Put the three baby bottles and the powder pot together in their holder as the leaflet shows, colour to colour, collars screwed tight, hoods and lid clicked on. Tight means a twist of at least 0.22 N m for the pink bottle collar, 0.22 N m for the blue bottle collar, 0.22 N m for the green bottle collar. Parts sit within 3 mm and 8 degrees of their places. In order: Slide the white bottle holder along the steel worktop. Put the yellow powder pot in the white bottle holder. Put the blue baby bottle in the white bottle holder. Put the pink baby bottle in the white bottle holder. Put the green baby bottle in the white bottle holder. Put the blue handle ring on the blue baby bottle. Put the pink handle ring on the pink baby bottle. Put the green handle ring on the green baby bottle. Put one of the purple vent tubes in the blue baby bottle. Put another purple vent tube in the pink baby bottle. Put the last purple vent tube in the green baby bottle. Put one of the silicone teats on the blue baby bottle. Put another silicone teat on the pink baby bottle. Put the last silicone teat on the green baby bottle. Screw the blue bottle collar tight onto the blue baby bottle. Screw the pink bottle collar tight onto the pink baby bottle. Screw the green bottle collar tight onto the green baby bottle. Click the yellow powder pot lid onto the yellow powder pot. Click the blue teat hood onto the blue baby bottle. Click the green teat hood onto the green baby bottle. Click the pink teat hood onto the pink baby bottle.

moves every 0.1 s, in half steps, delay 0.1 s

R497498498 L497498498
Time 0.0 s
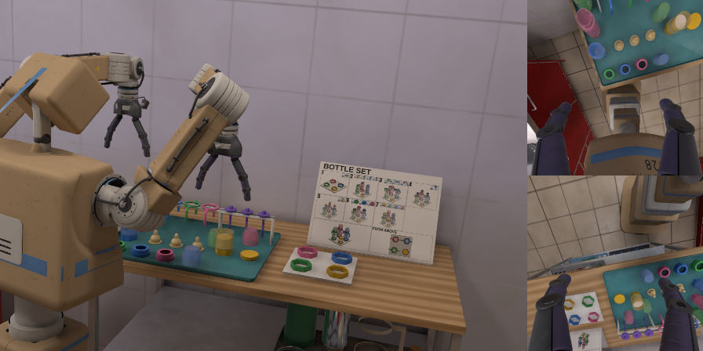C515 R485607610500600499411500546126t500426646i500574647e482540555 L408596664500600500589500455126t500575646i500426647e359542626

hold
L496498499e489494505
Le481488506
R496496499 Le482490505
hold
Le492498504
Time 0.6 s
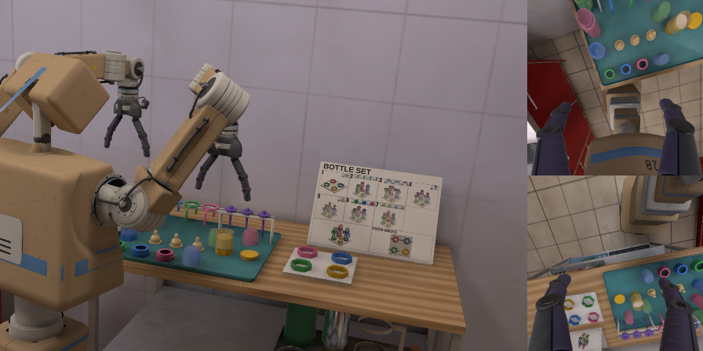C515 R484607610500600499411500546126t500426646i500574647e483540555 L408596664500600500589500455126t500575646i500426647e356540626

hold
hold
hold
B501497497
B504488487
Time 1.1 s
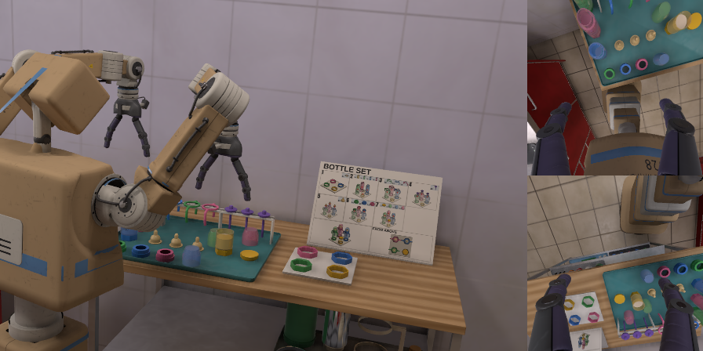C515 R485607610500600499411500546126t500426646i500574647e482540555 L408596664500600500589500455126t500575646i500426647e354539626

B508475473
B512463459
B515453448
B516445440
B518439435
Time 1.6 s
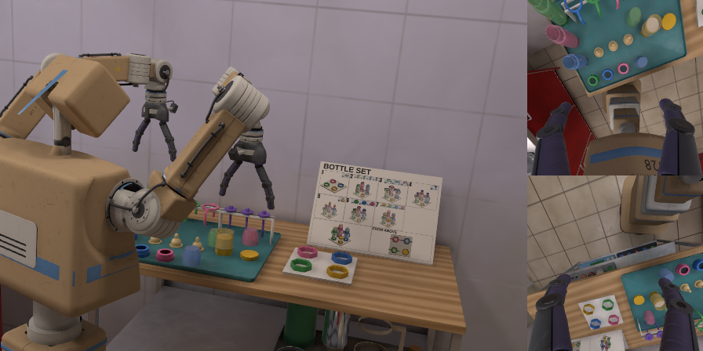C515 R504608595500600499417500556126t500426646i500574647e496540540 L435596657500600499584500445126t500575646i500426647e377540625

B518440435
B517442437
B515450445
B513458454
B510469466
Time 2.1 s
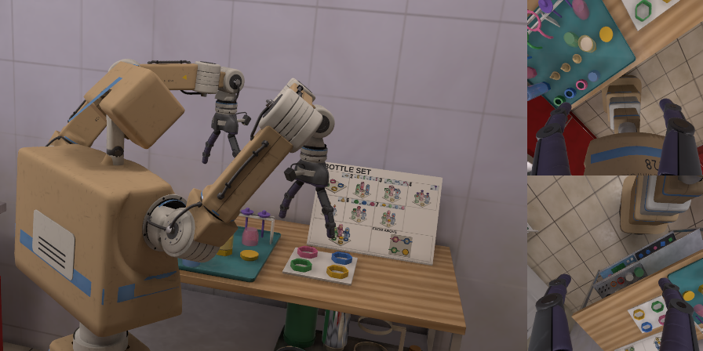C515 R538608557499600500432500573126t500426646i500574647e517540506 L484596634500600500569500428126t500575646i500426647e420539616

B505483481
B504493491
B509493489
B517487478
B525479466
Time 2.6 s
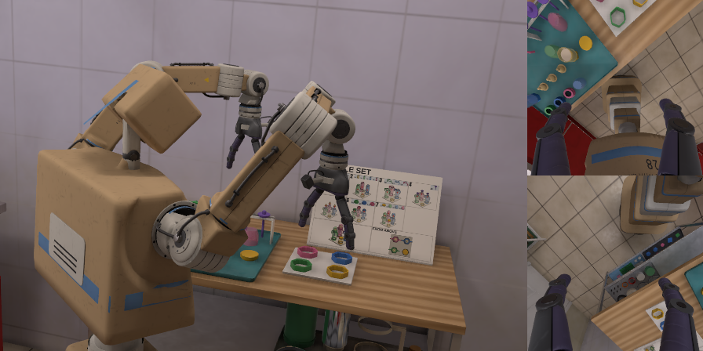C515 R546607544500600499438501578126t500426646i500574647e522540495 L498596625501600499563499422126t500575646i500426647e434539612

B531473457
B537468448
B540466444
L494496498 B542464442
B541465444
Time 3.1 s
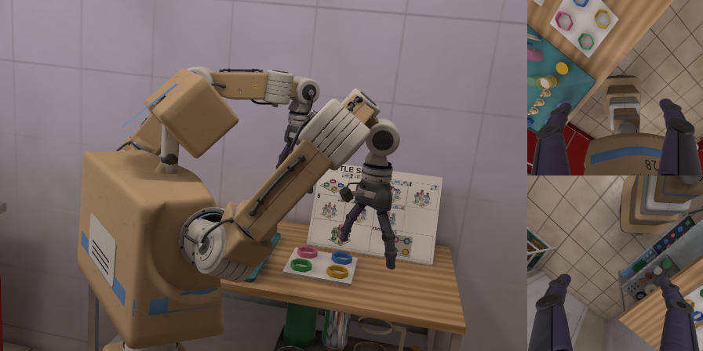C515 R567607523500600500451500587126t500426646i500574647e535540479 L534596611500600499549500413126t500575646i500426647e468539609

B536470450
B531474458
B523480468
B515487479
hold
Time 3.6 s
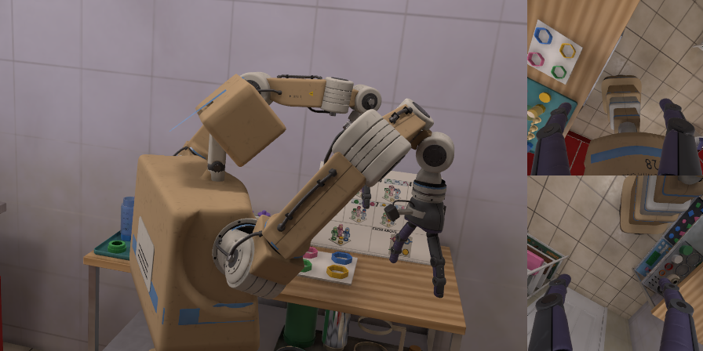C515 R584607499499600500467500594126t500426646i500574647e544540460 L566596590500600500534500406126t500575646i500426647e500539600

hold
hold
hold
hold
hold
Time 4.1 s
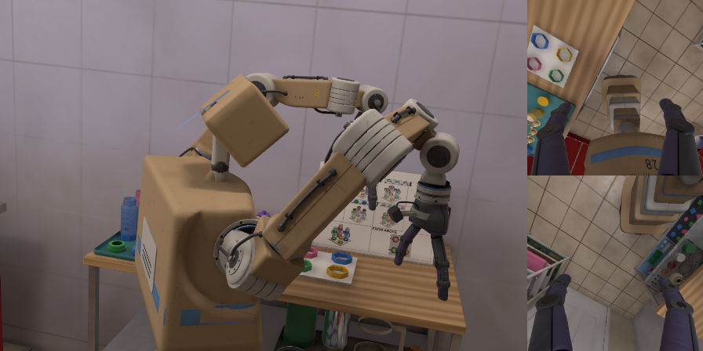C515 R585607497500600500468500595126t500426646i500574647e545540458 L568596588500600499532499405126t500575646i500426647e503539599

hold
hold
hold
hold
hold
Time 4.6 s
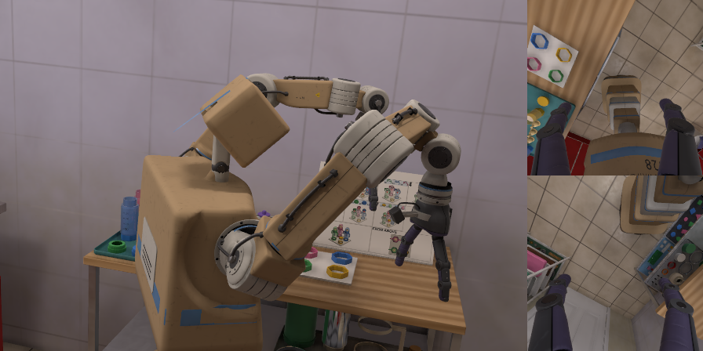C515 R585607496499600500468500595126t500426646i500574647e545540458 L569596588500600500533500405126t500575646i500426647e503539599

R497496500 L496496502
R496490502e502494504 L496490502e504496498
R496480502e502484504 L496482502e505488496
R496472502e502476504 L496474502e505480496
R497468500e502470504 L497468500e505476496
R497462500e502464504 L497462500e506470495
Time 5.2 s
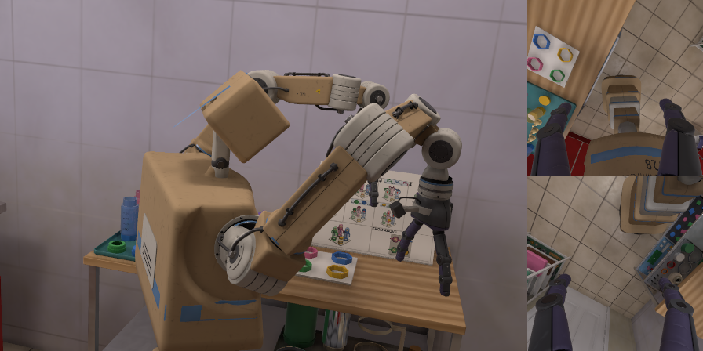C515 R585604496499600500468500595126t500426646i500574647e545537459 L568593588500600500533500405126t500575646i500426647e503536599

R496454502e501458506 L496456502e507466493
R496448502e500454507 L494450501e507466490
R496442502e496452512 L494442501e509466487
R496446502e499454509 L497446500e509468487
R496452502e501456506 L497454500e507464493
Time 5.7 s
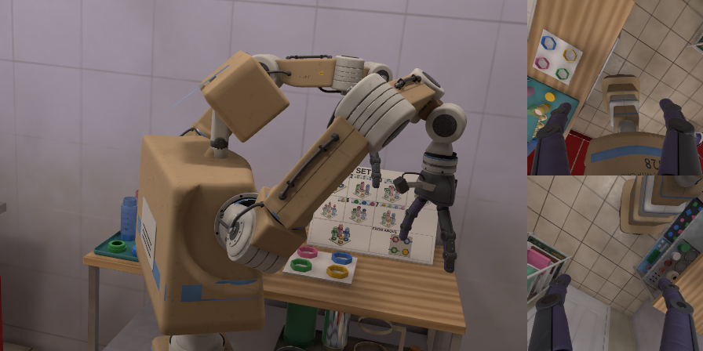C515 R585592496499600500468500595126t500426646i500574647e544525460 L568580588500600499532499405126t500575646i500426647e504527597

R497454500e502456504 L496454502e504460498
R497452500e501456506 L494452501e500456500
R497450500e501456506 L494450501e500456500
R496450502e502456504 L494448501e500456500
R496452502e504456505 L494450501500500497500e501458498
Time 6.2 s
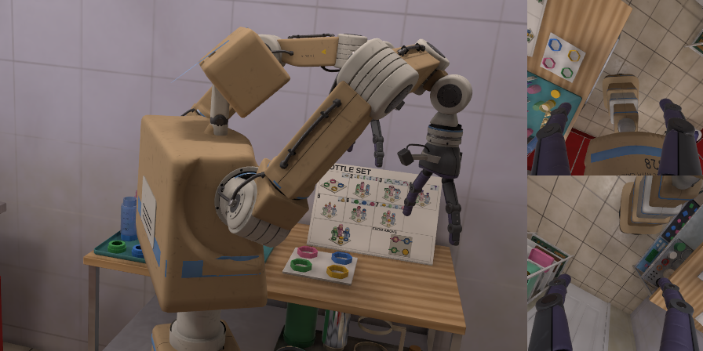C515 R585579496499600500468500595126t500426646i500574647e544513460 L568568588500600499532499405126t500575646i500426647e504515596

R496452502e501456506 L494448501e501458498
R497454500e502458504 L494452501e501460498
R497456500e503460502 L494454501e503460500
R498454503e504458505 L496454502e503460500
R496454502e502458504 L496454502e503460500
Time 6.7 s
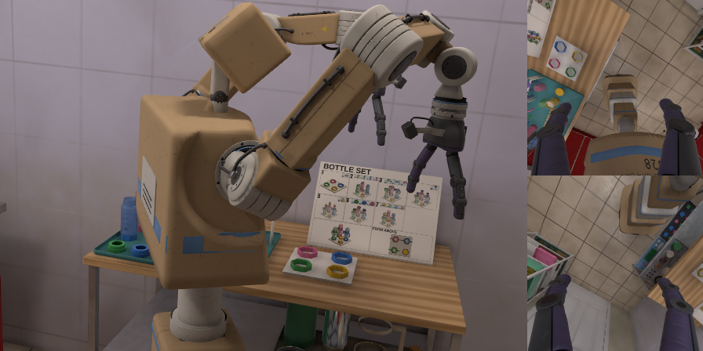C515 R585568496499600500468500595126t500426646i500574647e544501460 L568556588501600499532499405126t500575646i500426647e503503596

R496456502e502458504 L494454501e503460500
R496456502e502460504 L494454501e501460498
R496454502e504458505 L494454501501500498500e504460498
R496454502e502458504 L496452502e504460498
R497456500e503458502 L496456502e504460498
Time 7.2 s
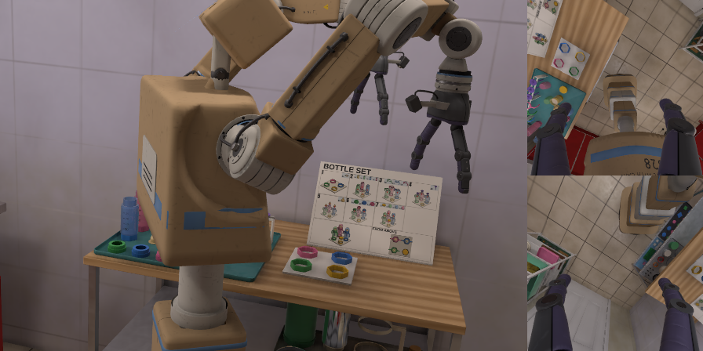C515 R585556496499600500468500595126t500426646i500574647e543490461 L568544588502600500533499405126t500575646i500426647e502491596

R497454500e502458504 L496454502e504460501
R496454502e504458505 L494454501e504462501
R496452502e504458505 L494452501e503460500
R496454502e504458505 L493454503e506460499
R496458502e503460502 L495456504e506462499
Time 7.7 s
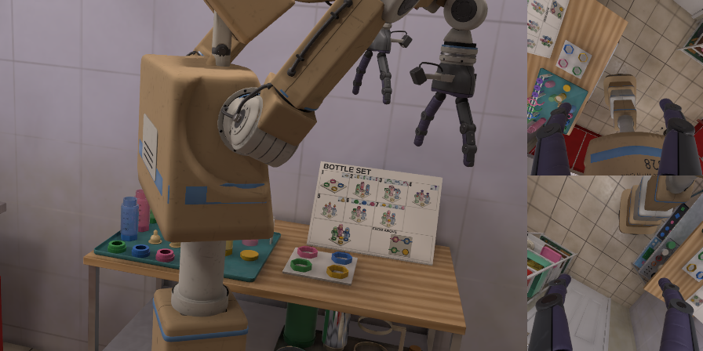C515 R586545496499600500468500595126t500426646i500574647e543478461 L568532588502600500533499405126t500575646i500426647e502479596

R496454502e502458504 L496454502e506460499
R496454502e502458504 L496454502e506460499
R496452502e502458504 L496454502e506460499
R494454501e502458504 L494454501e506460499
R496454502e502458504 L494454501e506460499
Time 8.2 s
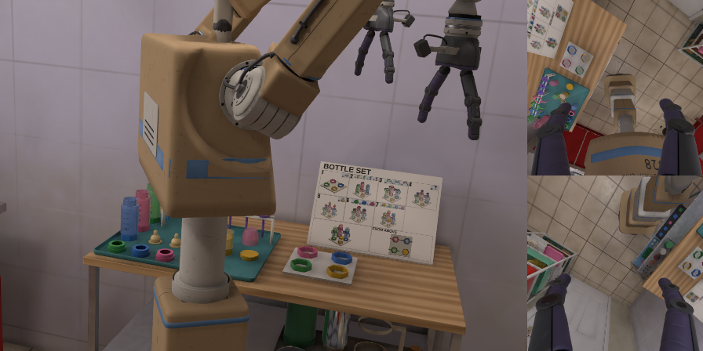C515 R586533496499600500468500595126t500426646i500574647e543467461 L568520588502600500532499405126t500575646i500426647e502468596

R496456502e504460505 L494456501e506462499
R496458502e505460503 L496458502e504460501
R496466502e507464497 L496466502e505462503
R496472502e507470497 L496472502e505468503
R496478502e506480499 L496480502e506480502
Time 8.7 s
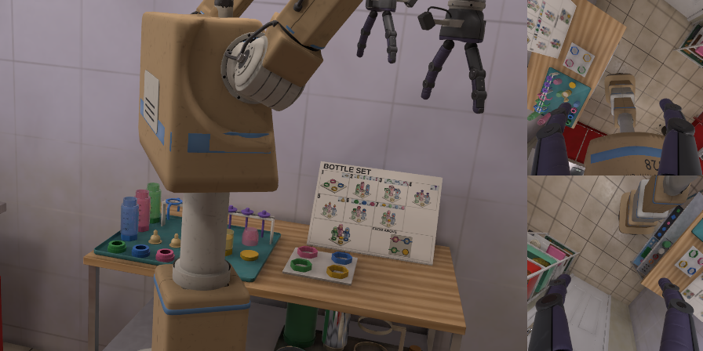C515 R586523496499600500468500595126t500426646i500574647e544456460 L567510588502600500533500405126t500575646i500426647e502456596

R494488501 L496488502
hold
hold
R496494502
hold
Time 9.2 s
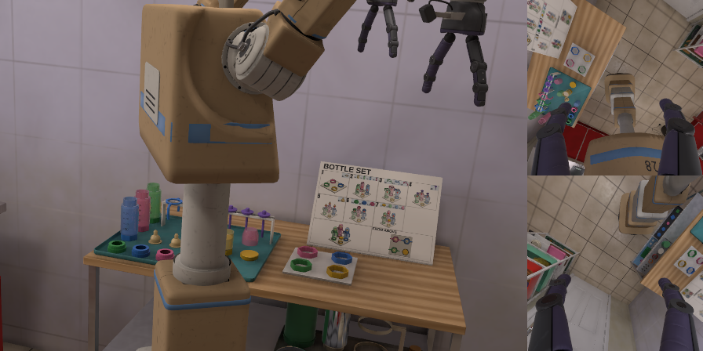C515 R585521496499600500468500595126t500426646i500574647e544453460 L568507588502600500533499405126t500575646i500426647e502453596

hold
hold
L496502502
L499510502497498500500
L503518502493496503500
L508528503491494506500
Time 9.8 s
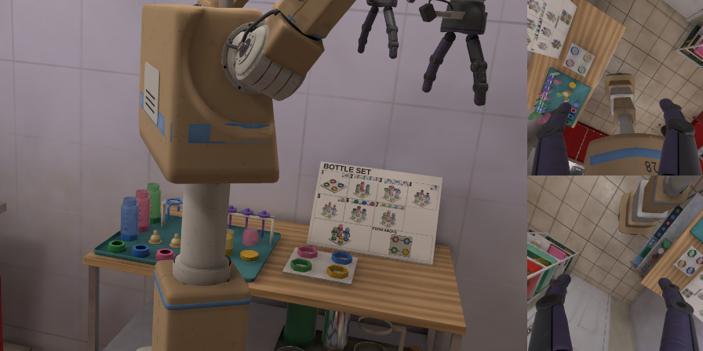C515 R585520496499600500468500595126t500426646i500574647e544453460 L568508587502600499533499406126t500575646i500426647e502454597

L512538504488492506500
L515548503487492505500
L514556500483490507500e535524541
L514564498481486509500e538530546
L514574498478482511500e542540551
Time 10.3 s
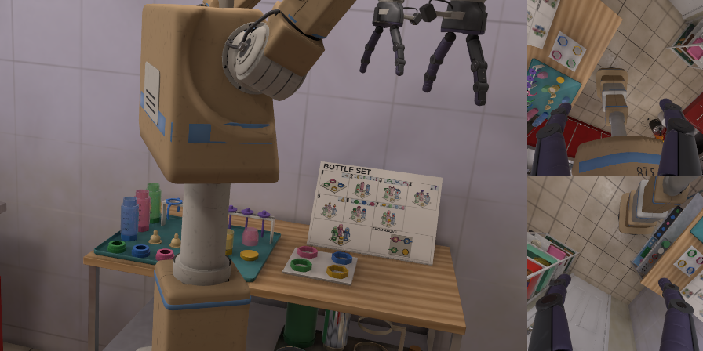C515 R586520496499600500468500595126t500426646i500574647e544453460 L572520587496599488540491409126t500575646i500426647e510458604

L515582496475478512500e546552557
L515588493474474513500e545560558
L511594488471472517500e544570560
L508600486467466519500e542580566
L505604486466460520500
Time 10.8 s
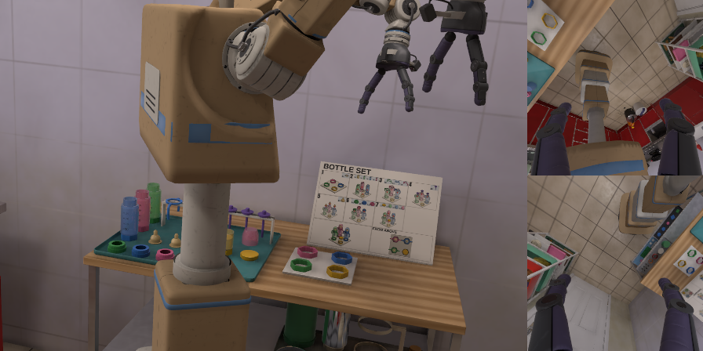C515 R586520496499600500468500595126t500426646i500574647e544453459 L577543584488593465560478423126t500575646i500426647e521472619

L500608486467456523500
L498610486466450528500
L494612488465444532500e507618566
L490612493466440535500e492622563
L485616497465432539500e480630567
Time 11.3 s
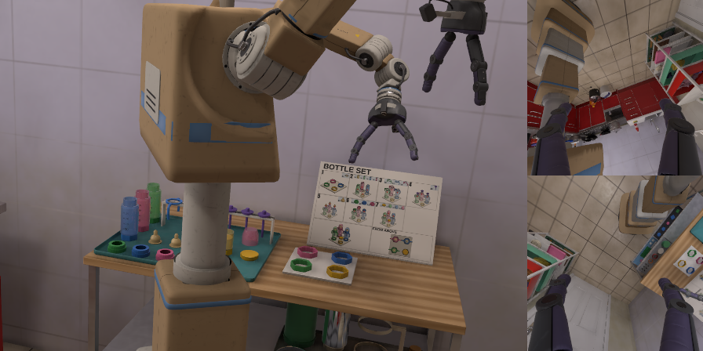C515 R586520496499600500468500595126t500426646i500574647e544453459 L578572579490574434590479462126t500575646i500426647e527499637

L482614505466428545500e466632559
L479616512467422550500e451634553
L476616524467418555500e434630549
L471614538470416557500
L463618552469412561500
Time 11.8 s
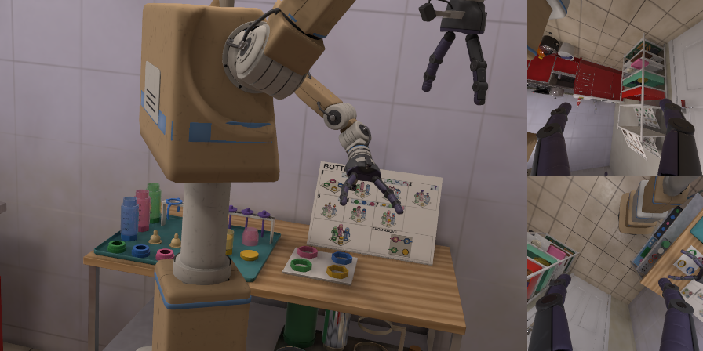C515 R585520497499600500468500595126t500426646i500574647e544453459 L575602580515551415594520528126t500575646i500426647e516532652

L463610560469408561500
L478598560468402563500
L509572553460390565500
L551534543452386559500
L580502539444386549500
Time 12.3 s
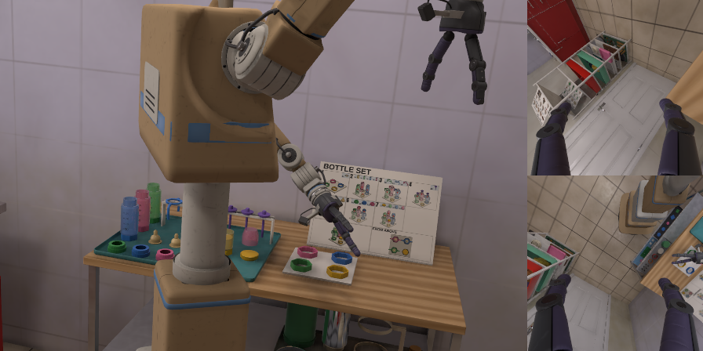C515 R585520497500600500468500595126t500426646i500574647e544453459 L571629594556547432519573566126t500575646i500426647e492557657

L588482542440388541500e471558448
L573482556436390539500e471556443
L546492574435392537500e473550444
L516506589434392535500e473544447
L488522601433390533500e469540447
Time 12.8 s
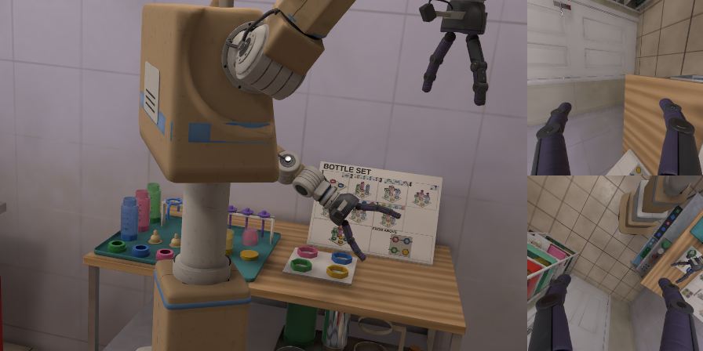C515 R586520497499600500468500595126t500426646i500574647e544453460 L591628610583551478447585496126t500575646i500426647e483571646

L462536603435392533500e469534447
L441544602439394531500
L424548601446394528500
L419546595453400526500
L419540585460410523500
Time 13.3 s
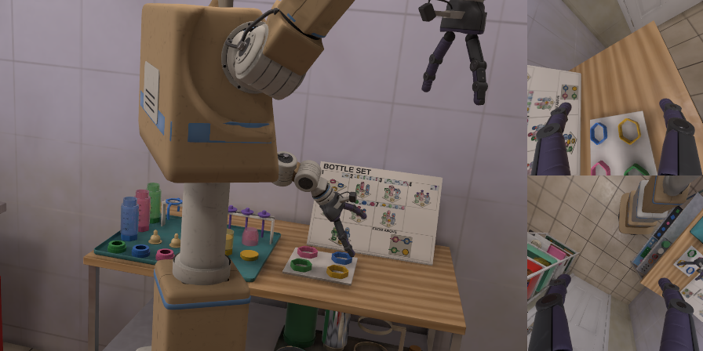C515 R585520497499600500468500595126t500426646i500574647e544453460 L579640639565573518477542412126t500575646i500426647e474580633

L423534571466418520500e504512459
L429530560470426518500e514508459
L436526543473436518500e521504466
L446522528475444514500e526500474
L454520514476452513500e528498478
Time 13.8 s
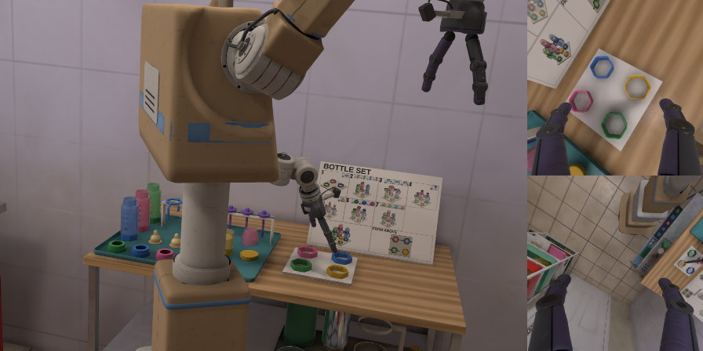C515 R585520497499600500468500595126t500426646i500574647e544453460 L558650657533590527539513409126t500575646i500426647e474583623

L462518502478462511500e527496482
L466516496480468511500e525496486
L471514492483474510500e521498488
L478510490485480507500e519498491
L482506490489486505500e515496493
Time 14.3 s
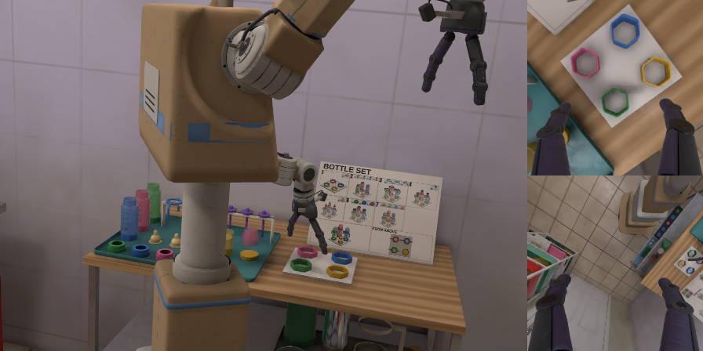C515 R585520497499600500468500595126t500426646i500574647e544453460 L547656658516597517567502426126t500575646i500426647e479583618

L489502492493492503500e512496496
L494500498496496502500e509498501
L497498500499498502500
L497498500
hold
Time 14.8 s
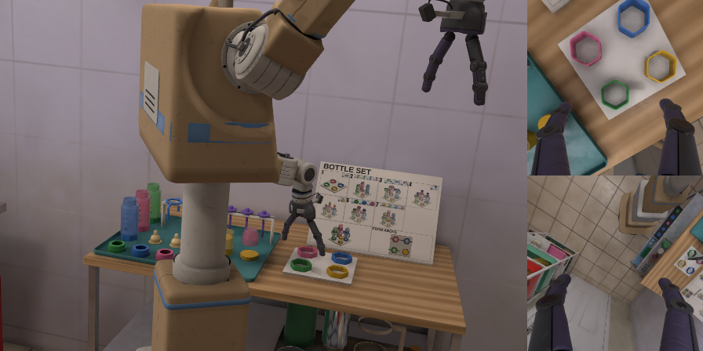C515 R585520497499600500468500595126t500426646i500574647e544453460 L545658656512599512573499431126t500575646i500426647e481582617

hold
hold
L498496499
L496494499
hold
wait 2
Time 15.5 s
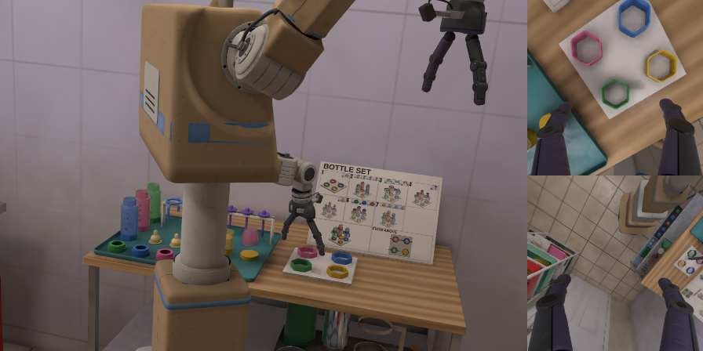C515 R585520497499600500468500595126t500426646i500574647e544453460 L544657656512599512573499431126t500575646i500426647e480583617

L498508499t500493500i500507500
L500520500t500488500i500512500
L499540502t500489500i500511500
L499552504t500491500i500511500
L497552500t500494500i500511500
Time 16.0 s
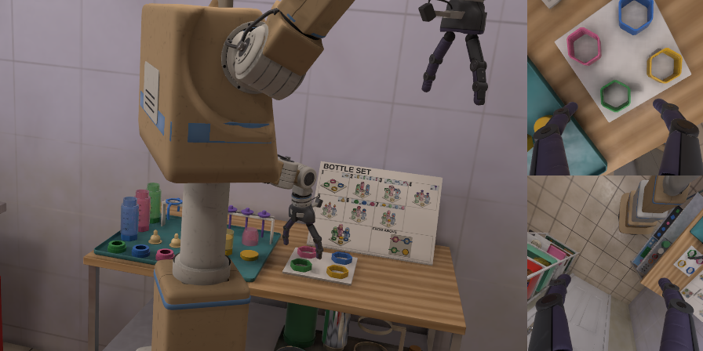C515 R585520497499600500468500595126t500426646i500574647e544453460 L544662657512599512573499431109t500563646i500437647e482582617

L497540500t500495500i500511500
L497526500t500495500i500511500
L498516499t500493500i500511500
L498506499t500492500i500511500
Lt500492500i500511500
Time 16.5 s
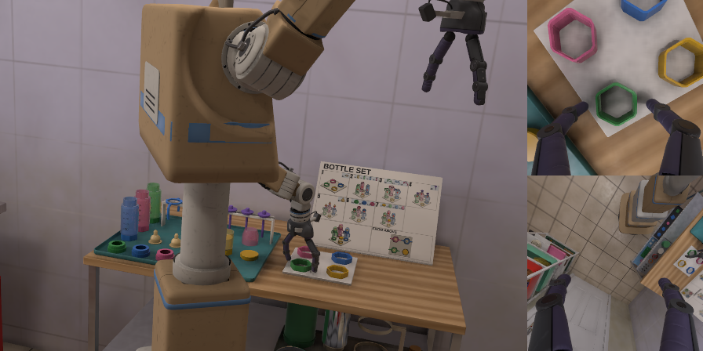C515 R585520497499600500468500595126t500426646i500574647e544453460 L545673657512599512573499431083t500553646i500454647e488579620

Lt500492500i500511500
Lt500492500i500505500
Lt500492500i500504500
Lt500490500i500500499
Lt500496499i500510498
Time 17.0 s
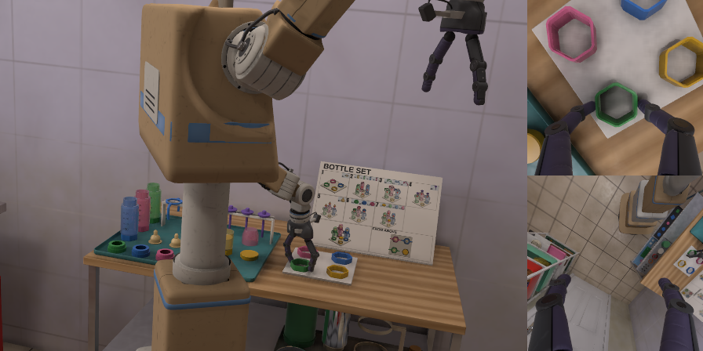C515 R585520497499600500468500595126t500426646i500574647e544453460 L544673657512599512573499431059t500540647i500465647e488579620

L497498498t500487497i500526493
L493498495t500478494i500539486
L491496489t500476493i500539485
L480496476t500472492i500541484
L471496465t500473493i500540485
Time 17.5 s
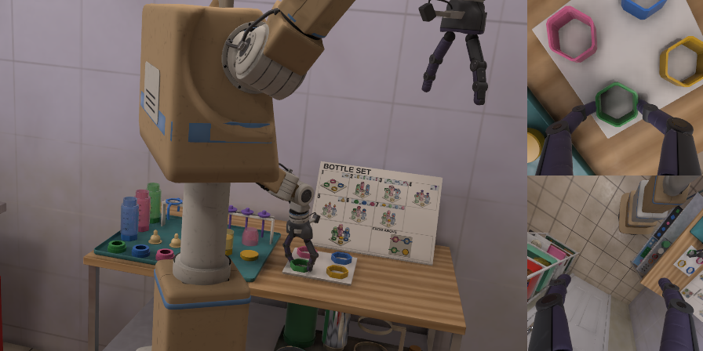C515 R586520497499600500468500595126t500426646i500574647e544453460 L544673656512598512573499431053t500538646i500468646e487580619

L461496451i500539485
L456496445t500474493i500538485
L454496443
L456496447t500475494i500537487
L465498456
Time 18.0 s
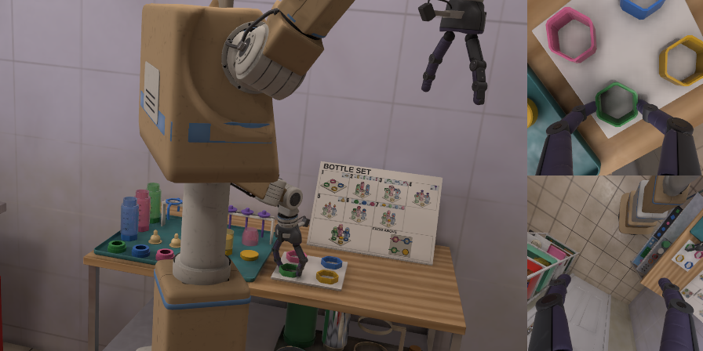C515 R585520497499600500468500595126t500426646i500574647e544453459 L534673644512598512573499432053t500538646i500468646e475584609

L471498465
L478496475i500536487
L484498481t500476494e484502499
hold
hold
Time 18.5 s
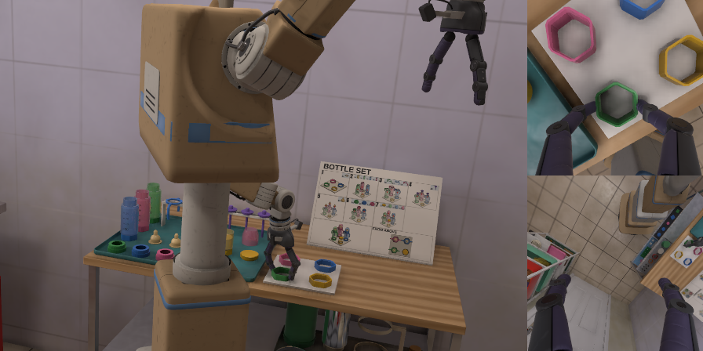C515 R585520497499600500468500595126t500426646i500574647e544453460 L529673638512598512573499432053t500538646i500468646e468585605

hold
L496494495t500482496i500528492
L496492495t500494499i500510498
L498482496t500501500i500499500
L498470499t500503500i500497500
L498456503t500504500i500496500
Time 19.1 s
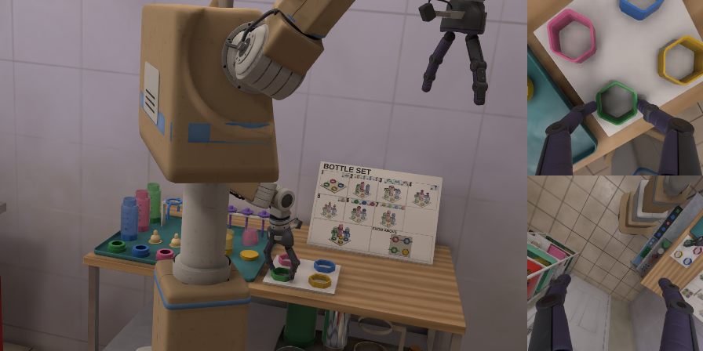C515 R585520497499600500468500595126t500426646i500574647e544453460 L529671637512599512573499431057t500540646i500466647e467585605

L491450509500498500500t500507500i500489500
L477446523499492502500t500503500i500491500
L460444540495482504500t500502500i500493500
L443450558494474505500t500503500i500495500
L430458568493468507500
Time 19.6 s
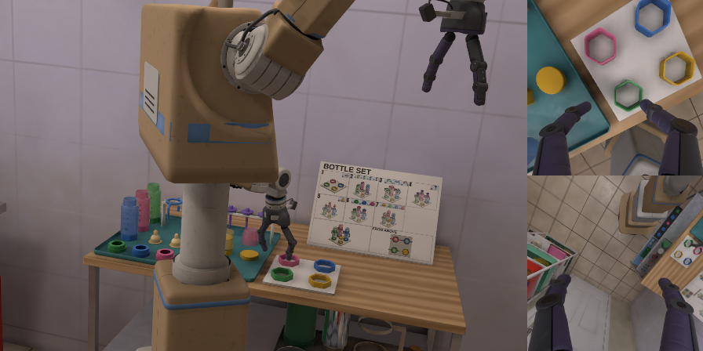C515 R585520497499600500468500595126t500426646i500574647e544453460 L523658643510599511578499438073t500545646i500456647e461586605

L421470574491464506500t500502500
L418480575491462506500
L418488572491464506500
L415494572491464506500
L417498566492466504500
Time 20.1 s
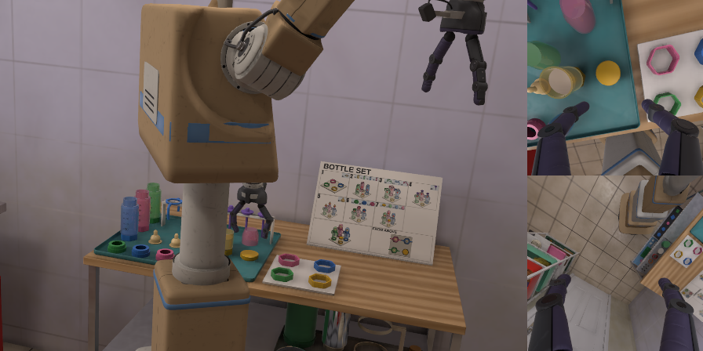C515 R585520497499600500468500595126t500426646i500574647e544453460 L502652662503600505594499466078t500548646i500453647e460586606

L423500561492470504500
L437502548495480504500
L451504539499488502500
L464502526499494502500
L478500514
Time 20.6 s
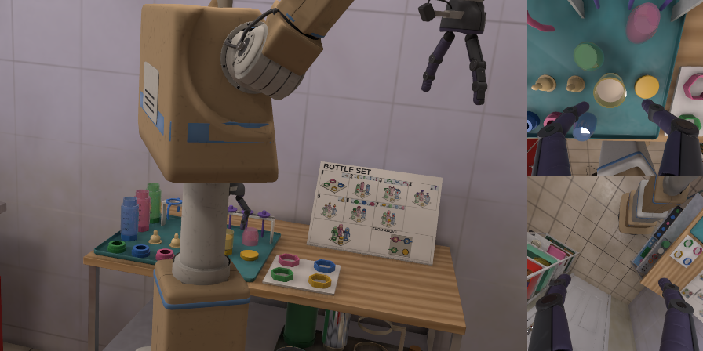C515 R585520497499600500468500595126t500426646i500574647e544453460 L485653675501600500599499485078t500548646i500453647e464586612

L488498506
hold
L498498499
hold
L498500499
L500508500
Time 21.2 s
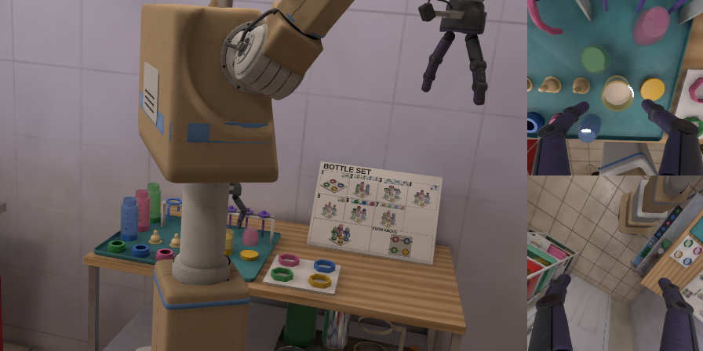C515 R585520497499600500468500595126t500426646i500574647e544453460 L483653676500600499599500485078t500548646i500453647e464586613

L502518501
L502528501
L502534501t500493500i500505500
L502530501t500487500i500511500
L498518499i500511500
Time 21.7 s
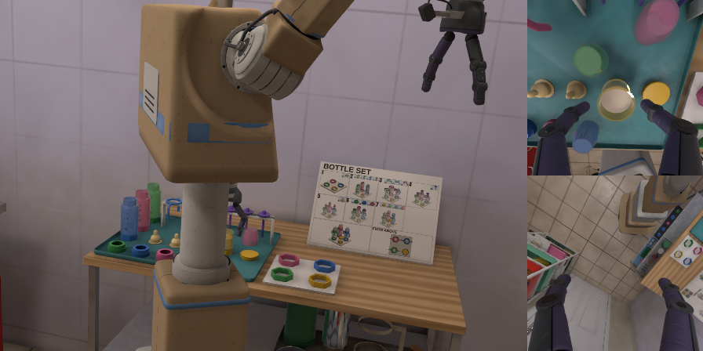C515 R585520497499600500468500595126t500426646i500574647e544453460 L484660677500600499599499486071t500544646i500456647e467585615

Lt500490500i500512500
L498500499t500498499i500504499
Lt500492498i500512497
L498496499t500484496i500523493
L498486499t500479495i500529491
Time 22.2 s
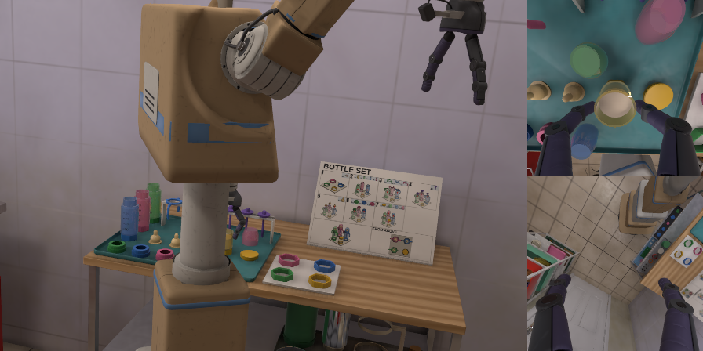C515 R585520497499600500468500595126t500426646i500574647e544453460 L484662677500600499599500485051t500535645i500466646e468585615

L500476497
L507460493t500476493i500532490
L520448485
L543448469497500500500
L563454456496500502500t500477494
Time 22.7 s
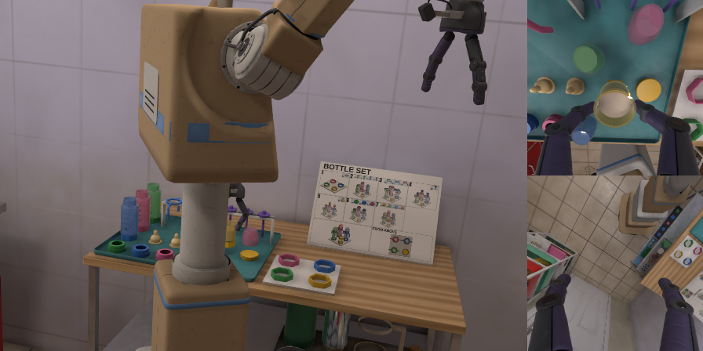C515 R585520497499600500468500595126t500426646i500574647e544453460 L488653675500600500599500486050t500533645i500467646e465585613

L577464449
L585472445496500502500
L587484442
L588492440500500500500
L587498442
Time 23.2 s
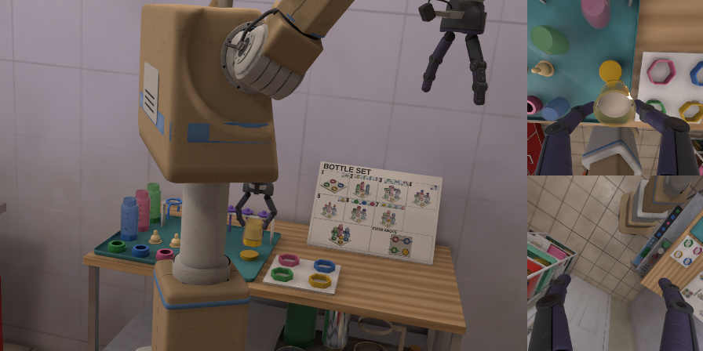C515 R585520497499600500468500595126t500426646i500574647e544453460 L509647661498600498599502485050t500533646i500466646e464585616

L589502443
L590508441501502498500
L587510442
L589510443501500496500
L589508443501500496500e567482481
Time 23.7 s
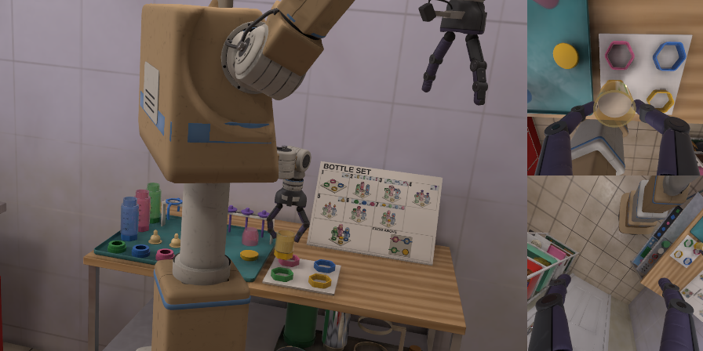C515 R585520497499600500468500595126t500426646i500574647e544453460 L533649646498600499599502485050t500533646i500466646e476584616

L584508446e566478483
L575506455
L560504464501500496500
L546502469
L529502479
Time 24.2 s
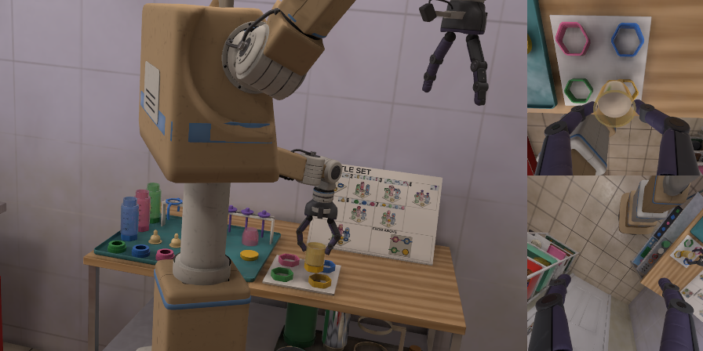C515 R586520497499600500468500595126t500426646i500574647e544453460 L554652634500600500599500485050t500533646i500466646e493578612

L515500489
L506498495
hold
hold
hold
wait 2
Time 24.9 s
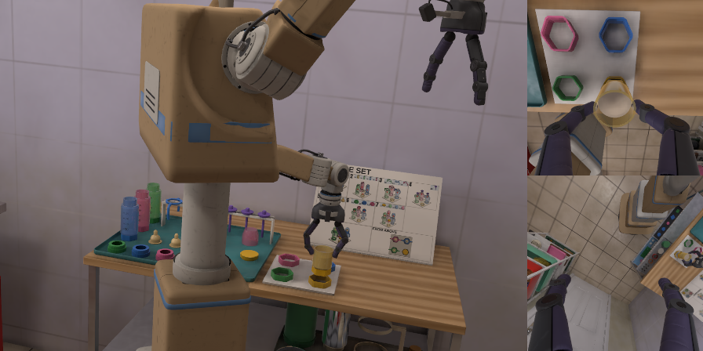C515 R585520497499600500468500595126t500426646i500574647e544453459 L558653631501600500599499485050t500533646i500466646e497576611

L496498502
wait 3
L496506499500504500500
L497516498500506500500
L497520498
L497522500501502498500
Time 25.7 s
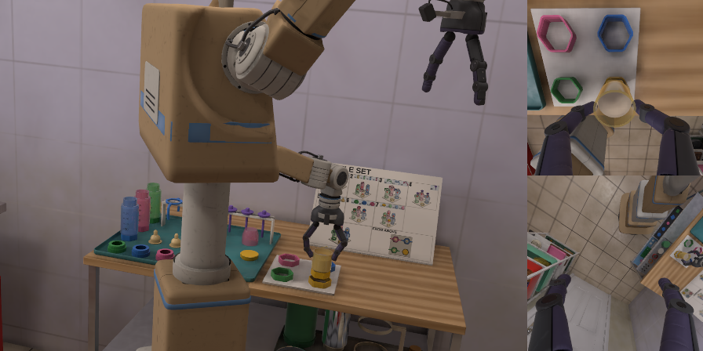C515 R585520497499600500468500595126t500426646i500574647e544453459 L557656631500600500598500482050t500533646i500466646e498575611

L497520500
L497516500
L497512500
L497508500
hold
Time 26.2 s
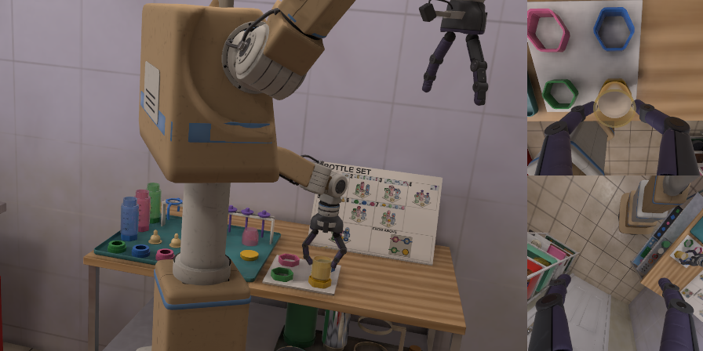C515 R585520496499600500468500595126t500426646i500574647e544453459 L557661631501600500598499481049t500533646i500467646e500574611

L496500502
L496500502
hold
Lt500483496i500525494
L496498502t500494499i500509499
L498494503t500501500i500499500
L497484505t500503500i500497500
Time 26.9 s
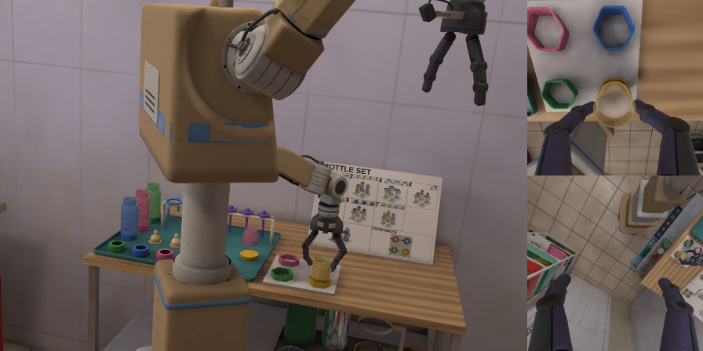C515 R585520496499600500468500595126t500426646i500574647e544453460 L557661631501600500598499481051t500533646i500466646e500574611

L495472504t500505500i500496500
L490458503t500510500i500491500
L484448506501500496500t500508500i500493500
L461444517503500492500t500504500i500496500
L436444529506500487500t500504500i500495500
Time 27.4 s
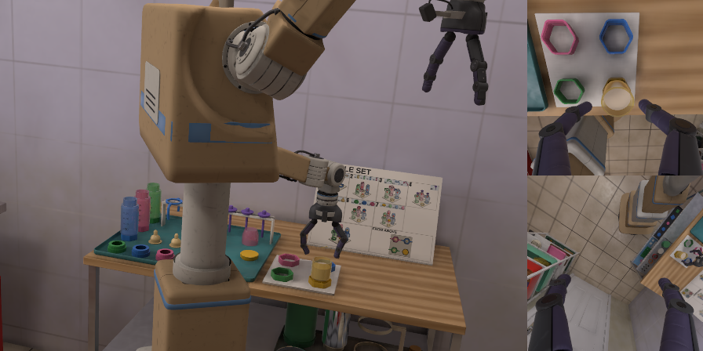C515 R586520496499600500468500595126t500426646i500574647e544453459 L555651633503600501598497481070t500544646i500457646e495577610

L414454540510500485500t500504500
L400464545513500485500
L397472545518500485500
L392478546519500487500
L391480548522500489500
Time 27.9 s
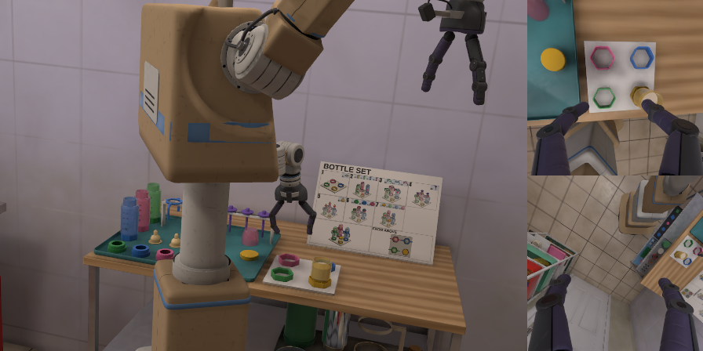C515 R585520497499600500468500595126t500426646i500574647e544453460 L532641643517598513597485480078t500548646i500453646e466585613

L392482549523498492500e386486491
L393484548524498497500e394480491
L393486548522498500500e410474486
L392488546522496503500e419470480
L394490543520494507500
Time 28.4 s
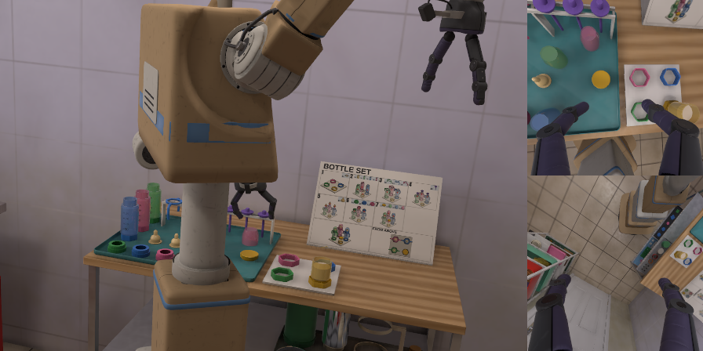C515 R585520497499600500468500595126t500426646i500574647e544453460 L505637655521593532597486478078t500548646i500453646e437582607

L391488544518492510500
L394490543513492509500
L391490544510492510500e460470452
L391490541508492510500e470474459
L391490541505492511500e482480466
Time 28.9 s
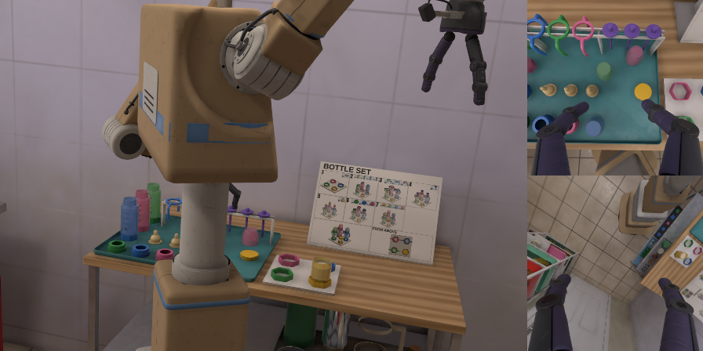C515 R585520497499600500468500595126t500426646i500574647e544453460 L476634667510589544599497484078t500548646i500453646e422574597

L389494537501494508500e489484478
L385496535497496508500e484486499
L388498531495496504500e486494512
L388502531494496501500e478488521
L389504530494498501500e474486523
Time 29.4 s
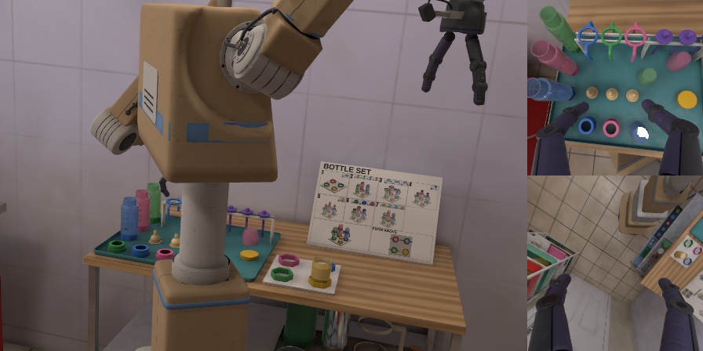C515 R585520497499600500468500595126t500426646i500574647e545453460 L447633676503590544599502489078t500548646i500453646e417569593

L384504529496500499500e474482523
L386508527497500498500
L390512528497500498500
L402514529497500498500
L418516526
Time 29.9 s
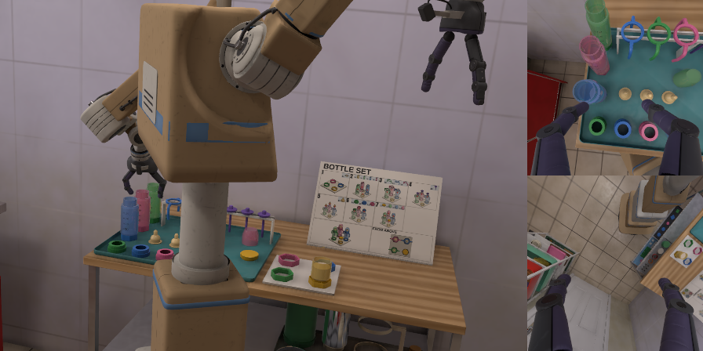C515 R585520497499600500468500595126t500426646i500574647e545453460 L417636684504591541599500489078t500548646i500453646e410564600

L436516521498500499500
L458512515
L475508507
L489502502502500501500
hold
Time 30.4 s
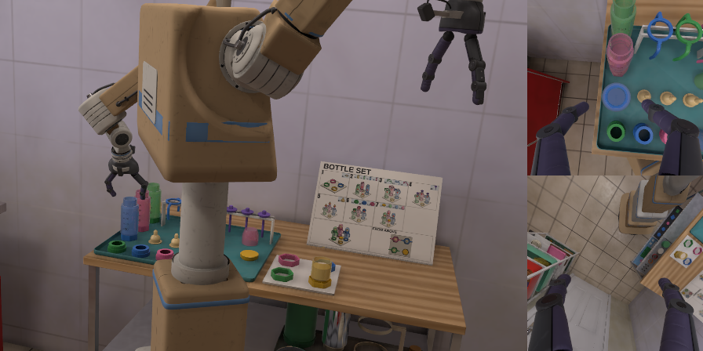C515 R585520497499600500468500595126t500426646i500574647e545453460 L405640688505592540599499489078t500548646i500453646e406561608

hold
hold
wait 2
L501498498
L502500497
hold
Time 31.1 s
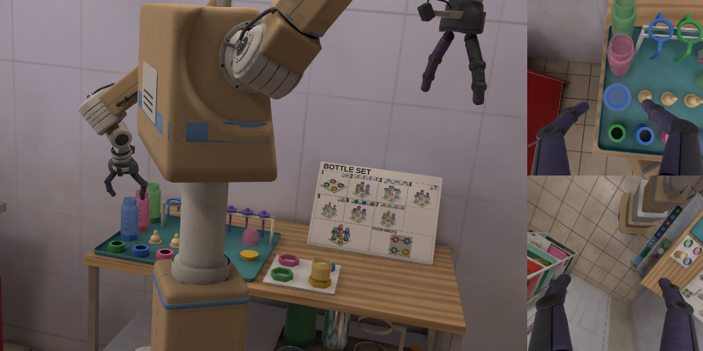C515 R585520497500600500468500595126t500426646i500574647e545453460 L405640688505591540599499489078t500548646i500453646e406561608

hold
L500496497
hold
L498502499
L499510502
L501524506
L505536511
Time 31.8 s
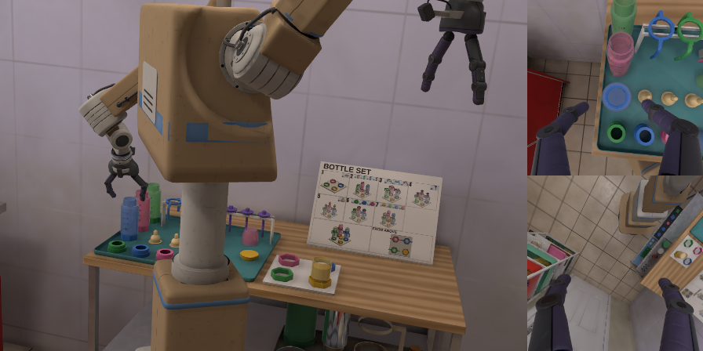C515 R585520497500600500468500595126t500426646i500574647e545453460 L405642688505591540599499489078t500548646i500453646e407561608

L506542512
L503536510
L501528506t500487500i500513500
L498518503
L500508500t500488500i500512500
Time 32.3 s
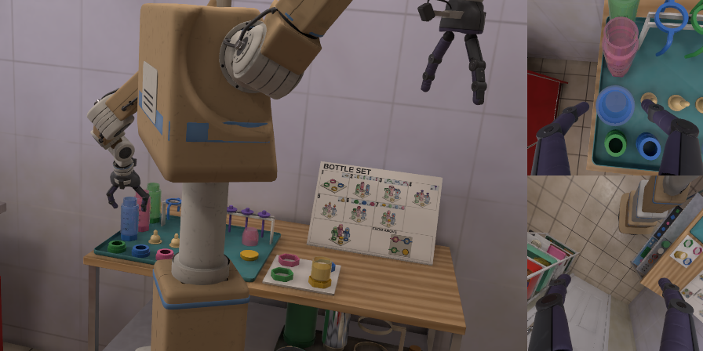C515 R585520497499600500468500595126t500426646i500574647e545453460 L406652691505591540599499489072t500544646i500456646e410565613

L498502499500500500500t500497500i500505500
Lt500489498i500516497
Lt500479494i500530491
L500492497t500473491i500537486
L500480497t500474492
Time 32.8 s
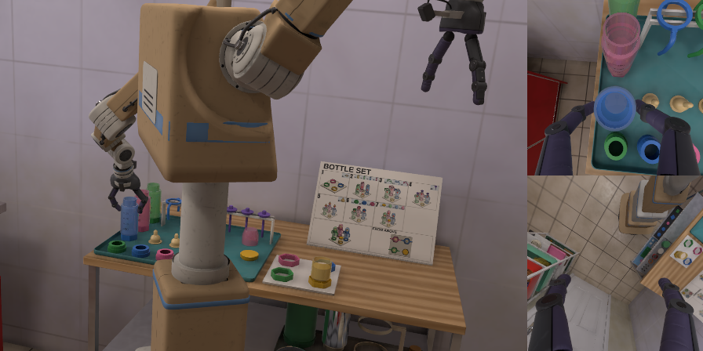C515 R585520497499600500468500595126t500426646i500574647e545453460 L406653691505591540599499489050t500533646i500467646e411565614

L507466497t500473492i500539486
L518452495
L540448489502504501500
L569452482502508501500
L591462478503512500500
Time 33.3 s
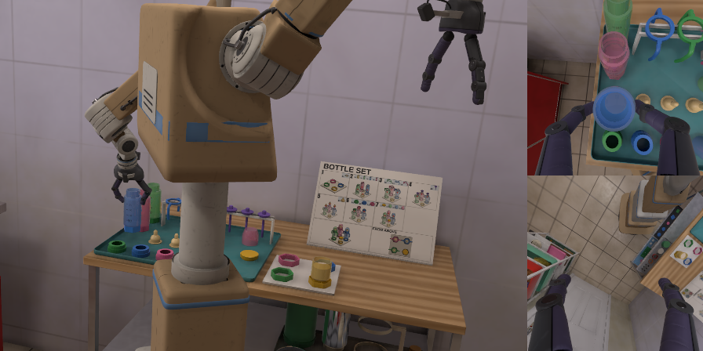C515 R585520497500600500468500595126t500426646i500574647e545453460 L410644691505591541599500488049t500532645i500467646e409564609

L599476477501518498500
L603486475501522498500
L603492475501522498500
L603494475501522498500e519516494
L608496475501524498500
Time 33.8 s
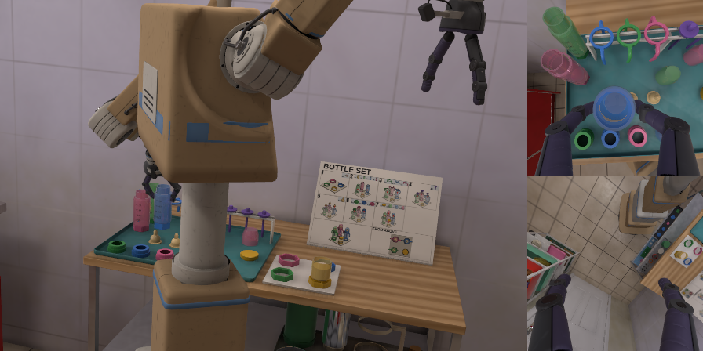C515 R585520497500600500468500595126t500426646i500574647e545453460 L436638685511591541596500473049t500532645i500467646e414568603

L605500476500524500500
L608500475501524498500
L605500476501524498500
L606502474500526497500
L603502475498526499500
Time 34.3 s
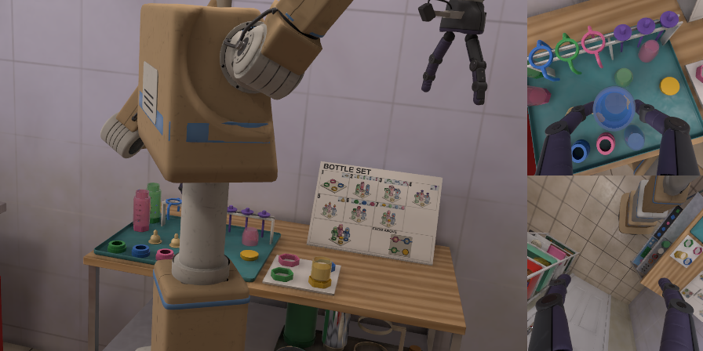C515 R585520497499600500468500595126t500426646i500574647e544453460 L465639679520590538588501453048t500532645i500467646e422574603

L605502476498524499500
L605502476498524499500
L605504476498524499500
L608504475500524500500e543518533
L604502477500524500500e542514537
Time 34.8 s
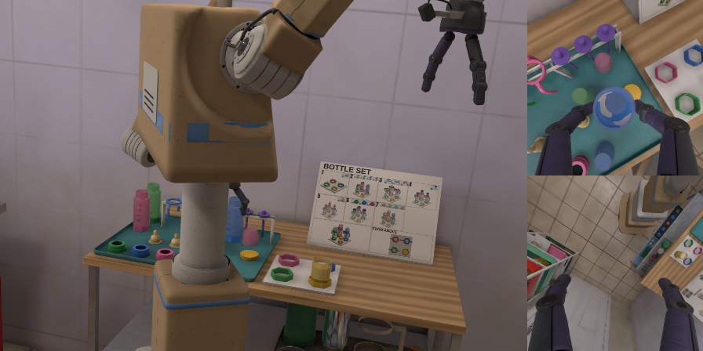C515 R585520497499600500468500595126t500426646i500574647e544453460 L494640673528591531575499434048t500532645i500467646e434580608

L603502475498524499500e551514538
L602500476498524499500
L605500476498524499500
L605500476498524499500
L608500475500524500500
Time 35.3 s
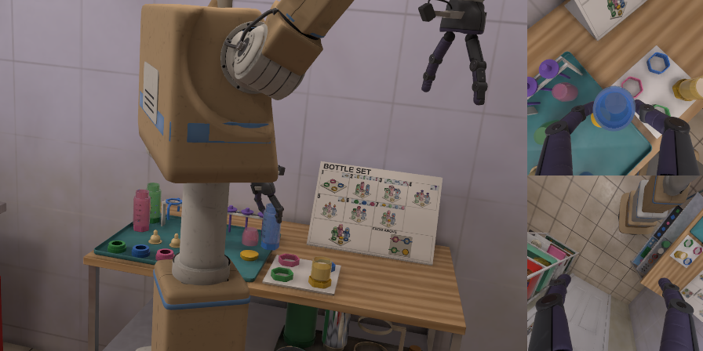C515 R585520497500600500468500595126t500426646i500574647e544453460 L523641667534591524559499419048t500532645i500467646e447584618

L605502476500522500500
L602502476500518500500
L595502476498514499500
L581500479498510499500e570486525
L568498484
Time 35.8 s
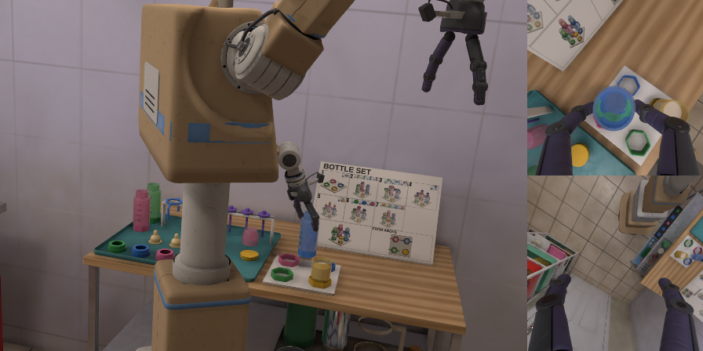C515 R585520497500600500468500595126t500426646i500574647e544453460 L551643661537591517543499410048t500532645i500467646e468583627

L547498489501502498500
L529498491
L513498495
L504496498
hold
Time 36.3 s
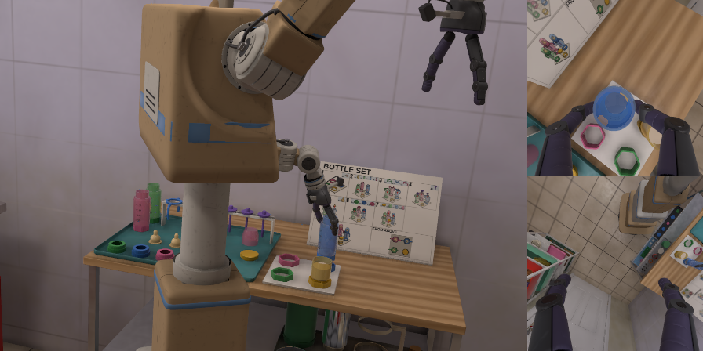C515 R585520497499600500468500595126t500426646i500574647e544453460 L563644659537591516541499409048t500532645i500467646e478581630

hold
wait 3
L496496499
hold
hold
hold
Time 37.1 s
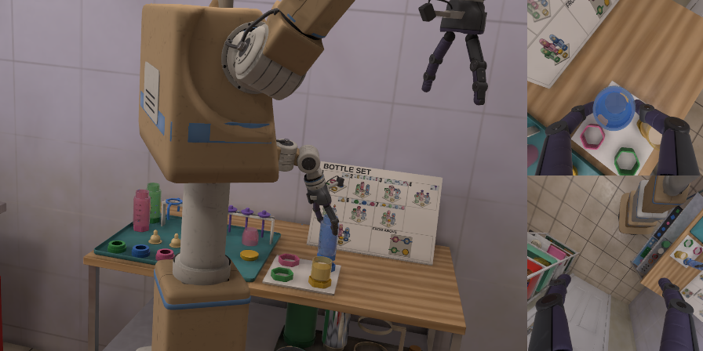C515 R585520497499600500468500595126t500426646i500574647e544453460 L563643659538591516541499409048t500532645i500467646e477581629

L497506498
L497516498
L497520500502500501500
L497522500
L498518499
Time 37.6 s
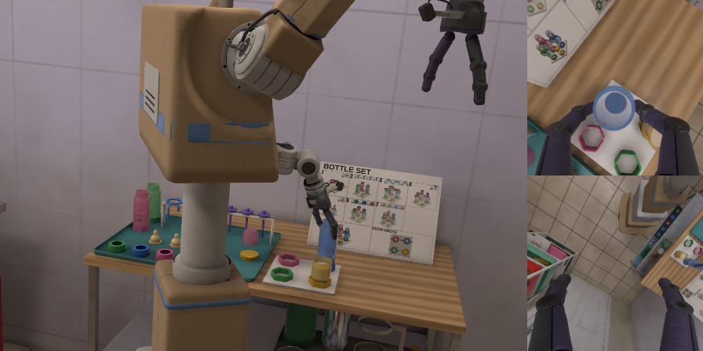C515 R585520497499600500468500595126t500426646i500574647e544453460 L563647659537591517541500409048t500532645i500467646e478580630

L497514498
L497512498
L498508499
L498502499
hold
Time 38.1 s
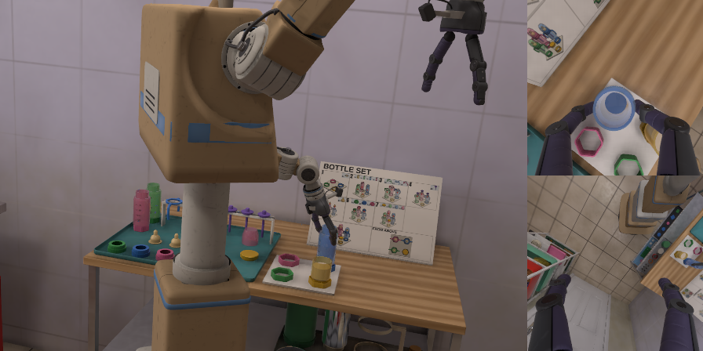C515 R585520497499600500468500595126t500426646i500574647e544453460 L563651659537591517541500409048t500532645i500467646e479580630

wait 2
Lt500487497i500520495
L497492500t500501500i500501500
L496484499t500502500i500498500
L494474498t500503500i500496500
L491462496t500509500i500491500
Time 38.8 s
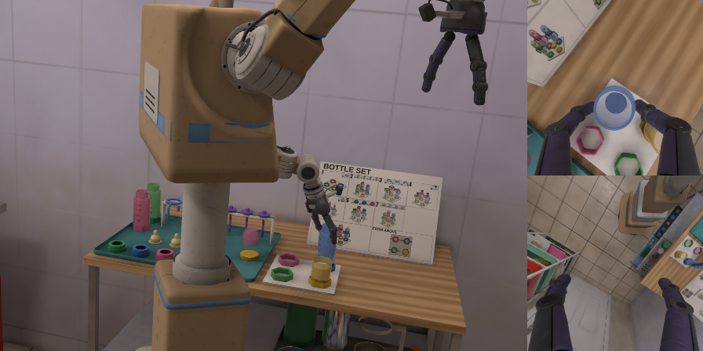C515 R585520497499600500468500595126t500426646i500574647e544453460 L563650658537591517541500409054t500535646i500465646e478580630

L485452494t500509500i500491500
L469444495501500498500t500506500i500495500
L451446497501498496500t500505500i500495500
L424454503502494494500t500504500i500496500e431514476
L404464508505490493500
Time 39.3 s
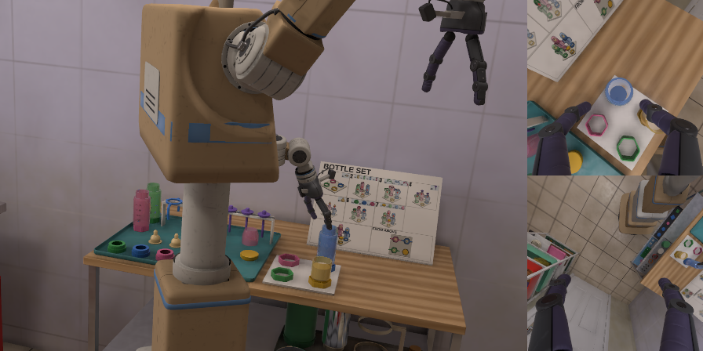C515 R585520497499600500468500595126t500426646i500574647e544453460 L555637658539590518542499409073t500545646i500456646e470583626

L394474516505486493500
L393482520503482495500
L393490523503478495500
L395494524505478496500e414486476
L396496530504480498500e422482479
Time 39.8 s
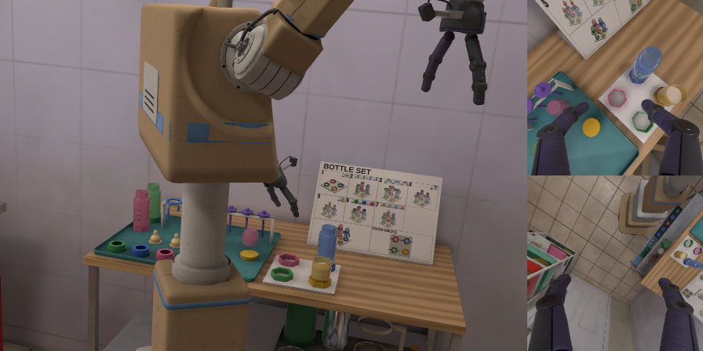C515 R585520497499600500468500595126t500426646i500574647e544453460 L527632662541587528556500417077t500547646i500453646e447584616

L396496537504480498500e434480476
L398498538503478500500e444480475
L396498540503478500500e448478481
L398498541502478501500e453478487
L397500543500478503500e459478493
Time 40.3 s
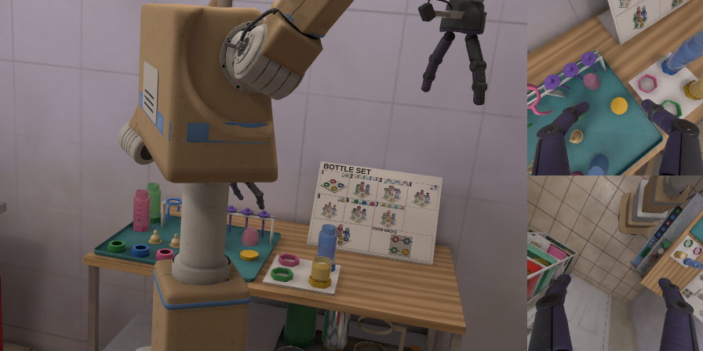C515 R585520497499600500468500595126t500426646i500574647e544453460 L500632672536586537570502429077t500547646i500453646e430579609

L396500544499478504500e461478500
L397500545499478504500e462478505
L400500545498480503500e465478512
L399500547498480503500e466476518
L400500545496480502500
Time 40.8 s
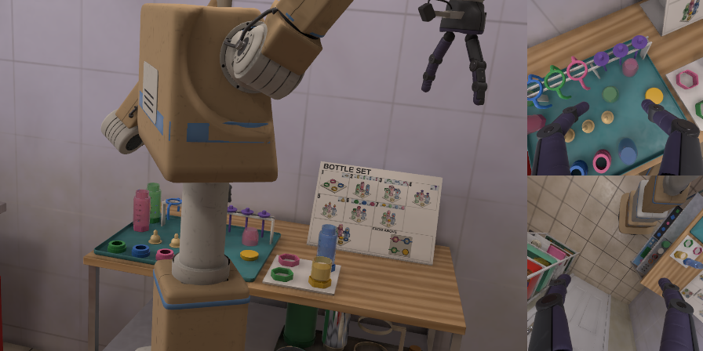C515 R585520497499600500468500595126t500426646i500574647e544453460 L473632684526587542583503444077t500547646i500453646e419573610

L399502547496480502500
L400502545495480504500
L400502545493480503500
L401502543494480501500
L399504544496480499500
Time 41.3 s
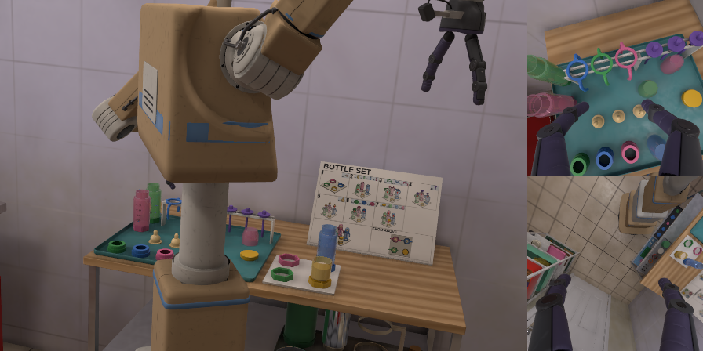C515 R585520497499600500468500595126t500426646i500574647e545453460 L447633696517590541591501459077t500547646i500453646e412566616

L398504541496482499500
L402506539496484499500
L407512535497486500500
L413516534497490500500
L429514528
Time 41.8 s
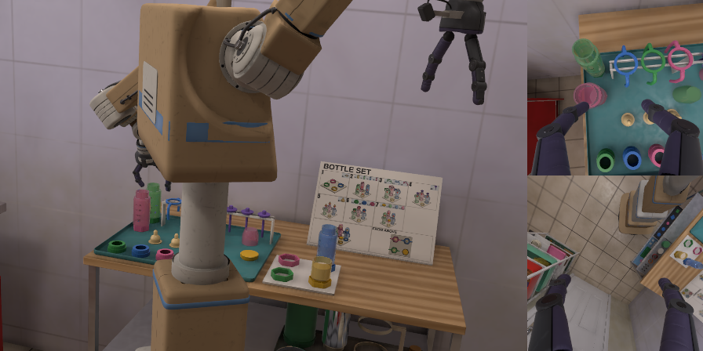C515 R585520497499600500468500595126t500426646i500574647e545453460 L421637706512591540596499473077t500547646i500453646e408560624

L445512523499496502500
L464510514
L479508505
L492502501
hold
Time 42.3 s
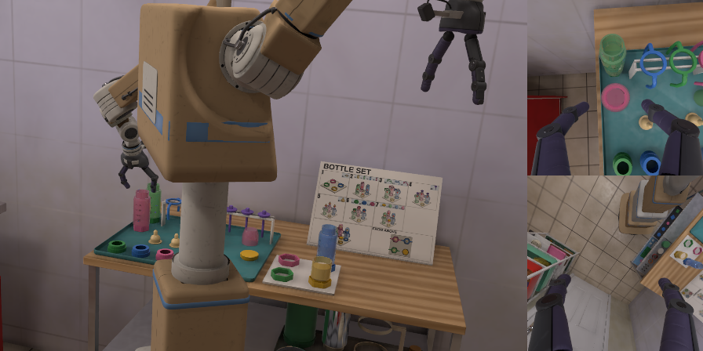C515 R585520497499600500468500595126t500426646i500574647e545453460 L410640711511591539597499475077t500547646i500453646e408557632

hold
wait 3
L501498496
hold
hold
hold
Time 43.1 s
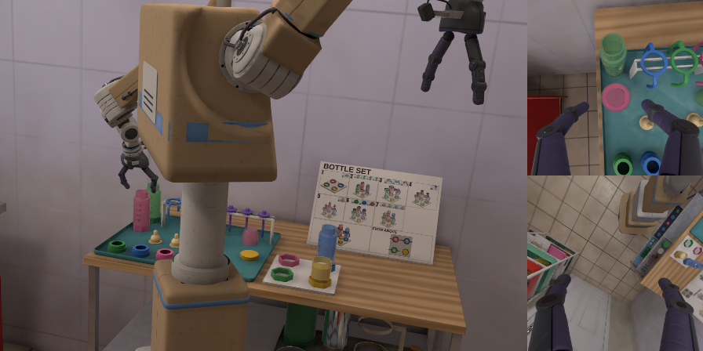C515 R585520497499600500468500595126t500426646i500574647e545453460 L410640711511591539597499475077t500547646i500453646e408557632

L500504500
L500514503
L503530507
L503540510
L504540508
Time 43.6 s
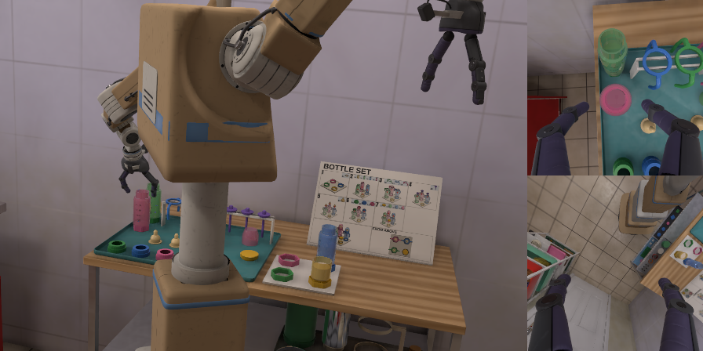C515 R585520497500600500468500595126t500426646i500574647e545453460 L411646712511591539597499475077t500547646i500453646e410558635

L504532505t500493500i500506500
L500520503t500487500i500512500
L499512502t500488500i500512500
Lt500490500i500511500
Li500510499
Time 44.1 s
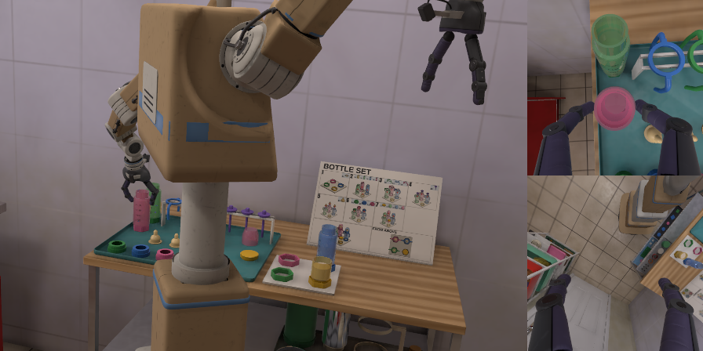C515 R585520497499600500468500595126t500426646i500574647e545453460 L411653714511591539597499475054t500535646i500464646e416560640

Lt500485497i500523495
Lt500476493i500535488
L500486497t500474491i500537486
L502474497t500472491i500539485
L510458490t500473491i500538486
L525446481t500474492i500537486
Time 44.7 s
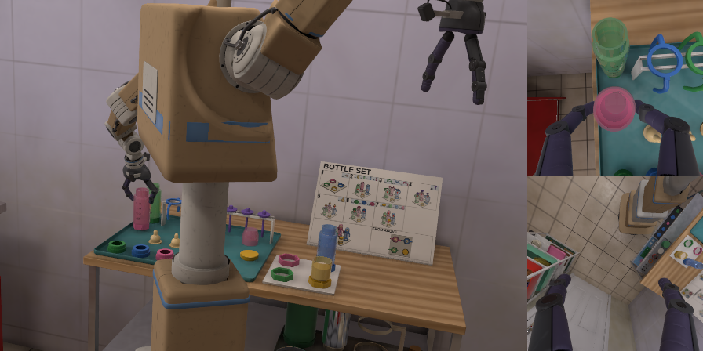C515 R585520497499600500468500595126t500426646i500574647e545453460 L411651714511592539597499475048t500532646i500467646e414560639

L547444464t500475492i500536487e473502444
L568450452
L583460444
L591472444t500476493i500535488
L595480444
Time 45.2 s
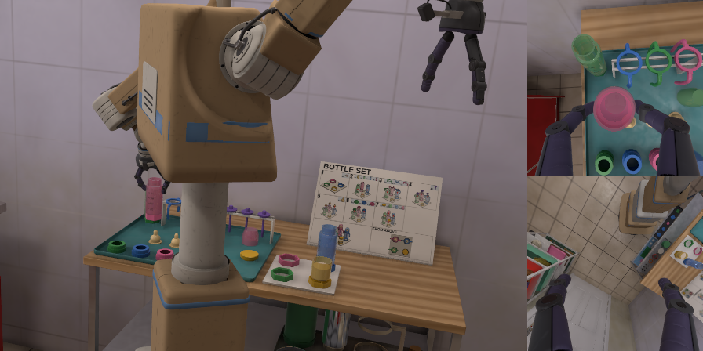C515 R585520497500600500468500595126t500426646i500574647e545453460 L425638705510591539597500476048t500532646i500467646e409562624

L594484449
L599488450
L597494453e551544472
L597498458e578560465
L602500459e595560459
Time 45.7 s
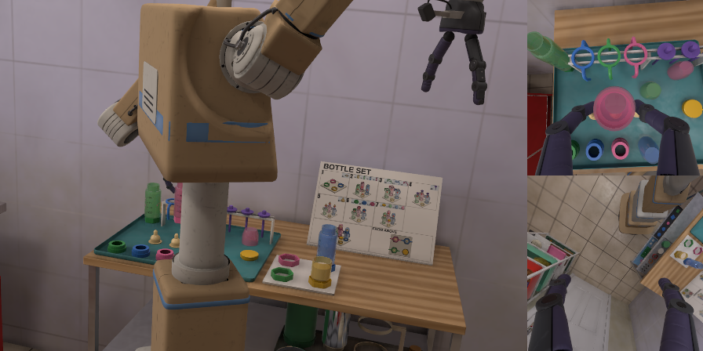C515 R585520497500600500468500595126t500426646i500574647e545453460 L451635692510591539597500476048t500532646i500467646e417571615

L601502463e577542466
L605504466e556526473
L602508469e519508497
L601508468e490496532
L600510465e482488568
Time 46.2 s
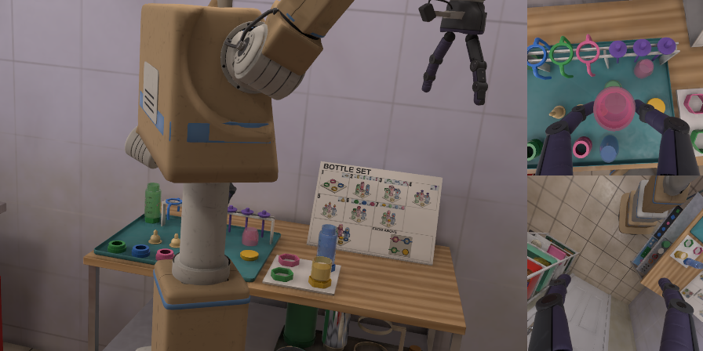C515 R585520497499600500468500595126t500426646i500574647e544453460 L479636683510592539597499475048t500532646i500467646e435581608

L600512462e500492580
L600512462e527498577
L600510462e550504564
L601508461
L599506460
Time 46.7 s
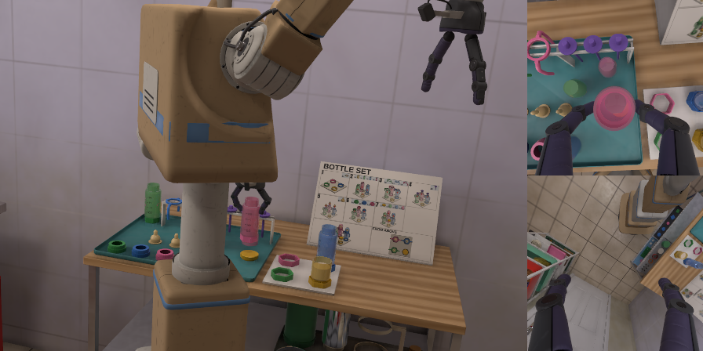C515 R585520497500600500468500595126t500426646i500574647e544453460 L506640674510591539597500476048t500532646i500467646e438579628

L595506462
L585506466e584508505
L571504472e575508494
L553502476
L536500484
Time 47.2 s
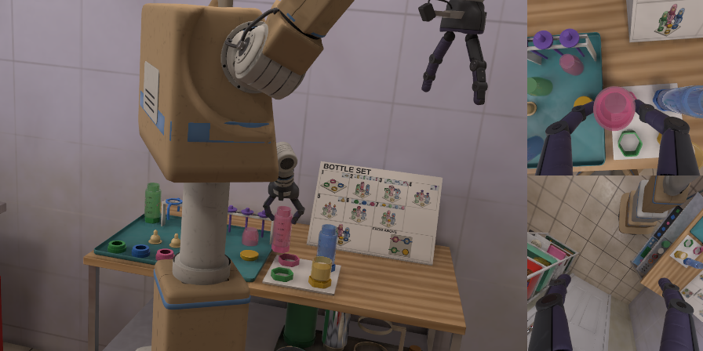C515 R585520497500600500468500595126t500426646i500574647e544453460 L530643666510591539597500476048t500532646i500467646e459581634

L522500489
hold
L501498498
hold
hold
hold
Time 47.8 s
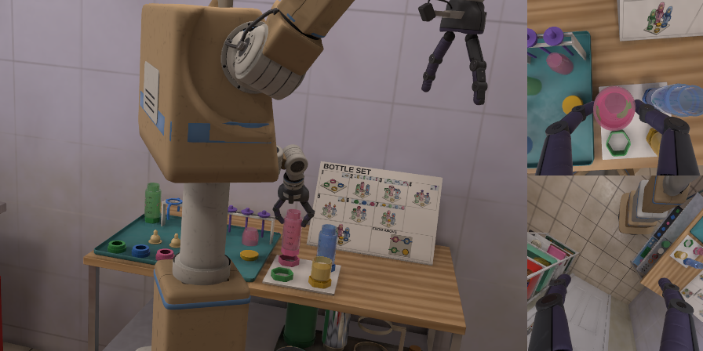C515 R585520497499600500468500595126t500426646i500574647e544453460 L536643664511591539597499475048t500532646i500467646e464581634

hold
L497496500
hold
L496498499
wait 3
L500506500
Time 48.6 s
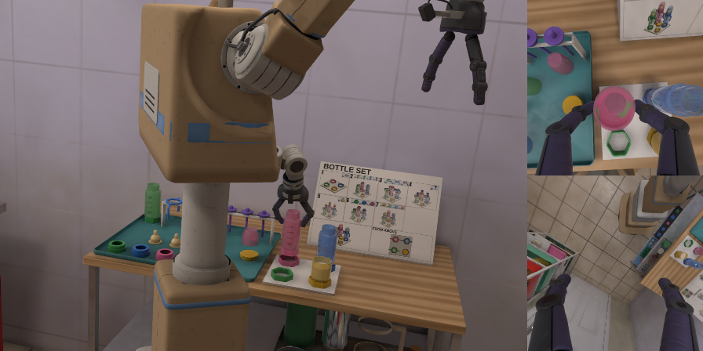C515 R585520497499600500468500595126t500426646i500574647e544453460 L536643664511591539597499475048t500532646i500467646e464581634

L500516500
L497522500
L496522499
L496520499
L497516498
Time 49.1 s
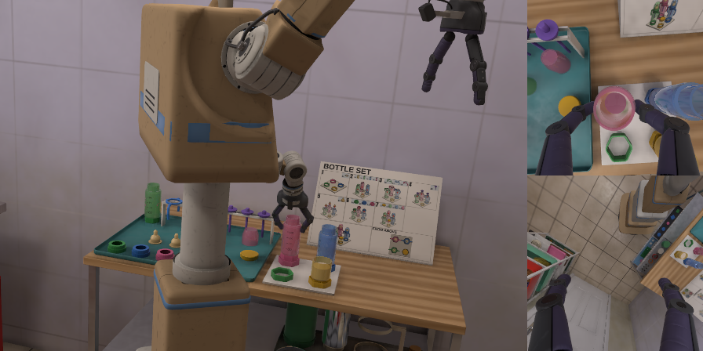C515 R585520497499600500468500595126t500426646i500574647e544453460 L536649664511591539597499475048t500532646i500467646e465581633

L498512499
L498508499
L498502499
hold
hold
Lt500482495i500527492
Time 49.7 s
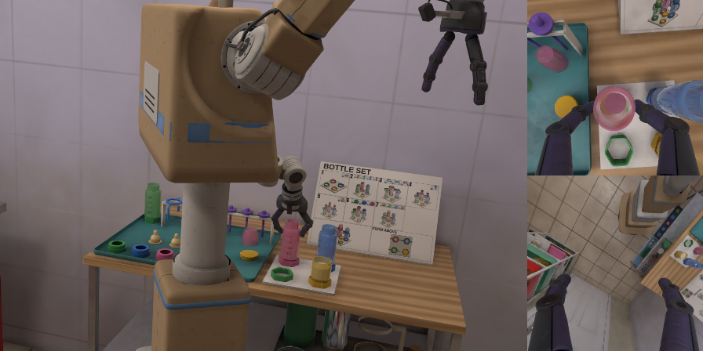C515 R585520497499600500468500595126t500426646i500574647e544453460 L536651664511591539597499475048t500532646i500467646e466582631

L498494499t500494499i500510499
L497486498t500501500i500499500
L496474495t500503500i500497500
L496462492t500504500i500496500
L494450491t500510500i500491500
L485440494501498498500t500508500i500493500
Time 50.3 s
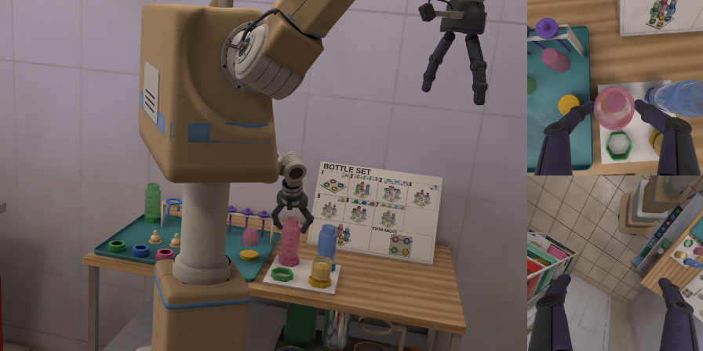C515 R585520497499600500468500595126t500426646i500574647e544453460 L536647663511591539597499475055t500536646i500464647e464581633

L471434499503498500500
L448444515503496500500t500505500i500495500
L428458530506494499500
L414474542507492497500
L404488550508490499500
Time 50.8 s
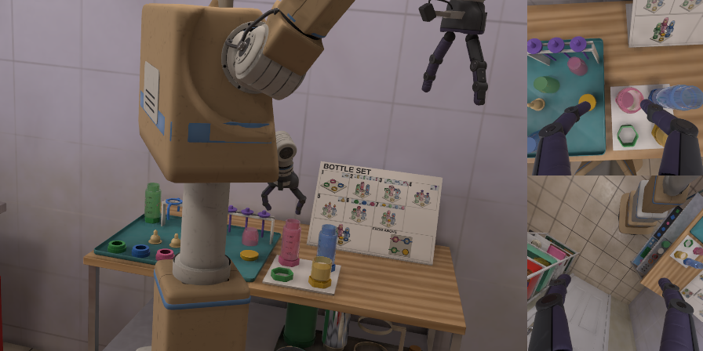C515 R585520497499600500468500595126t500426646i500574647e544453460 L526633665511590542597498478075t500546646i500455647e453578640

L400498552510490500500
L402502553511490498500
L406504554511488498500
L406506554510488500500
L405508556510488500500
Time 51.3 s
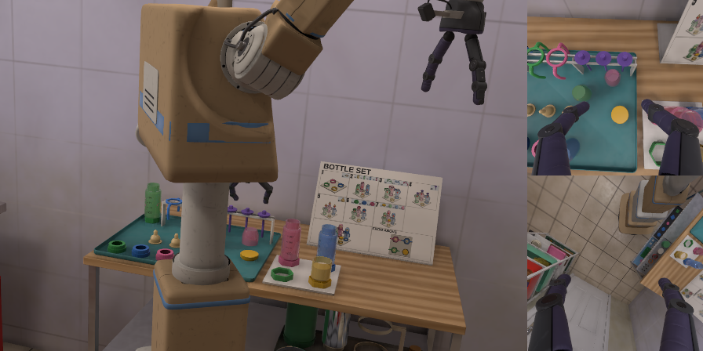C515 R585520497499600500468500595126t500426646i500574647e544453460 L500632679509587549599498486077t500547646i500454647e432574636

L401510558509488501500
L404510557509488501500e476502440
L403510559509488501500e482498456
L403510559509490501500e485496470
L404508557507490500500e487494484
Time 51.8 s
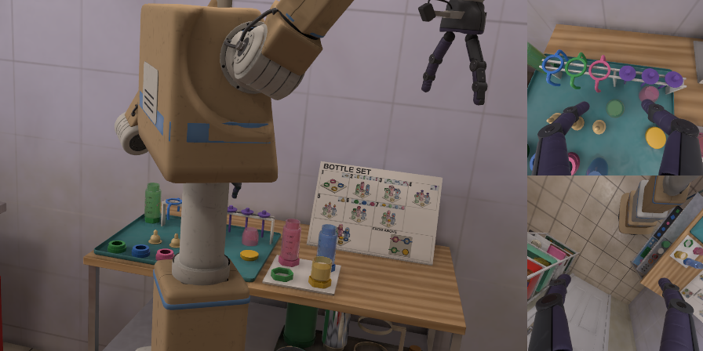C515 R585520497499600500468500595126t500426646i500574647e544453460 L475635694503583556600499497077t500547646i500454647e424575618

L404508557507488500500e488494496
L408508555507488500500e488492506
L405506556507488500500e490490515
L408506555506490499500e491490520
L405506558504490501500e492490529
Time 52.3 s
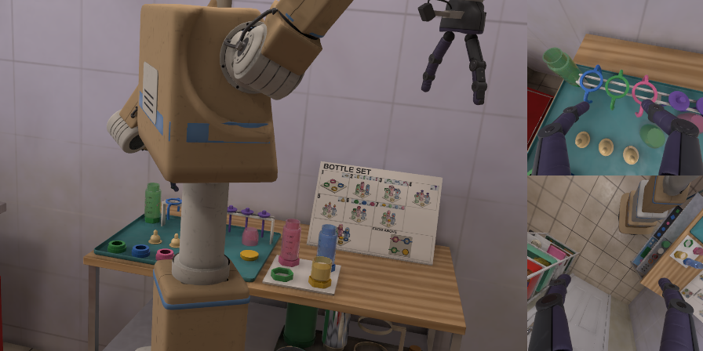C515 R585520497499600500468500595126t500426646i500574647e544453460 L450638709496579561600499507077t500547646i500454647e421573617

L408504558504490501500e493488534
L413504554504492501500e494486540
L420504551504494501500e497486542
L433504543e499486540
L447502534502496501500e499486536
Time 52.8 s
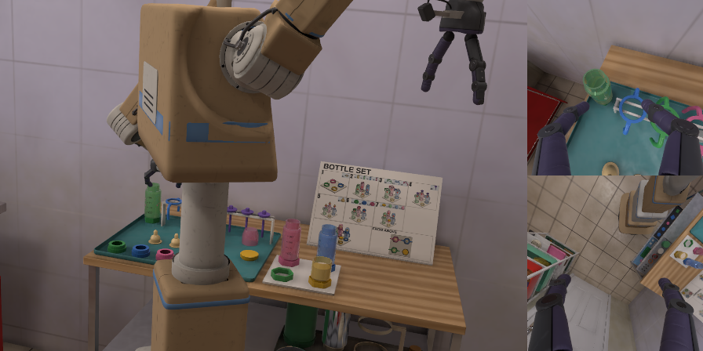C515 R585520497499600500468500595126t500426646i500574647e544453460 L426640725492577563599499514077t500547646i500454647e419570626

L463498521
L478496511
hold
L496498499
hold
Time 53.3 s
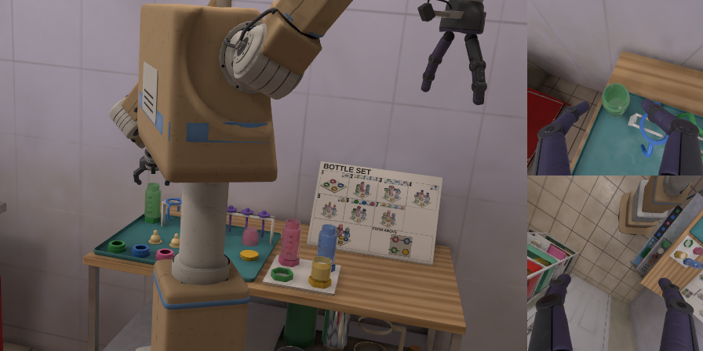C515 R585520497499600500468500595126t500426646i500574647e544453460 L417641730490577563599499516077t500547646i500454647e419567633

hold
hold
hold
hold
L499496494
hold
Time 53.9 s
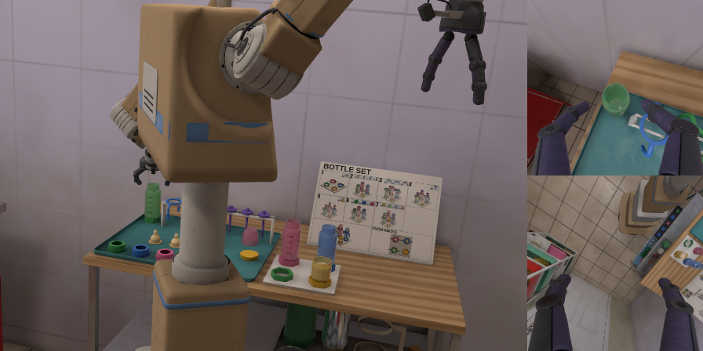C515 R585520497499600500468500595126t500426646i500574647e544453460 L418641730490577563599499516077t500547646i500454647e419567633

hold
hold
L499504502
L498514506
L498528510
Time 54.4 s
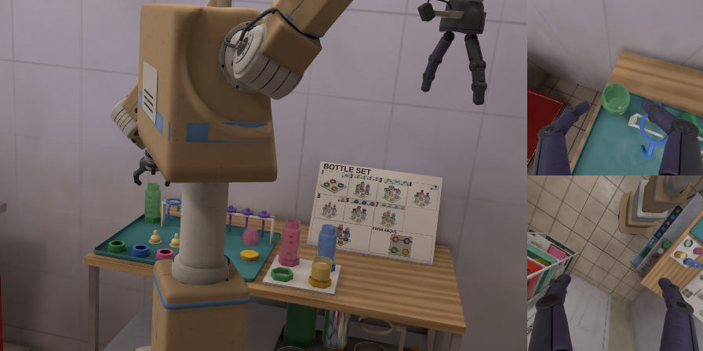C515 R585520497499600500468500595126t500426646i500574647e544453460 L418642731490577563599499516077t500547646i500454647e419567633

L497538515
L497538515
L496532512t500493500i500505500
L497522508t500487500i500511500
L498510503t500488500i500511500
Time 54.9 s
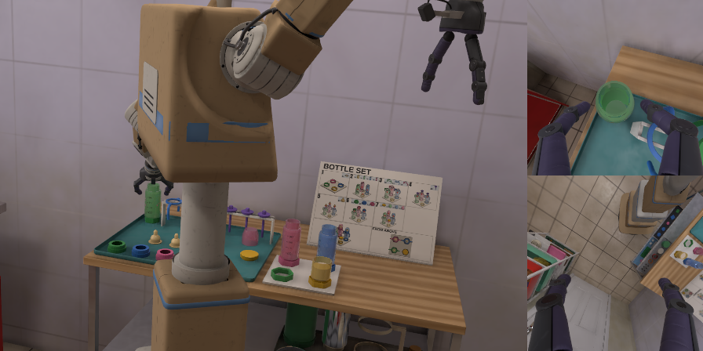C515 R585520497499600500468500595126t500426646i500574647e544453460 L417652735490577563599499516071t500543646i500456647e427568642

L498502499t500490500i500512500
Lt500494499i500510498
Lt500485496i500522494
L498496499t500476493i500535488
L498486499t500474492i500537487
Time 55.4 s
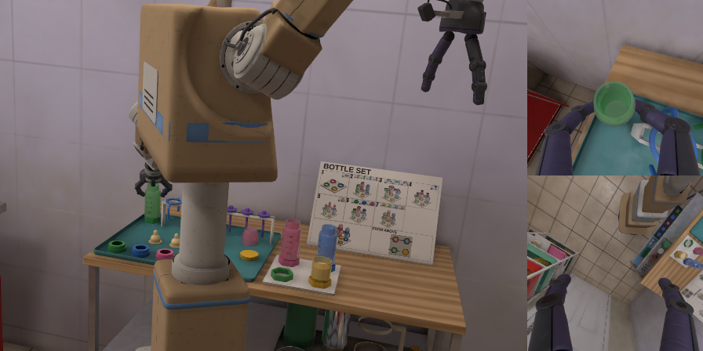C515 R585520497500600500468500595126t500426646i500574647e544453460 L417653735490577563599499516050t500533645i500466646e429568644

L500470497503500500500t500472491i500539485
L500448493509502501500
L502424490515502503500
L512408479523504506500e450500426
L523406467527506507500
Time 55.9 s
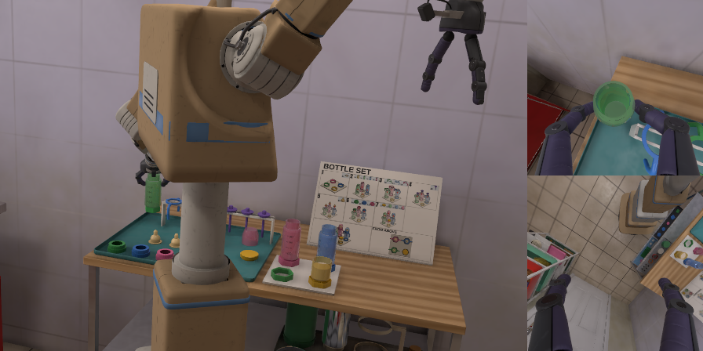C515 R585520497499600500468500595126t500426646i500574647e544453460 L418641734489572569599500515049t500532645i500467646e422569635

L538418449527510507500
L548434436525514506500
L559456422525516506500
L566476412524516504500e505510409
L572496411519516504500e516510418
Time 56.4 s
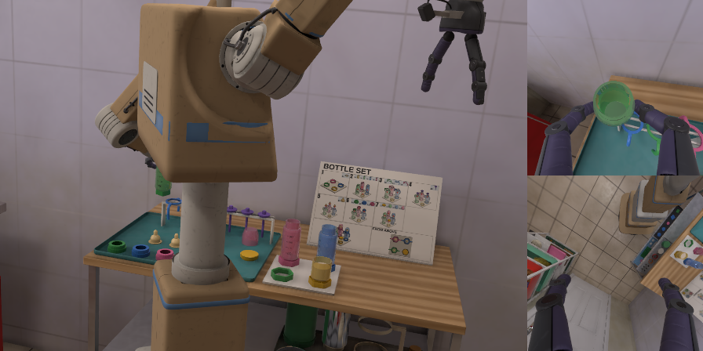C515 R585520497499600499468500595126t500426646i500574647e545453460 L430624719494554584600504505049t500532645i500467646e415569612

L572508411516518501500
L572516414512518501500
L573522417509520501500
L573526420504522501500
L571524423501524498500
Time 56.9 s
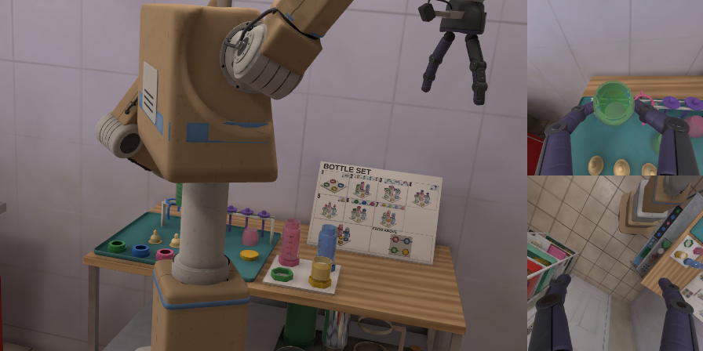C515 R585520497499600500468500595126t500426646i500574647e545453460 L450627697507545589599506489049t500532645i500467646e421571592

L572522426497526498500
L577522429493530500500
L580522431490530500500e493492493
L583522434488532499500
L582518438487532501500
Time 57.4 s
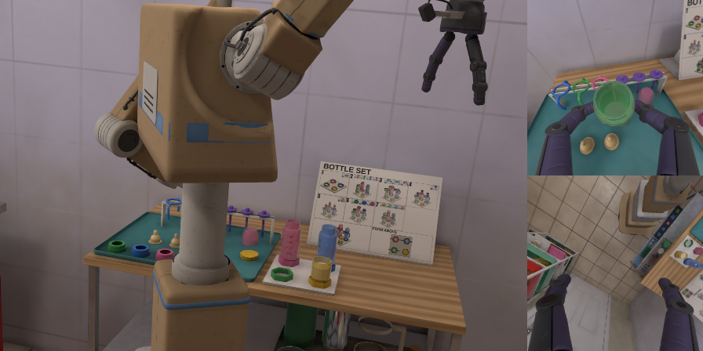C515 R585520497499600500468500595126t500426646i500574647e544453460 L472634678528550582593505465049t500532645i500467646e422569584

L587516439483534503500
L586514443482532505500
L587514446481530506500
L589514443481530509500
L587512442481528509500
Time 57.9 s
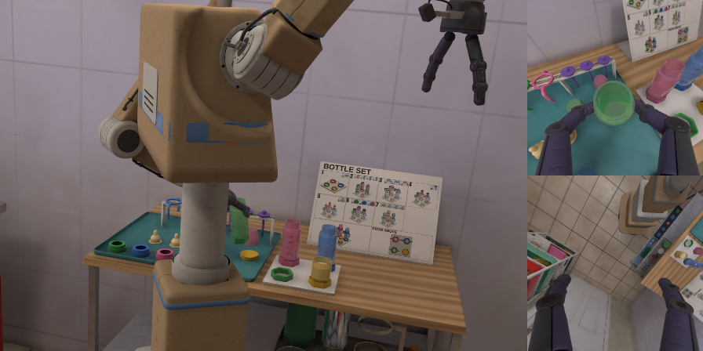C515 R585520497499600500468500595126t500426646i500574647e545453460 L496639662547563562579501439049t500532645i500467646e423571586

L587512439483526510500
L588512437486524510500
L581508437489518509500e552524500
L572504438490512510500e547522506
L561502445494508508500t500474491i500538486e543520508
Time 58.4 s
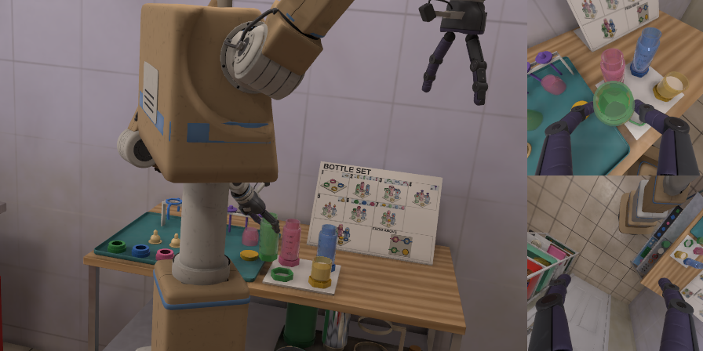C515 R585520497499600500468500595126t500426646i500574647e544453460 L520643646552574543566499425049t500532645i500467646e433577588

L545502456497504505500e534516511
L528500471e524510507
L517498483
hold
hold
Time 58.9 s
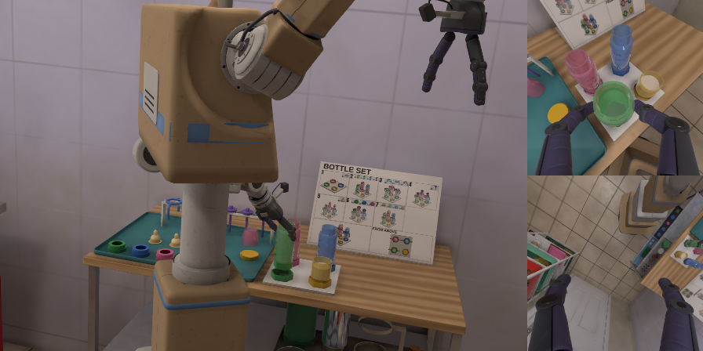C515 R585520497499600500468500595126t500426646i500574647e544453460 L529643637550576540564499423049t500532645i500466646e441580589

L497498500
hold
hold
hold
L498498503
L497500505
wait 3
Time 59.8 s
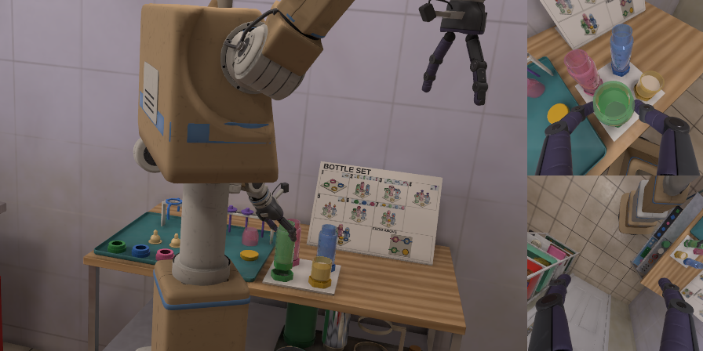C515 R585520497499600500468500595126t500426646i500574647e544453460 L529644637550576541564499423049t500532645i500466646e441580589

L496506499
L496516499
L496524499
L498524499
L497520500
L497516500
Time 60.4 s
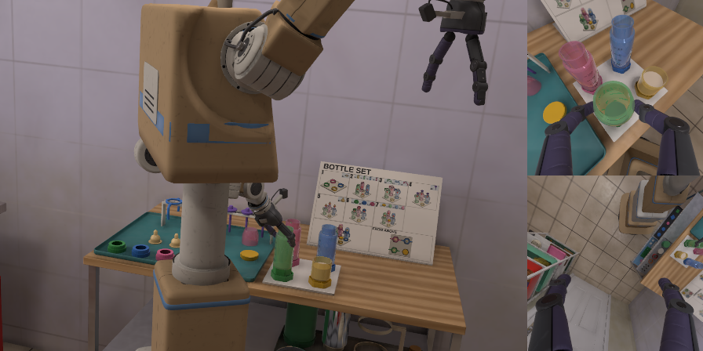C515 R585520497499600500468500595126t500426646i500574647e544453460 L529648637550576541564499423049t500532645i500467646e442581590

L497512500
L497508500
L497504500
hold
hold
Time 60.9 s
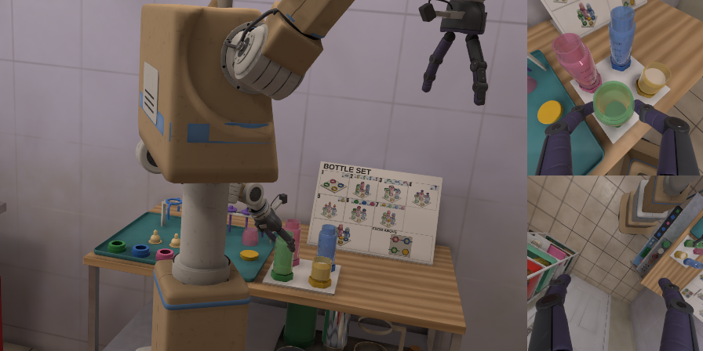C515 R585520496499600500468500595126t500426646i500574647e544453460 L529652637550576541564499423049t500532645i500467646e443581591

hold
L496498502t500486497i500521495
L496496502t500499500i500501500
L494486498t500502500i500498500
L491476496t500504500i500496500
L487462494t500510500i500492500
L484454491501500498500t500510500i500492500
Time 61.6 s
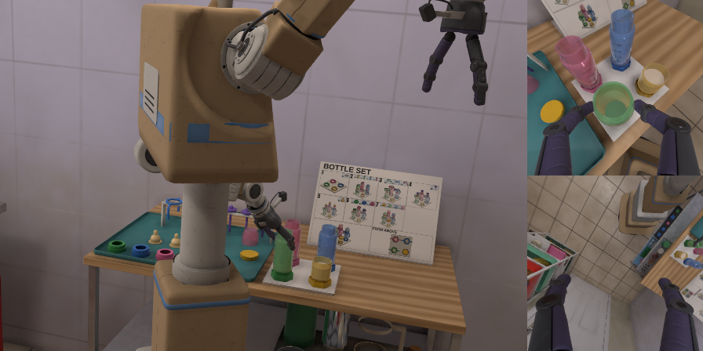C515 R585520497499600500468500595126t500426646i500574647e544453460 L528649636550576540564499423055t500535646i500463646e441581590

L475446497502498497500t500506500i500495500e469488495
L464444509503494495500t500504500i500497500e455486515
L451454532505488493500e453486518
L440468551505480493500e459484510
L438482564503472495500e473488503
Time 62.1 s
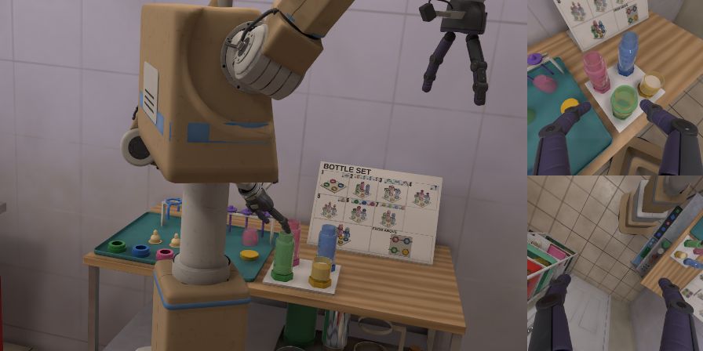C515 R585520496499600500468500595126t500426646i500574647e544453460 L520636638551574544567499426073t500545646i500456647e431577590

L439490570503464495500e488494499
L441500571502462497500e501500498
L443504568501464498500
L440504568498462499500
L440504568497462500500
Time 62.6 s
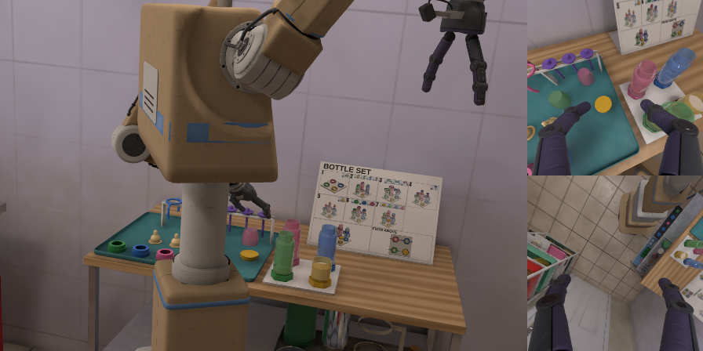C515 R585520497499600500468500595126t500426646i500574647e544453460 L505635656538572559586497449074t500546646i500456647e428575591

L441506571496462502500
L442506569496462502500
L443504568494462501500
L442502569492462501500e523516533
L440504568490464500500e522516542
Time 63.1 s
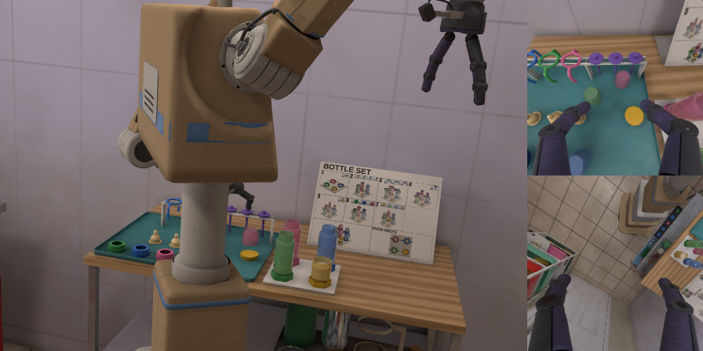C515 R585520497499600500468500595126t500426646i500574647e544453460 L489637674515574565598496481074t500546646i500456647e433579594

L439506567489464502500e523516543
L440506565487464501500e527514546
L442506565487462498500e530512548
L441506564487462498500
L439508562487464498500
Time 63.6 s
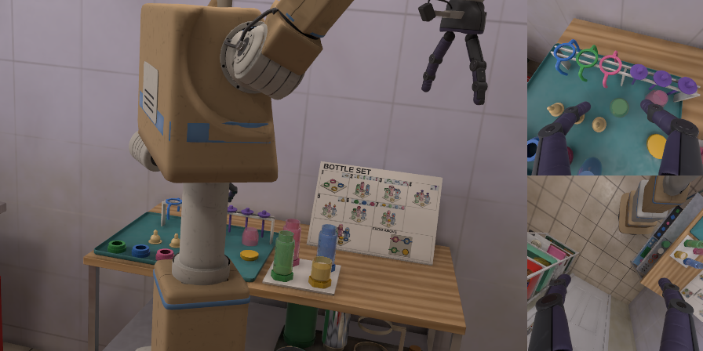C515 R585520497500600500468500595126t500426646i500574647e544453460 L473639691495581558599496515074t500546646i500456647e439582605

L439508562487464498500
L440508561487464498500
L439508560488464496500
L437510558488464496500
L435510562490468498500
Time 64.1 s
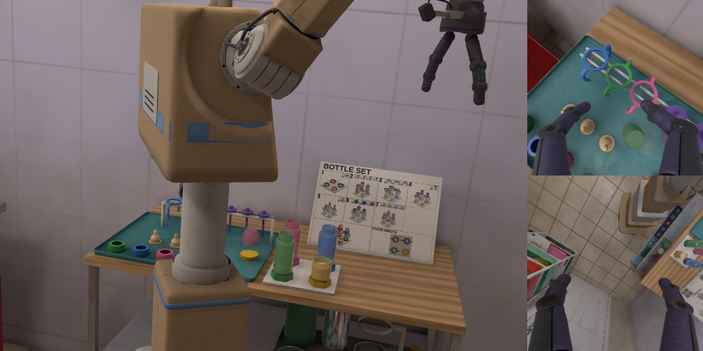C515 R585520497499600500468500595126t500426646i500574647e544453460 L456642707480588543588497547074t500546646i500456647e449584620

L434510563491474499500
L442508555494482498500
L454504541497490498500
L470500525
L480498515
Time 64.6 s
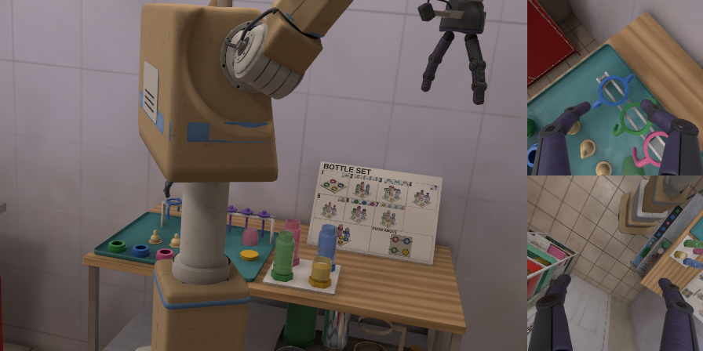C515 R585520497500600500468500595126t500426646i500574647e544453460 L441646722474592531576499565074t500546646i500456647e455579639

hold
hold
hold
L498496499
L498498499
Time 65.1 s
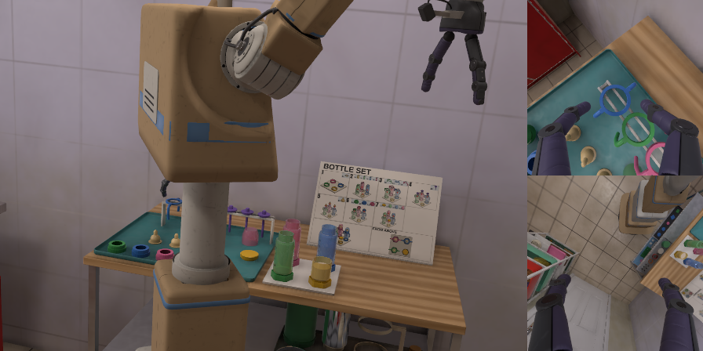C515 R585520497499600500468500595126t500426646i500574647e544453460 L439646724474591531576499565074t500546646i500456647e455578641

L497506500
L496516502
L495524504e499492516
L492530504t500493500i500506500e499490519
L492524504t500487500i500512500
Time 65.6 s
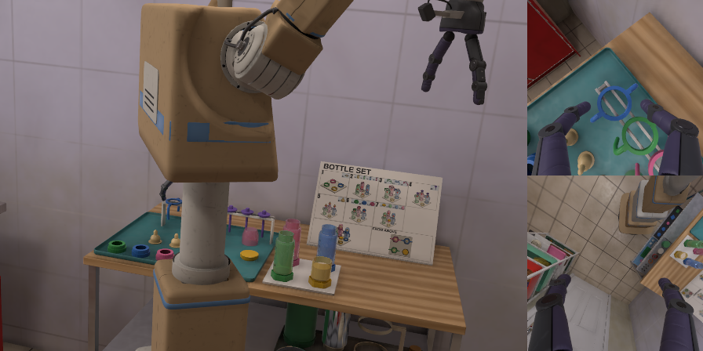C515 R585520497499600500468500595126t500426646i500574647e544453460 L438650725474591531576499565073t500546646i500456647e455577643

L494516501t500488500i500512500
L498504499t500499500i500503500
Lt500495499i500509498
Lt500489498i500516497
Lt500486498i500519496
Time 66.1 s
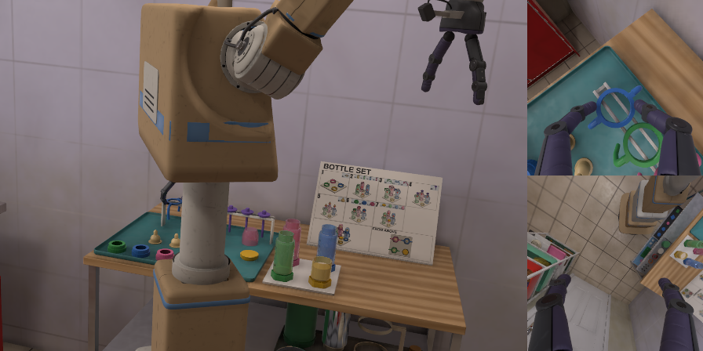C515 R585520497499600500468500595126t500426646i500574647e544453460 L437654726474591531576499565052t500535646i500466646e456575646

L498488499
L500474497t500485497i500520496
L506454495
L520438489502504501500
L544432479502510501500
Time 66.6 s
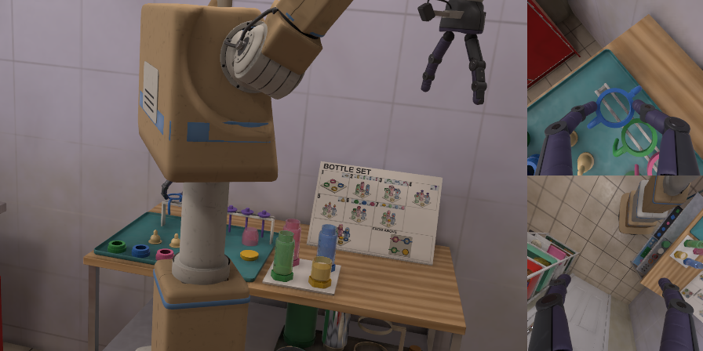C515 R585520497499600499468500595126t500426646i500574647e544453460 L439647726474591532576499565051t500533646i500466646e455576643

L565436470503516500500
L581446461503524500500
L590456455502532501500
L592466452502536501500
L593472451503538500500
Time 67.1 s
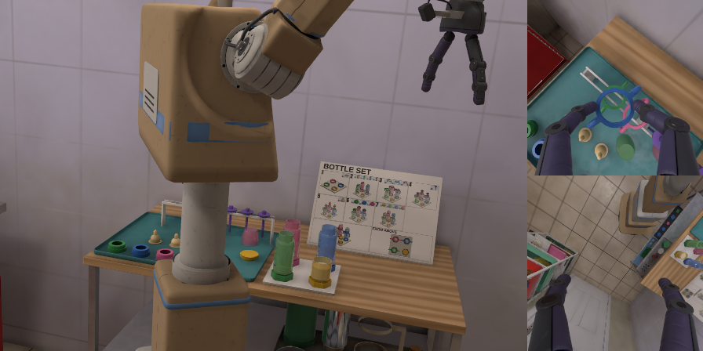C515 R585520497499600499468500595126t500426646i500574647e544453460 L458633717481590539588498548051t500533646i500466646e452581632

L593474448503538500500
L591476447500538500500
L591480447500538500500
L589482445500538500500
L589484443498538499500
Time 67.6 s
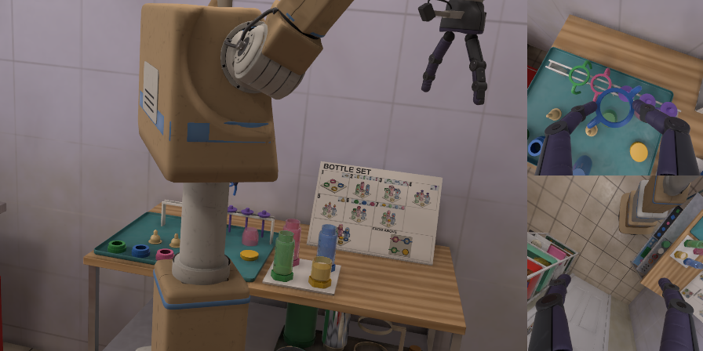C515 R585520497499600500468500595126t500426646i500574647e544453460 L483628705495589545599498515051t500533646i500466646e448582626

L591486439498538499500
L591488439498538499500
L591488439498538499500
L593488441498538499500
L591490439497538500500
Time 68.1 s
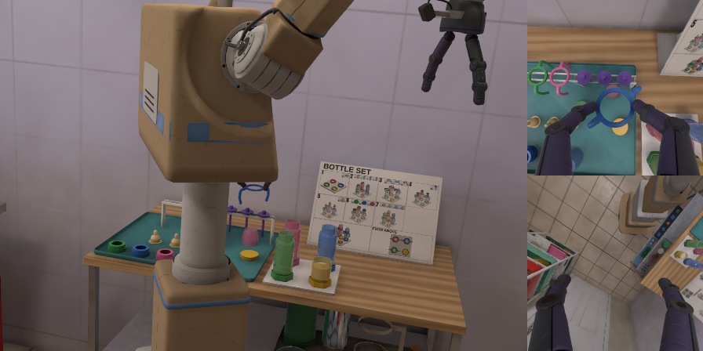C515 R585520497499600500468500595126t500426646i500574647e544453460 L508625689510590543598498481051t500533646i500466646e448582627

L587490442497538500500
L586490443497538500500
L589492443497536500500
L589492443497536500500
L589494443497536500500
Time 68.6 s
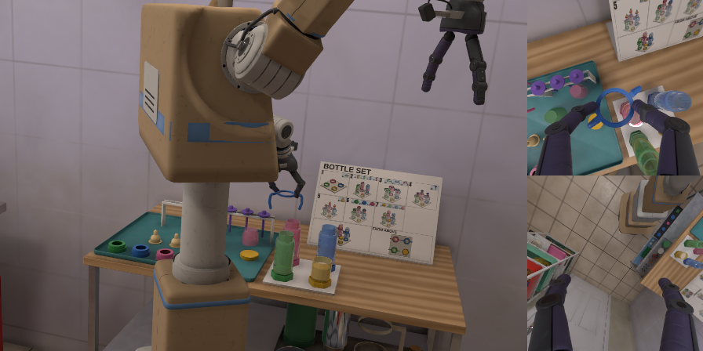C515 R585520497499600500468500595126t500426646i500574647e544453460 L532624675522591536587499450051t500533646i500466646e458582629

L589498445497534500500
L585500452498526499500
L580502459498520499500
L567502464500512500500e552490500
L549502471500506500500e539490503
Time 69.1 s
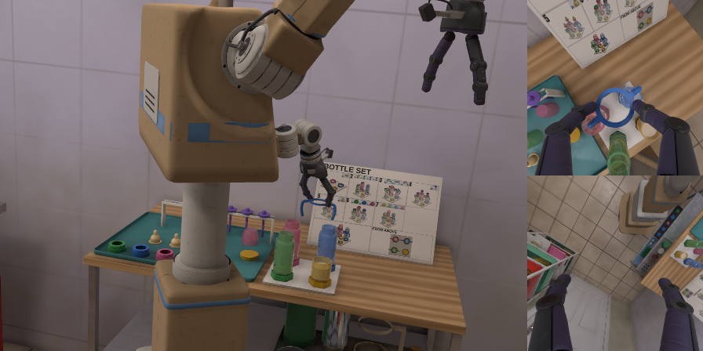C515 R585520497499600500468500595126t500426646i500574647e544453460 L556624662529591529572499430051t500533646i500466646e474582627

L531502483e527494500
L518500488
L507498493
hold
hold
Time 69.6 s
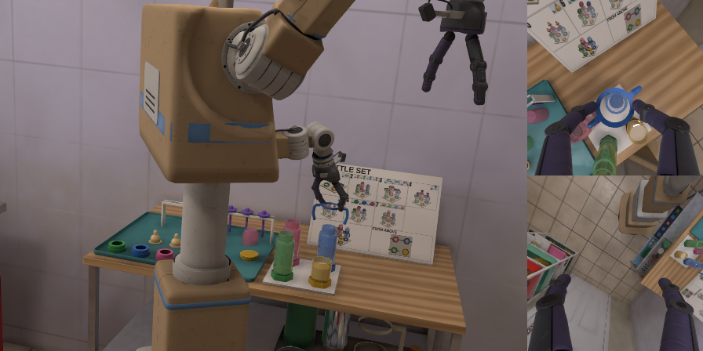C515 R585520497499600500468500595126t500426646i500574647e544453460 L563625658529591528571500429051t500533646i500466646e481580627

hold
L497508500
L498522499
L501544498500498500500
L503558500500496500500
L501556498500496500500
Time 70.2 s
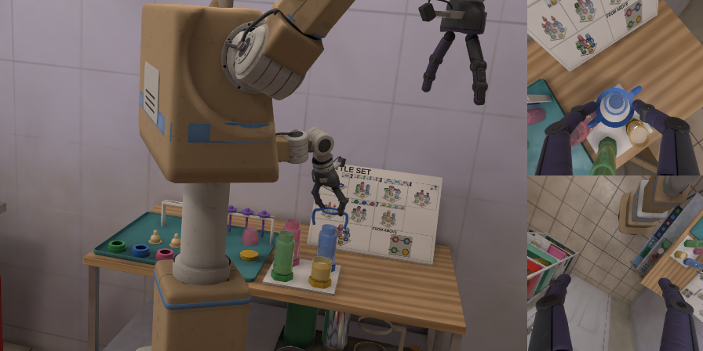C515 R585520497499600500468500595126t500426646i500574647e544453460 L563631658529592528571500430051t500533646i500466646e481581626

L498546499
L498534499
L497526498
L496520499
L497516500
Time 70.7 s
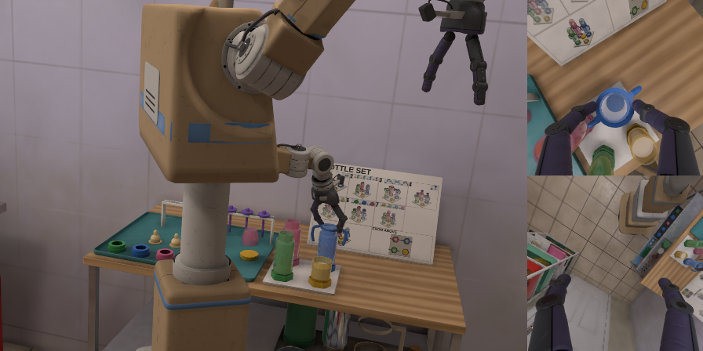C515 R585520497499600500468500595126t500426646i500574647e544453460 L564643658528592529572500431051t500533646i500466646e483581623

L499510502
L497506500
hold
L497500498
hold
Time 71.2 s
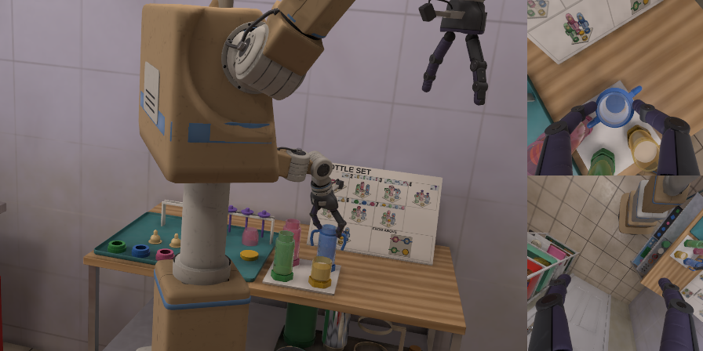C515 R585520497499600500468500595126t500426646i500574647e544453460 L564646658528592529572500431051t500533646i500466646e483581623

L497500500
Lt500490498i500516497
L497498500t500497499i500506499
L497494500t500501500i500499500
L497486498t500503500i500497500
L493476495t500504500i500495500
L492462494t500509500i500491500
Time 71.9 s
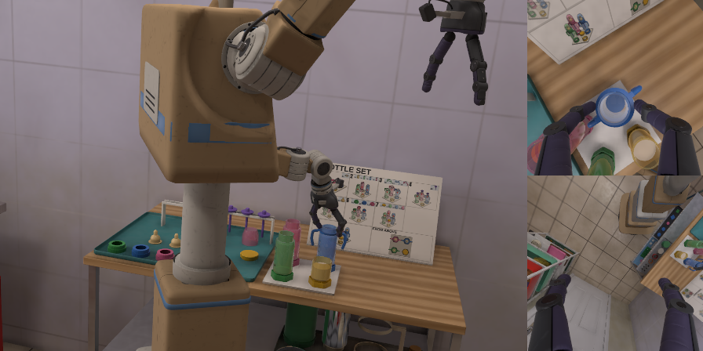C515 R585520497499600500468500595126t500426646i500574647e544453460 L564645658528592529572500431056t500536646i500464646e483581623

L486452495t500507500i500494500
L475450504
L460452516499502502500t500503500i500497500
L439462531495506504500
L422472545495508504500
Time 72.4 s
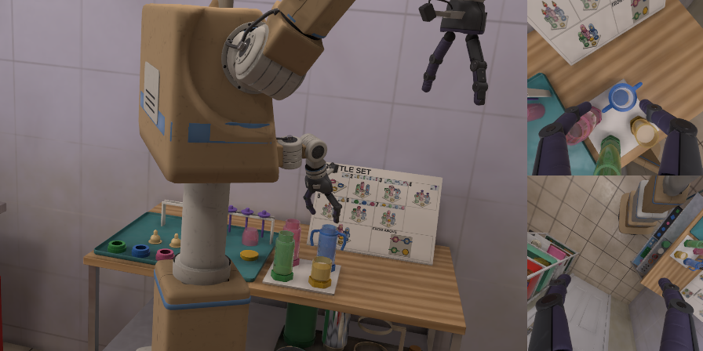C515 R585520497499600500468500595126t500426646i500574647e544453460 L557633660528592528571499430072t500545646i500456647e477582624

L411482557495510507500
L409492561495512507500
L406500561494512508500
L406506561494512508500
L408510562496512509500
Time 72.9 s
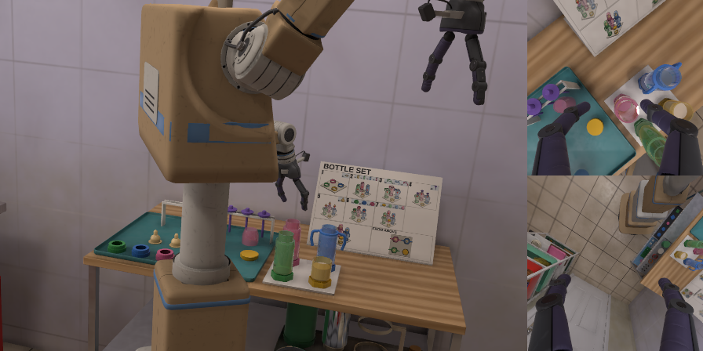C515 R585520497499600500468500595126t500426646i500574647e544453460 L534630674526595520564499423074t500545646i500455647e471585616

L409514563497512508500
L409514563495514507500
L412516560494514508500
L410518562496512509500
L410520562497512508500
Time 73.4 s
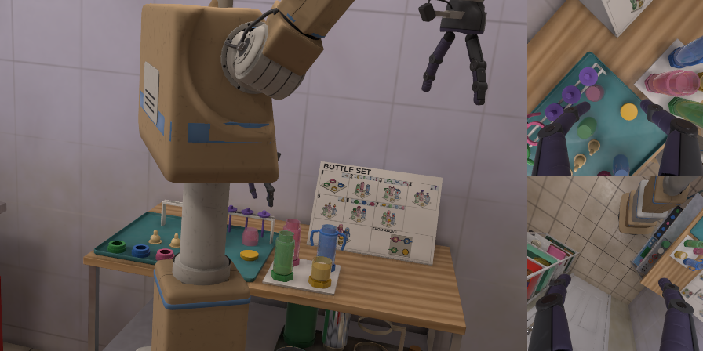C515 R585520497499600500468500595126t500426646i500574647e544453460 L510635690522597512554498416074t500546646i500455647e477583617

L412520560497512508500
L414518560497512508500
L412518560498512510500
L417516556499512509500e455480571
L417514556497510508500e452474572
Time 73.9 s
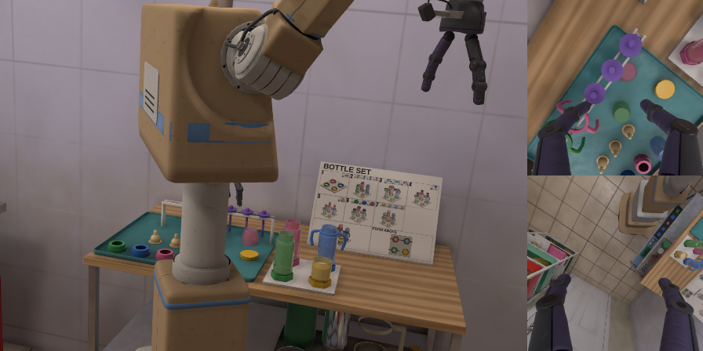C515 R585520497499600500468500595126t500426646i500574647e544453460 L487641706516598507544499410074t500546646i500455647e472581633

L427512552499508504500e457472565
L439510542500504503500e464474551
L451508532500502503500
L466504520
L480500511
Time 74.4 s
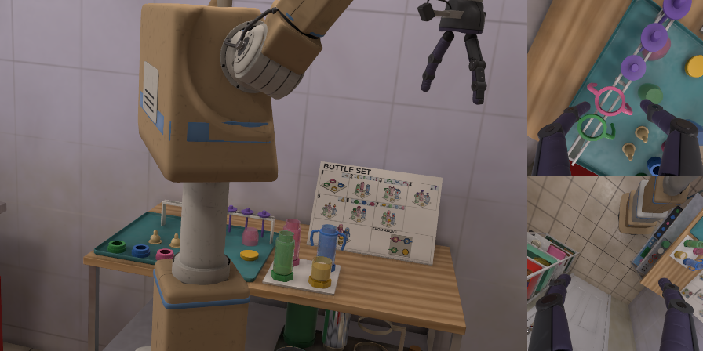C515 R585520497499600500468500595126t500426646i500574647e544453460 L470645718513599504539499408074t500546646i500455647e462574648

L490498503
hold
hold
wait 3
L501496496
hold
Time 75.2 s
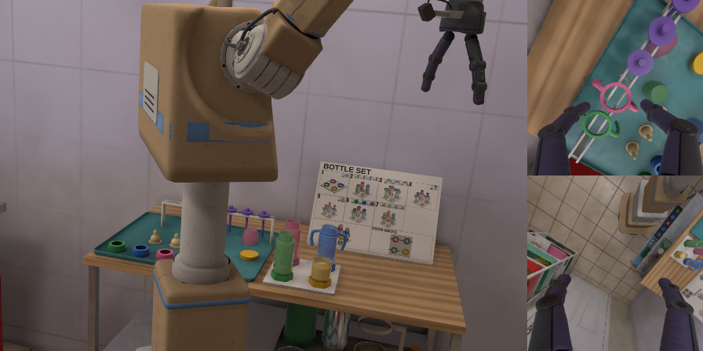C515 R585520497499600500468500595126t500426646i500574647e544453460 L468646719513599505539499408074t500546646i500455647e460572650

hold
hold
L500506497
L502516497
L502524497
L501530498t500494500i500506500
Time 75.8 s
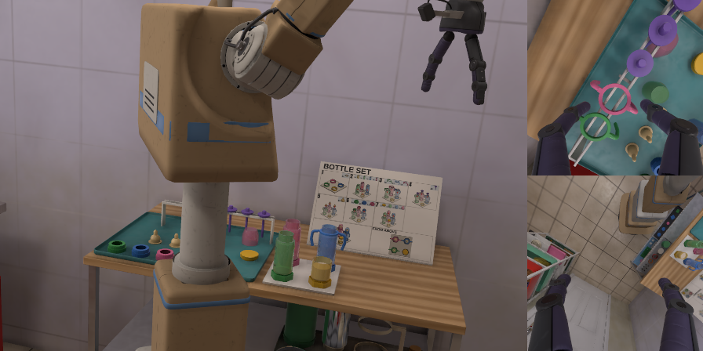C515 R585520497499600500468500595126t500426646i500574647e544453460 L469648719513599504539499408074t500546646i500455647e460572651

L500526497t500488500i500512500
L500514497t500488500i500512500
L500504497t500499500i500502500
L500500497t500495499i500508499
L500498497t500490498i500516497
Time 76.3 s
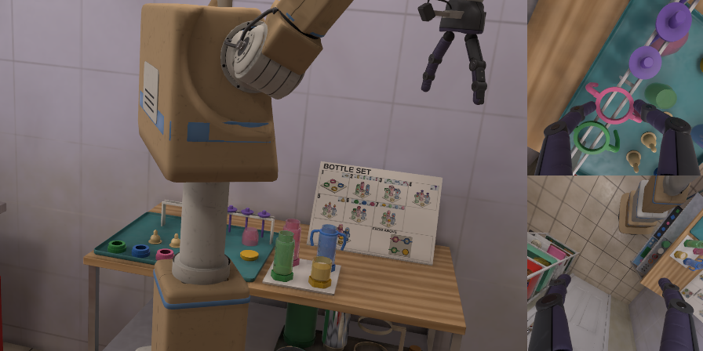C515 R585520497499600500468500595126t500426646i500574647e544453460 L469654719513599505539499408055t500535646i500464647e459570653

L498494499t500486497i500521495
L500484497
L501472496t500485497i500520495
L511452488504494498500
L521438481508488499500
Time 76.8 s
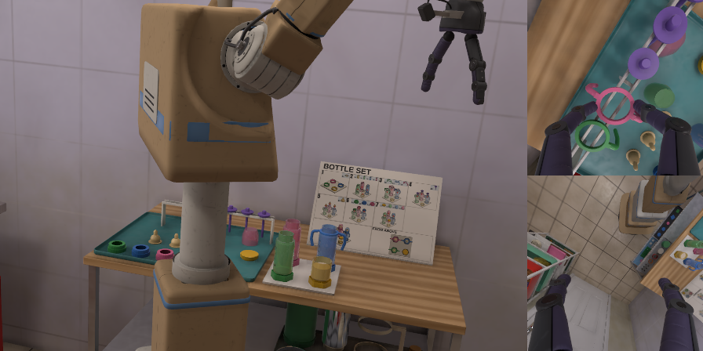C515 R585520497499600500468500595126t500426646i500574647e544453460 L469651719513599505539499408051t500534646i500467646e460571652

L532440469510478497500
L542448461510470497500
L546458459508464496500
L548466460505462493500
L548470460504460491500
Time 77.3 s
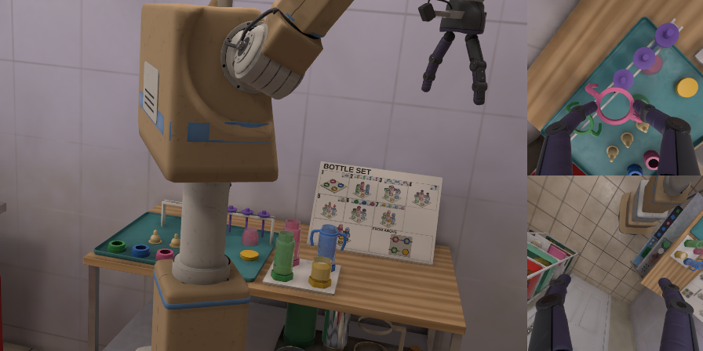C515 R585520497499600500468500595126t500426646i500574647e544453460 L478638712513598516558506419050t500534646i500467646e468580635

L548474460503462492500
L550476460502462494500
L549476461500462493500
L548476460499464492500
L549476461497464493500
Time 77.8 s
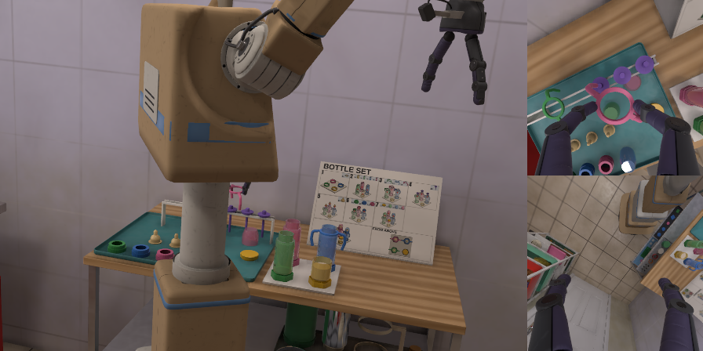C515 R585520497499600500468500595126t500426646i500574647e544453460 L492631702512597523583503444050t500534646i500467646e469584623

L549478461496464495500
L549478461495464494500
L551480462495464494500
L551482462493464495500
L552484461492462497500
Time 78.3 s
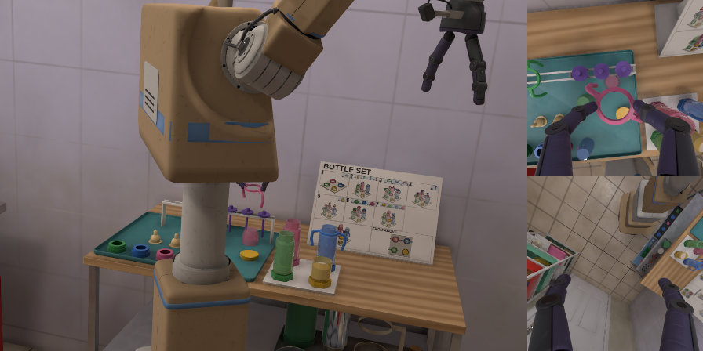C515 R585520497499600500468500595126t500426646i500574647e544453460 L505626692509597524597497475050t500534646i500467646e463584623

L549486461491462496500
L550490460491462499500
L553492459491460499500
L553496459493460500500
L550498457493462500500
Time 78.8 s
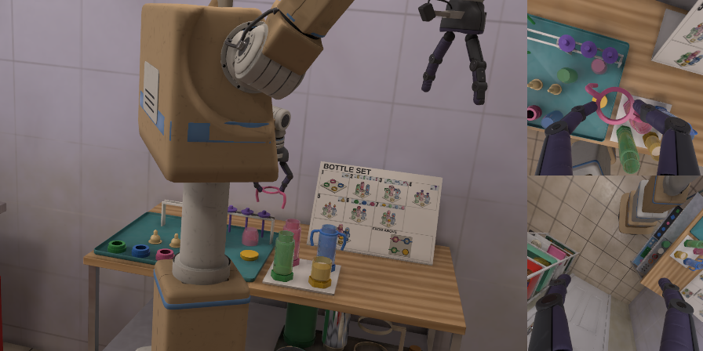C515 R585520497499600500468500595126t500426646i500574647e544453460 L520623681503598519599495511050t500534646i500467646e466582631

L550500452492462501500
L549502451493466503500
L543502449496474502500
L536500452496484502500
L524498463497492500500
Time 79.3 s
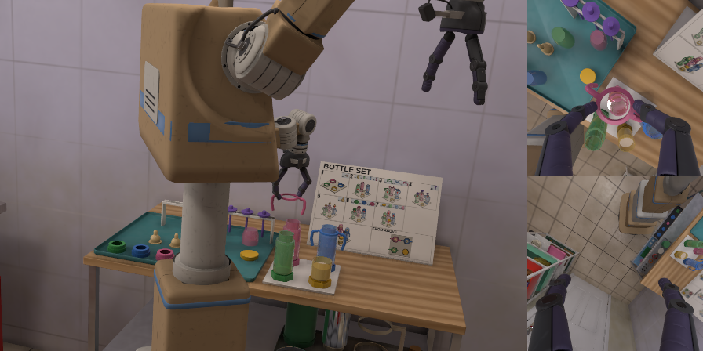C515 R585520497499600500468500595126t500426646i500574647e544453460 L533624669495599514591499541050t500534646i500467646e476579635

L514498476
L504498488
hold
hold
hold
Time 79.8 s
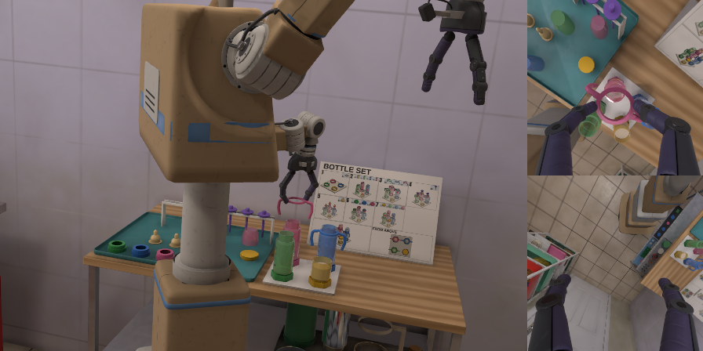C515 R585520497499600500468500595126t500426646i500574647e544453459 L537625663494599513589499545050t500534646i500467646e479578634

hold
hold
L497498500
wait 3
L497508500
L497522500500502500500
L496542502
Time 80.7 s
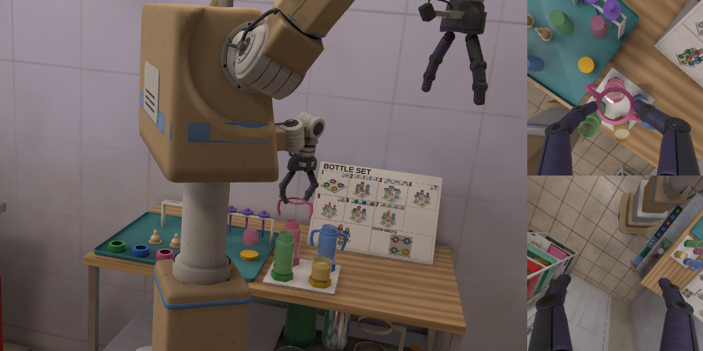C515 R585520497499600500468500595126t500426646i500574647e544453460 L537626663494599513589499545050t500534646i500467646e479579634

L494558501501504498500
L496558499
L497548498e517502480
L497536500
L497528500
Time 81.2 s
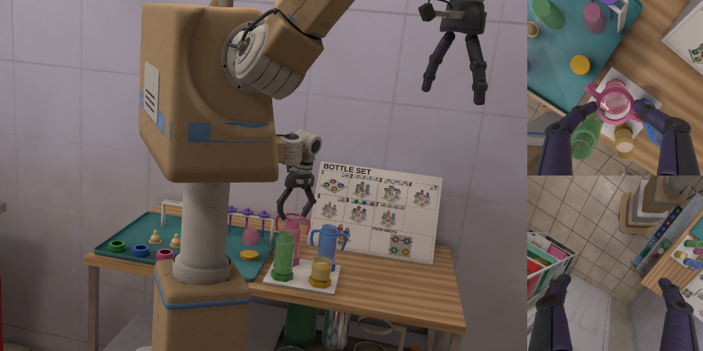C515 R585520497499600500468500595126t500426646i500574647e544453460 L536639664495599513590499543050t500534646i500467646e481580628

L498520499
L497514498
L497510500
L498508499
hold
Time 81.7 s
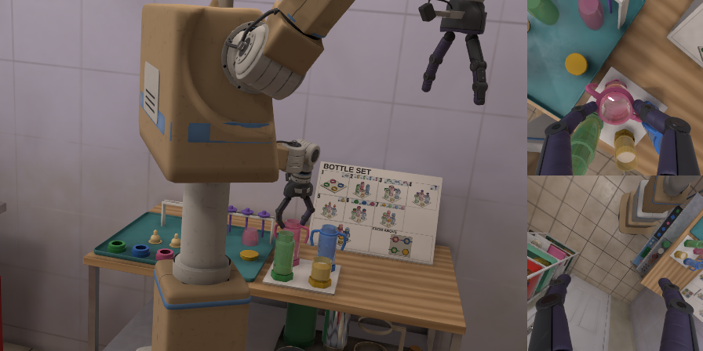C515 R585520497499600500468500595126t500426646i500574647e544453460 L536645664495599513590499543050t500534646i500467646e482580625

hold
hold
L497496500t500489498i500515497
L497494500t500496499i500505499
L498484499t500501500i500499500
L498474499t500503500i500497500
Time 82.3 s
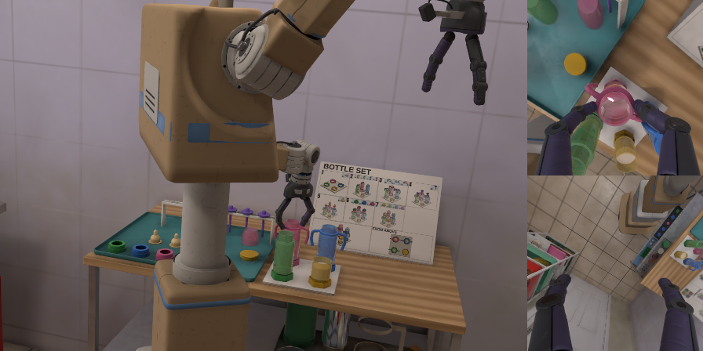C515 R585520497499600500468500595126t500426646i500574647e544453460 L536646664495599513590499543051t500534646i500466646e483580625

L498462499t500505500i500496500
L496452499t500509500i500491500
L484448506t500507500i500493500
L467452519i500495500
L444462534497496500500t500502500i500497500
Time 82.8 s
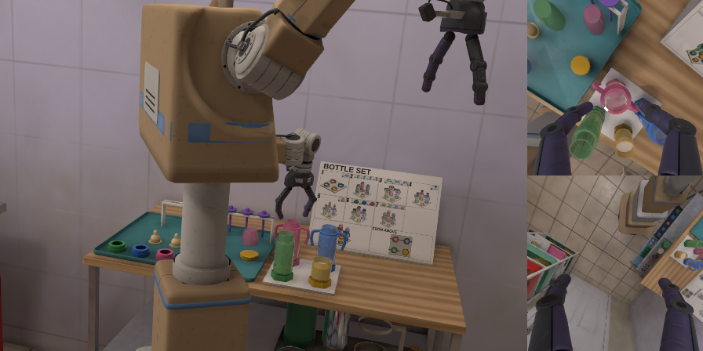C515 R585520497499600500468500595126t500426646i500574647e544453460 L535636664495599514590498543068t500543646i500458646e479580630

L426472550497492500500
L414484560499492502500
L412496560500492503500
L409502561502490501500
L410506559500490500500
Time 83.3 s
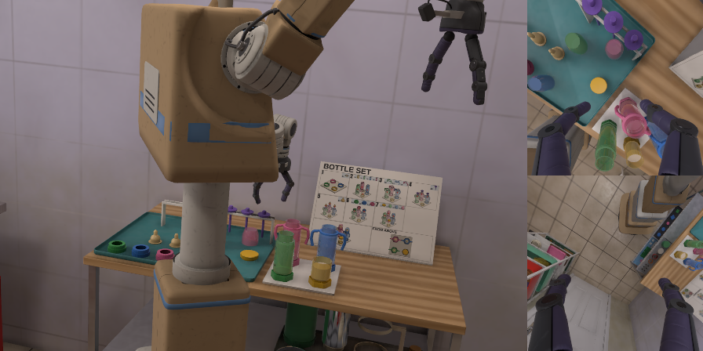C515 R585520497499600500468500595126t500426646i500574647e544453460 L516630677494599512588499548073t500545646i500455646e467580635

L412510560500490500500
L413514561502490501500
L413518561500490503500
L410520562500490503500
L412522563502490501500
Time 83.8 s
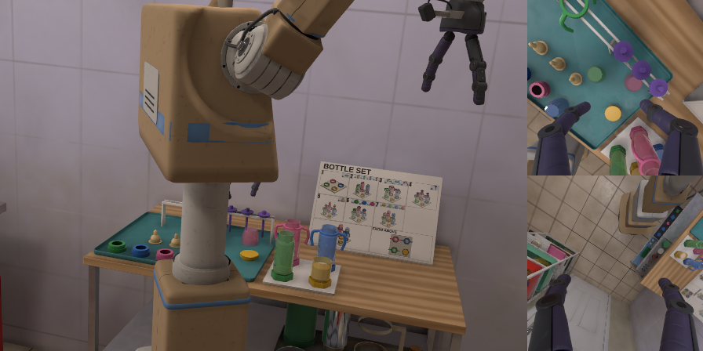C515 R585520497499600500468500595126t500426646i500574647e544453460 L493634693494599511583499556073t500545646i500455646e462581634

L415524562503490502500
L415526562503490502500
L416524561502492501500
L419522556502492501500
L424518552e493478544
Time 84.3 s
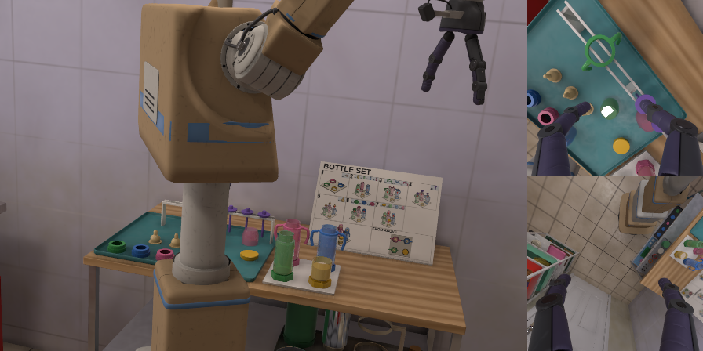C515 R585520497499600500468500595126t500426646i500574647e544453460 L470641710492599510578500563073t500545646i500455646e465578640

L437514544502496501500e489478541
L450510536e489478536
L467506523e494482525
L482502512
L493498503
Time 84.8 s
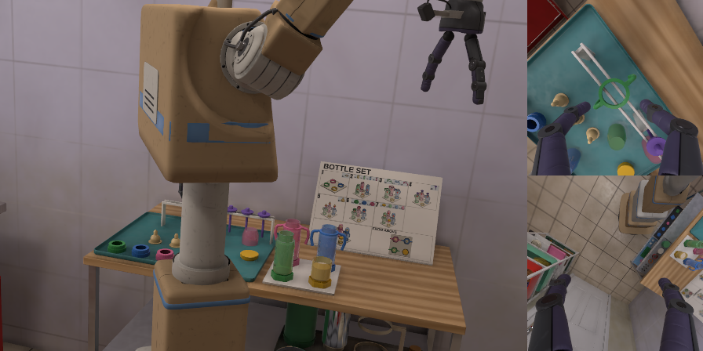C515 R585520497500600500468500595126t500426646i500574647e544453460 L455645721492599510576500565073t500545646i500455646e463573650

hold
hold
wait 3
L498496496
hold
hold
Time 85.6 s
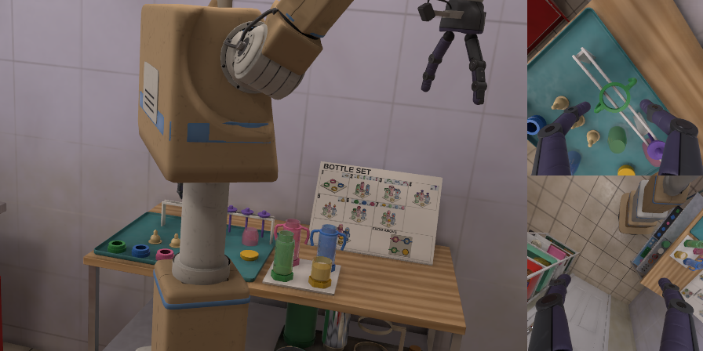C515 R585520497499600500468500595126t500426646i500574647e544453460 L454645722492599510576500565073t500545646i500455646e462572651

hold
L498508499
L496518499
L496526499
L497530500t500494500i500506500
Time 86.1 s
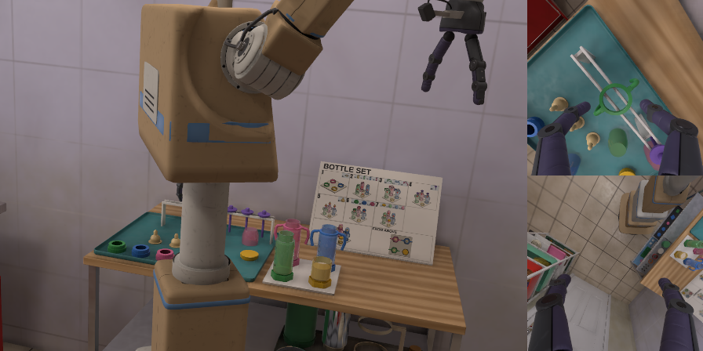C515 R585520497499600500468500595126t500426646i500574647e544453460 L453648722491599510576500565073t500545646i500455646e463572652

L498526499t500488500i500512500
L498514499t500488500i500512500
L500504497t500499500i500503500
Lt500495499i500509499
L498498496t500490498i500516497
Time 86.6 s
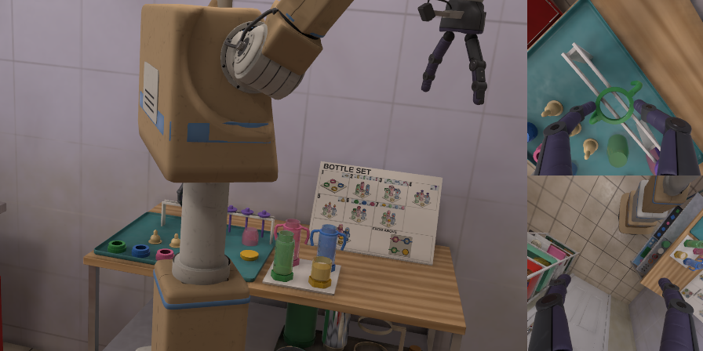C515 R585520497499600500468500595126t500426646i500574647e544453460 L453654722492599510576500565055t500536646i500464646e463569655

L498496496t500486498i500520496
L500486497
L500474497t500485497i500520495
L507454490504502501500
L515438479507506500500
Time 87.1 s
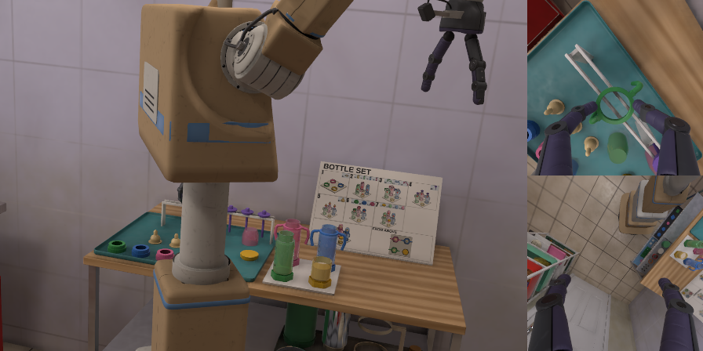C515 R585520497499600500468500595126t500426646i500574647e544453460 L453650722492599511576499565051t500534646i500466646e463570653

L534432458509516501500
L548436441509526501500
L557448432509534501500
L556460434507536500500
L555466436506538499500
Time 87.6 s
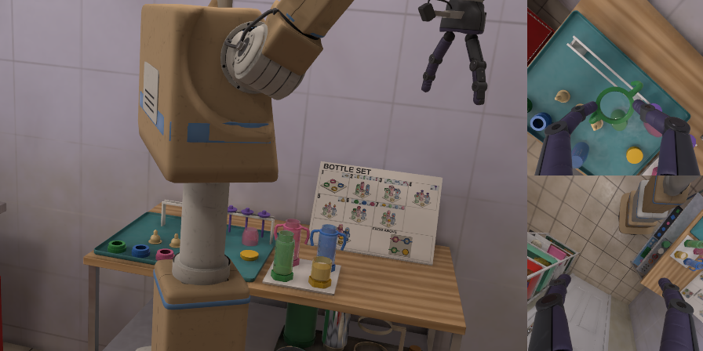C515 R585520497499600499468500595126t500426646i500574647e544453460 L465635710494597522588495548051t500534646i500466646e460581634

L555470436504538501500
L557472432504540501500
L555476431502538501500
L557478430500538500500e483504459
L557482430500538500500e488502462
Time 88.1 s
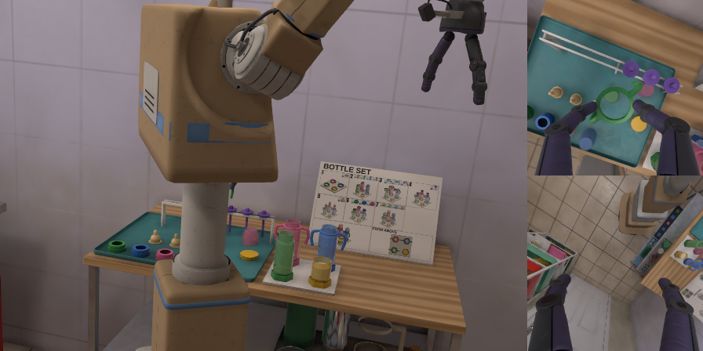C515 R585520497499600500468500595126t500426646i500574647e544453460 L480628693501596526599495515051t500534646i500466646e453584620

L558484428497538500500e487502469
L556486427496538502500
L554490430496538502500
L555492431494538501500
L558494431494538501500
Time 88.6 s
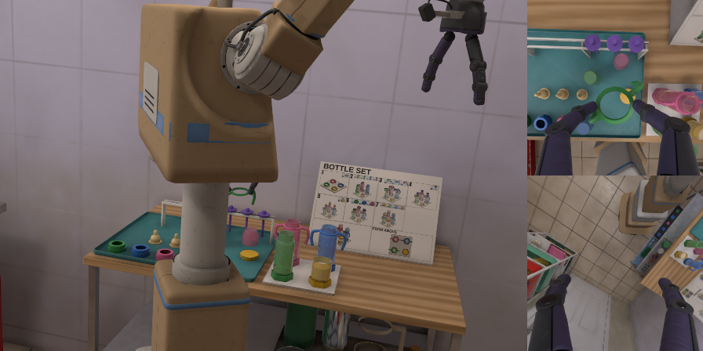C515 R585520497499600500468500595126t500426646i500574647e544453460 L495625675507597523598497481051t500534646i500466646e448585613

L557494430493538503500
L557494430493538503500
L555496431493538503500
L557496432495538504500
L560496432495538504500
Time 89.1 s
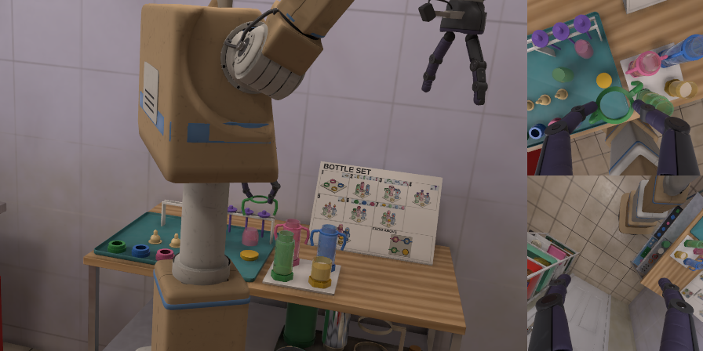C515 R585520497499600500468500595126t500426646i500574647e544453460 L511624657511598516586498449051t500534646i500466646e450585613

L563498432495534504500
L560500435495528504500
L549500444496518502500
L540500453497510500500
L525500468
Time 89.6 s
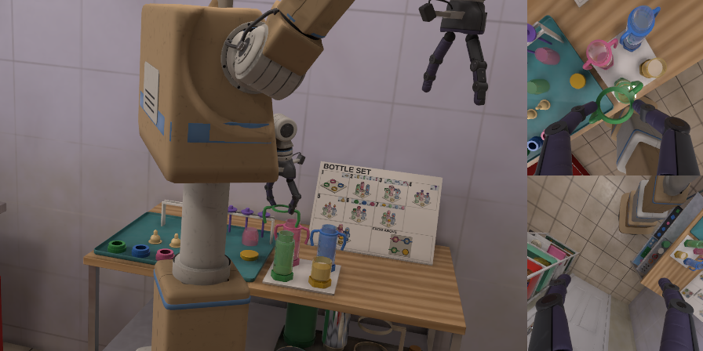C515 R585520497499600500468500595126t500426646i500574647e544453460 L527625641510599510571500430051t500534646i500466646e458585616

L514500480
L506500492
L501498498
hold
hold
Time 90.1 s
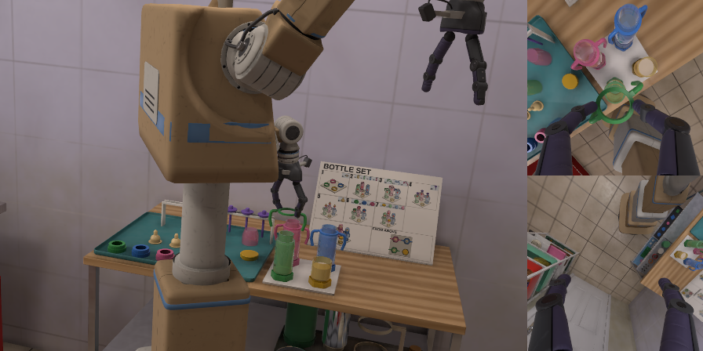C515 R585520497499600500468500595126t500426646i500574647e544453460 L530625637511599510570499429051t500534646i500466646e460585616

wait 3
L497498500
hold
hold
L499510502
L499524502499500502500
L497542500499498502500
L497556500500496500500
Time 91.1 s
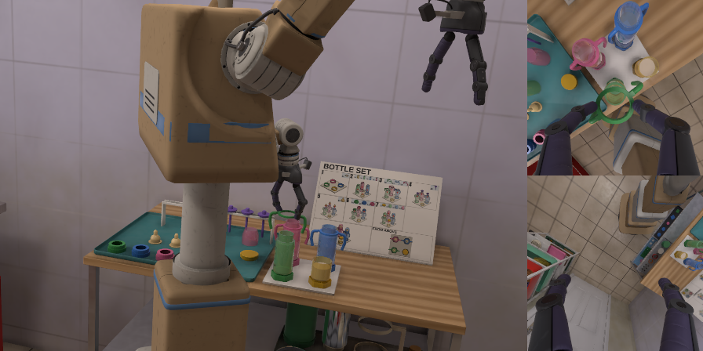C515 R585520497499600500468500595126t500426646i500574647e544453460 L530628637510599509570499429051t500534646i500466646e460585616

L497554500
L498546499
L497536498
L496526499
L497520500
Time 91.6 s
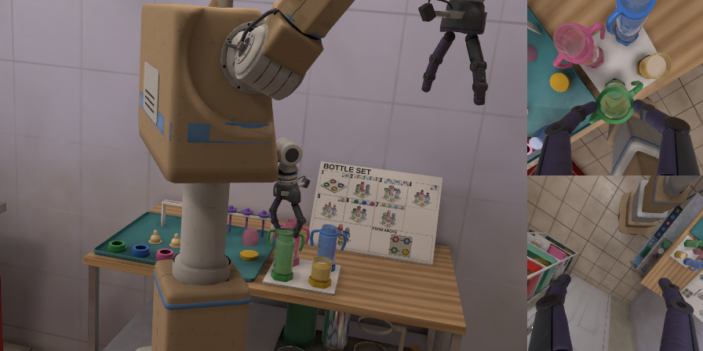C515 R585520497499600500468500595126t500426646i500574647e544453460 L530641637509599509572500430051t500534646i500466646e459586614

L497516500
L498512499
L498508499
hold
L497500500
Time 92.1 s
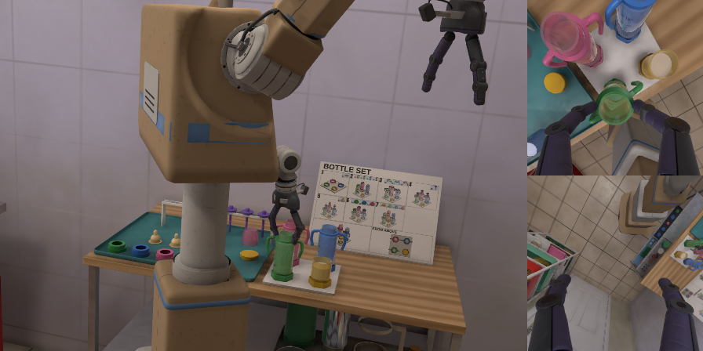C515 R585520497499600500468500595126t500426646i500574647e544453460 L530646637510599509572499430051t500534646i500466646e459586613

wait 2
L497498500t500489498i500515497
L497494500t500496499i500505499
L497484500t500501500i500499500
L497474498t500503500i500497500
L497460498t500505500i500496500
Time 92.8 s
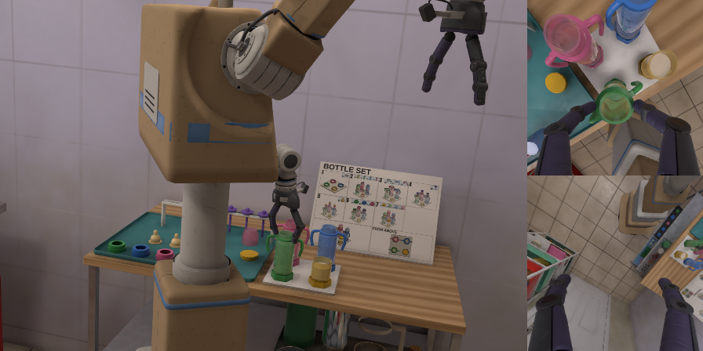C515 R585520497499600500468500595126t500426646i500574647e544453460 L530644637510599509572499430054t500535646i500465646e459586613

L495450504t500509500i500492500
L491446523500496500500t500507500i500494500
L488448545500492500500t500493500i500507500
L482458575500484500500t500488500i500512500
L477474596503476500500t500488500i500512500e522498510
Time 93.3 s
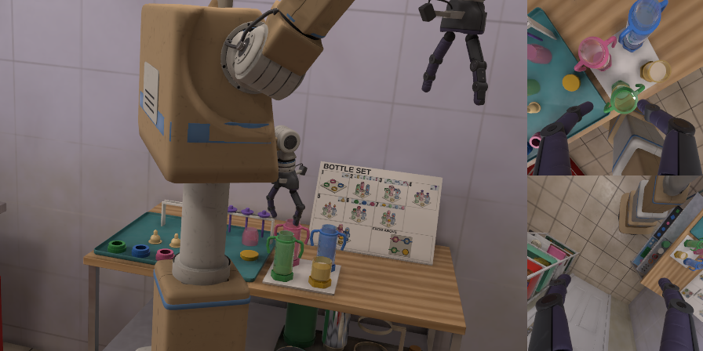C515 R585520497499600500468500595126t500426646i500574647e544453460 L528631644510599510574499433059t500538646i500462646e459585615

L476490608503472500500t500488500i500512500e526498516
L475504609503472500500t500488500i500512500
L478518609503474500500t500498499i500504499
L479526610503474500500t500493498i500511497
L480530608503472500500t500498500i500502500
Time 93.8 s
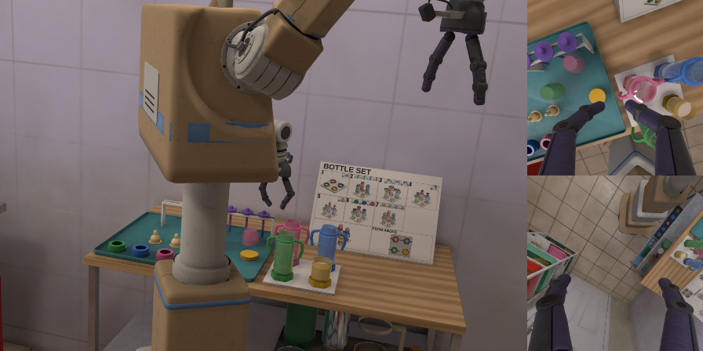C515 R585520497499600500468500595126t500426646i500574647e544453460 L522632672508599512588499453029t500523645i500478646e466585619

L479530607506472499500t500493499i500508498
L478526602506474499500t500500501i500499502
L478524597504476501500t500498499i500504499
L483518581503484500500t500502501i500497502
L485514563503490500500
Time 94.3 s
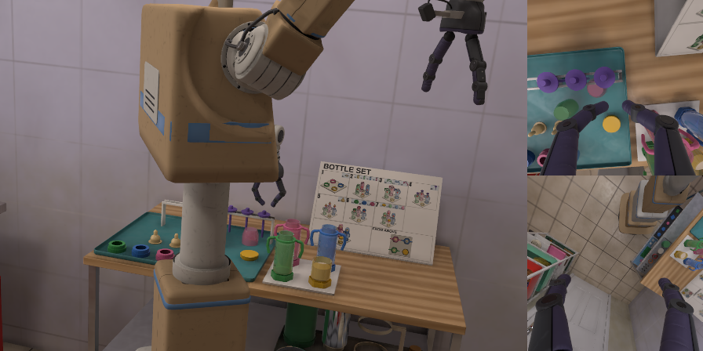C515 R585520497500600500468500595126t500426646i500574647e544453460 L517640699505599515597499475018t500518645i500484645e475580632

L490508542i500497501
L493504524
L496500509
hold
hold
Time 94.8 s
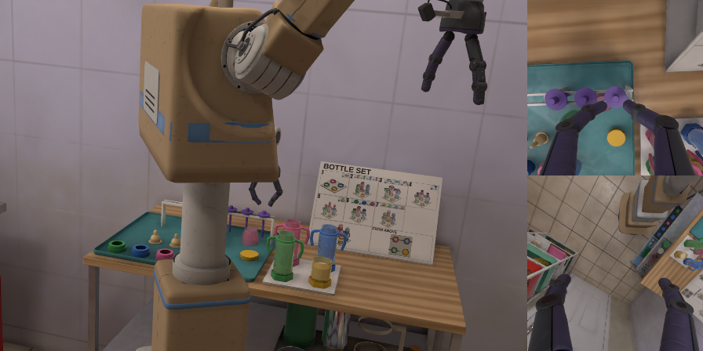C515 R585520497499600500468500595126t500426646i500574647e544453460 L515643707504599516597499477022t500520646i500481647e479576639

hold
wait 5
L500504497
L501514498
L500522500
L500524500
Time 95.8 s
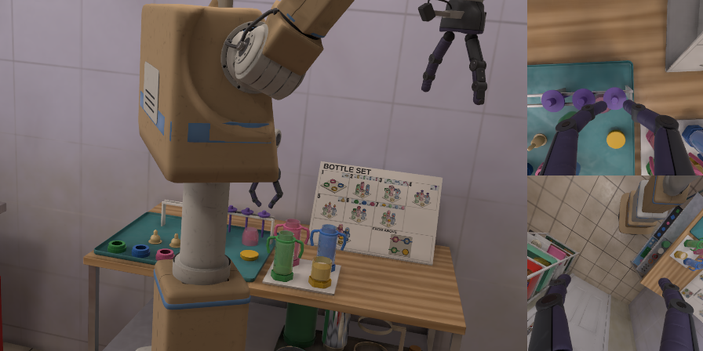C515 R585520497499600500468500595126t500426646i500574647e544453460 L515645707504599516597499477023t500520646i500480647e479576639

L498518499
L498510499t500496500i500505500
L498504499
L498502499t500495500i500505500
Lt500496500i500505500
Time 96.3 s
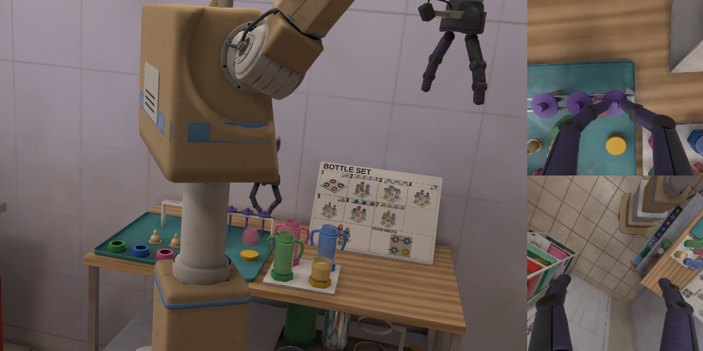C515 R585520497499600500468500595126t500426646i500574647e544453460 L515650708504599516597499477015t500516646i500484647e480575641

Lt500496500i500505500
Lt500499500i500501500
Lt500496498i500506497
Lt500493497i500512495
Lt500491496i500514494
hold
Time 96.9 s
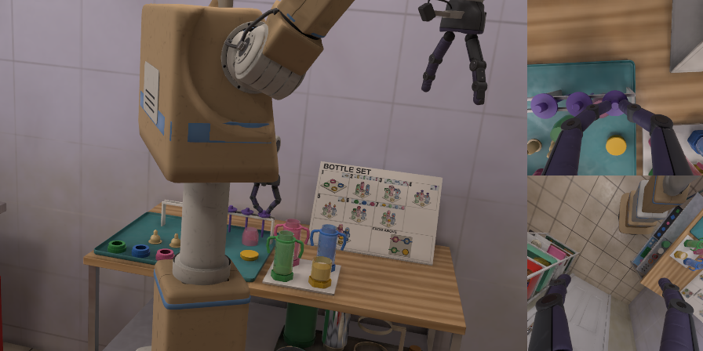C515 R585520497499600500468500595126t500426646i500574647e544453460 L515650708504599516597499477009t500513646i500488646e480575641

Lt500490496i500514494
hold
L500494497
L500486497
L498472496
L498456496501500498500
L502440494504500498500
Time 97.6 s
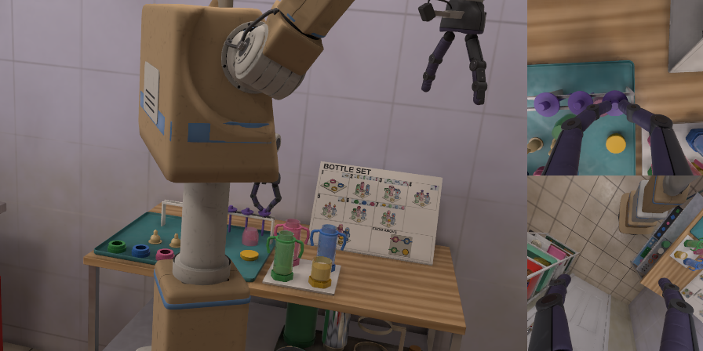C515 R585520497499600500468500595126t500426646i500574647e544453460 L515647708504599516597499477008t500513645i500488646e480576640

L512424486507502497500
L528412473508502496500
L545416456507504493500
L563426442507506493500
L570440432503506495500
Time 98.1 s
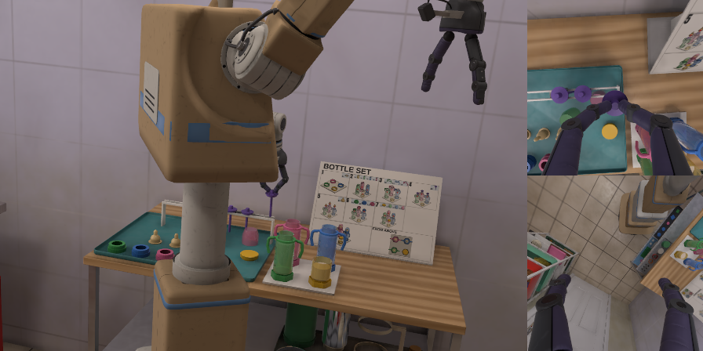C515 R585520497499600500468500595126t500426646i500574647e544453460 L521628703509597522597497475008t500513645i500488646e476579635

L573448424500506497500
L569456422497504500500
L570460417494504501500
L571468413492504504500
L572476411492504504500e556484490
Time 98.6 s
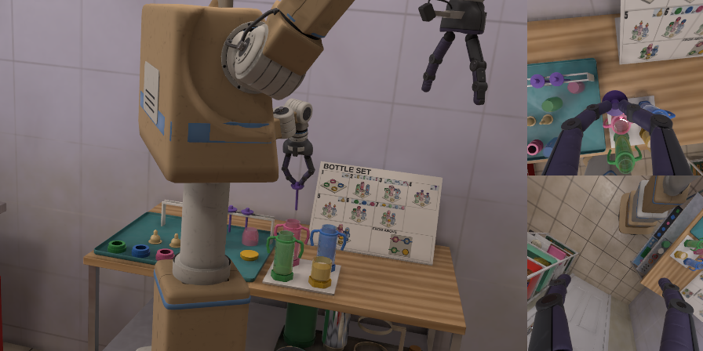C515 R585520497499600500468500595126t500426646i500574647e544453460 L540616683511597523596496471008t500513645i500488646e479578636

L572486414491504506500
L569496422494504505500
L559504436495502504500
L544508451496500502500
L529508466
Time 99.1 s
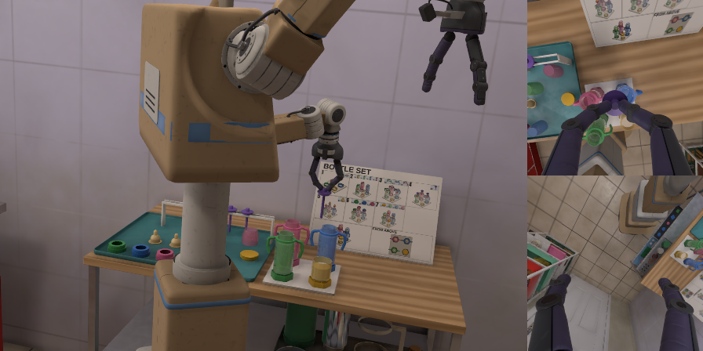C515 R586520497499600500468500595126t500426646i500574647e544453460 L559614663507598517595499468008t500512645i500488646e493573633

L515504481
L506500492
hold
hold
hold
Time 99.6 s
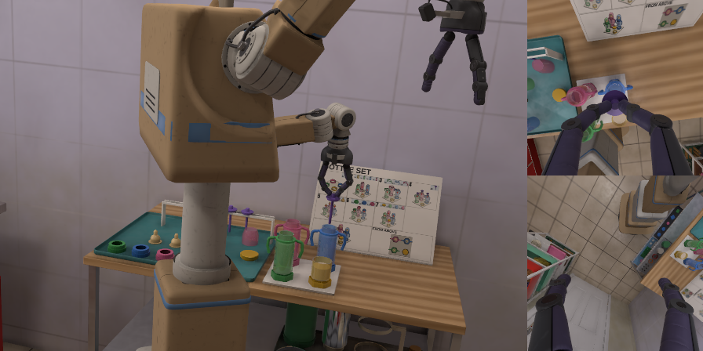C515 R585520497499600500468500595126t500426646i500574647e544453459 L564615658506598516595499468008t500512645i500488646e497572631

hold
hold
L497498500
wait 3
L497510500
L496524499
L496546499
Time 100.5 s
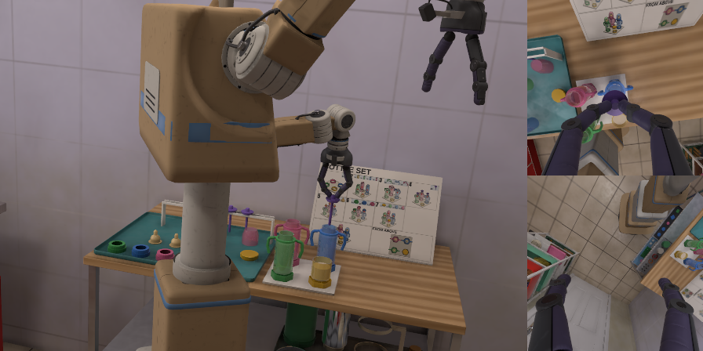C515 R585520497499600500468500595126t500426646i500574647e544453459 L564617658506598516595499468008t500512645i500488646e497572630

L497564500
L497568500500502497500
L497564500
L496550499501500498500
L497532498
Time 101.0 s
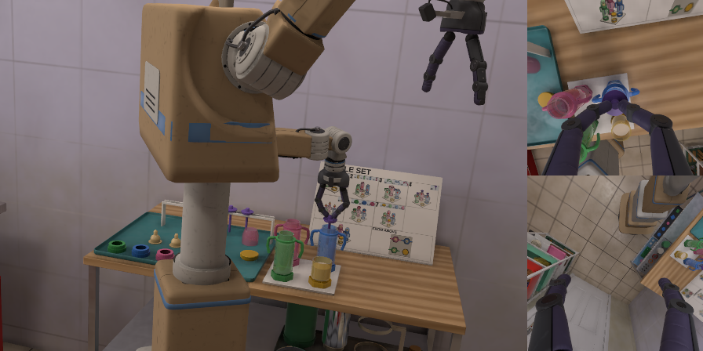C515 R585520497499600500468500595126t500426646i500574647e544453459 L563634658507599515595499468008t500512645i500488646e496574626

L498518499
L498510499
L497504500
hold
hold
L497496500t500496498i500507497
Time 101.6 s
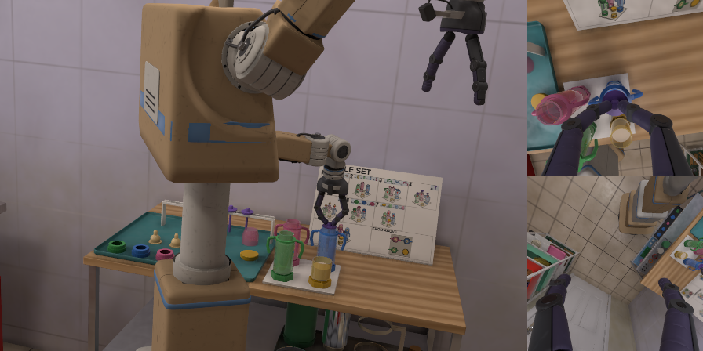C515 R585520497499600500468500595126t500426646i500574647e544453459 L563638658507598516595498468008t500512645i500488646e497574625

L497492500t500499500i500501500
L497484498t500502500i500498500
L494472498t500504500i500496500
L487458505t500507500i500493500
L475452514t500505500i500495500
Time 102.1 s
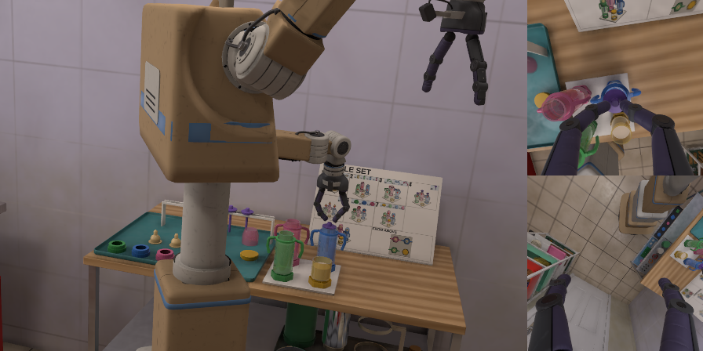C515 R585520497499600500468500595126t500426646i500574647e544453459 L563634658507598516595498468015t500516646i500485646e496574626

L453460533503498500500
L430474551506496499500
L415490565506496499500
L409504571506496499500
L408514572507496500500
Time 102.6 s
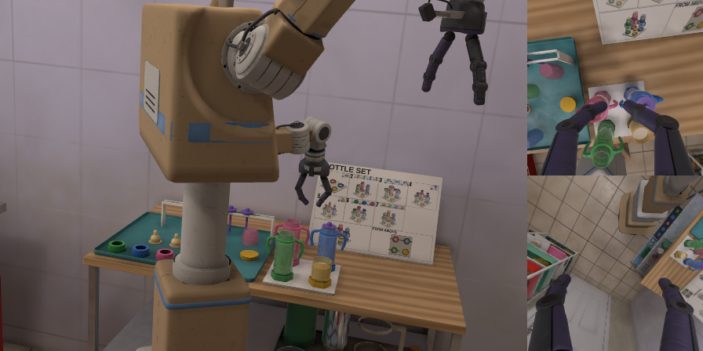C515 R585520497499600500468500595126t500426646i500574647e544453459 L547628670508598520595498470023t500520646i500481646e484578630

L411520572508494499500
L413522571508494499500
L411526572510496500500
L412528570510496500500
L415528570508494499500e470506494
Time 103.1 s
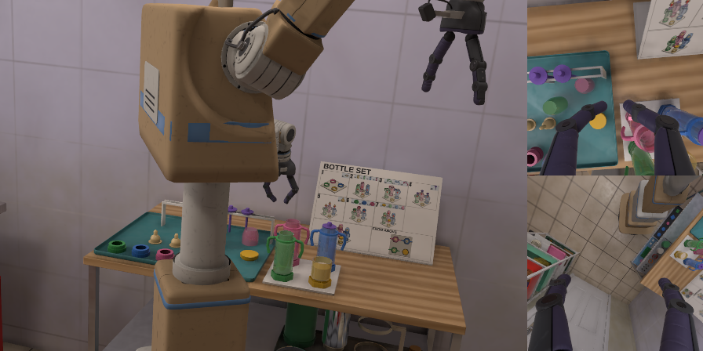C515 R585520497499600500468500595126t500426646i500574647e544453460 L524634689508596527596499474023t500520646i500481646e470582629

L417528569508496499500
L423524565508496499500
L436520553
L450516540504498501500
L466510528
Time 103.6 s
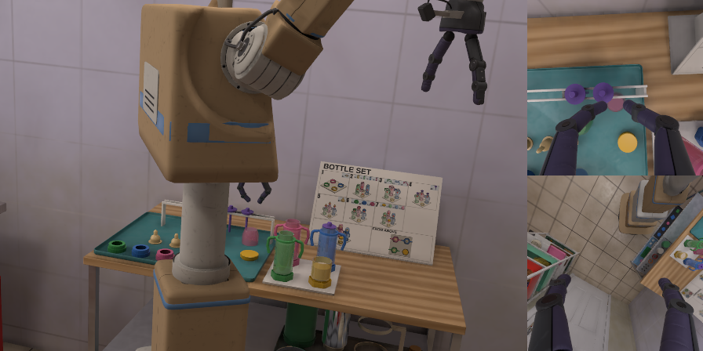C515 R585520497499600500468500595126t500426646i500574647e544453460 L504641706509594532597499477023t500520646i500481646e466583628

L479504517
hold
hold
hold
hold
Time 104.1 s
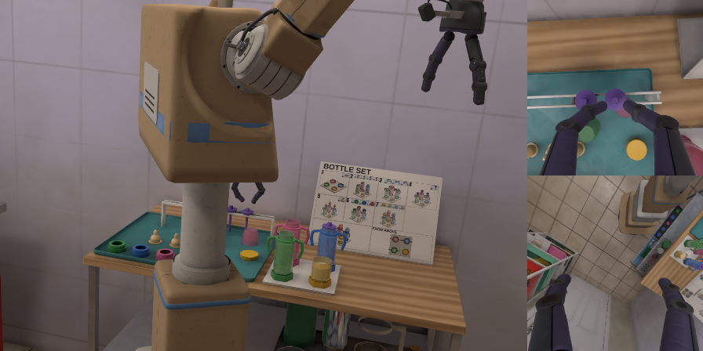C515 R585520497499600500468500595126t500426646i500574647e544453460 L501643709508594533597500478023t500520646i500481646e466582630

hold
hold
L500496497
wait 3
L498506499
L499516502
L499524504
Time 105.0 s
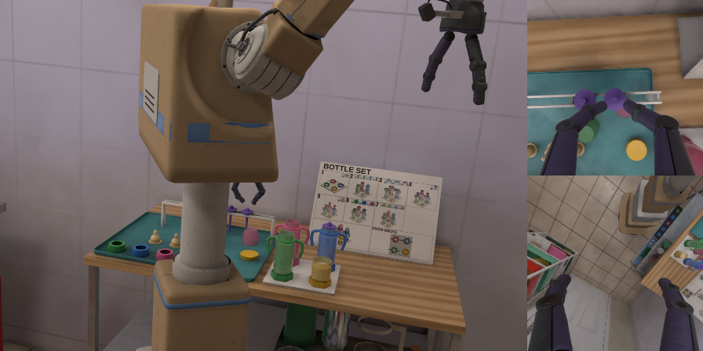C515 R585520497499600500468500595126t500426646i500574647e544453460 L501644709508594533597500478023t500520646i500481646e466582630

L499526504
L499520502
L499510502t500496500i500505500
L499504502
L498502499t500496500i500505500
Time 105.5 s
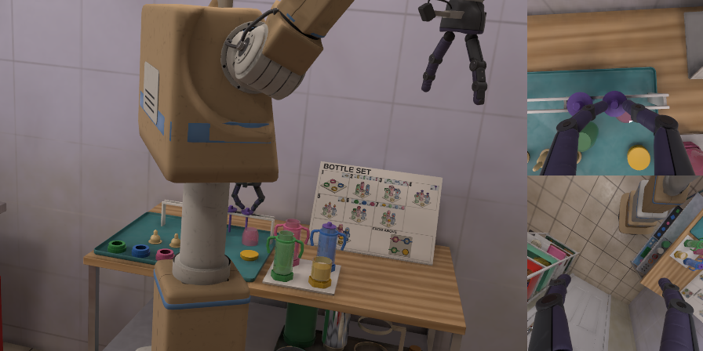C515 R585520497499600500468500595126t500426646i500574647e544453460 L501650711508594533597500478018t500518646i500483647e467582631

Lt500496500i500505500
Lt500496500i500505500
Lt500498500i500501500
Lt500497499i500505498
L498498499t500494497i500511495
Lt500491496i500515493
Li500514494
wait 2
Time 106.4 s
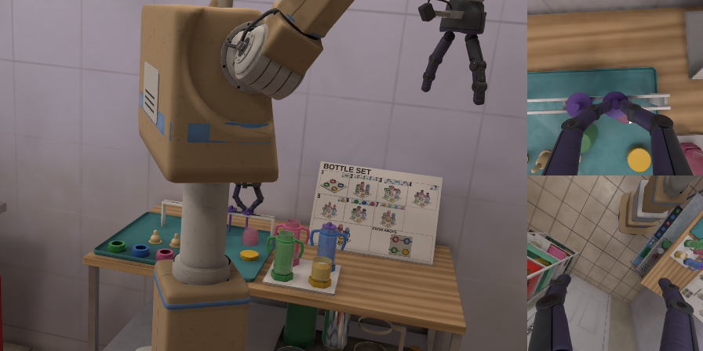C515 R585520497499600500468500595126t500426646i500574647e544453460 L501650711508594533597500478009t500513645i500488646e467582631

L498494499
L498486499
L498476499
L500462497501500498500
L499450494
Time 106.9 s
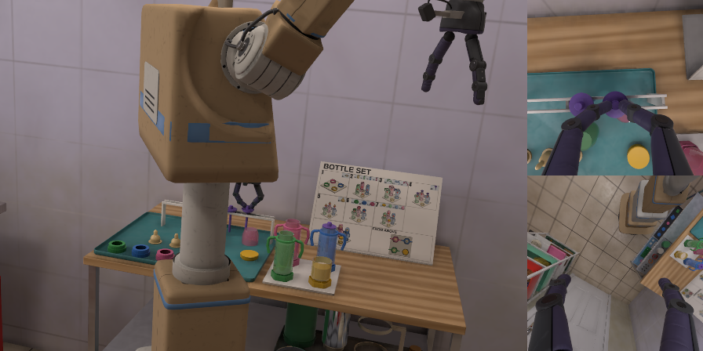C515 R585520497499600500468500595126t500426646i500574647e544453460 L501647711508594533597499478009t500513645i500488646e467582631

L505434489507502497500
L513424482511504495500
L529420466511508495500
L542426451508510496500
L552438436505510496500
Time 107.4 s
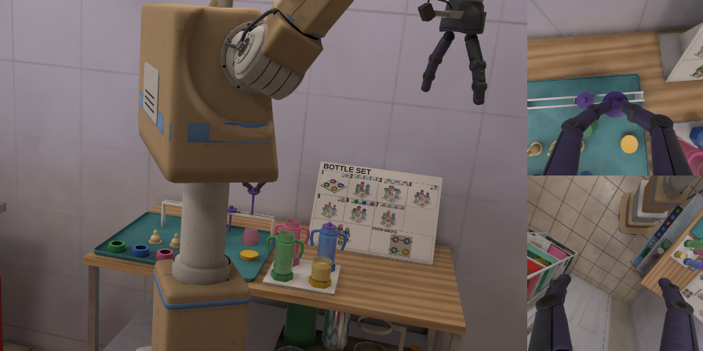C515 R585520497499600500468500595126t500426646i500574647e544453460 L506629706513591539596498473009t500513645i500488646e464584626

L558448428502508497500
L559454422498508499500
L556458420494510501500
L557462415492510504500e511494522
L553468417491508506500e526494518
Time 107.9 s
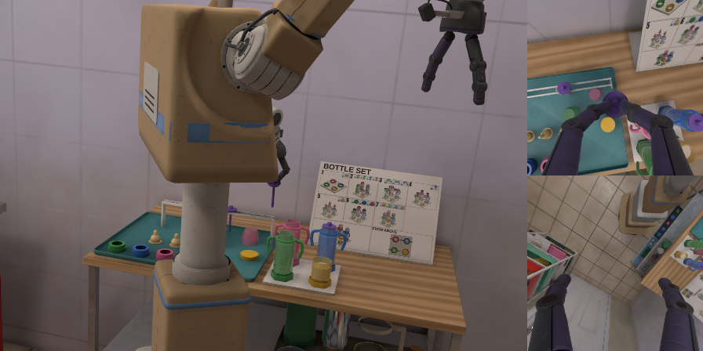C515 R585520497499600500468500595126t500426646i500574647e544453460 L521616686517591538594497466008t500513645i500488646e457583628

L551480421491506506500e533496516
L547492426492506504500e535496510
L539502437493504503500e531498505
L528506453494502501500
L519508467t500492497i500511496
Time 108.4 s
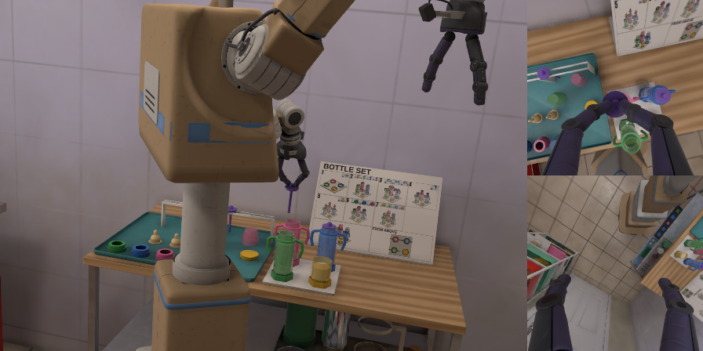C515 R585520497499600500468500595126t500426646i500574647e544453460 L534614668514594532592499461008t500513645i500488646e463582632

L512504479497502500500t500495498i500506498
L504500491t500496499i500505499
L501498496
L498498499i500506498
hold
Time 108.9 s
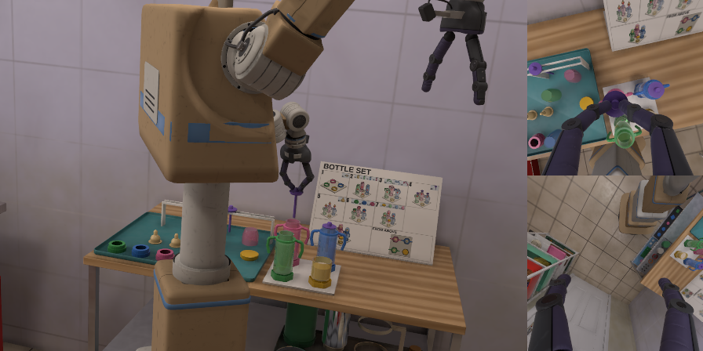C515 R585520497499600500468500595126t500426646i500574647e544453460 L536615664514594531592499461010t500513646i500487647e466582632

hold
hold
hold
L497498500
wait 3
L498510499
L497524498
L497548498499500502500
L498564499
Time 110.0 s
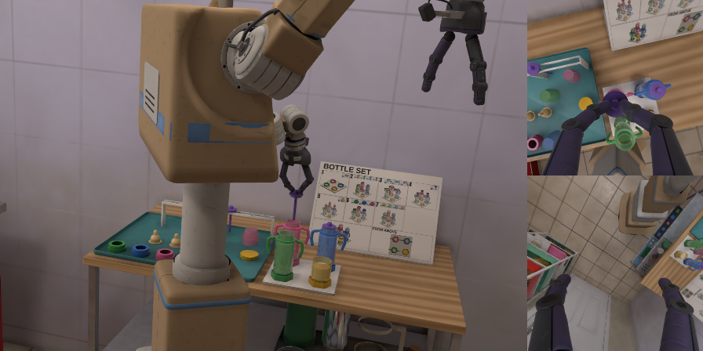C515 R585520497499600500468500595126t500426646i500574647e544453460 L536618664514594531592499461010t500513646i500487647e465582632

L498570499498500499500t500496498i500507497
L498566499t500495498i500509497
L496552499t500494497i500510496
L496534499t500493497i500511496
L497520498500500500500t500492497i500512495
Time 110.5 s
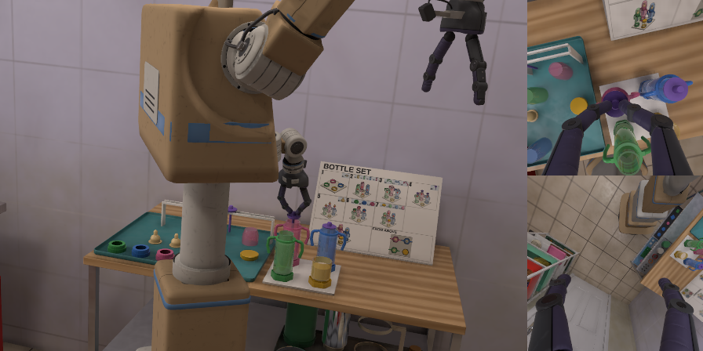C515 R585520497499600500468500595126t500426646i500574647e544453460 L536635664513595530592499461009t500513646i500488647e463583628

L498510499t500495498i500508497
L498504499t500496499i500505498
L498500499
Lt500495498i500507497
Lt500494498i500509497
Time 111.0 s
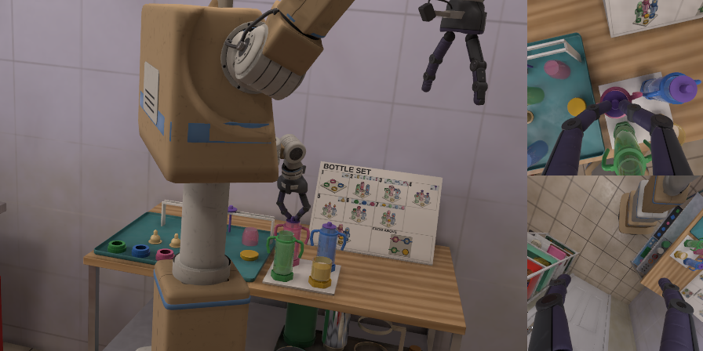C515 R585520497499600500468500595126t500426646i500574647e544453460 L536638664513595530592499461009t500513646i500488646e463583628

Lt500495498i500507497
L498496499t500499499i500502499
L498494499t500501500i500499500
L497486498t500503500i500497500
L494474498t500505500i500495500
L487462501t500506500i500493500
L480452508500502500500i500495500
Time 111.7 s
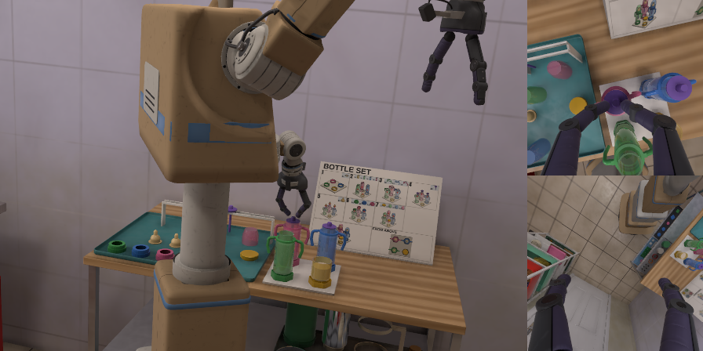C515 R585520497499600500468500595126t500426646i500574647e544453460 L535635664514595530592499461018t500518646i500484646e463583628

L462452527497506500500
L446462545496510502500t500500501i500500501
L432478562495514504500t500499500i500501500
L424492574495514504500i500501500
L423510575495516504500
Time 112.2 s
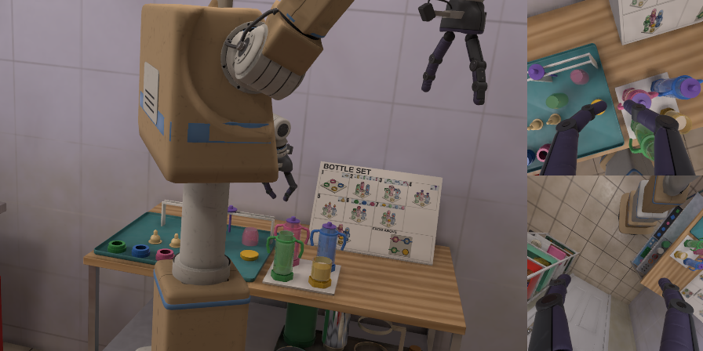C515 R585520497499600500468500595126t500426646i500574647e544453460 L522626675515596525588498453023t500520646i500480647e461585622

L428522574495516507500
L430530576495516507500
L432532577497516505500
L433532575497516505500
L434530573495516507500
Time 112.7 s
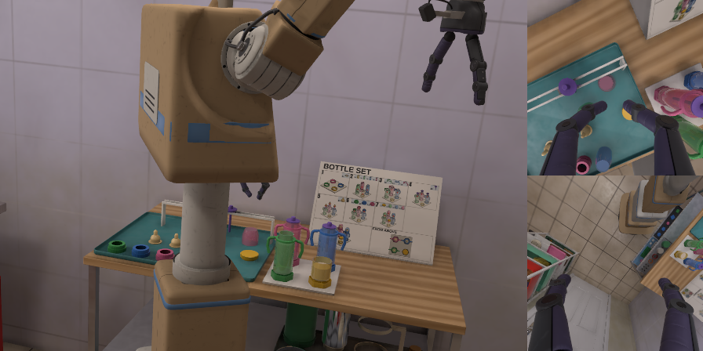C515 R585520497499600500468500595126t500426646i500574647e544453460 L504634694515597517580498441023t500520646i500481647e471584620

L436526570497514505500
L442522562498512503500
L452520554498508503500
L464514541500504503500
L474508526
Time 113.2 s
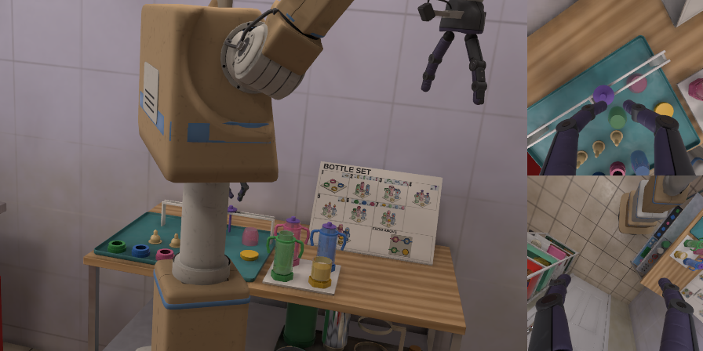C515 R585520497500600500468500595126t500426646i500574647e544453460 L489641711513599511573498432023t500520646i500481647e471580636

L484504513
L492500504
L497498500500500500500
hold
hold
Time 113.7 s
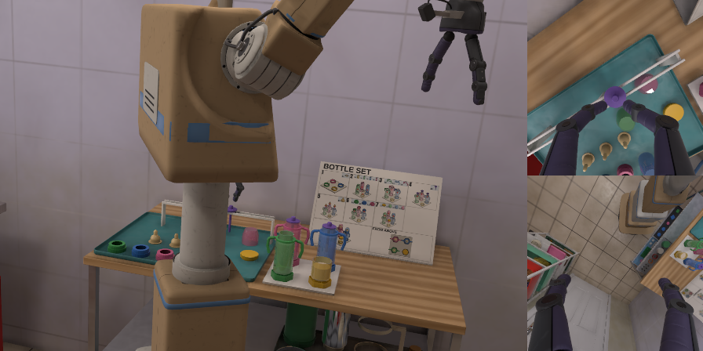C515 R585520497499600500468500595126t500426646i500574647e544453460 L486642714512599512573499432023t500520646i500481647e470578640

hold
hold
L498496496
L499496494
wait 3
L498504499
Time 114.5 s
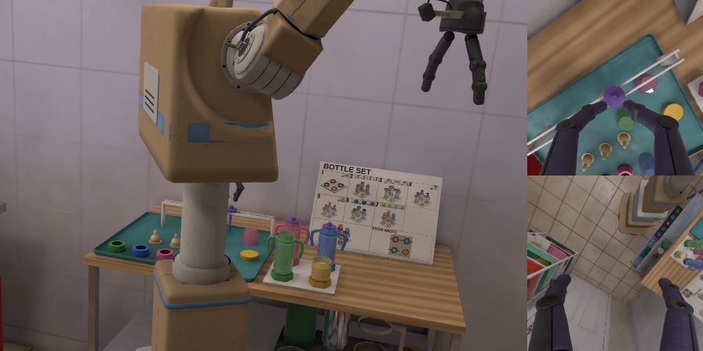C515 R585520497499600500468500595126t500426646i500574647e544453460 L486642714512599512573499432023t500520646i500481647e470578639

L500514500e491496509
L500524500
L500526500
L500520500
L501512498t500496500i500506500
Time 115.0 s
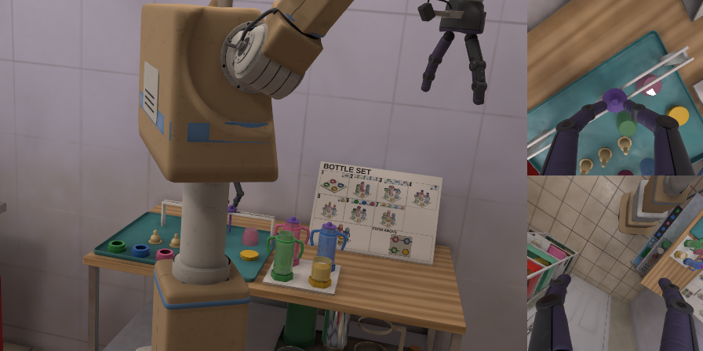C515 R585520497499600500468500595126t500426646i500574647e544453460 L487648714512599512573499432023t500520646i500481647e468577641

L500504497
L500500497t500496500i500506500
Lt500496500i500506499
L498498499t500496500i500506499
Lt500499500i500503499
Lt500496498i500507497
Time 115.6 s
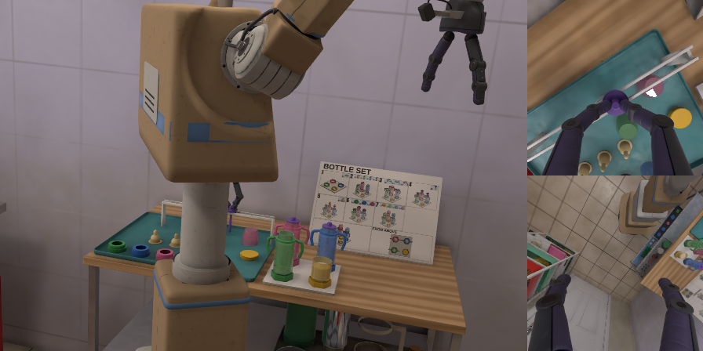C515 R585520497499600500468500595126t500426646i500574647e544453460 L487650715512599512573499432010t500515646i500488647e468577642

Lt500492496i500513494
Lt500491496i500514494
Lt500491496i500514494
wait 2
L498494496
L500486497
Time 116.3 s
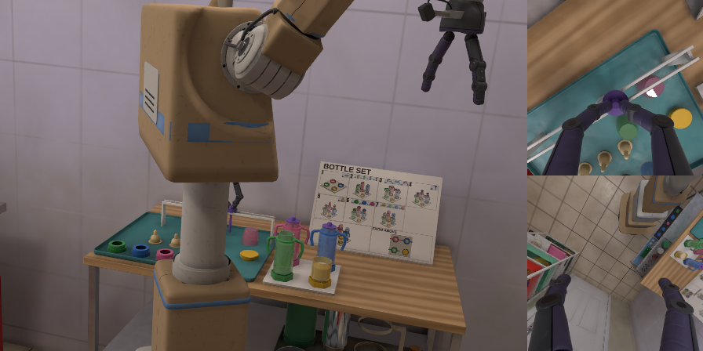C515 R585520497499600500468500595126t500426646i500574647e544453460 L487650715512599512573499432008t500514645i500489646e468577642

L500474497
L500458497503500500500
L502446494506500499500
L510432485510500497500
L522422472513500495500
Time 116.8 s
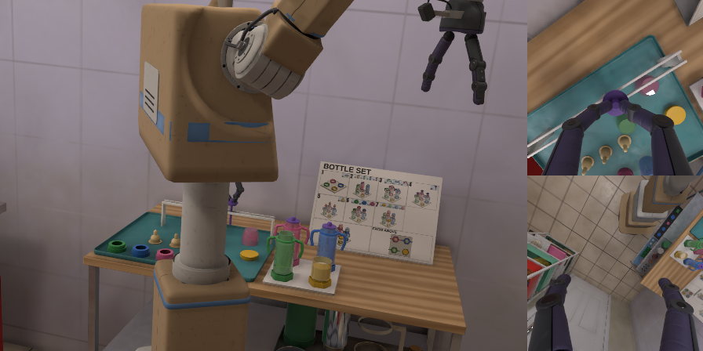C515 R585520497499600500468500595126t500426646i500574647e544453460 L487642714513598514573500432008t500514645i500489646e469579639

L539424452517502493500
L552434436519504491500
L558448424515504493500
L561460416510506492500
L560470410503508492500
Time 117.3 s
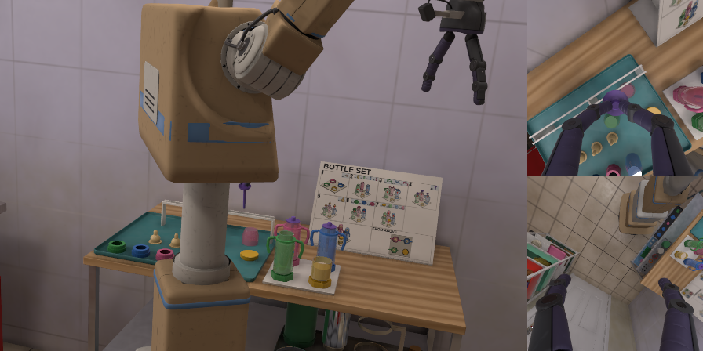C515 R585520497499600499468500595126t500426646i500574647e544453460 L498625702519594528572506431008t500514645i500489646e473584621

L555478407499508494500
L552484402495508497500
L548488400491508499500e487502459
L544494402486508502500e492500473
L543496401484510506500e491500484
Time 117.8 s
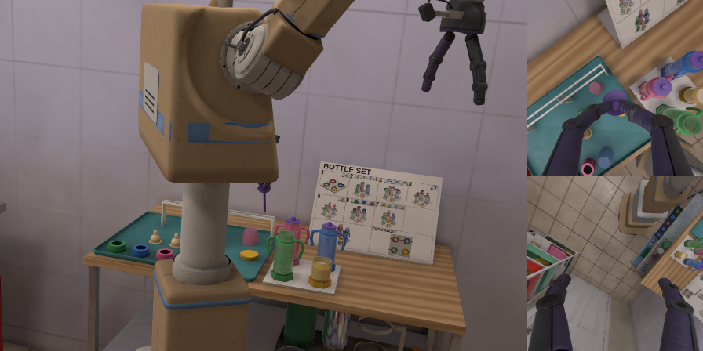C515 R585520497499600500468500595126t500426646i500574647e544453460 L513619677524594526568503427008t500514645i500489646e468585606

L540494404485508507500e494500491
L539488403486508510500e503500495
L537486406488506511500e511498498
L536486410489506509500
L528488425493504507500
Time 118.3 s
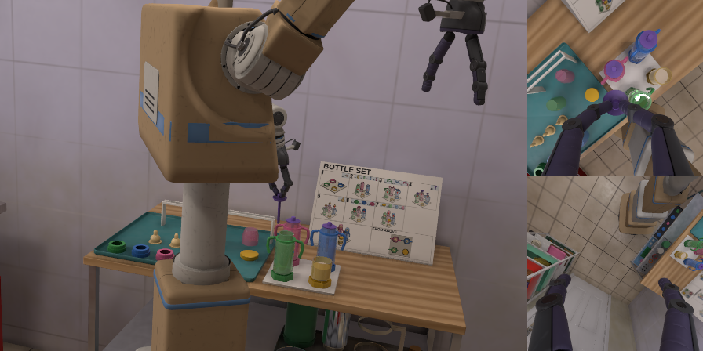C515 R585520497499600500468500595126t500426646i500574647e544453460 L524617651518597514563500422008t500514645i500489646e466585603

L521490442495502504500
L513494460
L507496476
L502498487
L501498496497500500500
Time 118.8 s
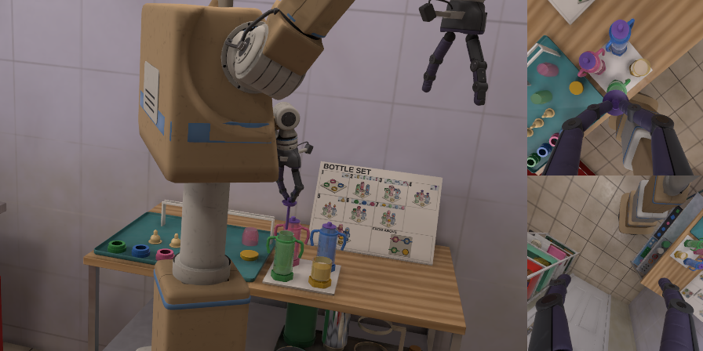C515 R585520497499600500468500595126t500426646i500574647e544453460 L530615638514598511562500421008t500514645i500489646e467585603

hold
L497498500
hold
hold
L496498502
hold
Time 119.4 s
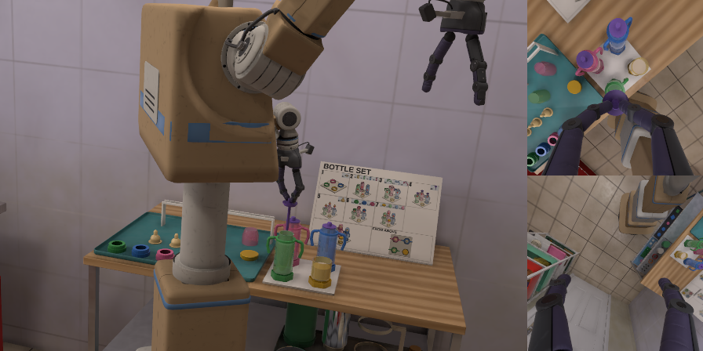C515 R585520497499600500468500595126t500426646i500574647e544453460 L530615637514599510562499421008t500514645i500489646e468585603

L498498503
hold
L497498500
hold
L497504500
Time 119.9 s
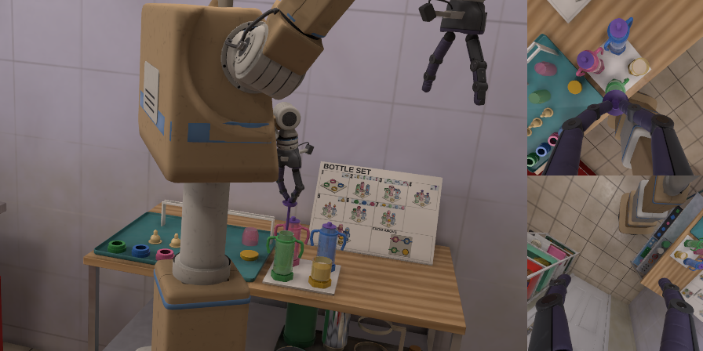C515 R585520497499600500468500595126t500426646i500574647e544453460 L530616637514599510562499421008t500514645i500489646e468585603

L497516500
L497534500
L497556500
L496568502
L494570501
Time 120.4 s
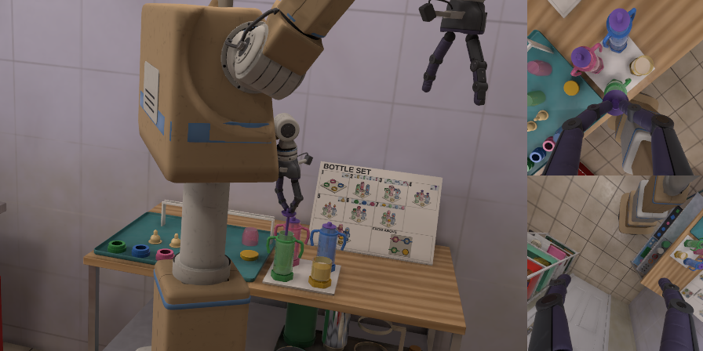C515 R585520497499600500468500595126t500426646i500574647e544453460 L530625638514599510562499421008t500514645i500489646e464585604

L496558499
L497544500
L497528500
L498516499
L498508499
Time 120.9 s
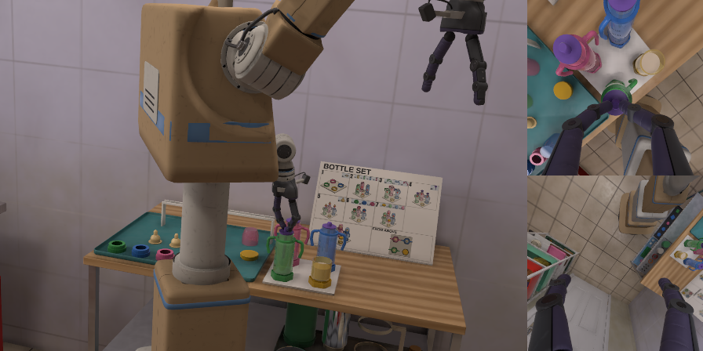C515 R585520497499600500468500595126t500426646i500574647e544453460 L530638638514599510562499421008t500514645i500489646e459586609

L497502500
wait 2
R497498500 L497498500t500493497i500510496
L497494500t500498499i500503499
L497486500t500501500i500499500
L494474501t500503500i500497500
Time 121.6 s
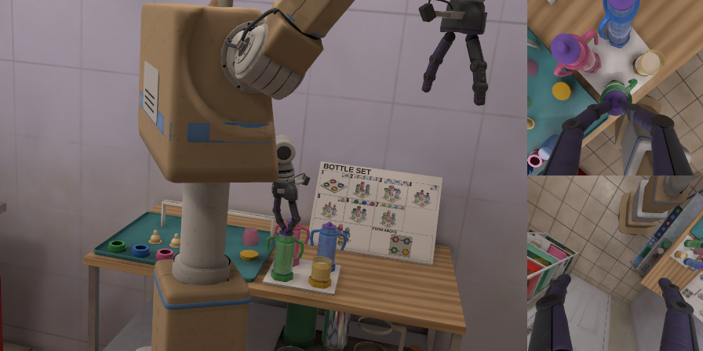C515 R585520497499600500468500595126t500426646i500574647e544453460 L530638638514599510562499421009t500514645i500488646e458586610

L487460505500498500500t500505500i500495500
L473454510498496503500t500506500i500492500
L452462527497488508500t500503500i500494500e516500467
L435474545496480509500t500505500i500493500e511500474
L423496558493472510500t500513501i500486500
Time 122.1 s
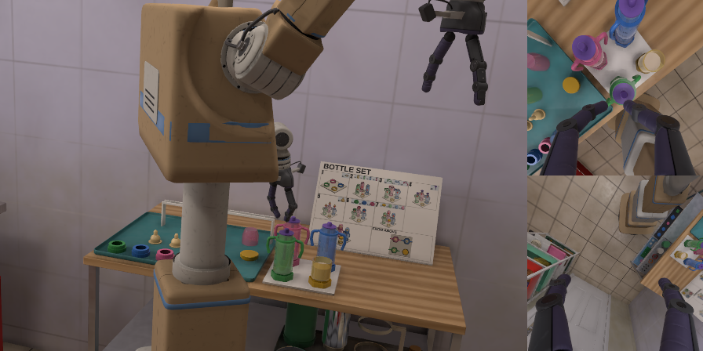C515 R585520497499600500468500595126t500426646i500574647e544453460 L524630641512599509565499424023t500521645i500481646e460585603

L418518562491466509500
L418536562493464510500
L419546560494464508500
L422550560495464507500
L419554556495464504500
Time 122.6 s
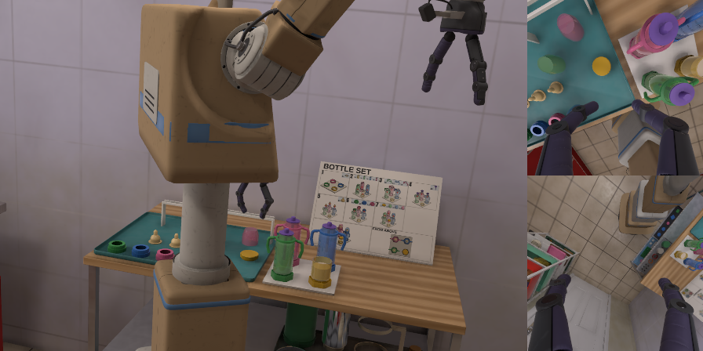C515 R585520497499600500468500595126t500426646i500574647e544453460 L503635655503600503584499446049t500533646i500467647e460585601

L419556556498464503500
L418556555499462502500
L418554555500462500500
L417554552500464500500
L422552548502468501500
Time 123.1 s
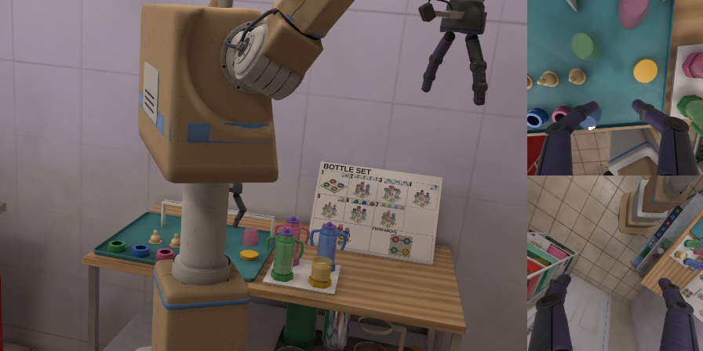C515 R585520497499600500468500595126t500426646i500574647e544453460 L482650669501600499597499476050t500533646i500467646e461586606

L429546543502474501500
L440538536502482501500
L452530530502488501500
L467518519
L479510512
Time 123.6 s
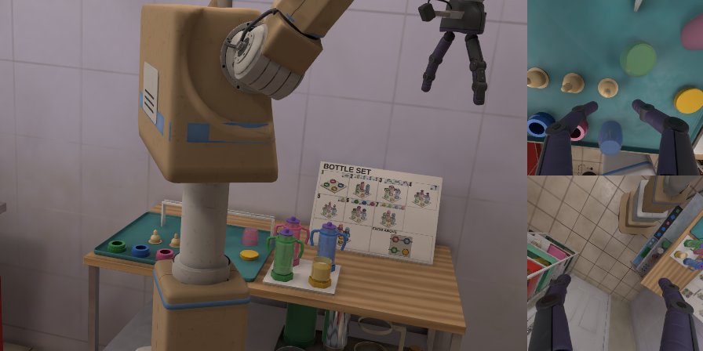C515 R585520497499600500468500595126t500426646i500574647e544453460 L465663679501600499600499497050t500533646i500467646e460585615

L489502505
hold
hold
hold
hold
hold
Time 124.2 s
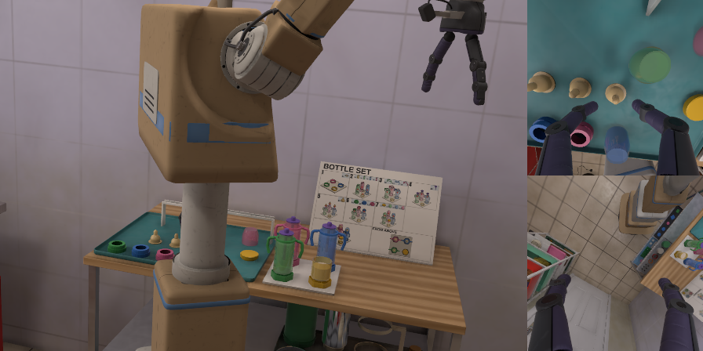C515 R585520497499600500468500595126t500426646i500574647e544453460 L463664681501600500600499498050t500533646i500467646e459585617

L500498497
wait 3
L500508497
L500522497
L500534497
L498538499e492496519
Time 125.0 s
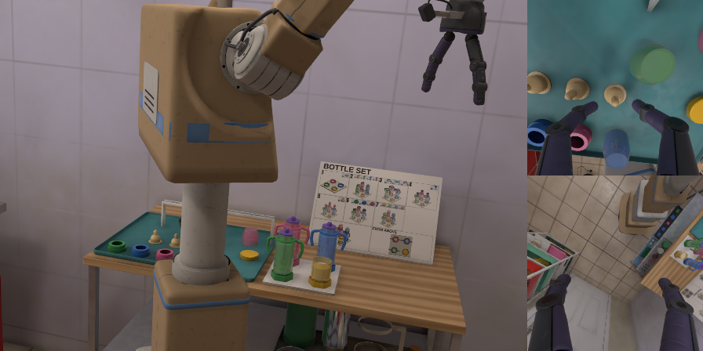C515 R585520497499600500468500595126t500426646i500574647e544453460 L463668681500600499600500498050t500533646i500467646e459585617

L498528499
L498516499t500494500i500506500
L500508497t500488500i500512500
Lt500487500i500512500
L498498499t500494500i500511500
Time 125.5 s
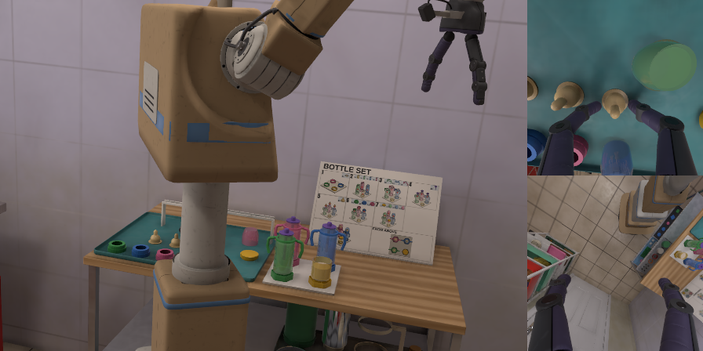C515 R585520497499600500468500595126t500426646i500574647e544453460 L463674681501600499600499498034t500525646i500474647e458585621

Li500501500
Lt500496498i500505498
Lt500492497i500509497
L498488499t500490496i500513495
L501474498t500491497
L512456494503500500500i500513496
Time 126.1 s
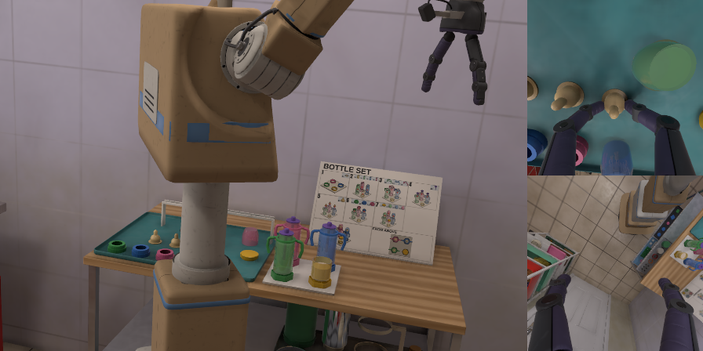C515 R585520497499600500468500595126t500426646i500574647e544453460 L463673681501600500600499498027t500521646i500478646e458585620

L525440488503502500500
L546430483503504500500
L565426477503506500500
L576430475504508498500
L582434474504508498500
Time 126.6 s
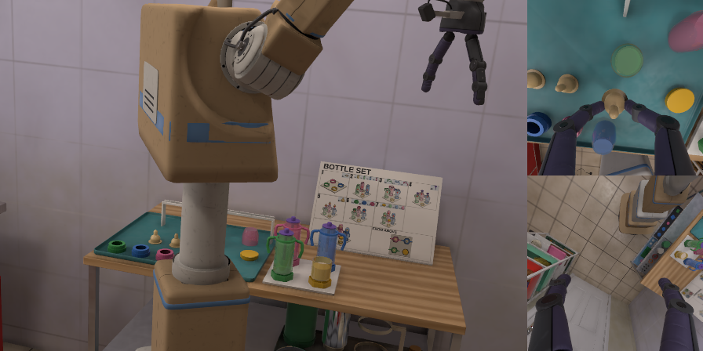C515 R585520497499600500468500595126t500426646i500574647e544453460 L472658678501600503600499495026t500521646i500478646e460586611

L586438475502510497500
L587440473500510497500
L592442474500510497500
L593448475498510499500
L593452475497510498500
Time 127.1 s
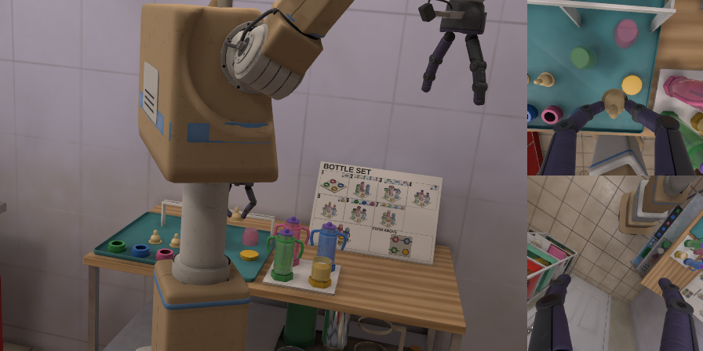C515 R585520497499600500468500595126t500426646i500574647e544453460 L496642672503600505599498487026t500521646i500478646e461586610

L593456475497510498500
L598462476496510499500
L599472477496510499500
L601482478497508500500
L601488478497508500500
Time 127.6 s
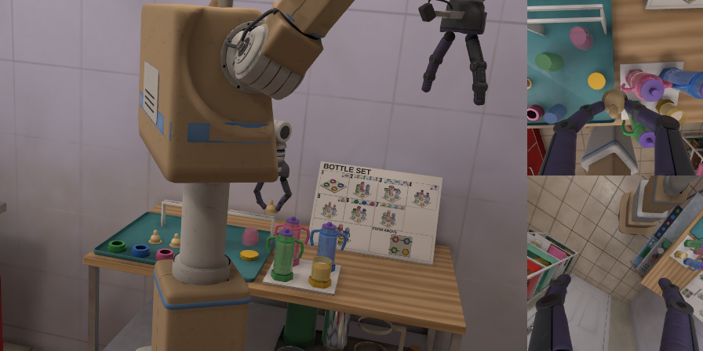C515 R585520497499600500468500595126t500426646i500574647e544453460 L522632666503600503597498478026t500521646i500478646e471584619

L603490479497510500500
L603494479497510500500
L599496481497508500500
L589498484497506500500
L574500486
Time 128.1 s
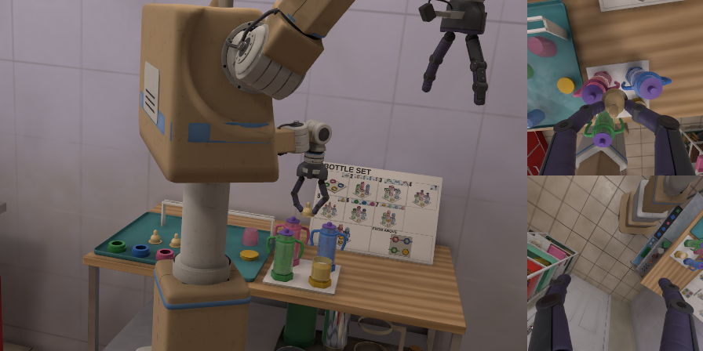C515 R585520497500600500468500595126t500426646i500574647e544453460 L549631661500600500595500470026t500521646i500478646e491577626

L557500489501502498500
L537498492
L521498495
L510498497
hold
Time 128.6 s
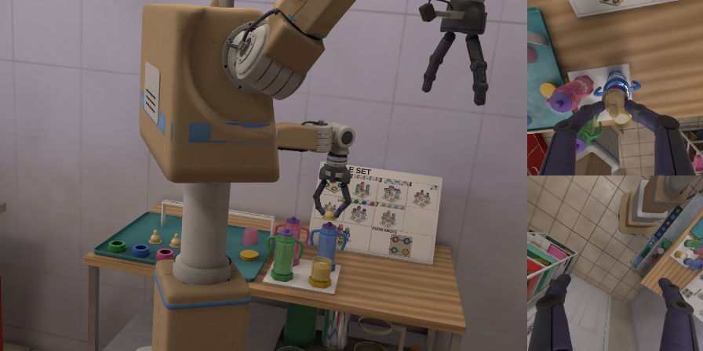C515 R585520497499600500468500595126t500426646i500574647e544453459 L563632658500600500595500469026t500521646i500478646e503569628

hold
hold
L497502498502500501500
L498506496504500501500
L501508496506500502500
L501510496506500502500
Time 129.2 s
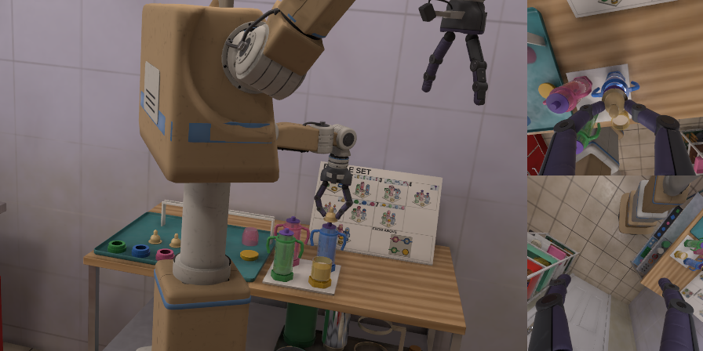C515 R585520497499600500468500595126t500426646i500574647e544453459 L564633658500600501595501468025t500521646i500478646e503569628

L500512497
L497516498
L496514499
L497508500
hold
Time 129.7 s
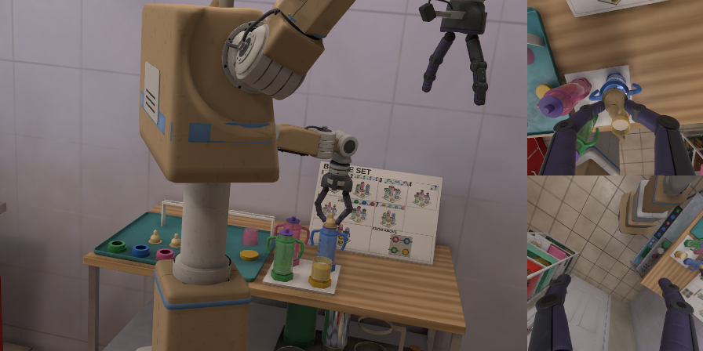C515 R585520497499600500468500595126t500426646i500574647e544453459 L564637658499600504595503469025t500520646i500478646e504568628

hold
hold
L497498498t500494498i500510497
L496494499t500498499i500503499
L496484499t500501500i500499500
L496474499t500503500i500497500
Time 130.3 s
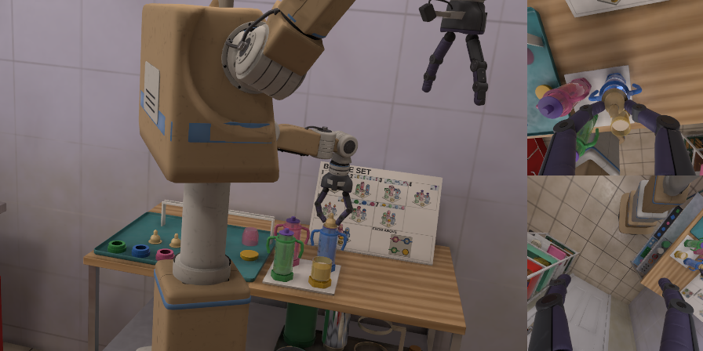C515 R586520497499600500468500595126t500426646i500574647e544453460 L564637658499600504595503468027t500521646i500478646e504568628

L494460498t500505500i500495500
L487448498t500509500i500493500
L469448503t500507500i500495500
L445456508501502498500t500506500i500495500
L421474515t500504500i500496500
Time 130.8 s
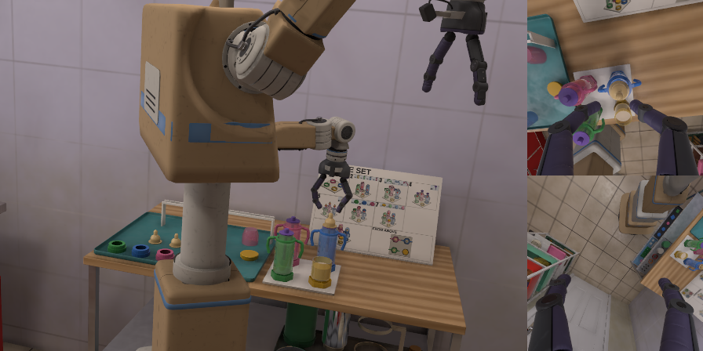C515 R585520497499600500468500595126t500426646i500574647e544453459 L560626658500600504595502468043t500530646i500471646e500571628

L399488519501504498500e429540487
L392502522
L389512522500504500500
L392520525500506500500
L398526527
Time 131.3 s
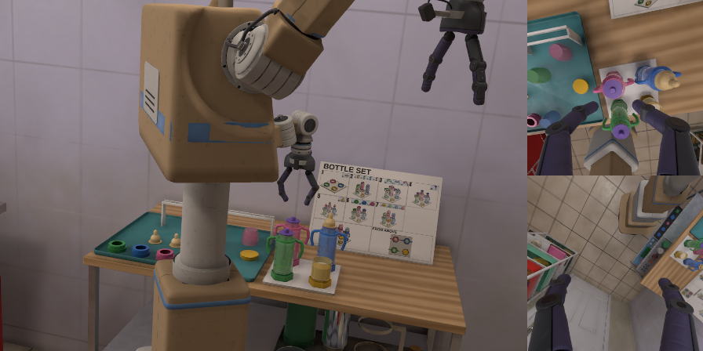C515 R585520497499600500468500595126t500426646i500574647e544453459 L534625663502600505594500465050t500534646i500467646e480581623

L398534527500504500500
L397540525500504500500
L398542527500506503500
L401544526
L403544523500504503500
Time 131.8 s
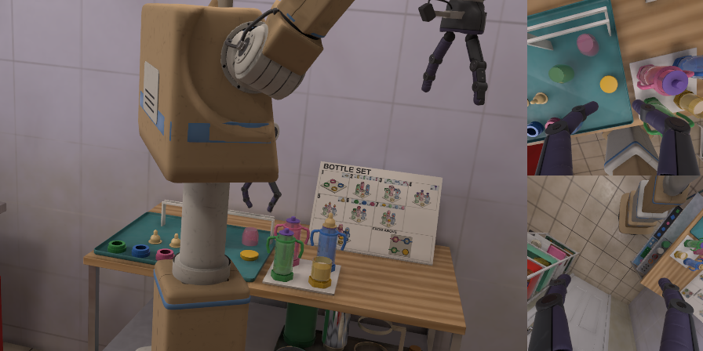C515 R585520497499600500468500595126t500426646i500574647e544453460 L508635670503600505592500460050t500534646i500467646e466585615

L403544523500504503500
L402544524499504502500
L402544524498506503500
L403542523
L403540523499504502500
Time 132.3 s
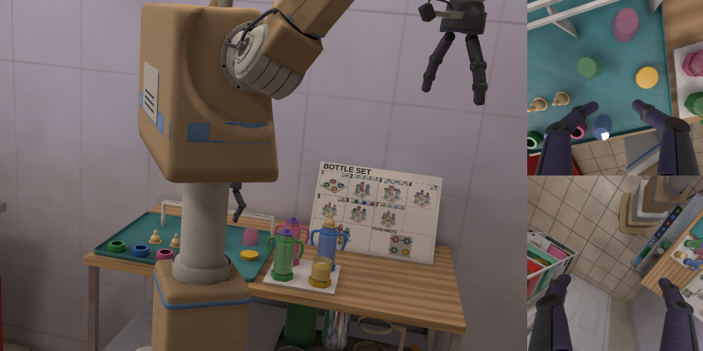C515 R585520497499600500468500595126t500426646i500574647e544453460 L482648676501600502590500457050t500534646i500467646e462586610

L401540523497504500500
L400540525499506502500
L407538525499504502500
L415534521499502502500e468496539
L429528518
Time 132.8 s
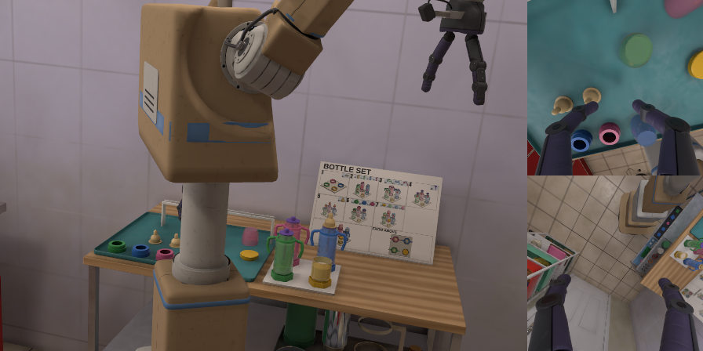C515 R585520497499600500468500595126t500426646i500574647e544453460 L457659682501600500588499453050t500534646i500467646e459585615

L442520513
L463512508500500500500
L478506504
L490502500
hold
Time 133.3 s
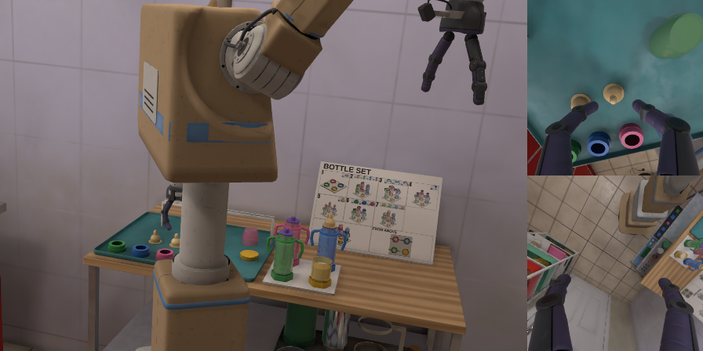C515 R585520497499600500468500595126t500426646i500574647e544453460 L446664685501600499588499453050t500534646i500467646e453584622

hold
hold
L498508499
L497522500
L496532499
L497536498
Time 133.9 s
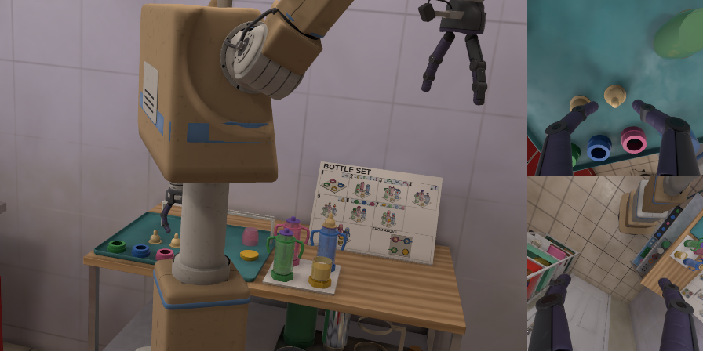C515 R585520497499600500468500595126t500426646i500574647e544453460 L445668686501600499588499453050t500534646i500467646e452584623

L497530498
L500518497t500495500i500506500
L500506497t500489500i500512500
L501502498t500489500i500512500
Lt500492500i500507500
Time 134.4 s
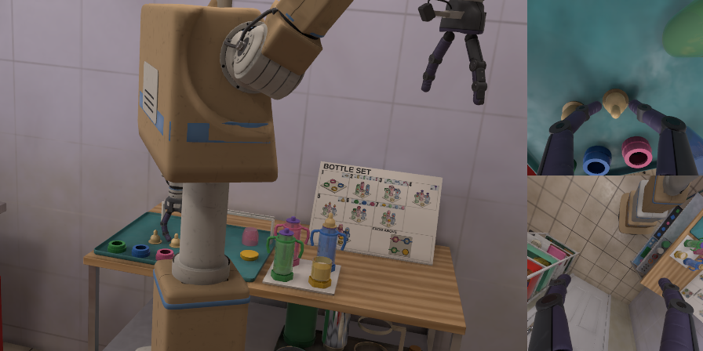C515 R585520497499600500468500595126t500426646i500574647e544453460 L445674685501600499588499453034t500526646i500475646e451583626

Li500505499
L498498499t500494498i500510497
L498496499t500493497i500513495
L498488499
L501476498t500491497i500513496
L511456495500502500500i500512497
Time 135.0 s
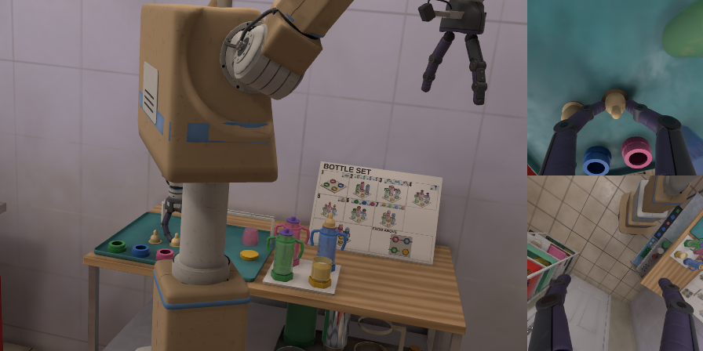C515 R585520497499600500468500595126t500426646i500574647e544453460 L445673686501600500588499453027t500522646i500479646e451583626

L524440490502504501500
L549432483503506500500
L569432478503510500500
L583438475503514500500
L590446475503514500500
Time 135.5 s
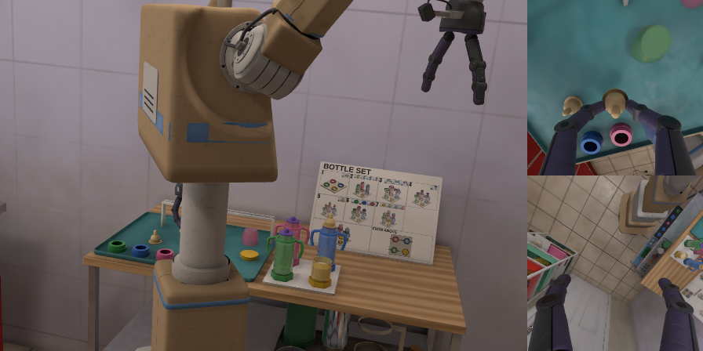C515 R585520497500600500468500595126t500426646i500574647e544453460 L455659683500600502586501449026t500522645i500479646e457585616

L594450473500514500500
L594454473498516499500
L596456474500516497500
L595458476500514497500
L594460478497514498500
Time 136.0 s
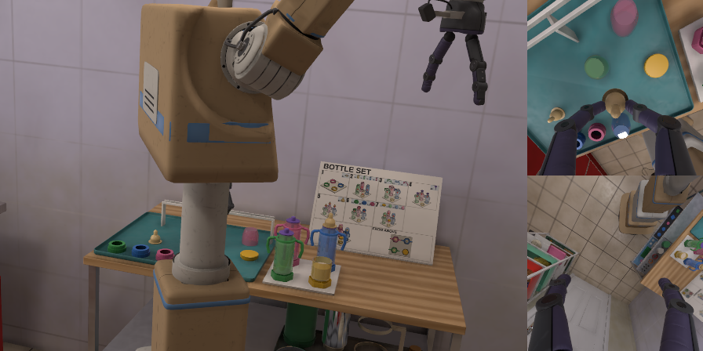C515 R585520497499600500468500595126t500426646i500574647e544453460 L480646677501600504578502438026t500522645i500479646e462586609

L598460476496516499500
L596462474497516500500
L596464474497514500500
L598470476496514499500
L601476478496514499500
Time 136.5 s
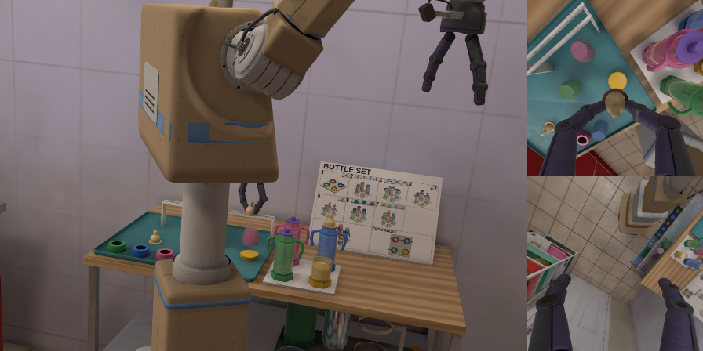C515 R585520497499600500468500595126t500426646i500574647e544453460 L506636671501600502569501428026t500522645i500479646e468585614

L594482481498514499500
L586484482498510499500
L569488485498506499500
L555490487
L536492491
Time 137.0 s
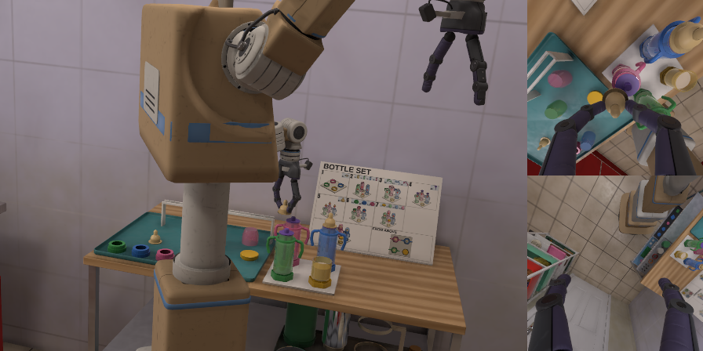C515 R585520497499600500468500595126t500426646i500574647e544453460 L531632666500600500561500421026t500522645i500479646e480582622

L521494495
L508498499
L501498498
hold
L498498499500502500500
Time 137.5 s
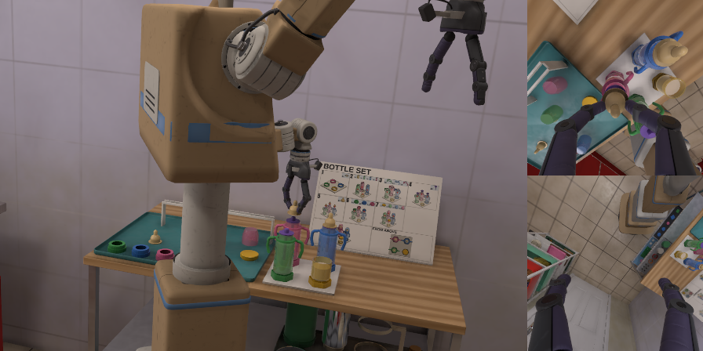C515 R585520497499600500468500595126t500426646i500574647e544453460 L536631665500600500561499421026t500522645i500479646e483581624

hold
hold
L497504498500500497500
L495512497
L495520497
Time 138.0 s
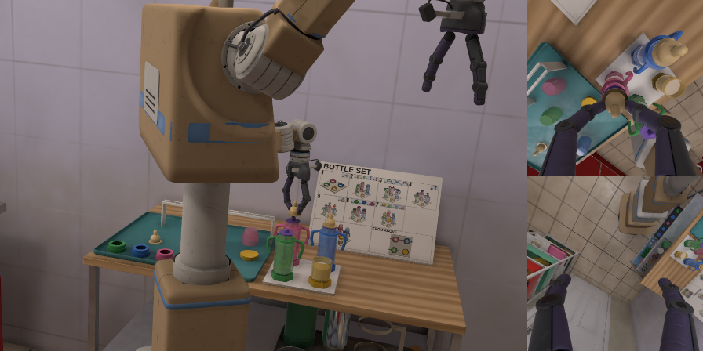C515 R585520497499600500468500595126t500426646i500574647e544453460 L537633665501600499560499420026t500522645i500479646e483581623

L496522499501500498500
L496516499
L498510499
L498504499
hold
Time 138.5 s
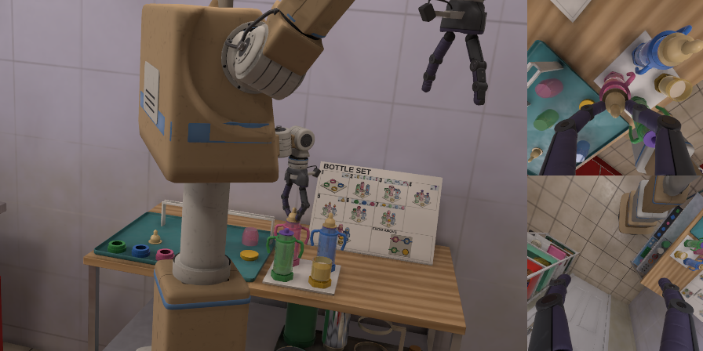C515 R585520497499600500468500595126t500426646i500574647e544453460 L536637665502600500560499420026t500522645i500479646e482581623

hold
L498496499t500496499i500506498
L498492499t500501500i500501500
L498484499t500502500i500498500
L496474499t500504500i500496500
L493460500t500507500i500492500
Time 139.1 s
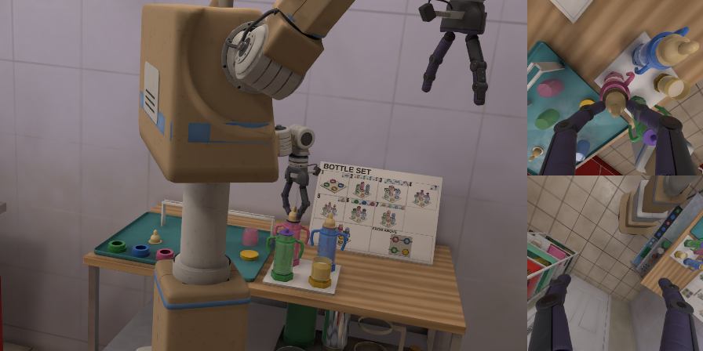C515 R585520497499600500468500595126t500426646i500574647e544453460 L536635665502600500560499420029t500524646i500478646e482581623

L487450501501498498500e509498491
L468454507503496495500
L448464512505492493500t500504500i500495500
L421482518506484495500
L403498523507476493500i500497500
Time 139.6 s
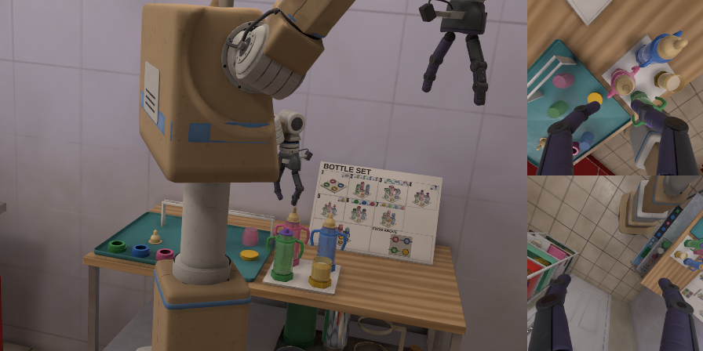C515 R585520497499600500468500595126t500426646i500574647e544453460 L528625667506600503564498423046t500532646i500469646e480582618

L394512526507468493500
L394522526508466496500
L397528525507466497500
L398534527506464499500
L401538526503464500500
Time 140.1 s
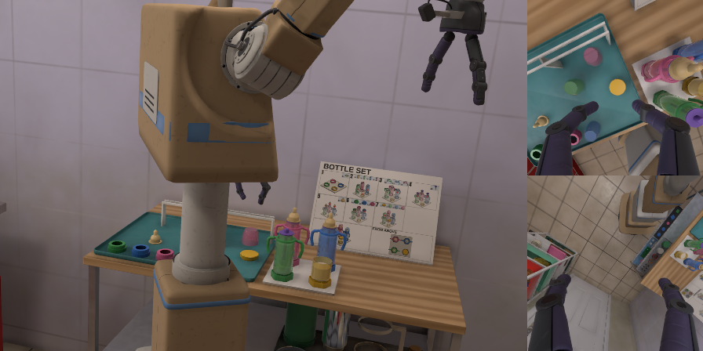C515 R585520497499600500468500595126t500426646i500574647e544453460 L501630673509599511583498445049t500533646i500467646e466585608

L400538528502464501500
L398542527500464503500
L400544525498466503500
L401546523495466504500
L402546524493464503500
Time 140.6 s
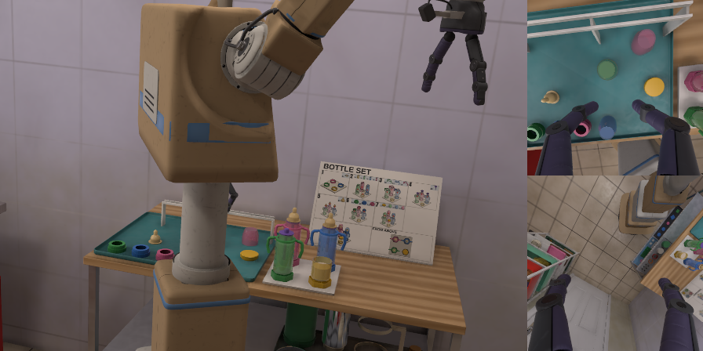C515 R585520497499600500468500595126t500426646i500574647e544453460 L475642680505599512597499474049t500533646i500467646e462585605

L401546523492464504500
L403544520492466504500
L401542519492464501500
L401542519491466499500
L407540518493470500500e468492556
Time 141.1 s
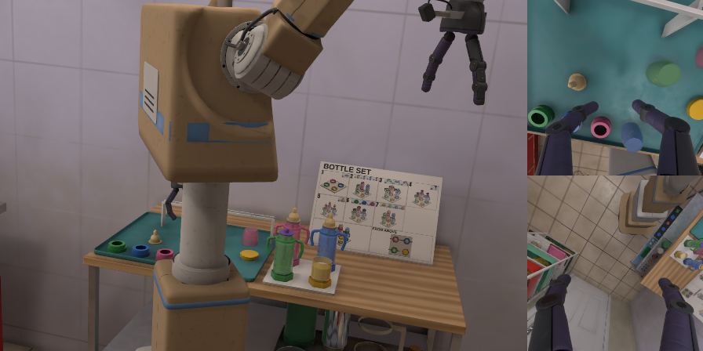C515 R585520497499600500468500595126t500426646i500574647e544453460 L449655685501600505600499507049t500533646i500467646e460585615

L414536518494478501500
L426528514497486500500
L443520511497492500500
L462512505
L478506504
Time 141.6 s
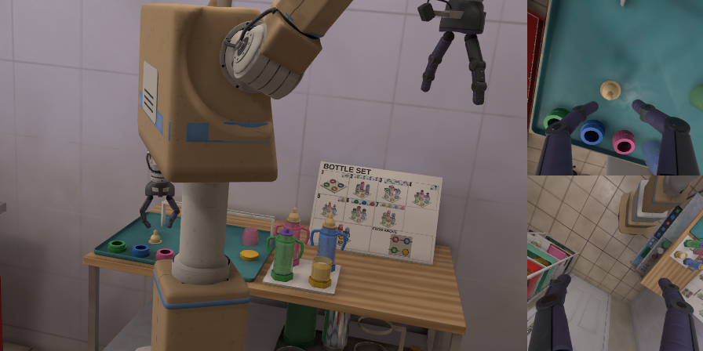C515 R585520497499600500468500595126t500426646i500574647e544453460 L430663689501600500598499522049t500533646i500467646e452582628

L490502500
hold
hold
hold
L498508499
L498522499
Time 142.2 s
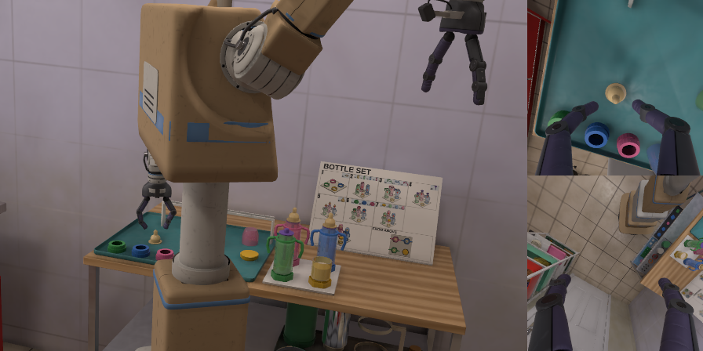C515 R585520497499600500468500595126t500426646i500574647e544453460 L428664689500600500598500522049t500533646i500467646e450582630

L498534499
L500536497
L500528497
L500516497t500495500i500506500
L498506499t500489500i500512500
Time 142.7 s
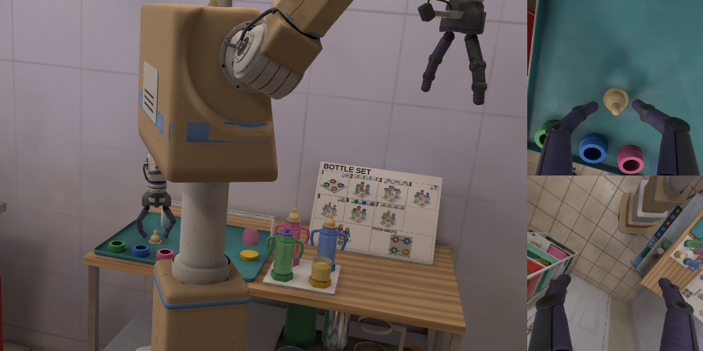C515 R585520497499600500468500595126t500426646i500574647e544453460 L428673689500600500598500522049t500533646i500467646e449580635

L498504499t500488500i500512500
Lt500495500i500504500
Lt500497499i500505498
Lt500495498i500510497
L500496497t500493497i500512496
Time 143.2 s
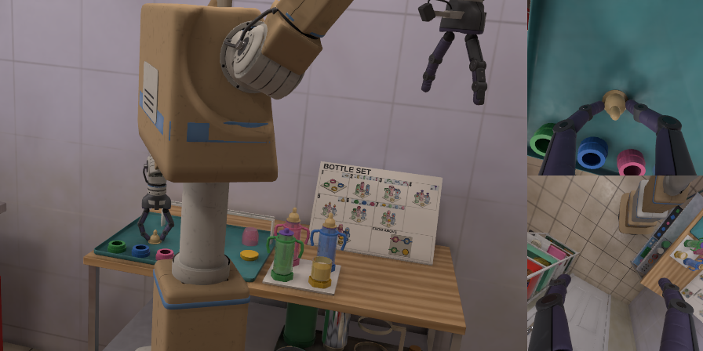C515 R585520497499600500468500595126t500426646i500574647e544453460 L428674689500600500598500522029t500523646i500477646e448579636

L500486497t500493498
L502472497t500492498i500511497
L517454493500502500500
L535440485501506498500
L560436476501514498500i500512497
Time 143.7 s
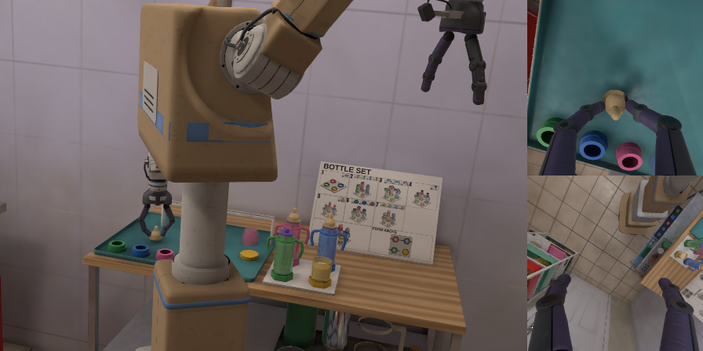C515 R585520497500600499468500595126t500426646i500574647e544453460 L429669689500600500598500521027t500522645i500479646e450581631

L581444469500522500500
L595452462500530500500
L601458461500534500500
L601464461500534500500
L601468461500536497500
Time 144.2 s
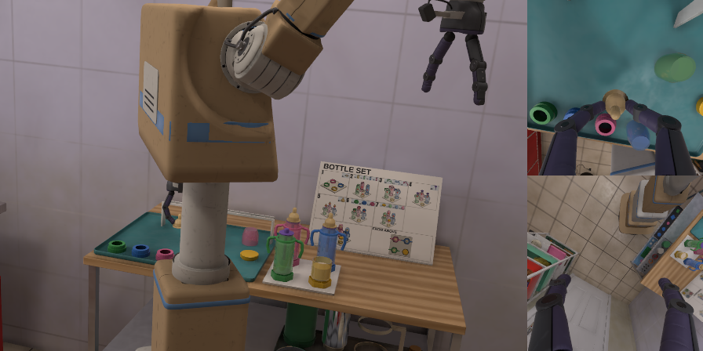C515 R585520497499600500468500595126t500426646i500574647e544453460 L451655681500600501600500500026t500522646i500479646e459585614

L601470461500536497500
L601470461498536499500
L603470455498536499500
L599468452498534499500
L600466448498536499500e509500491
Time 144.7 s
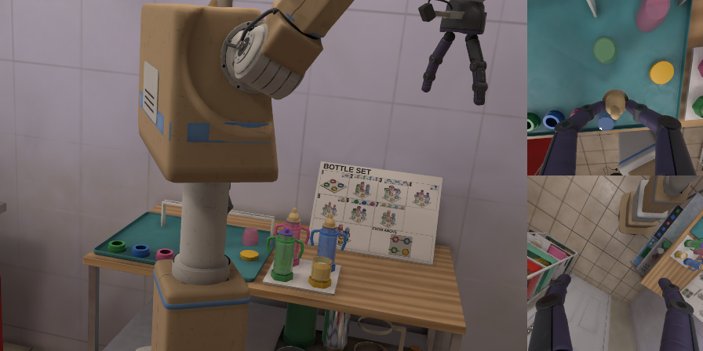C515 R585520497499600500468500595126t500426646i500574647e544453460 L478647671500600502595501468026t500522646i500479646e459585605

L597462446498536499500e515500493
L592460442497536498500e517500497
L588460440497536498500e520500499
L587460439498536499500
L588462437498534499500
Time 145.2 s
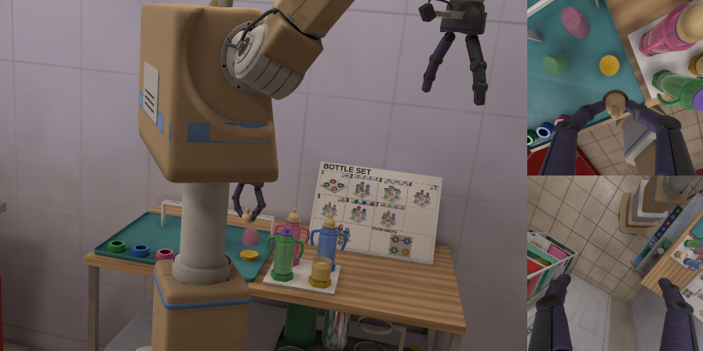C515 R585520497499600500468500595126t500426646i500574647e544453460 L503638657500600501580500439026t500522646i500479646e461585604

L584470439497530500500
L578480440497524500500
L566490448498516499500
L550496460498508499500
L534498472498504499500
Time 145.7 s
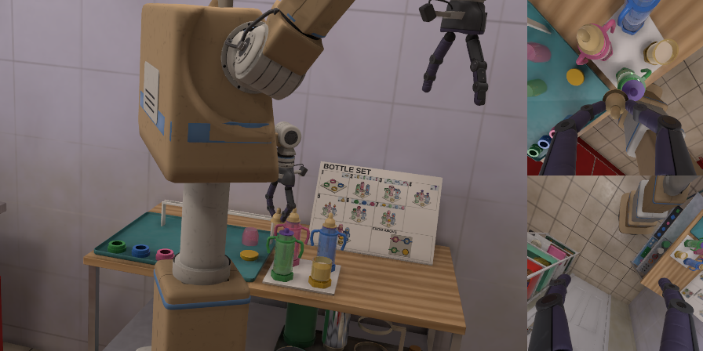C515 R586520497499600500468500595126t500426646i500574647e544453460 L525631642500600500563501422026t500522646i500479646e469585607

L520500482
hold
hold
L497498500498500499500
hold
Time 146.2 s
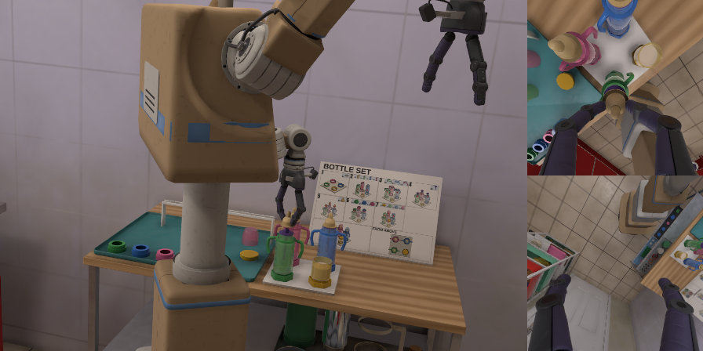C515 R585520497499600500468500595126t500426646i500574647e544453460 L530631638500600500561500421026t500522646i500479646e471585608

hold
L496506499502500497500
L494516498
L496522499502500497500
L497522500
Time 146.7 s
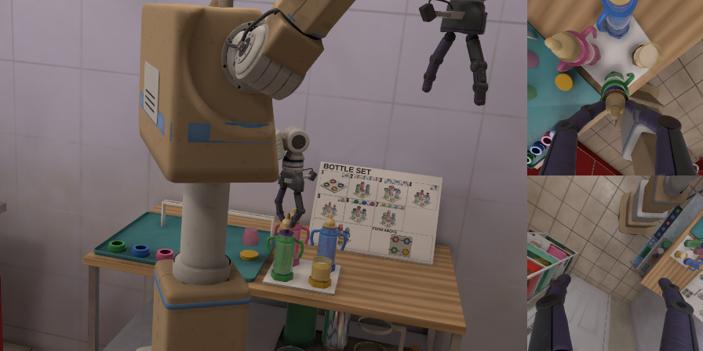C515 R585520497499600500468500595126t500426646i500574647e544453460 L530633637501600500561500421026t500522646i500479646e470585608

L497516500
L497510500
hold
hold
Lt500494498i500508497
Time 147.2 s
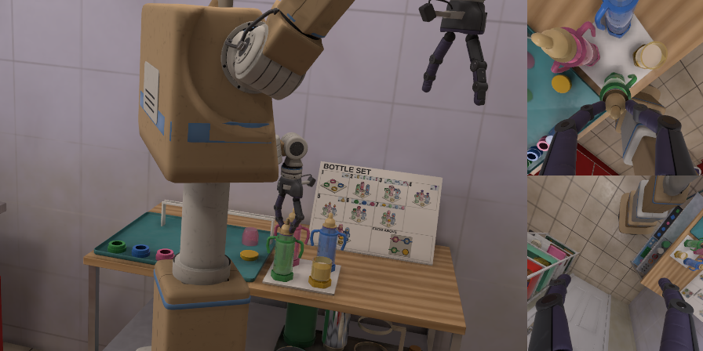C515 R585520497499600500468500595126t500426646i500574647e544453460 L530637638502600501561499421026t500522646i500479646e468585608

L498494499t500498499i500503499
L497486500t500501500i500499500
L497474500t500503500i500497500
L494464498t500505500i500495500
L486458495t500507500i500492500
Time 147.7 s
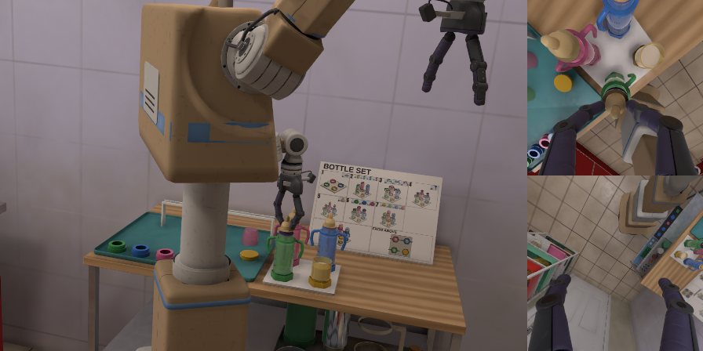C515 R585520497499600500468500595126t500426646i500574647e544453460 L530634638502600501561499421031t500525646i500477646e469585608

L465464498501496498500t500505500i500494500
L445478505502492497500t500505500i500494500e471502472
L428496523502486497500t500512500i500487500
L419510543502480497500i500488500
L422520563502472497500
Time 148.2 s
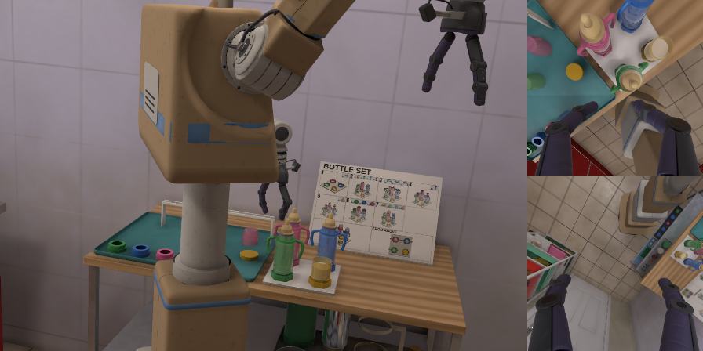C515 R585520496499600500468500595126t500426646i500574647e544453460 L517629640505600503567499426057t500538646i500464647e462585601

L428526574504466498500
L432532579504464498500
L431536581506464499500
L428536579504462501500
L424536577503462502500
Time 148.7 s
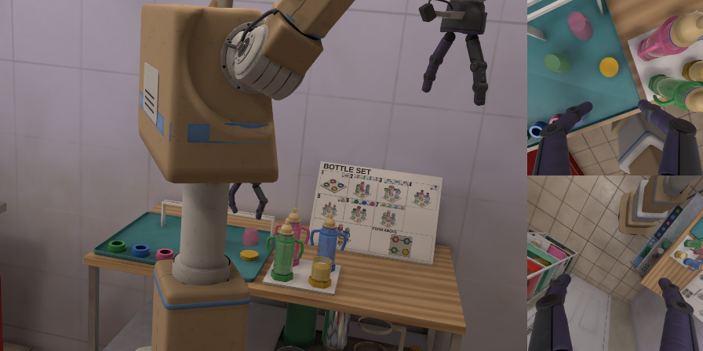C515 R585520497499600500468500595126t500426646i500574647e544453460 L498637659506600506586498450067t500542646i500459646e458585599

L420536569502464501500
L415536558502464501500
L407538545500462503500
L400536535499462502500
L394534519499464502500
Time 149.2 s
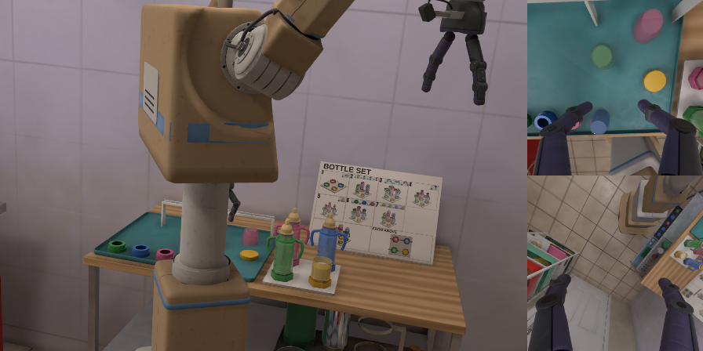C515 R585520497499600500468500595126t500426646i500574647e544453460 L476648674502600507598499482067t500542646i500458646e460586604

L394532504497464500500
L395532493496464502500
L397530484496464502500
L397530477496464502500
L396530471496464502500
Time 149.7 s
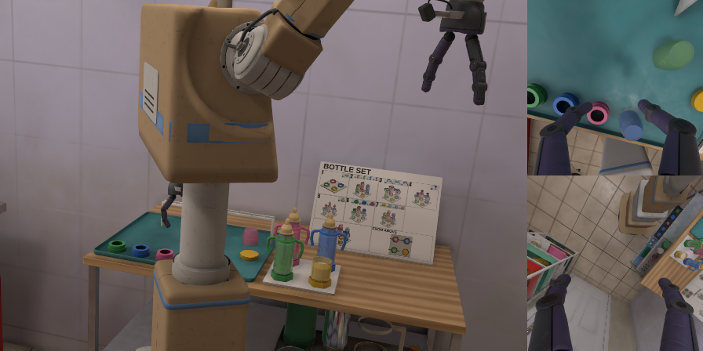C515 R585520497499600500468500595126t500426646i500574647e544453460 L448657673501600503599499515067t500542646i500458646e462586606

L405528468497470500500e485500511
L411526467496478499500
L427520471497486500500
L445514474500492500500
L462508481
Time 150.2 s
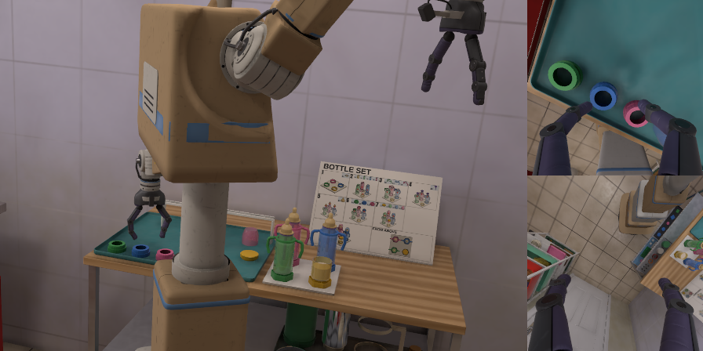C515 R585520497499600500468500595126t500426646i500574647e544453460 L425664664501600500593499536067t500542646i500458646e459586609

L478502490
L490500493499500502500
hold
L498498499
hold
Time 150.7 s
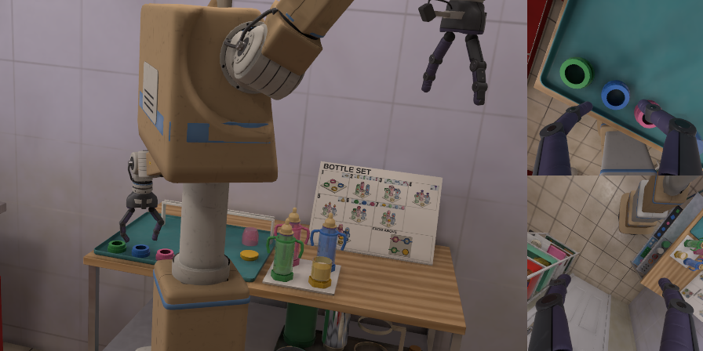C515 R585520497499600500468500595126t500426646i500574647e544453460 L421665662500600500593500536067t500542646i500458646e458586609

L498500499
L498508499
L498518499
L500526500
L500532500t500494500i500506500
L498528499t500488500i500512500
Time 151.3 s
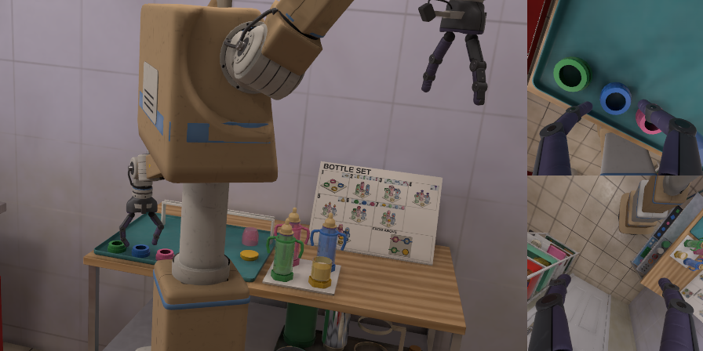C515 R585520497499600500468500595126t500426646i500574647e544453460 L421670662500600500593500536067t500542646i500459646e456586610

L498518499t500488500i500512500
Lt500497500i500503500
Lt500497500i500507499
L500500497t500491498i500515497
L500498497t500486496i500522494
L501488498
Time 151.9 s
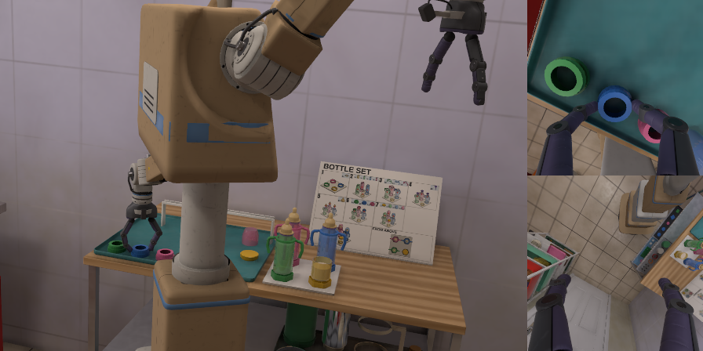C515 R585520497499600500468500595126t500426646i500574647e544453460 L421673662500600500593500536045t500531646i500469646e455585612

L503474500t500485496i500522494
L514452505498500499500
L528436510497500498500
L553432515496502495500
L574434520495502494500
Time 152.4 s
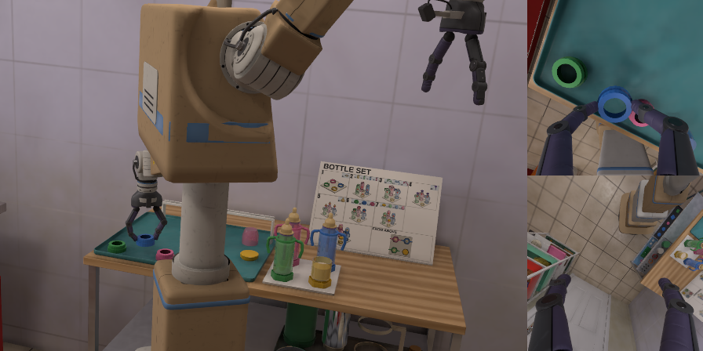C515 R585520497500600500468500595126t500426646i500574647e544453460 L426662664501600499593499536044t500530645i500469646e459586609

L586440521495502494500
L591444520495504494500
L595446518496504495500
L596450516498504496500
L600452514498504496500e515500503
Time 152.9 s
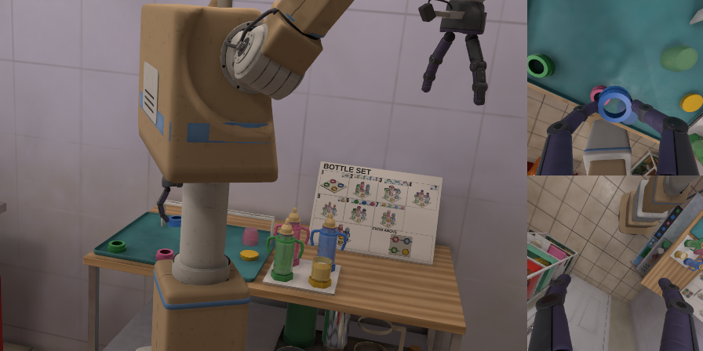C515 R585520497499600500468500595126t500426646i500574647e544453460 L450648669505600496594497533044t500530645i500469646e464586607

L602452511498504496500
L600454507501504496500
L604456502502504497500
L604460495504504498500
L603464489505504496500
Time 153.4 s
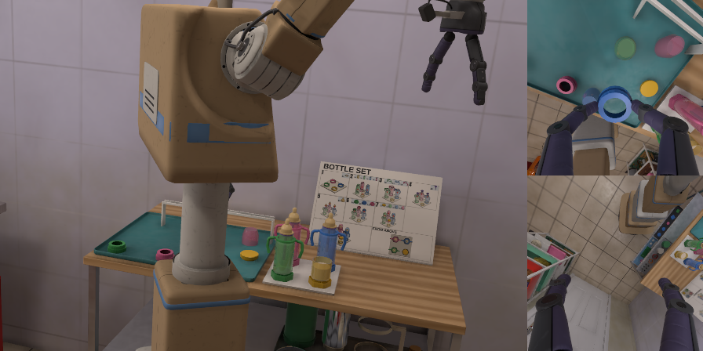C515 R585520497499600500468500595126t500426646i500574647e544453460 L478636671506600496595495530044t500530645i500469646e466586607

L602466483506504495500
L604466480506504495500
L601468478506504495500
L603470475506504492500e524496507
L604476473507504490500e529496508
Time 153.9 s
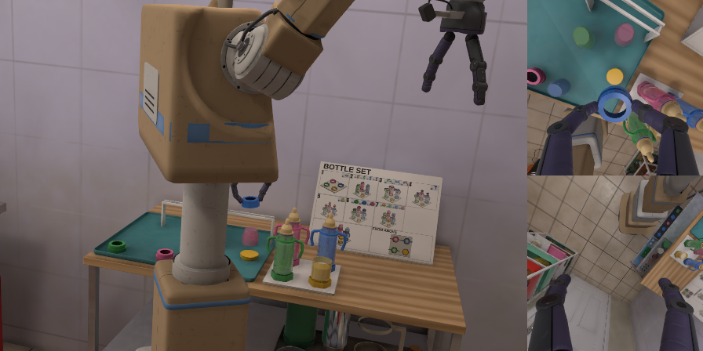C515 R585520497499600500468500595126t500426646i500574647e544453460 L505628667508600502596491526044t500530645i500469646e467585609

L606478474507504490500
L602482476507506490500
L605486479505506489500
L606490481505504489500
L605492483505504489500
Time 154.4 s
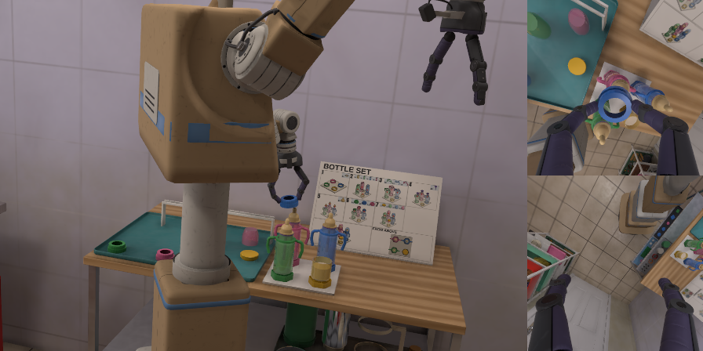C515 R585520497499600500468500595126t500426646i500574647e544453460 L534624661516598508596483521044t500530645i500469646e474584614

L600496487504504491500
L597498487503502492500
L580500490
L561500494501502496500
L539500496
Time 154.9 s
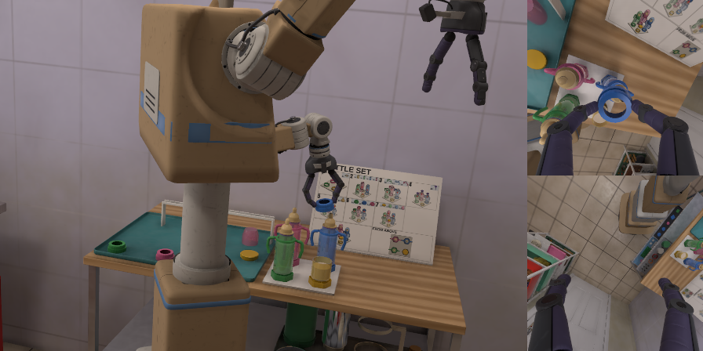C515 R586520497499600500468500595126t500426646i500574647e544453460 L559624658521597510596477518044t500530645i500469646e486580621

L522498496
L506498499
hold
hold
hold
L497506500
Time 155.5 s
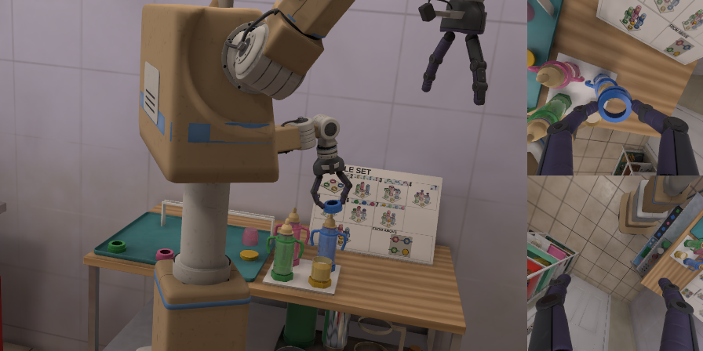C515 R585520497499600500468500595126t500426646i500574647e544453459 L563624658522597510596476517044t500530645i500469646e490578623

L497516500496500502500
L493532500492500504500
L492542501492500504500
L493542503494500505500
L496532502494498505500e521490498
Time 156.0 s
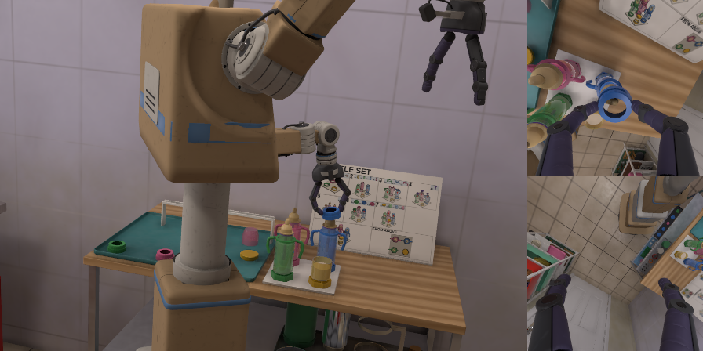C515 R585520497499600500468500595126t500426646i500574647e544453460 L563631658520598506596479518044t500530645i500469646e492577622

L497520500e518492495
L498510499e512494496
L500502500502500501500
L504500501499500504500
L509500501497500518500
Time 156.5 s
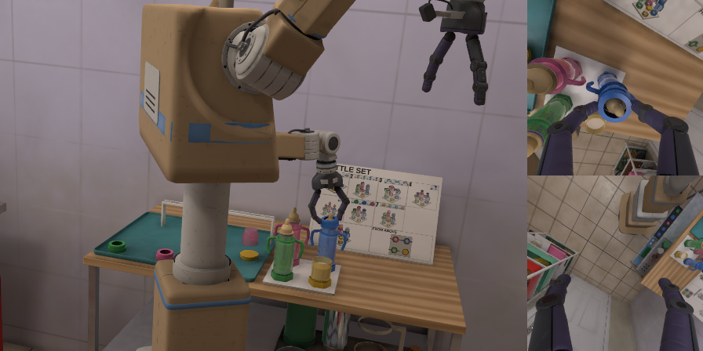C515 R585520497499600500468500595126t500426646i500574647e544453459 L563636658517598503597483520044t500530645i500469646e495576622

L512500501494500530500
L508500503494500533500
L508500503495500531500
L499498502496500524500
L490496498
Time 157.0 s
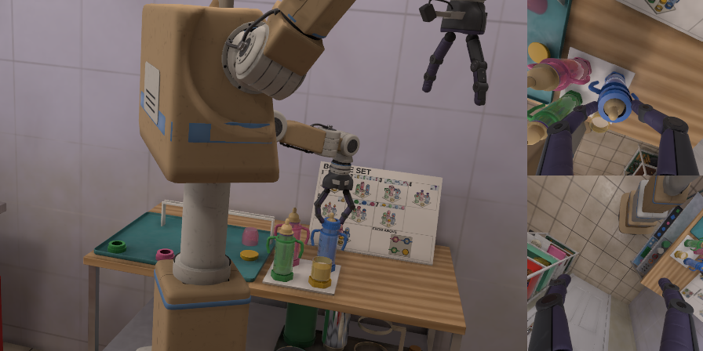C515 R586520497499600500468500595126t500426646i500574647e544453460 L565637659494600499598506520044t500530645i500469646e511561630

L486498495501500496500e493516485
L489502495504500483500
L491506496504500481500
L492510497503500485500
L494514498
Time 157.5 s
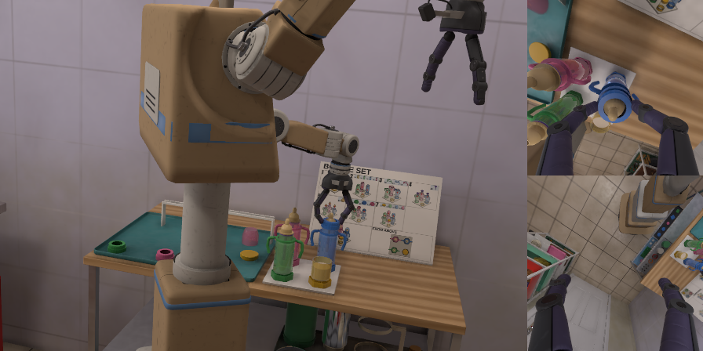C515 R585520496500600500468500595126t500426646i500574647e544453459 L564638659498600499598502520044t500530645i500470646e509564628

hold
hold
hold
hold
L494506498
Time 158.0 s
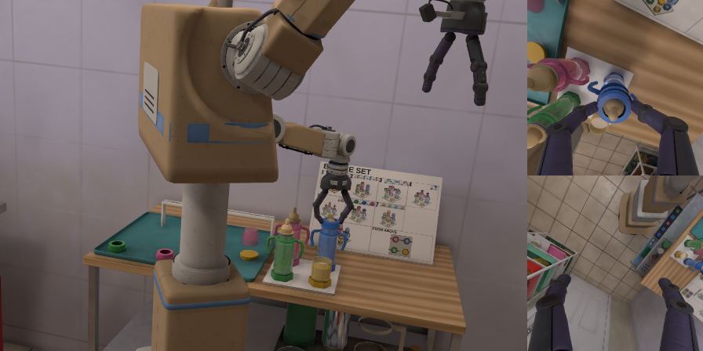C515 R585520496499600500468500595126t500426646i500574647e544453460 L564638659500600500598500520043t500529645i500470645e508565627

L494498498
L494486498
L496474499
L496472499
L495482497
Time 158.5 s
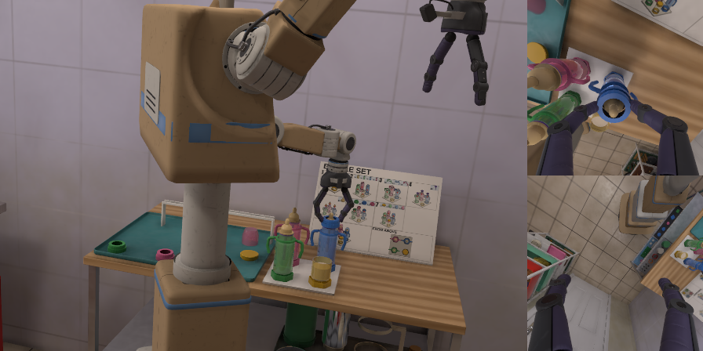C515 R586520497499600500468500595126t500426646i500574647e544453460 L564635659500600500598500520042t500529645i500470646e506567627

L497490498
hold
L497496500
hold
hold
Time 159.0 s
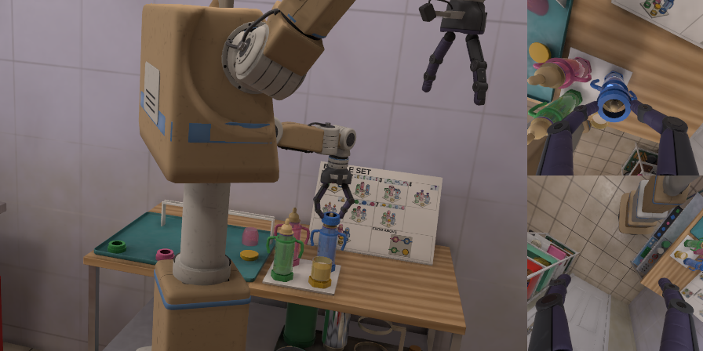C515 R585520497499600500468500595126t500426646i500574647e544453459 L564633658501600500598499520042t500529645i500470646e506567627

L496498499501500496500
L494500498501500491500
L490502498503502485500
L485504497504500481500
L487504498504500481500
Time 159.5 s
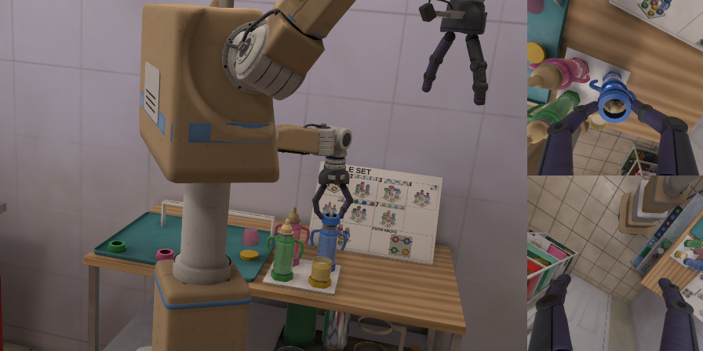C515 R585520497499600500468500595126t500426646i500574647e544453459 L564634658507600501598493519044t500530645i500470646e502571625

L493504500503500485500
L496506499501500491500
L497508500
L502506501500500503500
L506500502500500507500
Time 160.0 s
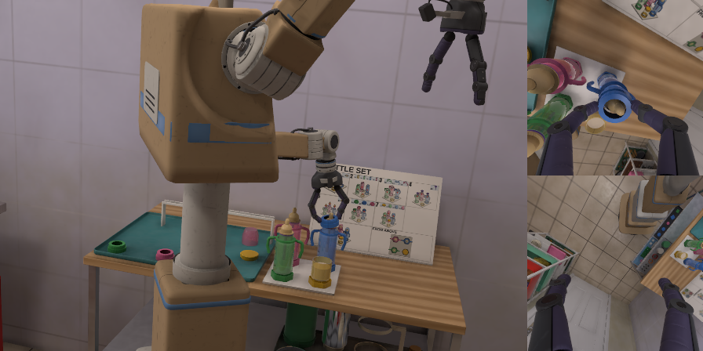C515 R585520497499600500468500595126t500426646i500574647e544453460 L562636658518598503596482519044t500530645i500470646e496575620

L509500501497500518500
L509500501495500528500
L509500501494500533500
L508500503495500531500
L500498500497500522500
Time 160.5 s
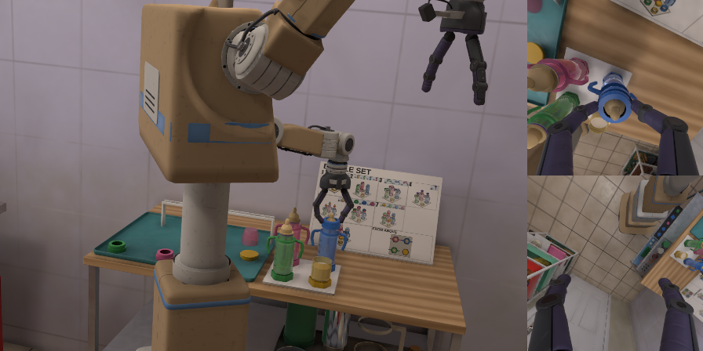C515 R585520497500600500468500595126t500426646i500574647e544453460 L565637659499600500598501519044t500530645i500470646e509565627

L489496495498500510500
L486498495500500497500
L488502496503500482500e452562481
L490506498503500478500
L491510499502500487500
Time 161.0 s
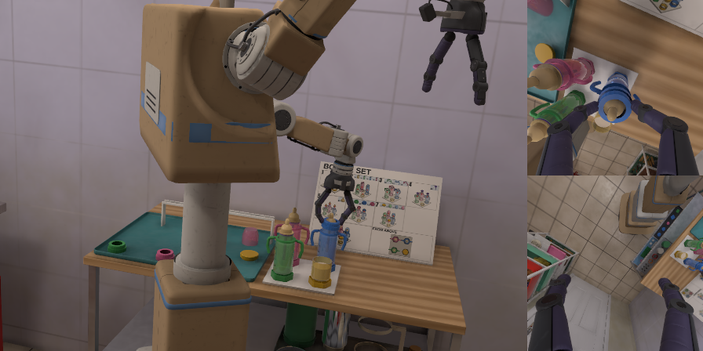C515 R585520497499600500468500595126t500426646i500574647e544453459 L565638659494600499598506520044t500530645i500470646e511561629

L496514499500500493500
hold
hold
L496514499500500500500
L494514498
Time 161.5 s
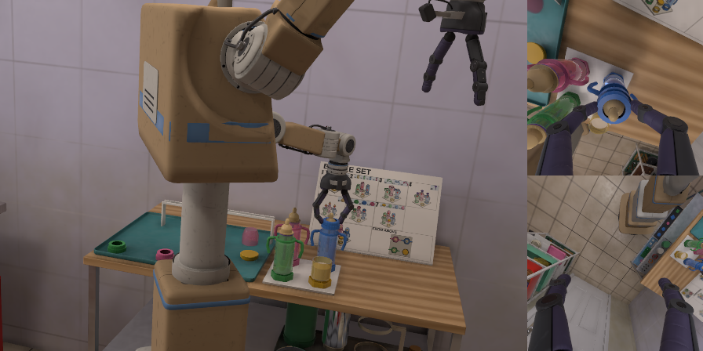C515 R585520496499600500468500595126t500426646i500574647e544453460 L565638659500600500598500520043t500529645i500470645e508565627

hold
L494510498
L494502498
L494492498
L494480498
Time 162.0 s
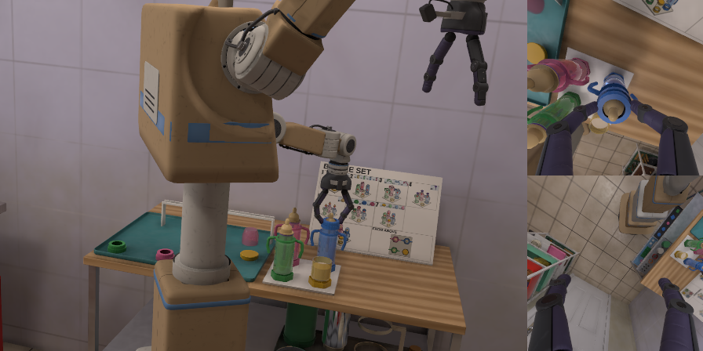C515 R586520497499600500468500595126t500426646i500574647e544453460 L564637659500600500598500519042t500529645i500470646e508565627

L494472498
L496476499
L497486498
hold
hold
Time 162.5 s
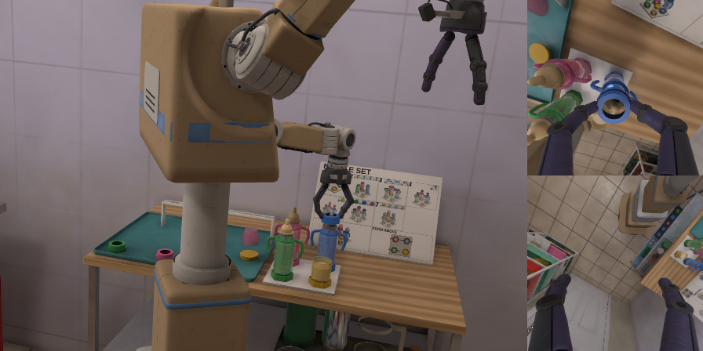C515 R585520497500600500468500595126t500426646i500574647e544453459 L564633659501600500598499520042t500528645i500470646e506567627

L497496500
hold
L496498499500500497500
L494500498502500494500
L491500499502500490500
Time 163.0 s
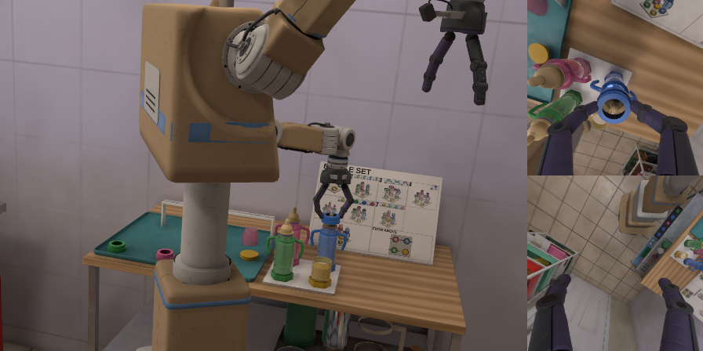C515 R585520497499600500468500595126t500426646i500574647e544453459 L564633659502600500598498520042t500528645i500470646e506567627

L487504498503500482500
L486506500502500480500
L488504499503500482500
L493504500504500488500
L497506500
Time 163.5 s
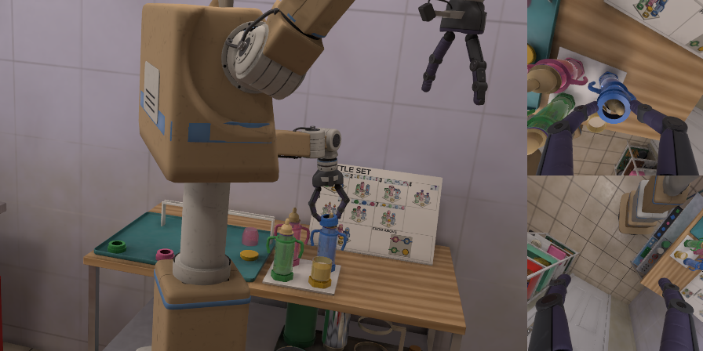C515 R585520497499600500468500595126t500426646i500574647e544453459 L562635658516599502597484519042t500528645i500470646e497574622

L500504500
L504502501500500503500
L507500500498500510500
L509500501496500524500
L509500501494500533500
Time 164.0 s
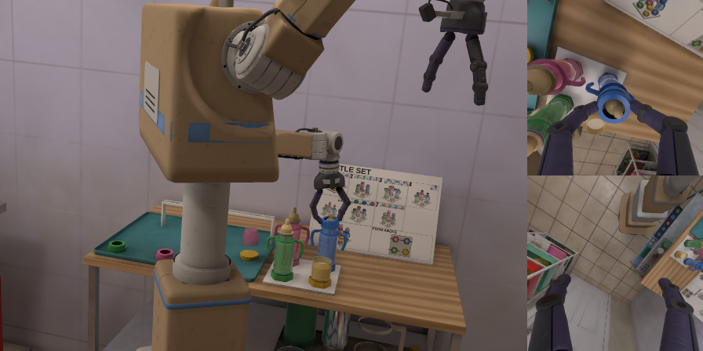C515 R585520497499600500468500595126t500426646i500574647e544453459 L564637659512599502597488519042t500528645i500470646e499573622

L508500503494500533500
L505498503495500528500e576404541
L496496499497500518500
L488496496499500504500
L486500495501500488500
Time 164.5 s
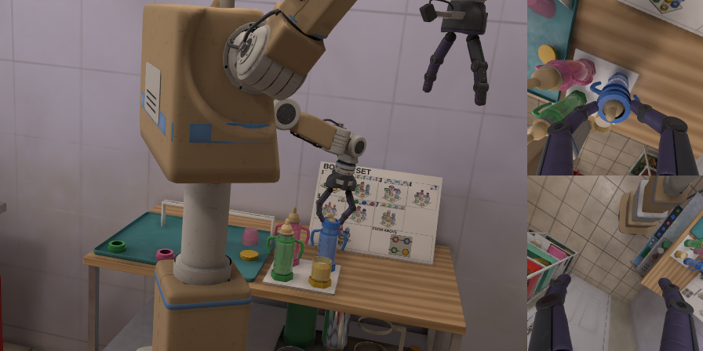C515 R586520497499600500468500595126t500426646i500574647e544453459 L565637659488599498597512519042t500529645i500470646e516555631

L486504495502500480500
L490508498503500482500
L494512498502500490500
L497514498
hold
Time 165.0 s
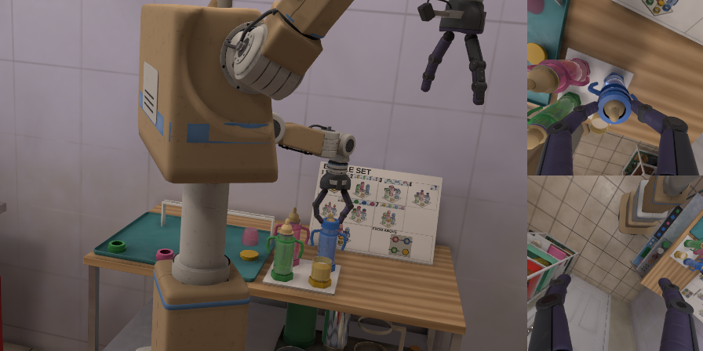C515 R585520496500600500468500595126t500426646i500574647e544453460 L564638659500600500598500520043t500529645i500470645e508566627

L496514499
hold
L494512498
L494506498
L494500498
L494488498
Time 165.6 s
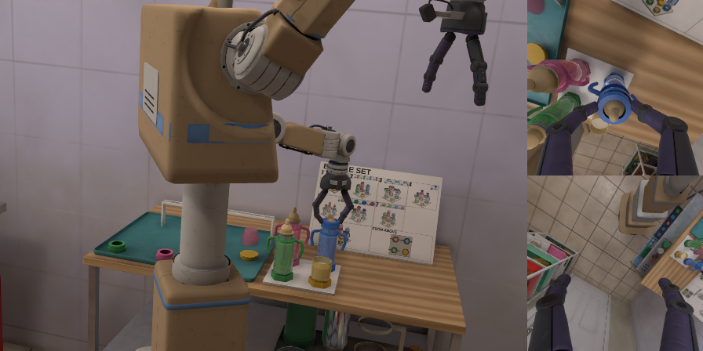C515 R585520496499600500468500595126t500426646i500574647e544453460 L564638659500600500598500520043t500529645i500470645e508566627

L494476498
L496472499
L497480498
L497488498
hold
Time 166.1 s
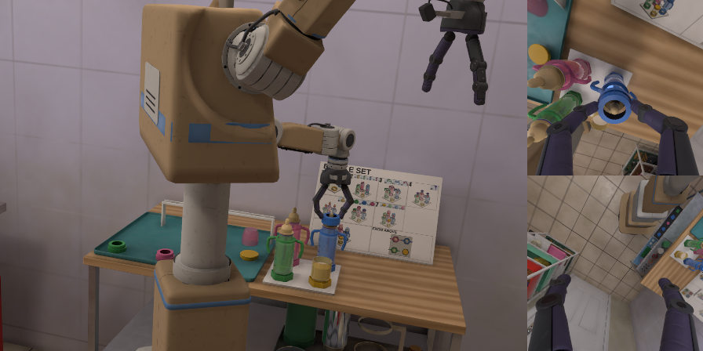C515 R585520497500600500468500595126t500426646i500574647e544453459 L564634659501600500598499519043t500529645i500469646e506567627

hold
hold
hold
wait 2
L494496501
hold
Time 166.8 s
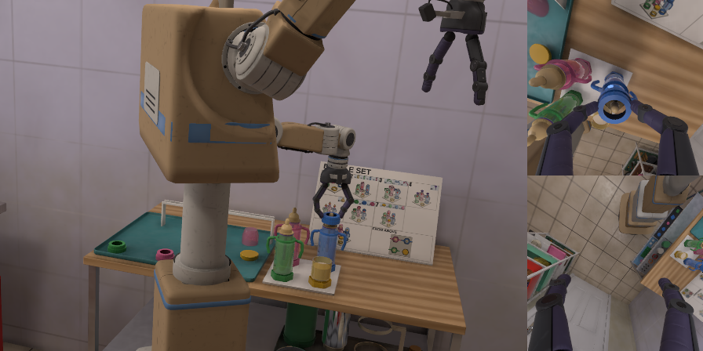C515 R585520497499600500468500595126t500426646i500574647e544453459 L564633659501600500598499519043t500529645i500469646e506567627

hold
hold
L494498498501500496500
L492500497501500491500
L488504496503500485500
L486506500504500481500
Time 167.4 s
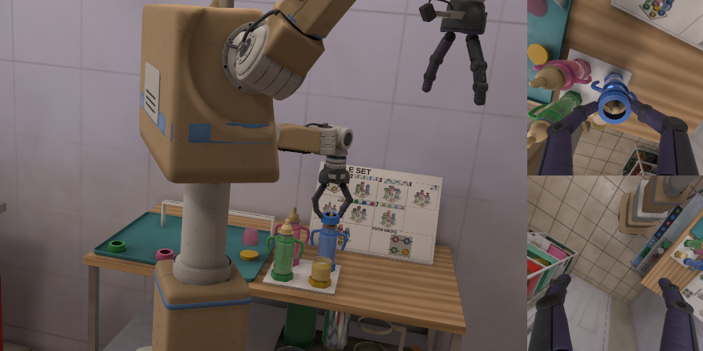C515 R586520497499600500468500595126t500426646i500574647e544453459 L563633659504600501598496520043t500529645i500469646e503569626

L488506499503500482500
L493504500503500485500
L496504499501500491500
L498506499
L503504500499500502500
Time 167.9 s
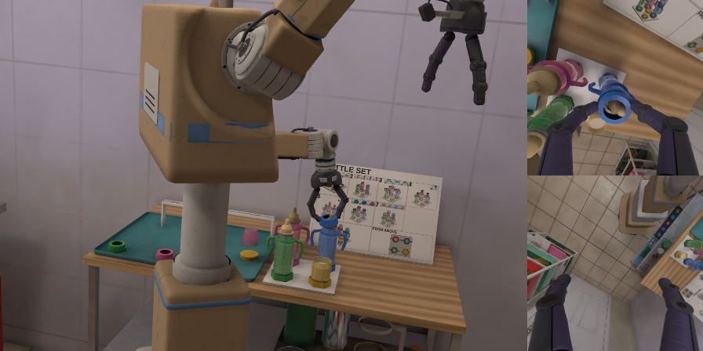C515 R585520497499600500468500595126t500426646i500574647e544453460 L562635659518598503597482519043t500529645i500469646e496575621

L506500502499500504500
L509500501497500518500
L509500501495500531500
L508500503496500534500
L507498505494500533500
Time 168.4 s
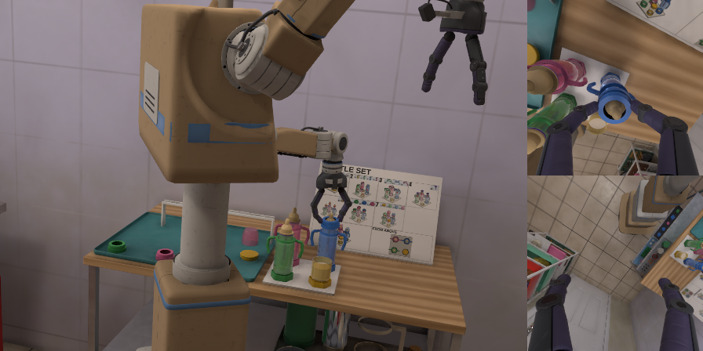C515 R585520497500600500468500595126t500426646i500574647e544453460 L564637659505600501598495519043t500529645i500470646e504569625

L500496500496500524500
L491496496
L486502495502500494500
L486504495504500481500
L488506496502500480500
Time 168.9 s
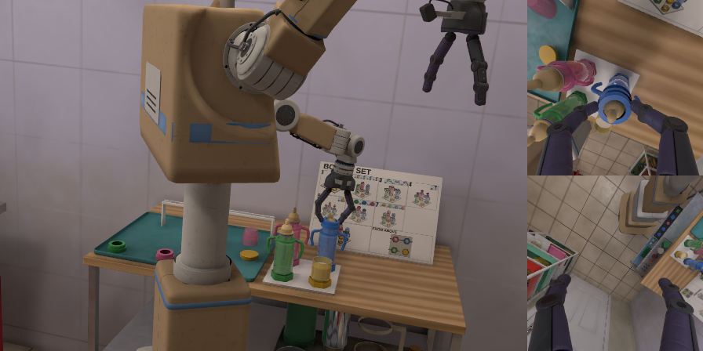C515 R586520497499600500468500595126t500426646i500574647e544453459 L564638660490600499598510520043t500529645i500470646e514558630

L491510499502500487500
L497508500
L498504499
hold
hold
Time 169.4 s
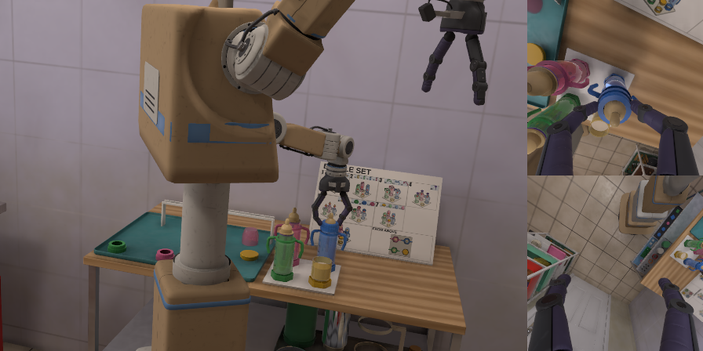C515 R585520497499600500468500595126t500426646i500574647e544453460 L564639659500600500598500520043t500529645i500469646e508565627

L496502499500504500500
L496502499498526499500t500480494i500532488
L498500499498554499500t500475492i500539484
L500500497500582500500t500474491i500540483
L500500497501600498500
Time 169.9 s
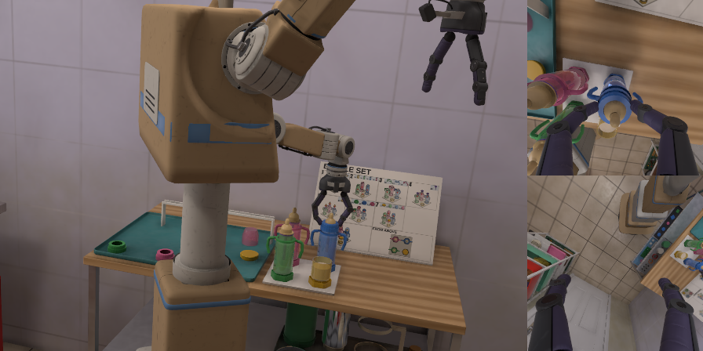C515 R585520497499600500468500595126t500426646i500574647e544453460 L564639659500600500600500493042t500529645i500470645e508566627

L498500496498610499500
L498500496498610499500e491498523
L499500494498610499500
L496500495498610499500
L496500495498610499500
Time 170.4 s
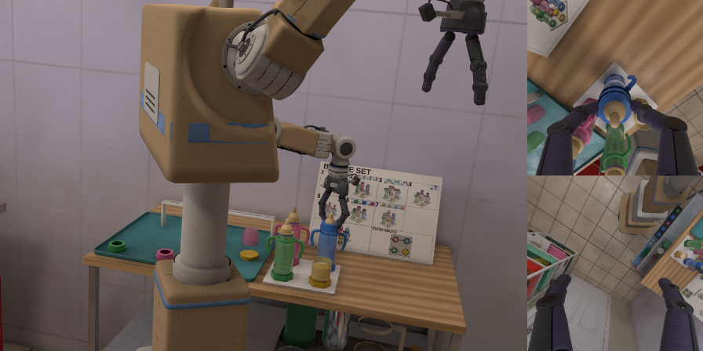C515 R585520497499600500468500595126t500426646i500574647e544453460 L565639659500600500549500413042t500529645i500470645e505566631

L495500494498610499500
L495498494498610499500
L493498495497610500500
L492498497499610502500e517468531
L492498497500612500500
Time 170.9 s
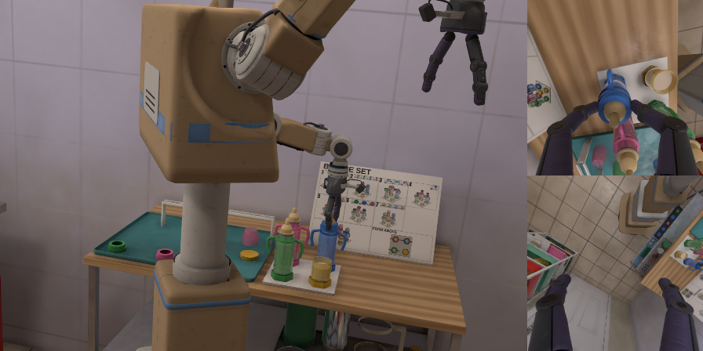C515 R585520497499600500468500595126t500426646i500574647e544453460 L566640658500600500452500412042t500529645i500470645e505564636

L492498497497610500500
L491498499497608500500
L491498499500610500500
L490498500500608500500
L490498500499612502500
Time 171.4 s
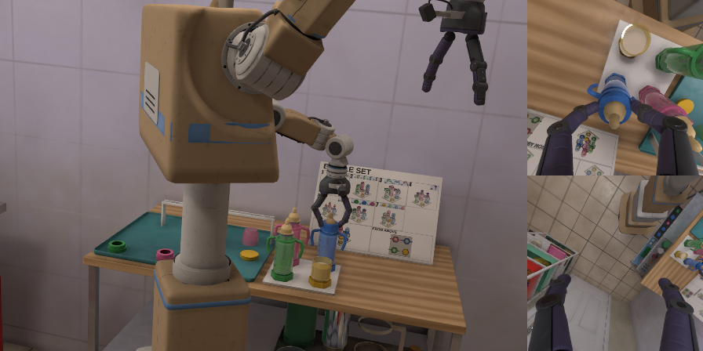C515 R585520497499600500468500595126t500426646i500574647e544453460 L565640657500600501400500493042t500529645i500471645e507558642

L492498501499610502500
L492498501500598500500
L492498501500584500500
L494498501500554500500
hold
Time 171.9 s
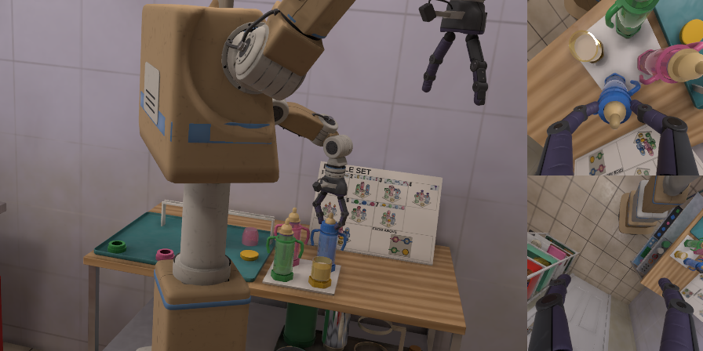C515 R585520497499600500468500595126t500426646i500574647e544453460 L564640657500600501431499573042t500529645i500470645e510553645

hold
hold
L496496499500504500500t500487497i500521494
L496496499500506500500t500499500i500501500
L496496499500482500500t500502500i500498500
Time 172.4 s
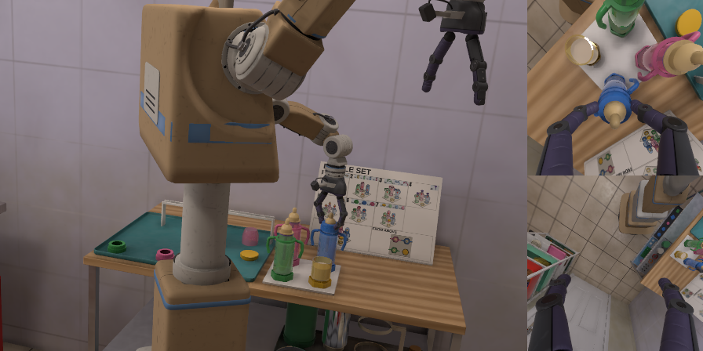C515 R585520497499600500468500595126t500426646i500574647e544453460 L564640657500600500436500577043t500530645i500470646e511552645

L497496498500450500500t500504500i500496500
L497496498500420500500t500508500i500493500
L497496498500404500500t500508500i500492500
L497494498500394500500i500495500
L497496498500392500500i500498501
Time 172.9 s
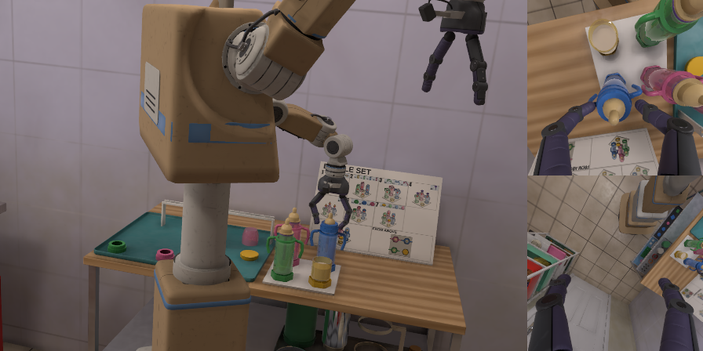C515 R585520497499600500468500595126t500426646i500574647e544453459 L564640658499600500403499526060t500539646i500462646e509554644

L498496499502394501500
L497496498502394501500
L497494498501396498500
L497496498501394498500
L496496499500392500500
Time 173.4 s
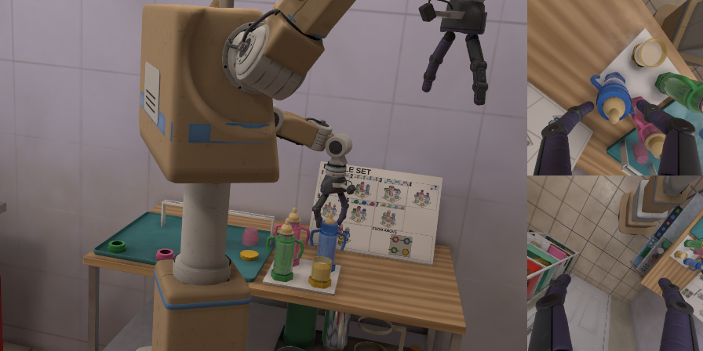C515 R585520497499600500468500595126t500426646i500574647e544453459 L564639659499600499425499434063t500540646i500461647e506560641

L497496498500396500500
L498496499503394500500
L498496499503394500500
L497496498502394501500
L497498498500396500500
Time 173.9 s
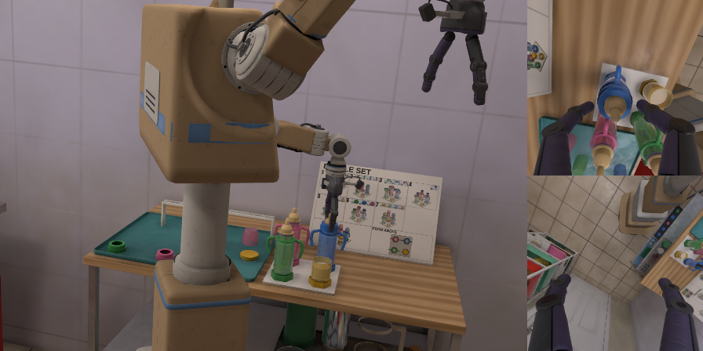C515 R585520497499600500468500595126t500426646i500574647e544453460 L564639659500600499514499401063t500540646i500461647e503566635

L498498499503394500500
L498496499503394500500
L498496499502394501500
L498496499502396501500
L498496499502394501500
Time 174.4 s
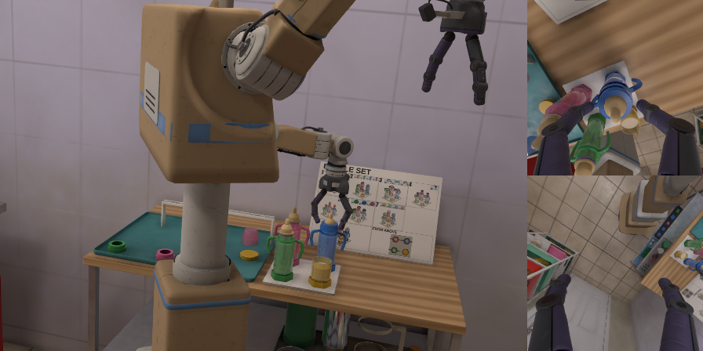C515 R585520497499600500468500595126t500426646i500574647e544453460 L563639658500600499590499457063t500540646i500461647e503569629

L498496499502396501500
L497496500502394501500
L500494500502396501500e534474487
L499496502502402501500e546460486
L498496499502418501500e548454490
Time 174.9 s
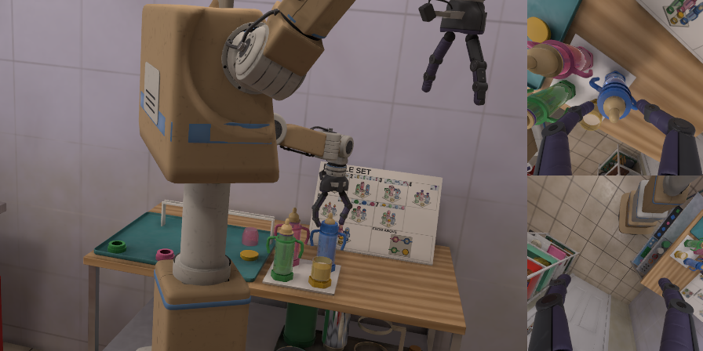C515 R585520497499600500468500595126t500426646i500574647e544453460 L564639658501600499587499550063t500540646i500461647e508566625

L495496497502450501500
Lt500494501i500506500
L496498499502498501500t500488501i500512500
L497498500502506501500t500488500i500512500e512484504
L497498500500528500500t500493499i500511498e509488504
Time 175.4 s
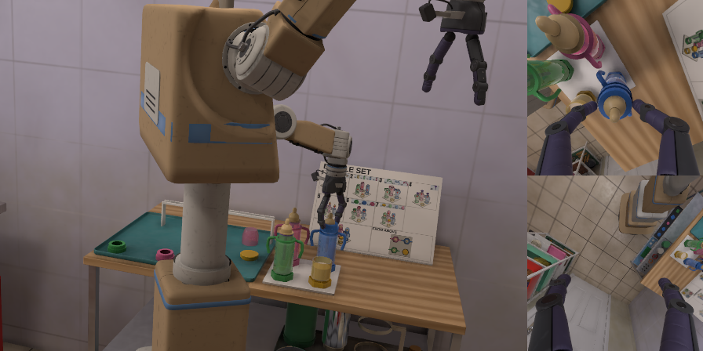C515 R585520497499600500468500595126t500426646i500574647e544453459 L564639658501600500568499574048t500532647i500468647e514561624

L496498499500552500500t500485495i500524492
L496498499500578500500t500475491i500538485
L494498501500596500500t500473490i500539484
L494496501500604500500t500472490i500540483
L496496499500606500500
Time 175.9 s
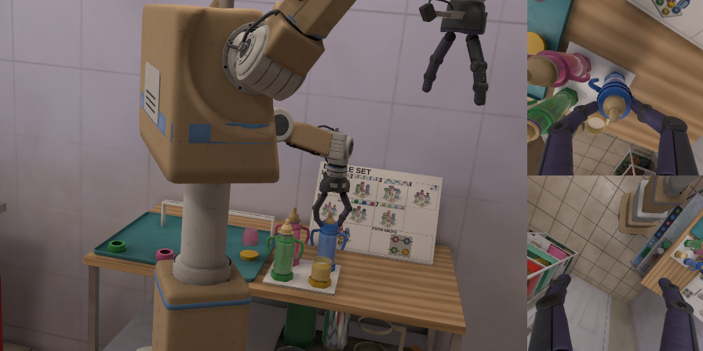C515 R585520497499600500468500595126t500426646i500574647e544453460 L564639658500600500598500519043t500529646i500470646e512563624

L497498500498604499500
L497498500498604499500
L496498499498604499500
L496498499498604499500
L497498500500604497500
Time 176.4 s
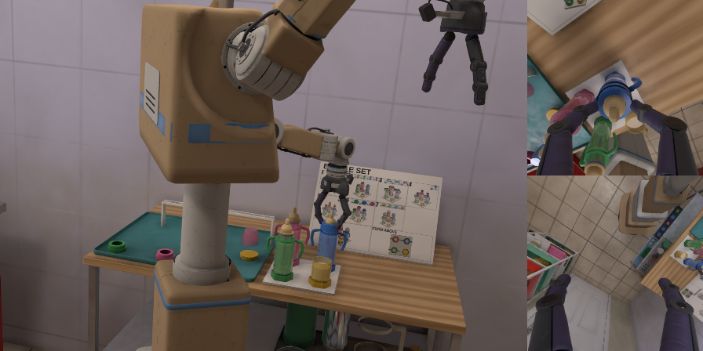C515 R585520497499600500468500595126t500426646i500574647e544453460 L564640659500600500571500429043t500529646i500470646e506567627

L497498500500604497500
L497498500498604499500e496494524
L497498500498606499500
L497498500498604499500
L497498498498606499500
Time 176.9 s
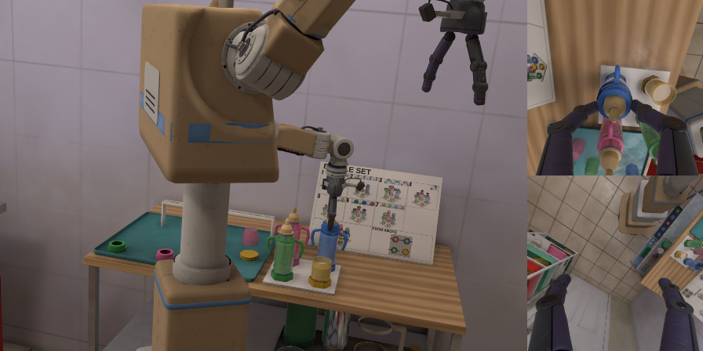C515 R585520497499600500468500595126t500426646i500574647e544453460 L564640659500600500482500402043t500529646i500470646e503568631

L497498498500604500500
L498498499500606500500
L497498500499606502500
L496498499497604500500
L496498499498604499500
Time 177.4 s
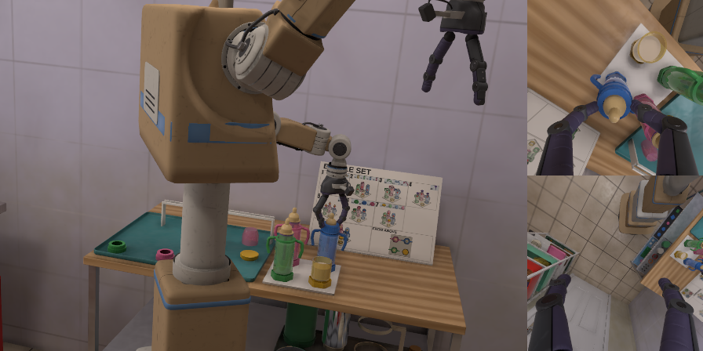C515 R585520497499600500468500595126t500426646i500574647e544453460 L565640659499600500409499460043t500529646i500470646e504564637

L497498498498604499500
L496498499500604500500
L497498498500604500500
L497496498499594502500
L495496497499584502500
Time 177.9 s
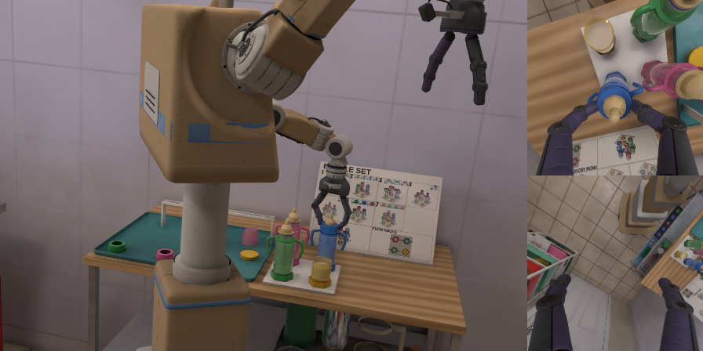C515 R585520497499600500468500595126t500426646i500574647e544453460 L565640658500600501414499551043t500529646i500470646e507558642

L496496499500552500500
L496496499
hold
hold
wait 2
L495496497
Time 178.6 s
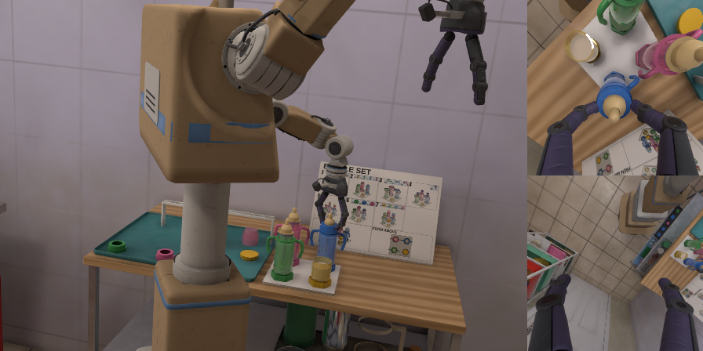C515 R585520497499600500468500595126t500426646i500574647e544453459 L565640658499600501434499575043t500529646i500470646e509555644

hold
L495496497
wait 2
L497496498498506499500t500486496i500522494
L497494498t500500501i500501500
L497494498500482500500t500502500i500498500
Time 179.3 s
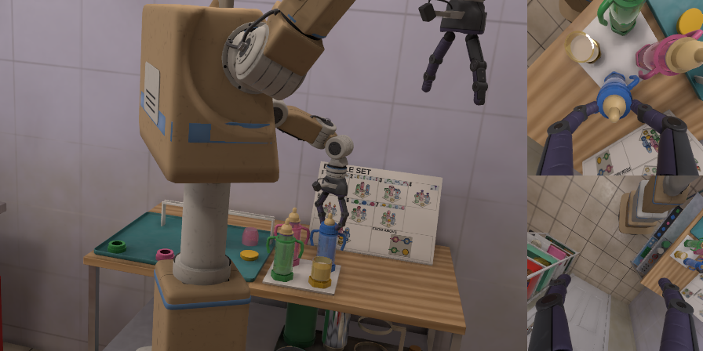C515 R585520497499600500468500595126t500426646i500574647e544453459 L565640658500600500435499576043t500529646i500470646e509555644

L497496498500452500500t500504500i500496500
L495496497500422500500t500508500i500492500
L494496498500402500500t500508500i500494500
L497496498500396500500t500505500
L497496498500396500500
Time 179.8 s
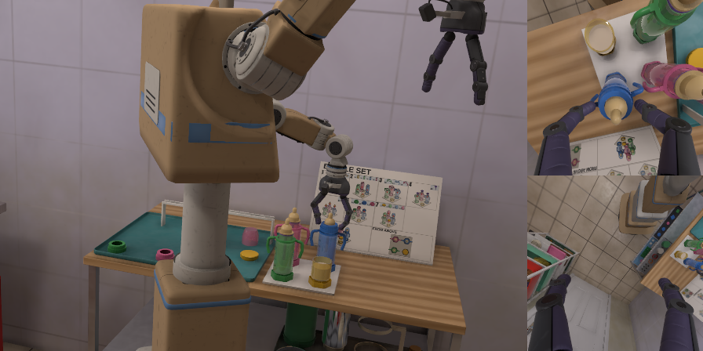C515 R585520497499600500468500595126t500426646i500574647e544453459 L565640658499600500406499534059t500538646i500462647e507558642

L497496498500394500500
L497496498502392501500
L495496497502392501500
L495496497503396500500
L496498499503396500500
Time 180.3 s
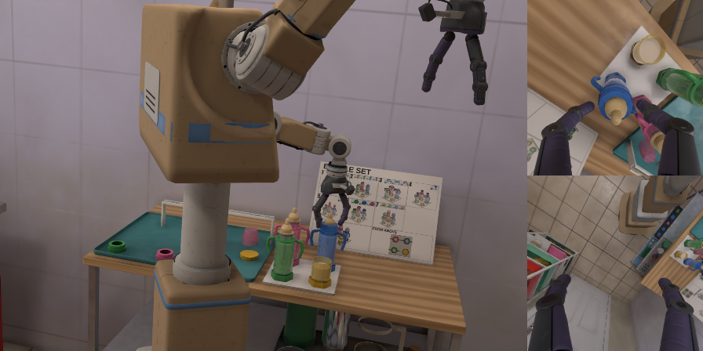C515 R585520497499600500468500595126t500426646i500574647e544453459 L565640659499600499420498441062t500540646i500461647e504564637

L498498499501394498500
L498496499501394498500
L497496498502396501500
L496496499502396501500
L498496499502396501500
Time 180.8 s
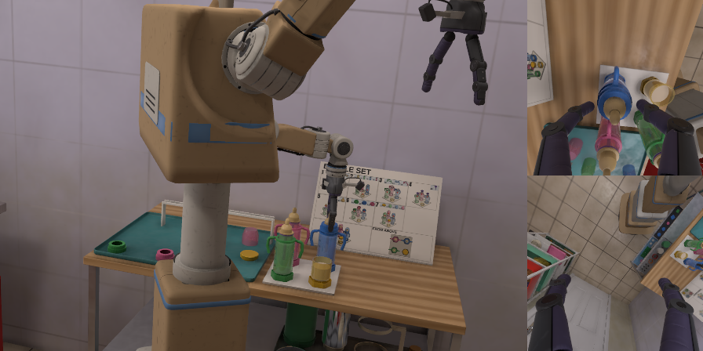C515 R585520497499600500468500595126t500426646i500574647e544453460 L564640659500600499504499400062t500540646i500461647e503568630

L498496499503396500500
L498496499503396500500
L496496499502394501500
L496496499502394501500e522484493
L498496499502394501500
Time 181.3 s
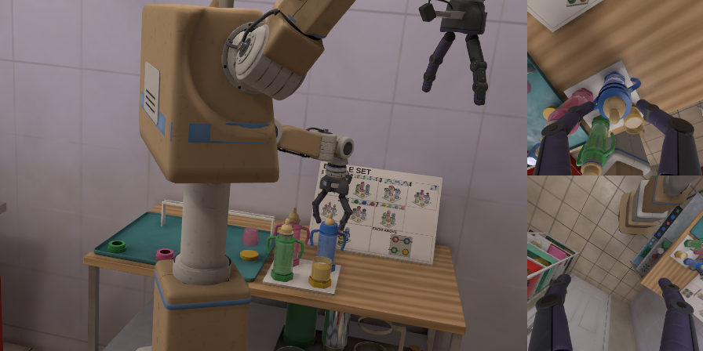C515 R585520497499600500468500595126t500426646i500574647e544453460 L564640658501600499585499448062t500540646i500461647e506567626

L498496499500392500500
L498496499500396500500
L496496499502396501500e528474495
L496496499502404501500
L496496499502418501500
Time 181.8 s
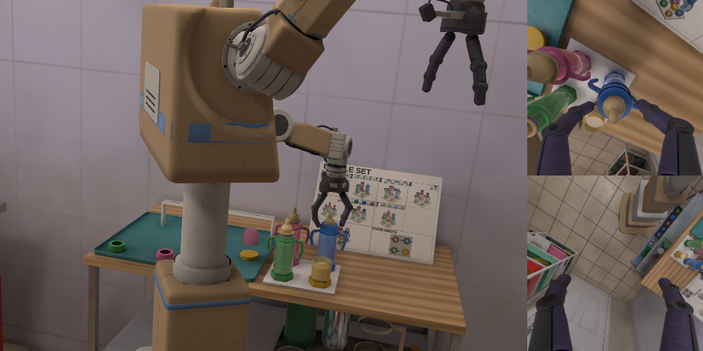C515 R585520497499600500468500595126t500426646i500574647e544453459 L564640658501600500591499542062t500540646i500461647e512562624

L495494497499450502500
L495496497t500494500i500506500
L496498499500498500500t500488500i500512500
L497500500502504501500t500488500i500512500
L496498499500526500500t500493499i500511498
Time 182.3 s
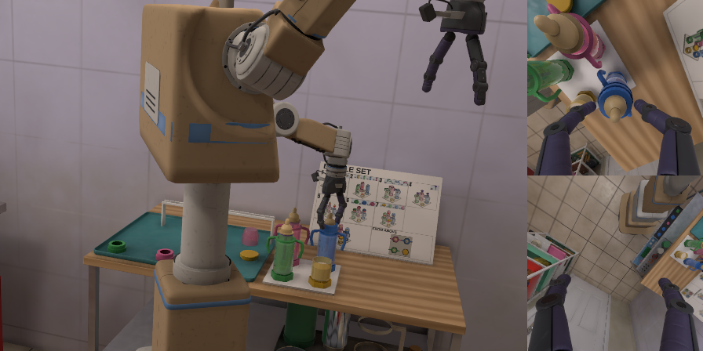C515 R585520497499600500468500595126t500426646i500574647e544453459 L564640658501600500568500574051t500534646i500466647e515559624

L496498499500552500500t500485495i500524492
L496498499500578500500t500475491i500537485e481520503
L496498499500594500500t500474490i500538484
L494498501500600500500t500472490i500540483
L494500501498604499500
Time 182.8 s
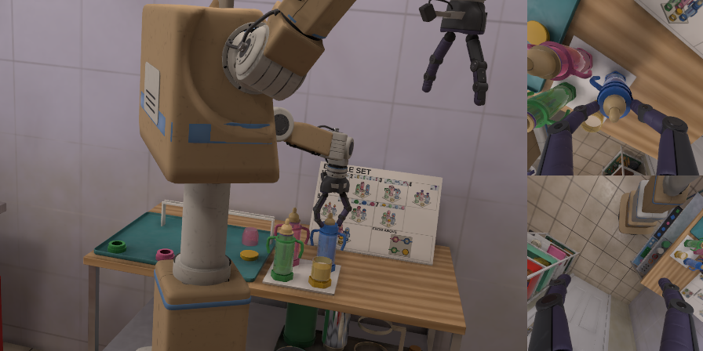C515 R585520496499600500468500595126t500426646i500574647e544453459 L564640658500600500595500530043t500530645i500470646e512563624

L494500501498604499500
L496500502500602497500
L497500500500602497500
L497500500498604499500
L497500500498604499500
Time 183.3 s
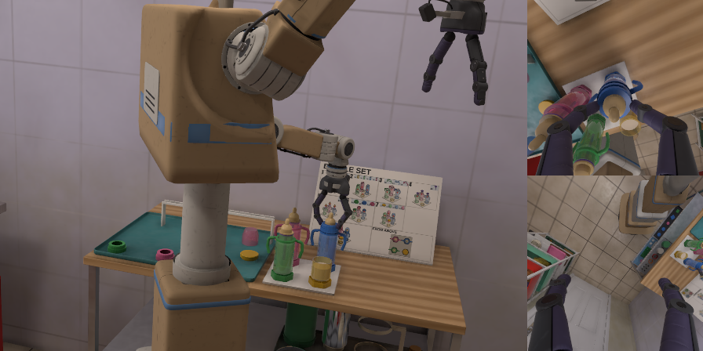C515 R585520496499600500468500595126t500426646i500574647e544453460 L564640658500600500580500440042t500529645i500470646e506567627

L497500500498604499500
L497500500498604499500
L497500500498602499500e497490525
L496500499498602499500
L496500499498602499500
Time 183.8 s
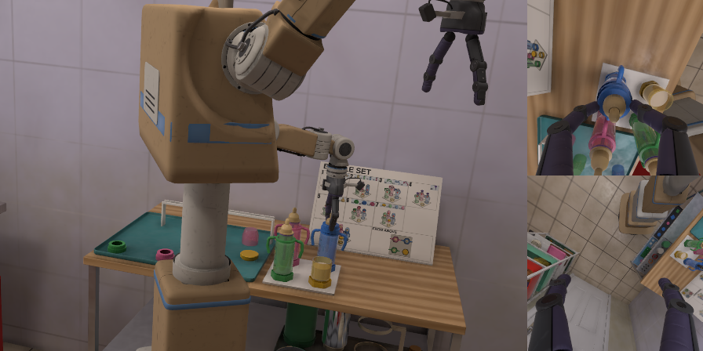C515 R585520497499600500468500595126t500426646i500574647e544453460 L564640659499600500497500400042t500529645i500470646e503568631

L498500499498604499500
L498500499498604499500
L498500499497604500500
L497500498497602500500
L497500498498594499500
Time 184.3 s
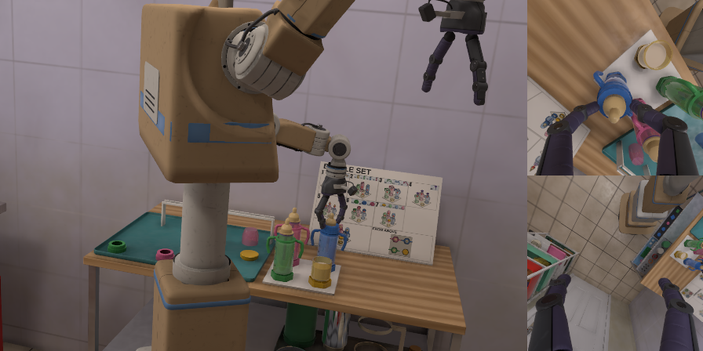C515 R585520497499600500468500595126t500426646i500574647e544453460 L565640659499600500417500444042t500529645i500470646e504564637

L497500498498584499500
L494500498497550500500
hold
hold
hold
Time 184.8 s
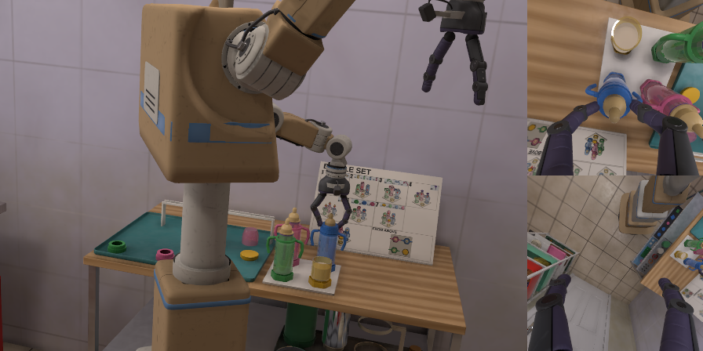C515 R585520497499600500468500595126t500426646i500574647e544453460 L565640659499600500400499498042t500529645i500470646e506560641

L498500496500518500500
L498500496500536500500
L497500498500544500500
L495500497500544500500
L495498497500538500500
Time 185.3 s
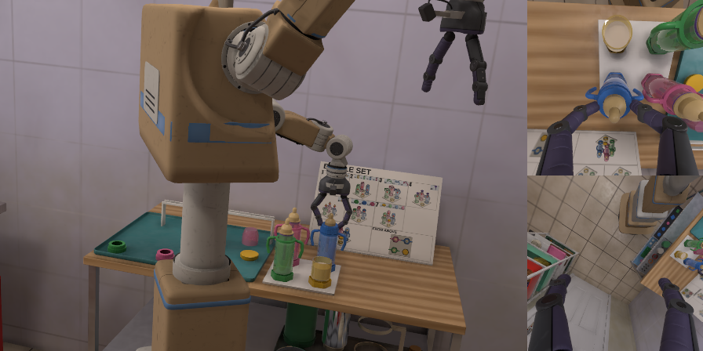C515 R585520497499600500468500595126t500426646i500574647e544453460 L565640658499600500402499519042t500529645i500470646e507558642

L496500495498532499500
L496500495498520499500
hold
hold
L496498495t500480494i500530490
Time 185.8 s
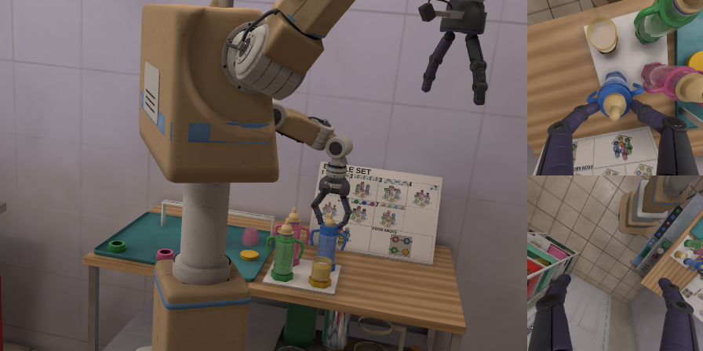C515 R585520497499600500468500595126t500426646i500574647e544453459 L565640659499600500408499539042t500529645i500471646e508557643

L496496495t500493499i500511498
Lt500501500i500499500
Lt500503500i500497500
Lt500504500i500496500
Lt500508500i500492500
Lt500508500
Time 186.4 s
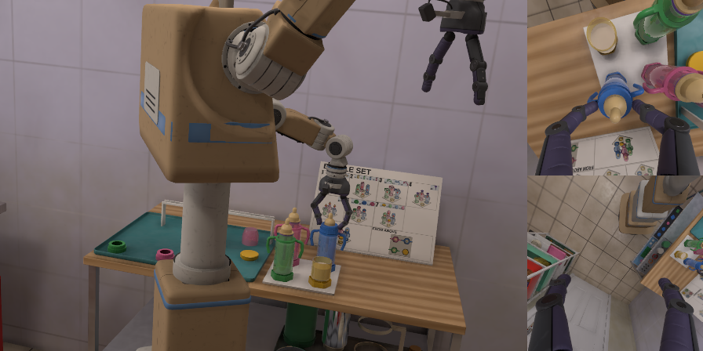C515 R585520497499600500468500595126t500426646i500574647e544453459 L565640658499600500408499540051t500534646i500467646e508557643

Lt500505500i500496500
Lt500501500
Le496510492
Le488526482
Le485532472
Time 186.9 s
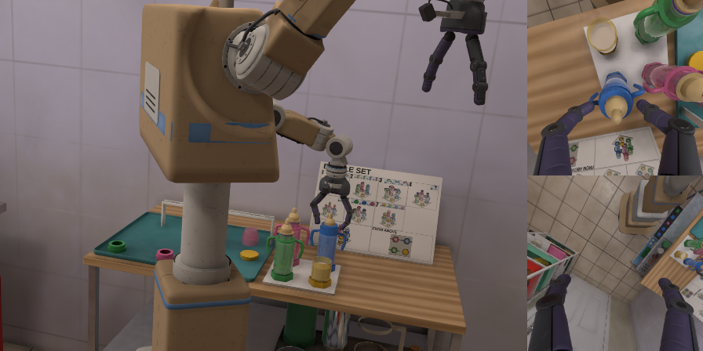C515 R585520497499600500468500595126t500426646i500574647e544453459 L565640658500600500408500540062t500540646i500461646e507558642

Le487528469
Le490526469
Le493522471
hold
hold
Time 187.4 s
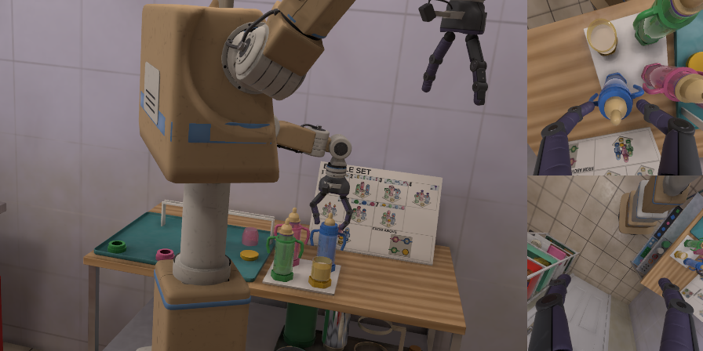C515 R585520497499600500468500595126t500426646i500574647e544453459 L565640658500600499408500540062t500540646i500461646e503566634

hold
L497484498
L496470499
L491452499501498498500
L483438500501496498500
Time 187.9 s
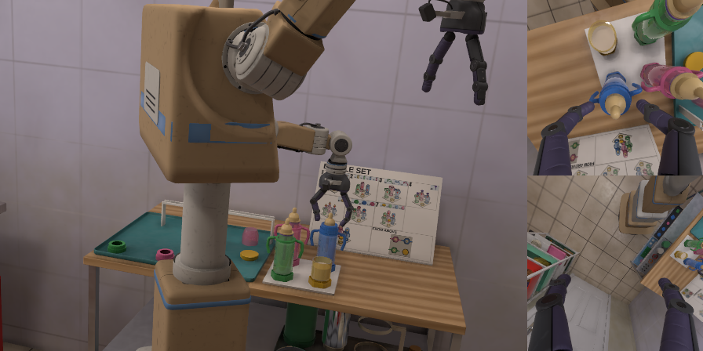C515 R585520497499600500468500595126t500426646i500574647e544453460 L565636658500600500408500540062t500540646i500461646e503567633

L462440502501488498500
L441452505502478497500t500503500i500497500
L427468510502470497500
L424480510500464497500
L430490510500460497500e454526478
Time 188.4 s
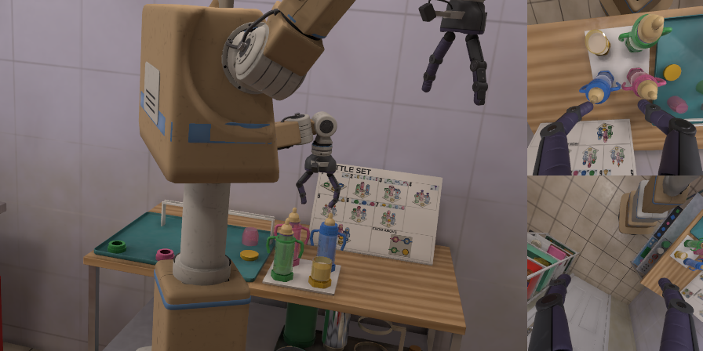C515 R585520497499600500468500595126t500426646i500574647e544453460 L552624660503600502403503523066t500542646i500459646e494576625

L437498510501460498500
L442502510501462498500
L442504510501462498500
L440506512500460497500
L442508513500460497500
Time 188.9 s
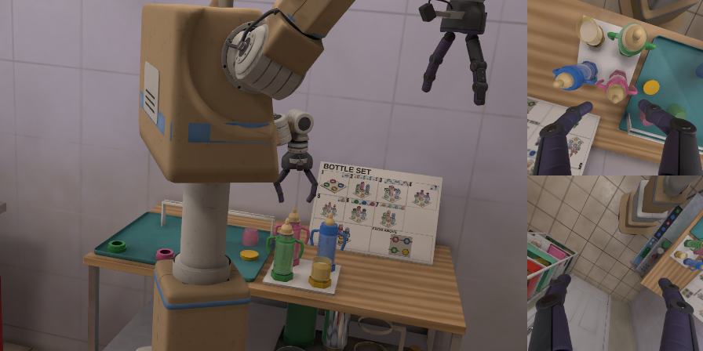C515 R585520497499600500468500595126t500426646i500574647e544453460 L536624663505600504401506487067t500542646i500459646e483582619

L441510515498460499500
L442512516500460500500
L444514514501462498500
L444516514501462498500
L444516514498460499500
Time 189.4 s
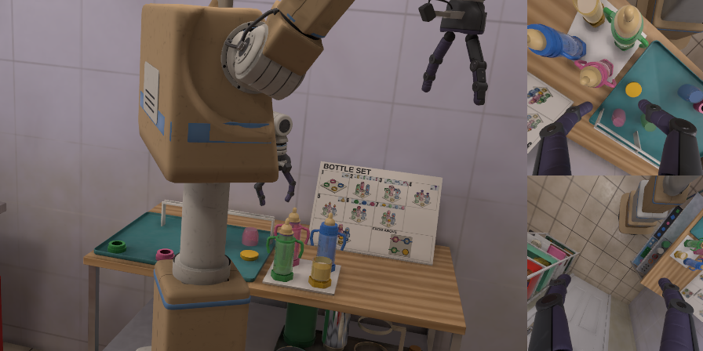C515 R585520497499600500468500595126t500426646i500574647e544453460 L521628667506600506413508452067t500542646i500459646e473584615

L445518515498460499500
L445518515500460500500
L445518515500460500500
L447518517498462499500
L448520515498462499500
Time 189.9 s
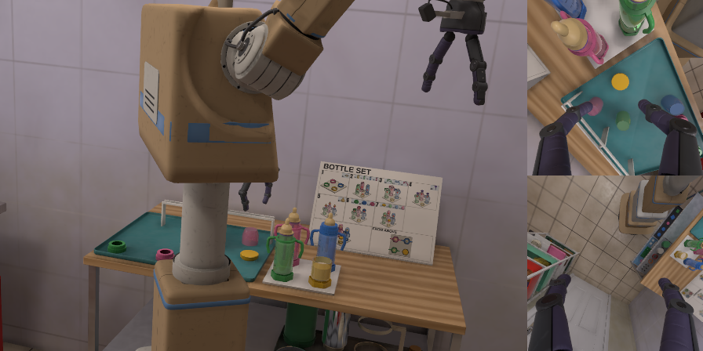C515 R585520497499600500468500595126t500426646i500574647e544453460 L506633671504600506436507424067t500542646i500459646e466585612

L448522515500462500500
L445522515500460500500
L444522514500460500500
L446520514498460499500
L446522511498460499500
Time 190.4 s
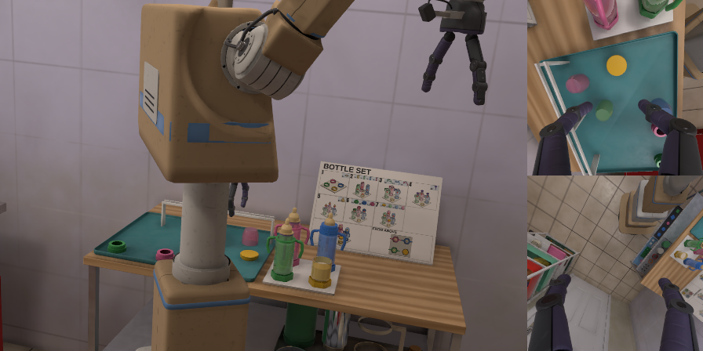C515 R585520497499600500468500595126t500426646i500574647e544453460 L492640675503600506467507406067t500542646i500459646e462586610

L447522509500462500500
L444522510499462502500
L445520508497462500500
L447520507497460500500
L445520505499460502500
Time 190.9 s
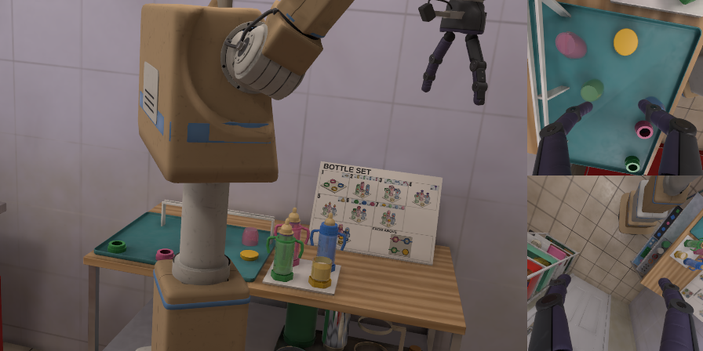C515 R585520497499600500468500595126t500426646i500574647e544453460 L478646678502600504503504400067t500542646i500459646e461586609

L446520504499462502500
L446522501498462499500
L445522498498460499500
L446522494497460500500
L445522488499460502500
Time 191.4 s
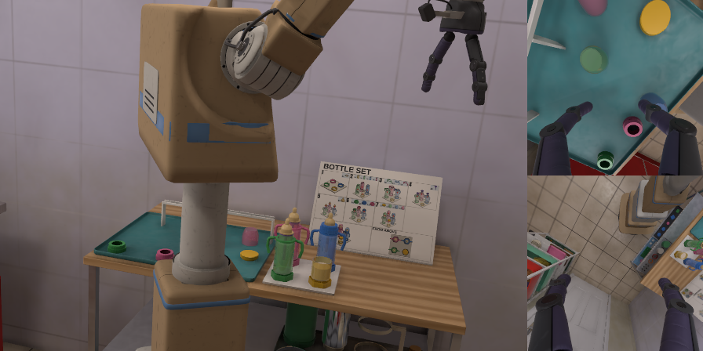C515 R585520497499600500468500595126t500426646i500574647e544453460 L464653678501600503539502408067t500542646i500459646e462586609

L448520483499462502500
L448522476497462500500
L447524471497462500500
L443526455497462500500
L446526445499468502500
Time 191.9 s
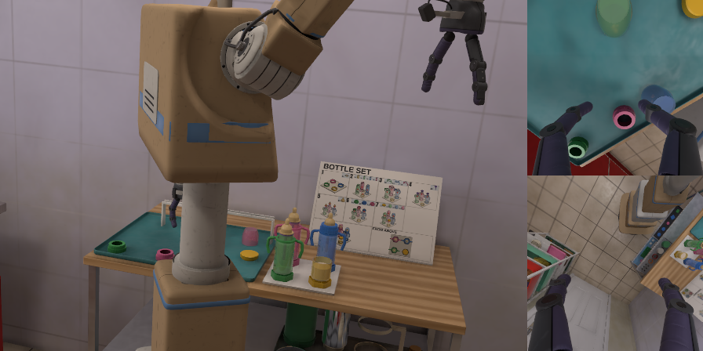C515 R585520497499600500468500595126t500426646i500574647e544453460 L450659672500600500569500427067t500542646i500459646e464586608

L457524443500478500500
L468518448500488500500
L480510459499494502500
L487504474499498502500
L492502487
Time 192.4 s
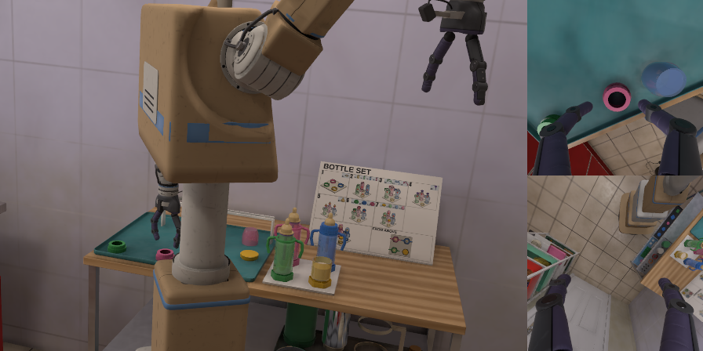C515 R585520497499600500468500595126t500426646i500574647e544453460 L441664659500600500579500439067t500542646i500459646e468585601

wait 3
L498498499
hold
hold
L500500500
hold
hold
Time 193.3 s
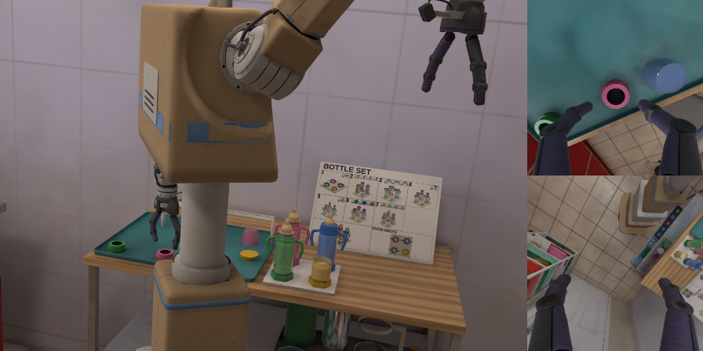C515 R585520497499600500468500595126t500426646i500574647e544453460 L441665658500600500579500439067t500542646i500459646e469585600

hold
L500508500
L500518500
L500528500
L500534500t500494500i500506500
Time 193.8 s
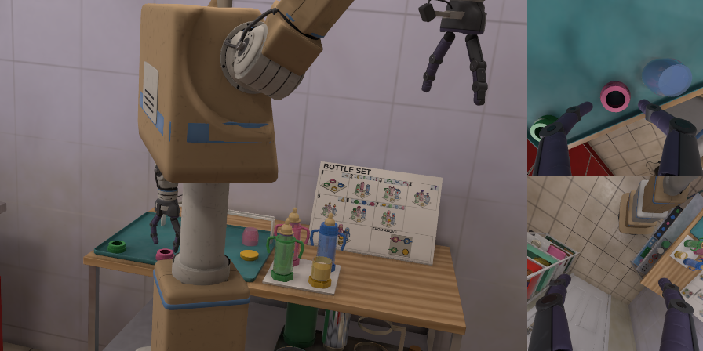C515 R585520497499600500468500595126t500426646i500574647e544453460 L441668658500600500579500439067t500542646i500459646e469585601

L500528500t500488500i500512500
L498516499t500488500i500512500
L498506499t500499500i500501500
Lt500497499i500506499
Lt500491498i500514497
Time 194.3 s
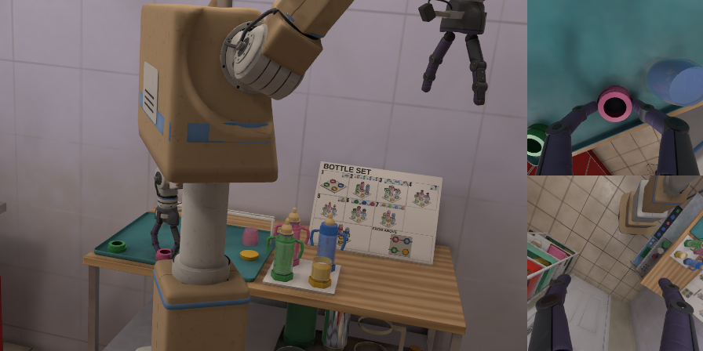C515 R585520497499600500468500595126t500426646i500574647e544453460 L441673658500600500579500439049t500533646i500467646e469585604

Lt500485497i500522494
L498486499
L500472500498500499500t500485496i500521494
L507452505491500496500
L519434508483498493500
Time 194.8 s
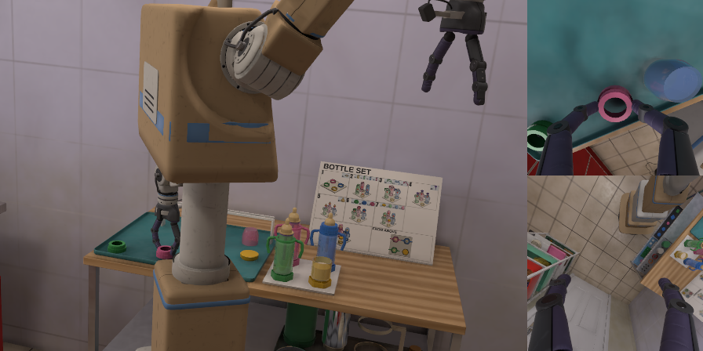C515 R585520497499600500468500595126t500426646i500574647e544453460 L442669658501600498579498439044t500531645i500470646e469585603

L545430517476498493500
L570434525473498493500
L589448526475500497500
L598458524479500502500
L603464521485500507500
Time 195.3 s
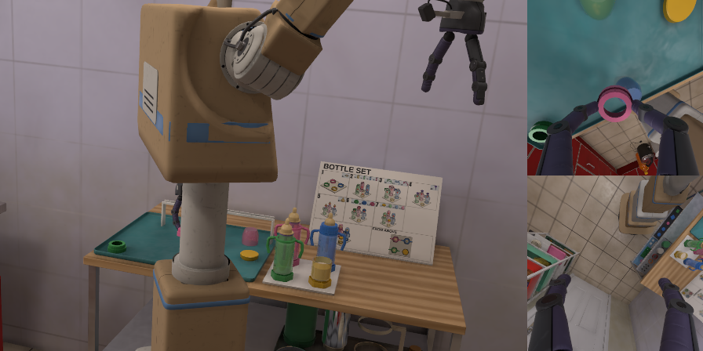C515 R585520497499600500468500595126t500426646i500574647e544453460 L459654664504598479579484441044t500531645i500470646e460586609

L606466516493500507500
L610464511503500507500
L609462505511502505500
L606456496517502500500
L600452490521502495500
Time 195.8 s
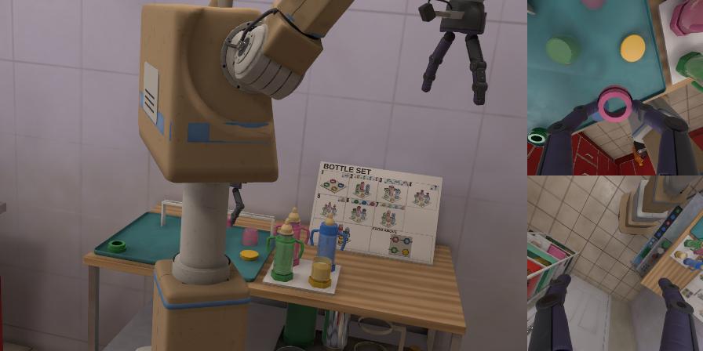C515 R585520497499600500468500595126t500426646i500574647e544453460 L487645667497598480580490440044t500531645i500470646e461585618

L597446483524502490500
L597442480528500485500
L593440482525500481500
L591442485522500479500e512500501
L589450494519500479500
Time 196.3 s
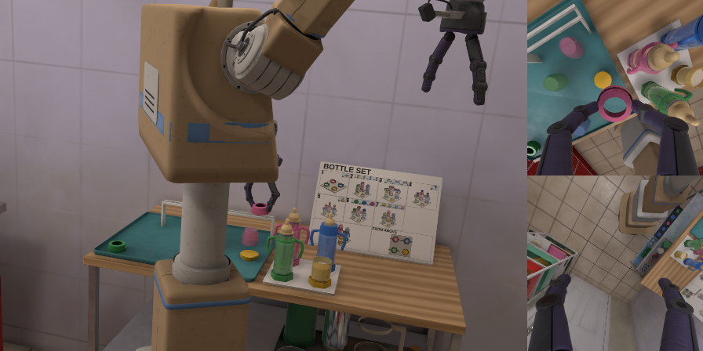C515 R585520497499600500468500595126t500426646i500574647e544453460 L513631664507600502578496438044t500531645i500470646e461585619

L589460501517500480500
L577474505510500485500
L564484503507500490500
L542492503505500493500
L525494503
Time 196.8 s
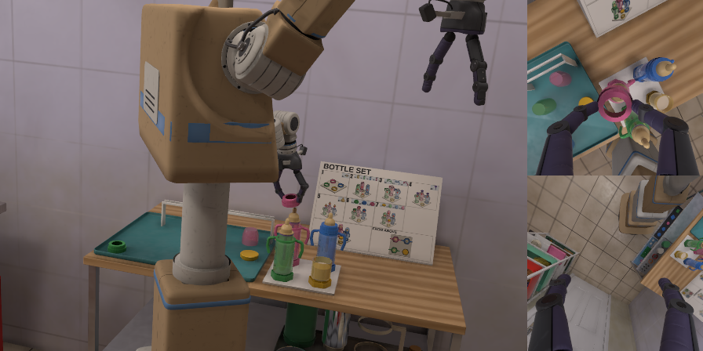C515 R586520497499600500468500595126t500426646i500574647e544453460 L534624665518597514578494438044t500531645i500470646e468584622

L510496500
hold
hold
hold
L497502500496502499500
L497510500492502501500
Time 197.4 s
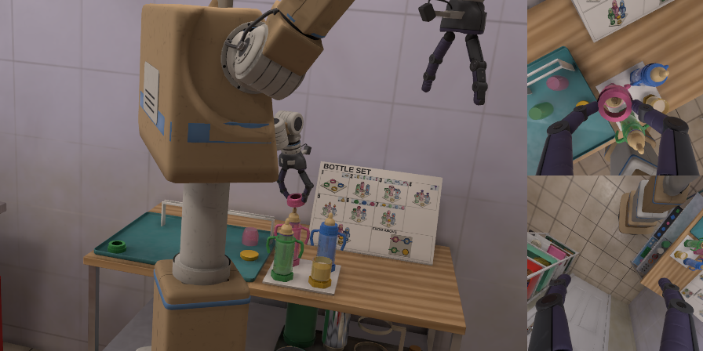C515 R585520497499600500468500595126t500426646i500574647e544453460 L536623665520597514578493438044t500530645i500470646e471584623

L493520503485502504500
L491528506481502506500
L494534505478500507500
L498534503477500506500
L498528503482500505500
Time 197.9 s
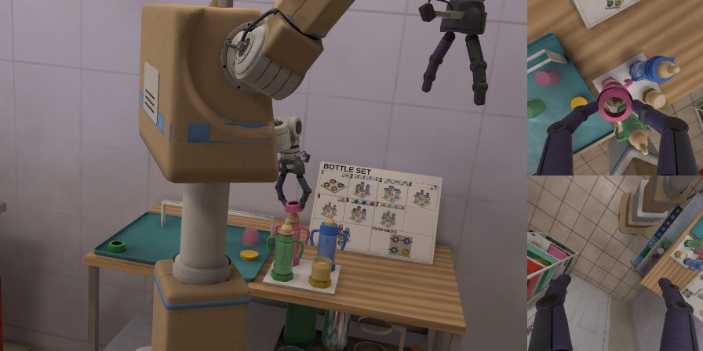C515 R585520497499600500468500595126t500426646i500574647e544453460 L535630666516599499577487438044t500530645i500470646e479583620

L497520500486500502500
L497512500
L498508499
L501502496503500502500
L505500493504500505500
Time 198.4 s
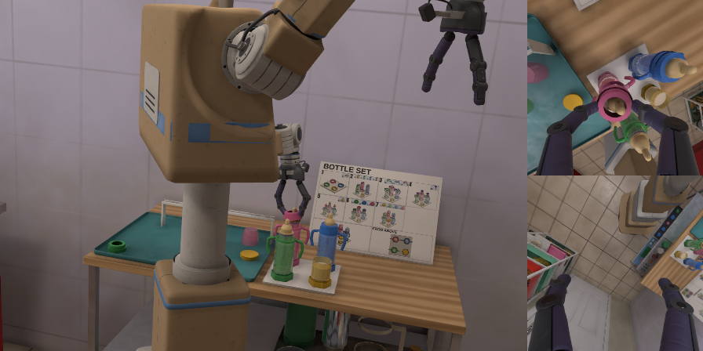C515 R585520497499600500468500595126t500426646i500574647e544453460 L535636666514598489578482440044t500530645i500470646e485581621

L507500493511500515500
L507500493520500524500
L506500492522500528500
L505502493522500525500
L498502499516500516500
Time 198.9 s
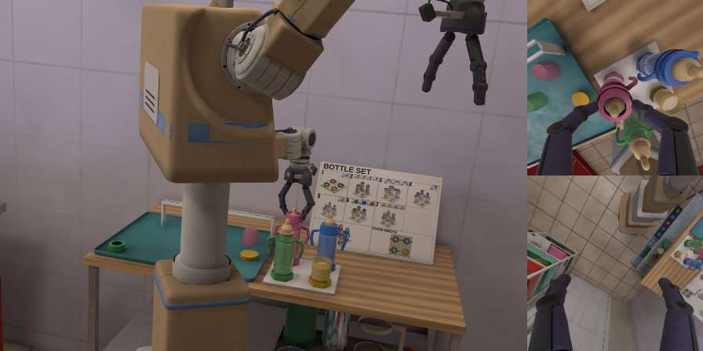C515 R585520497499600500468500595126t500426646i500574647e544453460 L537637664498600501579502438044t500530645i500470646e483580627

L490500503504500505500
L492500504491500491500
L493504503485500482500
L496510499489500485500
L498512496
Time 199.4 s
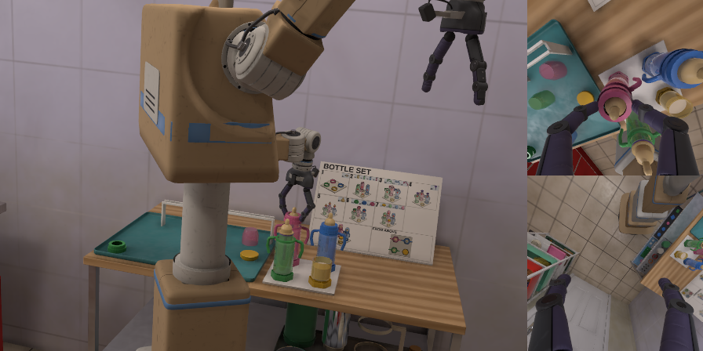C515 R585520497499600500468500595126t500426646i500574647e544453460 L536638665497600502579504439044t500531645i500470646e483580627

L500506497500500497500
hold
hold
hold
L498500499498528499500t500478493i500531489
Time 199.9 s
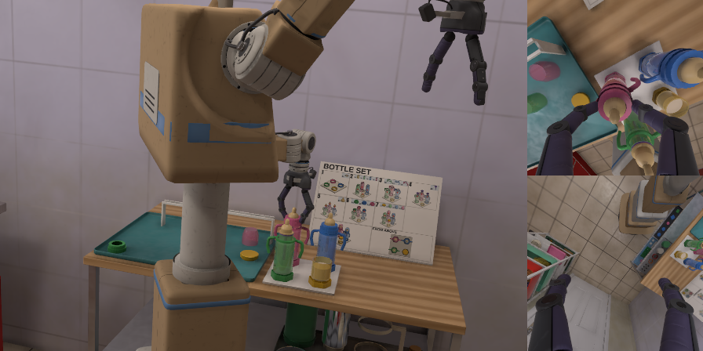C515 R585520497499600500468500595126t500426646i500574647e544453460 L536639665500600500579500439044t500530645i500470646e483580625

L498500499498556499500t500473491i500538485
L498500499500580500500i500539484
L498500499500598500500t500474490
L498500499498608499500i500539484
L498500499498608499500
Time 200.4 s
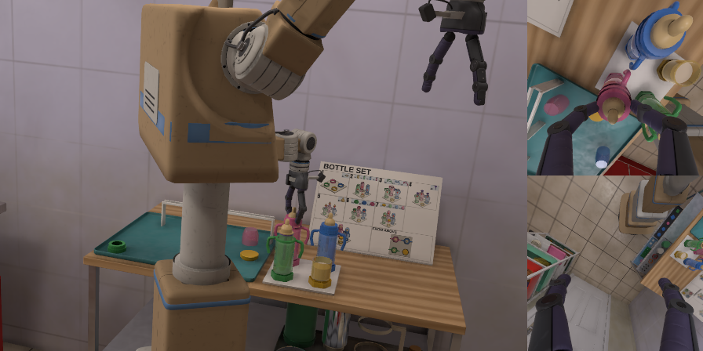C515 R585520497499600500468500595126t500426646i500574647e544453460 L537639665500600500527500404041t500528645i500471646e482581625

L497500498500608500500
L497500498500608500500
L497500498497610500500
L498500499497610500500
L498500499500608500500
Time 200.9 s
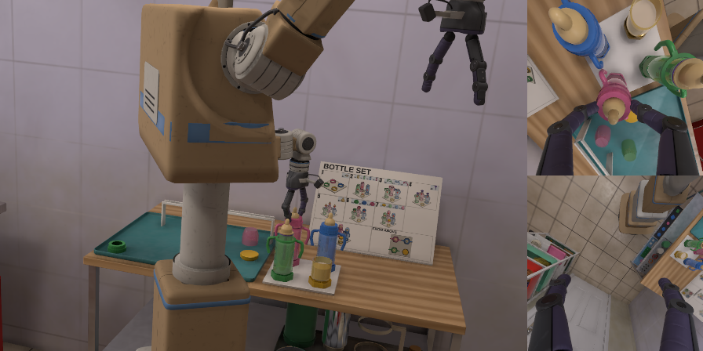C515 R585520497499600500468500595126t500426646i500574647e544453460 L538639665499600500435499424041t500528645i500471646e482581624

L498500499500608500500
L497500500500608500500
L498500499500608500500
L498500499499606502500
L497498500499610502500
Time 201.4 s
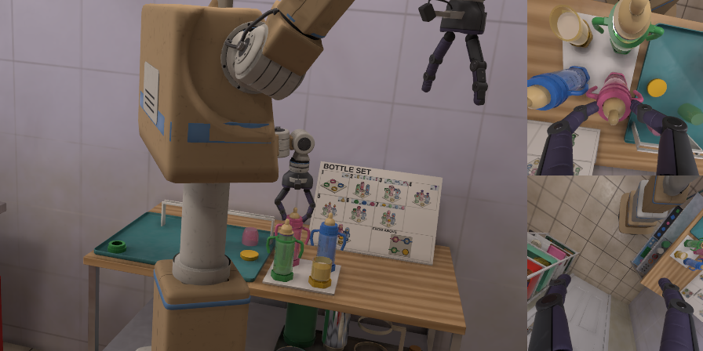C515 R585520497499600500468500595126t500426646i500574647e544453460 L538640664500600501401499512041t500528645i500471646e483580626

L497500500500608500500
L498500499498608499500e514486529
L497498498499608502500
L497498500500608500500
L497498500500606500500e507490522
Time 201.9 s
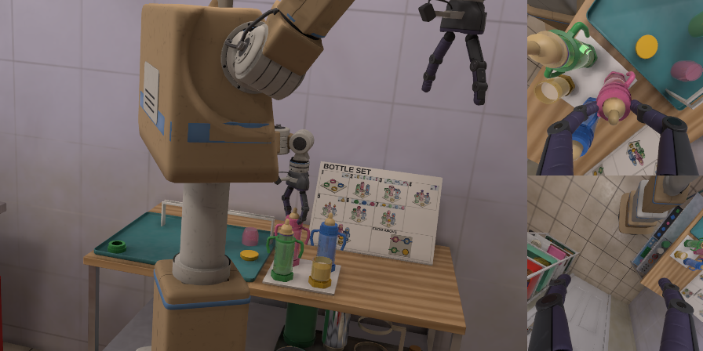C515 R585520497499600500468500595126t500426646i500574647e544453460 L538640664500600501456499590041t500528645i500470646e487577631

L496498499499606502500e503496510
L497498498499606502500e502498504
L498498499500606500500e499498504
L498498499501608498500e499500502
L498498499501608498500e499500504
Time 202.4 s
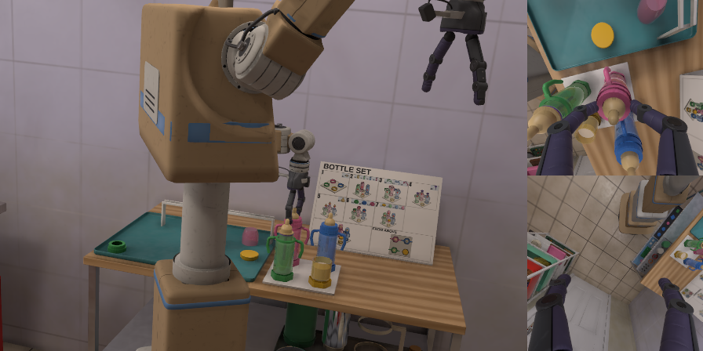C515 R585520497499600500468500595126t500426646i500574647e544453460 L537640664500600500549500587041t500528645i500470646e488576633

L498498499501608498500e499500504
L497498500501604498500e498498506
L498498499501598498500e499494512
L498498499501586498500
L498498499501550498500
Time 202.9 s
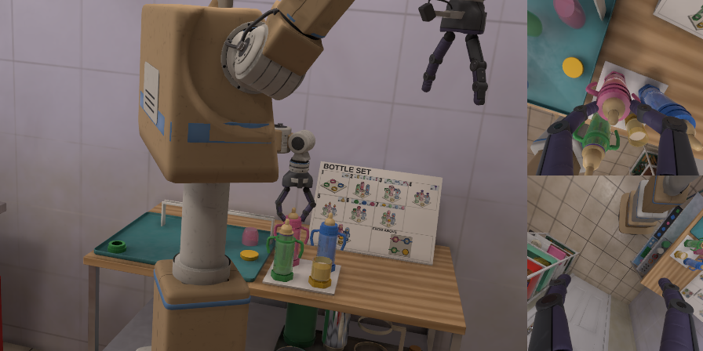C515 R585520497499600500468500595126t500426646i500574647e544453460 L537640664500600500599500512041t500528645i500470646e488575634

hold
L498496499500502497500
hold
hold
L498496499501504498500t500481494i500531489
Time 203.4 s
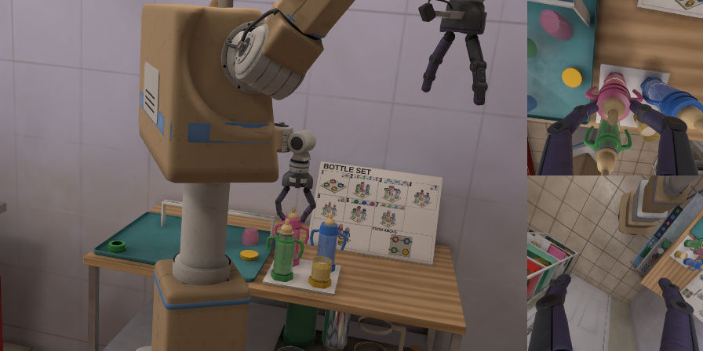C515 R585520497499600500468500595126t500426646i500574647e544453460 L536640664500600500600500496041t500528645i500470646e488574637

L498494499501506498500t500493499i500511498
L498494499500482497500t500501500i500499500
L498494499498450499500t500503500i500497500
L497496498500422500500t500504500i500495500
L497496498500402500500t500509500i500492500
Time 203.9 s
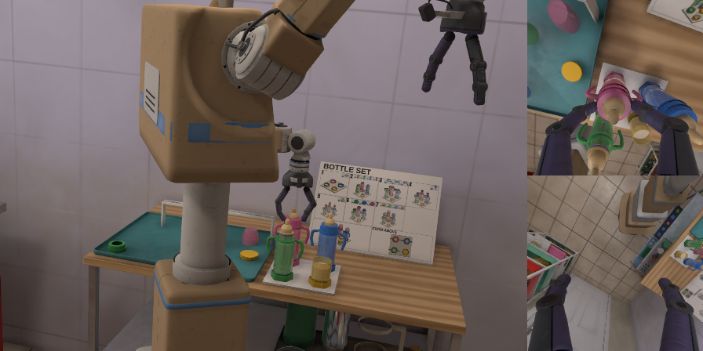C515 R585520497499600500468500595126t500426646i500574647e544453460 L537640664500600499598500518048t500531645i500467646e488575635

L497496498501394498500t500509500i500492500
L497496498502392501500t500505500i500496500
L497496498502392501500i500499500
L498496499502392501500i500501500
L498498499500392500500
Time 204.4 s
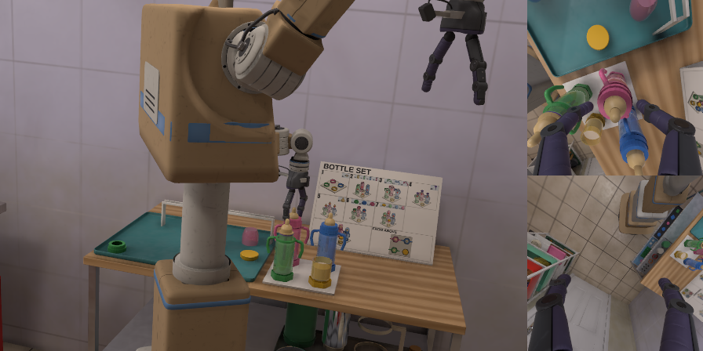C515 R585520497499600500468500595126t500426646i500574647e544453460 L537639664500600500541500591063t500540645i500460646e486578629

L498496499501392498500
L497496498503394500500
L498496499502394501500
L498498499500392500500
L498498499500392500500
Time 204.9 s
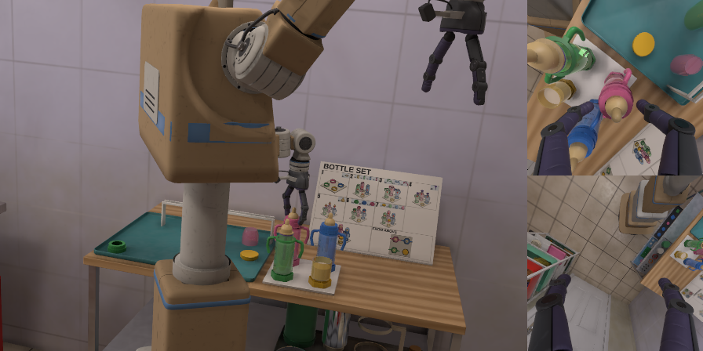C515 R585520497499600500468500595126t500426646i500574647e544453460 L538639664499600500445499584062t500540645i500460646e483580625

L498496499500394500500
L497496500500392500500
L496498499502394501500
L497498498502396501500
L498496499500394500500
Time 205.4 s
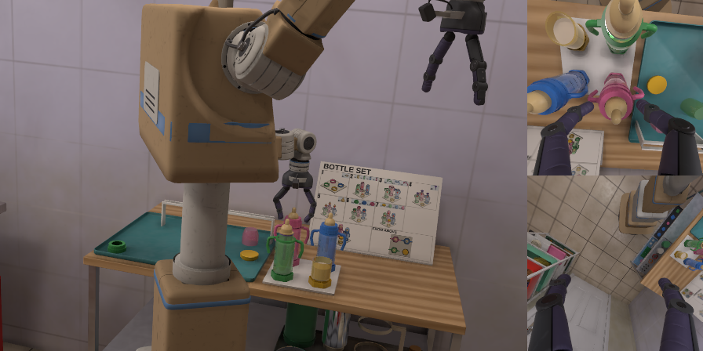C515 R585520497499600500468500595126t500426646i500574647e544453460 L538639664499600500400499500062t500540645i500460646e482581624

L498496499501394498500
L498496499500392500500
L498498499500394500500
L498498499502394501500
L497496500502392501500
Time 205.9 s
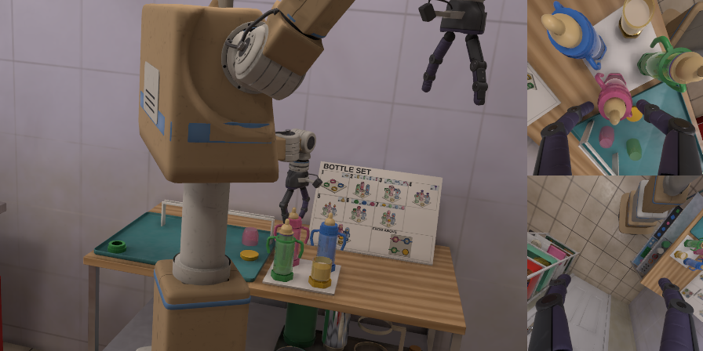C515 R585520497499600500468500595126t500426646i500574647e544453460 L537639665500600499445499417062t500540645i500460646e483580625

L497496500500394500500e525490510
L498496499500394500500
L498496499500392500500
L498496499500394500500
L498496499502402501500
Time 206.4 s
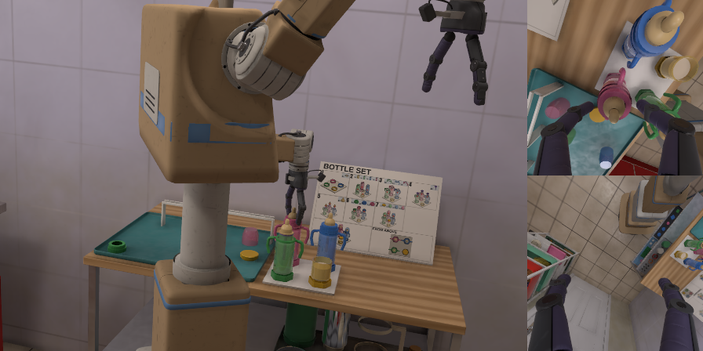C515 R585520497499600500468500595126t500426646i500574647e544453460 L537639665501600499540499408062t500540645i500460646e487579627

L498498499500416503500
L498496499499450502500
L498498499500482500500t500494500i500506500
L497498500t500488500i500512500
L496500499500506500500t500488500i500512500
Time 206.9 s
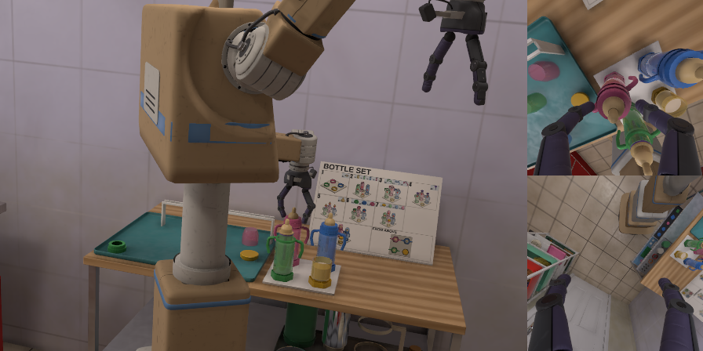C515 R585520497499600500468500595126t500426646i500574647e544453460 L537639665501600500579499439056t500536646i500463646e491577627

L497500500500528500500t500497500i500506499
L498498499500554500500t500491497i500518495
L498498499500578500500t500480494i500532489
L496500499500596500500t500474491i500538485
L496500499500604500500i500536485
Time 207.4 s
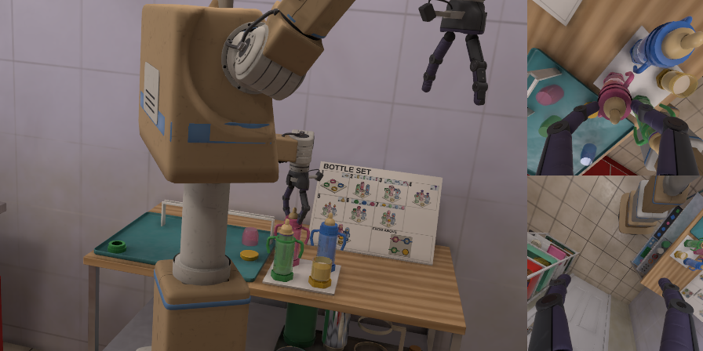C515 R585520497499600500468500595126t500426646i500574647e544453460 L537639665500600499545499410043t500530645i500470646e489578627

L497500498500608500500t500472490i500538484
L498500499498608499500
L498500499498606499500
L498500499500606497500
L498500499500608497500
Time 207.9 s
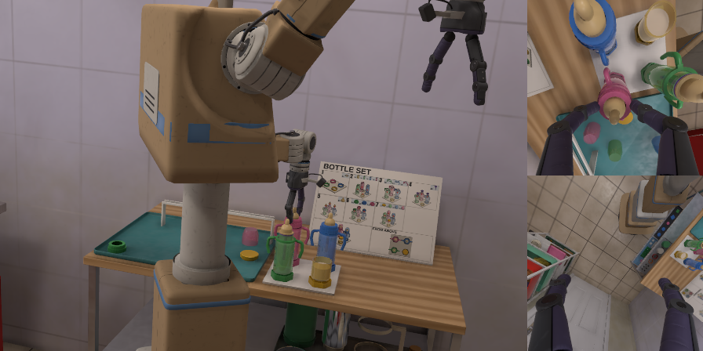C515 R585520497499600500468500595126t500426646i500574647e544453460 L537639665499600500450499413042t500529645i500470646e484580626

L498500499500606500500
L498500499500606500500
L498500499498608499500
L498502499498610499500
L498502499500608500500
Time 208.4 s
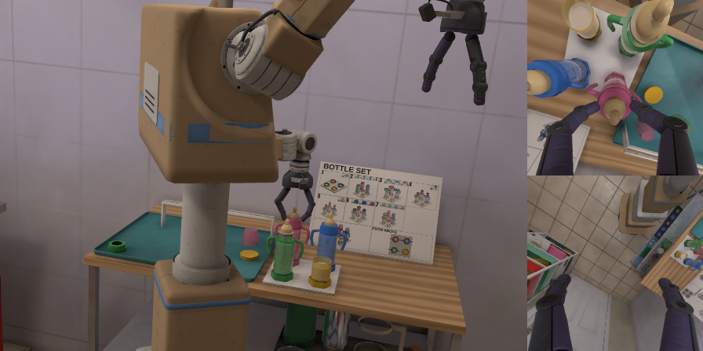C515 R585520497499600500468500595126t500426646i500574647e544453460 L538639665499600500400499493042t500529645i500470646e482581624

L498500499500608500500
L498500499498606499500
L498502499498606499500
L497502498498608499500
L497500498498608499500
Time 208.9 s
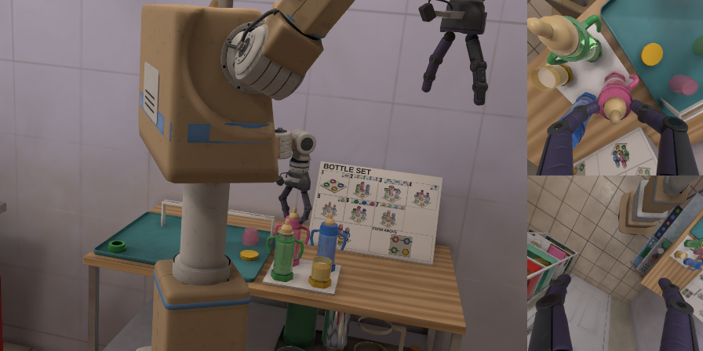C515 R585520497499600500468500595126t500426646i500574647e544453460 L538640664499600501439499579042t500529645i500470646e483581625

L500502497498608499500
L498502499500606500500
L498500499500606500500
L498500499498606499500
L498502499497606500500
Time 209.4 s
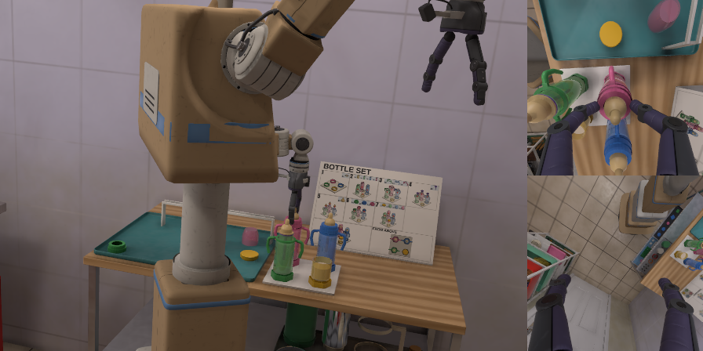C515 R585520497499600500468500595126t500426646i500574647e544453460 L537640664500600501532499595042t500529645i500470646e485579627

L500502497499608502500
L498500499500606500500e509486526
L498500499498604499500
L498500499498598499500
L498500496497584500500
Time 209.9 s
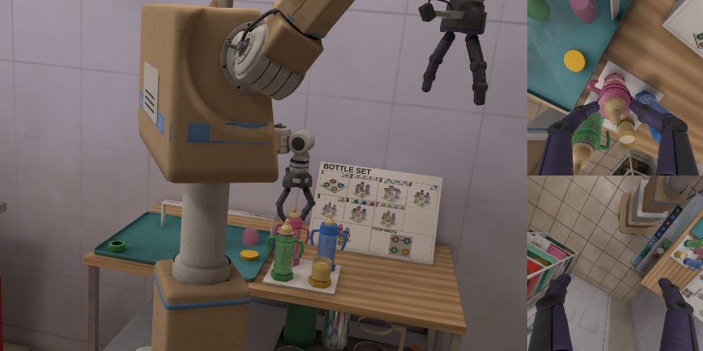C515 R585520497499600500468500595126t500426646i500574647e544453460 L537640664501600501596499528042t500529645i500470646e487576634

L497500498497554500500
hold
hold
L498500496500504500500t500479494i500530490e498502496
L500498497500506500500t500493498i500511498e499504492
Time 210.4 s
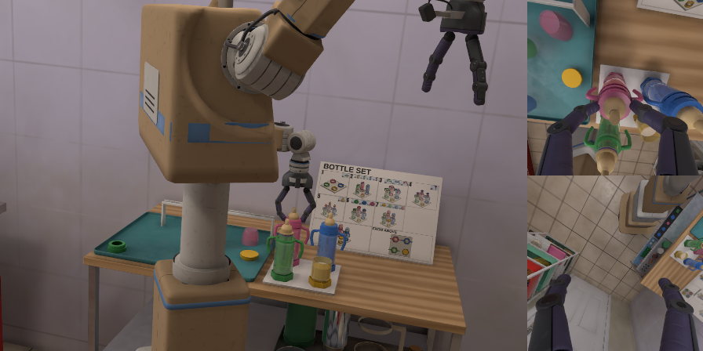C515 R585520497499600500468500595126t500426646i500574647e544453460 L537640665500600500600500496042t500529645i500470646e488574638

L498498496500482500500t500501500i500499500e499508484
L497498498500450500500t500503500i500498500
L497498498500422500500t500505500i500496500
L497496498501404498500t500509500i500493500
L498496499501396498500i500493500
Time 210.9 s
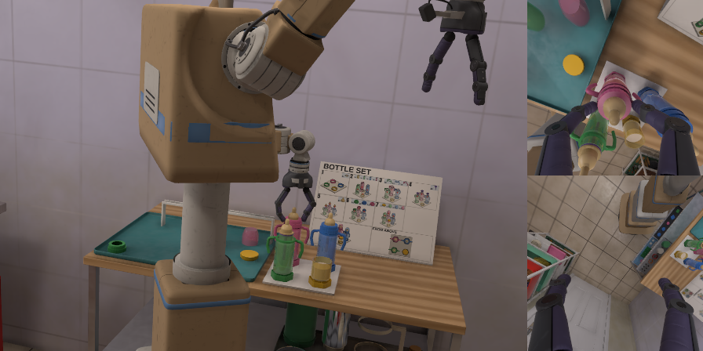C515 R585520497499600500468500595126t500426646i500574647e544453460 L537640664500600500594500534051t500534645i500466646e487576634

L497496498500394500500i500496500
L500496497500394500500t500501501
L500496497502396501500
L498496499502396501500
L498496499503394500500
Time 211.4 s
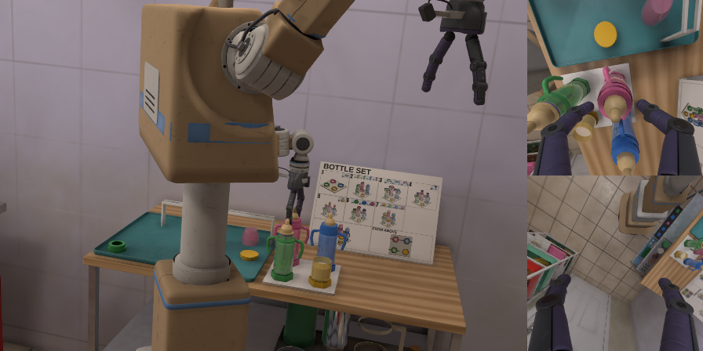C515 R585520497499600500468500595126t500426646i500574647e544453460 L537640664500600500525500597062t500540646i500461646e485579628

L497498498501396498500
L498498499500398500500
L498498499500398500500
L497496500502394501500
L497496500500394500500
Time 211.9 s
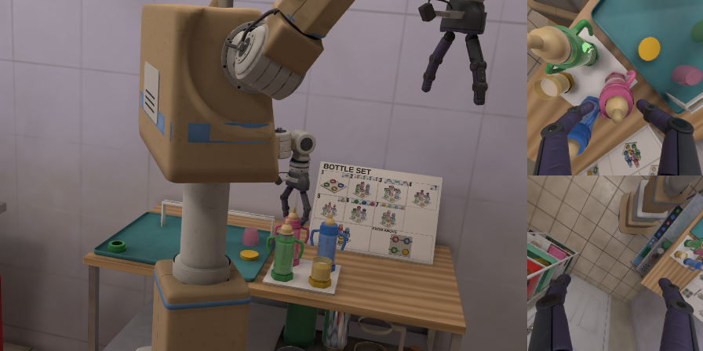C515 R585520497499600500468500595126t500426646i500574647e544453460 L538640664500600500435500576062t500540646i500461646e483580625

L497496500500394500500
L497498498500396500500
L497498498502398501500
L498496499502398501500
L498496499500396500500
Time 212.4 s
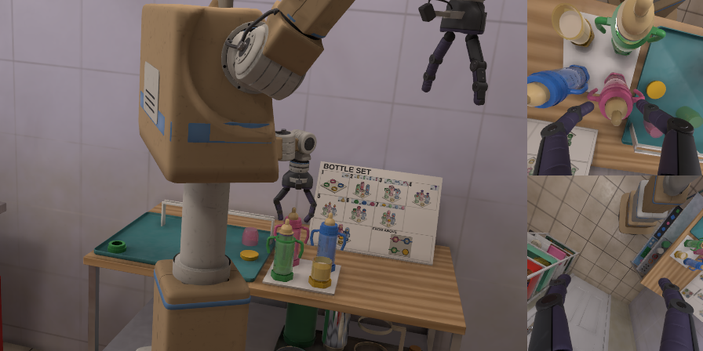C515 R585520497499600500468500595126t500426646i500574647e544453460 L538640665499600500401499489062t500540646i500461646e482581624

L498498499500394500500
L498498499500396500500
L497496500500404500500
L498496499500418500500
L498496499502450501500
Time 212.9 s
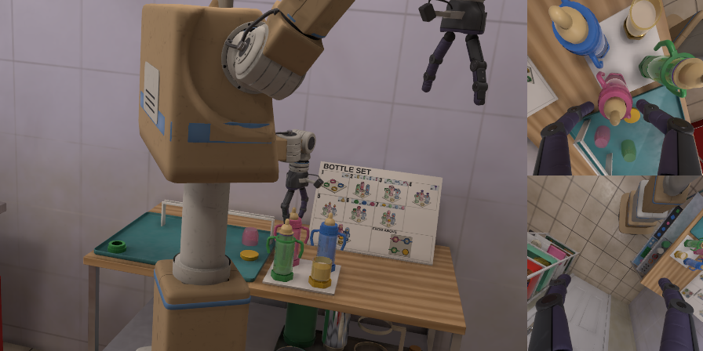C515 R585520497499600500468500595126t500426646i500574647e544453460 L537640665500600499449499414062t500540646i500461646e483580625

L498498499502482501500t500494500i500506500
Lt500488500i500512500
L498500499500504500500t500488500i500512500
L497500500500526500500t500496499i500506499
L497500500500550500500t500489496i500518495
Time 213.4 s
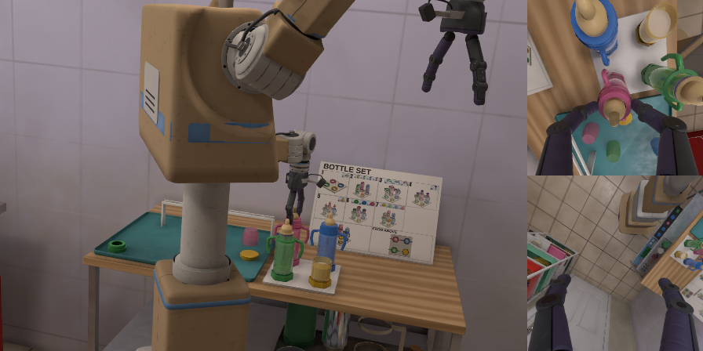C515 R585520497499600500468500595126t500426646i500574647e544453460 L537640665499600499460499408046t500531647i500468647e484580625

L497500498500576500500t500478493i500532489
L498500499498592499500t500473490i500538485
L497500500498600499500i500537485
L497500500501604498500t500472489i500538484
L498500499501602498500t500472490
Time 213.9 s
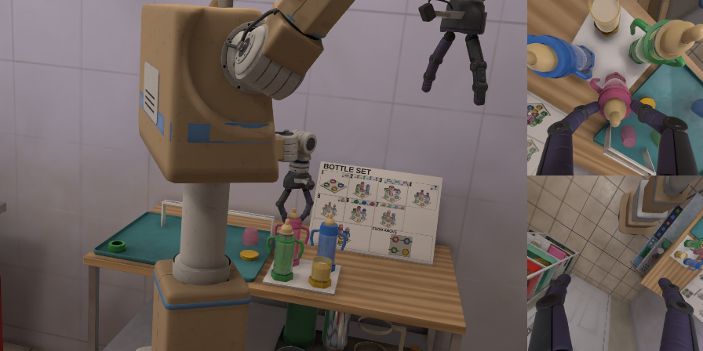C515 R585520497499600500468500595126t500426646i500574647e544453460 L538640665499600500408499462042t500529645i500471646e483581624

L498500499500598500500
L497502500498594499500
L497502500498582499500
L498500499500550500500
hold
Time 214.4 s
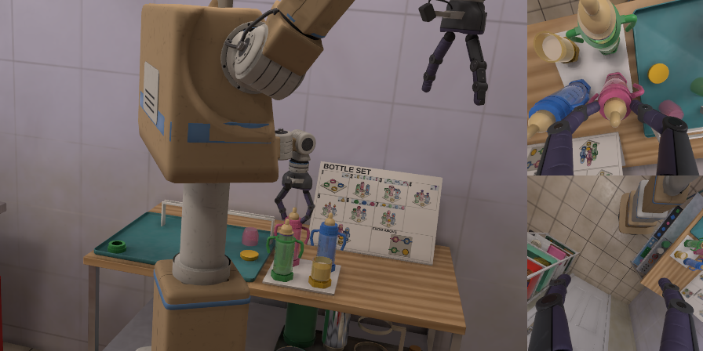C515 R585520497499600500468500595126t500426646i500574647e544453460 L538640664500600500409499541042t500529645i500471646e482581624

hold
L500500500500518500500
L500500500500536500500
L497500500498544499500
L497500500498546499500
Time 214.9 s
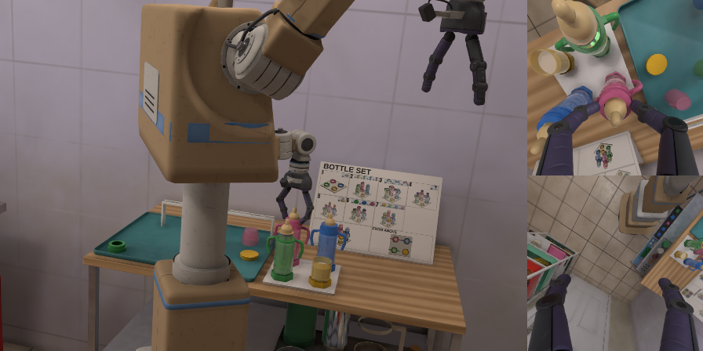C515 R585520497499600500468500595126t500426646i500574647e544453460 L538640664499600501418499557042t500529645i500471646e482581625

L498500499500542500500
L500502500500532500500
L502502501500520500500
hold
hold
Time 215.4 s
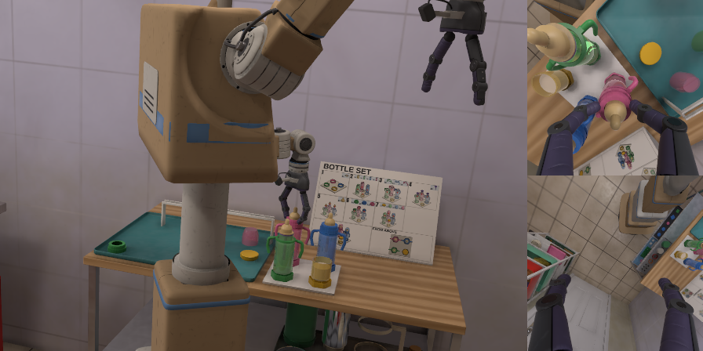C515 R585520496499600500468500595126t500426646i500574647e544453460 L537640664499600500436499577041t500529645i500471645e483580625

L502500501t500480494i500530490
L502496501t500493499i500511498
L500486503t500501500i500499500
L497474500t500503500i500497500
L490460500t500505500i500495500
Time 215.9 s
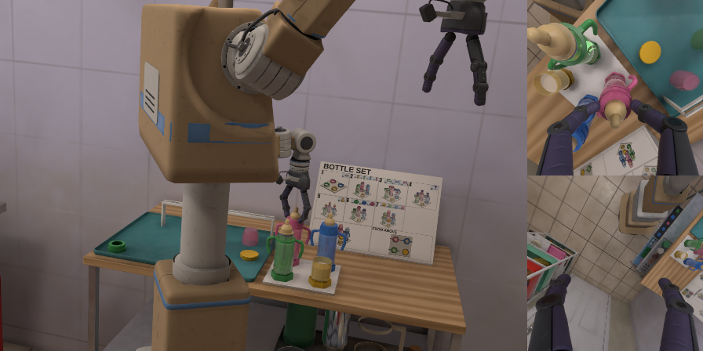C515 R586520497499600500468500595126t500426646i500574647e544453460 L538638664499600500437499577043t500530646i500470646e483580625

L480454498500498500500t500509500i500491500
L457460499501490498500
L437474500500480500500t500505500i500494500e466514476
L426488502500472500500t500505501i500495501
L424498503500466500500
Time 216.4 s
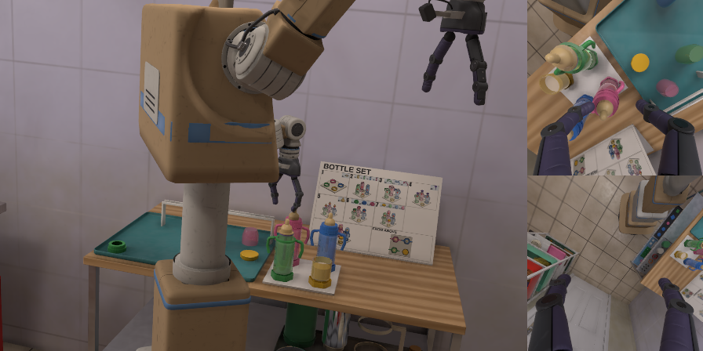C515 R585520497499600500468500595126t500426646i500574647e544453460 L528629664500600501429500571062t500539646i500461646e480582619

L433504505500462500500t500502500
L441508505500462500500
L443508504500462500500
L445508505502460501500
L445510505502460501500
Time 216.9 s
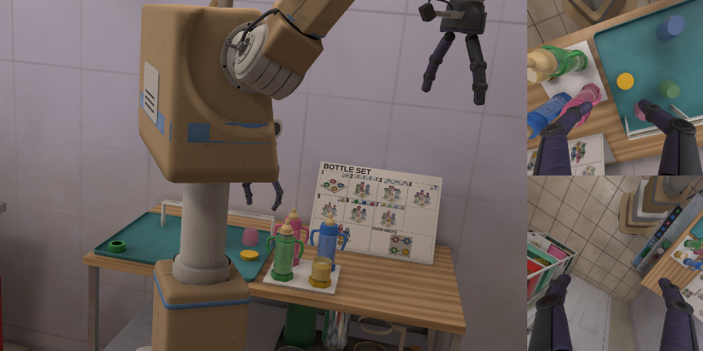C515 R585520497499600500468500595126t500426646i500574647e544453460 L511631665501600501410500543067t500542646i500459647e470585613

L444510507500462500500
L445510508500462500500
L447512507500460500500
L447512507500462500500
L445510508500462500500
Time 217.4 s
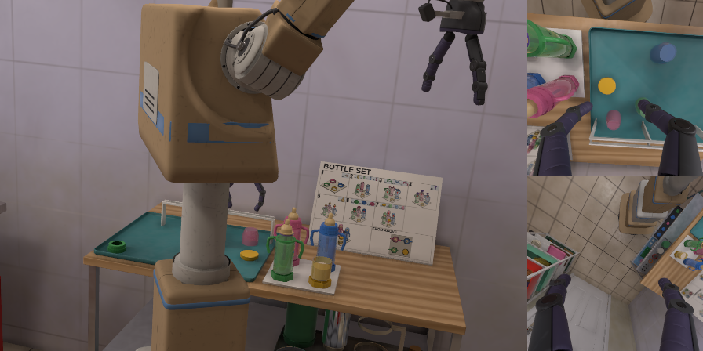C515 R585520497499600500468500595126t500426646i500574647e544453460 L497635668501600501400501508067t500542646i500459647e463586608

L445510508500460500500
L445512508502460501500
L447514509502462501500
L445514508500462500500
L445514508500462500500
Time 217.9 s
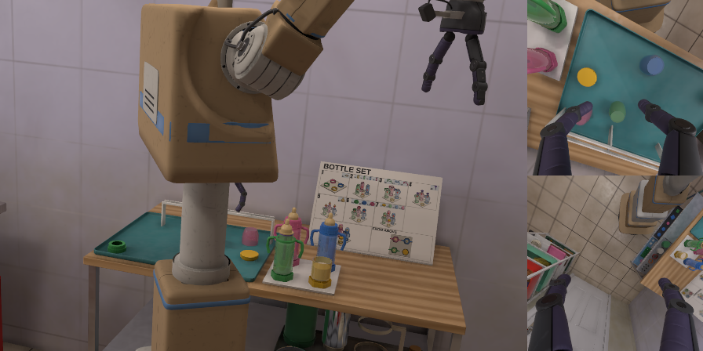C515 R585520497499600500468500595126t500426646i500574647e544453460 L483639670500600502404501472067t500542646i500459647e460586605

L445512508500460500500
L447512509500462500500
L447512509499462502500
L445514508500462503500
L447514507502460501500
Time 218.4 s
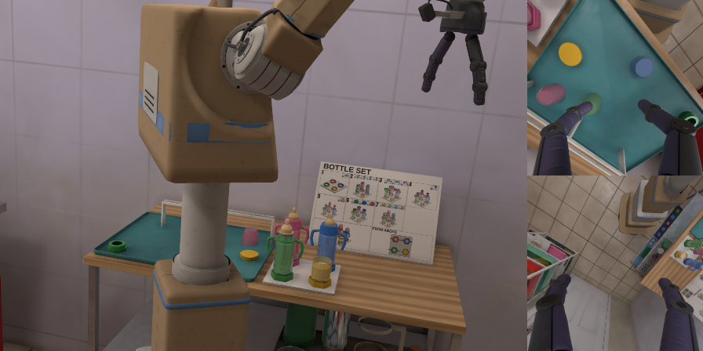C515 R585520497499600500468500595126t500426646i500574647e544453460 L469643673500600501420500440067t500542646i500459647e460586604

L448514505500460500500
L448514505500462500500
L446514504500462500500
L446516501500460500500
L447516499500460503500
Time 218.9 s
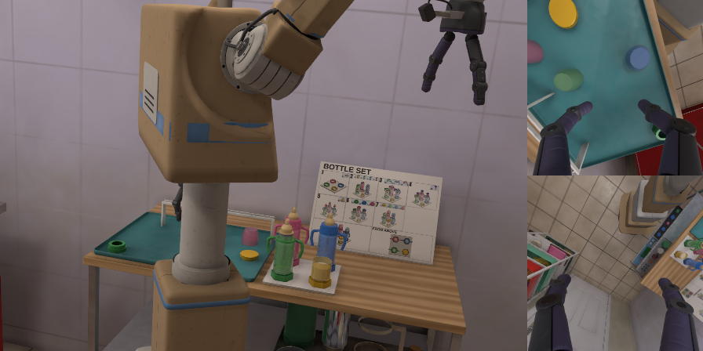C515 R585520497499600500468500595126t500426646i500574647e544453460 L455647674500600501446501416067t500542646i500459647e460586606

L448514500500462503500
L447514499500462500500
L447514495500462500500
L447514495500462500500
L447514495500462500500
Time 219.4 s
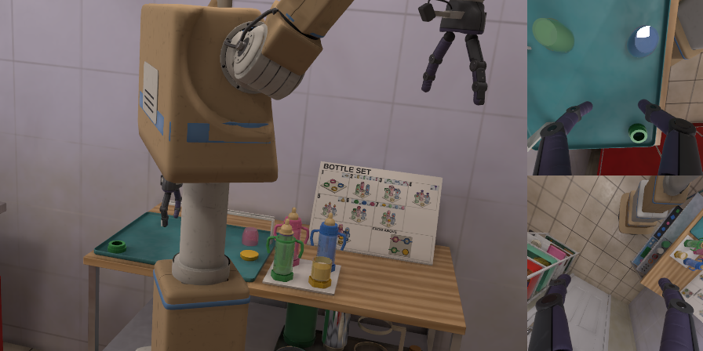C515 R585520497499600500468500595126t500426646i500574647e544453460 L441652674500600500480500402067t500542646i500459647e461586609

L447516492499462502500
L447516492499462502500
L448514490500462500500
L447514492500460500500
L444516490499460502500
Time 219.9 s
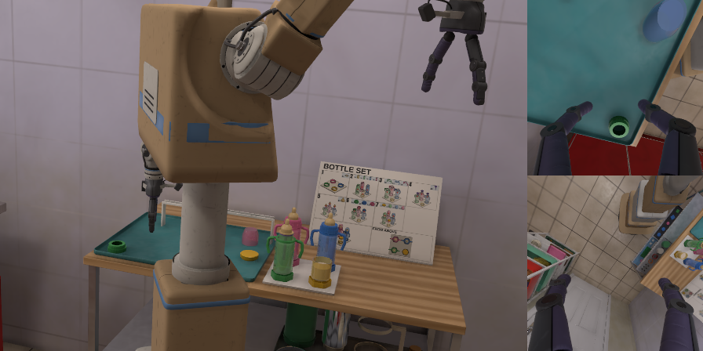C515 R585520497499600500468500595126t500426646i500574647e544453460 L427656672501600500515500401067t500542646i500459647e461586614

L441516490499462502500
L433518487499464502500
L424522486500468500500
L430520488500478500500
L444516490500488500500
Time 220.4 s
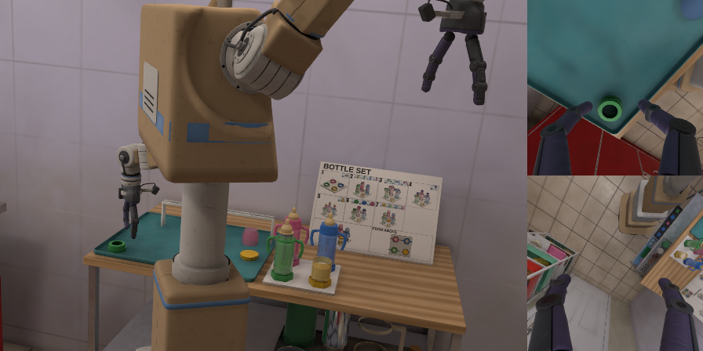C515 R585520497499600500468500595126t500426646i500574647e544453460 L410662669501600499546499411067t500542646i500458647e456584623

L460508494500494503500
L473504496
hold
L495498497500500500500
hold
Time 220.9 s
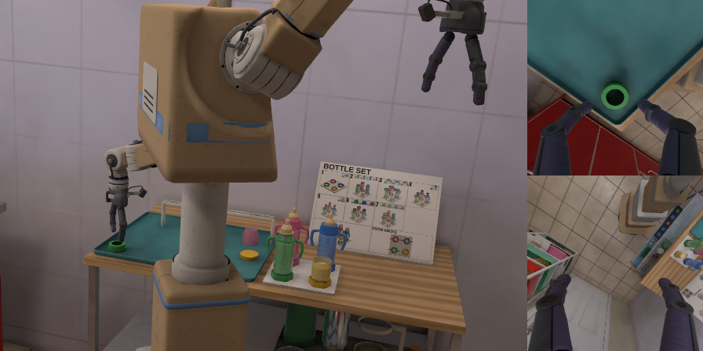C515 R585520497499600500468500595126t500426646i500574647e545453460 L402664668500600499550499413067t500542646i500458647e451583627

hold
L498510499
L498520499
L497528498
L497532498t500494500i500506500
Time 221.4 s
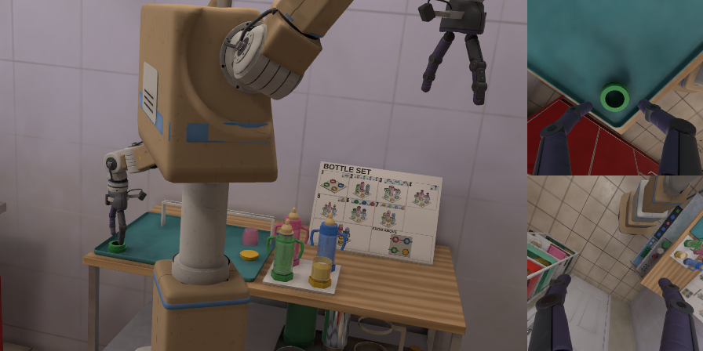C515 R585520497499600500468500595126t500426646i500574647e544453460 L402668668500600499550499413067t500542646i500458647e450582628

L500528497t500488500i500512500
L498518499t500488500i500512500
Lt500499500i500502500
L498500499t500496499i500507498
Lt500490497i500515496
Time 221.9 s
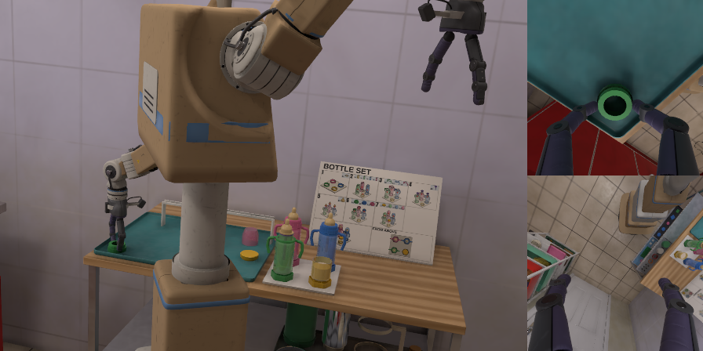C515 R585520497499600500468500595126t500426646i500574647e544453460 L402673668500600499550499413049t500533646i500468647e447581630

L498496499t500484496i500522494
L498486499
L501474498i500521494
L514458498
L532444500498498499500
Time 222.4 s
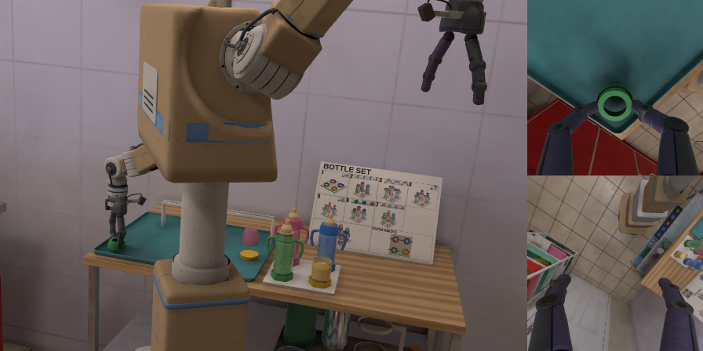C515 R585520497500600500468500595126t500426646i500574647e544453460 L402670668500600499550499413044t500531645i500470646e449582629

L559438502496494495500
L581438503495490494500
L597444502496486492500
L600452500496484492500
L604454497494482491500
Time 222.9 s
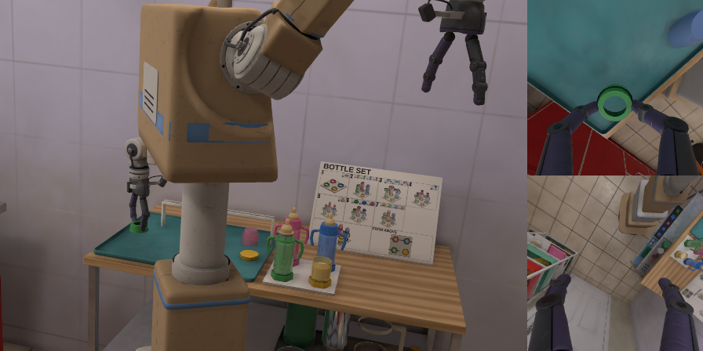C515 R585520497499600499468500595126t500426646i500574647e544453460 L422655669504600497557495418044t500531645i500470646e458585619

L601458495494482491500
L603460492496482492500
L604462487497482493500
L602464483497482493500
L603464482499482494500
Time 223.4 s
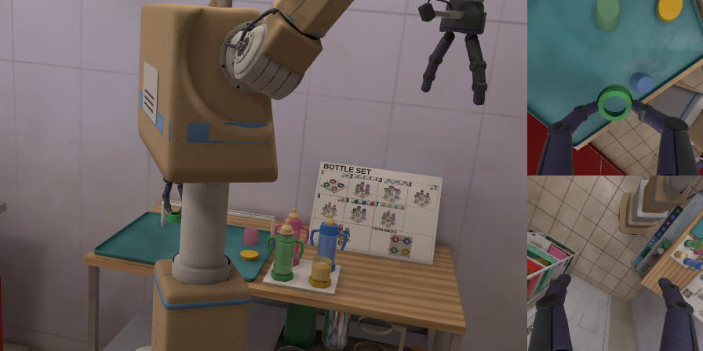C515 R585520497499600500468500595126t500426646i500574647e544453460 L450644667509599495569490428044t500530645i500470646e457586608

L601464478499482494500
L603464475501484496500e478496487
L601466471502484494500e479496492
L601466468503482492500
L600468465503482492500
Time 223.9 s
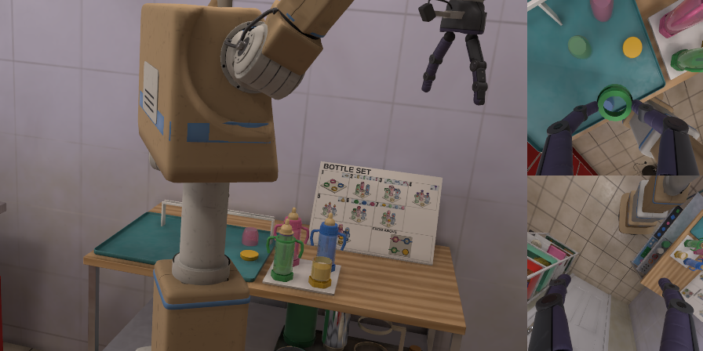C515 R585520497499600500468500595126t500426646i500574647e544453460 L477635661513599498579488439044t500530645i500470646e451585603

L600468462503482492500
L599468457504482491500
L595470452504482491500
L594472449504482491500
L591476447504484491500
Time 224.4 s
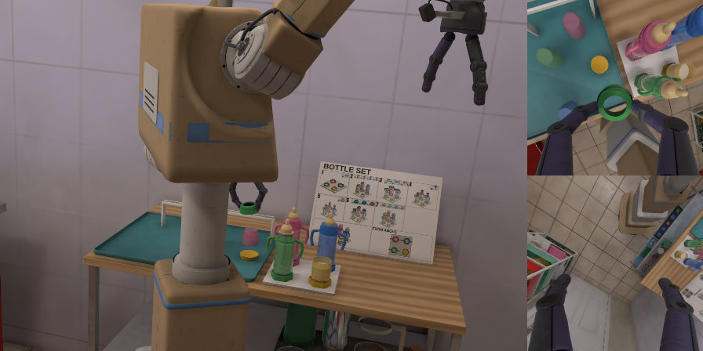C515 R585520497499600500468500595126t500426646i500574647e544453460 L504628650518598504587486452044t500530645i500470646e446584606

L587480449501488491500
L583482451500490493500
L569486461
L555490470501496496500
L538492480
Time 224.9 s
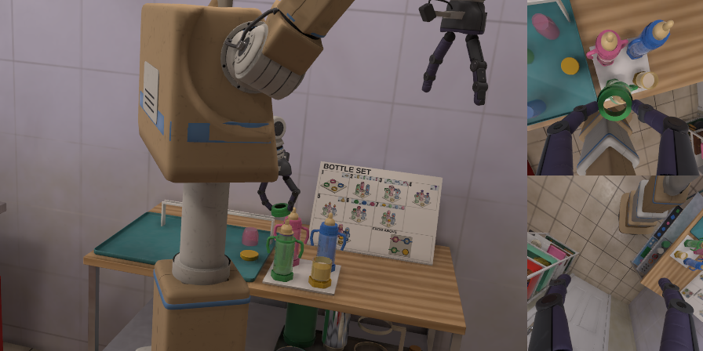C515 R586520497499600500468500595126t500426646i500574647e544453460 L525624639522597509590484460044t500530645i500470646e450584620

L522494489
L508496496
L501498498
hold
hold
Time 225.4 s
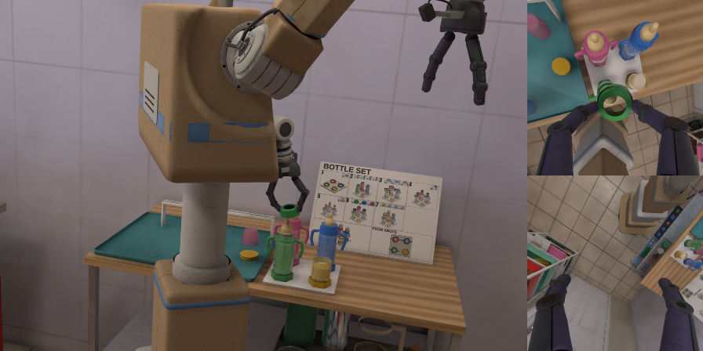C515 R585520497499600500468500595126t500426646i500574647e544453460 L530623637523597509590482461044t500530645i500470646e455584622

L497506500496500502500
L496518502490500503500
L493532503487500505500
L490544503483500507500
L492544501485500507500
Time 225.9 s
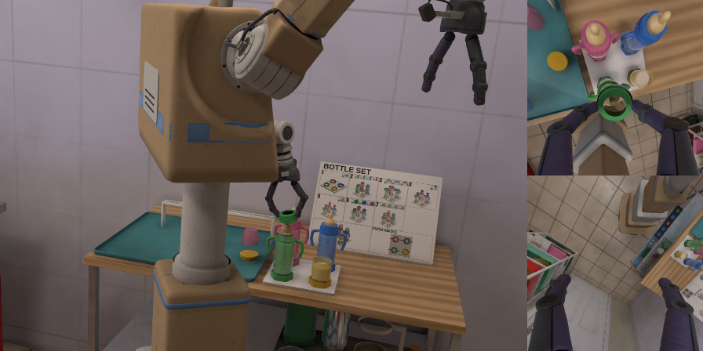C515 R585520497499600500468500595126t500426646i500574647e544453460 L529629637520598501591482462044t500530645i500470646e458585615

L494536501488500506500
L496522502493500503500
L499510502
L501504498500500503500
L505502496503500507500
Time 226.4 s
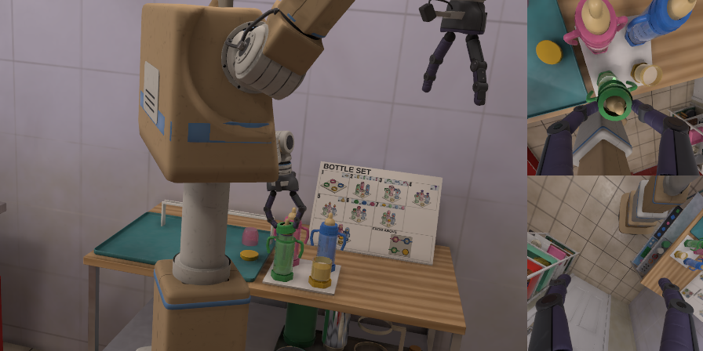C515 R585520497499600500468500595126t500426646i500574647e544453460 L529636637517598493591482463044t500530645i500470646e465585607

L508500496509500516500
L509500494512500528500
L507502497513500534500
L506500499513500531500
L499498502508500520500
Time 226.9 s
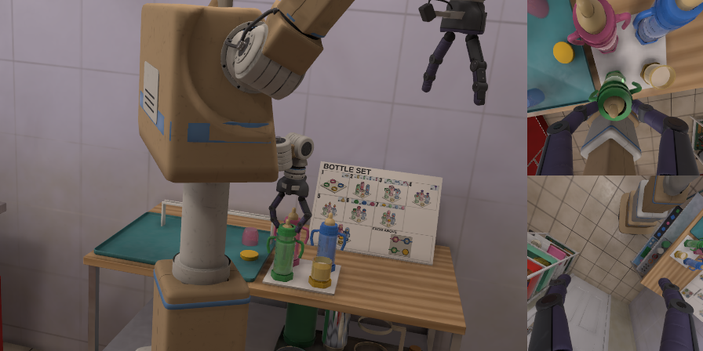C515 R585520497499600500468500595126t500426646i500574647e544453460 L531637636495600502593505463044t500530645i500470646e469584621

L492500501
L488502499494500491500
L492504501492500480500
L496508502493500483500
L500510500497500490500
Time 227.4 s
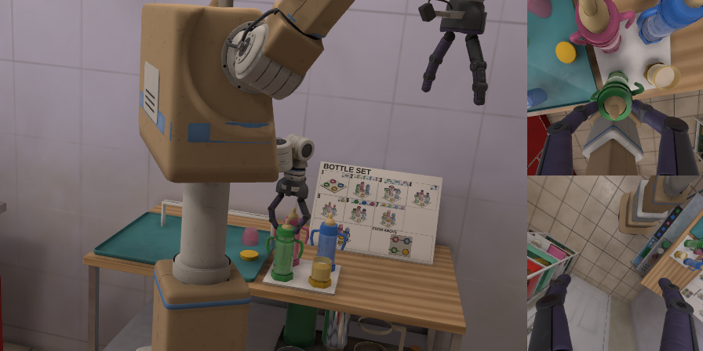C515 R585520497500600500468500595126t500426646i500574647e544453459 L530638637498600501593502463044t500531645i500470646e469584621

hold
hold
L497502500
hold
L498502499498504499500t500483496i500525493
L498502499498526499500t500474491i500537486
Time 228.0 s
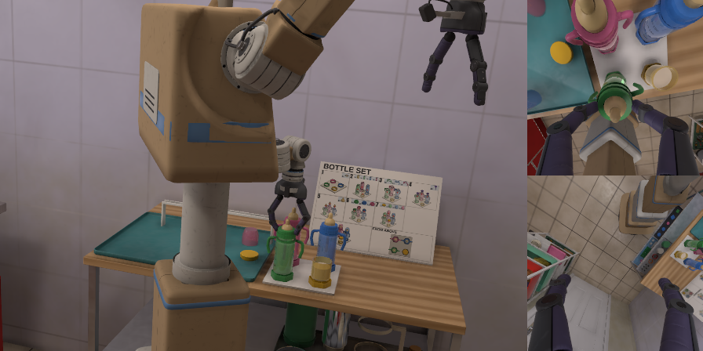C515 R585520497499600500468500595126t500426646i500574647e544453460 L530639637500600500593500463044t500530645i500470646e468585618

L497502500501552498500t500473491i500538485
L497502500501578498500t500473490i500539484
L496502499498598499500
L496502499498608499500
L497502500498608499500
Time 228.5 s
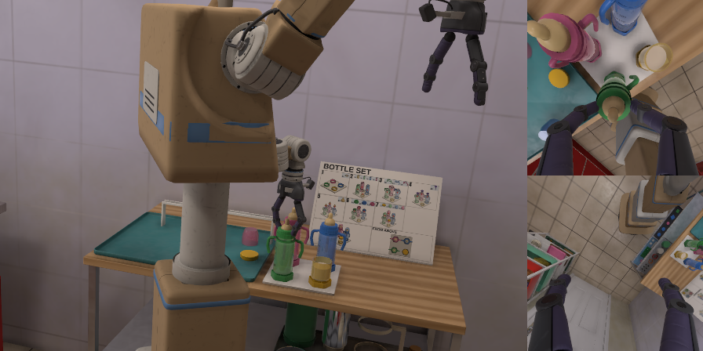C515 R585520496499600500468500595126t500426646i500574647e544453460 L530639637500600500561500420041t500528645i500471646e467585616

L499502502498606499500
L497502500498608499500
L497502500498608499500
L497502500498610499500
L497502500497610500500
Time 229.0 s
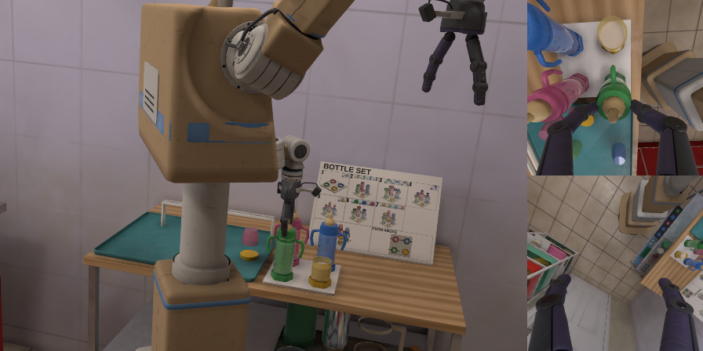C515 R585520497499600500468500595126t500426646i500574647e544453460 L531639638500600500468500405041t500528645i500470646e467585612

L499500502499608502500
L499500502500608500500
L500502500500608500500
L498502499499608502500
L498500499499608502500
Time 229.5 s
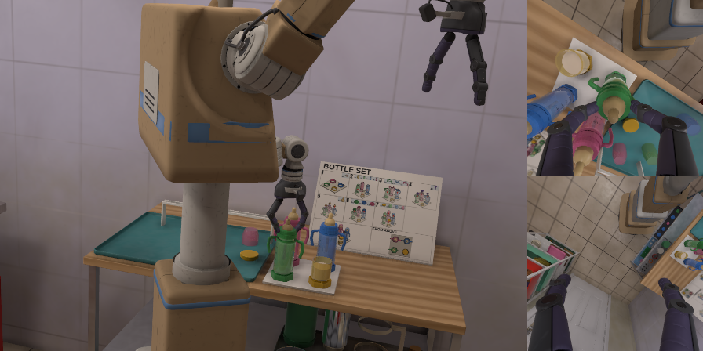C515 R585520497499600500468500595126t500426646i500574647e544453460 L531640638500600500403500474041t500528645i500470646e469585609

L500500500500610500500
L500500500500608500500
L498500499500608500500
L498500499500608500500
L500500497500610500500
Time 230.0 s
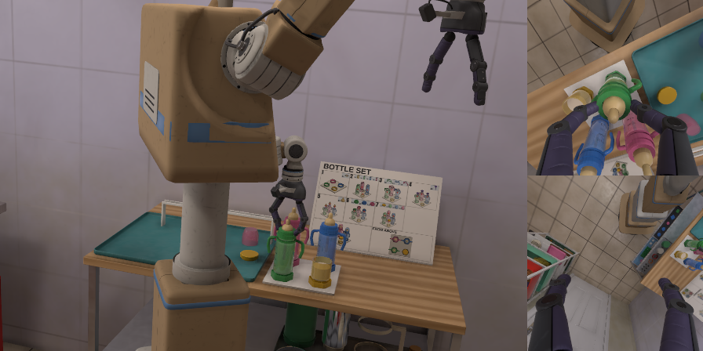C515 R585520497499600500468500595126t500426646i500574647e544453460 L532640637500600500425500566041t500528645i500470646e473585607

L500500497500608500500
L500500497500606500500
L497500498502608501500
L497500498502608501500
L497500498500610500500
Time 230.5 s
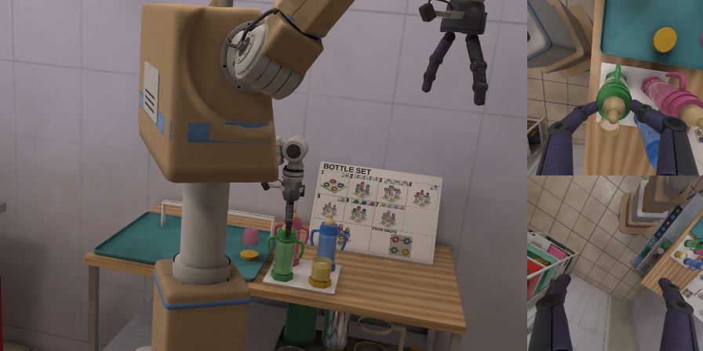C515 R585520497499600500468500595126t500426646i500574647e544453460 L531640636500600500513499599041t500528645i500470646e478584606

L496500499500610500500e510498502
L497500500500606500500e499502504
L496500499500600500500
L496500499501586498500e499500504
L497500500501552498500
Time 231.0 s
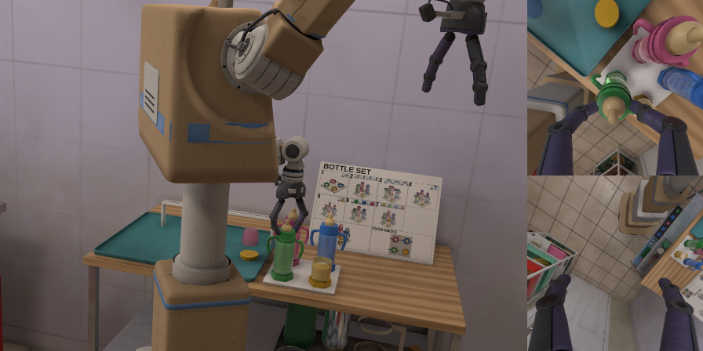C515 R585520497499600500468500595126t500426646i500574647e544453460 L531640636500600499589500546041t500528645i500470646e481583605

hold
hold
hold
L497498500501506498500t500487496i500521494
L497498500501508498500t500499500i500501500
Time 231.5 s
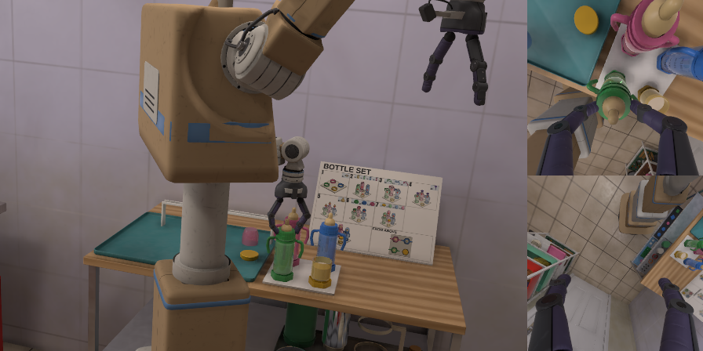C515 R585520497499600500468500595126t500426646i500574647e544453460 L530640636500600500597500525041t500528645i500470646e481583605

L497496500501484498500t500502500i500498500
L497496500500450500500t500504500i500496500
L496498502500420500500t500509500i500492500
L498498503500402500500t500510500i500491500
L497496500501394498500t500506500i500495500
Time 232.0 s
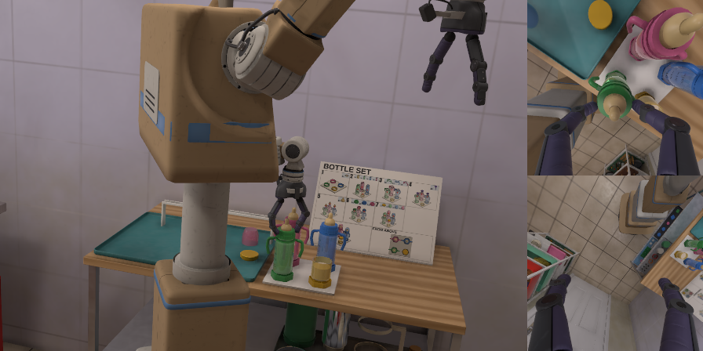C515 R585520497499600500468500595126t500426646i500574647e544453460 L530640636500600500585500552052t500534645i500466646e479583605

L498496499501392498500t500502501
L497498500500392500500
L499498502500392500500
L499498502500394500500
L497498500500392500500
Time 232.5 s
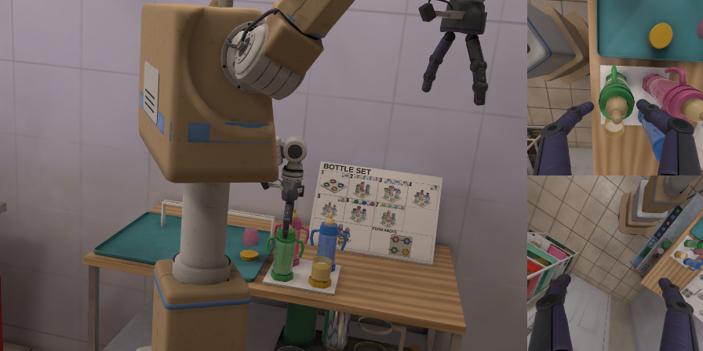C515 R585520497499600500468500595126t500426646i500574647e544453460 L531640636500600500504500600063t500540646i500461646e474584607

L497496500500392500500
L497496500500394500500
L497498500500392500500
L497498500501394498500
L498496499501392498500
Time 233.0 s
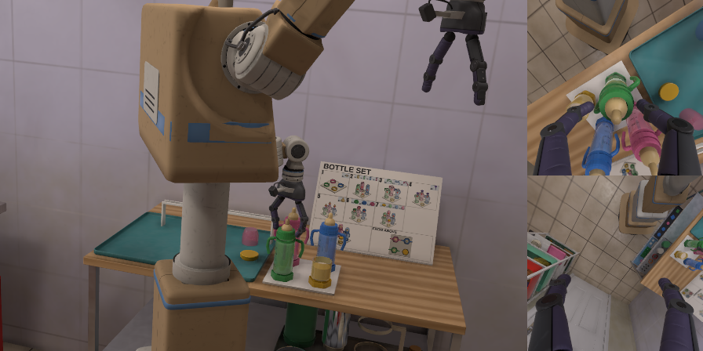C515 R585520497499600500468500595126t500426646i500574647e544453460 L531640637499600500419499558063t500540646i500461646e470585609

L497496500500394500500
L497498500500392500500
L497498500500394500500
L497498500500394500500
L498496499500394500500
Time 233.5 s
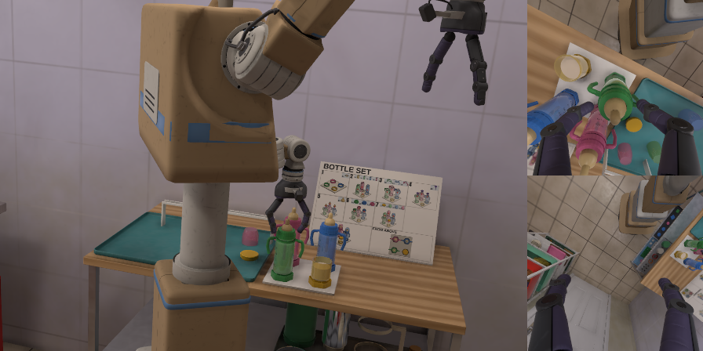C515 R585520497499600500468500595126t500426646i500574647e544453460 L531639637499600500407499463063t500540646i500461646e468585612

L497496500500392500500
L497498500500394500500
L497498500500394500500
L498498499500392500500
L498498499500392500500
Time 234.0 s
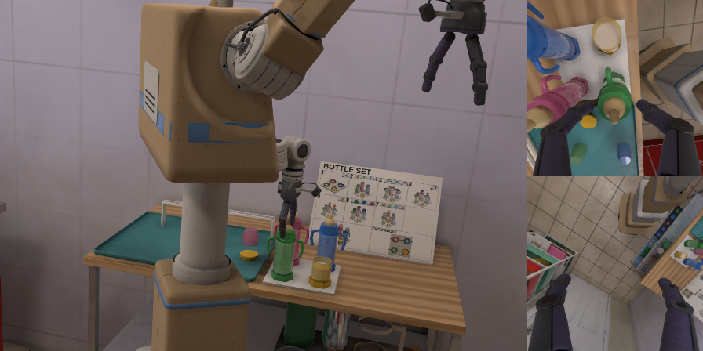C515 R585520497499600500468500595126t500426646i500574647e544453460 L531639638500600499479499402063t500540646i500461646e467585615

L499496502502392501500
L499496502502392501500
L497498500500394500500
L498498499500402500500
L498496499500414500500
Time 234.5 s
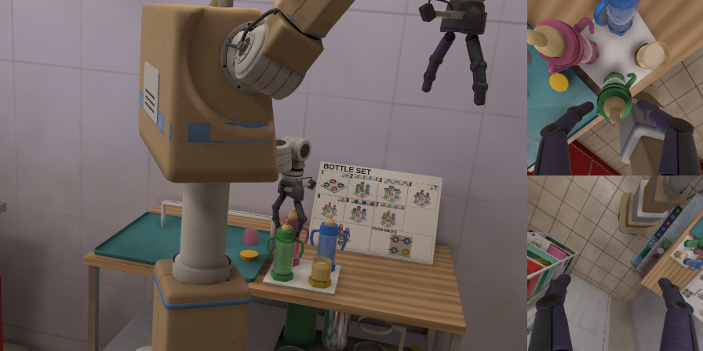C515 R585520497499600500468500595126t500426646i500574647e544453460 L530639637500600499570499429063t500540646i500461646e469584620

L497496500500450500500
Lt500494500i500506501
L498500499t500488500i500512501
L498502499500506500500t500488499i500512500
L498500499500526500500t500496499i500506499
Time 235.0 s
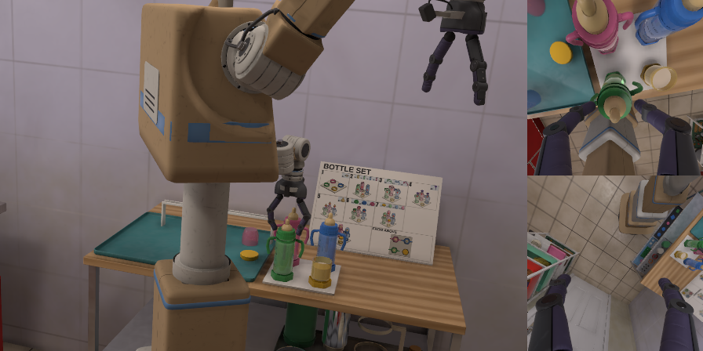C515 R585520497499600500468500595126t500426646i500574647e544453460 L530639637500600499593499463052t500534646i500466647e470584622

L497498500500552500500t500489497i500518495
L497498500501580498500t500479493i500532488
L497500500501598498500t500473490i500539484
L497498500500608500500i500537484
L498498499500608500500t500472490i500539484
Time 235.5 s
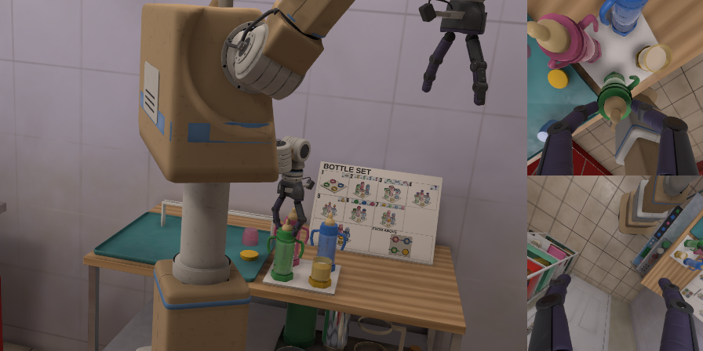C515 R585520497499600500468500595126t500426646i500574647e544453460 L530640638500600499561499421043t500530645i500470646e469584619

L498498499500606500500
L497498500500608500500
L497498500500608500500
L497498500498608499500
L498498499498606499500
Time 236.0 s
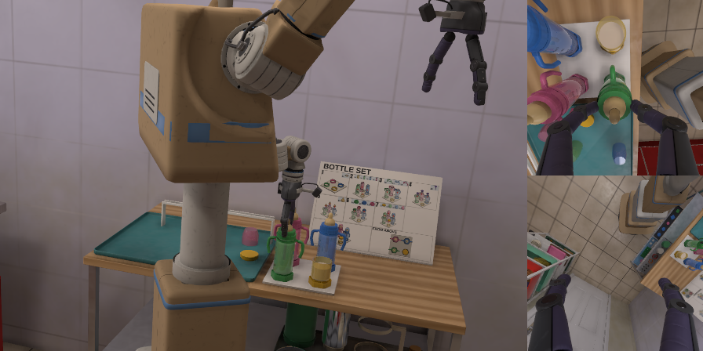C515 R585520497499600500468500595126t500426646i500574647e544453460 L531640638499600500467499406043t500529645i500470646e467585615

L498498499501608498500
L498498499501606498500
L499498502500606500500
L499498502500604500500
L498498499500606500500
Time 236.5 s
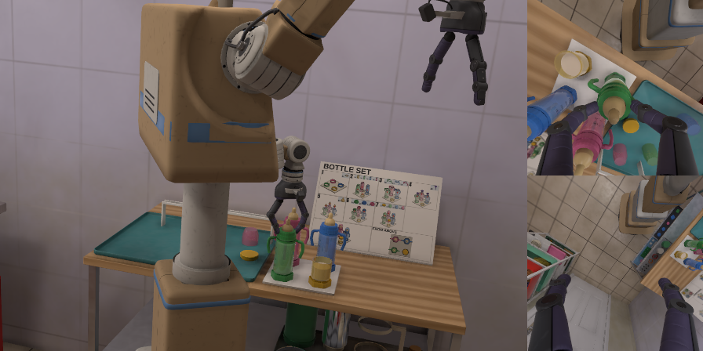C515 R585520497499600500468500595126t500426646i500574647e544453460 L531640637499600500403499475043t500529645i500470646e468585611

L498498499500604500500
L498498499500606500500
L498498499500606500500
L497500500500606500500
L497500500498604499500
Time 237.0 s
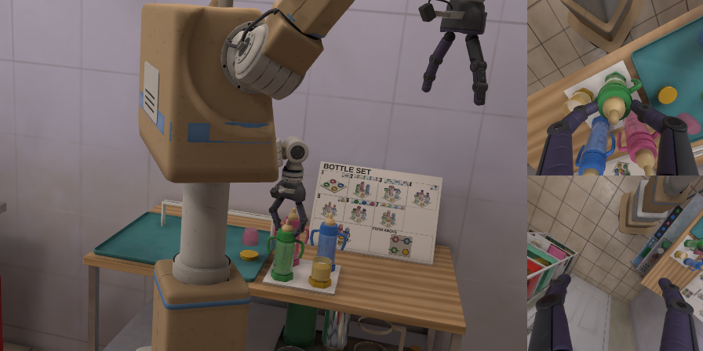C515 R585520497499600500468500595126t500426646i500574647e544453460 L531640637500600501426499567043t500529645i500470646e470585609

L498498499499606502500
L498498499500608500500
L497498500500606500500
L497498500500606500500
L497500500500606500500
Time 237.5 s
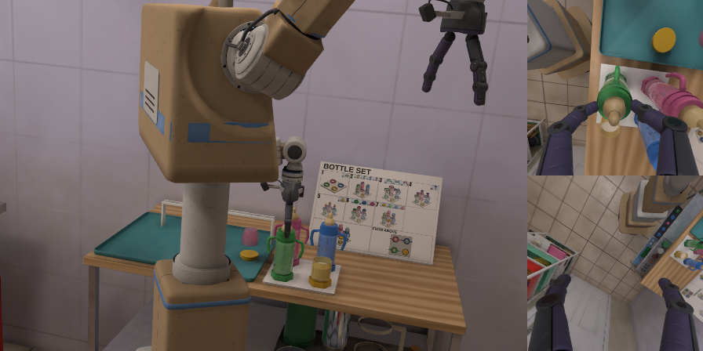C515 R585520497499600500468500595126t500426646i500574647e544453460 L531640636500600501514499599043t500529645i500470646e474584607

L498500499500606500500
L498498499500606500500
L497498500500598500500
L497500500500582500500
L497498500500550500500
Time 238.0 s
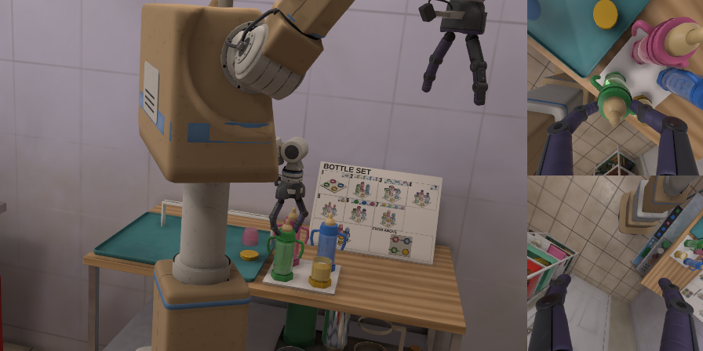C515 R585520497499600500468500595126t500426646i500574647e544453460 L530640637501600500589499545043t500529645i500470646e479583606

L497498500500520500500
hold
hold
L497498500500504500500t500479494i500531490
L497496500t500493499i500511498e496502502
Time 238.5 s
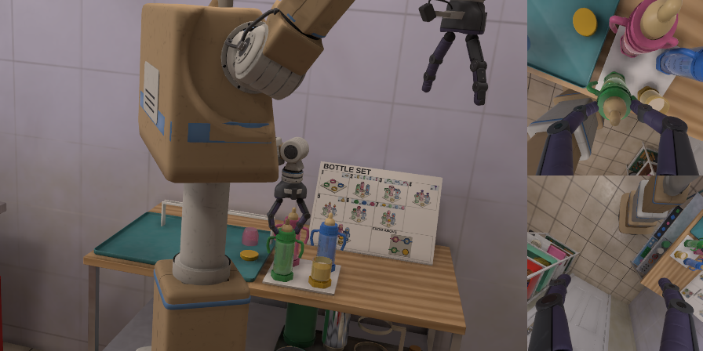C515 R585520497499600500468500595126t500426646i500574647e544453460 L530640637501600500597499524043t500529645i500470646e481583606

L498496499500482500500t500501500i500499500e489504502
L498496499500452500500t500503500i500497500
L497496500500422500500t500504500i500496500
L497496500500404500500t500508500i500493500
L497498500500396500500t500507500
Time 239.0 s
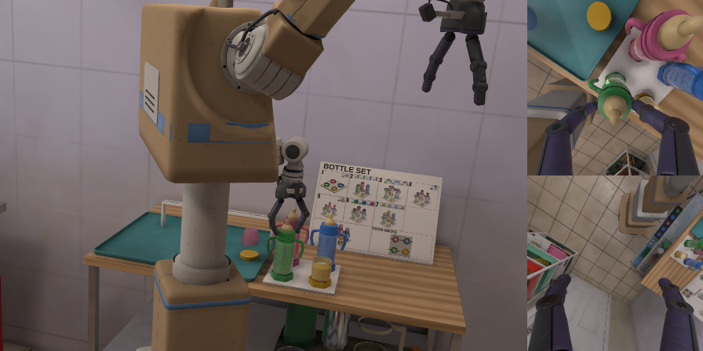C515 R585520497499600500468500595126t500426646i500574647e544453460 L530640637500600500586500552050t500533646i500466646e478584606

L499498502501396498500i500496500
L497498500501396498500t500501500i500499500
L498496499500394500500
L498498499500396500500
L498498499500396500500
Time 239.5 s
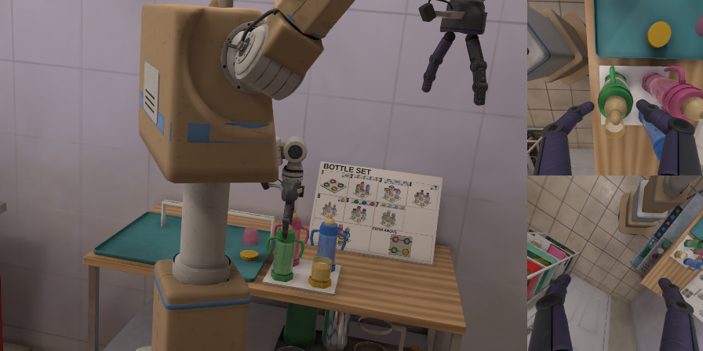C515 R585520497499600500468500595126t500426646i500574647e544453460 L531640636500600500506500600062t500539646i500461646e473585607

L498498499501396498500
L497496500501398498500
L497496500500394500500
L498498499500394500500
L497498500500394500500
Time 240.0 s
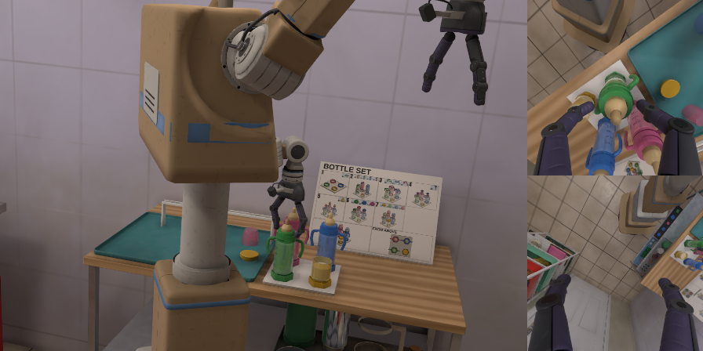C515 R585520497499600500468500595126t500426646i500574647e544453460 L531640637499600500422499562062t500539646i500461646e469585609

L497498500500398500500
L497498500500396500500
L497498500500398500500
L497496500501396498500
L498496499501394498500
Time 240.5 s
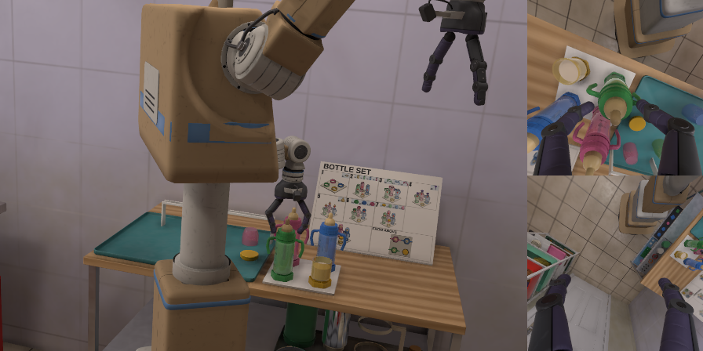C515 R585520497499600500468500595126t500426646i500574647e544453460 L531640637499600500404499471062t500539646i500461646e468585612

L498498499500396500500
L498498499500396500500
L497498500500406500500
L497498500500416500500
L497498500500448500500
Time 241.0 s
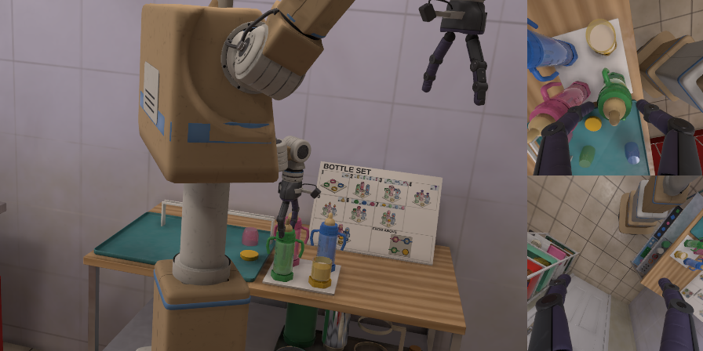C515 R585520497499600500468500595126t500426646i500574647e544453460 L531640638500600499467499405062t500539646i500461646e467585615

Lt500494500i500506500
L498498499t500488500i500512500
L498500499500506500500t500489500i500512500
L498500499500526500500t500494499i500510498
L497500500500550500500t500486496i500524493
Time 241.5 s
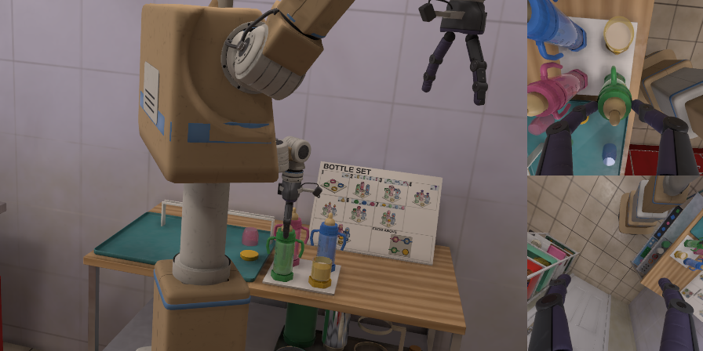C515 R585520497499600500468500595126t500426646i500574647e544453460 L531640638500600499489499401046t500531646i500468647e468585616

L497500500500576500500t500476491i500537485
L497498500500594500500t500474491i500538485
L498498499498598499500t500472490i500539483
L498498499498602499500
L497500500501600498500
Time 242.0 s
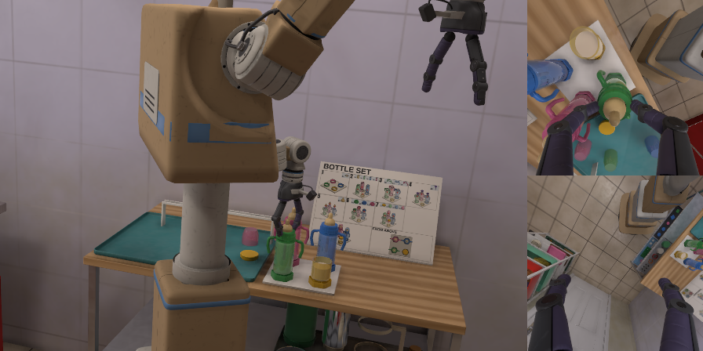C515 R585520497499600500468500595126t500426646i500574647e544453460 L531640638499600499427499431043t500529645i500470646e468585613

L497500500501598498500
L497500500500592500500
L500500500500580500500
L498500499500548500500
Lt500480493i500531487
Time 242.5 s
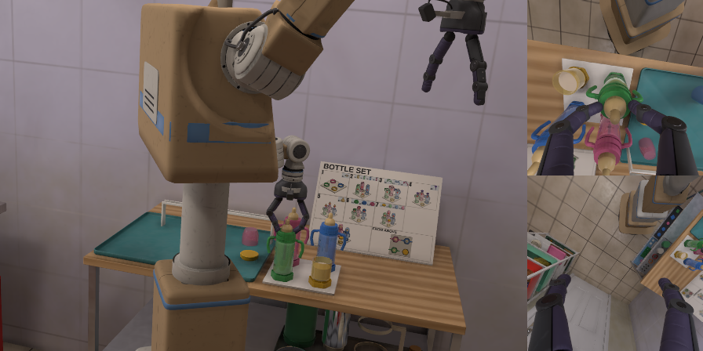C515 R585520496499600500468500595126t500426646i500574647e544453460 L532639637499600501400499509028t500523643i500478644e468585611

Lt500485496i500523492
Lt500490499i500515497
Lt500494499i500509498
L498500499t500498499i500503499
L498492499t500501500i500499500
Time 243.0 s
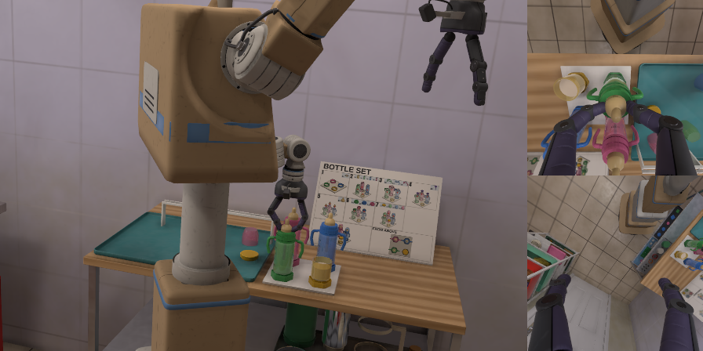C515 R585520496499600500468500595126t500426646i500574647e544453460 L531639637498600501402498517022t500521643i500482643e469585611

L498480499t500503500i500497500
L498468499t500505500i500495500
L497474498t500518502i500480502
L498488499t500517503i500480503
hold
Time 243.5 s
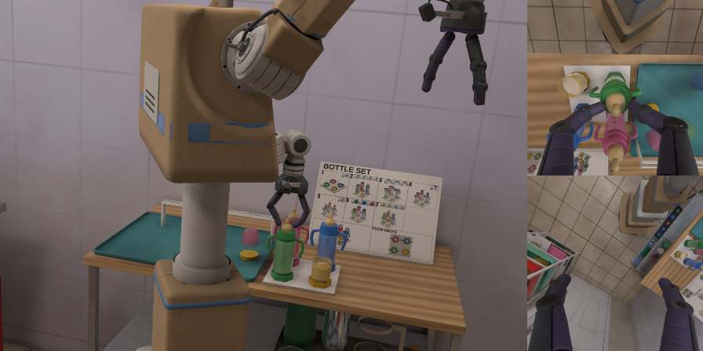C515 R585520497499600500468500595126t500426646i500574647e544453460 L531635637499600501401499517038t500529644i500474644e469585610

Lt500505501i500493501
hold
Li500498500
L497500500t500497500i500504500
L497504500500498500500t500492499i500512499
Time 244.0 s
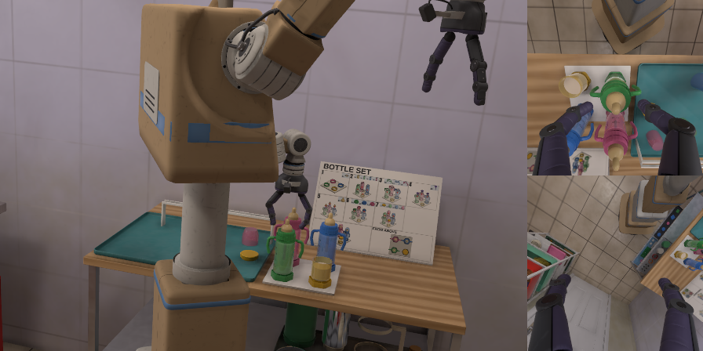C515 R585520497499600500468500595126t500426646i500574647e544453460 L532635637499600500401499517066t500542646i500459646e469585610

L497510500500496500500t500496500i500506500
L497514500t500501500i500498500
L497516500i500494501
L497516500
L497510500
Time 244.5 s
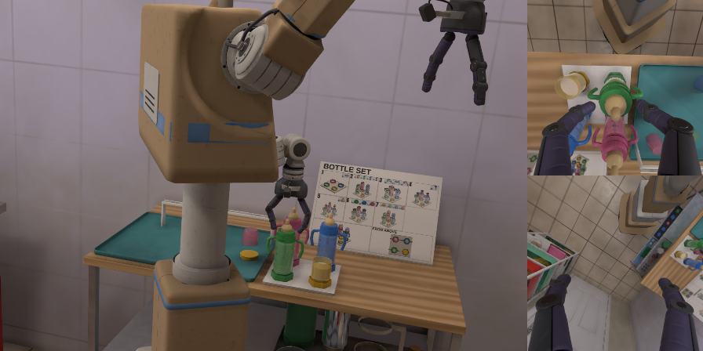C515 R585520497499600500468500595126t500426646i500574647e544453460 L531639637499600500401499516060t500539646i500462646e469585610

hold
L496500499t500488500i500512500
L496502499
L498502499500508500500t500499500i500502500
L500500500500524500500t500493498i500512497
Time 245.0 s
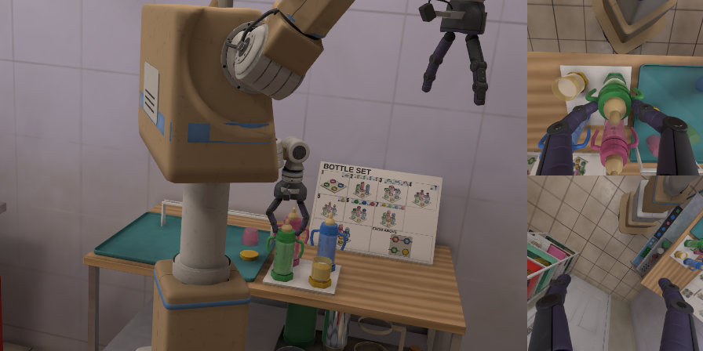C515 R585520497499600500468500595126t500426646i500574647e544453460 L531640637499600500401499516046t500531646i500468647e468585610

L500500500498534499500t500481494i500527491
L497500500498532499500t500471490i500539484
L498498499500522500500
Lt500472490i500539484
hold
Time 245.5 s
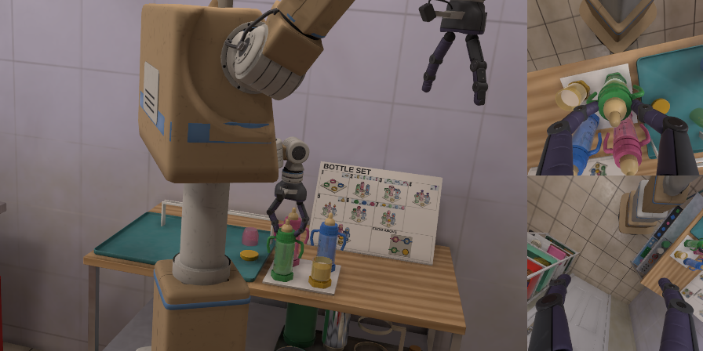C515 R585520497499600500468500595126t500426646i500574647e544453460 L531641637499600500408499538043t500530645i500470646e469585610

hold
L497498500501512498500
L497498500501520498500
L498498499500520500500
L498498499500516500500
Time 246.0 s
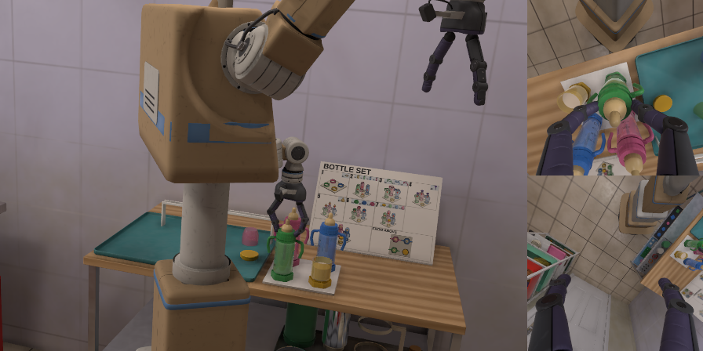C515 R585520497499600500468500595126t500426646i500574647e544453460 L531641637500600501411499546043t500530645i500470646e469585610

L498498499500512500500
hold
hold
L497498500500506500500
L497498500500510500500
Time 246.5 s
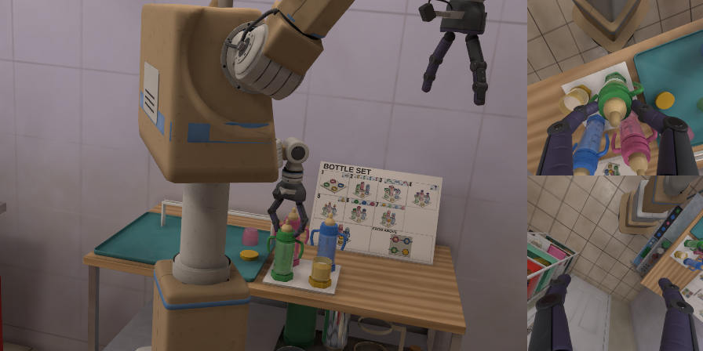C515 R585520497499600500468500595126t500426646i500574647e544453460 L531641637499600501414499551043t500530645i500470646e469585610

L498498499500510500500
L498498499498510499500
hold
hold
hold
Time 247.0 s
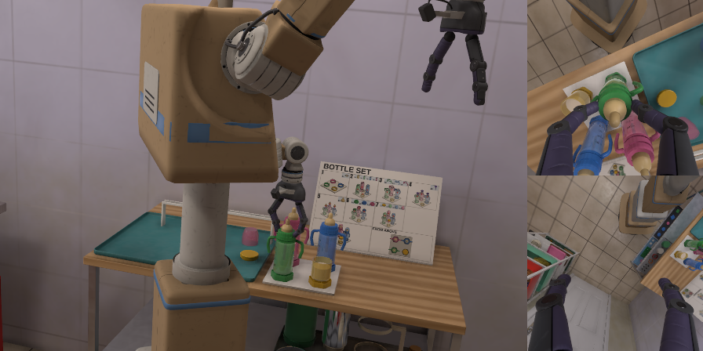C515 R585520497499600500468500595126t500426646i500574647e544453460 L531641637500600500417500556043t500530645i500470646e469585609

L499496502t500486496i500521494
L499492502t500499500i500501500
L499482502t500502500i500498500
L499472502t500504500i500497500
L495460507501498498500t500508500i500493500
L493454517502494497500i500493500
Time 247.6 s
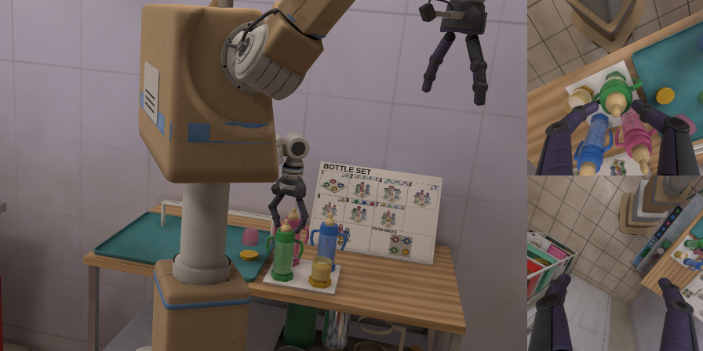C515 R585520497499600500468500595126t500426646i500574647e544453460 L531637637500600500417500556050t500534645i500467646e470585608

L488462535502486497500
L482476551503478495500t500505500i500494500
L471494555503470495500t500507500i500493500
L461512553503464495500
L452524547502462497500
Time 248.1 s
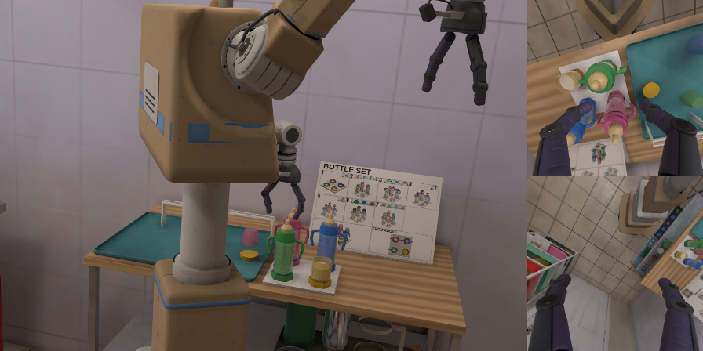C515 R585520497499600500468500595126t500426646i500574647e544453460 L527631648504600503408502540070t500544646i500457646e470585608

L449532542501460498500
L448536537500460497500
L445538533500460500500
L447542527499462502500
L450546526499462502500
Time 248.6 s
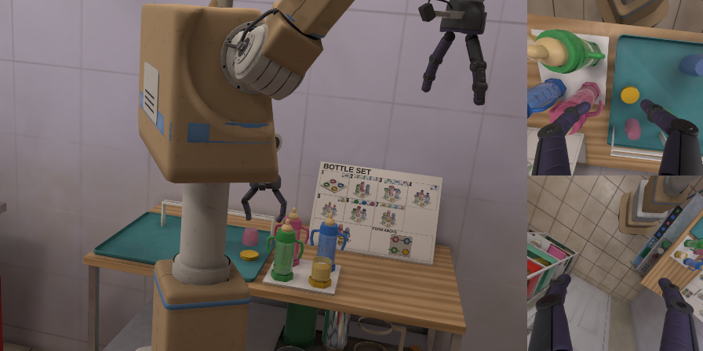C515 R585520497499600500468500595126t500426646i500574647e544453460 L514640659504600504400504504074t500546646i500455646e463586608

L460552526496460502500
L472556527496460502500
L486558527498462503500
L493556527498466503500
L498554528499474502500
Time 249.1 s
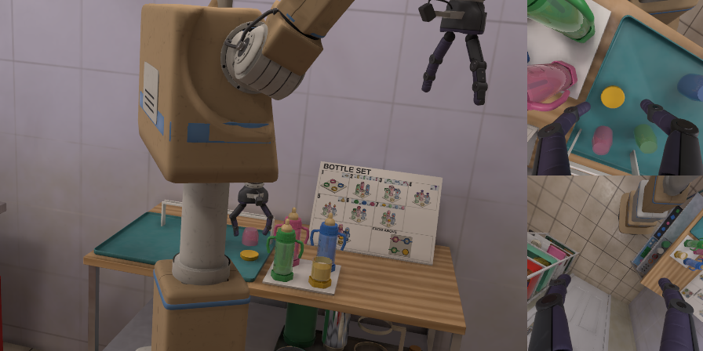C515 R585520497499600500468500595126t500426646i500574647e544453460 L506656666500600501405501469074t500546646i500455646e463586611

L502548526499482502500
L503534517499490502500
L502520511
hold
hold
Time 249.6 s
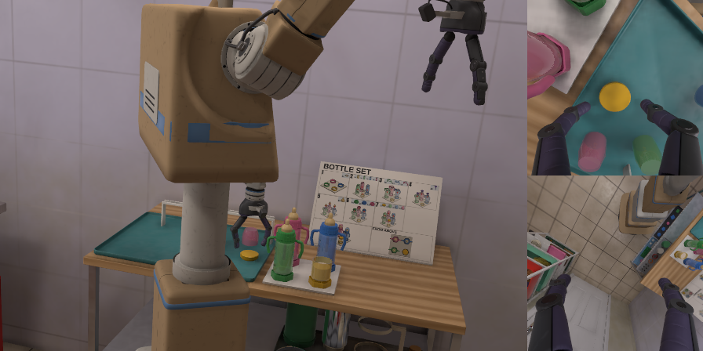C515 R585520497499600500468500595126t500426646i500574647e544453460 L507666671499600499409499458074t500546646i500455646e469585619

hold
hold
L498508499
L497518500
L497526500
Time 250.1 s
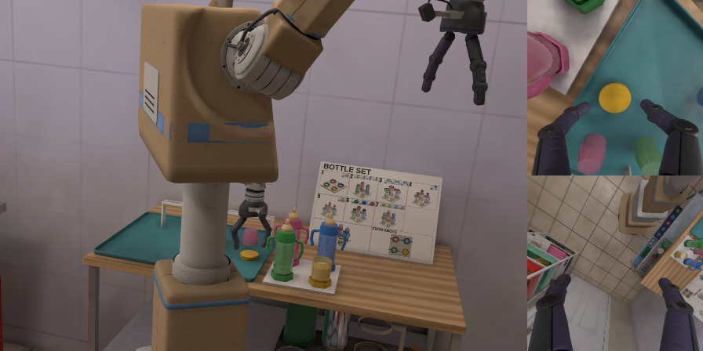C515 R585520497499600500468500595126t500426646i500574647e544453460 L506668671499600499409499458074t500546646i500455646e469584619

L497530500t500493500i500506500
L498524499t500487500i500512500
L498514499t500488500i500512500
L498504499t500499500i500503500
L498500499t500495499i500510498
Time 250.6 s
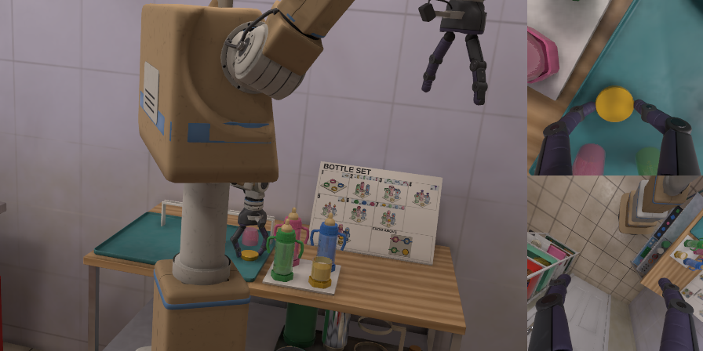C515 R585520497499600500468500595126t500426646i500574647e544453460 L506674671499600499409499458054t500535646i500464646e471584622

Lt500488498i500518497
L498496499t500484497i500523495
L498486499
L500474497t500483496i500524494
L499452487
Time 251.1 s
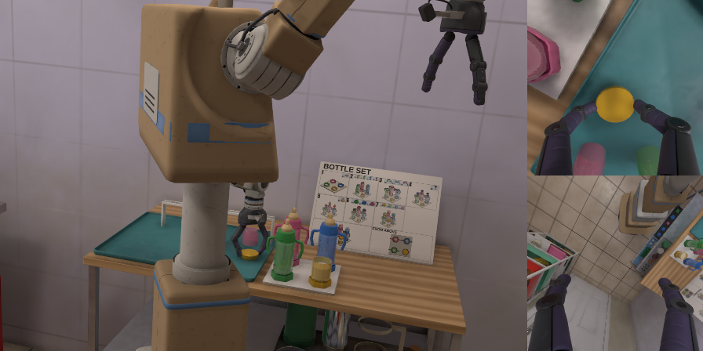C515 R585520497499600500468500595126t500426646i500574647e544453460 L506673671499600500409499458051t500534646i500466646e471584622

L500432476501498498500
L504418459
L511410446
L526408442500498500500
L539412447
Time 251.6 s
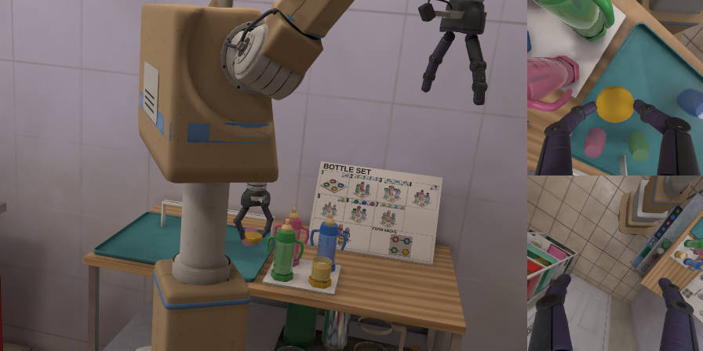C515 R585520497499600500468500595126t500426646i500574647e544453460 L508653662500600501410501457051t500534646i500466646e464586611

L557420454498498499500
L570430466498496499500
L584440474
L594452478497498500500
L598474476497498500500
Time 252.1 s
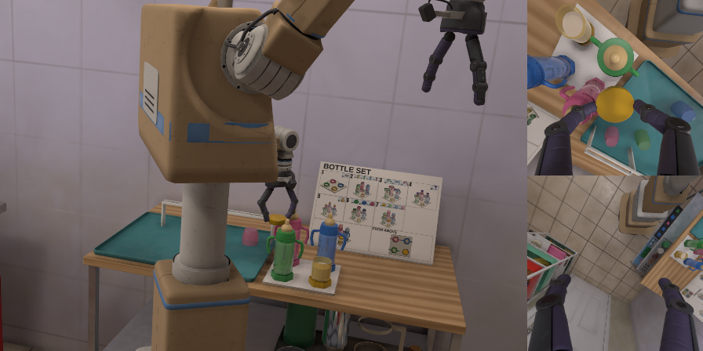C515 R585520497499600500468500595126t500426646i500574647e544453460 L527635652500600501411501455051t500534646i500466646e466585615

L597494470497498500500
L591518461498498499500
L583536451498496499500
L567548447
L548552446
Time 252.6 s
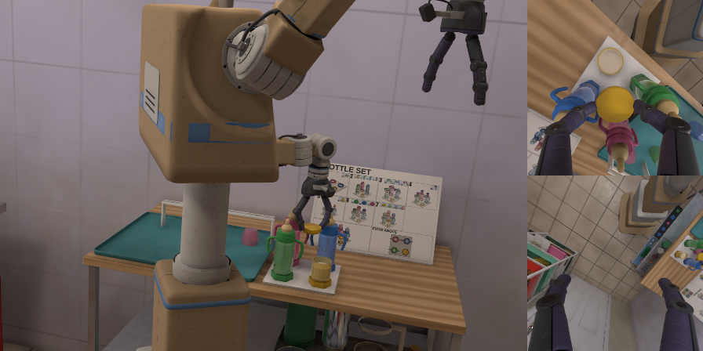C515 R585520497500600500468500595126t500426646i500574647e544453460 L552639643499600500412499453051t500534646i500466646e486580619

L530546450
L518534457
L509522467
L502512480
L500504490
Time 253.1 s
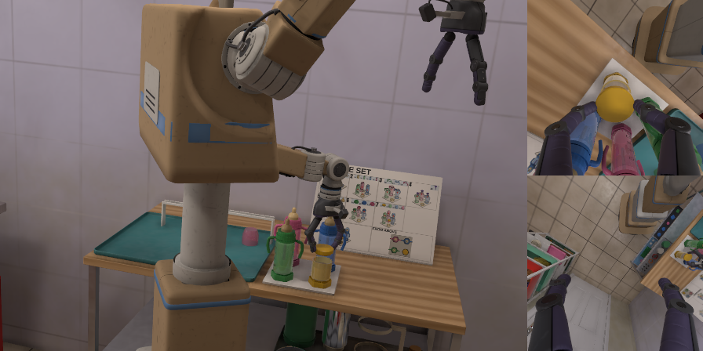C515 R585520496499600500468500595126t500426646i500574647e544453459 L558649632499600500412499453051t500534646i500466646e493578615

hold
hold
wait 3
L494496501
hold
hold
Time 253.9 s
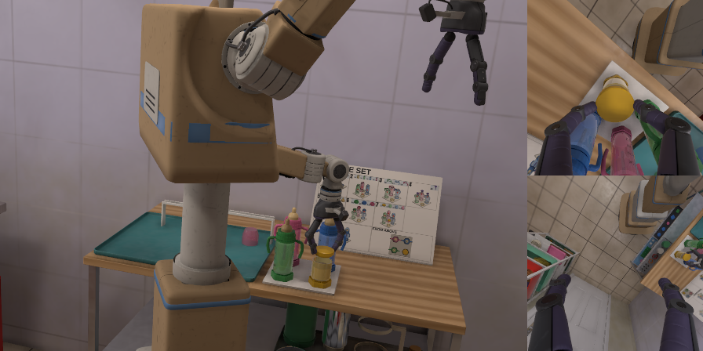C515 R585520497499600500468500595126t500426646i500574647e544453460 L559650631500600499412500453051t500534646i500466646e493578614

hold
L496506502t500476493i500534489
L496514502t500473492i500538487
L497518500t500472492i500539486
L497520500498498499500
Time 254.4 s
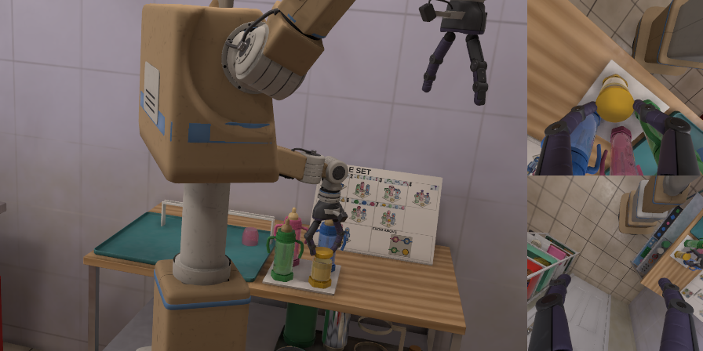C515 R585520497499600500468500595126t500426646i500574647e544453460 L558651631500600499412499453050t500534646i500467646e493578614

L497516500t500473491
L497510500
L496510502
L496510502
L494512501
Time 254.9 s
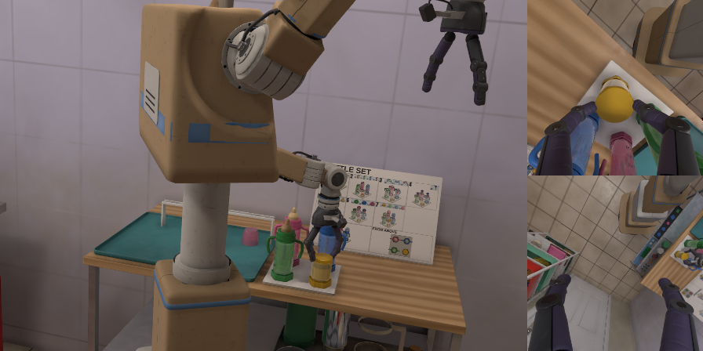C515 R585520496499600500468500595126t500426646i500574647e544453460 L558656631500600499412499452050t500533645i500466646e495577614

L494514501
hold
hold
L494512501
hold
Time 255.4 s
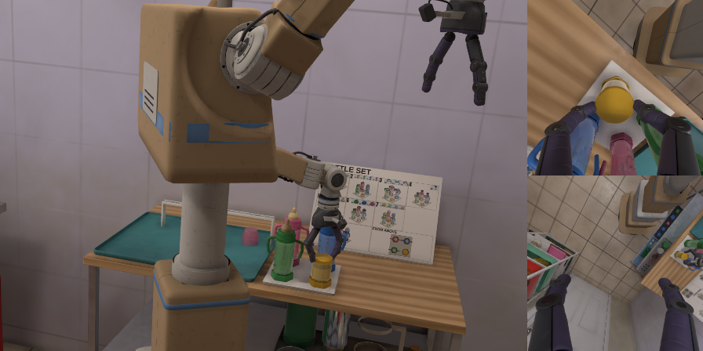C515 R585520496499600500468500595126t500426646i500574647e544453460 L558656631500600499412500452050t500533645i500467646e495577614

L494510501
L493504503
L493496503
L494490501
L494486501
L494486501
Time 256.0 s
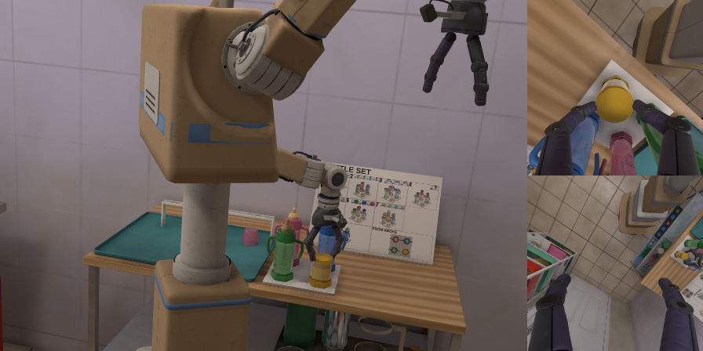C515 R586521497499600500468500595126t500426646i500574647e544453460 L558655631500600499412499452050t500533645i500466646e494577614

L496490499
hold
hold
hold
L497500500
L497502500
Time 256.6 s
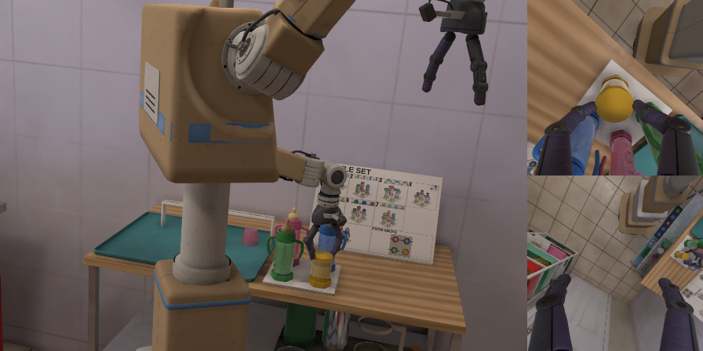C515 R586520497499600500468500595126t500426646i500574647e544453460 L558654632500600499412500452050t500533645i500466646e493578614

L497506500
L497506500t500480495i500531491
L497500500t500493499i500511498
L497494500t500501500i500499500
L497484500t500503500i500497500
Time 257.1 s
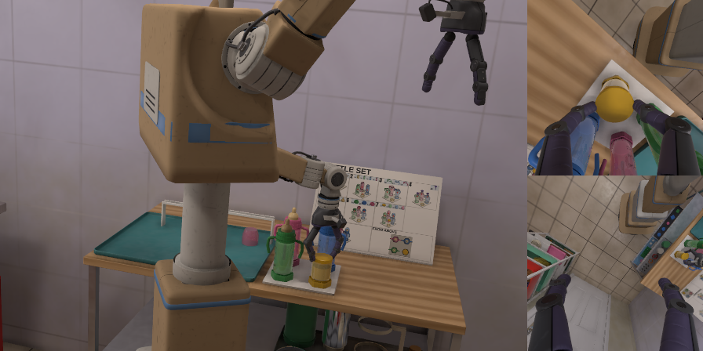C515 R585520496499600500468500595126t500426646i500574647e544453459 L558656632500600499412500452051t500534645i500466646e494577614

L497474500501500498500t500504500i500496500
L488460499503500492500t500508500i500492500
L478450497504500483500i500494500
L463444494507500473500
L449446493509500467500t500504500i500496500
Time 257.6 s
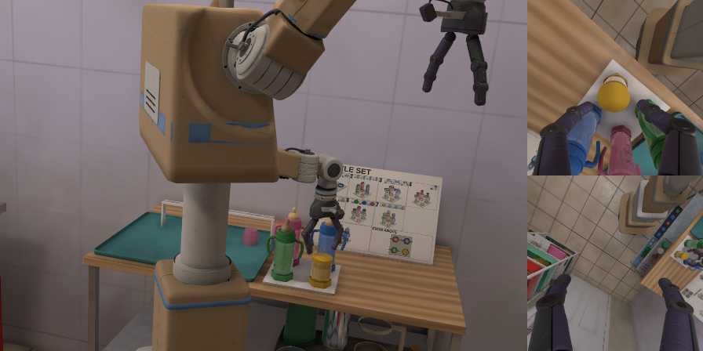C515 R586520497499600500468500595126t500426646i500574647e544453460 L556648631506600501413506452067t500542645i500458646e486581612

L434452493508500464500
L427460496510502465500
L417466503514502466500
L408470513516502467500
L408480533520502475500
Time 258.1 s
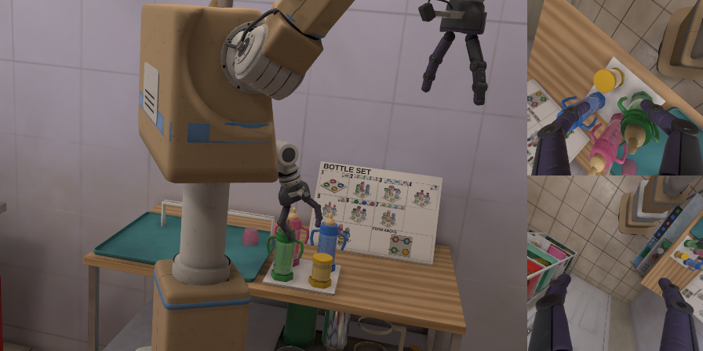C515 R585520497499600500468500595126t500426646i500574647e544453460 L540636630537593510419537455075t500546645i500455646e454585602

L411494550525502486500
L420510569527504497500
L428524579527504507500
L426536578520504517500
L425540565512502525500
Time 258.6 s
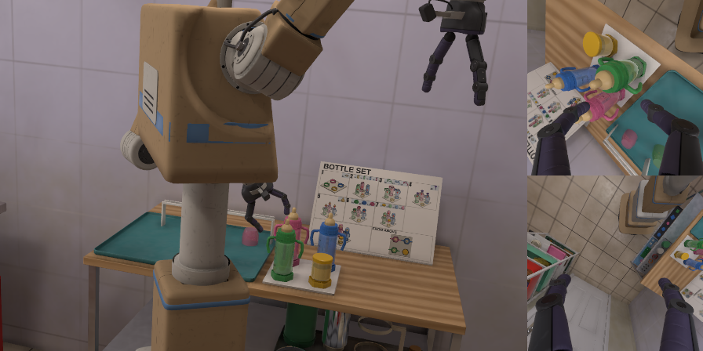C515 R585520496499600500468500595126t500426646i500574647e544453460 L519636644545585527421552468075t500546645i500454646e433579594

L417542552504500532500
L413540534496500534500
L409538519489498534500
L407538508483498532500
L406536502479498529500
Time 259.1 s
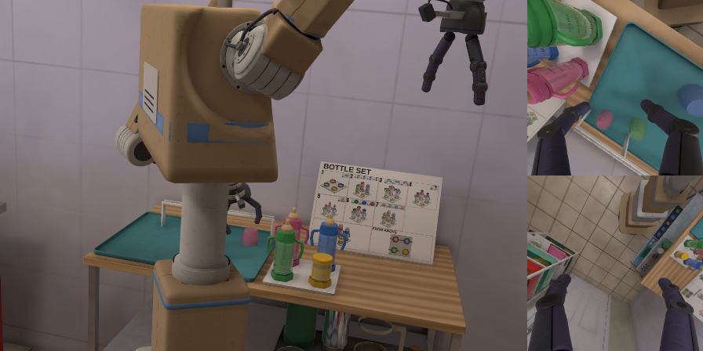C515 R585520497499600500468500595126t500426646i500574647e544453460 L496647656522594527410530469075t500546645i500454646e429578601

L403536496473500528500
L405536492472500522500
L412534490475502514500
L425530492481502509500
L443522494487500505500e513504506
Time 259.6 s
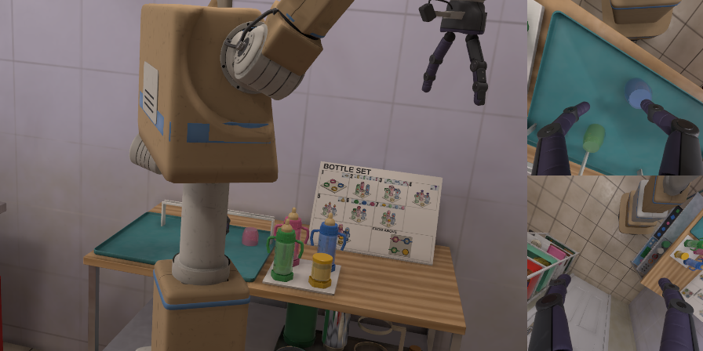C515 R585520497499600500468500595126t500426646i500574647e544453460 L472658655502600506406504466075t500546645i500454646e441582597

L462514498e505502506
L478508500496500502500
L487502501
hold
L498498499
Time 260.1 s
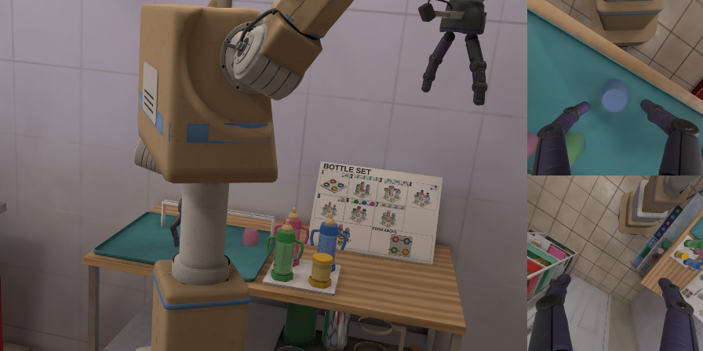C515 R585520497499600500468500595126t500426646i500574647e544453460 L462662654499600499406499467075t500546645i500454646e442583599

hold
L498500499
L498510499
L500524500
L501538498
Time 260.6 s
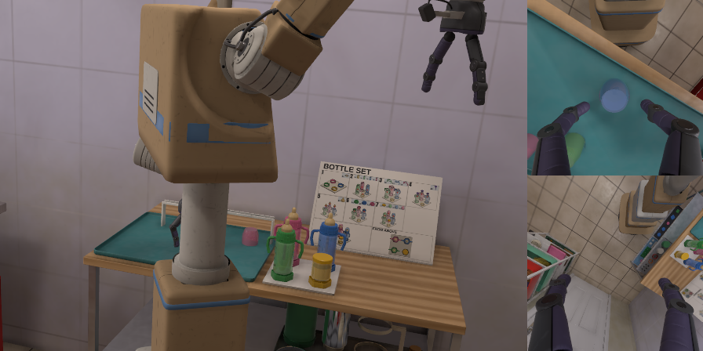C515 R585520497499600500468500595126t500426646i500574647e544453460 L462663654499600499406499467075t500546645i500454646e441582599

L498544499t500493500i500506500
L498536499t500487500i500512500
L498522499t500488500i500512500
L498508499t500499500i500502500
Lt500496500i500507499
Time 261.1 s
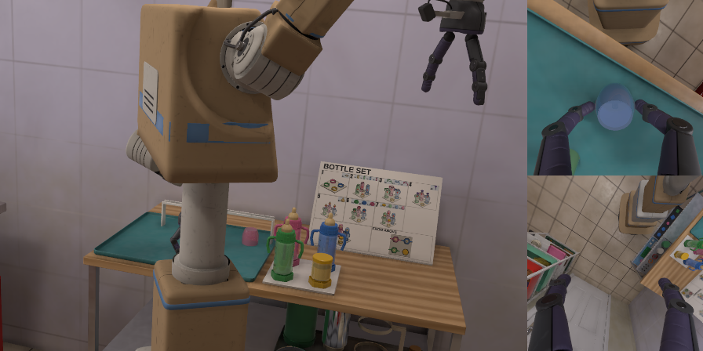C515 R585520497499600500468500595126t500426646i500574647e544453460 L463672654499600499406499466055t500535646i500464646e437581603

Lt500490498i500516497
L498496499t500483497i500524495
L500486500i500522495
L503474500503500500500t500483496i500523494
L516458499507498497500i500524494
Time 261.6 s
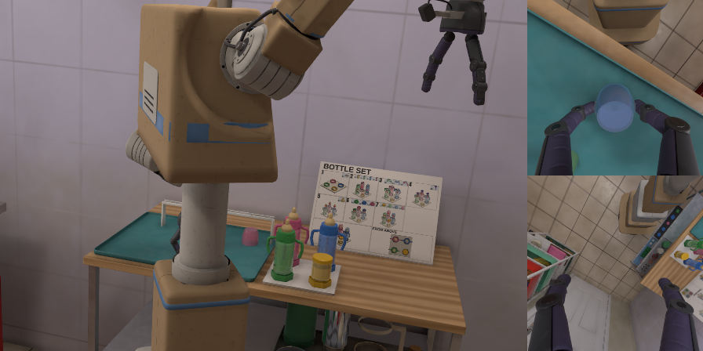C515 R585520497499600500468500595126t500426646i500574647e544453460 L463672654499600500406499466050t500533646i500466646e436581603

L534446497511494498500
L561444496515484493500
L581446496517476490500
L588450496515472486500
L586454496510470482500
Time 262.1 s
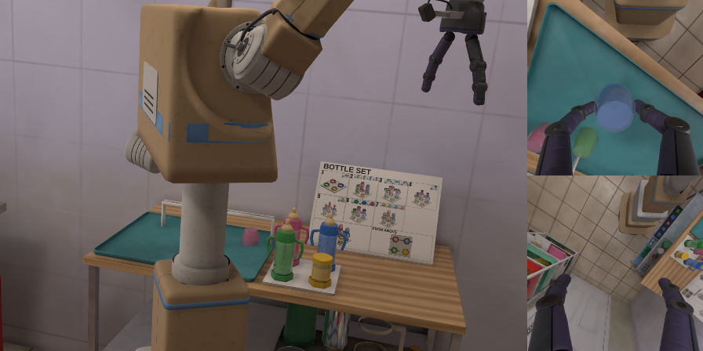C515 R585520497499600500468500595126t500426646i500574647e544453460 L475659654503599510410507457050t500533646i500466646e438581595

L587456498504468481500
L590454497501466481500
L590454497497466483500
L589452499493466485500
L590448497490464490500
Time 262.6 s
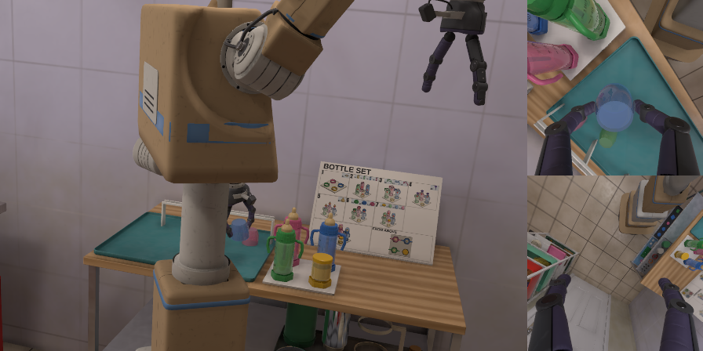C515 R585520497499600500468500595126t500426646i500574647e544453460 L499647653514598516429521433050t500533646i500467646e444582595

L590444497487464494500
L587440498485464497500
L587438498484466501500
L589440499485466504500
L590446504485466507500
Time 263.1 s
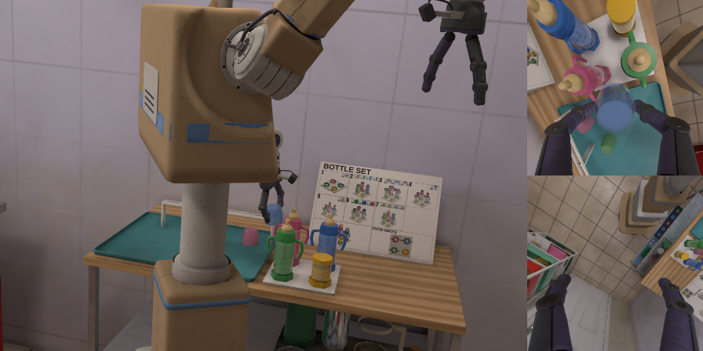C515 R585520497499600500468500595126t500426646i500574647e544453460 L523633653514599510456515412050t500533646i500467646e459586607

L594454509486464510500
L596462513488466511500
L596474516491470509500
L595484518494474508500
L579494516495482507500
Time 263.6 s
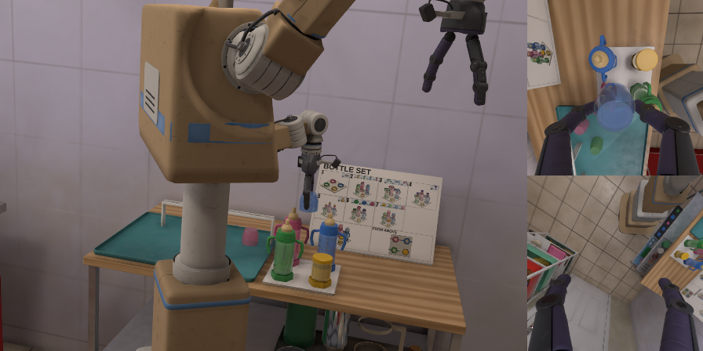C515 R586520497500600500468500595126t500426646i500574647e544453460 L548623656504600502485502401050t500533646i500467646e487579624

L561500514498492503500
L541502507
L524500504
L509500501500500497500
hold
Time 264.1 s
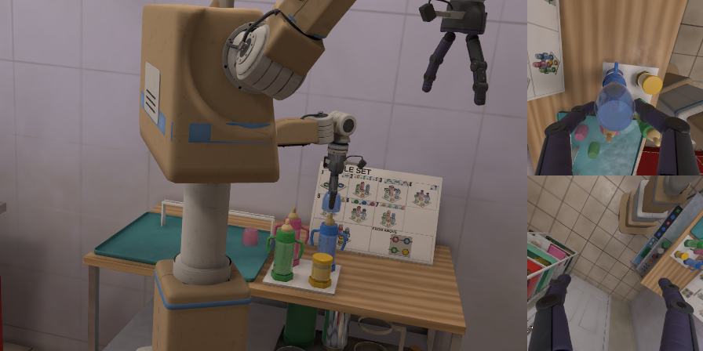C515 R585520497500600500468500595126t500426646i500574647e544453459 L563623659499600499493499400050t500533646i500467646e502569629

L498498499501500498500
hold
hold
L496508499t500480495i500528492
L496520499t500474492i500537487
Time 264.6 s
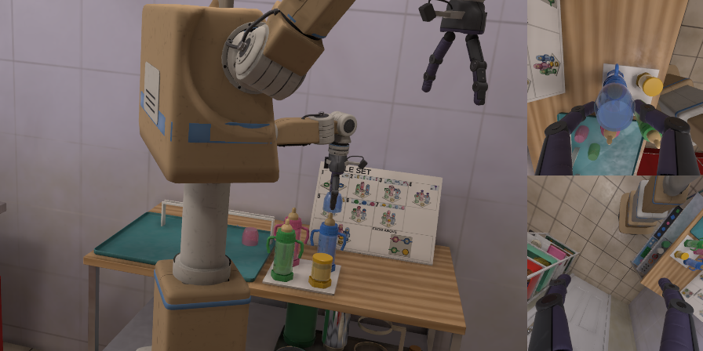C515 R585520497499600500468500595126t500426646i500574647e544453459 L564623659500600500493500400050t500533646i500467646e503569629

L494536498498500499500t500473491i500538486
L494546498t500473491i500539486
L497544498
L498534499
L498522499
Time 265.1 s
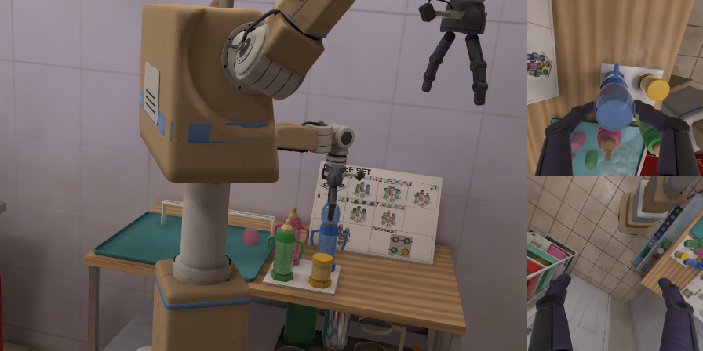C515 R585520497499600500468500595126t500426646i500574647e544453459 L563633659500600499493499400049t500532645i500467646e503569628

L498514499
L497510500
L496510499
L496512499
L496514499
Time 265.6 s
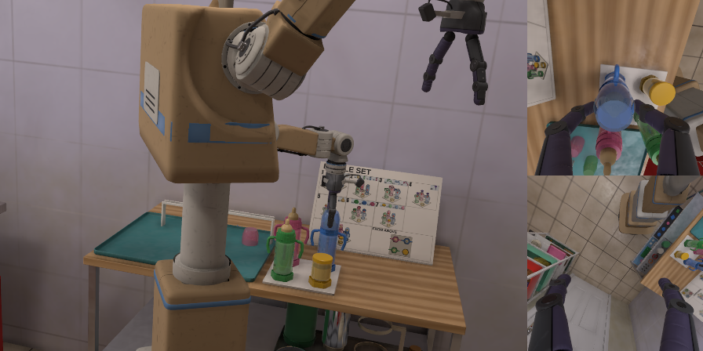C515 R585520496500600500468500595126t500426646i500574647e544453459 L564637659500600499493499400049t500532645i500467646e503569628

L497514500
hold
hold
hold
L493504500
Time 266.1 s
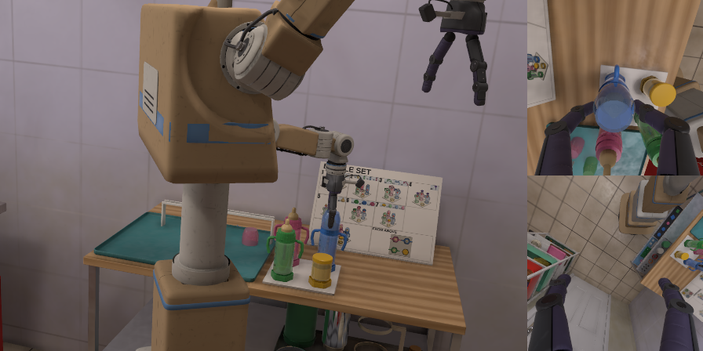C515 R585520496499600500468500595126t500426646i500574647e544453460 L564638659501600499493499400048t500532645i500466646e504568628

L493496500
L496492499
L496488499
L496486499
L496488499
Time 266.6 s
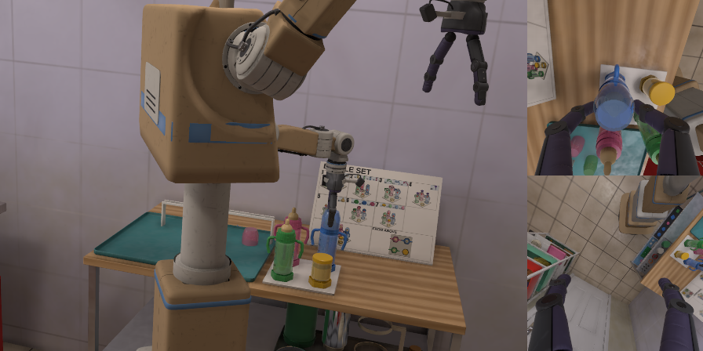C515 R586520497499600500468500595126t500426646i500574647e544453460 L564637659500600499493499400049t500531645i500466646e503569628

hold
hold
hold
L498498499
L498502499
L497504498
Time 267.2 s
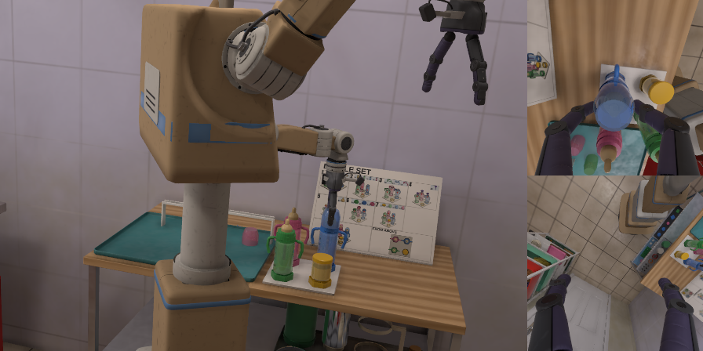C515 R585520497499600500468500595126t500426646i500574647e544453460 L564636659500600499493499400049t500531645i500466646e503569628

L497504498t500480495i500531491
Lt500493499i500511498
L497492500t500501500i500499500
L496484499t500503500i500497500
L496474499t500504500i500496500
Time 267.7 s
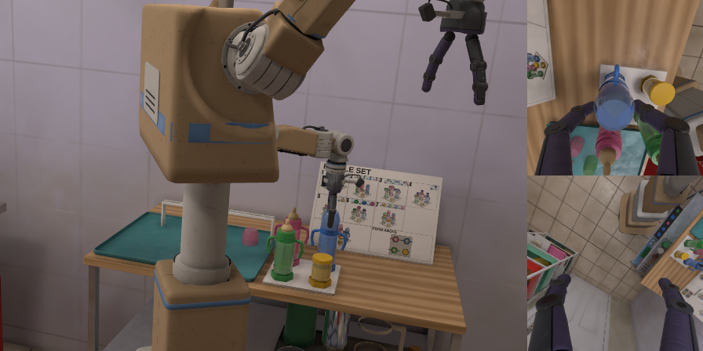C515 R585520497499600500468500595126t500426646i500574647e544453459 L564637659500600499493499400051t500533646i500465646e503569628

L497462498t500510500i500491500
L494452501i500493500
L482448505t500505500i500496500
L465452512498498499500t500504500i500496500
L440464524498494499500i500497500
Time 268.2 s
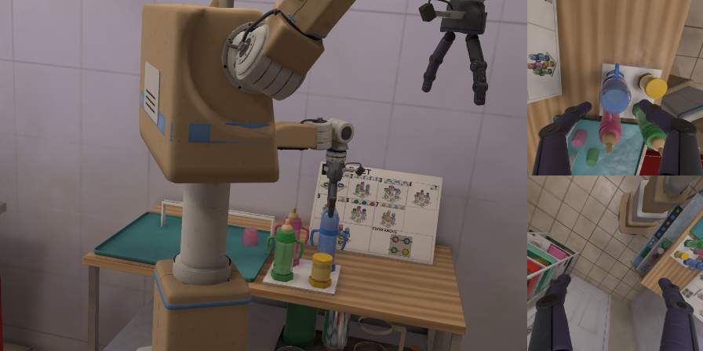C515 R585520497499600500468500595126t500426646i500574647e544453460 L562627659501600499493499400070t500543646i500457646e501571628

L415478534500490497500
L401498540499488494500
L395516541499486494500
L399530539501486496500
L402542539501486496500
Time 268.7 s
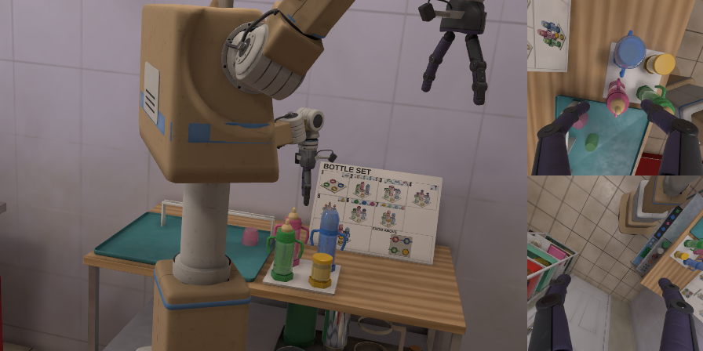C515 R585520497499600500468500595126t500426646i500574647e544453459 L541624668506600499502498400075t500546646i500454646e486579627

L406550537502484494500
L412554536502484494500
L409558536502486494500
L410556535502486494500
L409554536503484495500
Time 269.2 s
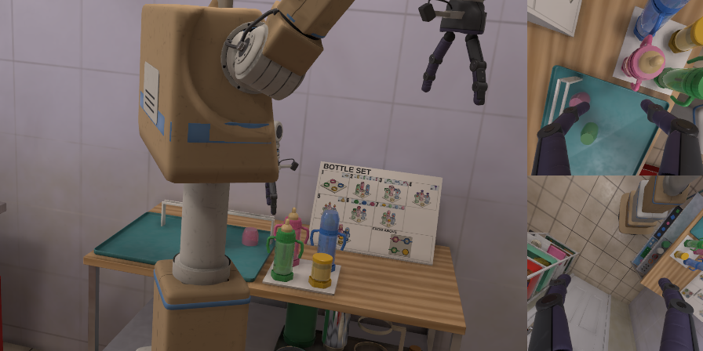C515 R585520497499600500468500595126t500426646i500574647e544453460 L517637678512599500515498401075t500546646i500454646e475584619

L409552536503484495500
L408550538505486493500
L409548536505486493500
L413546534503488495500
L421542533502490497500
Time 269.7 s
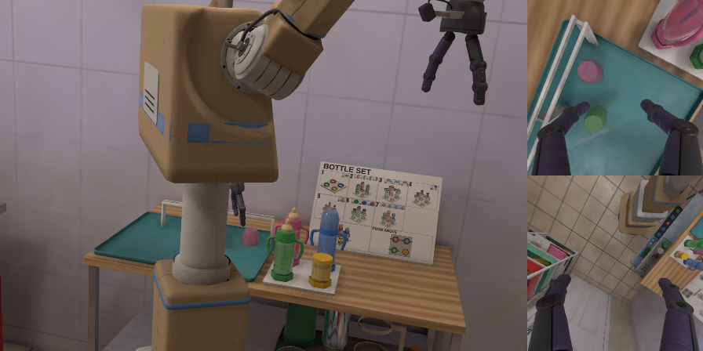C515 R585520497499600500468500595126t500426646i500574647e544453460 L493652687518598504528499404075t500546646i500454646e475584617

L434534527501492498500
L448528522
L464518514
L477508508
L489502502
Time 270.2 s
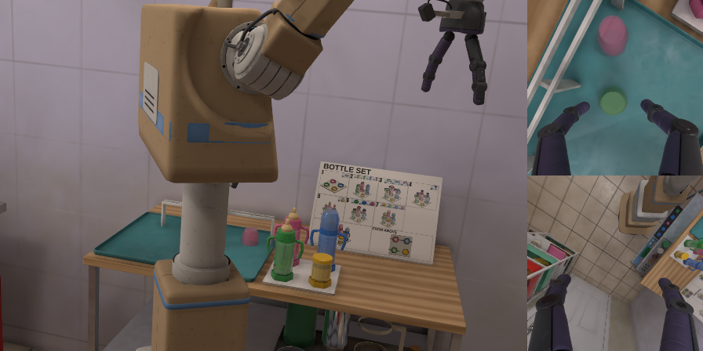C515 R585520497499600500468500595126t500426646i500574647e544453460 L477661694520598505533498406075t500546646i500454646e472583626

hold
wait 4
L500498497
hold
L500496497
hold
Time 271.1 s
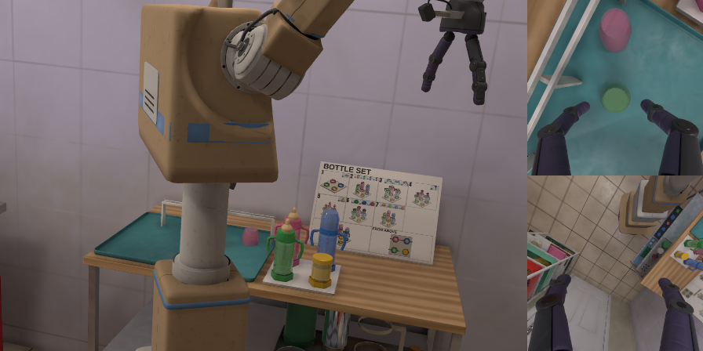C515 R585520497499600500468500595126t500426646i500574647e544453460 L476662694519598506534499406075t500546646i500454646e472583626

hold
L501510498
L503526500
L504538501
L504542501t500493500i500506500
L503534500t500487500i500512500
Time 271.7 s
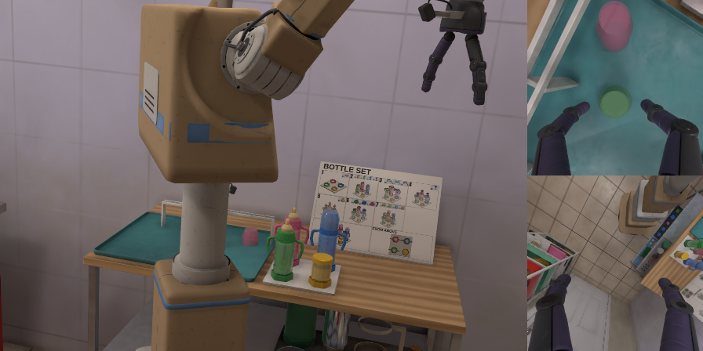C515 R585520497499600500468500595126t500426646i500574647e544453460 L477667694519598505533499406075t500546646i500454646e471582629

L501520498t500488500i500512500
L500508497t500498500i500503500
Lt500496499i500507499
Lt500490498i500515497
Lt500484496i500524494
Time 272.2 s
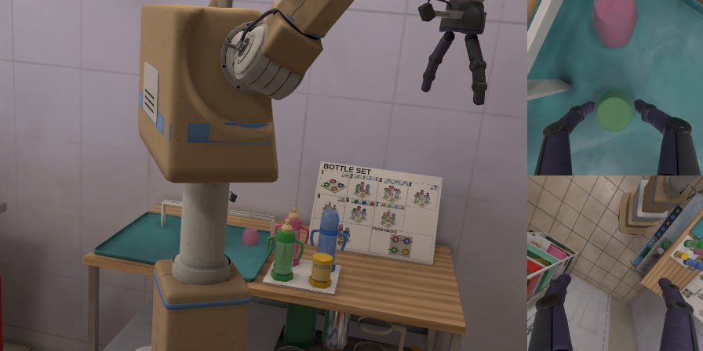C515 R585520497499600500468500595126t500426646i500574647e544453460 L477673695520598506533499406054t500535646i500464646e470581632

L498486499
L500472497t500483497i500523495
L506452492500496500500
L516432484500492500500
L532418469500484500500i500524494
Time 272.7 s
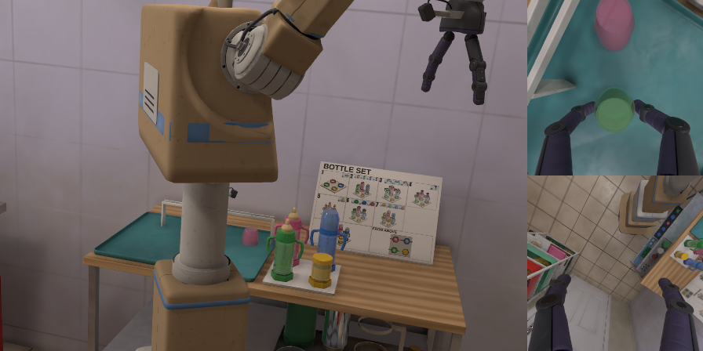C515 R585520497499600500468500595126t500426646i500574647e544453460 L478668694519598506535499406050t500532646i500466646e472582628

L547414457497476500500
L556420449497472500500
L562424443499468502500
L563430442500468500500
L565434438498468499500
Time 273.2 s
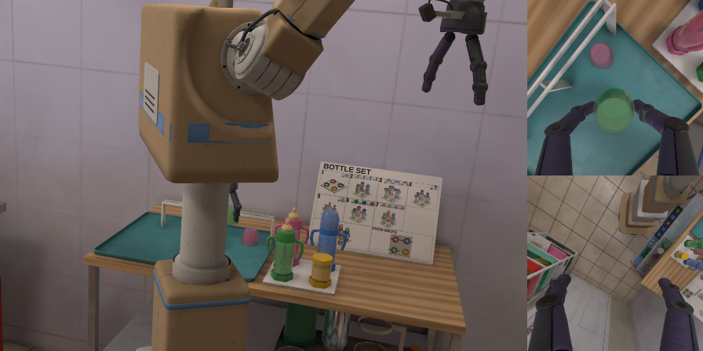C515 R585520497499600500468500595126t500426646i500574647e544453460 L490647684516598510554500416050t500532646i500466646e473585610

L568438435498466499500
L568444431498466499500e422500521
L566450427500468497500
L567452422500468497500
L566456419498468499500
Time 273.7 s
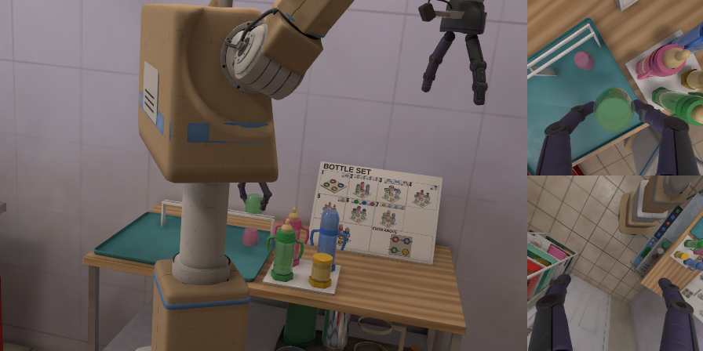C515 R585520497499600500468500595126t500426646i500574647e544453460 L508631667513598515577500436050t500532646i500466646e454585612

L565460418498468499500
L559470419498472499500
L552480422497476498500
L543490432500484497500
L531498446500490497500
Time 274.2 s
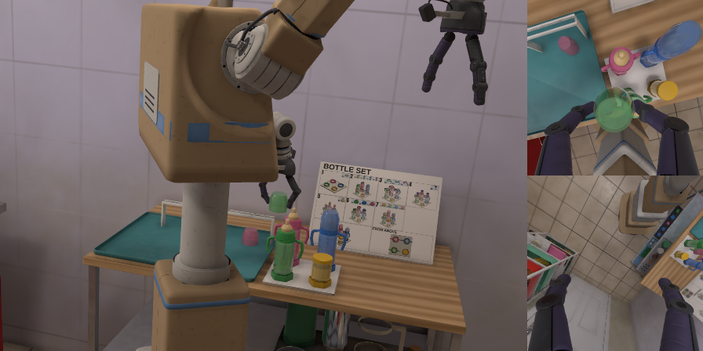C515 R585520497499600500468500595126t500426646i500574647e544453460 L525623646509598519591500458050t500532646i500466646e456582632

L519502462
L512502476
hold
L500498497
hold
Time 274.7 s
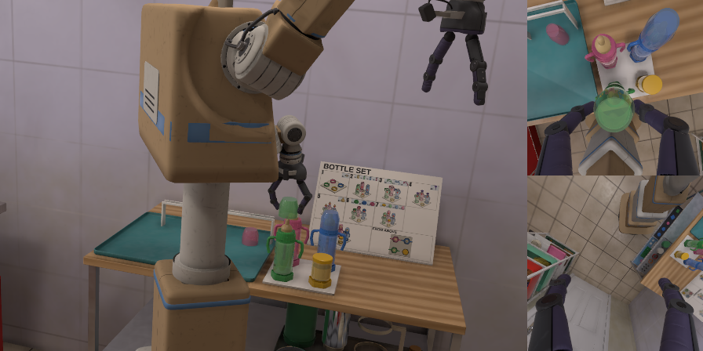C515 R585520497499600500468500595126t500426646i500574647e544453460 L530623637509598519593499462050t500532646i500466646e461581633

hold
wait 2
L497508500t500478493i500535489
L497520500t500474492i500539486
L497536500498500499500t500473491i500540485
L496546502
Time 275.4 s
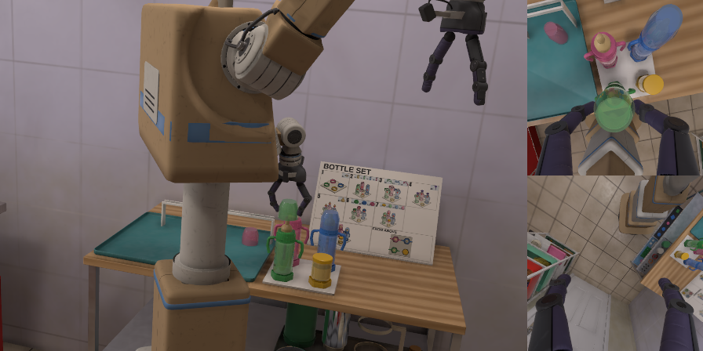C515 R585520497499600500468500595126t500426646i500574647e544453460 L530626637509598519593499462049t500532646i500466646e461582632

L497544500t500474491i500539486
L498532499
L498522499i500538487
L497516500
L497514500
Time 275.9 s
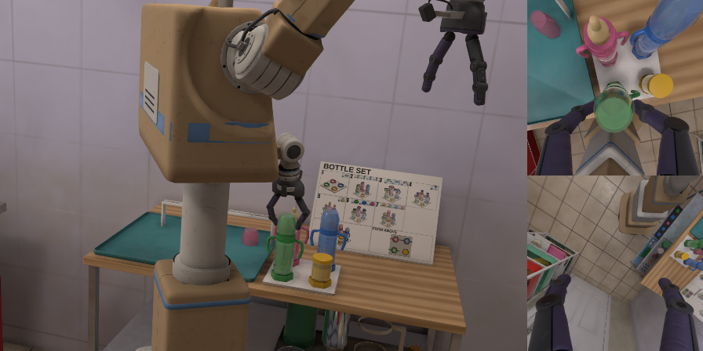C515 R585520497499600500468500595126t500426646i500574647e544453460 L530636637509598518593499462049t500532646i500466646e459583626

L498510499
L497512498
L497514500
Li500539486
L496512499
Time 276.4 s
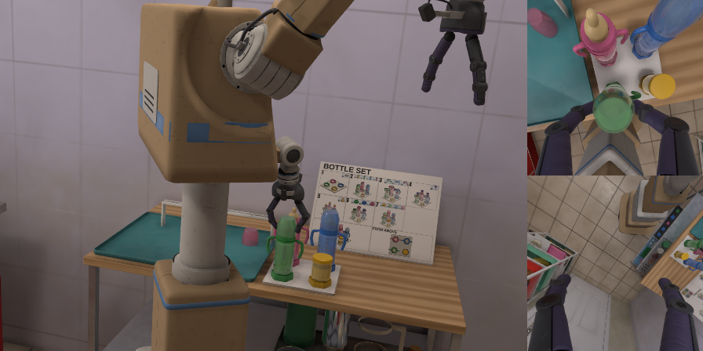C515 R585520496499600500468500595126t500426646i500574647e544453460 L530638637509598519593498462049t500531645i500466646e459584625

hold
hold
Lt500474492i500540486
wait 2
L494504501
L494498501
L497492500
L497488500
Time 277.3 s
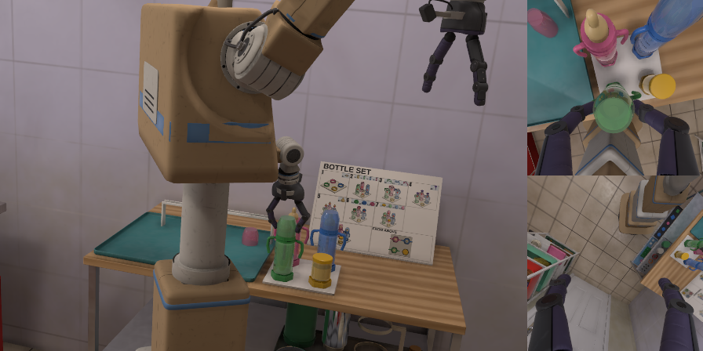C515 R586520496499600500468500595126t500426646i500574647e544453460 L530638637509598518592499462049t500531645i500466646e459584625

L497486500
L497490498
L497494498
hold
hold
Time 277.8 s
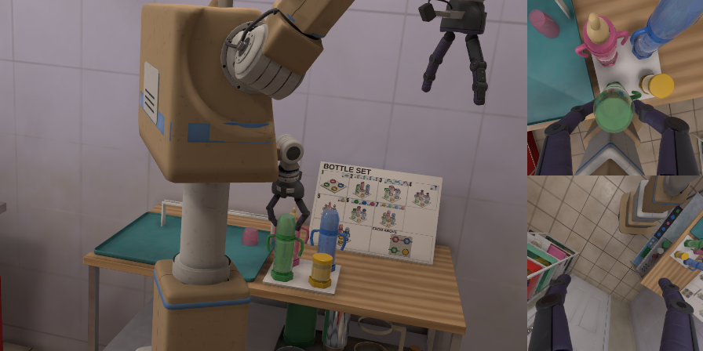C515 R585520497499600500468500595126t500426646i500574647e544453460 L530636637509598518593498462049t500532645i500466646e459583626

L500500500
L498504499
L498506499
L497504500t500479494i500531491
Lt500493498i500511498
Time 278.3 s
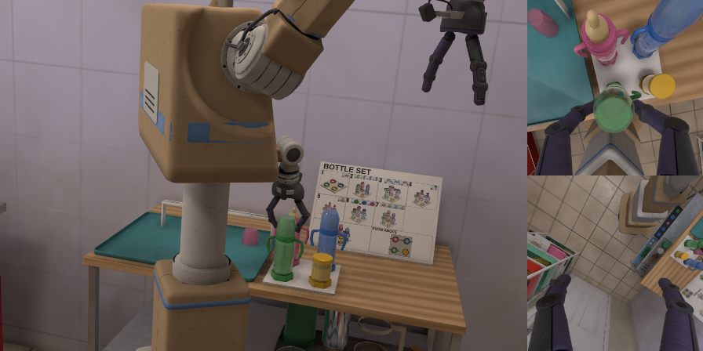C515 R585520497499600500468500595126t500426646i500574647e544453460 L530638637509598518592498462049t500532645i500466646e459584626

L498494499t500501500i500499500
L497486498t500503500i500497500
L497474498t500504500i500496500
L497462498t500511500i500491500
L495454497t500509500i500494500
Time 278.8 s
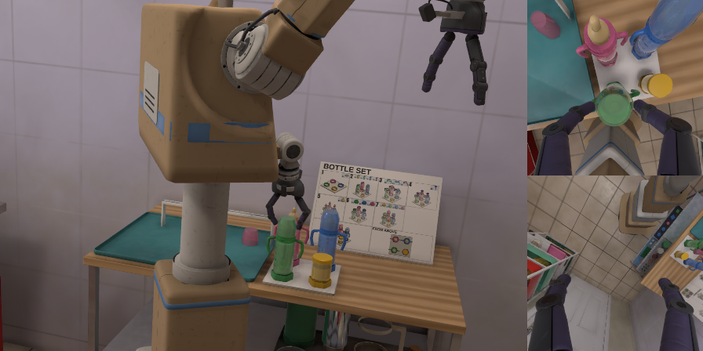C515 R585520497499600500468500595126t500426646i500574647e544453460 L530634637509598518592498462058t500536645i500462646e459583627

L491450506501500498500t500505500
L483450520503498495500
L472460544506496492500
L464476562510492490500t500503500i500497500
L459500579514490490500
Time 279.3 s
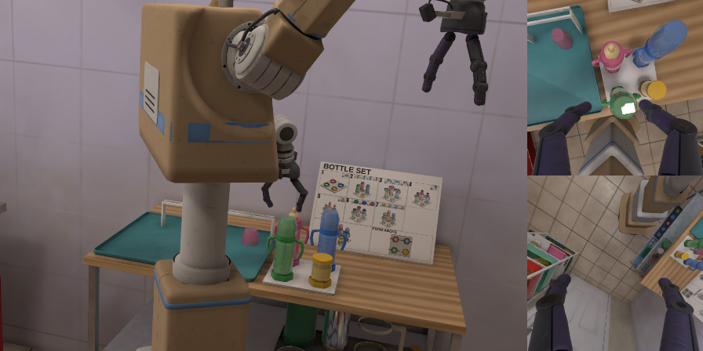C515 R585520497499600500468500595126t500426646i500574647e544453460 L526623643514597522593495464070t500544646i500457646e455581634

L458524585516488491500
L460544582513486495500
L462558578514484498500
L464570572512484501500
L463576570510484502500e510516444
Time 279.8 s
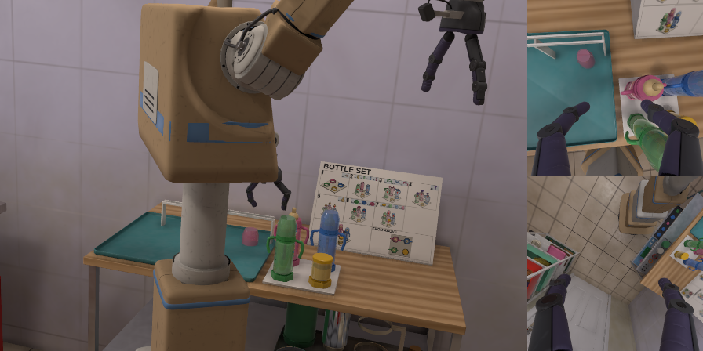C515 R585520497499600500468500595126t500426646i500574647e544453460 L516633665515593534597494475075t500546646i500454646e444581629

L462582564508484503500e520514453
L465584561505484503500e529512472
L469580554503486502500e535508488
L474576548503488502500e536504501
L479562537502492501500
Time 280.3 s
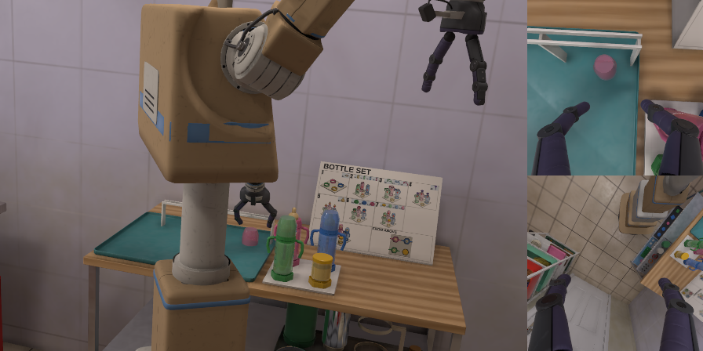C515 R585520497499600500468500595126t500426646i500574647e544453460 L507654681506592540599498488075t500546646i500454646e451584619

L484548526502496501500
L489534516500498500500
L493518507
L497508500
hold
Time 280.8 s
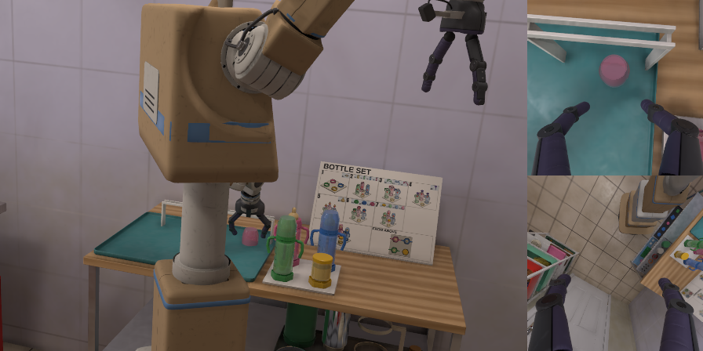C515 R585520497499600500468500595126t500426646i500574647e544453460 L504665687504592540600499491075t500546646i500454646e457585621

hold
L498496499
L497498500
L499502509
L501508523
L504518539
L505526552
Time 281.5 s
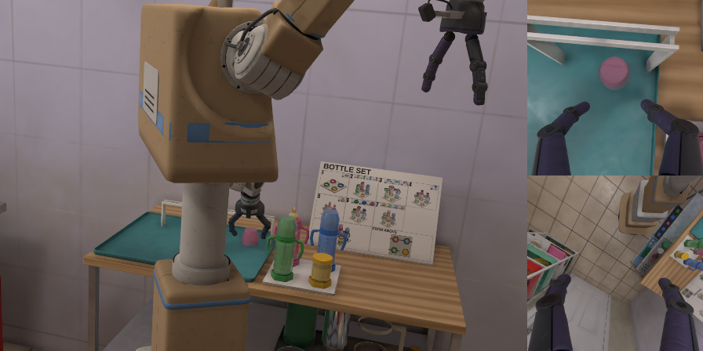C515 R585520497499600500468500595126t500426646i500574647e544453460 L504666689504592540600499491075t500546646i500454646e459584622

L503526551
L502520543t500493500i500506500
L501512530t500487500i500512500
L500506517t500488500i500512500
L501500506t500498500i500503500
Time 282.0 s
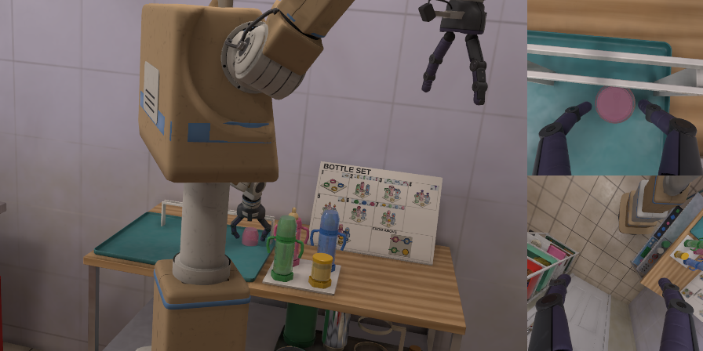C515 R585520497499600500468500595126t500426646i500574647e544453460 L505673701504592540600499491063t500540646i500459646e469581633

Lt500496500i500507499
L498496499t500490498i500515497
L497496498t500483496i500524494
L496494488
L496492478t500484496i500523494
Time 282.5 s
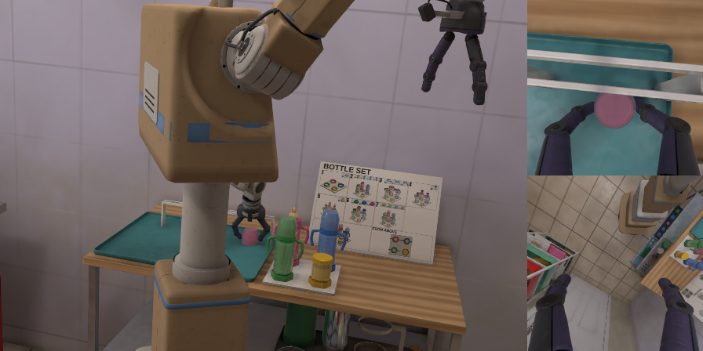C515 R585520497499600500468500595126t500426646i500574647e544453460 L505673702504592540600499491050t500533645i500467646e470580634

L494490464
L492486455e465514466
L492480445503500500500
L494472442503504500500
L504452442504512498500
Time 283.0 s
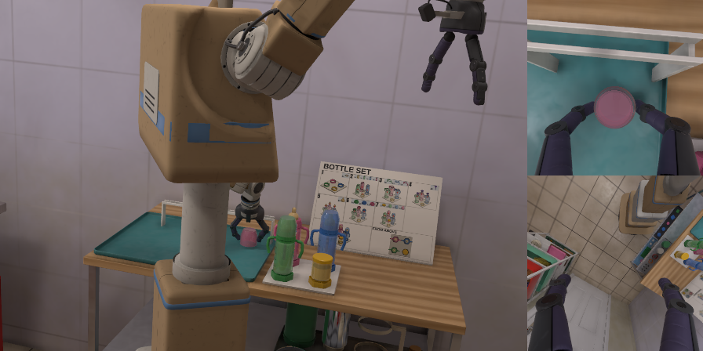C515 R585520497499600500468500595126t500426646i500574647e544453460 L504670693504591541600499491050t500533645i500467646e462584626

L516428445505520496500
L526412450504526498500e443496480
L533406457503530500500
L540400464503532500500
L545398468500534500500
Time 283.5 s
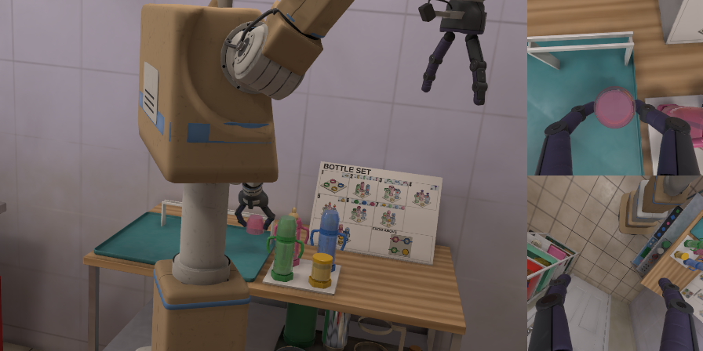C515 R585520497499600500468500595126t500426646i500574647e544453460 L509652679514590542596498473050t500533645i500467646e448584617

L546400469498532503500
L551404470498532503500
L557418467496530502500
L564434464495526504500
L560462466498518503500
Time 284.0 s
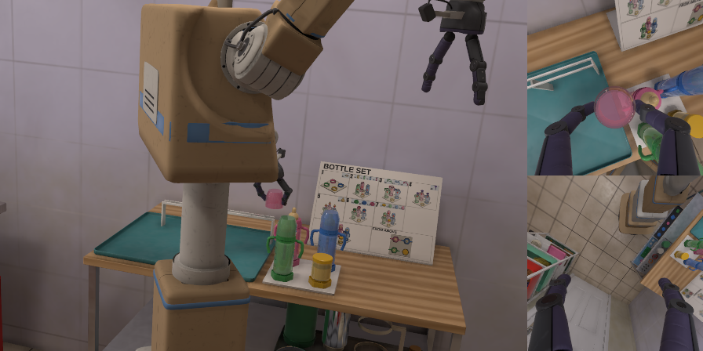C515 R585520497499600500468500595126t500426646i500574647e544453460 L523627671524590535585498447050t500533645i500467646e449584621

L551486472499512502500
L537500482
L522500489
L509500494
hold
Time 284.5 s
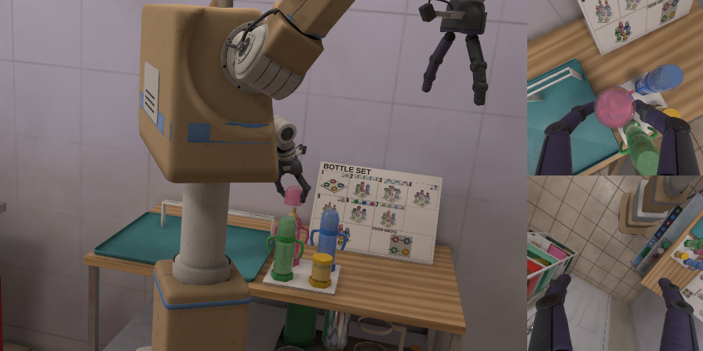C515 R585520497499600500468500595126t500426646i500574647e544453460 L535623664525591532579499439050t500533645i500467646e457583626

hold
hold
L498508499t500477494i500533489
L500520497499500502500t500474492i500538486
L500538497t500473492i500539486
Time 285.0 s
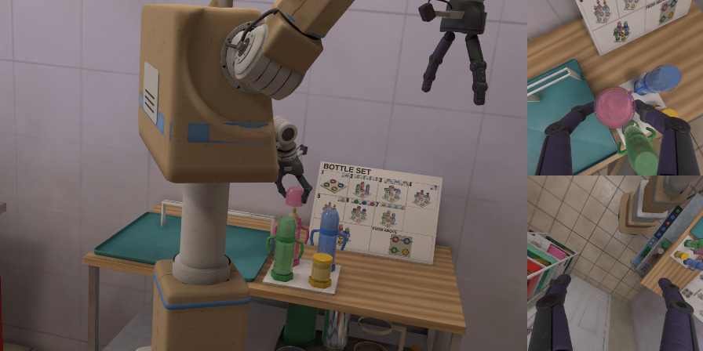C515 R585520497499600500468500595126t500426646i500574647e544453460 L536624664526591532579499439049t500533645i500467646e458584626

L501546498498502499500
L498544499
L498534499500500500500
L498522499
L498514499
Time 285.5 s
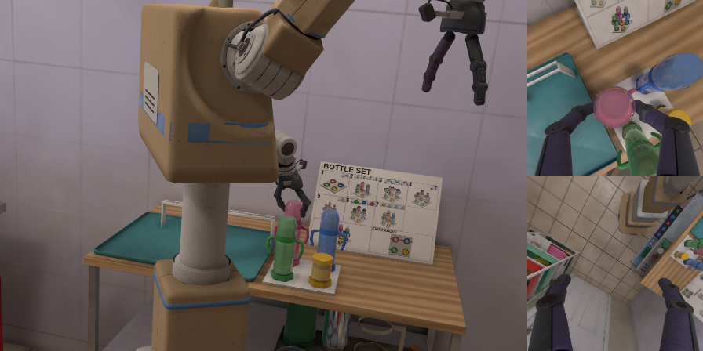C515 R585520497499600500468500595126t500426646i500574647e544453460 L536635664525592530579499438049t500532645i500467646e458584622

L498512499e499500502
L498510499e500500503
L496510499e502500501
L496514499
hold
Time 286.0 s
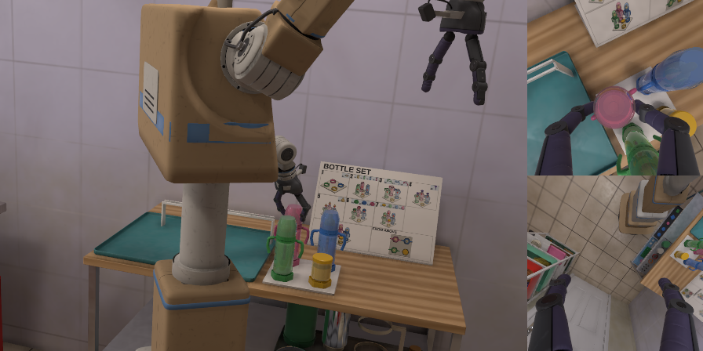C515 R585520496499600500468500595126t500426646i500574647e544453460 L536638664526592531579499438049t500532645i500467646e458584623

hold
hold
L497502500
L497496500
L498490499
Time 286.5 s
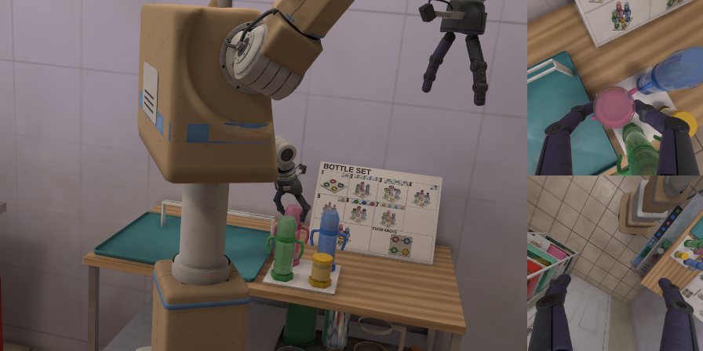C515 R585520496499600500468500595126t500426646i500574647e544453460 L536638664525592531579499438049t500532645i500467646e458584623

L498486499
L497486500
L497488500
hold
hold
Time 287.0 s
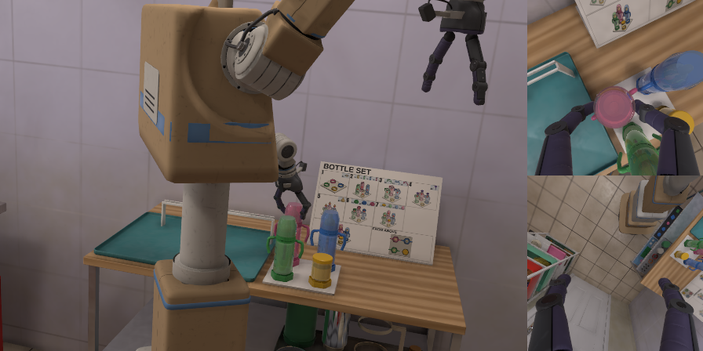C515 R585520497499600500468500595126t500426646i500574647e544453460 L536636664525592531579499438049t500532645i500467646e458584623

hold
L498500499500504500500
L498504499500506500500
L497506498500506500500
L497504498t500480495i500530491
Lt500493499i500511499
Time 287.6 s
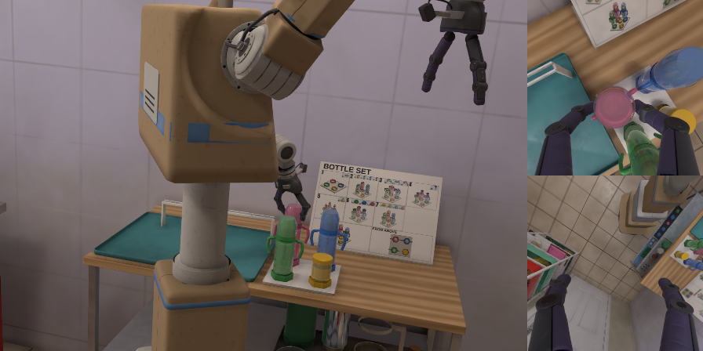C515 R585520497499600500468500595126t500426646i500574647e544453460 L536637664526592530576499436049t500532645i500467646e458585621

L498494499t500501500i500499500
L497486498t500503500i500497500
L495474497t500504500i500496500
L493462495t500510500i500491500
L490454493t500508500
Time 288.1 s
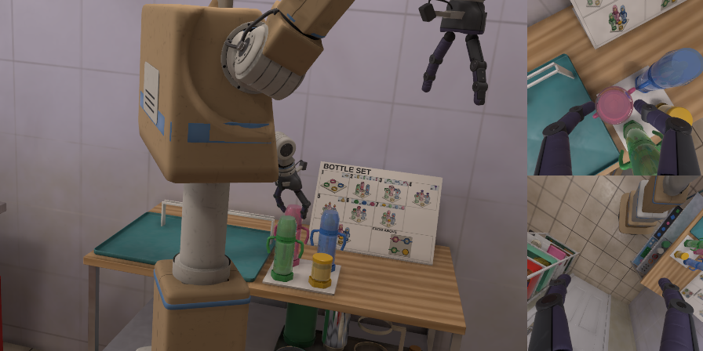C515 R585520497499600500468500595126t500426646i500574647e544453460 L536634664526592530576499435058t500537646i500462646e458585621

L483448500i500496500
L474446513
L459450537
L445462557
L439478567500500500500
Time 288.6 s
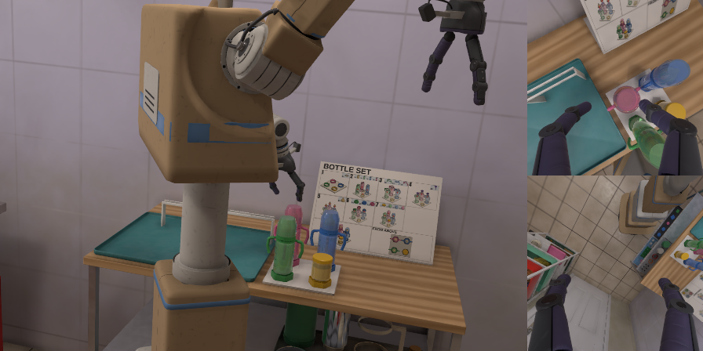C515 R585520497499600500468500595126t500426646i500574647e544453460 L529622668527592529576499435070t500544646i500457647e457585619

L439492567
L450502558
L460504547
L471502534
L482500519
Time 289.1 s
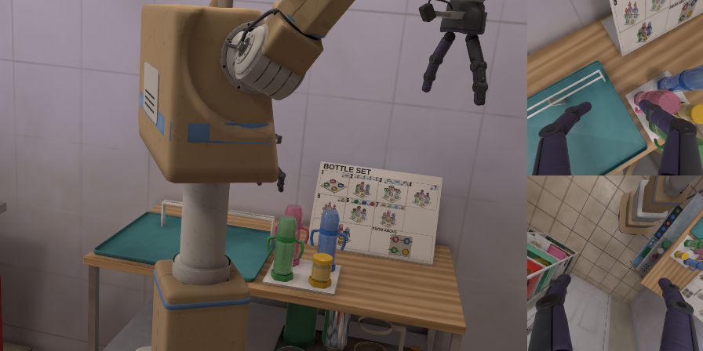C515 R585520497499600500468500595126t500426646i500574647e544453460 L516621683527592529576498435070t500544646i500457647e467585609

L490498508
hold
hold
hold
hold
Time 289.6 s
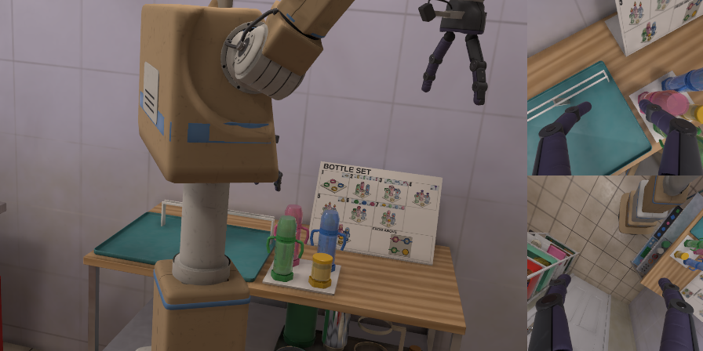C515 R585520497499600500468500595126t500426646i500574647e544453460 L514621684526592529576499435070t500544646i500457647e468585609

hold
hold
hold
hold
hold
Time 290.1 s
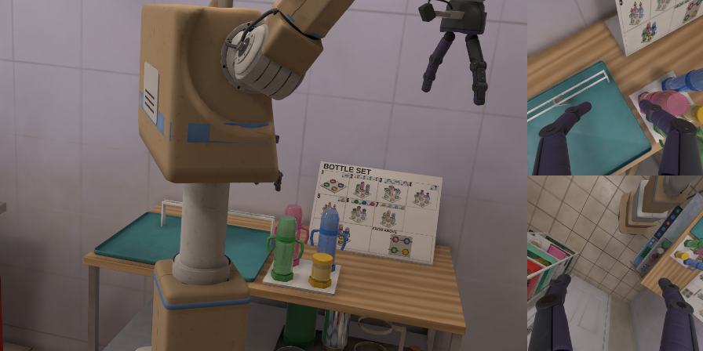C515 R585520497499600500468500595126t500426646i500574647e544453460 L514621685526592529576499435070t500544646i500457647e468585609

hold
hold
hold
hold
hold
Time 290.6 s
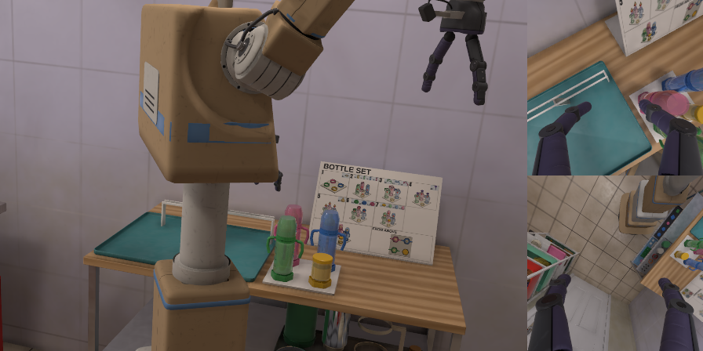C515 R585520497499600500468500595126t500426646i500574647e544453460 L514621685526592529576499435070t500544646i500457647e468585609

done
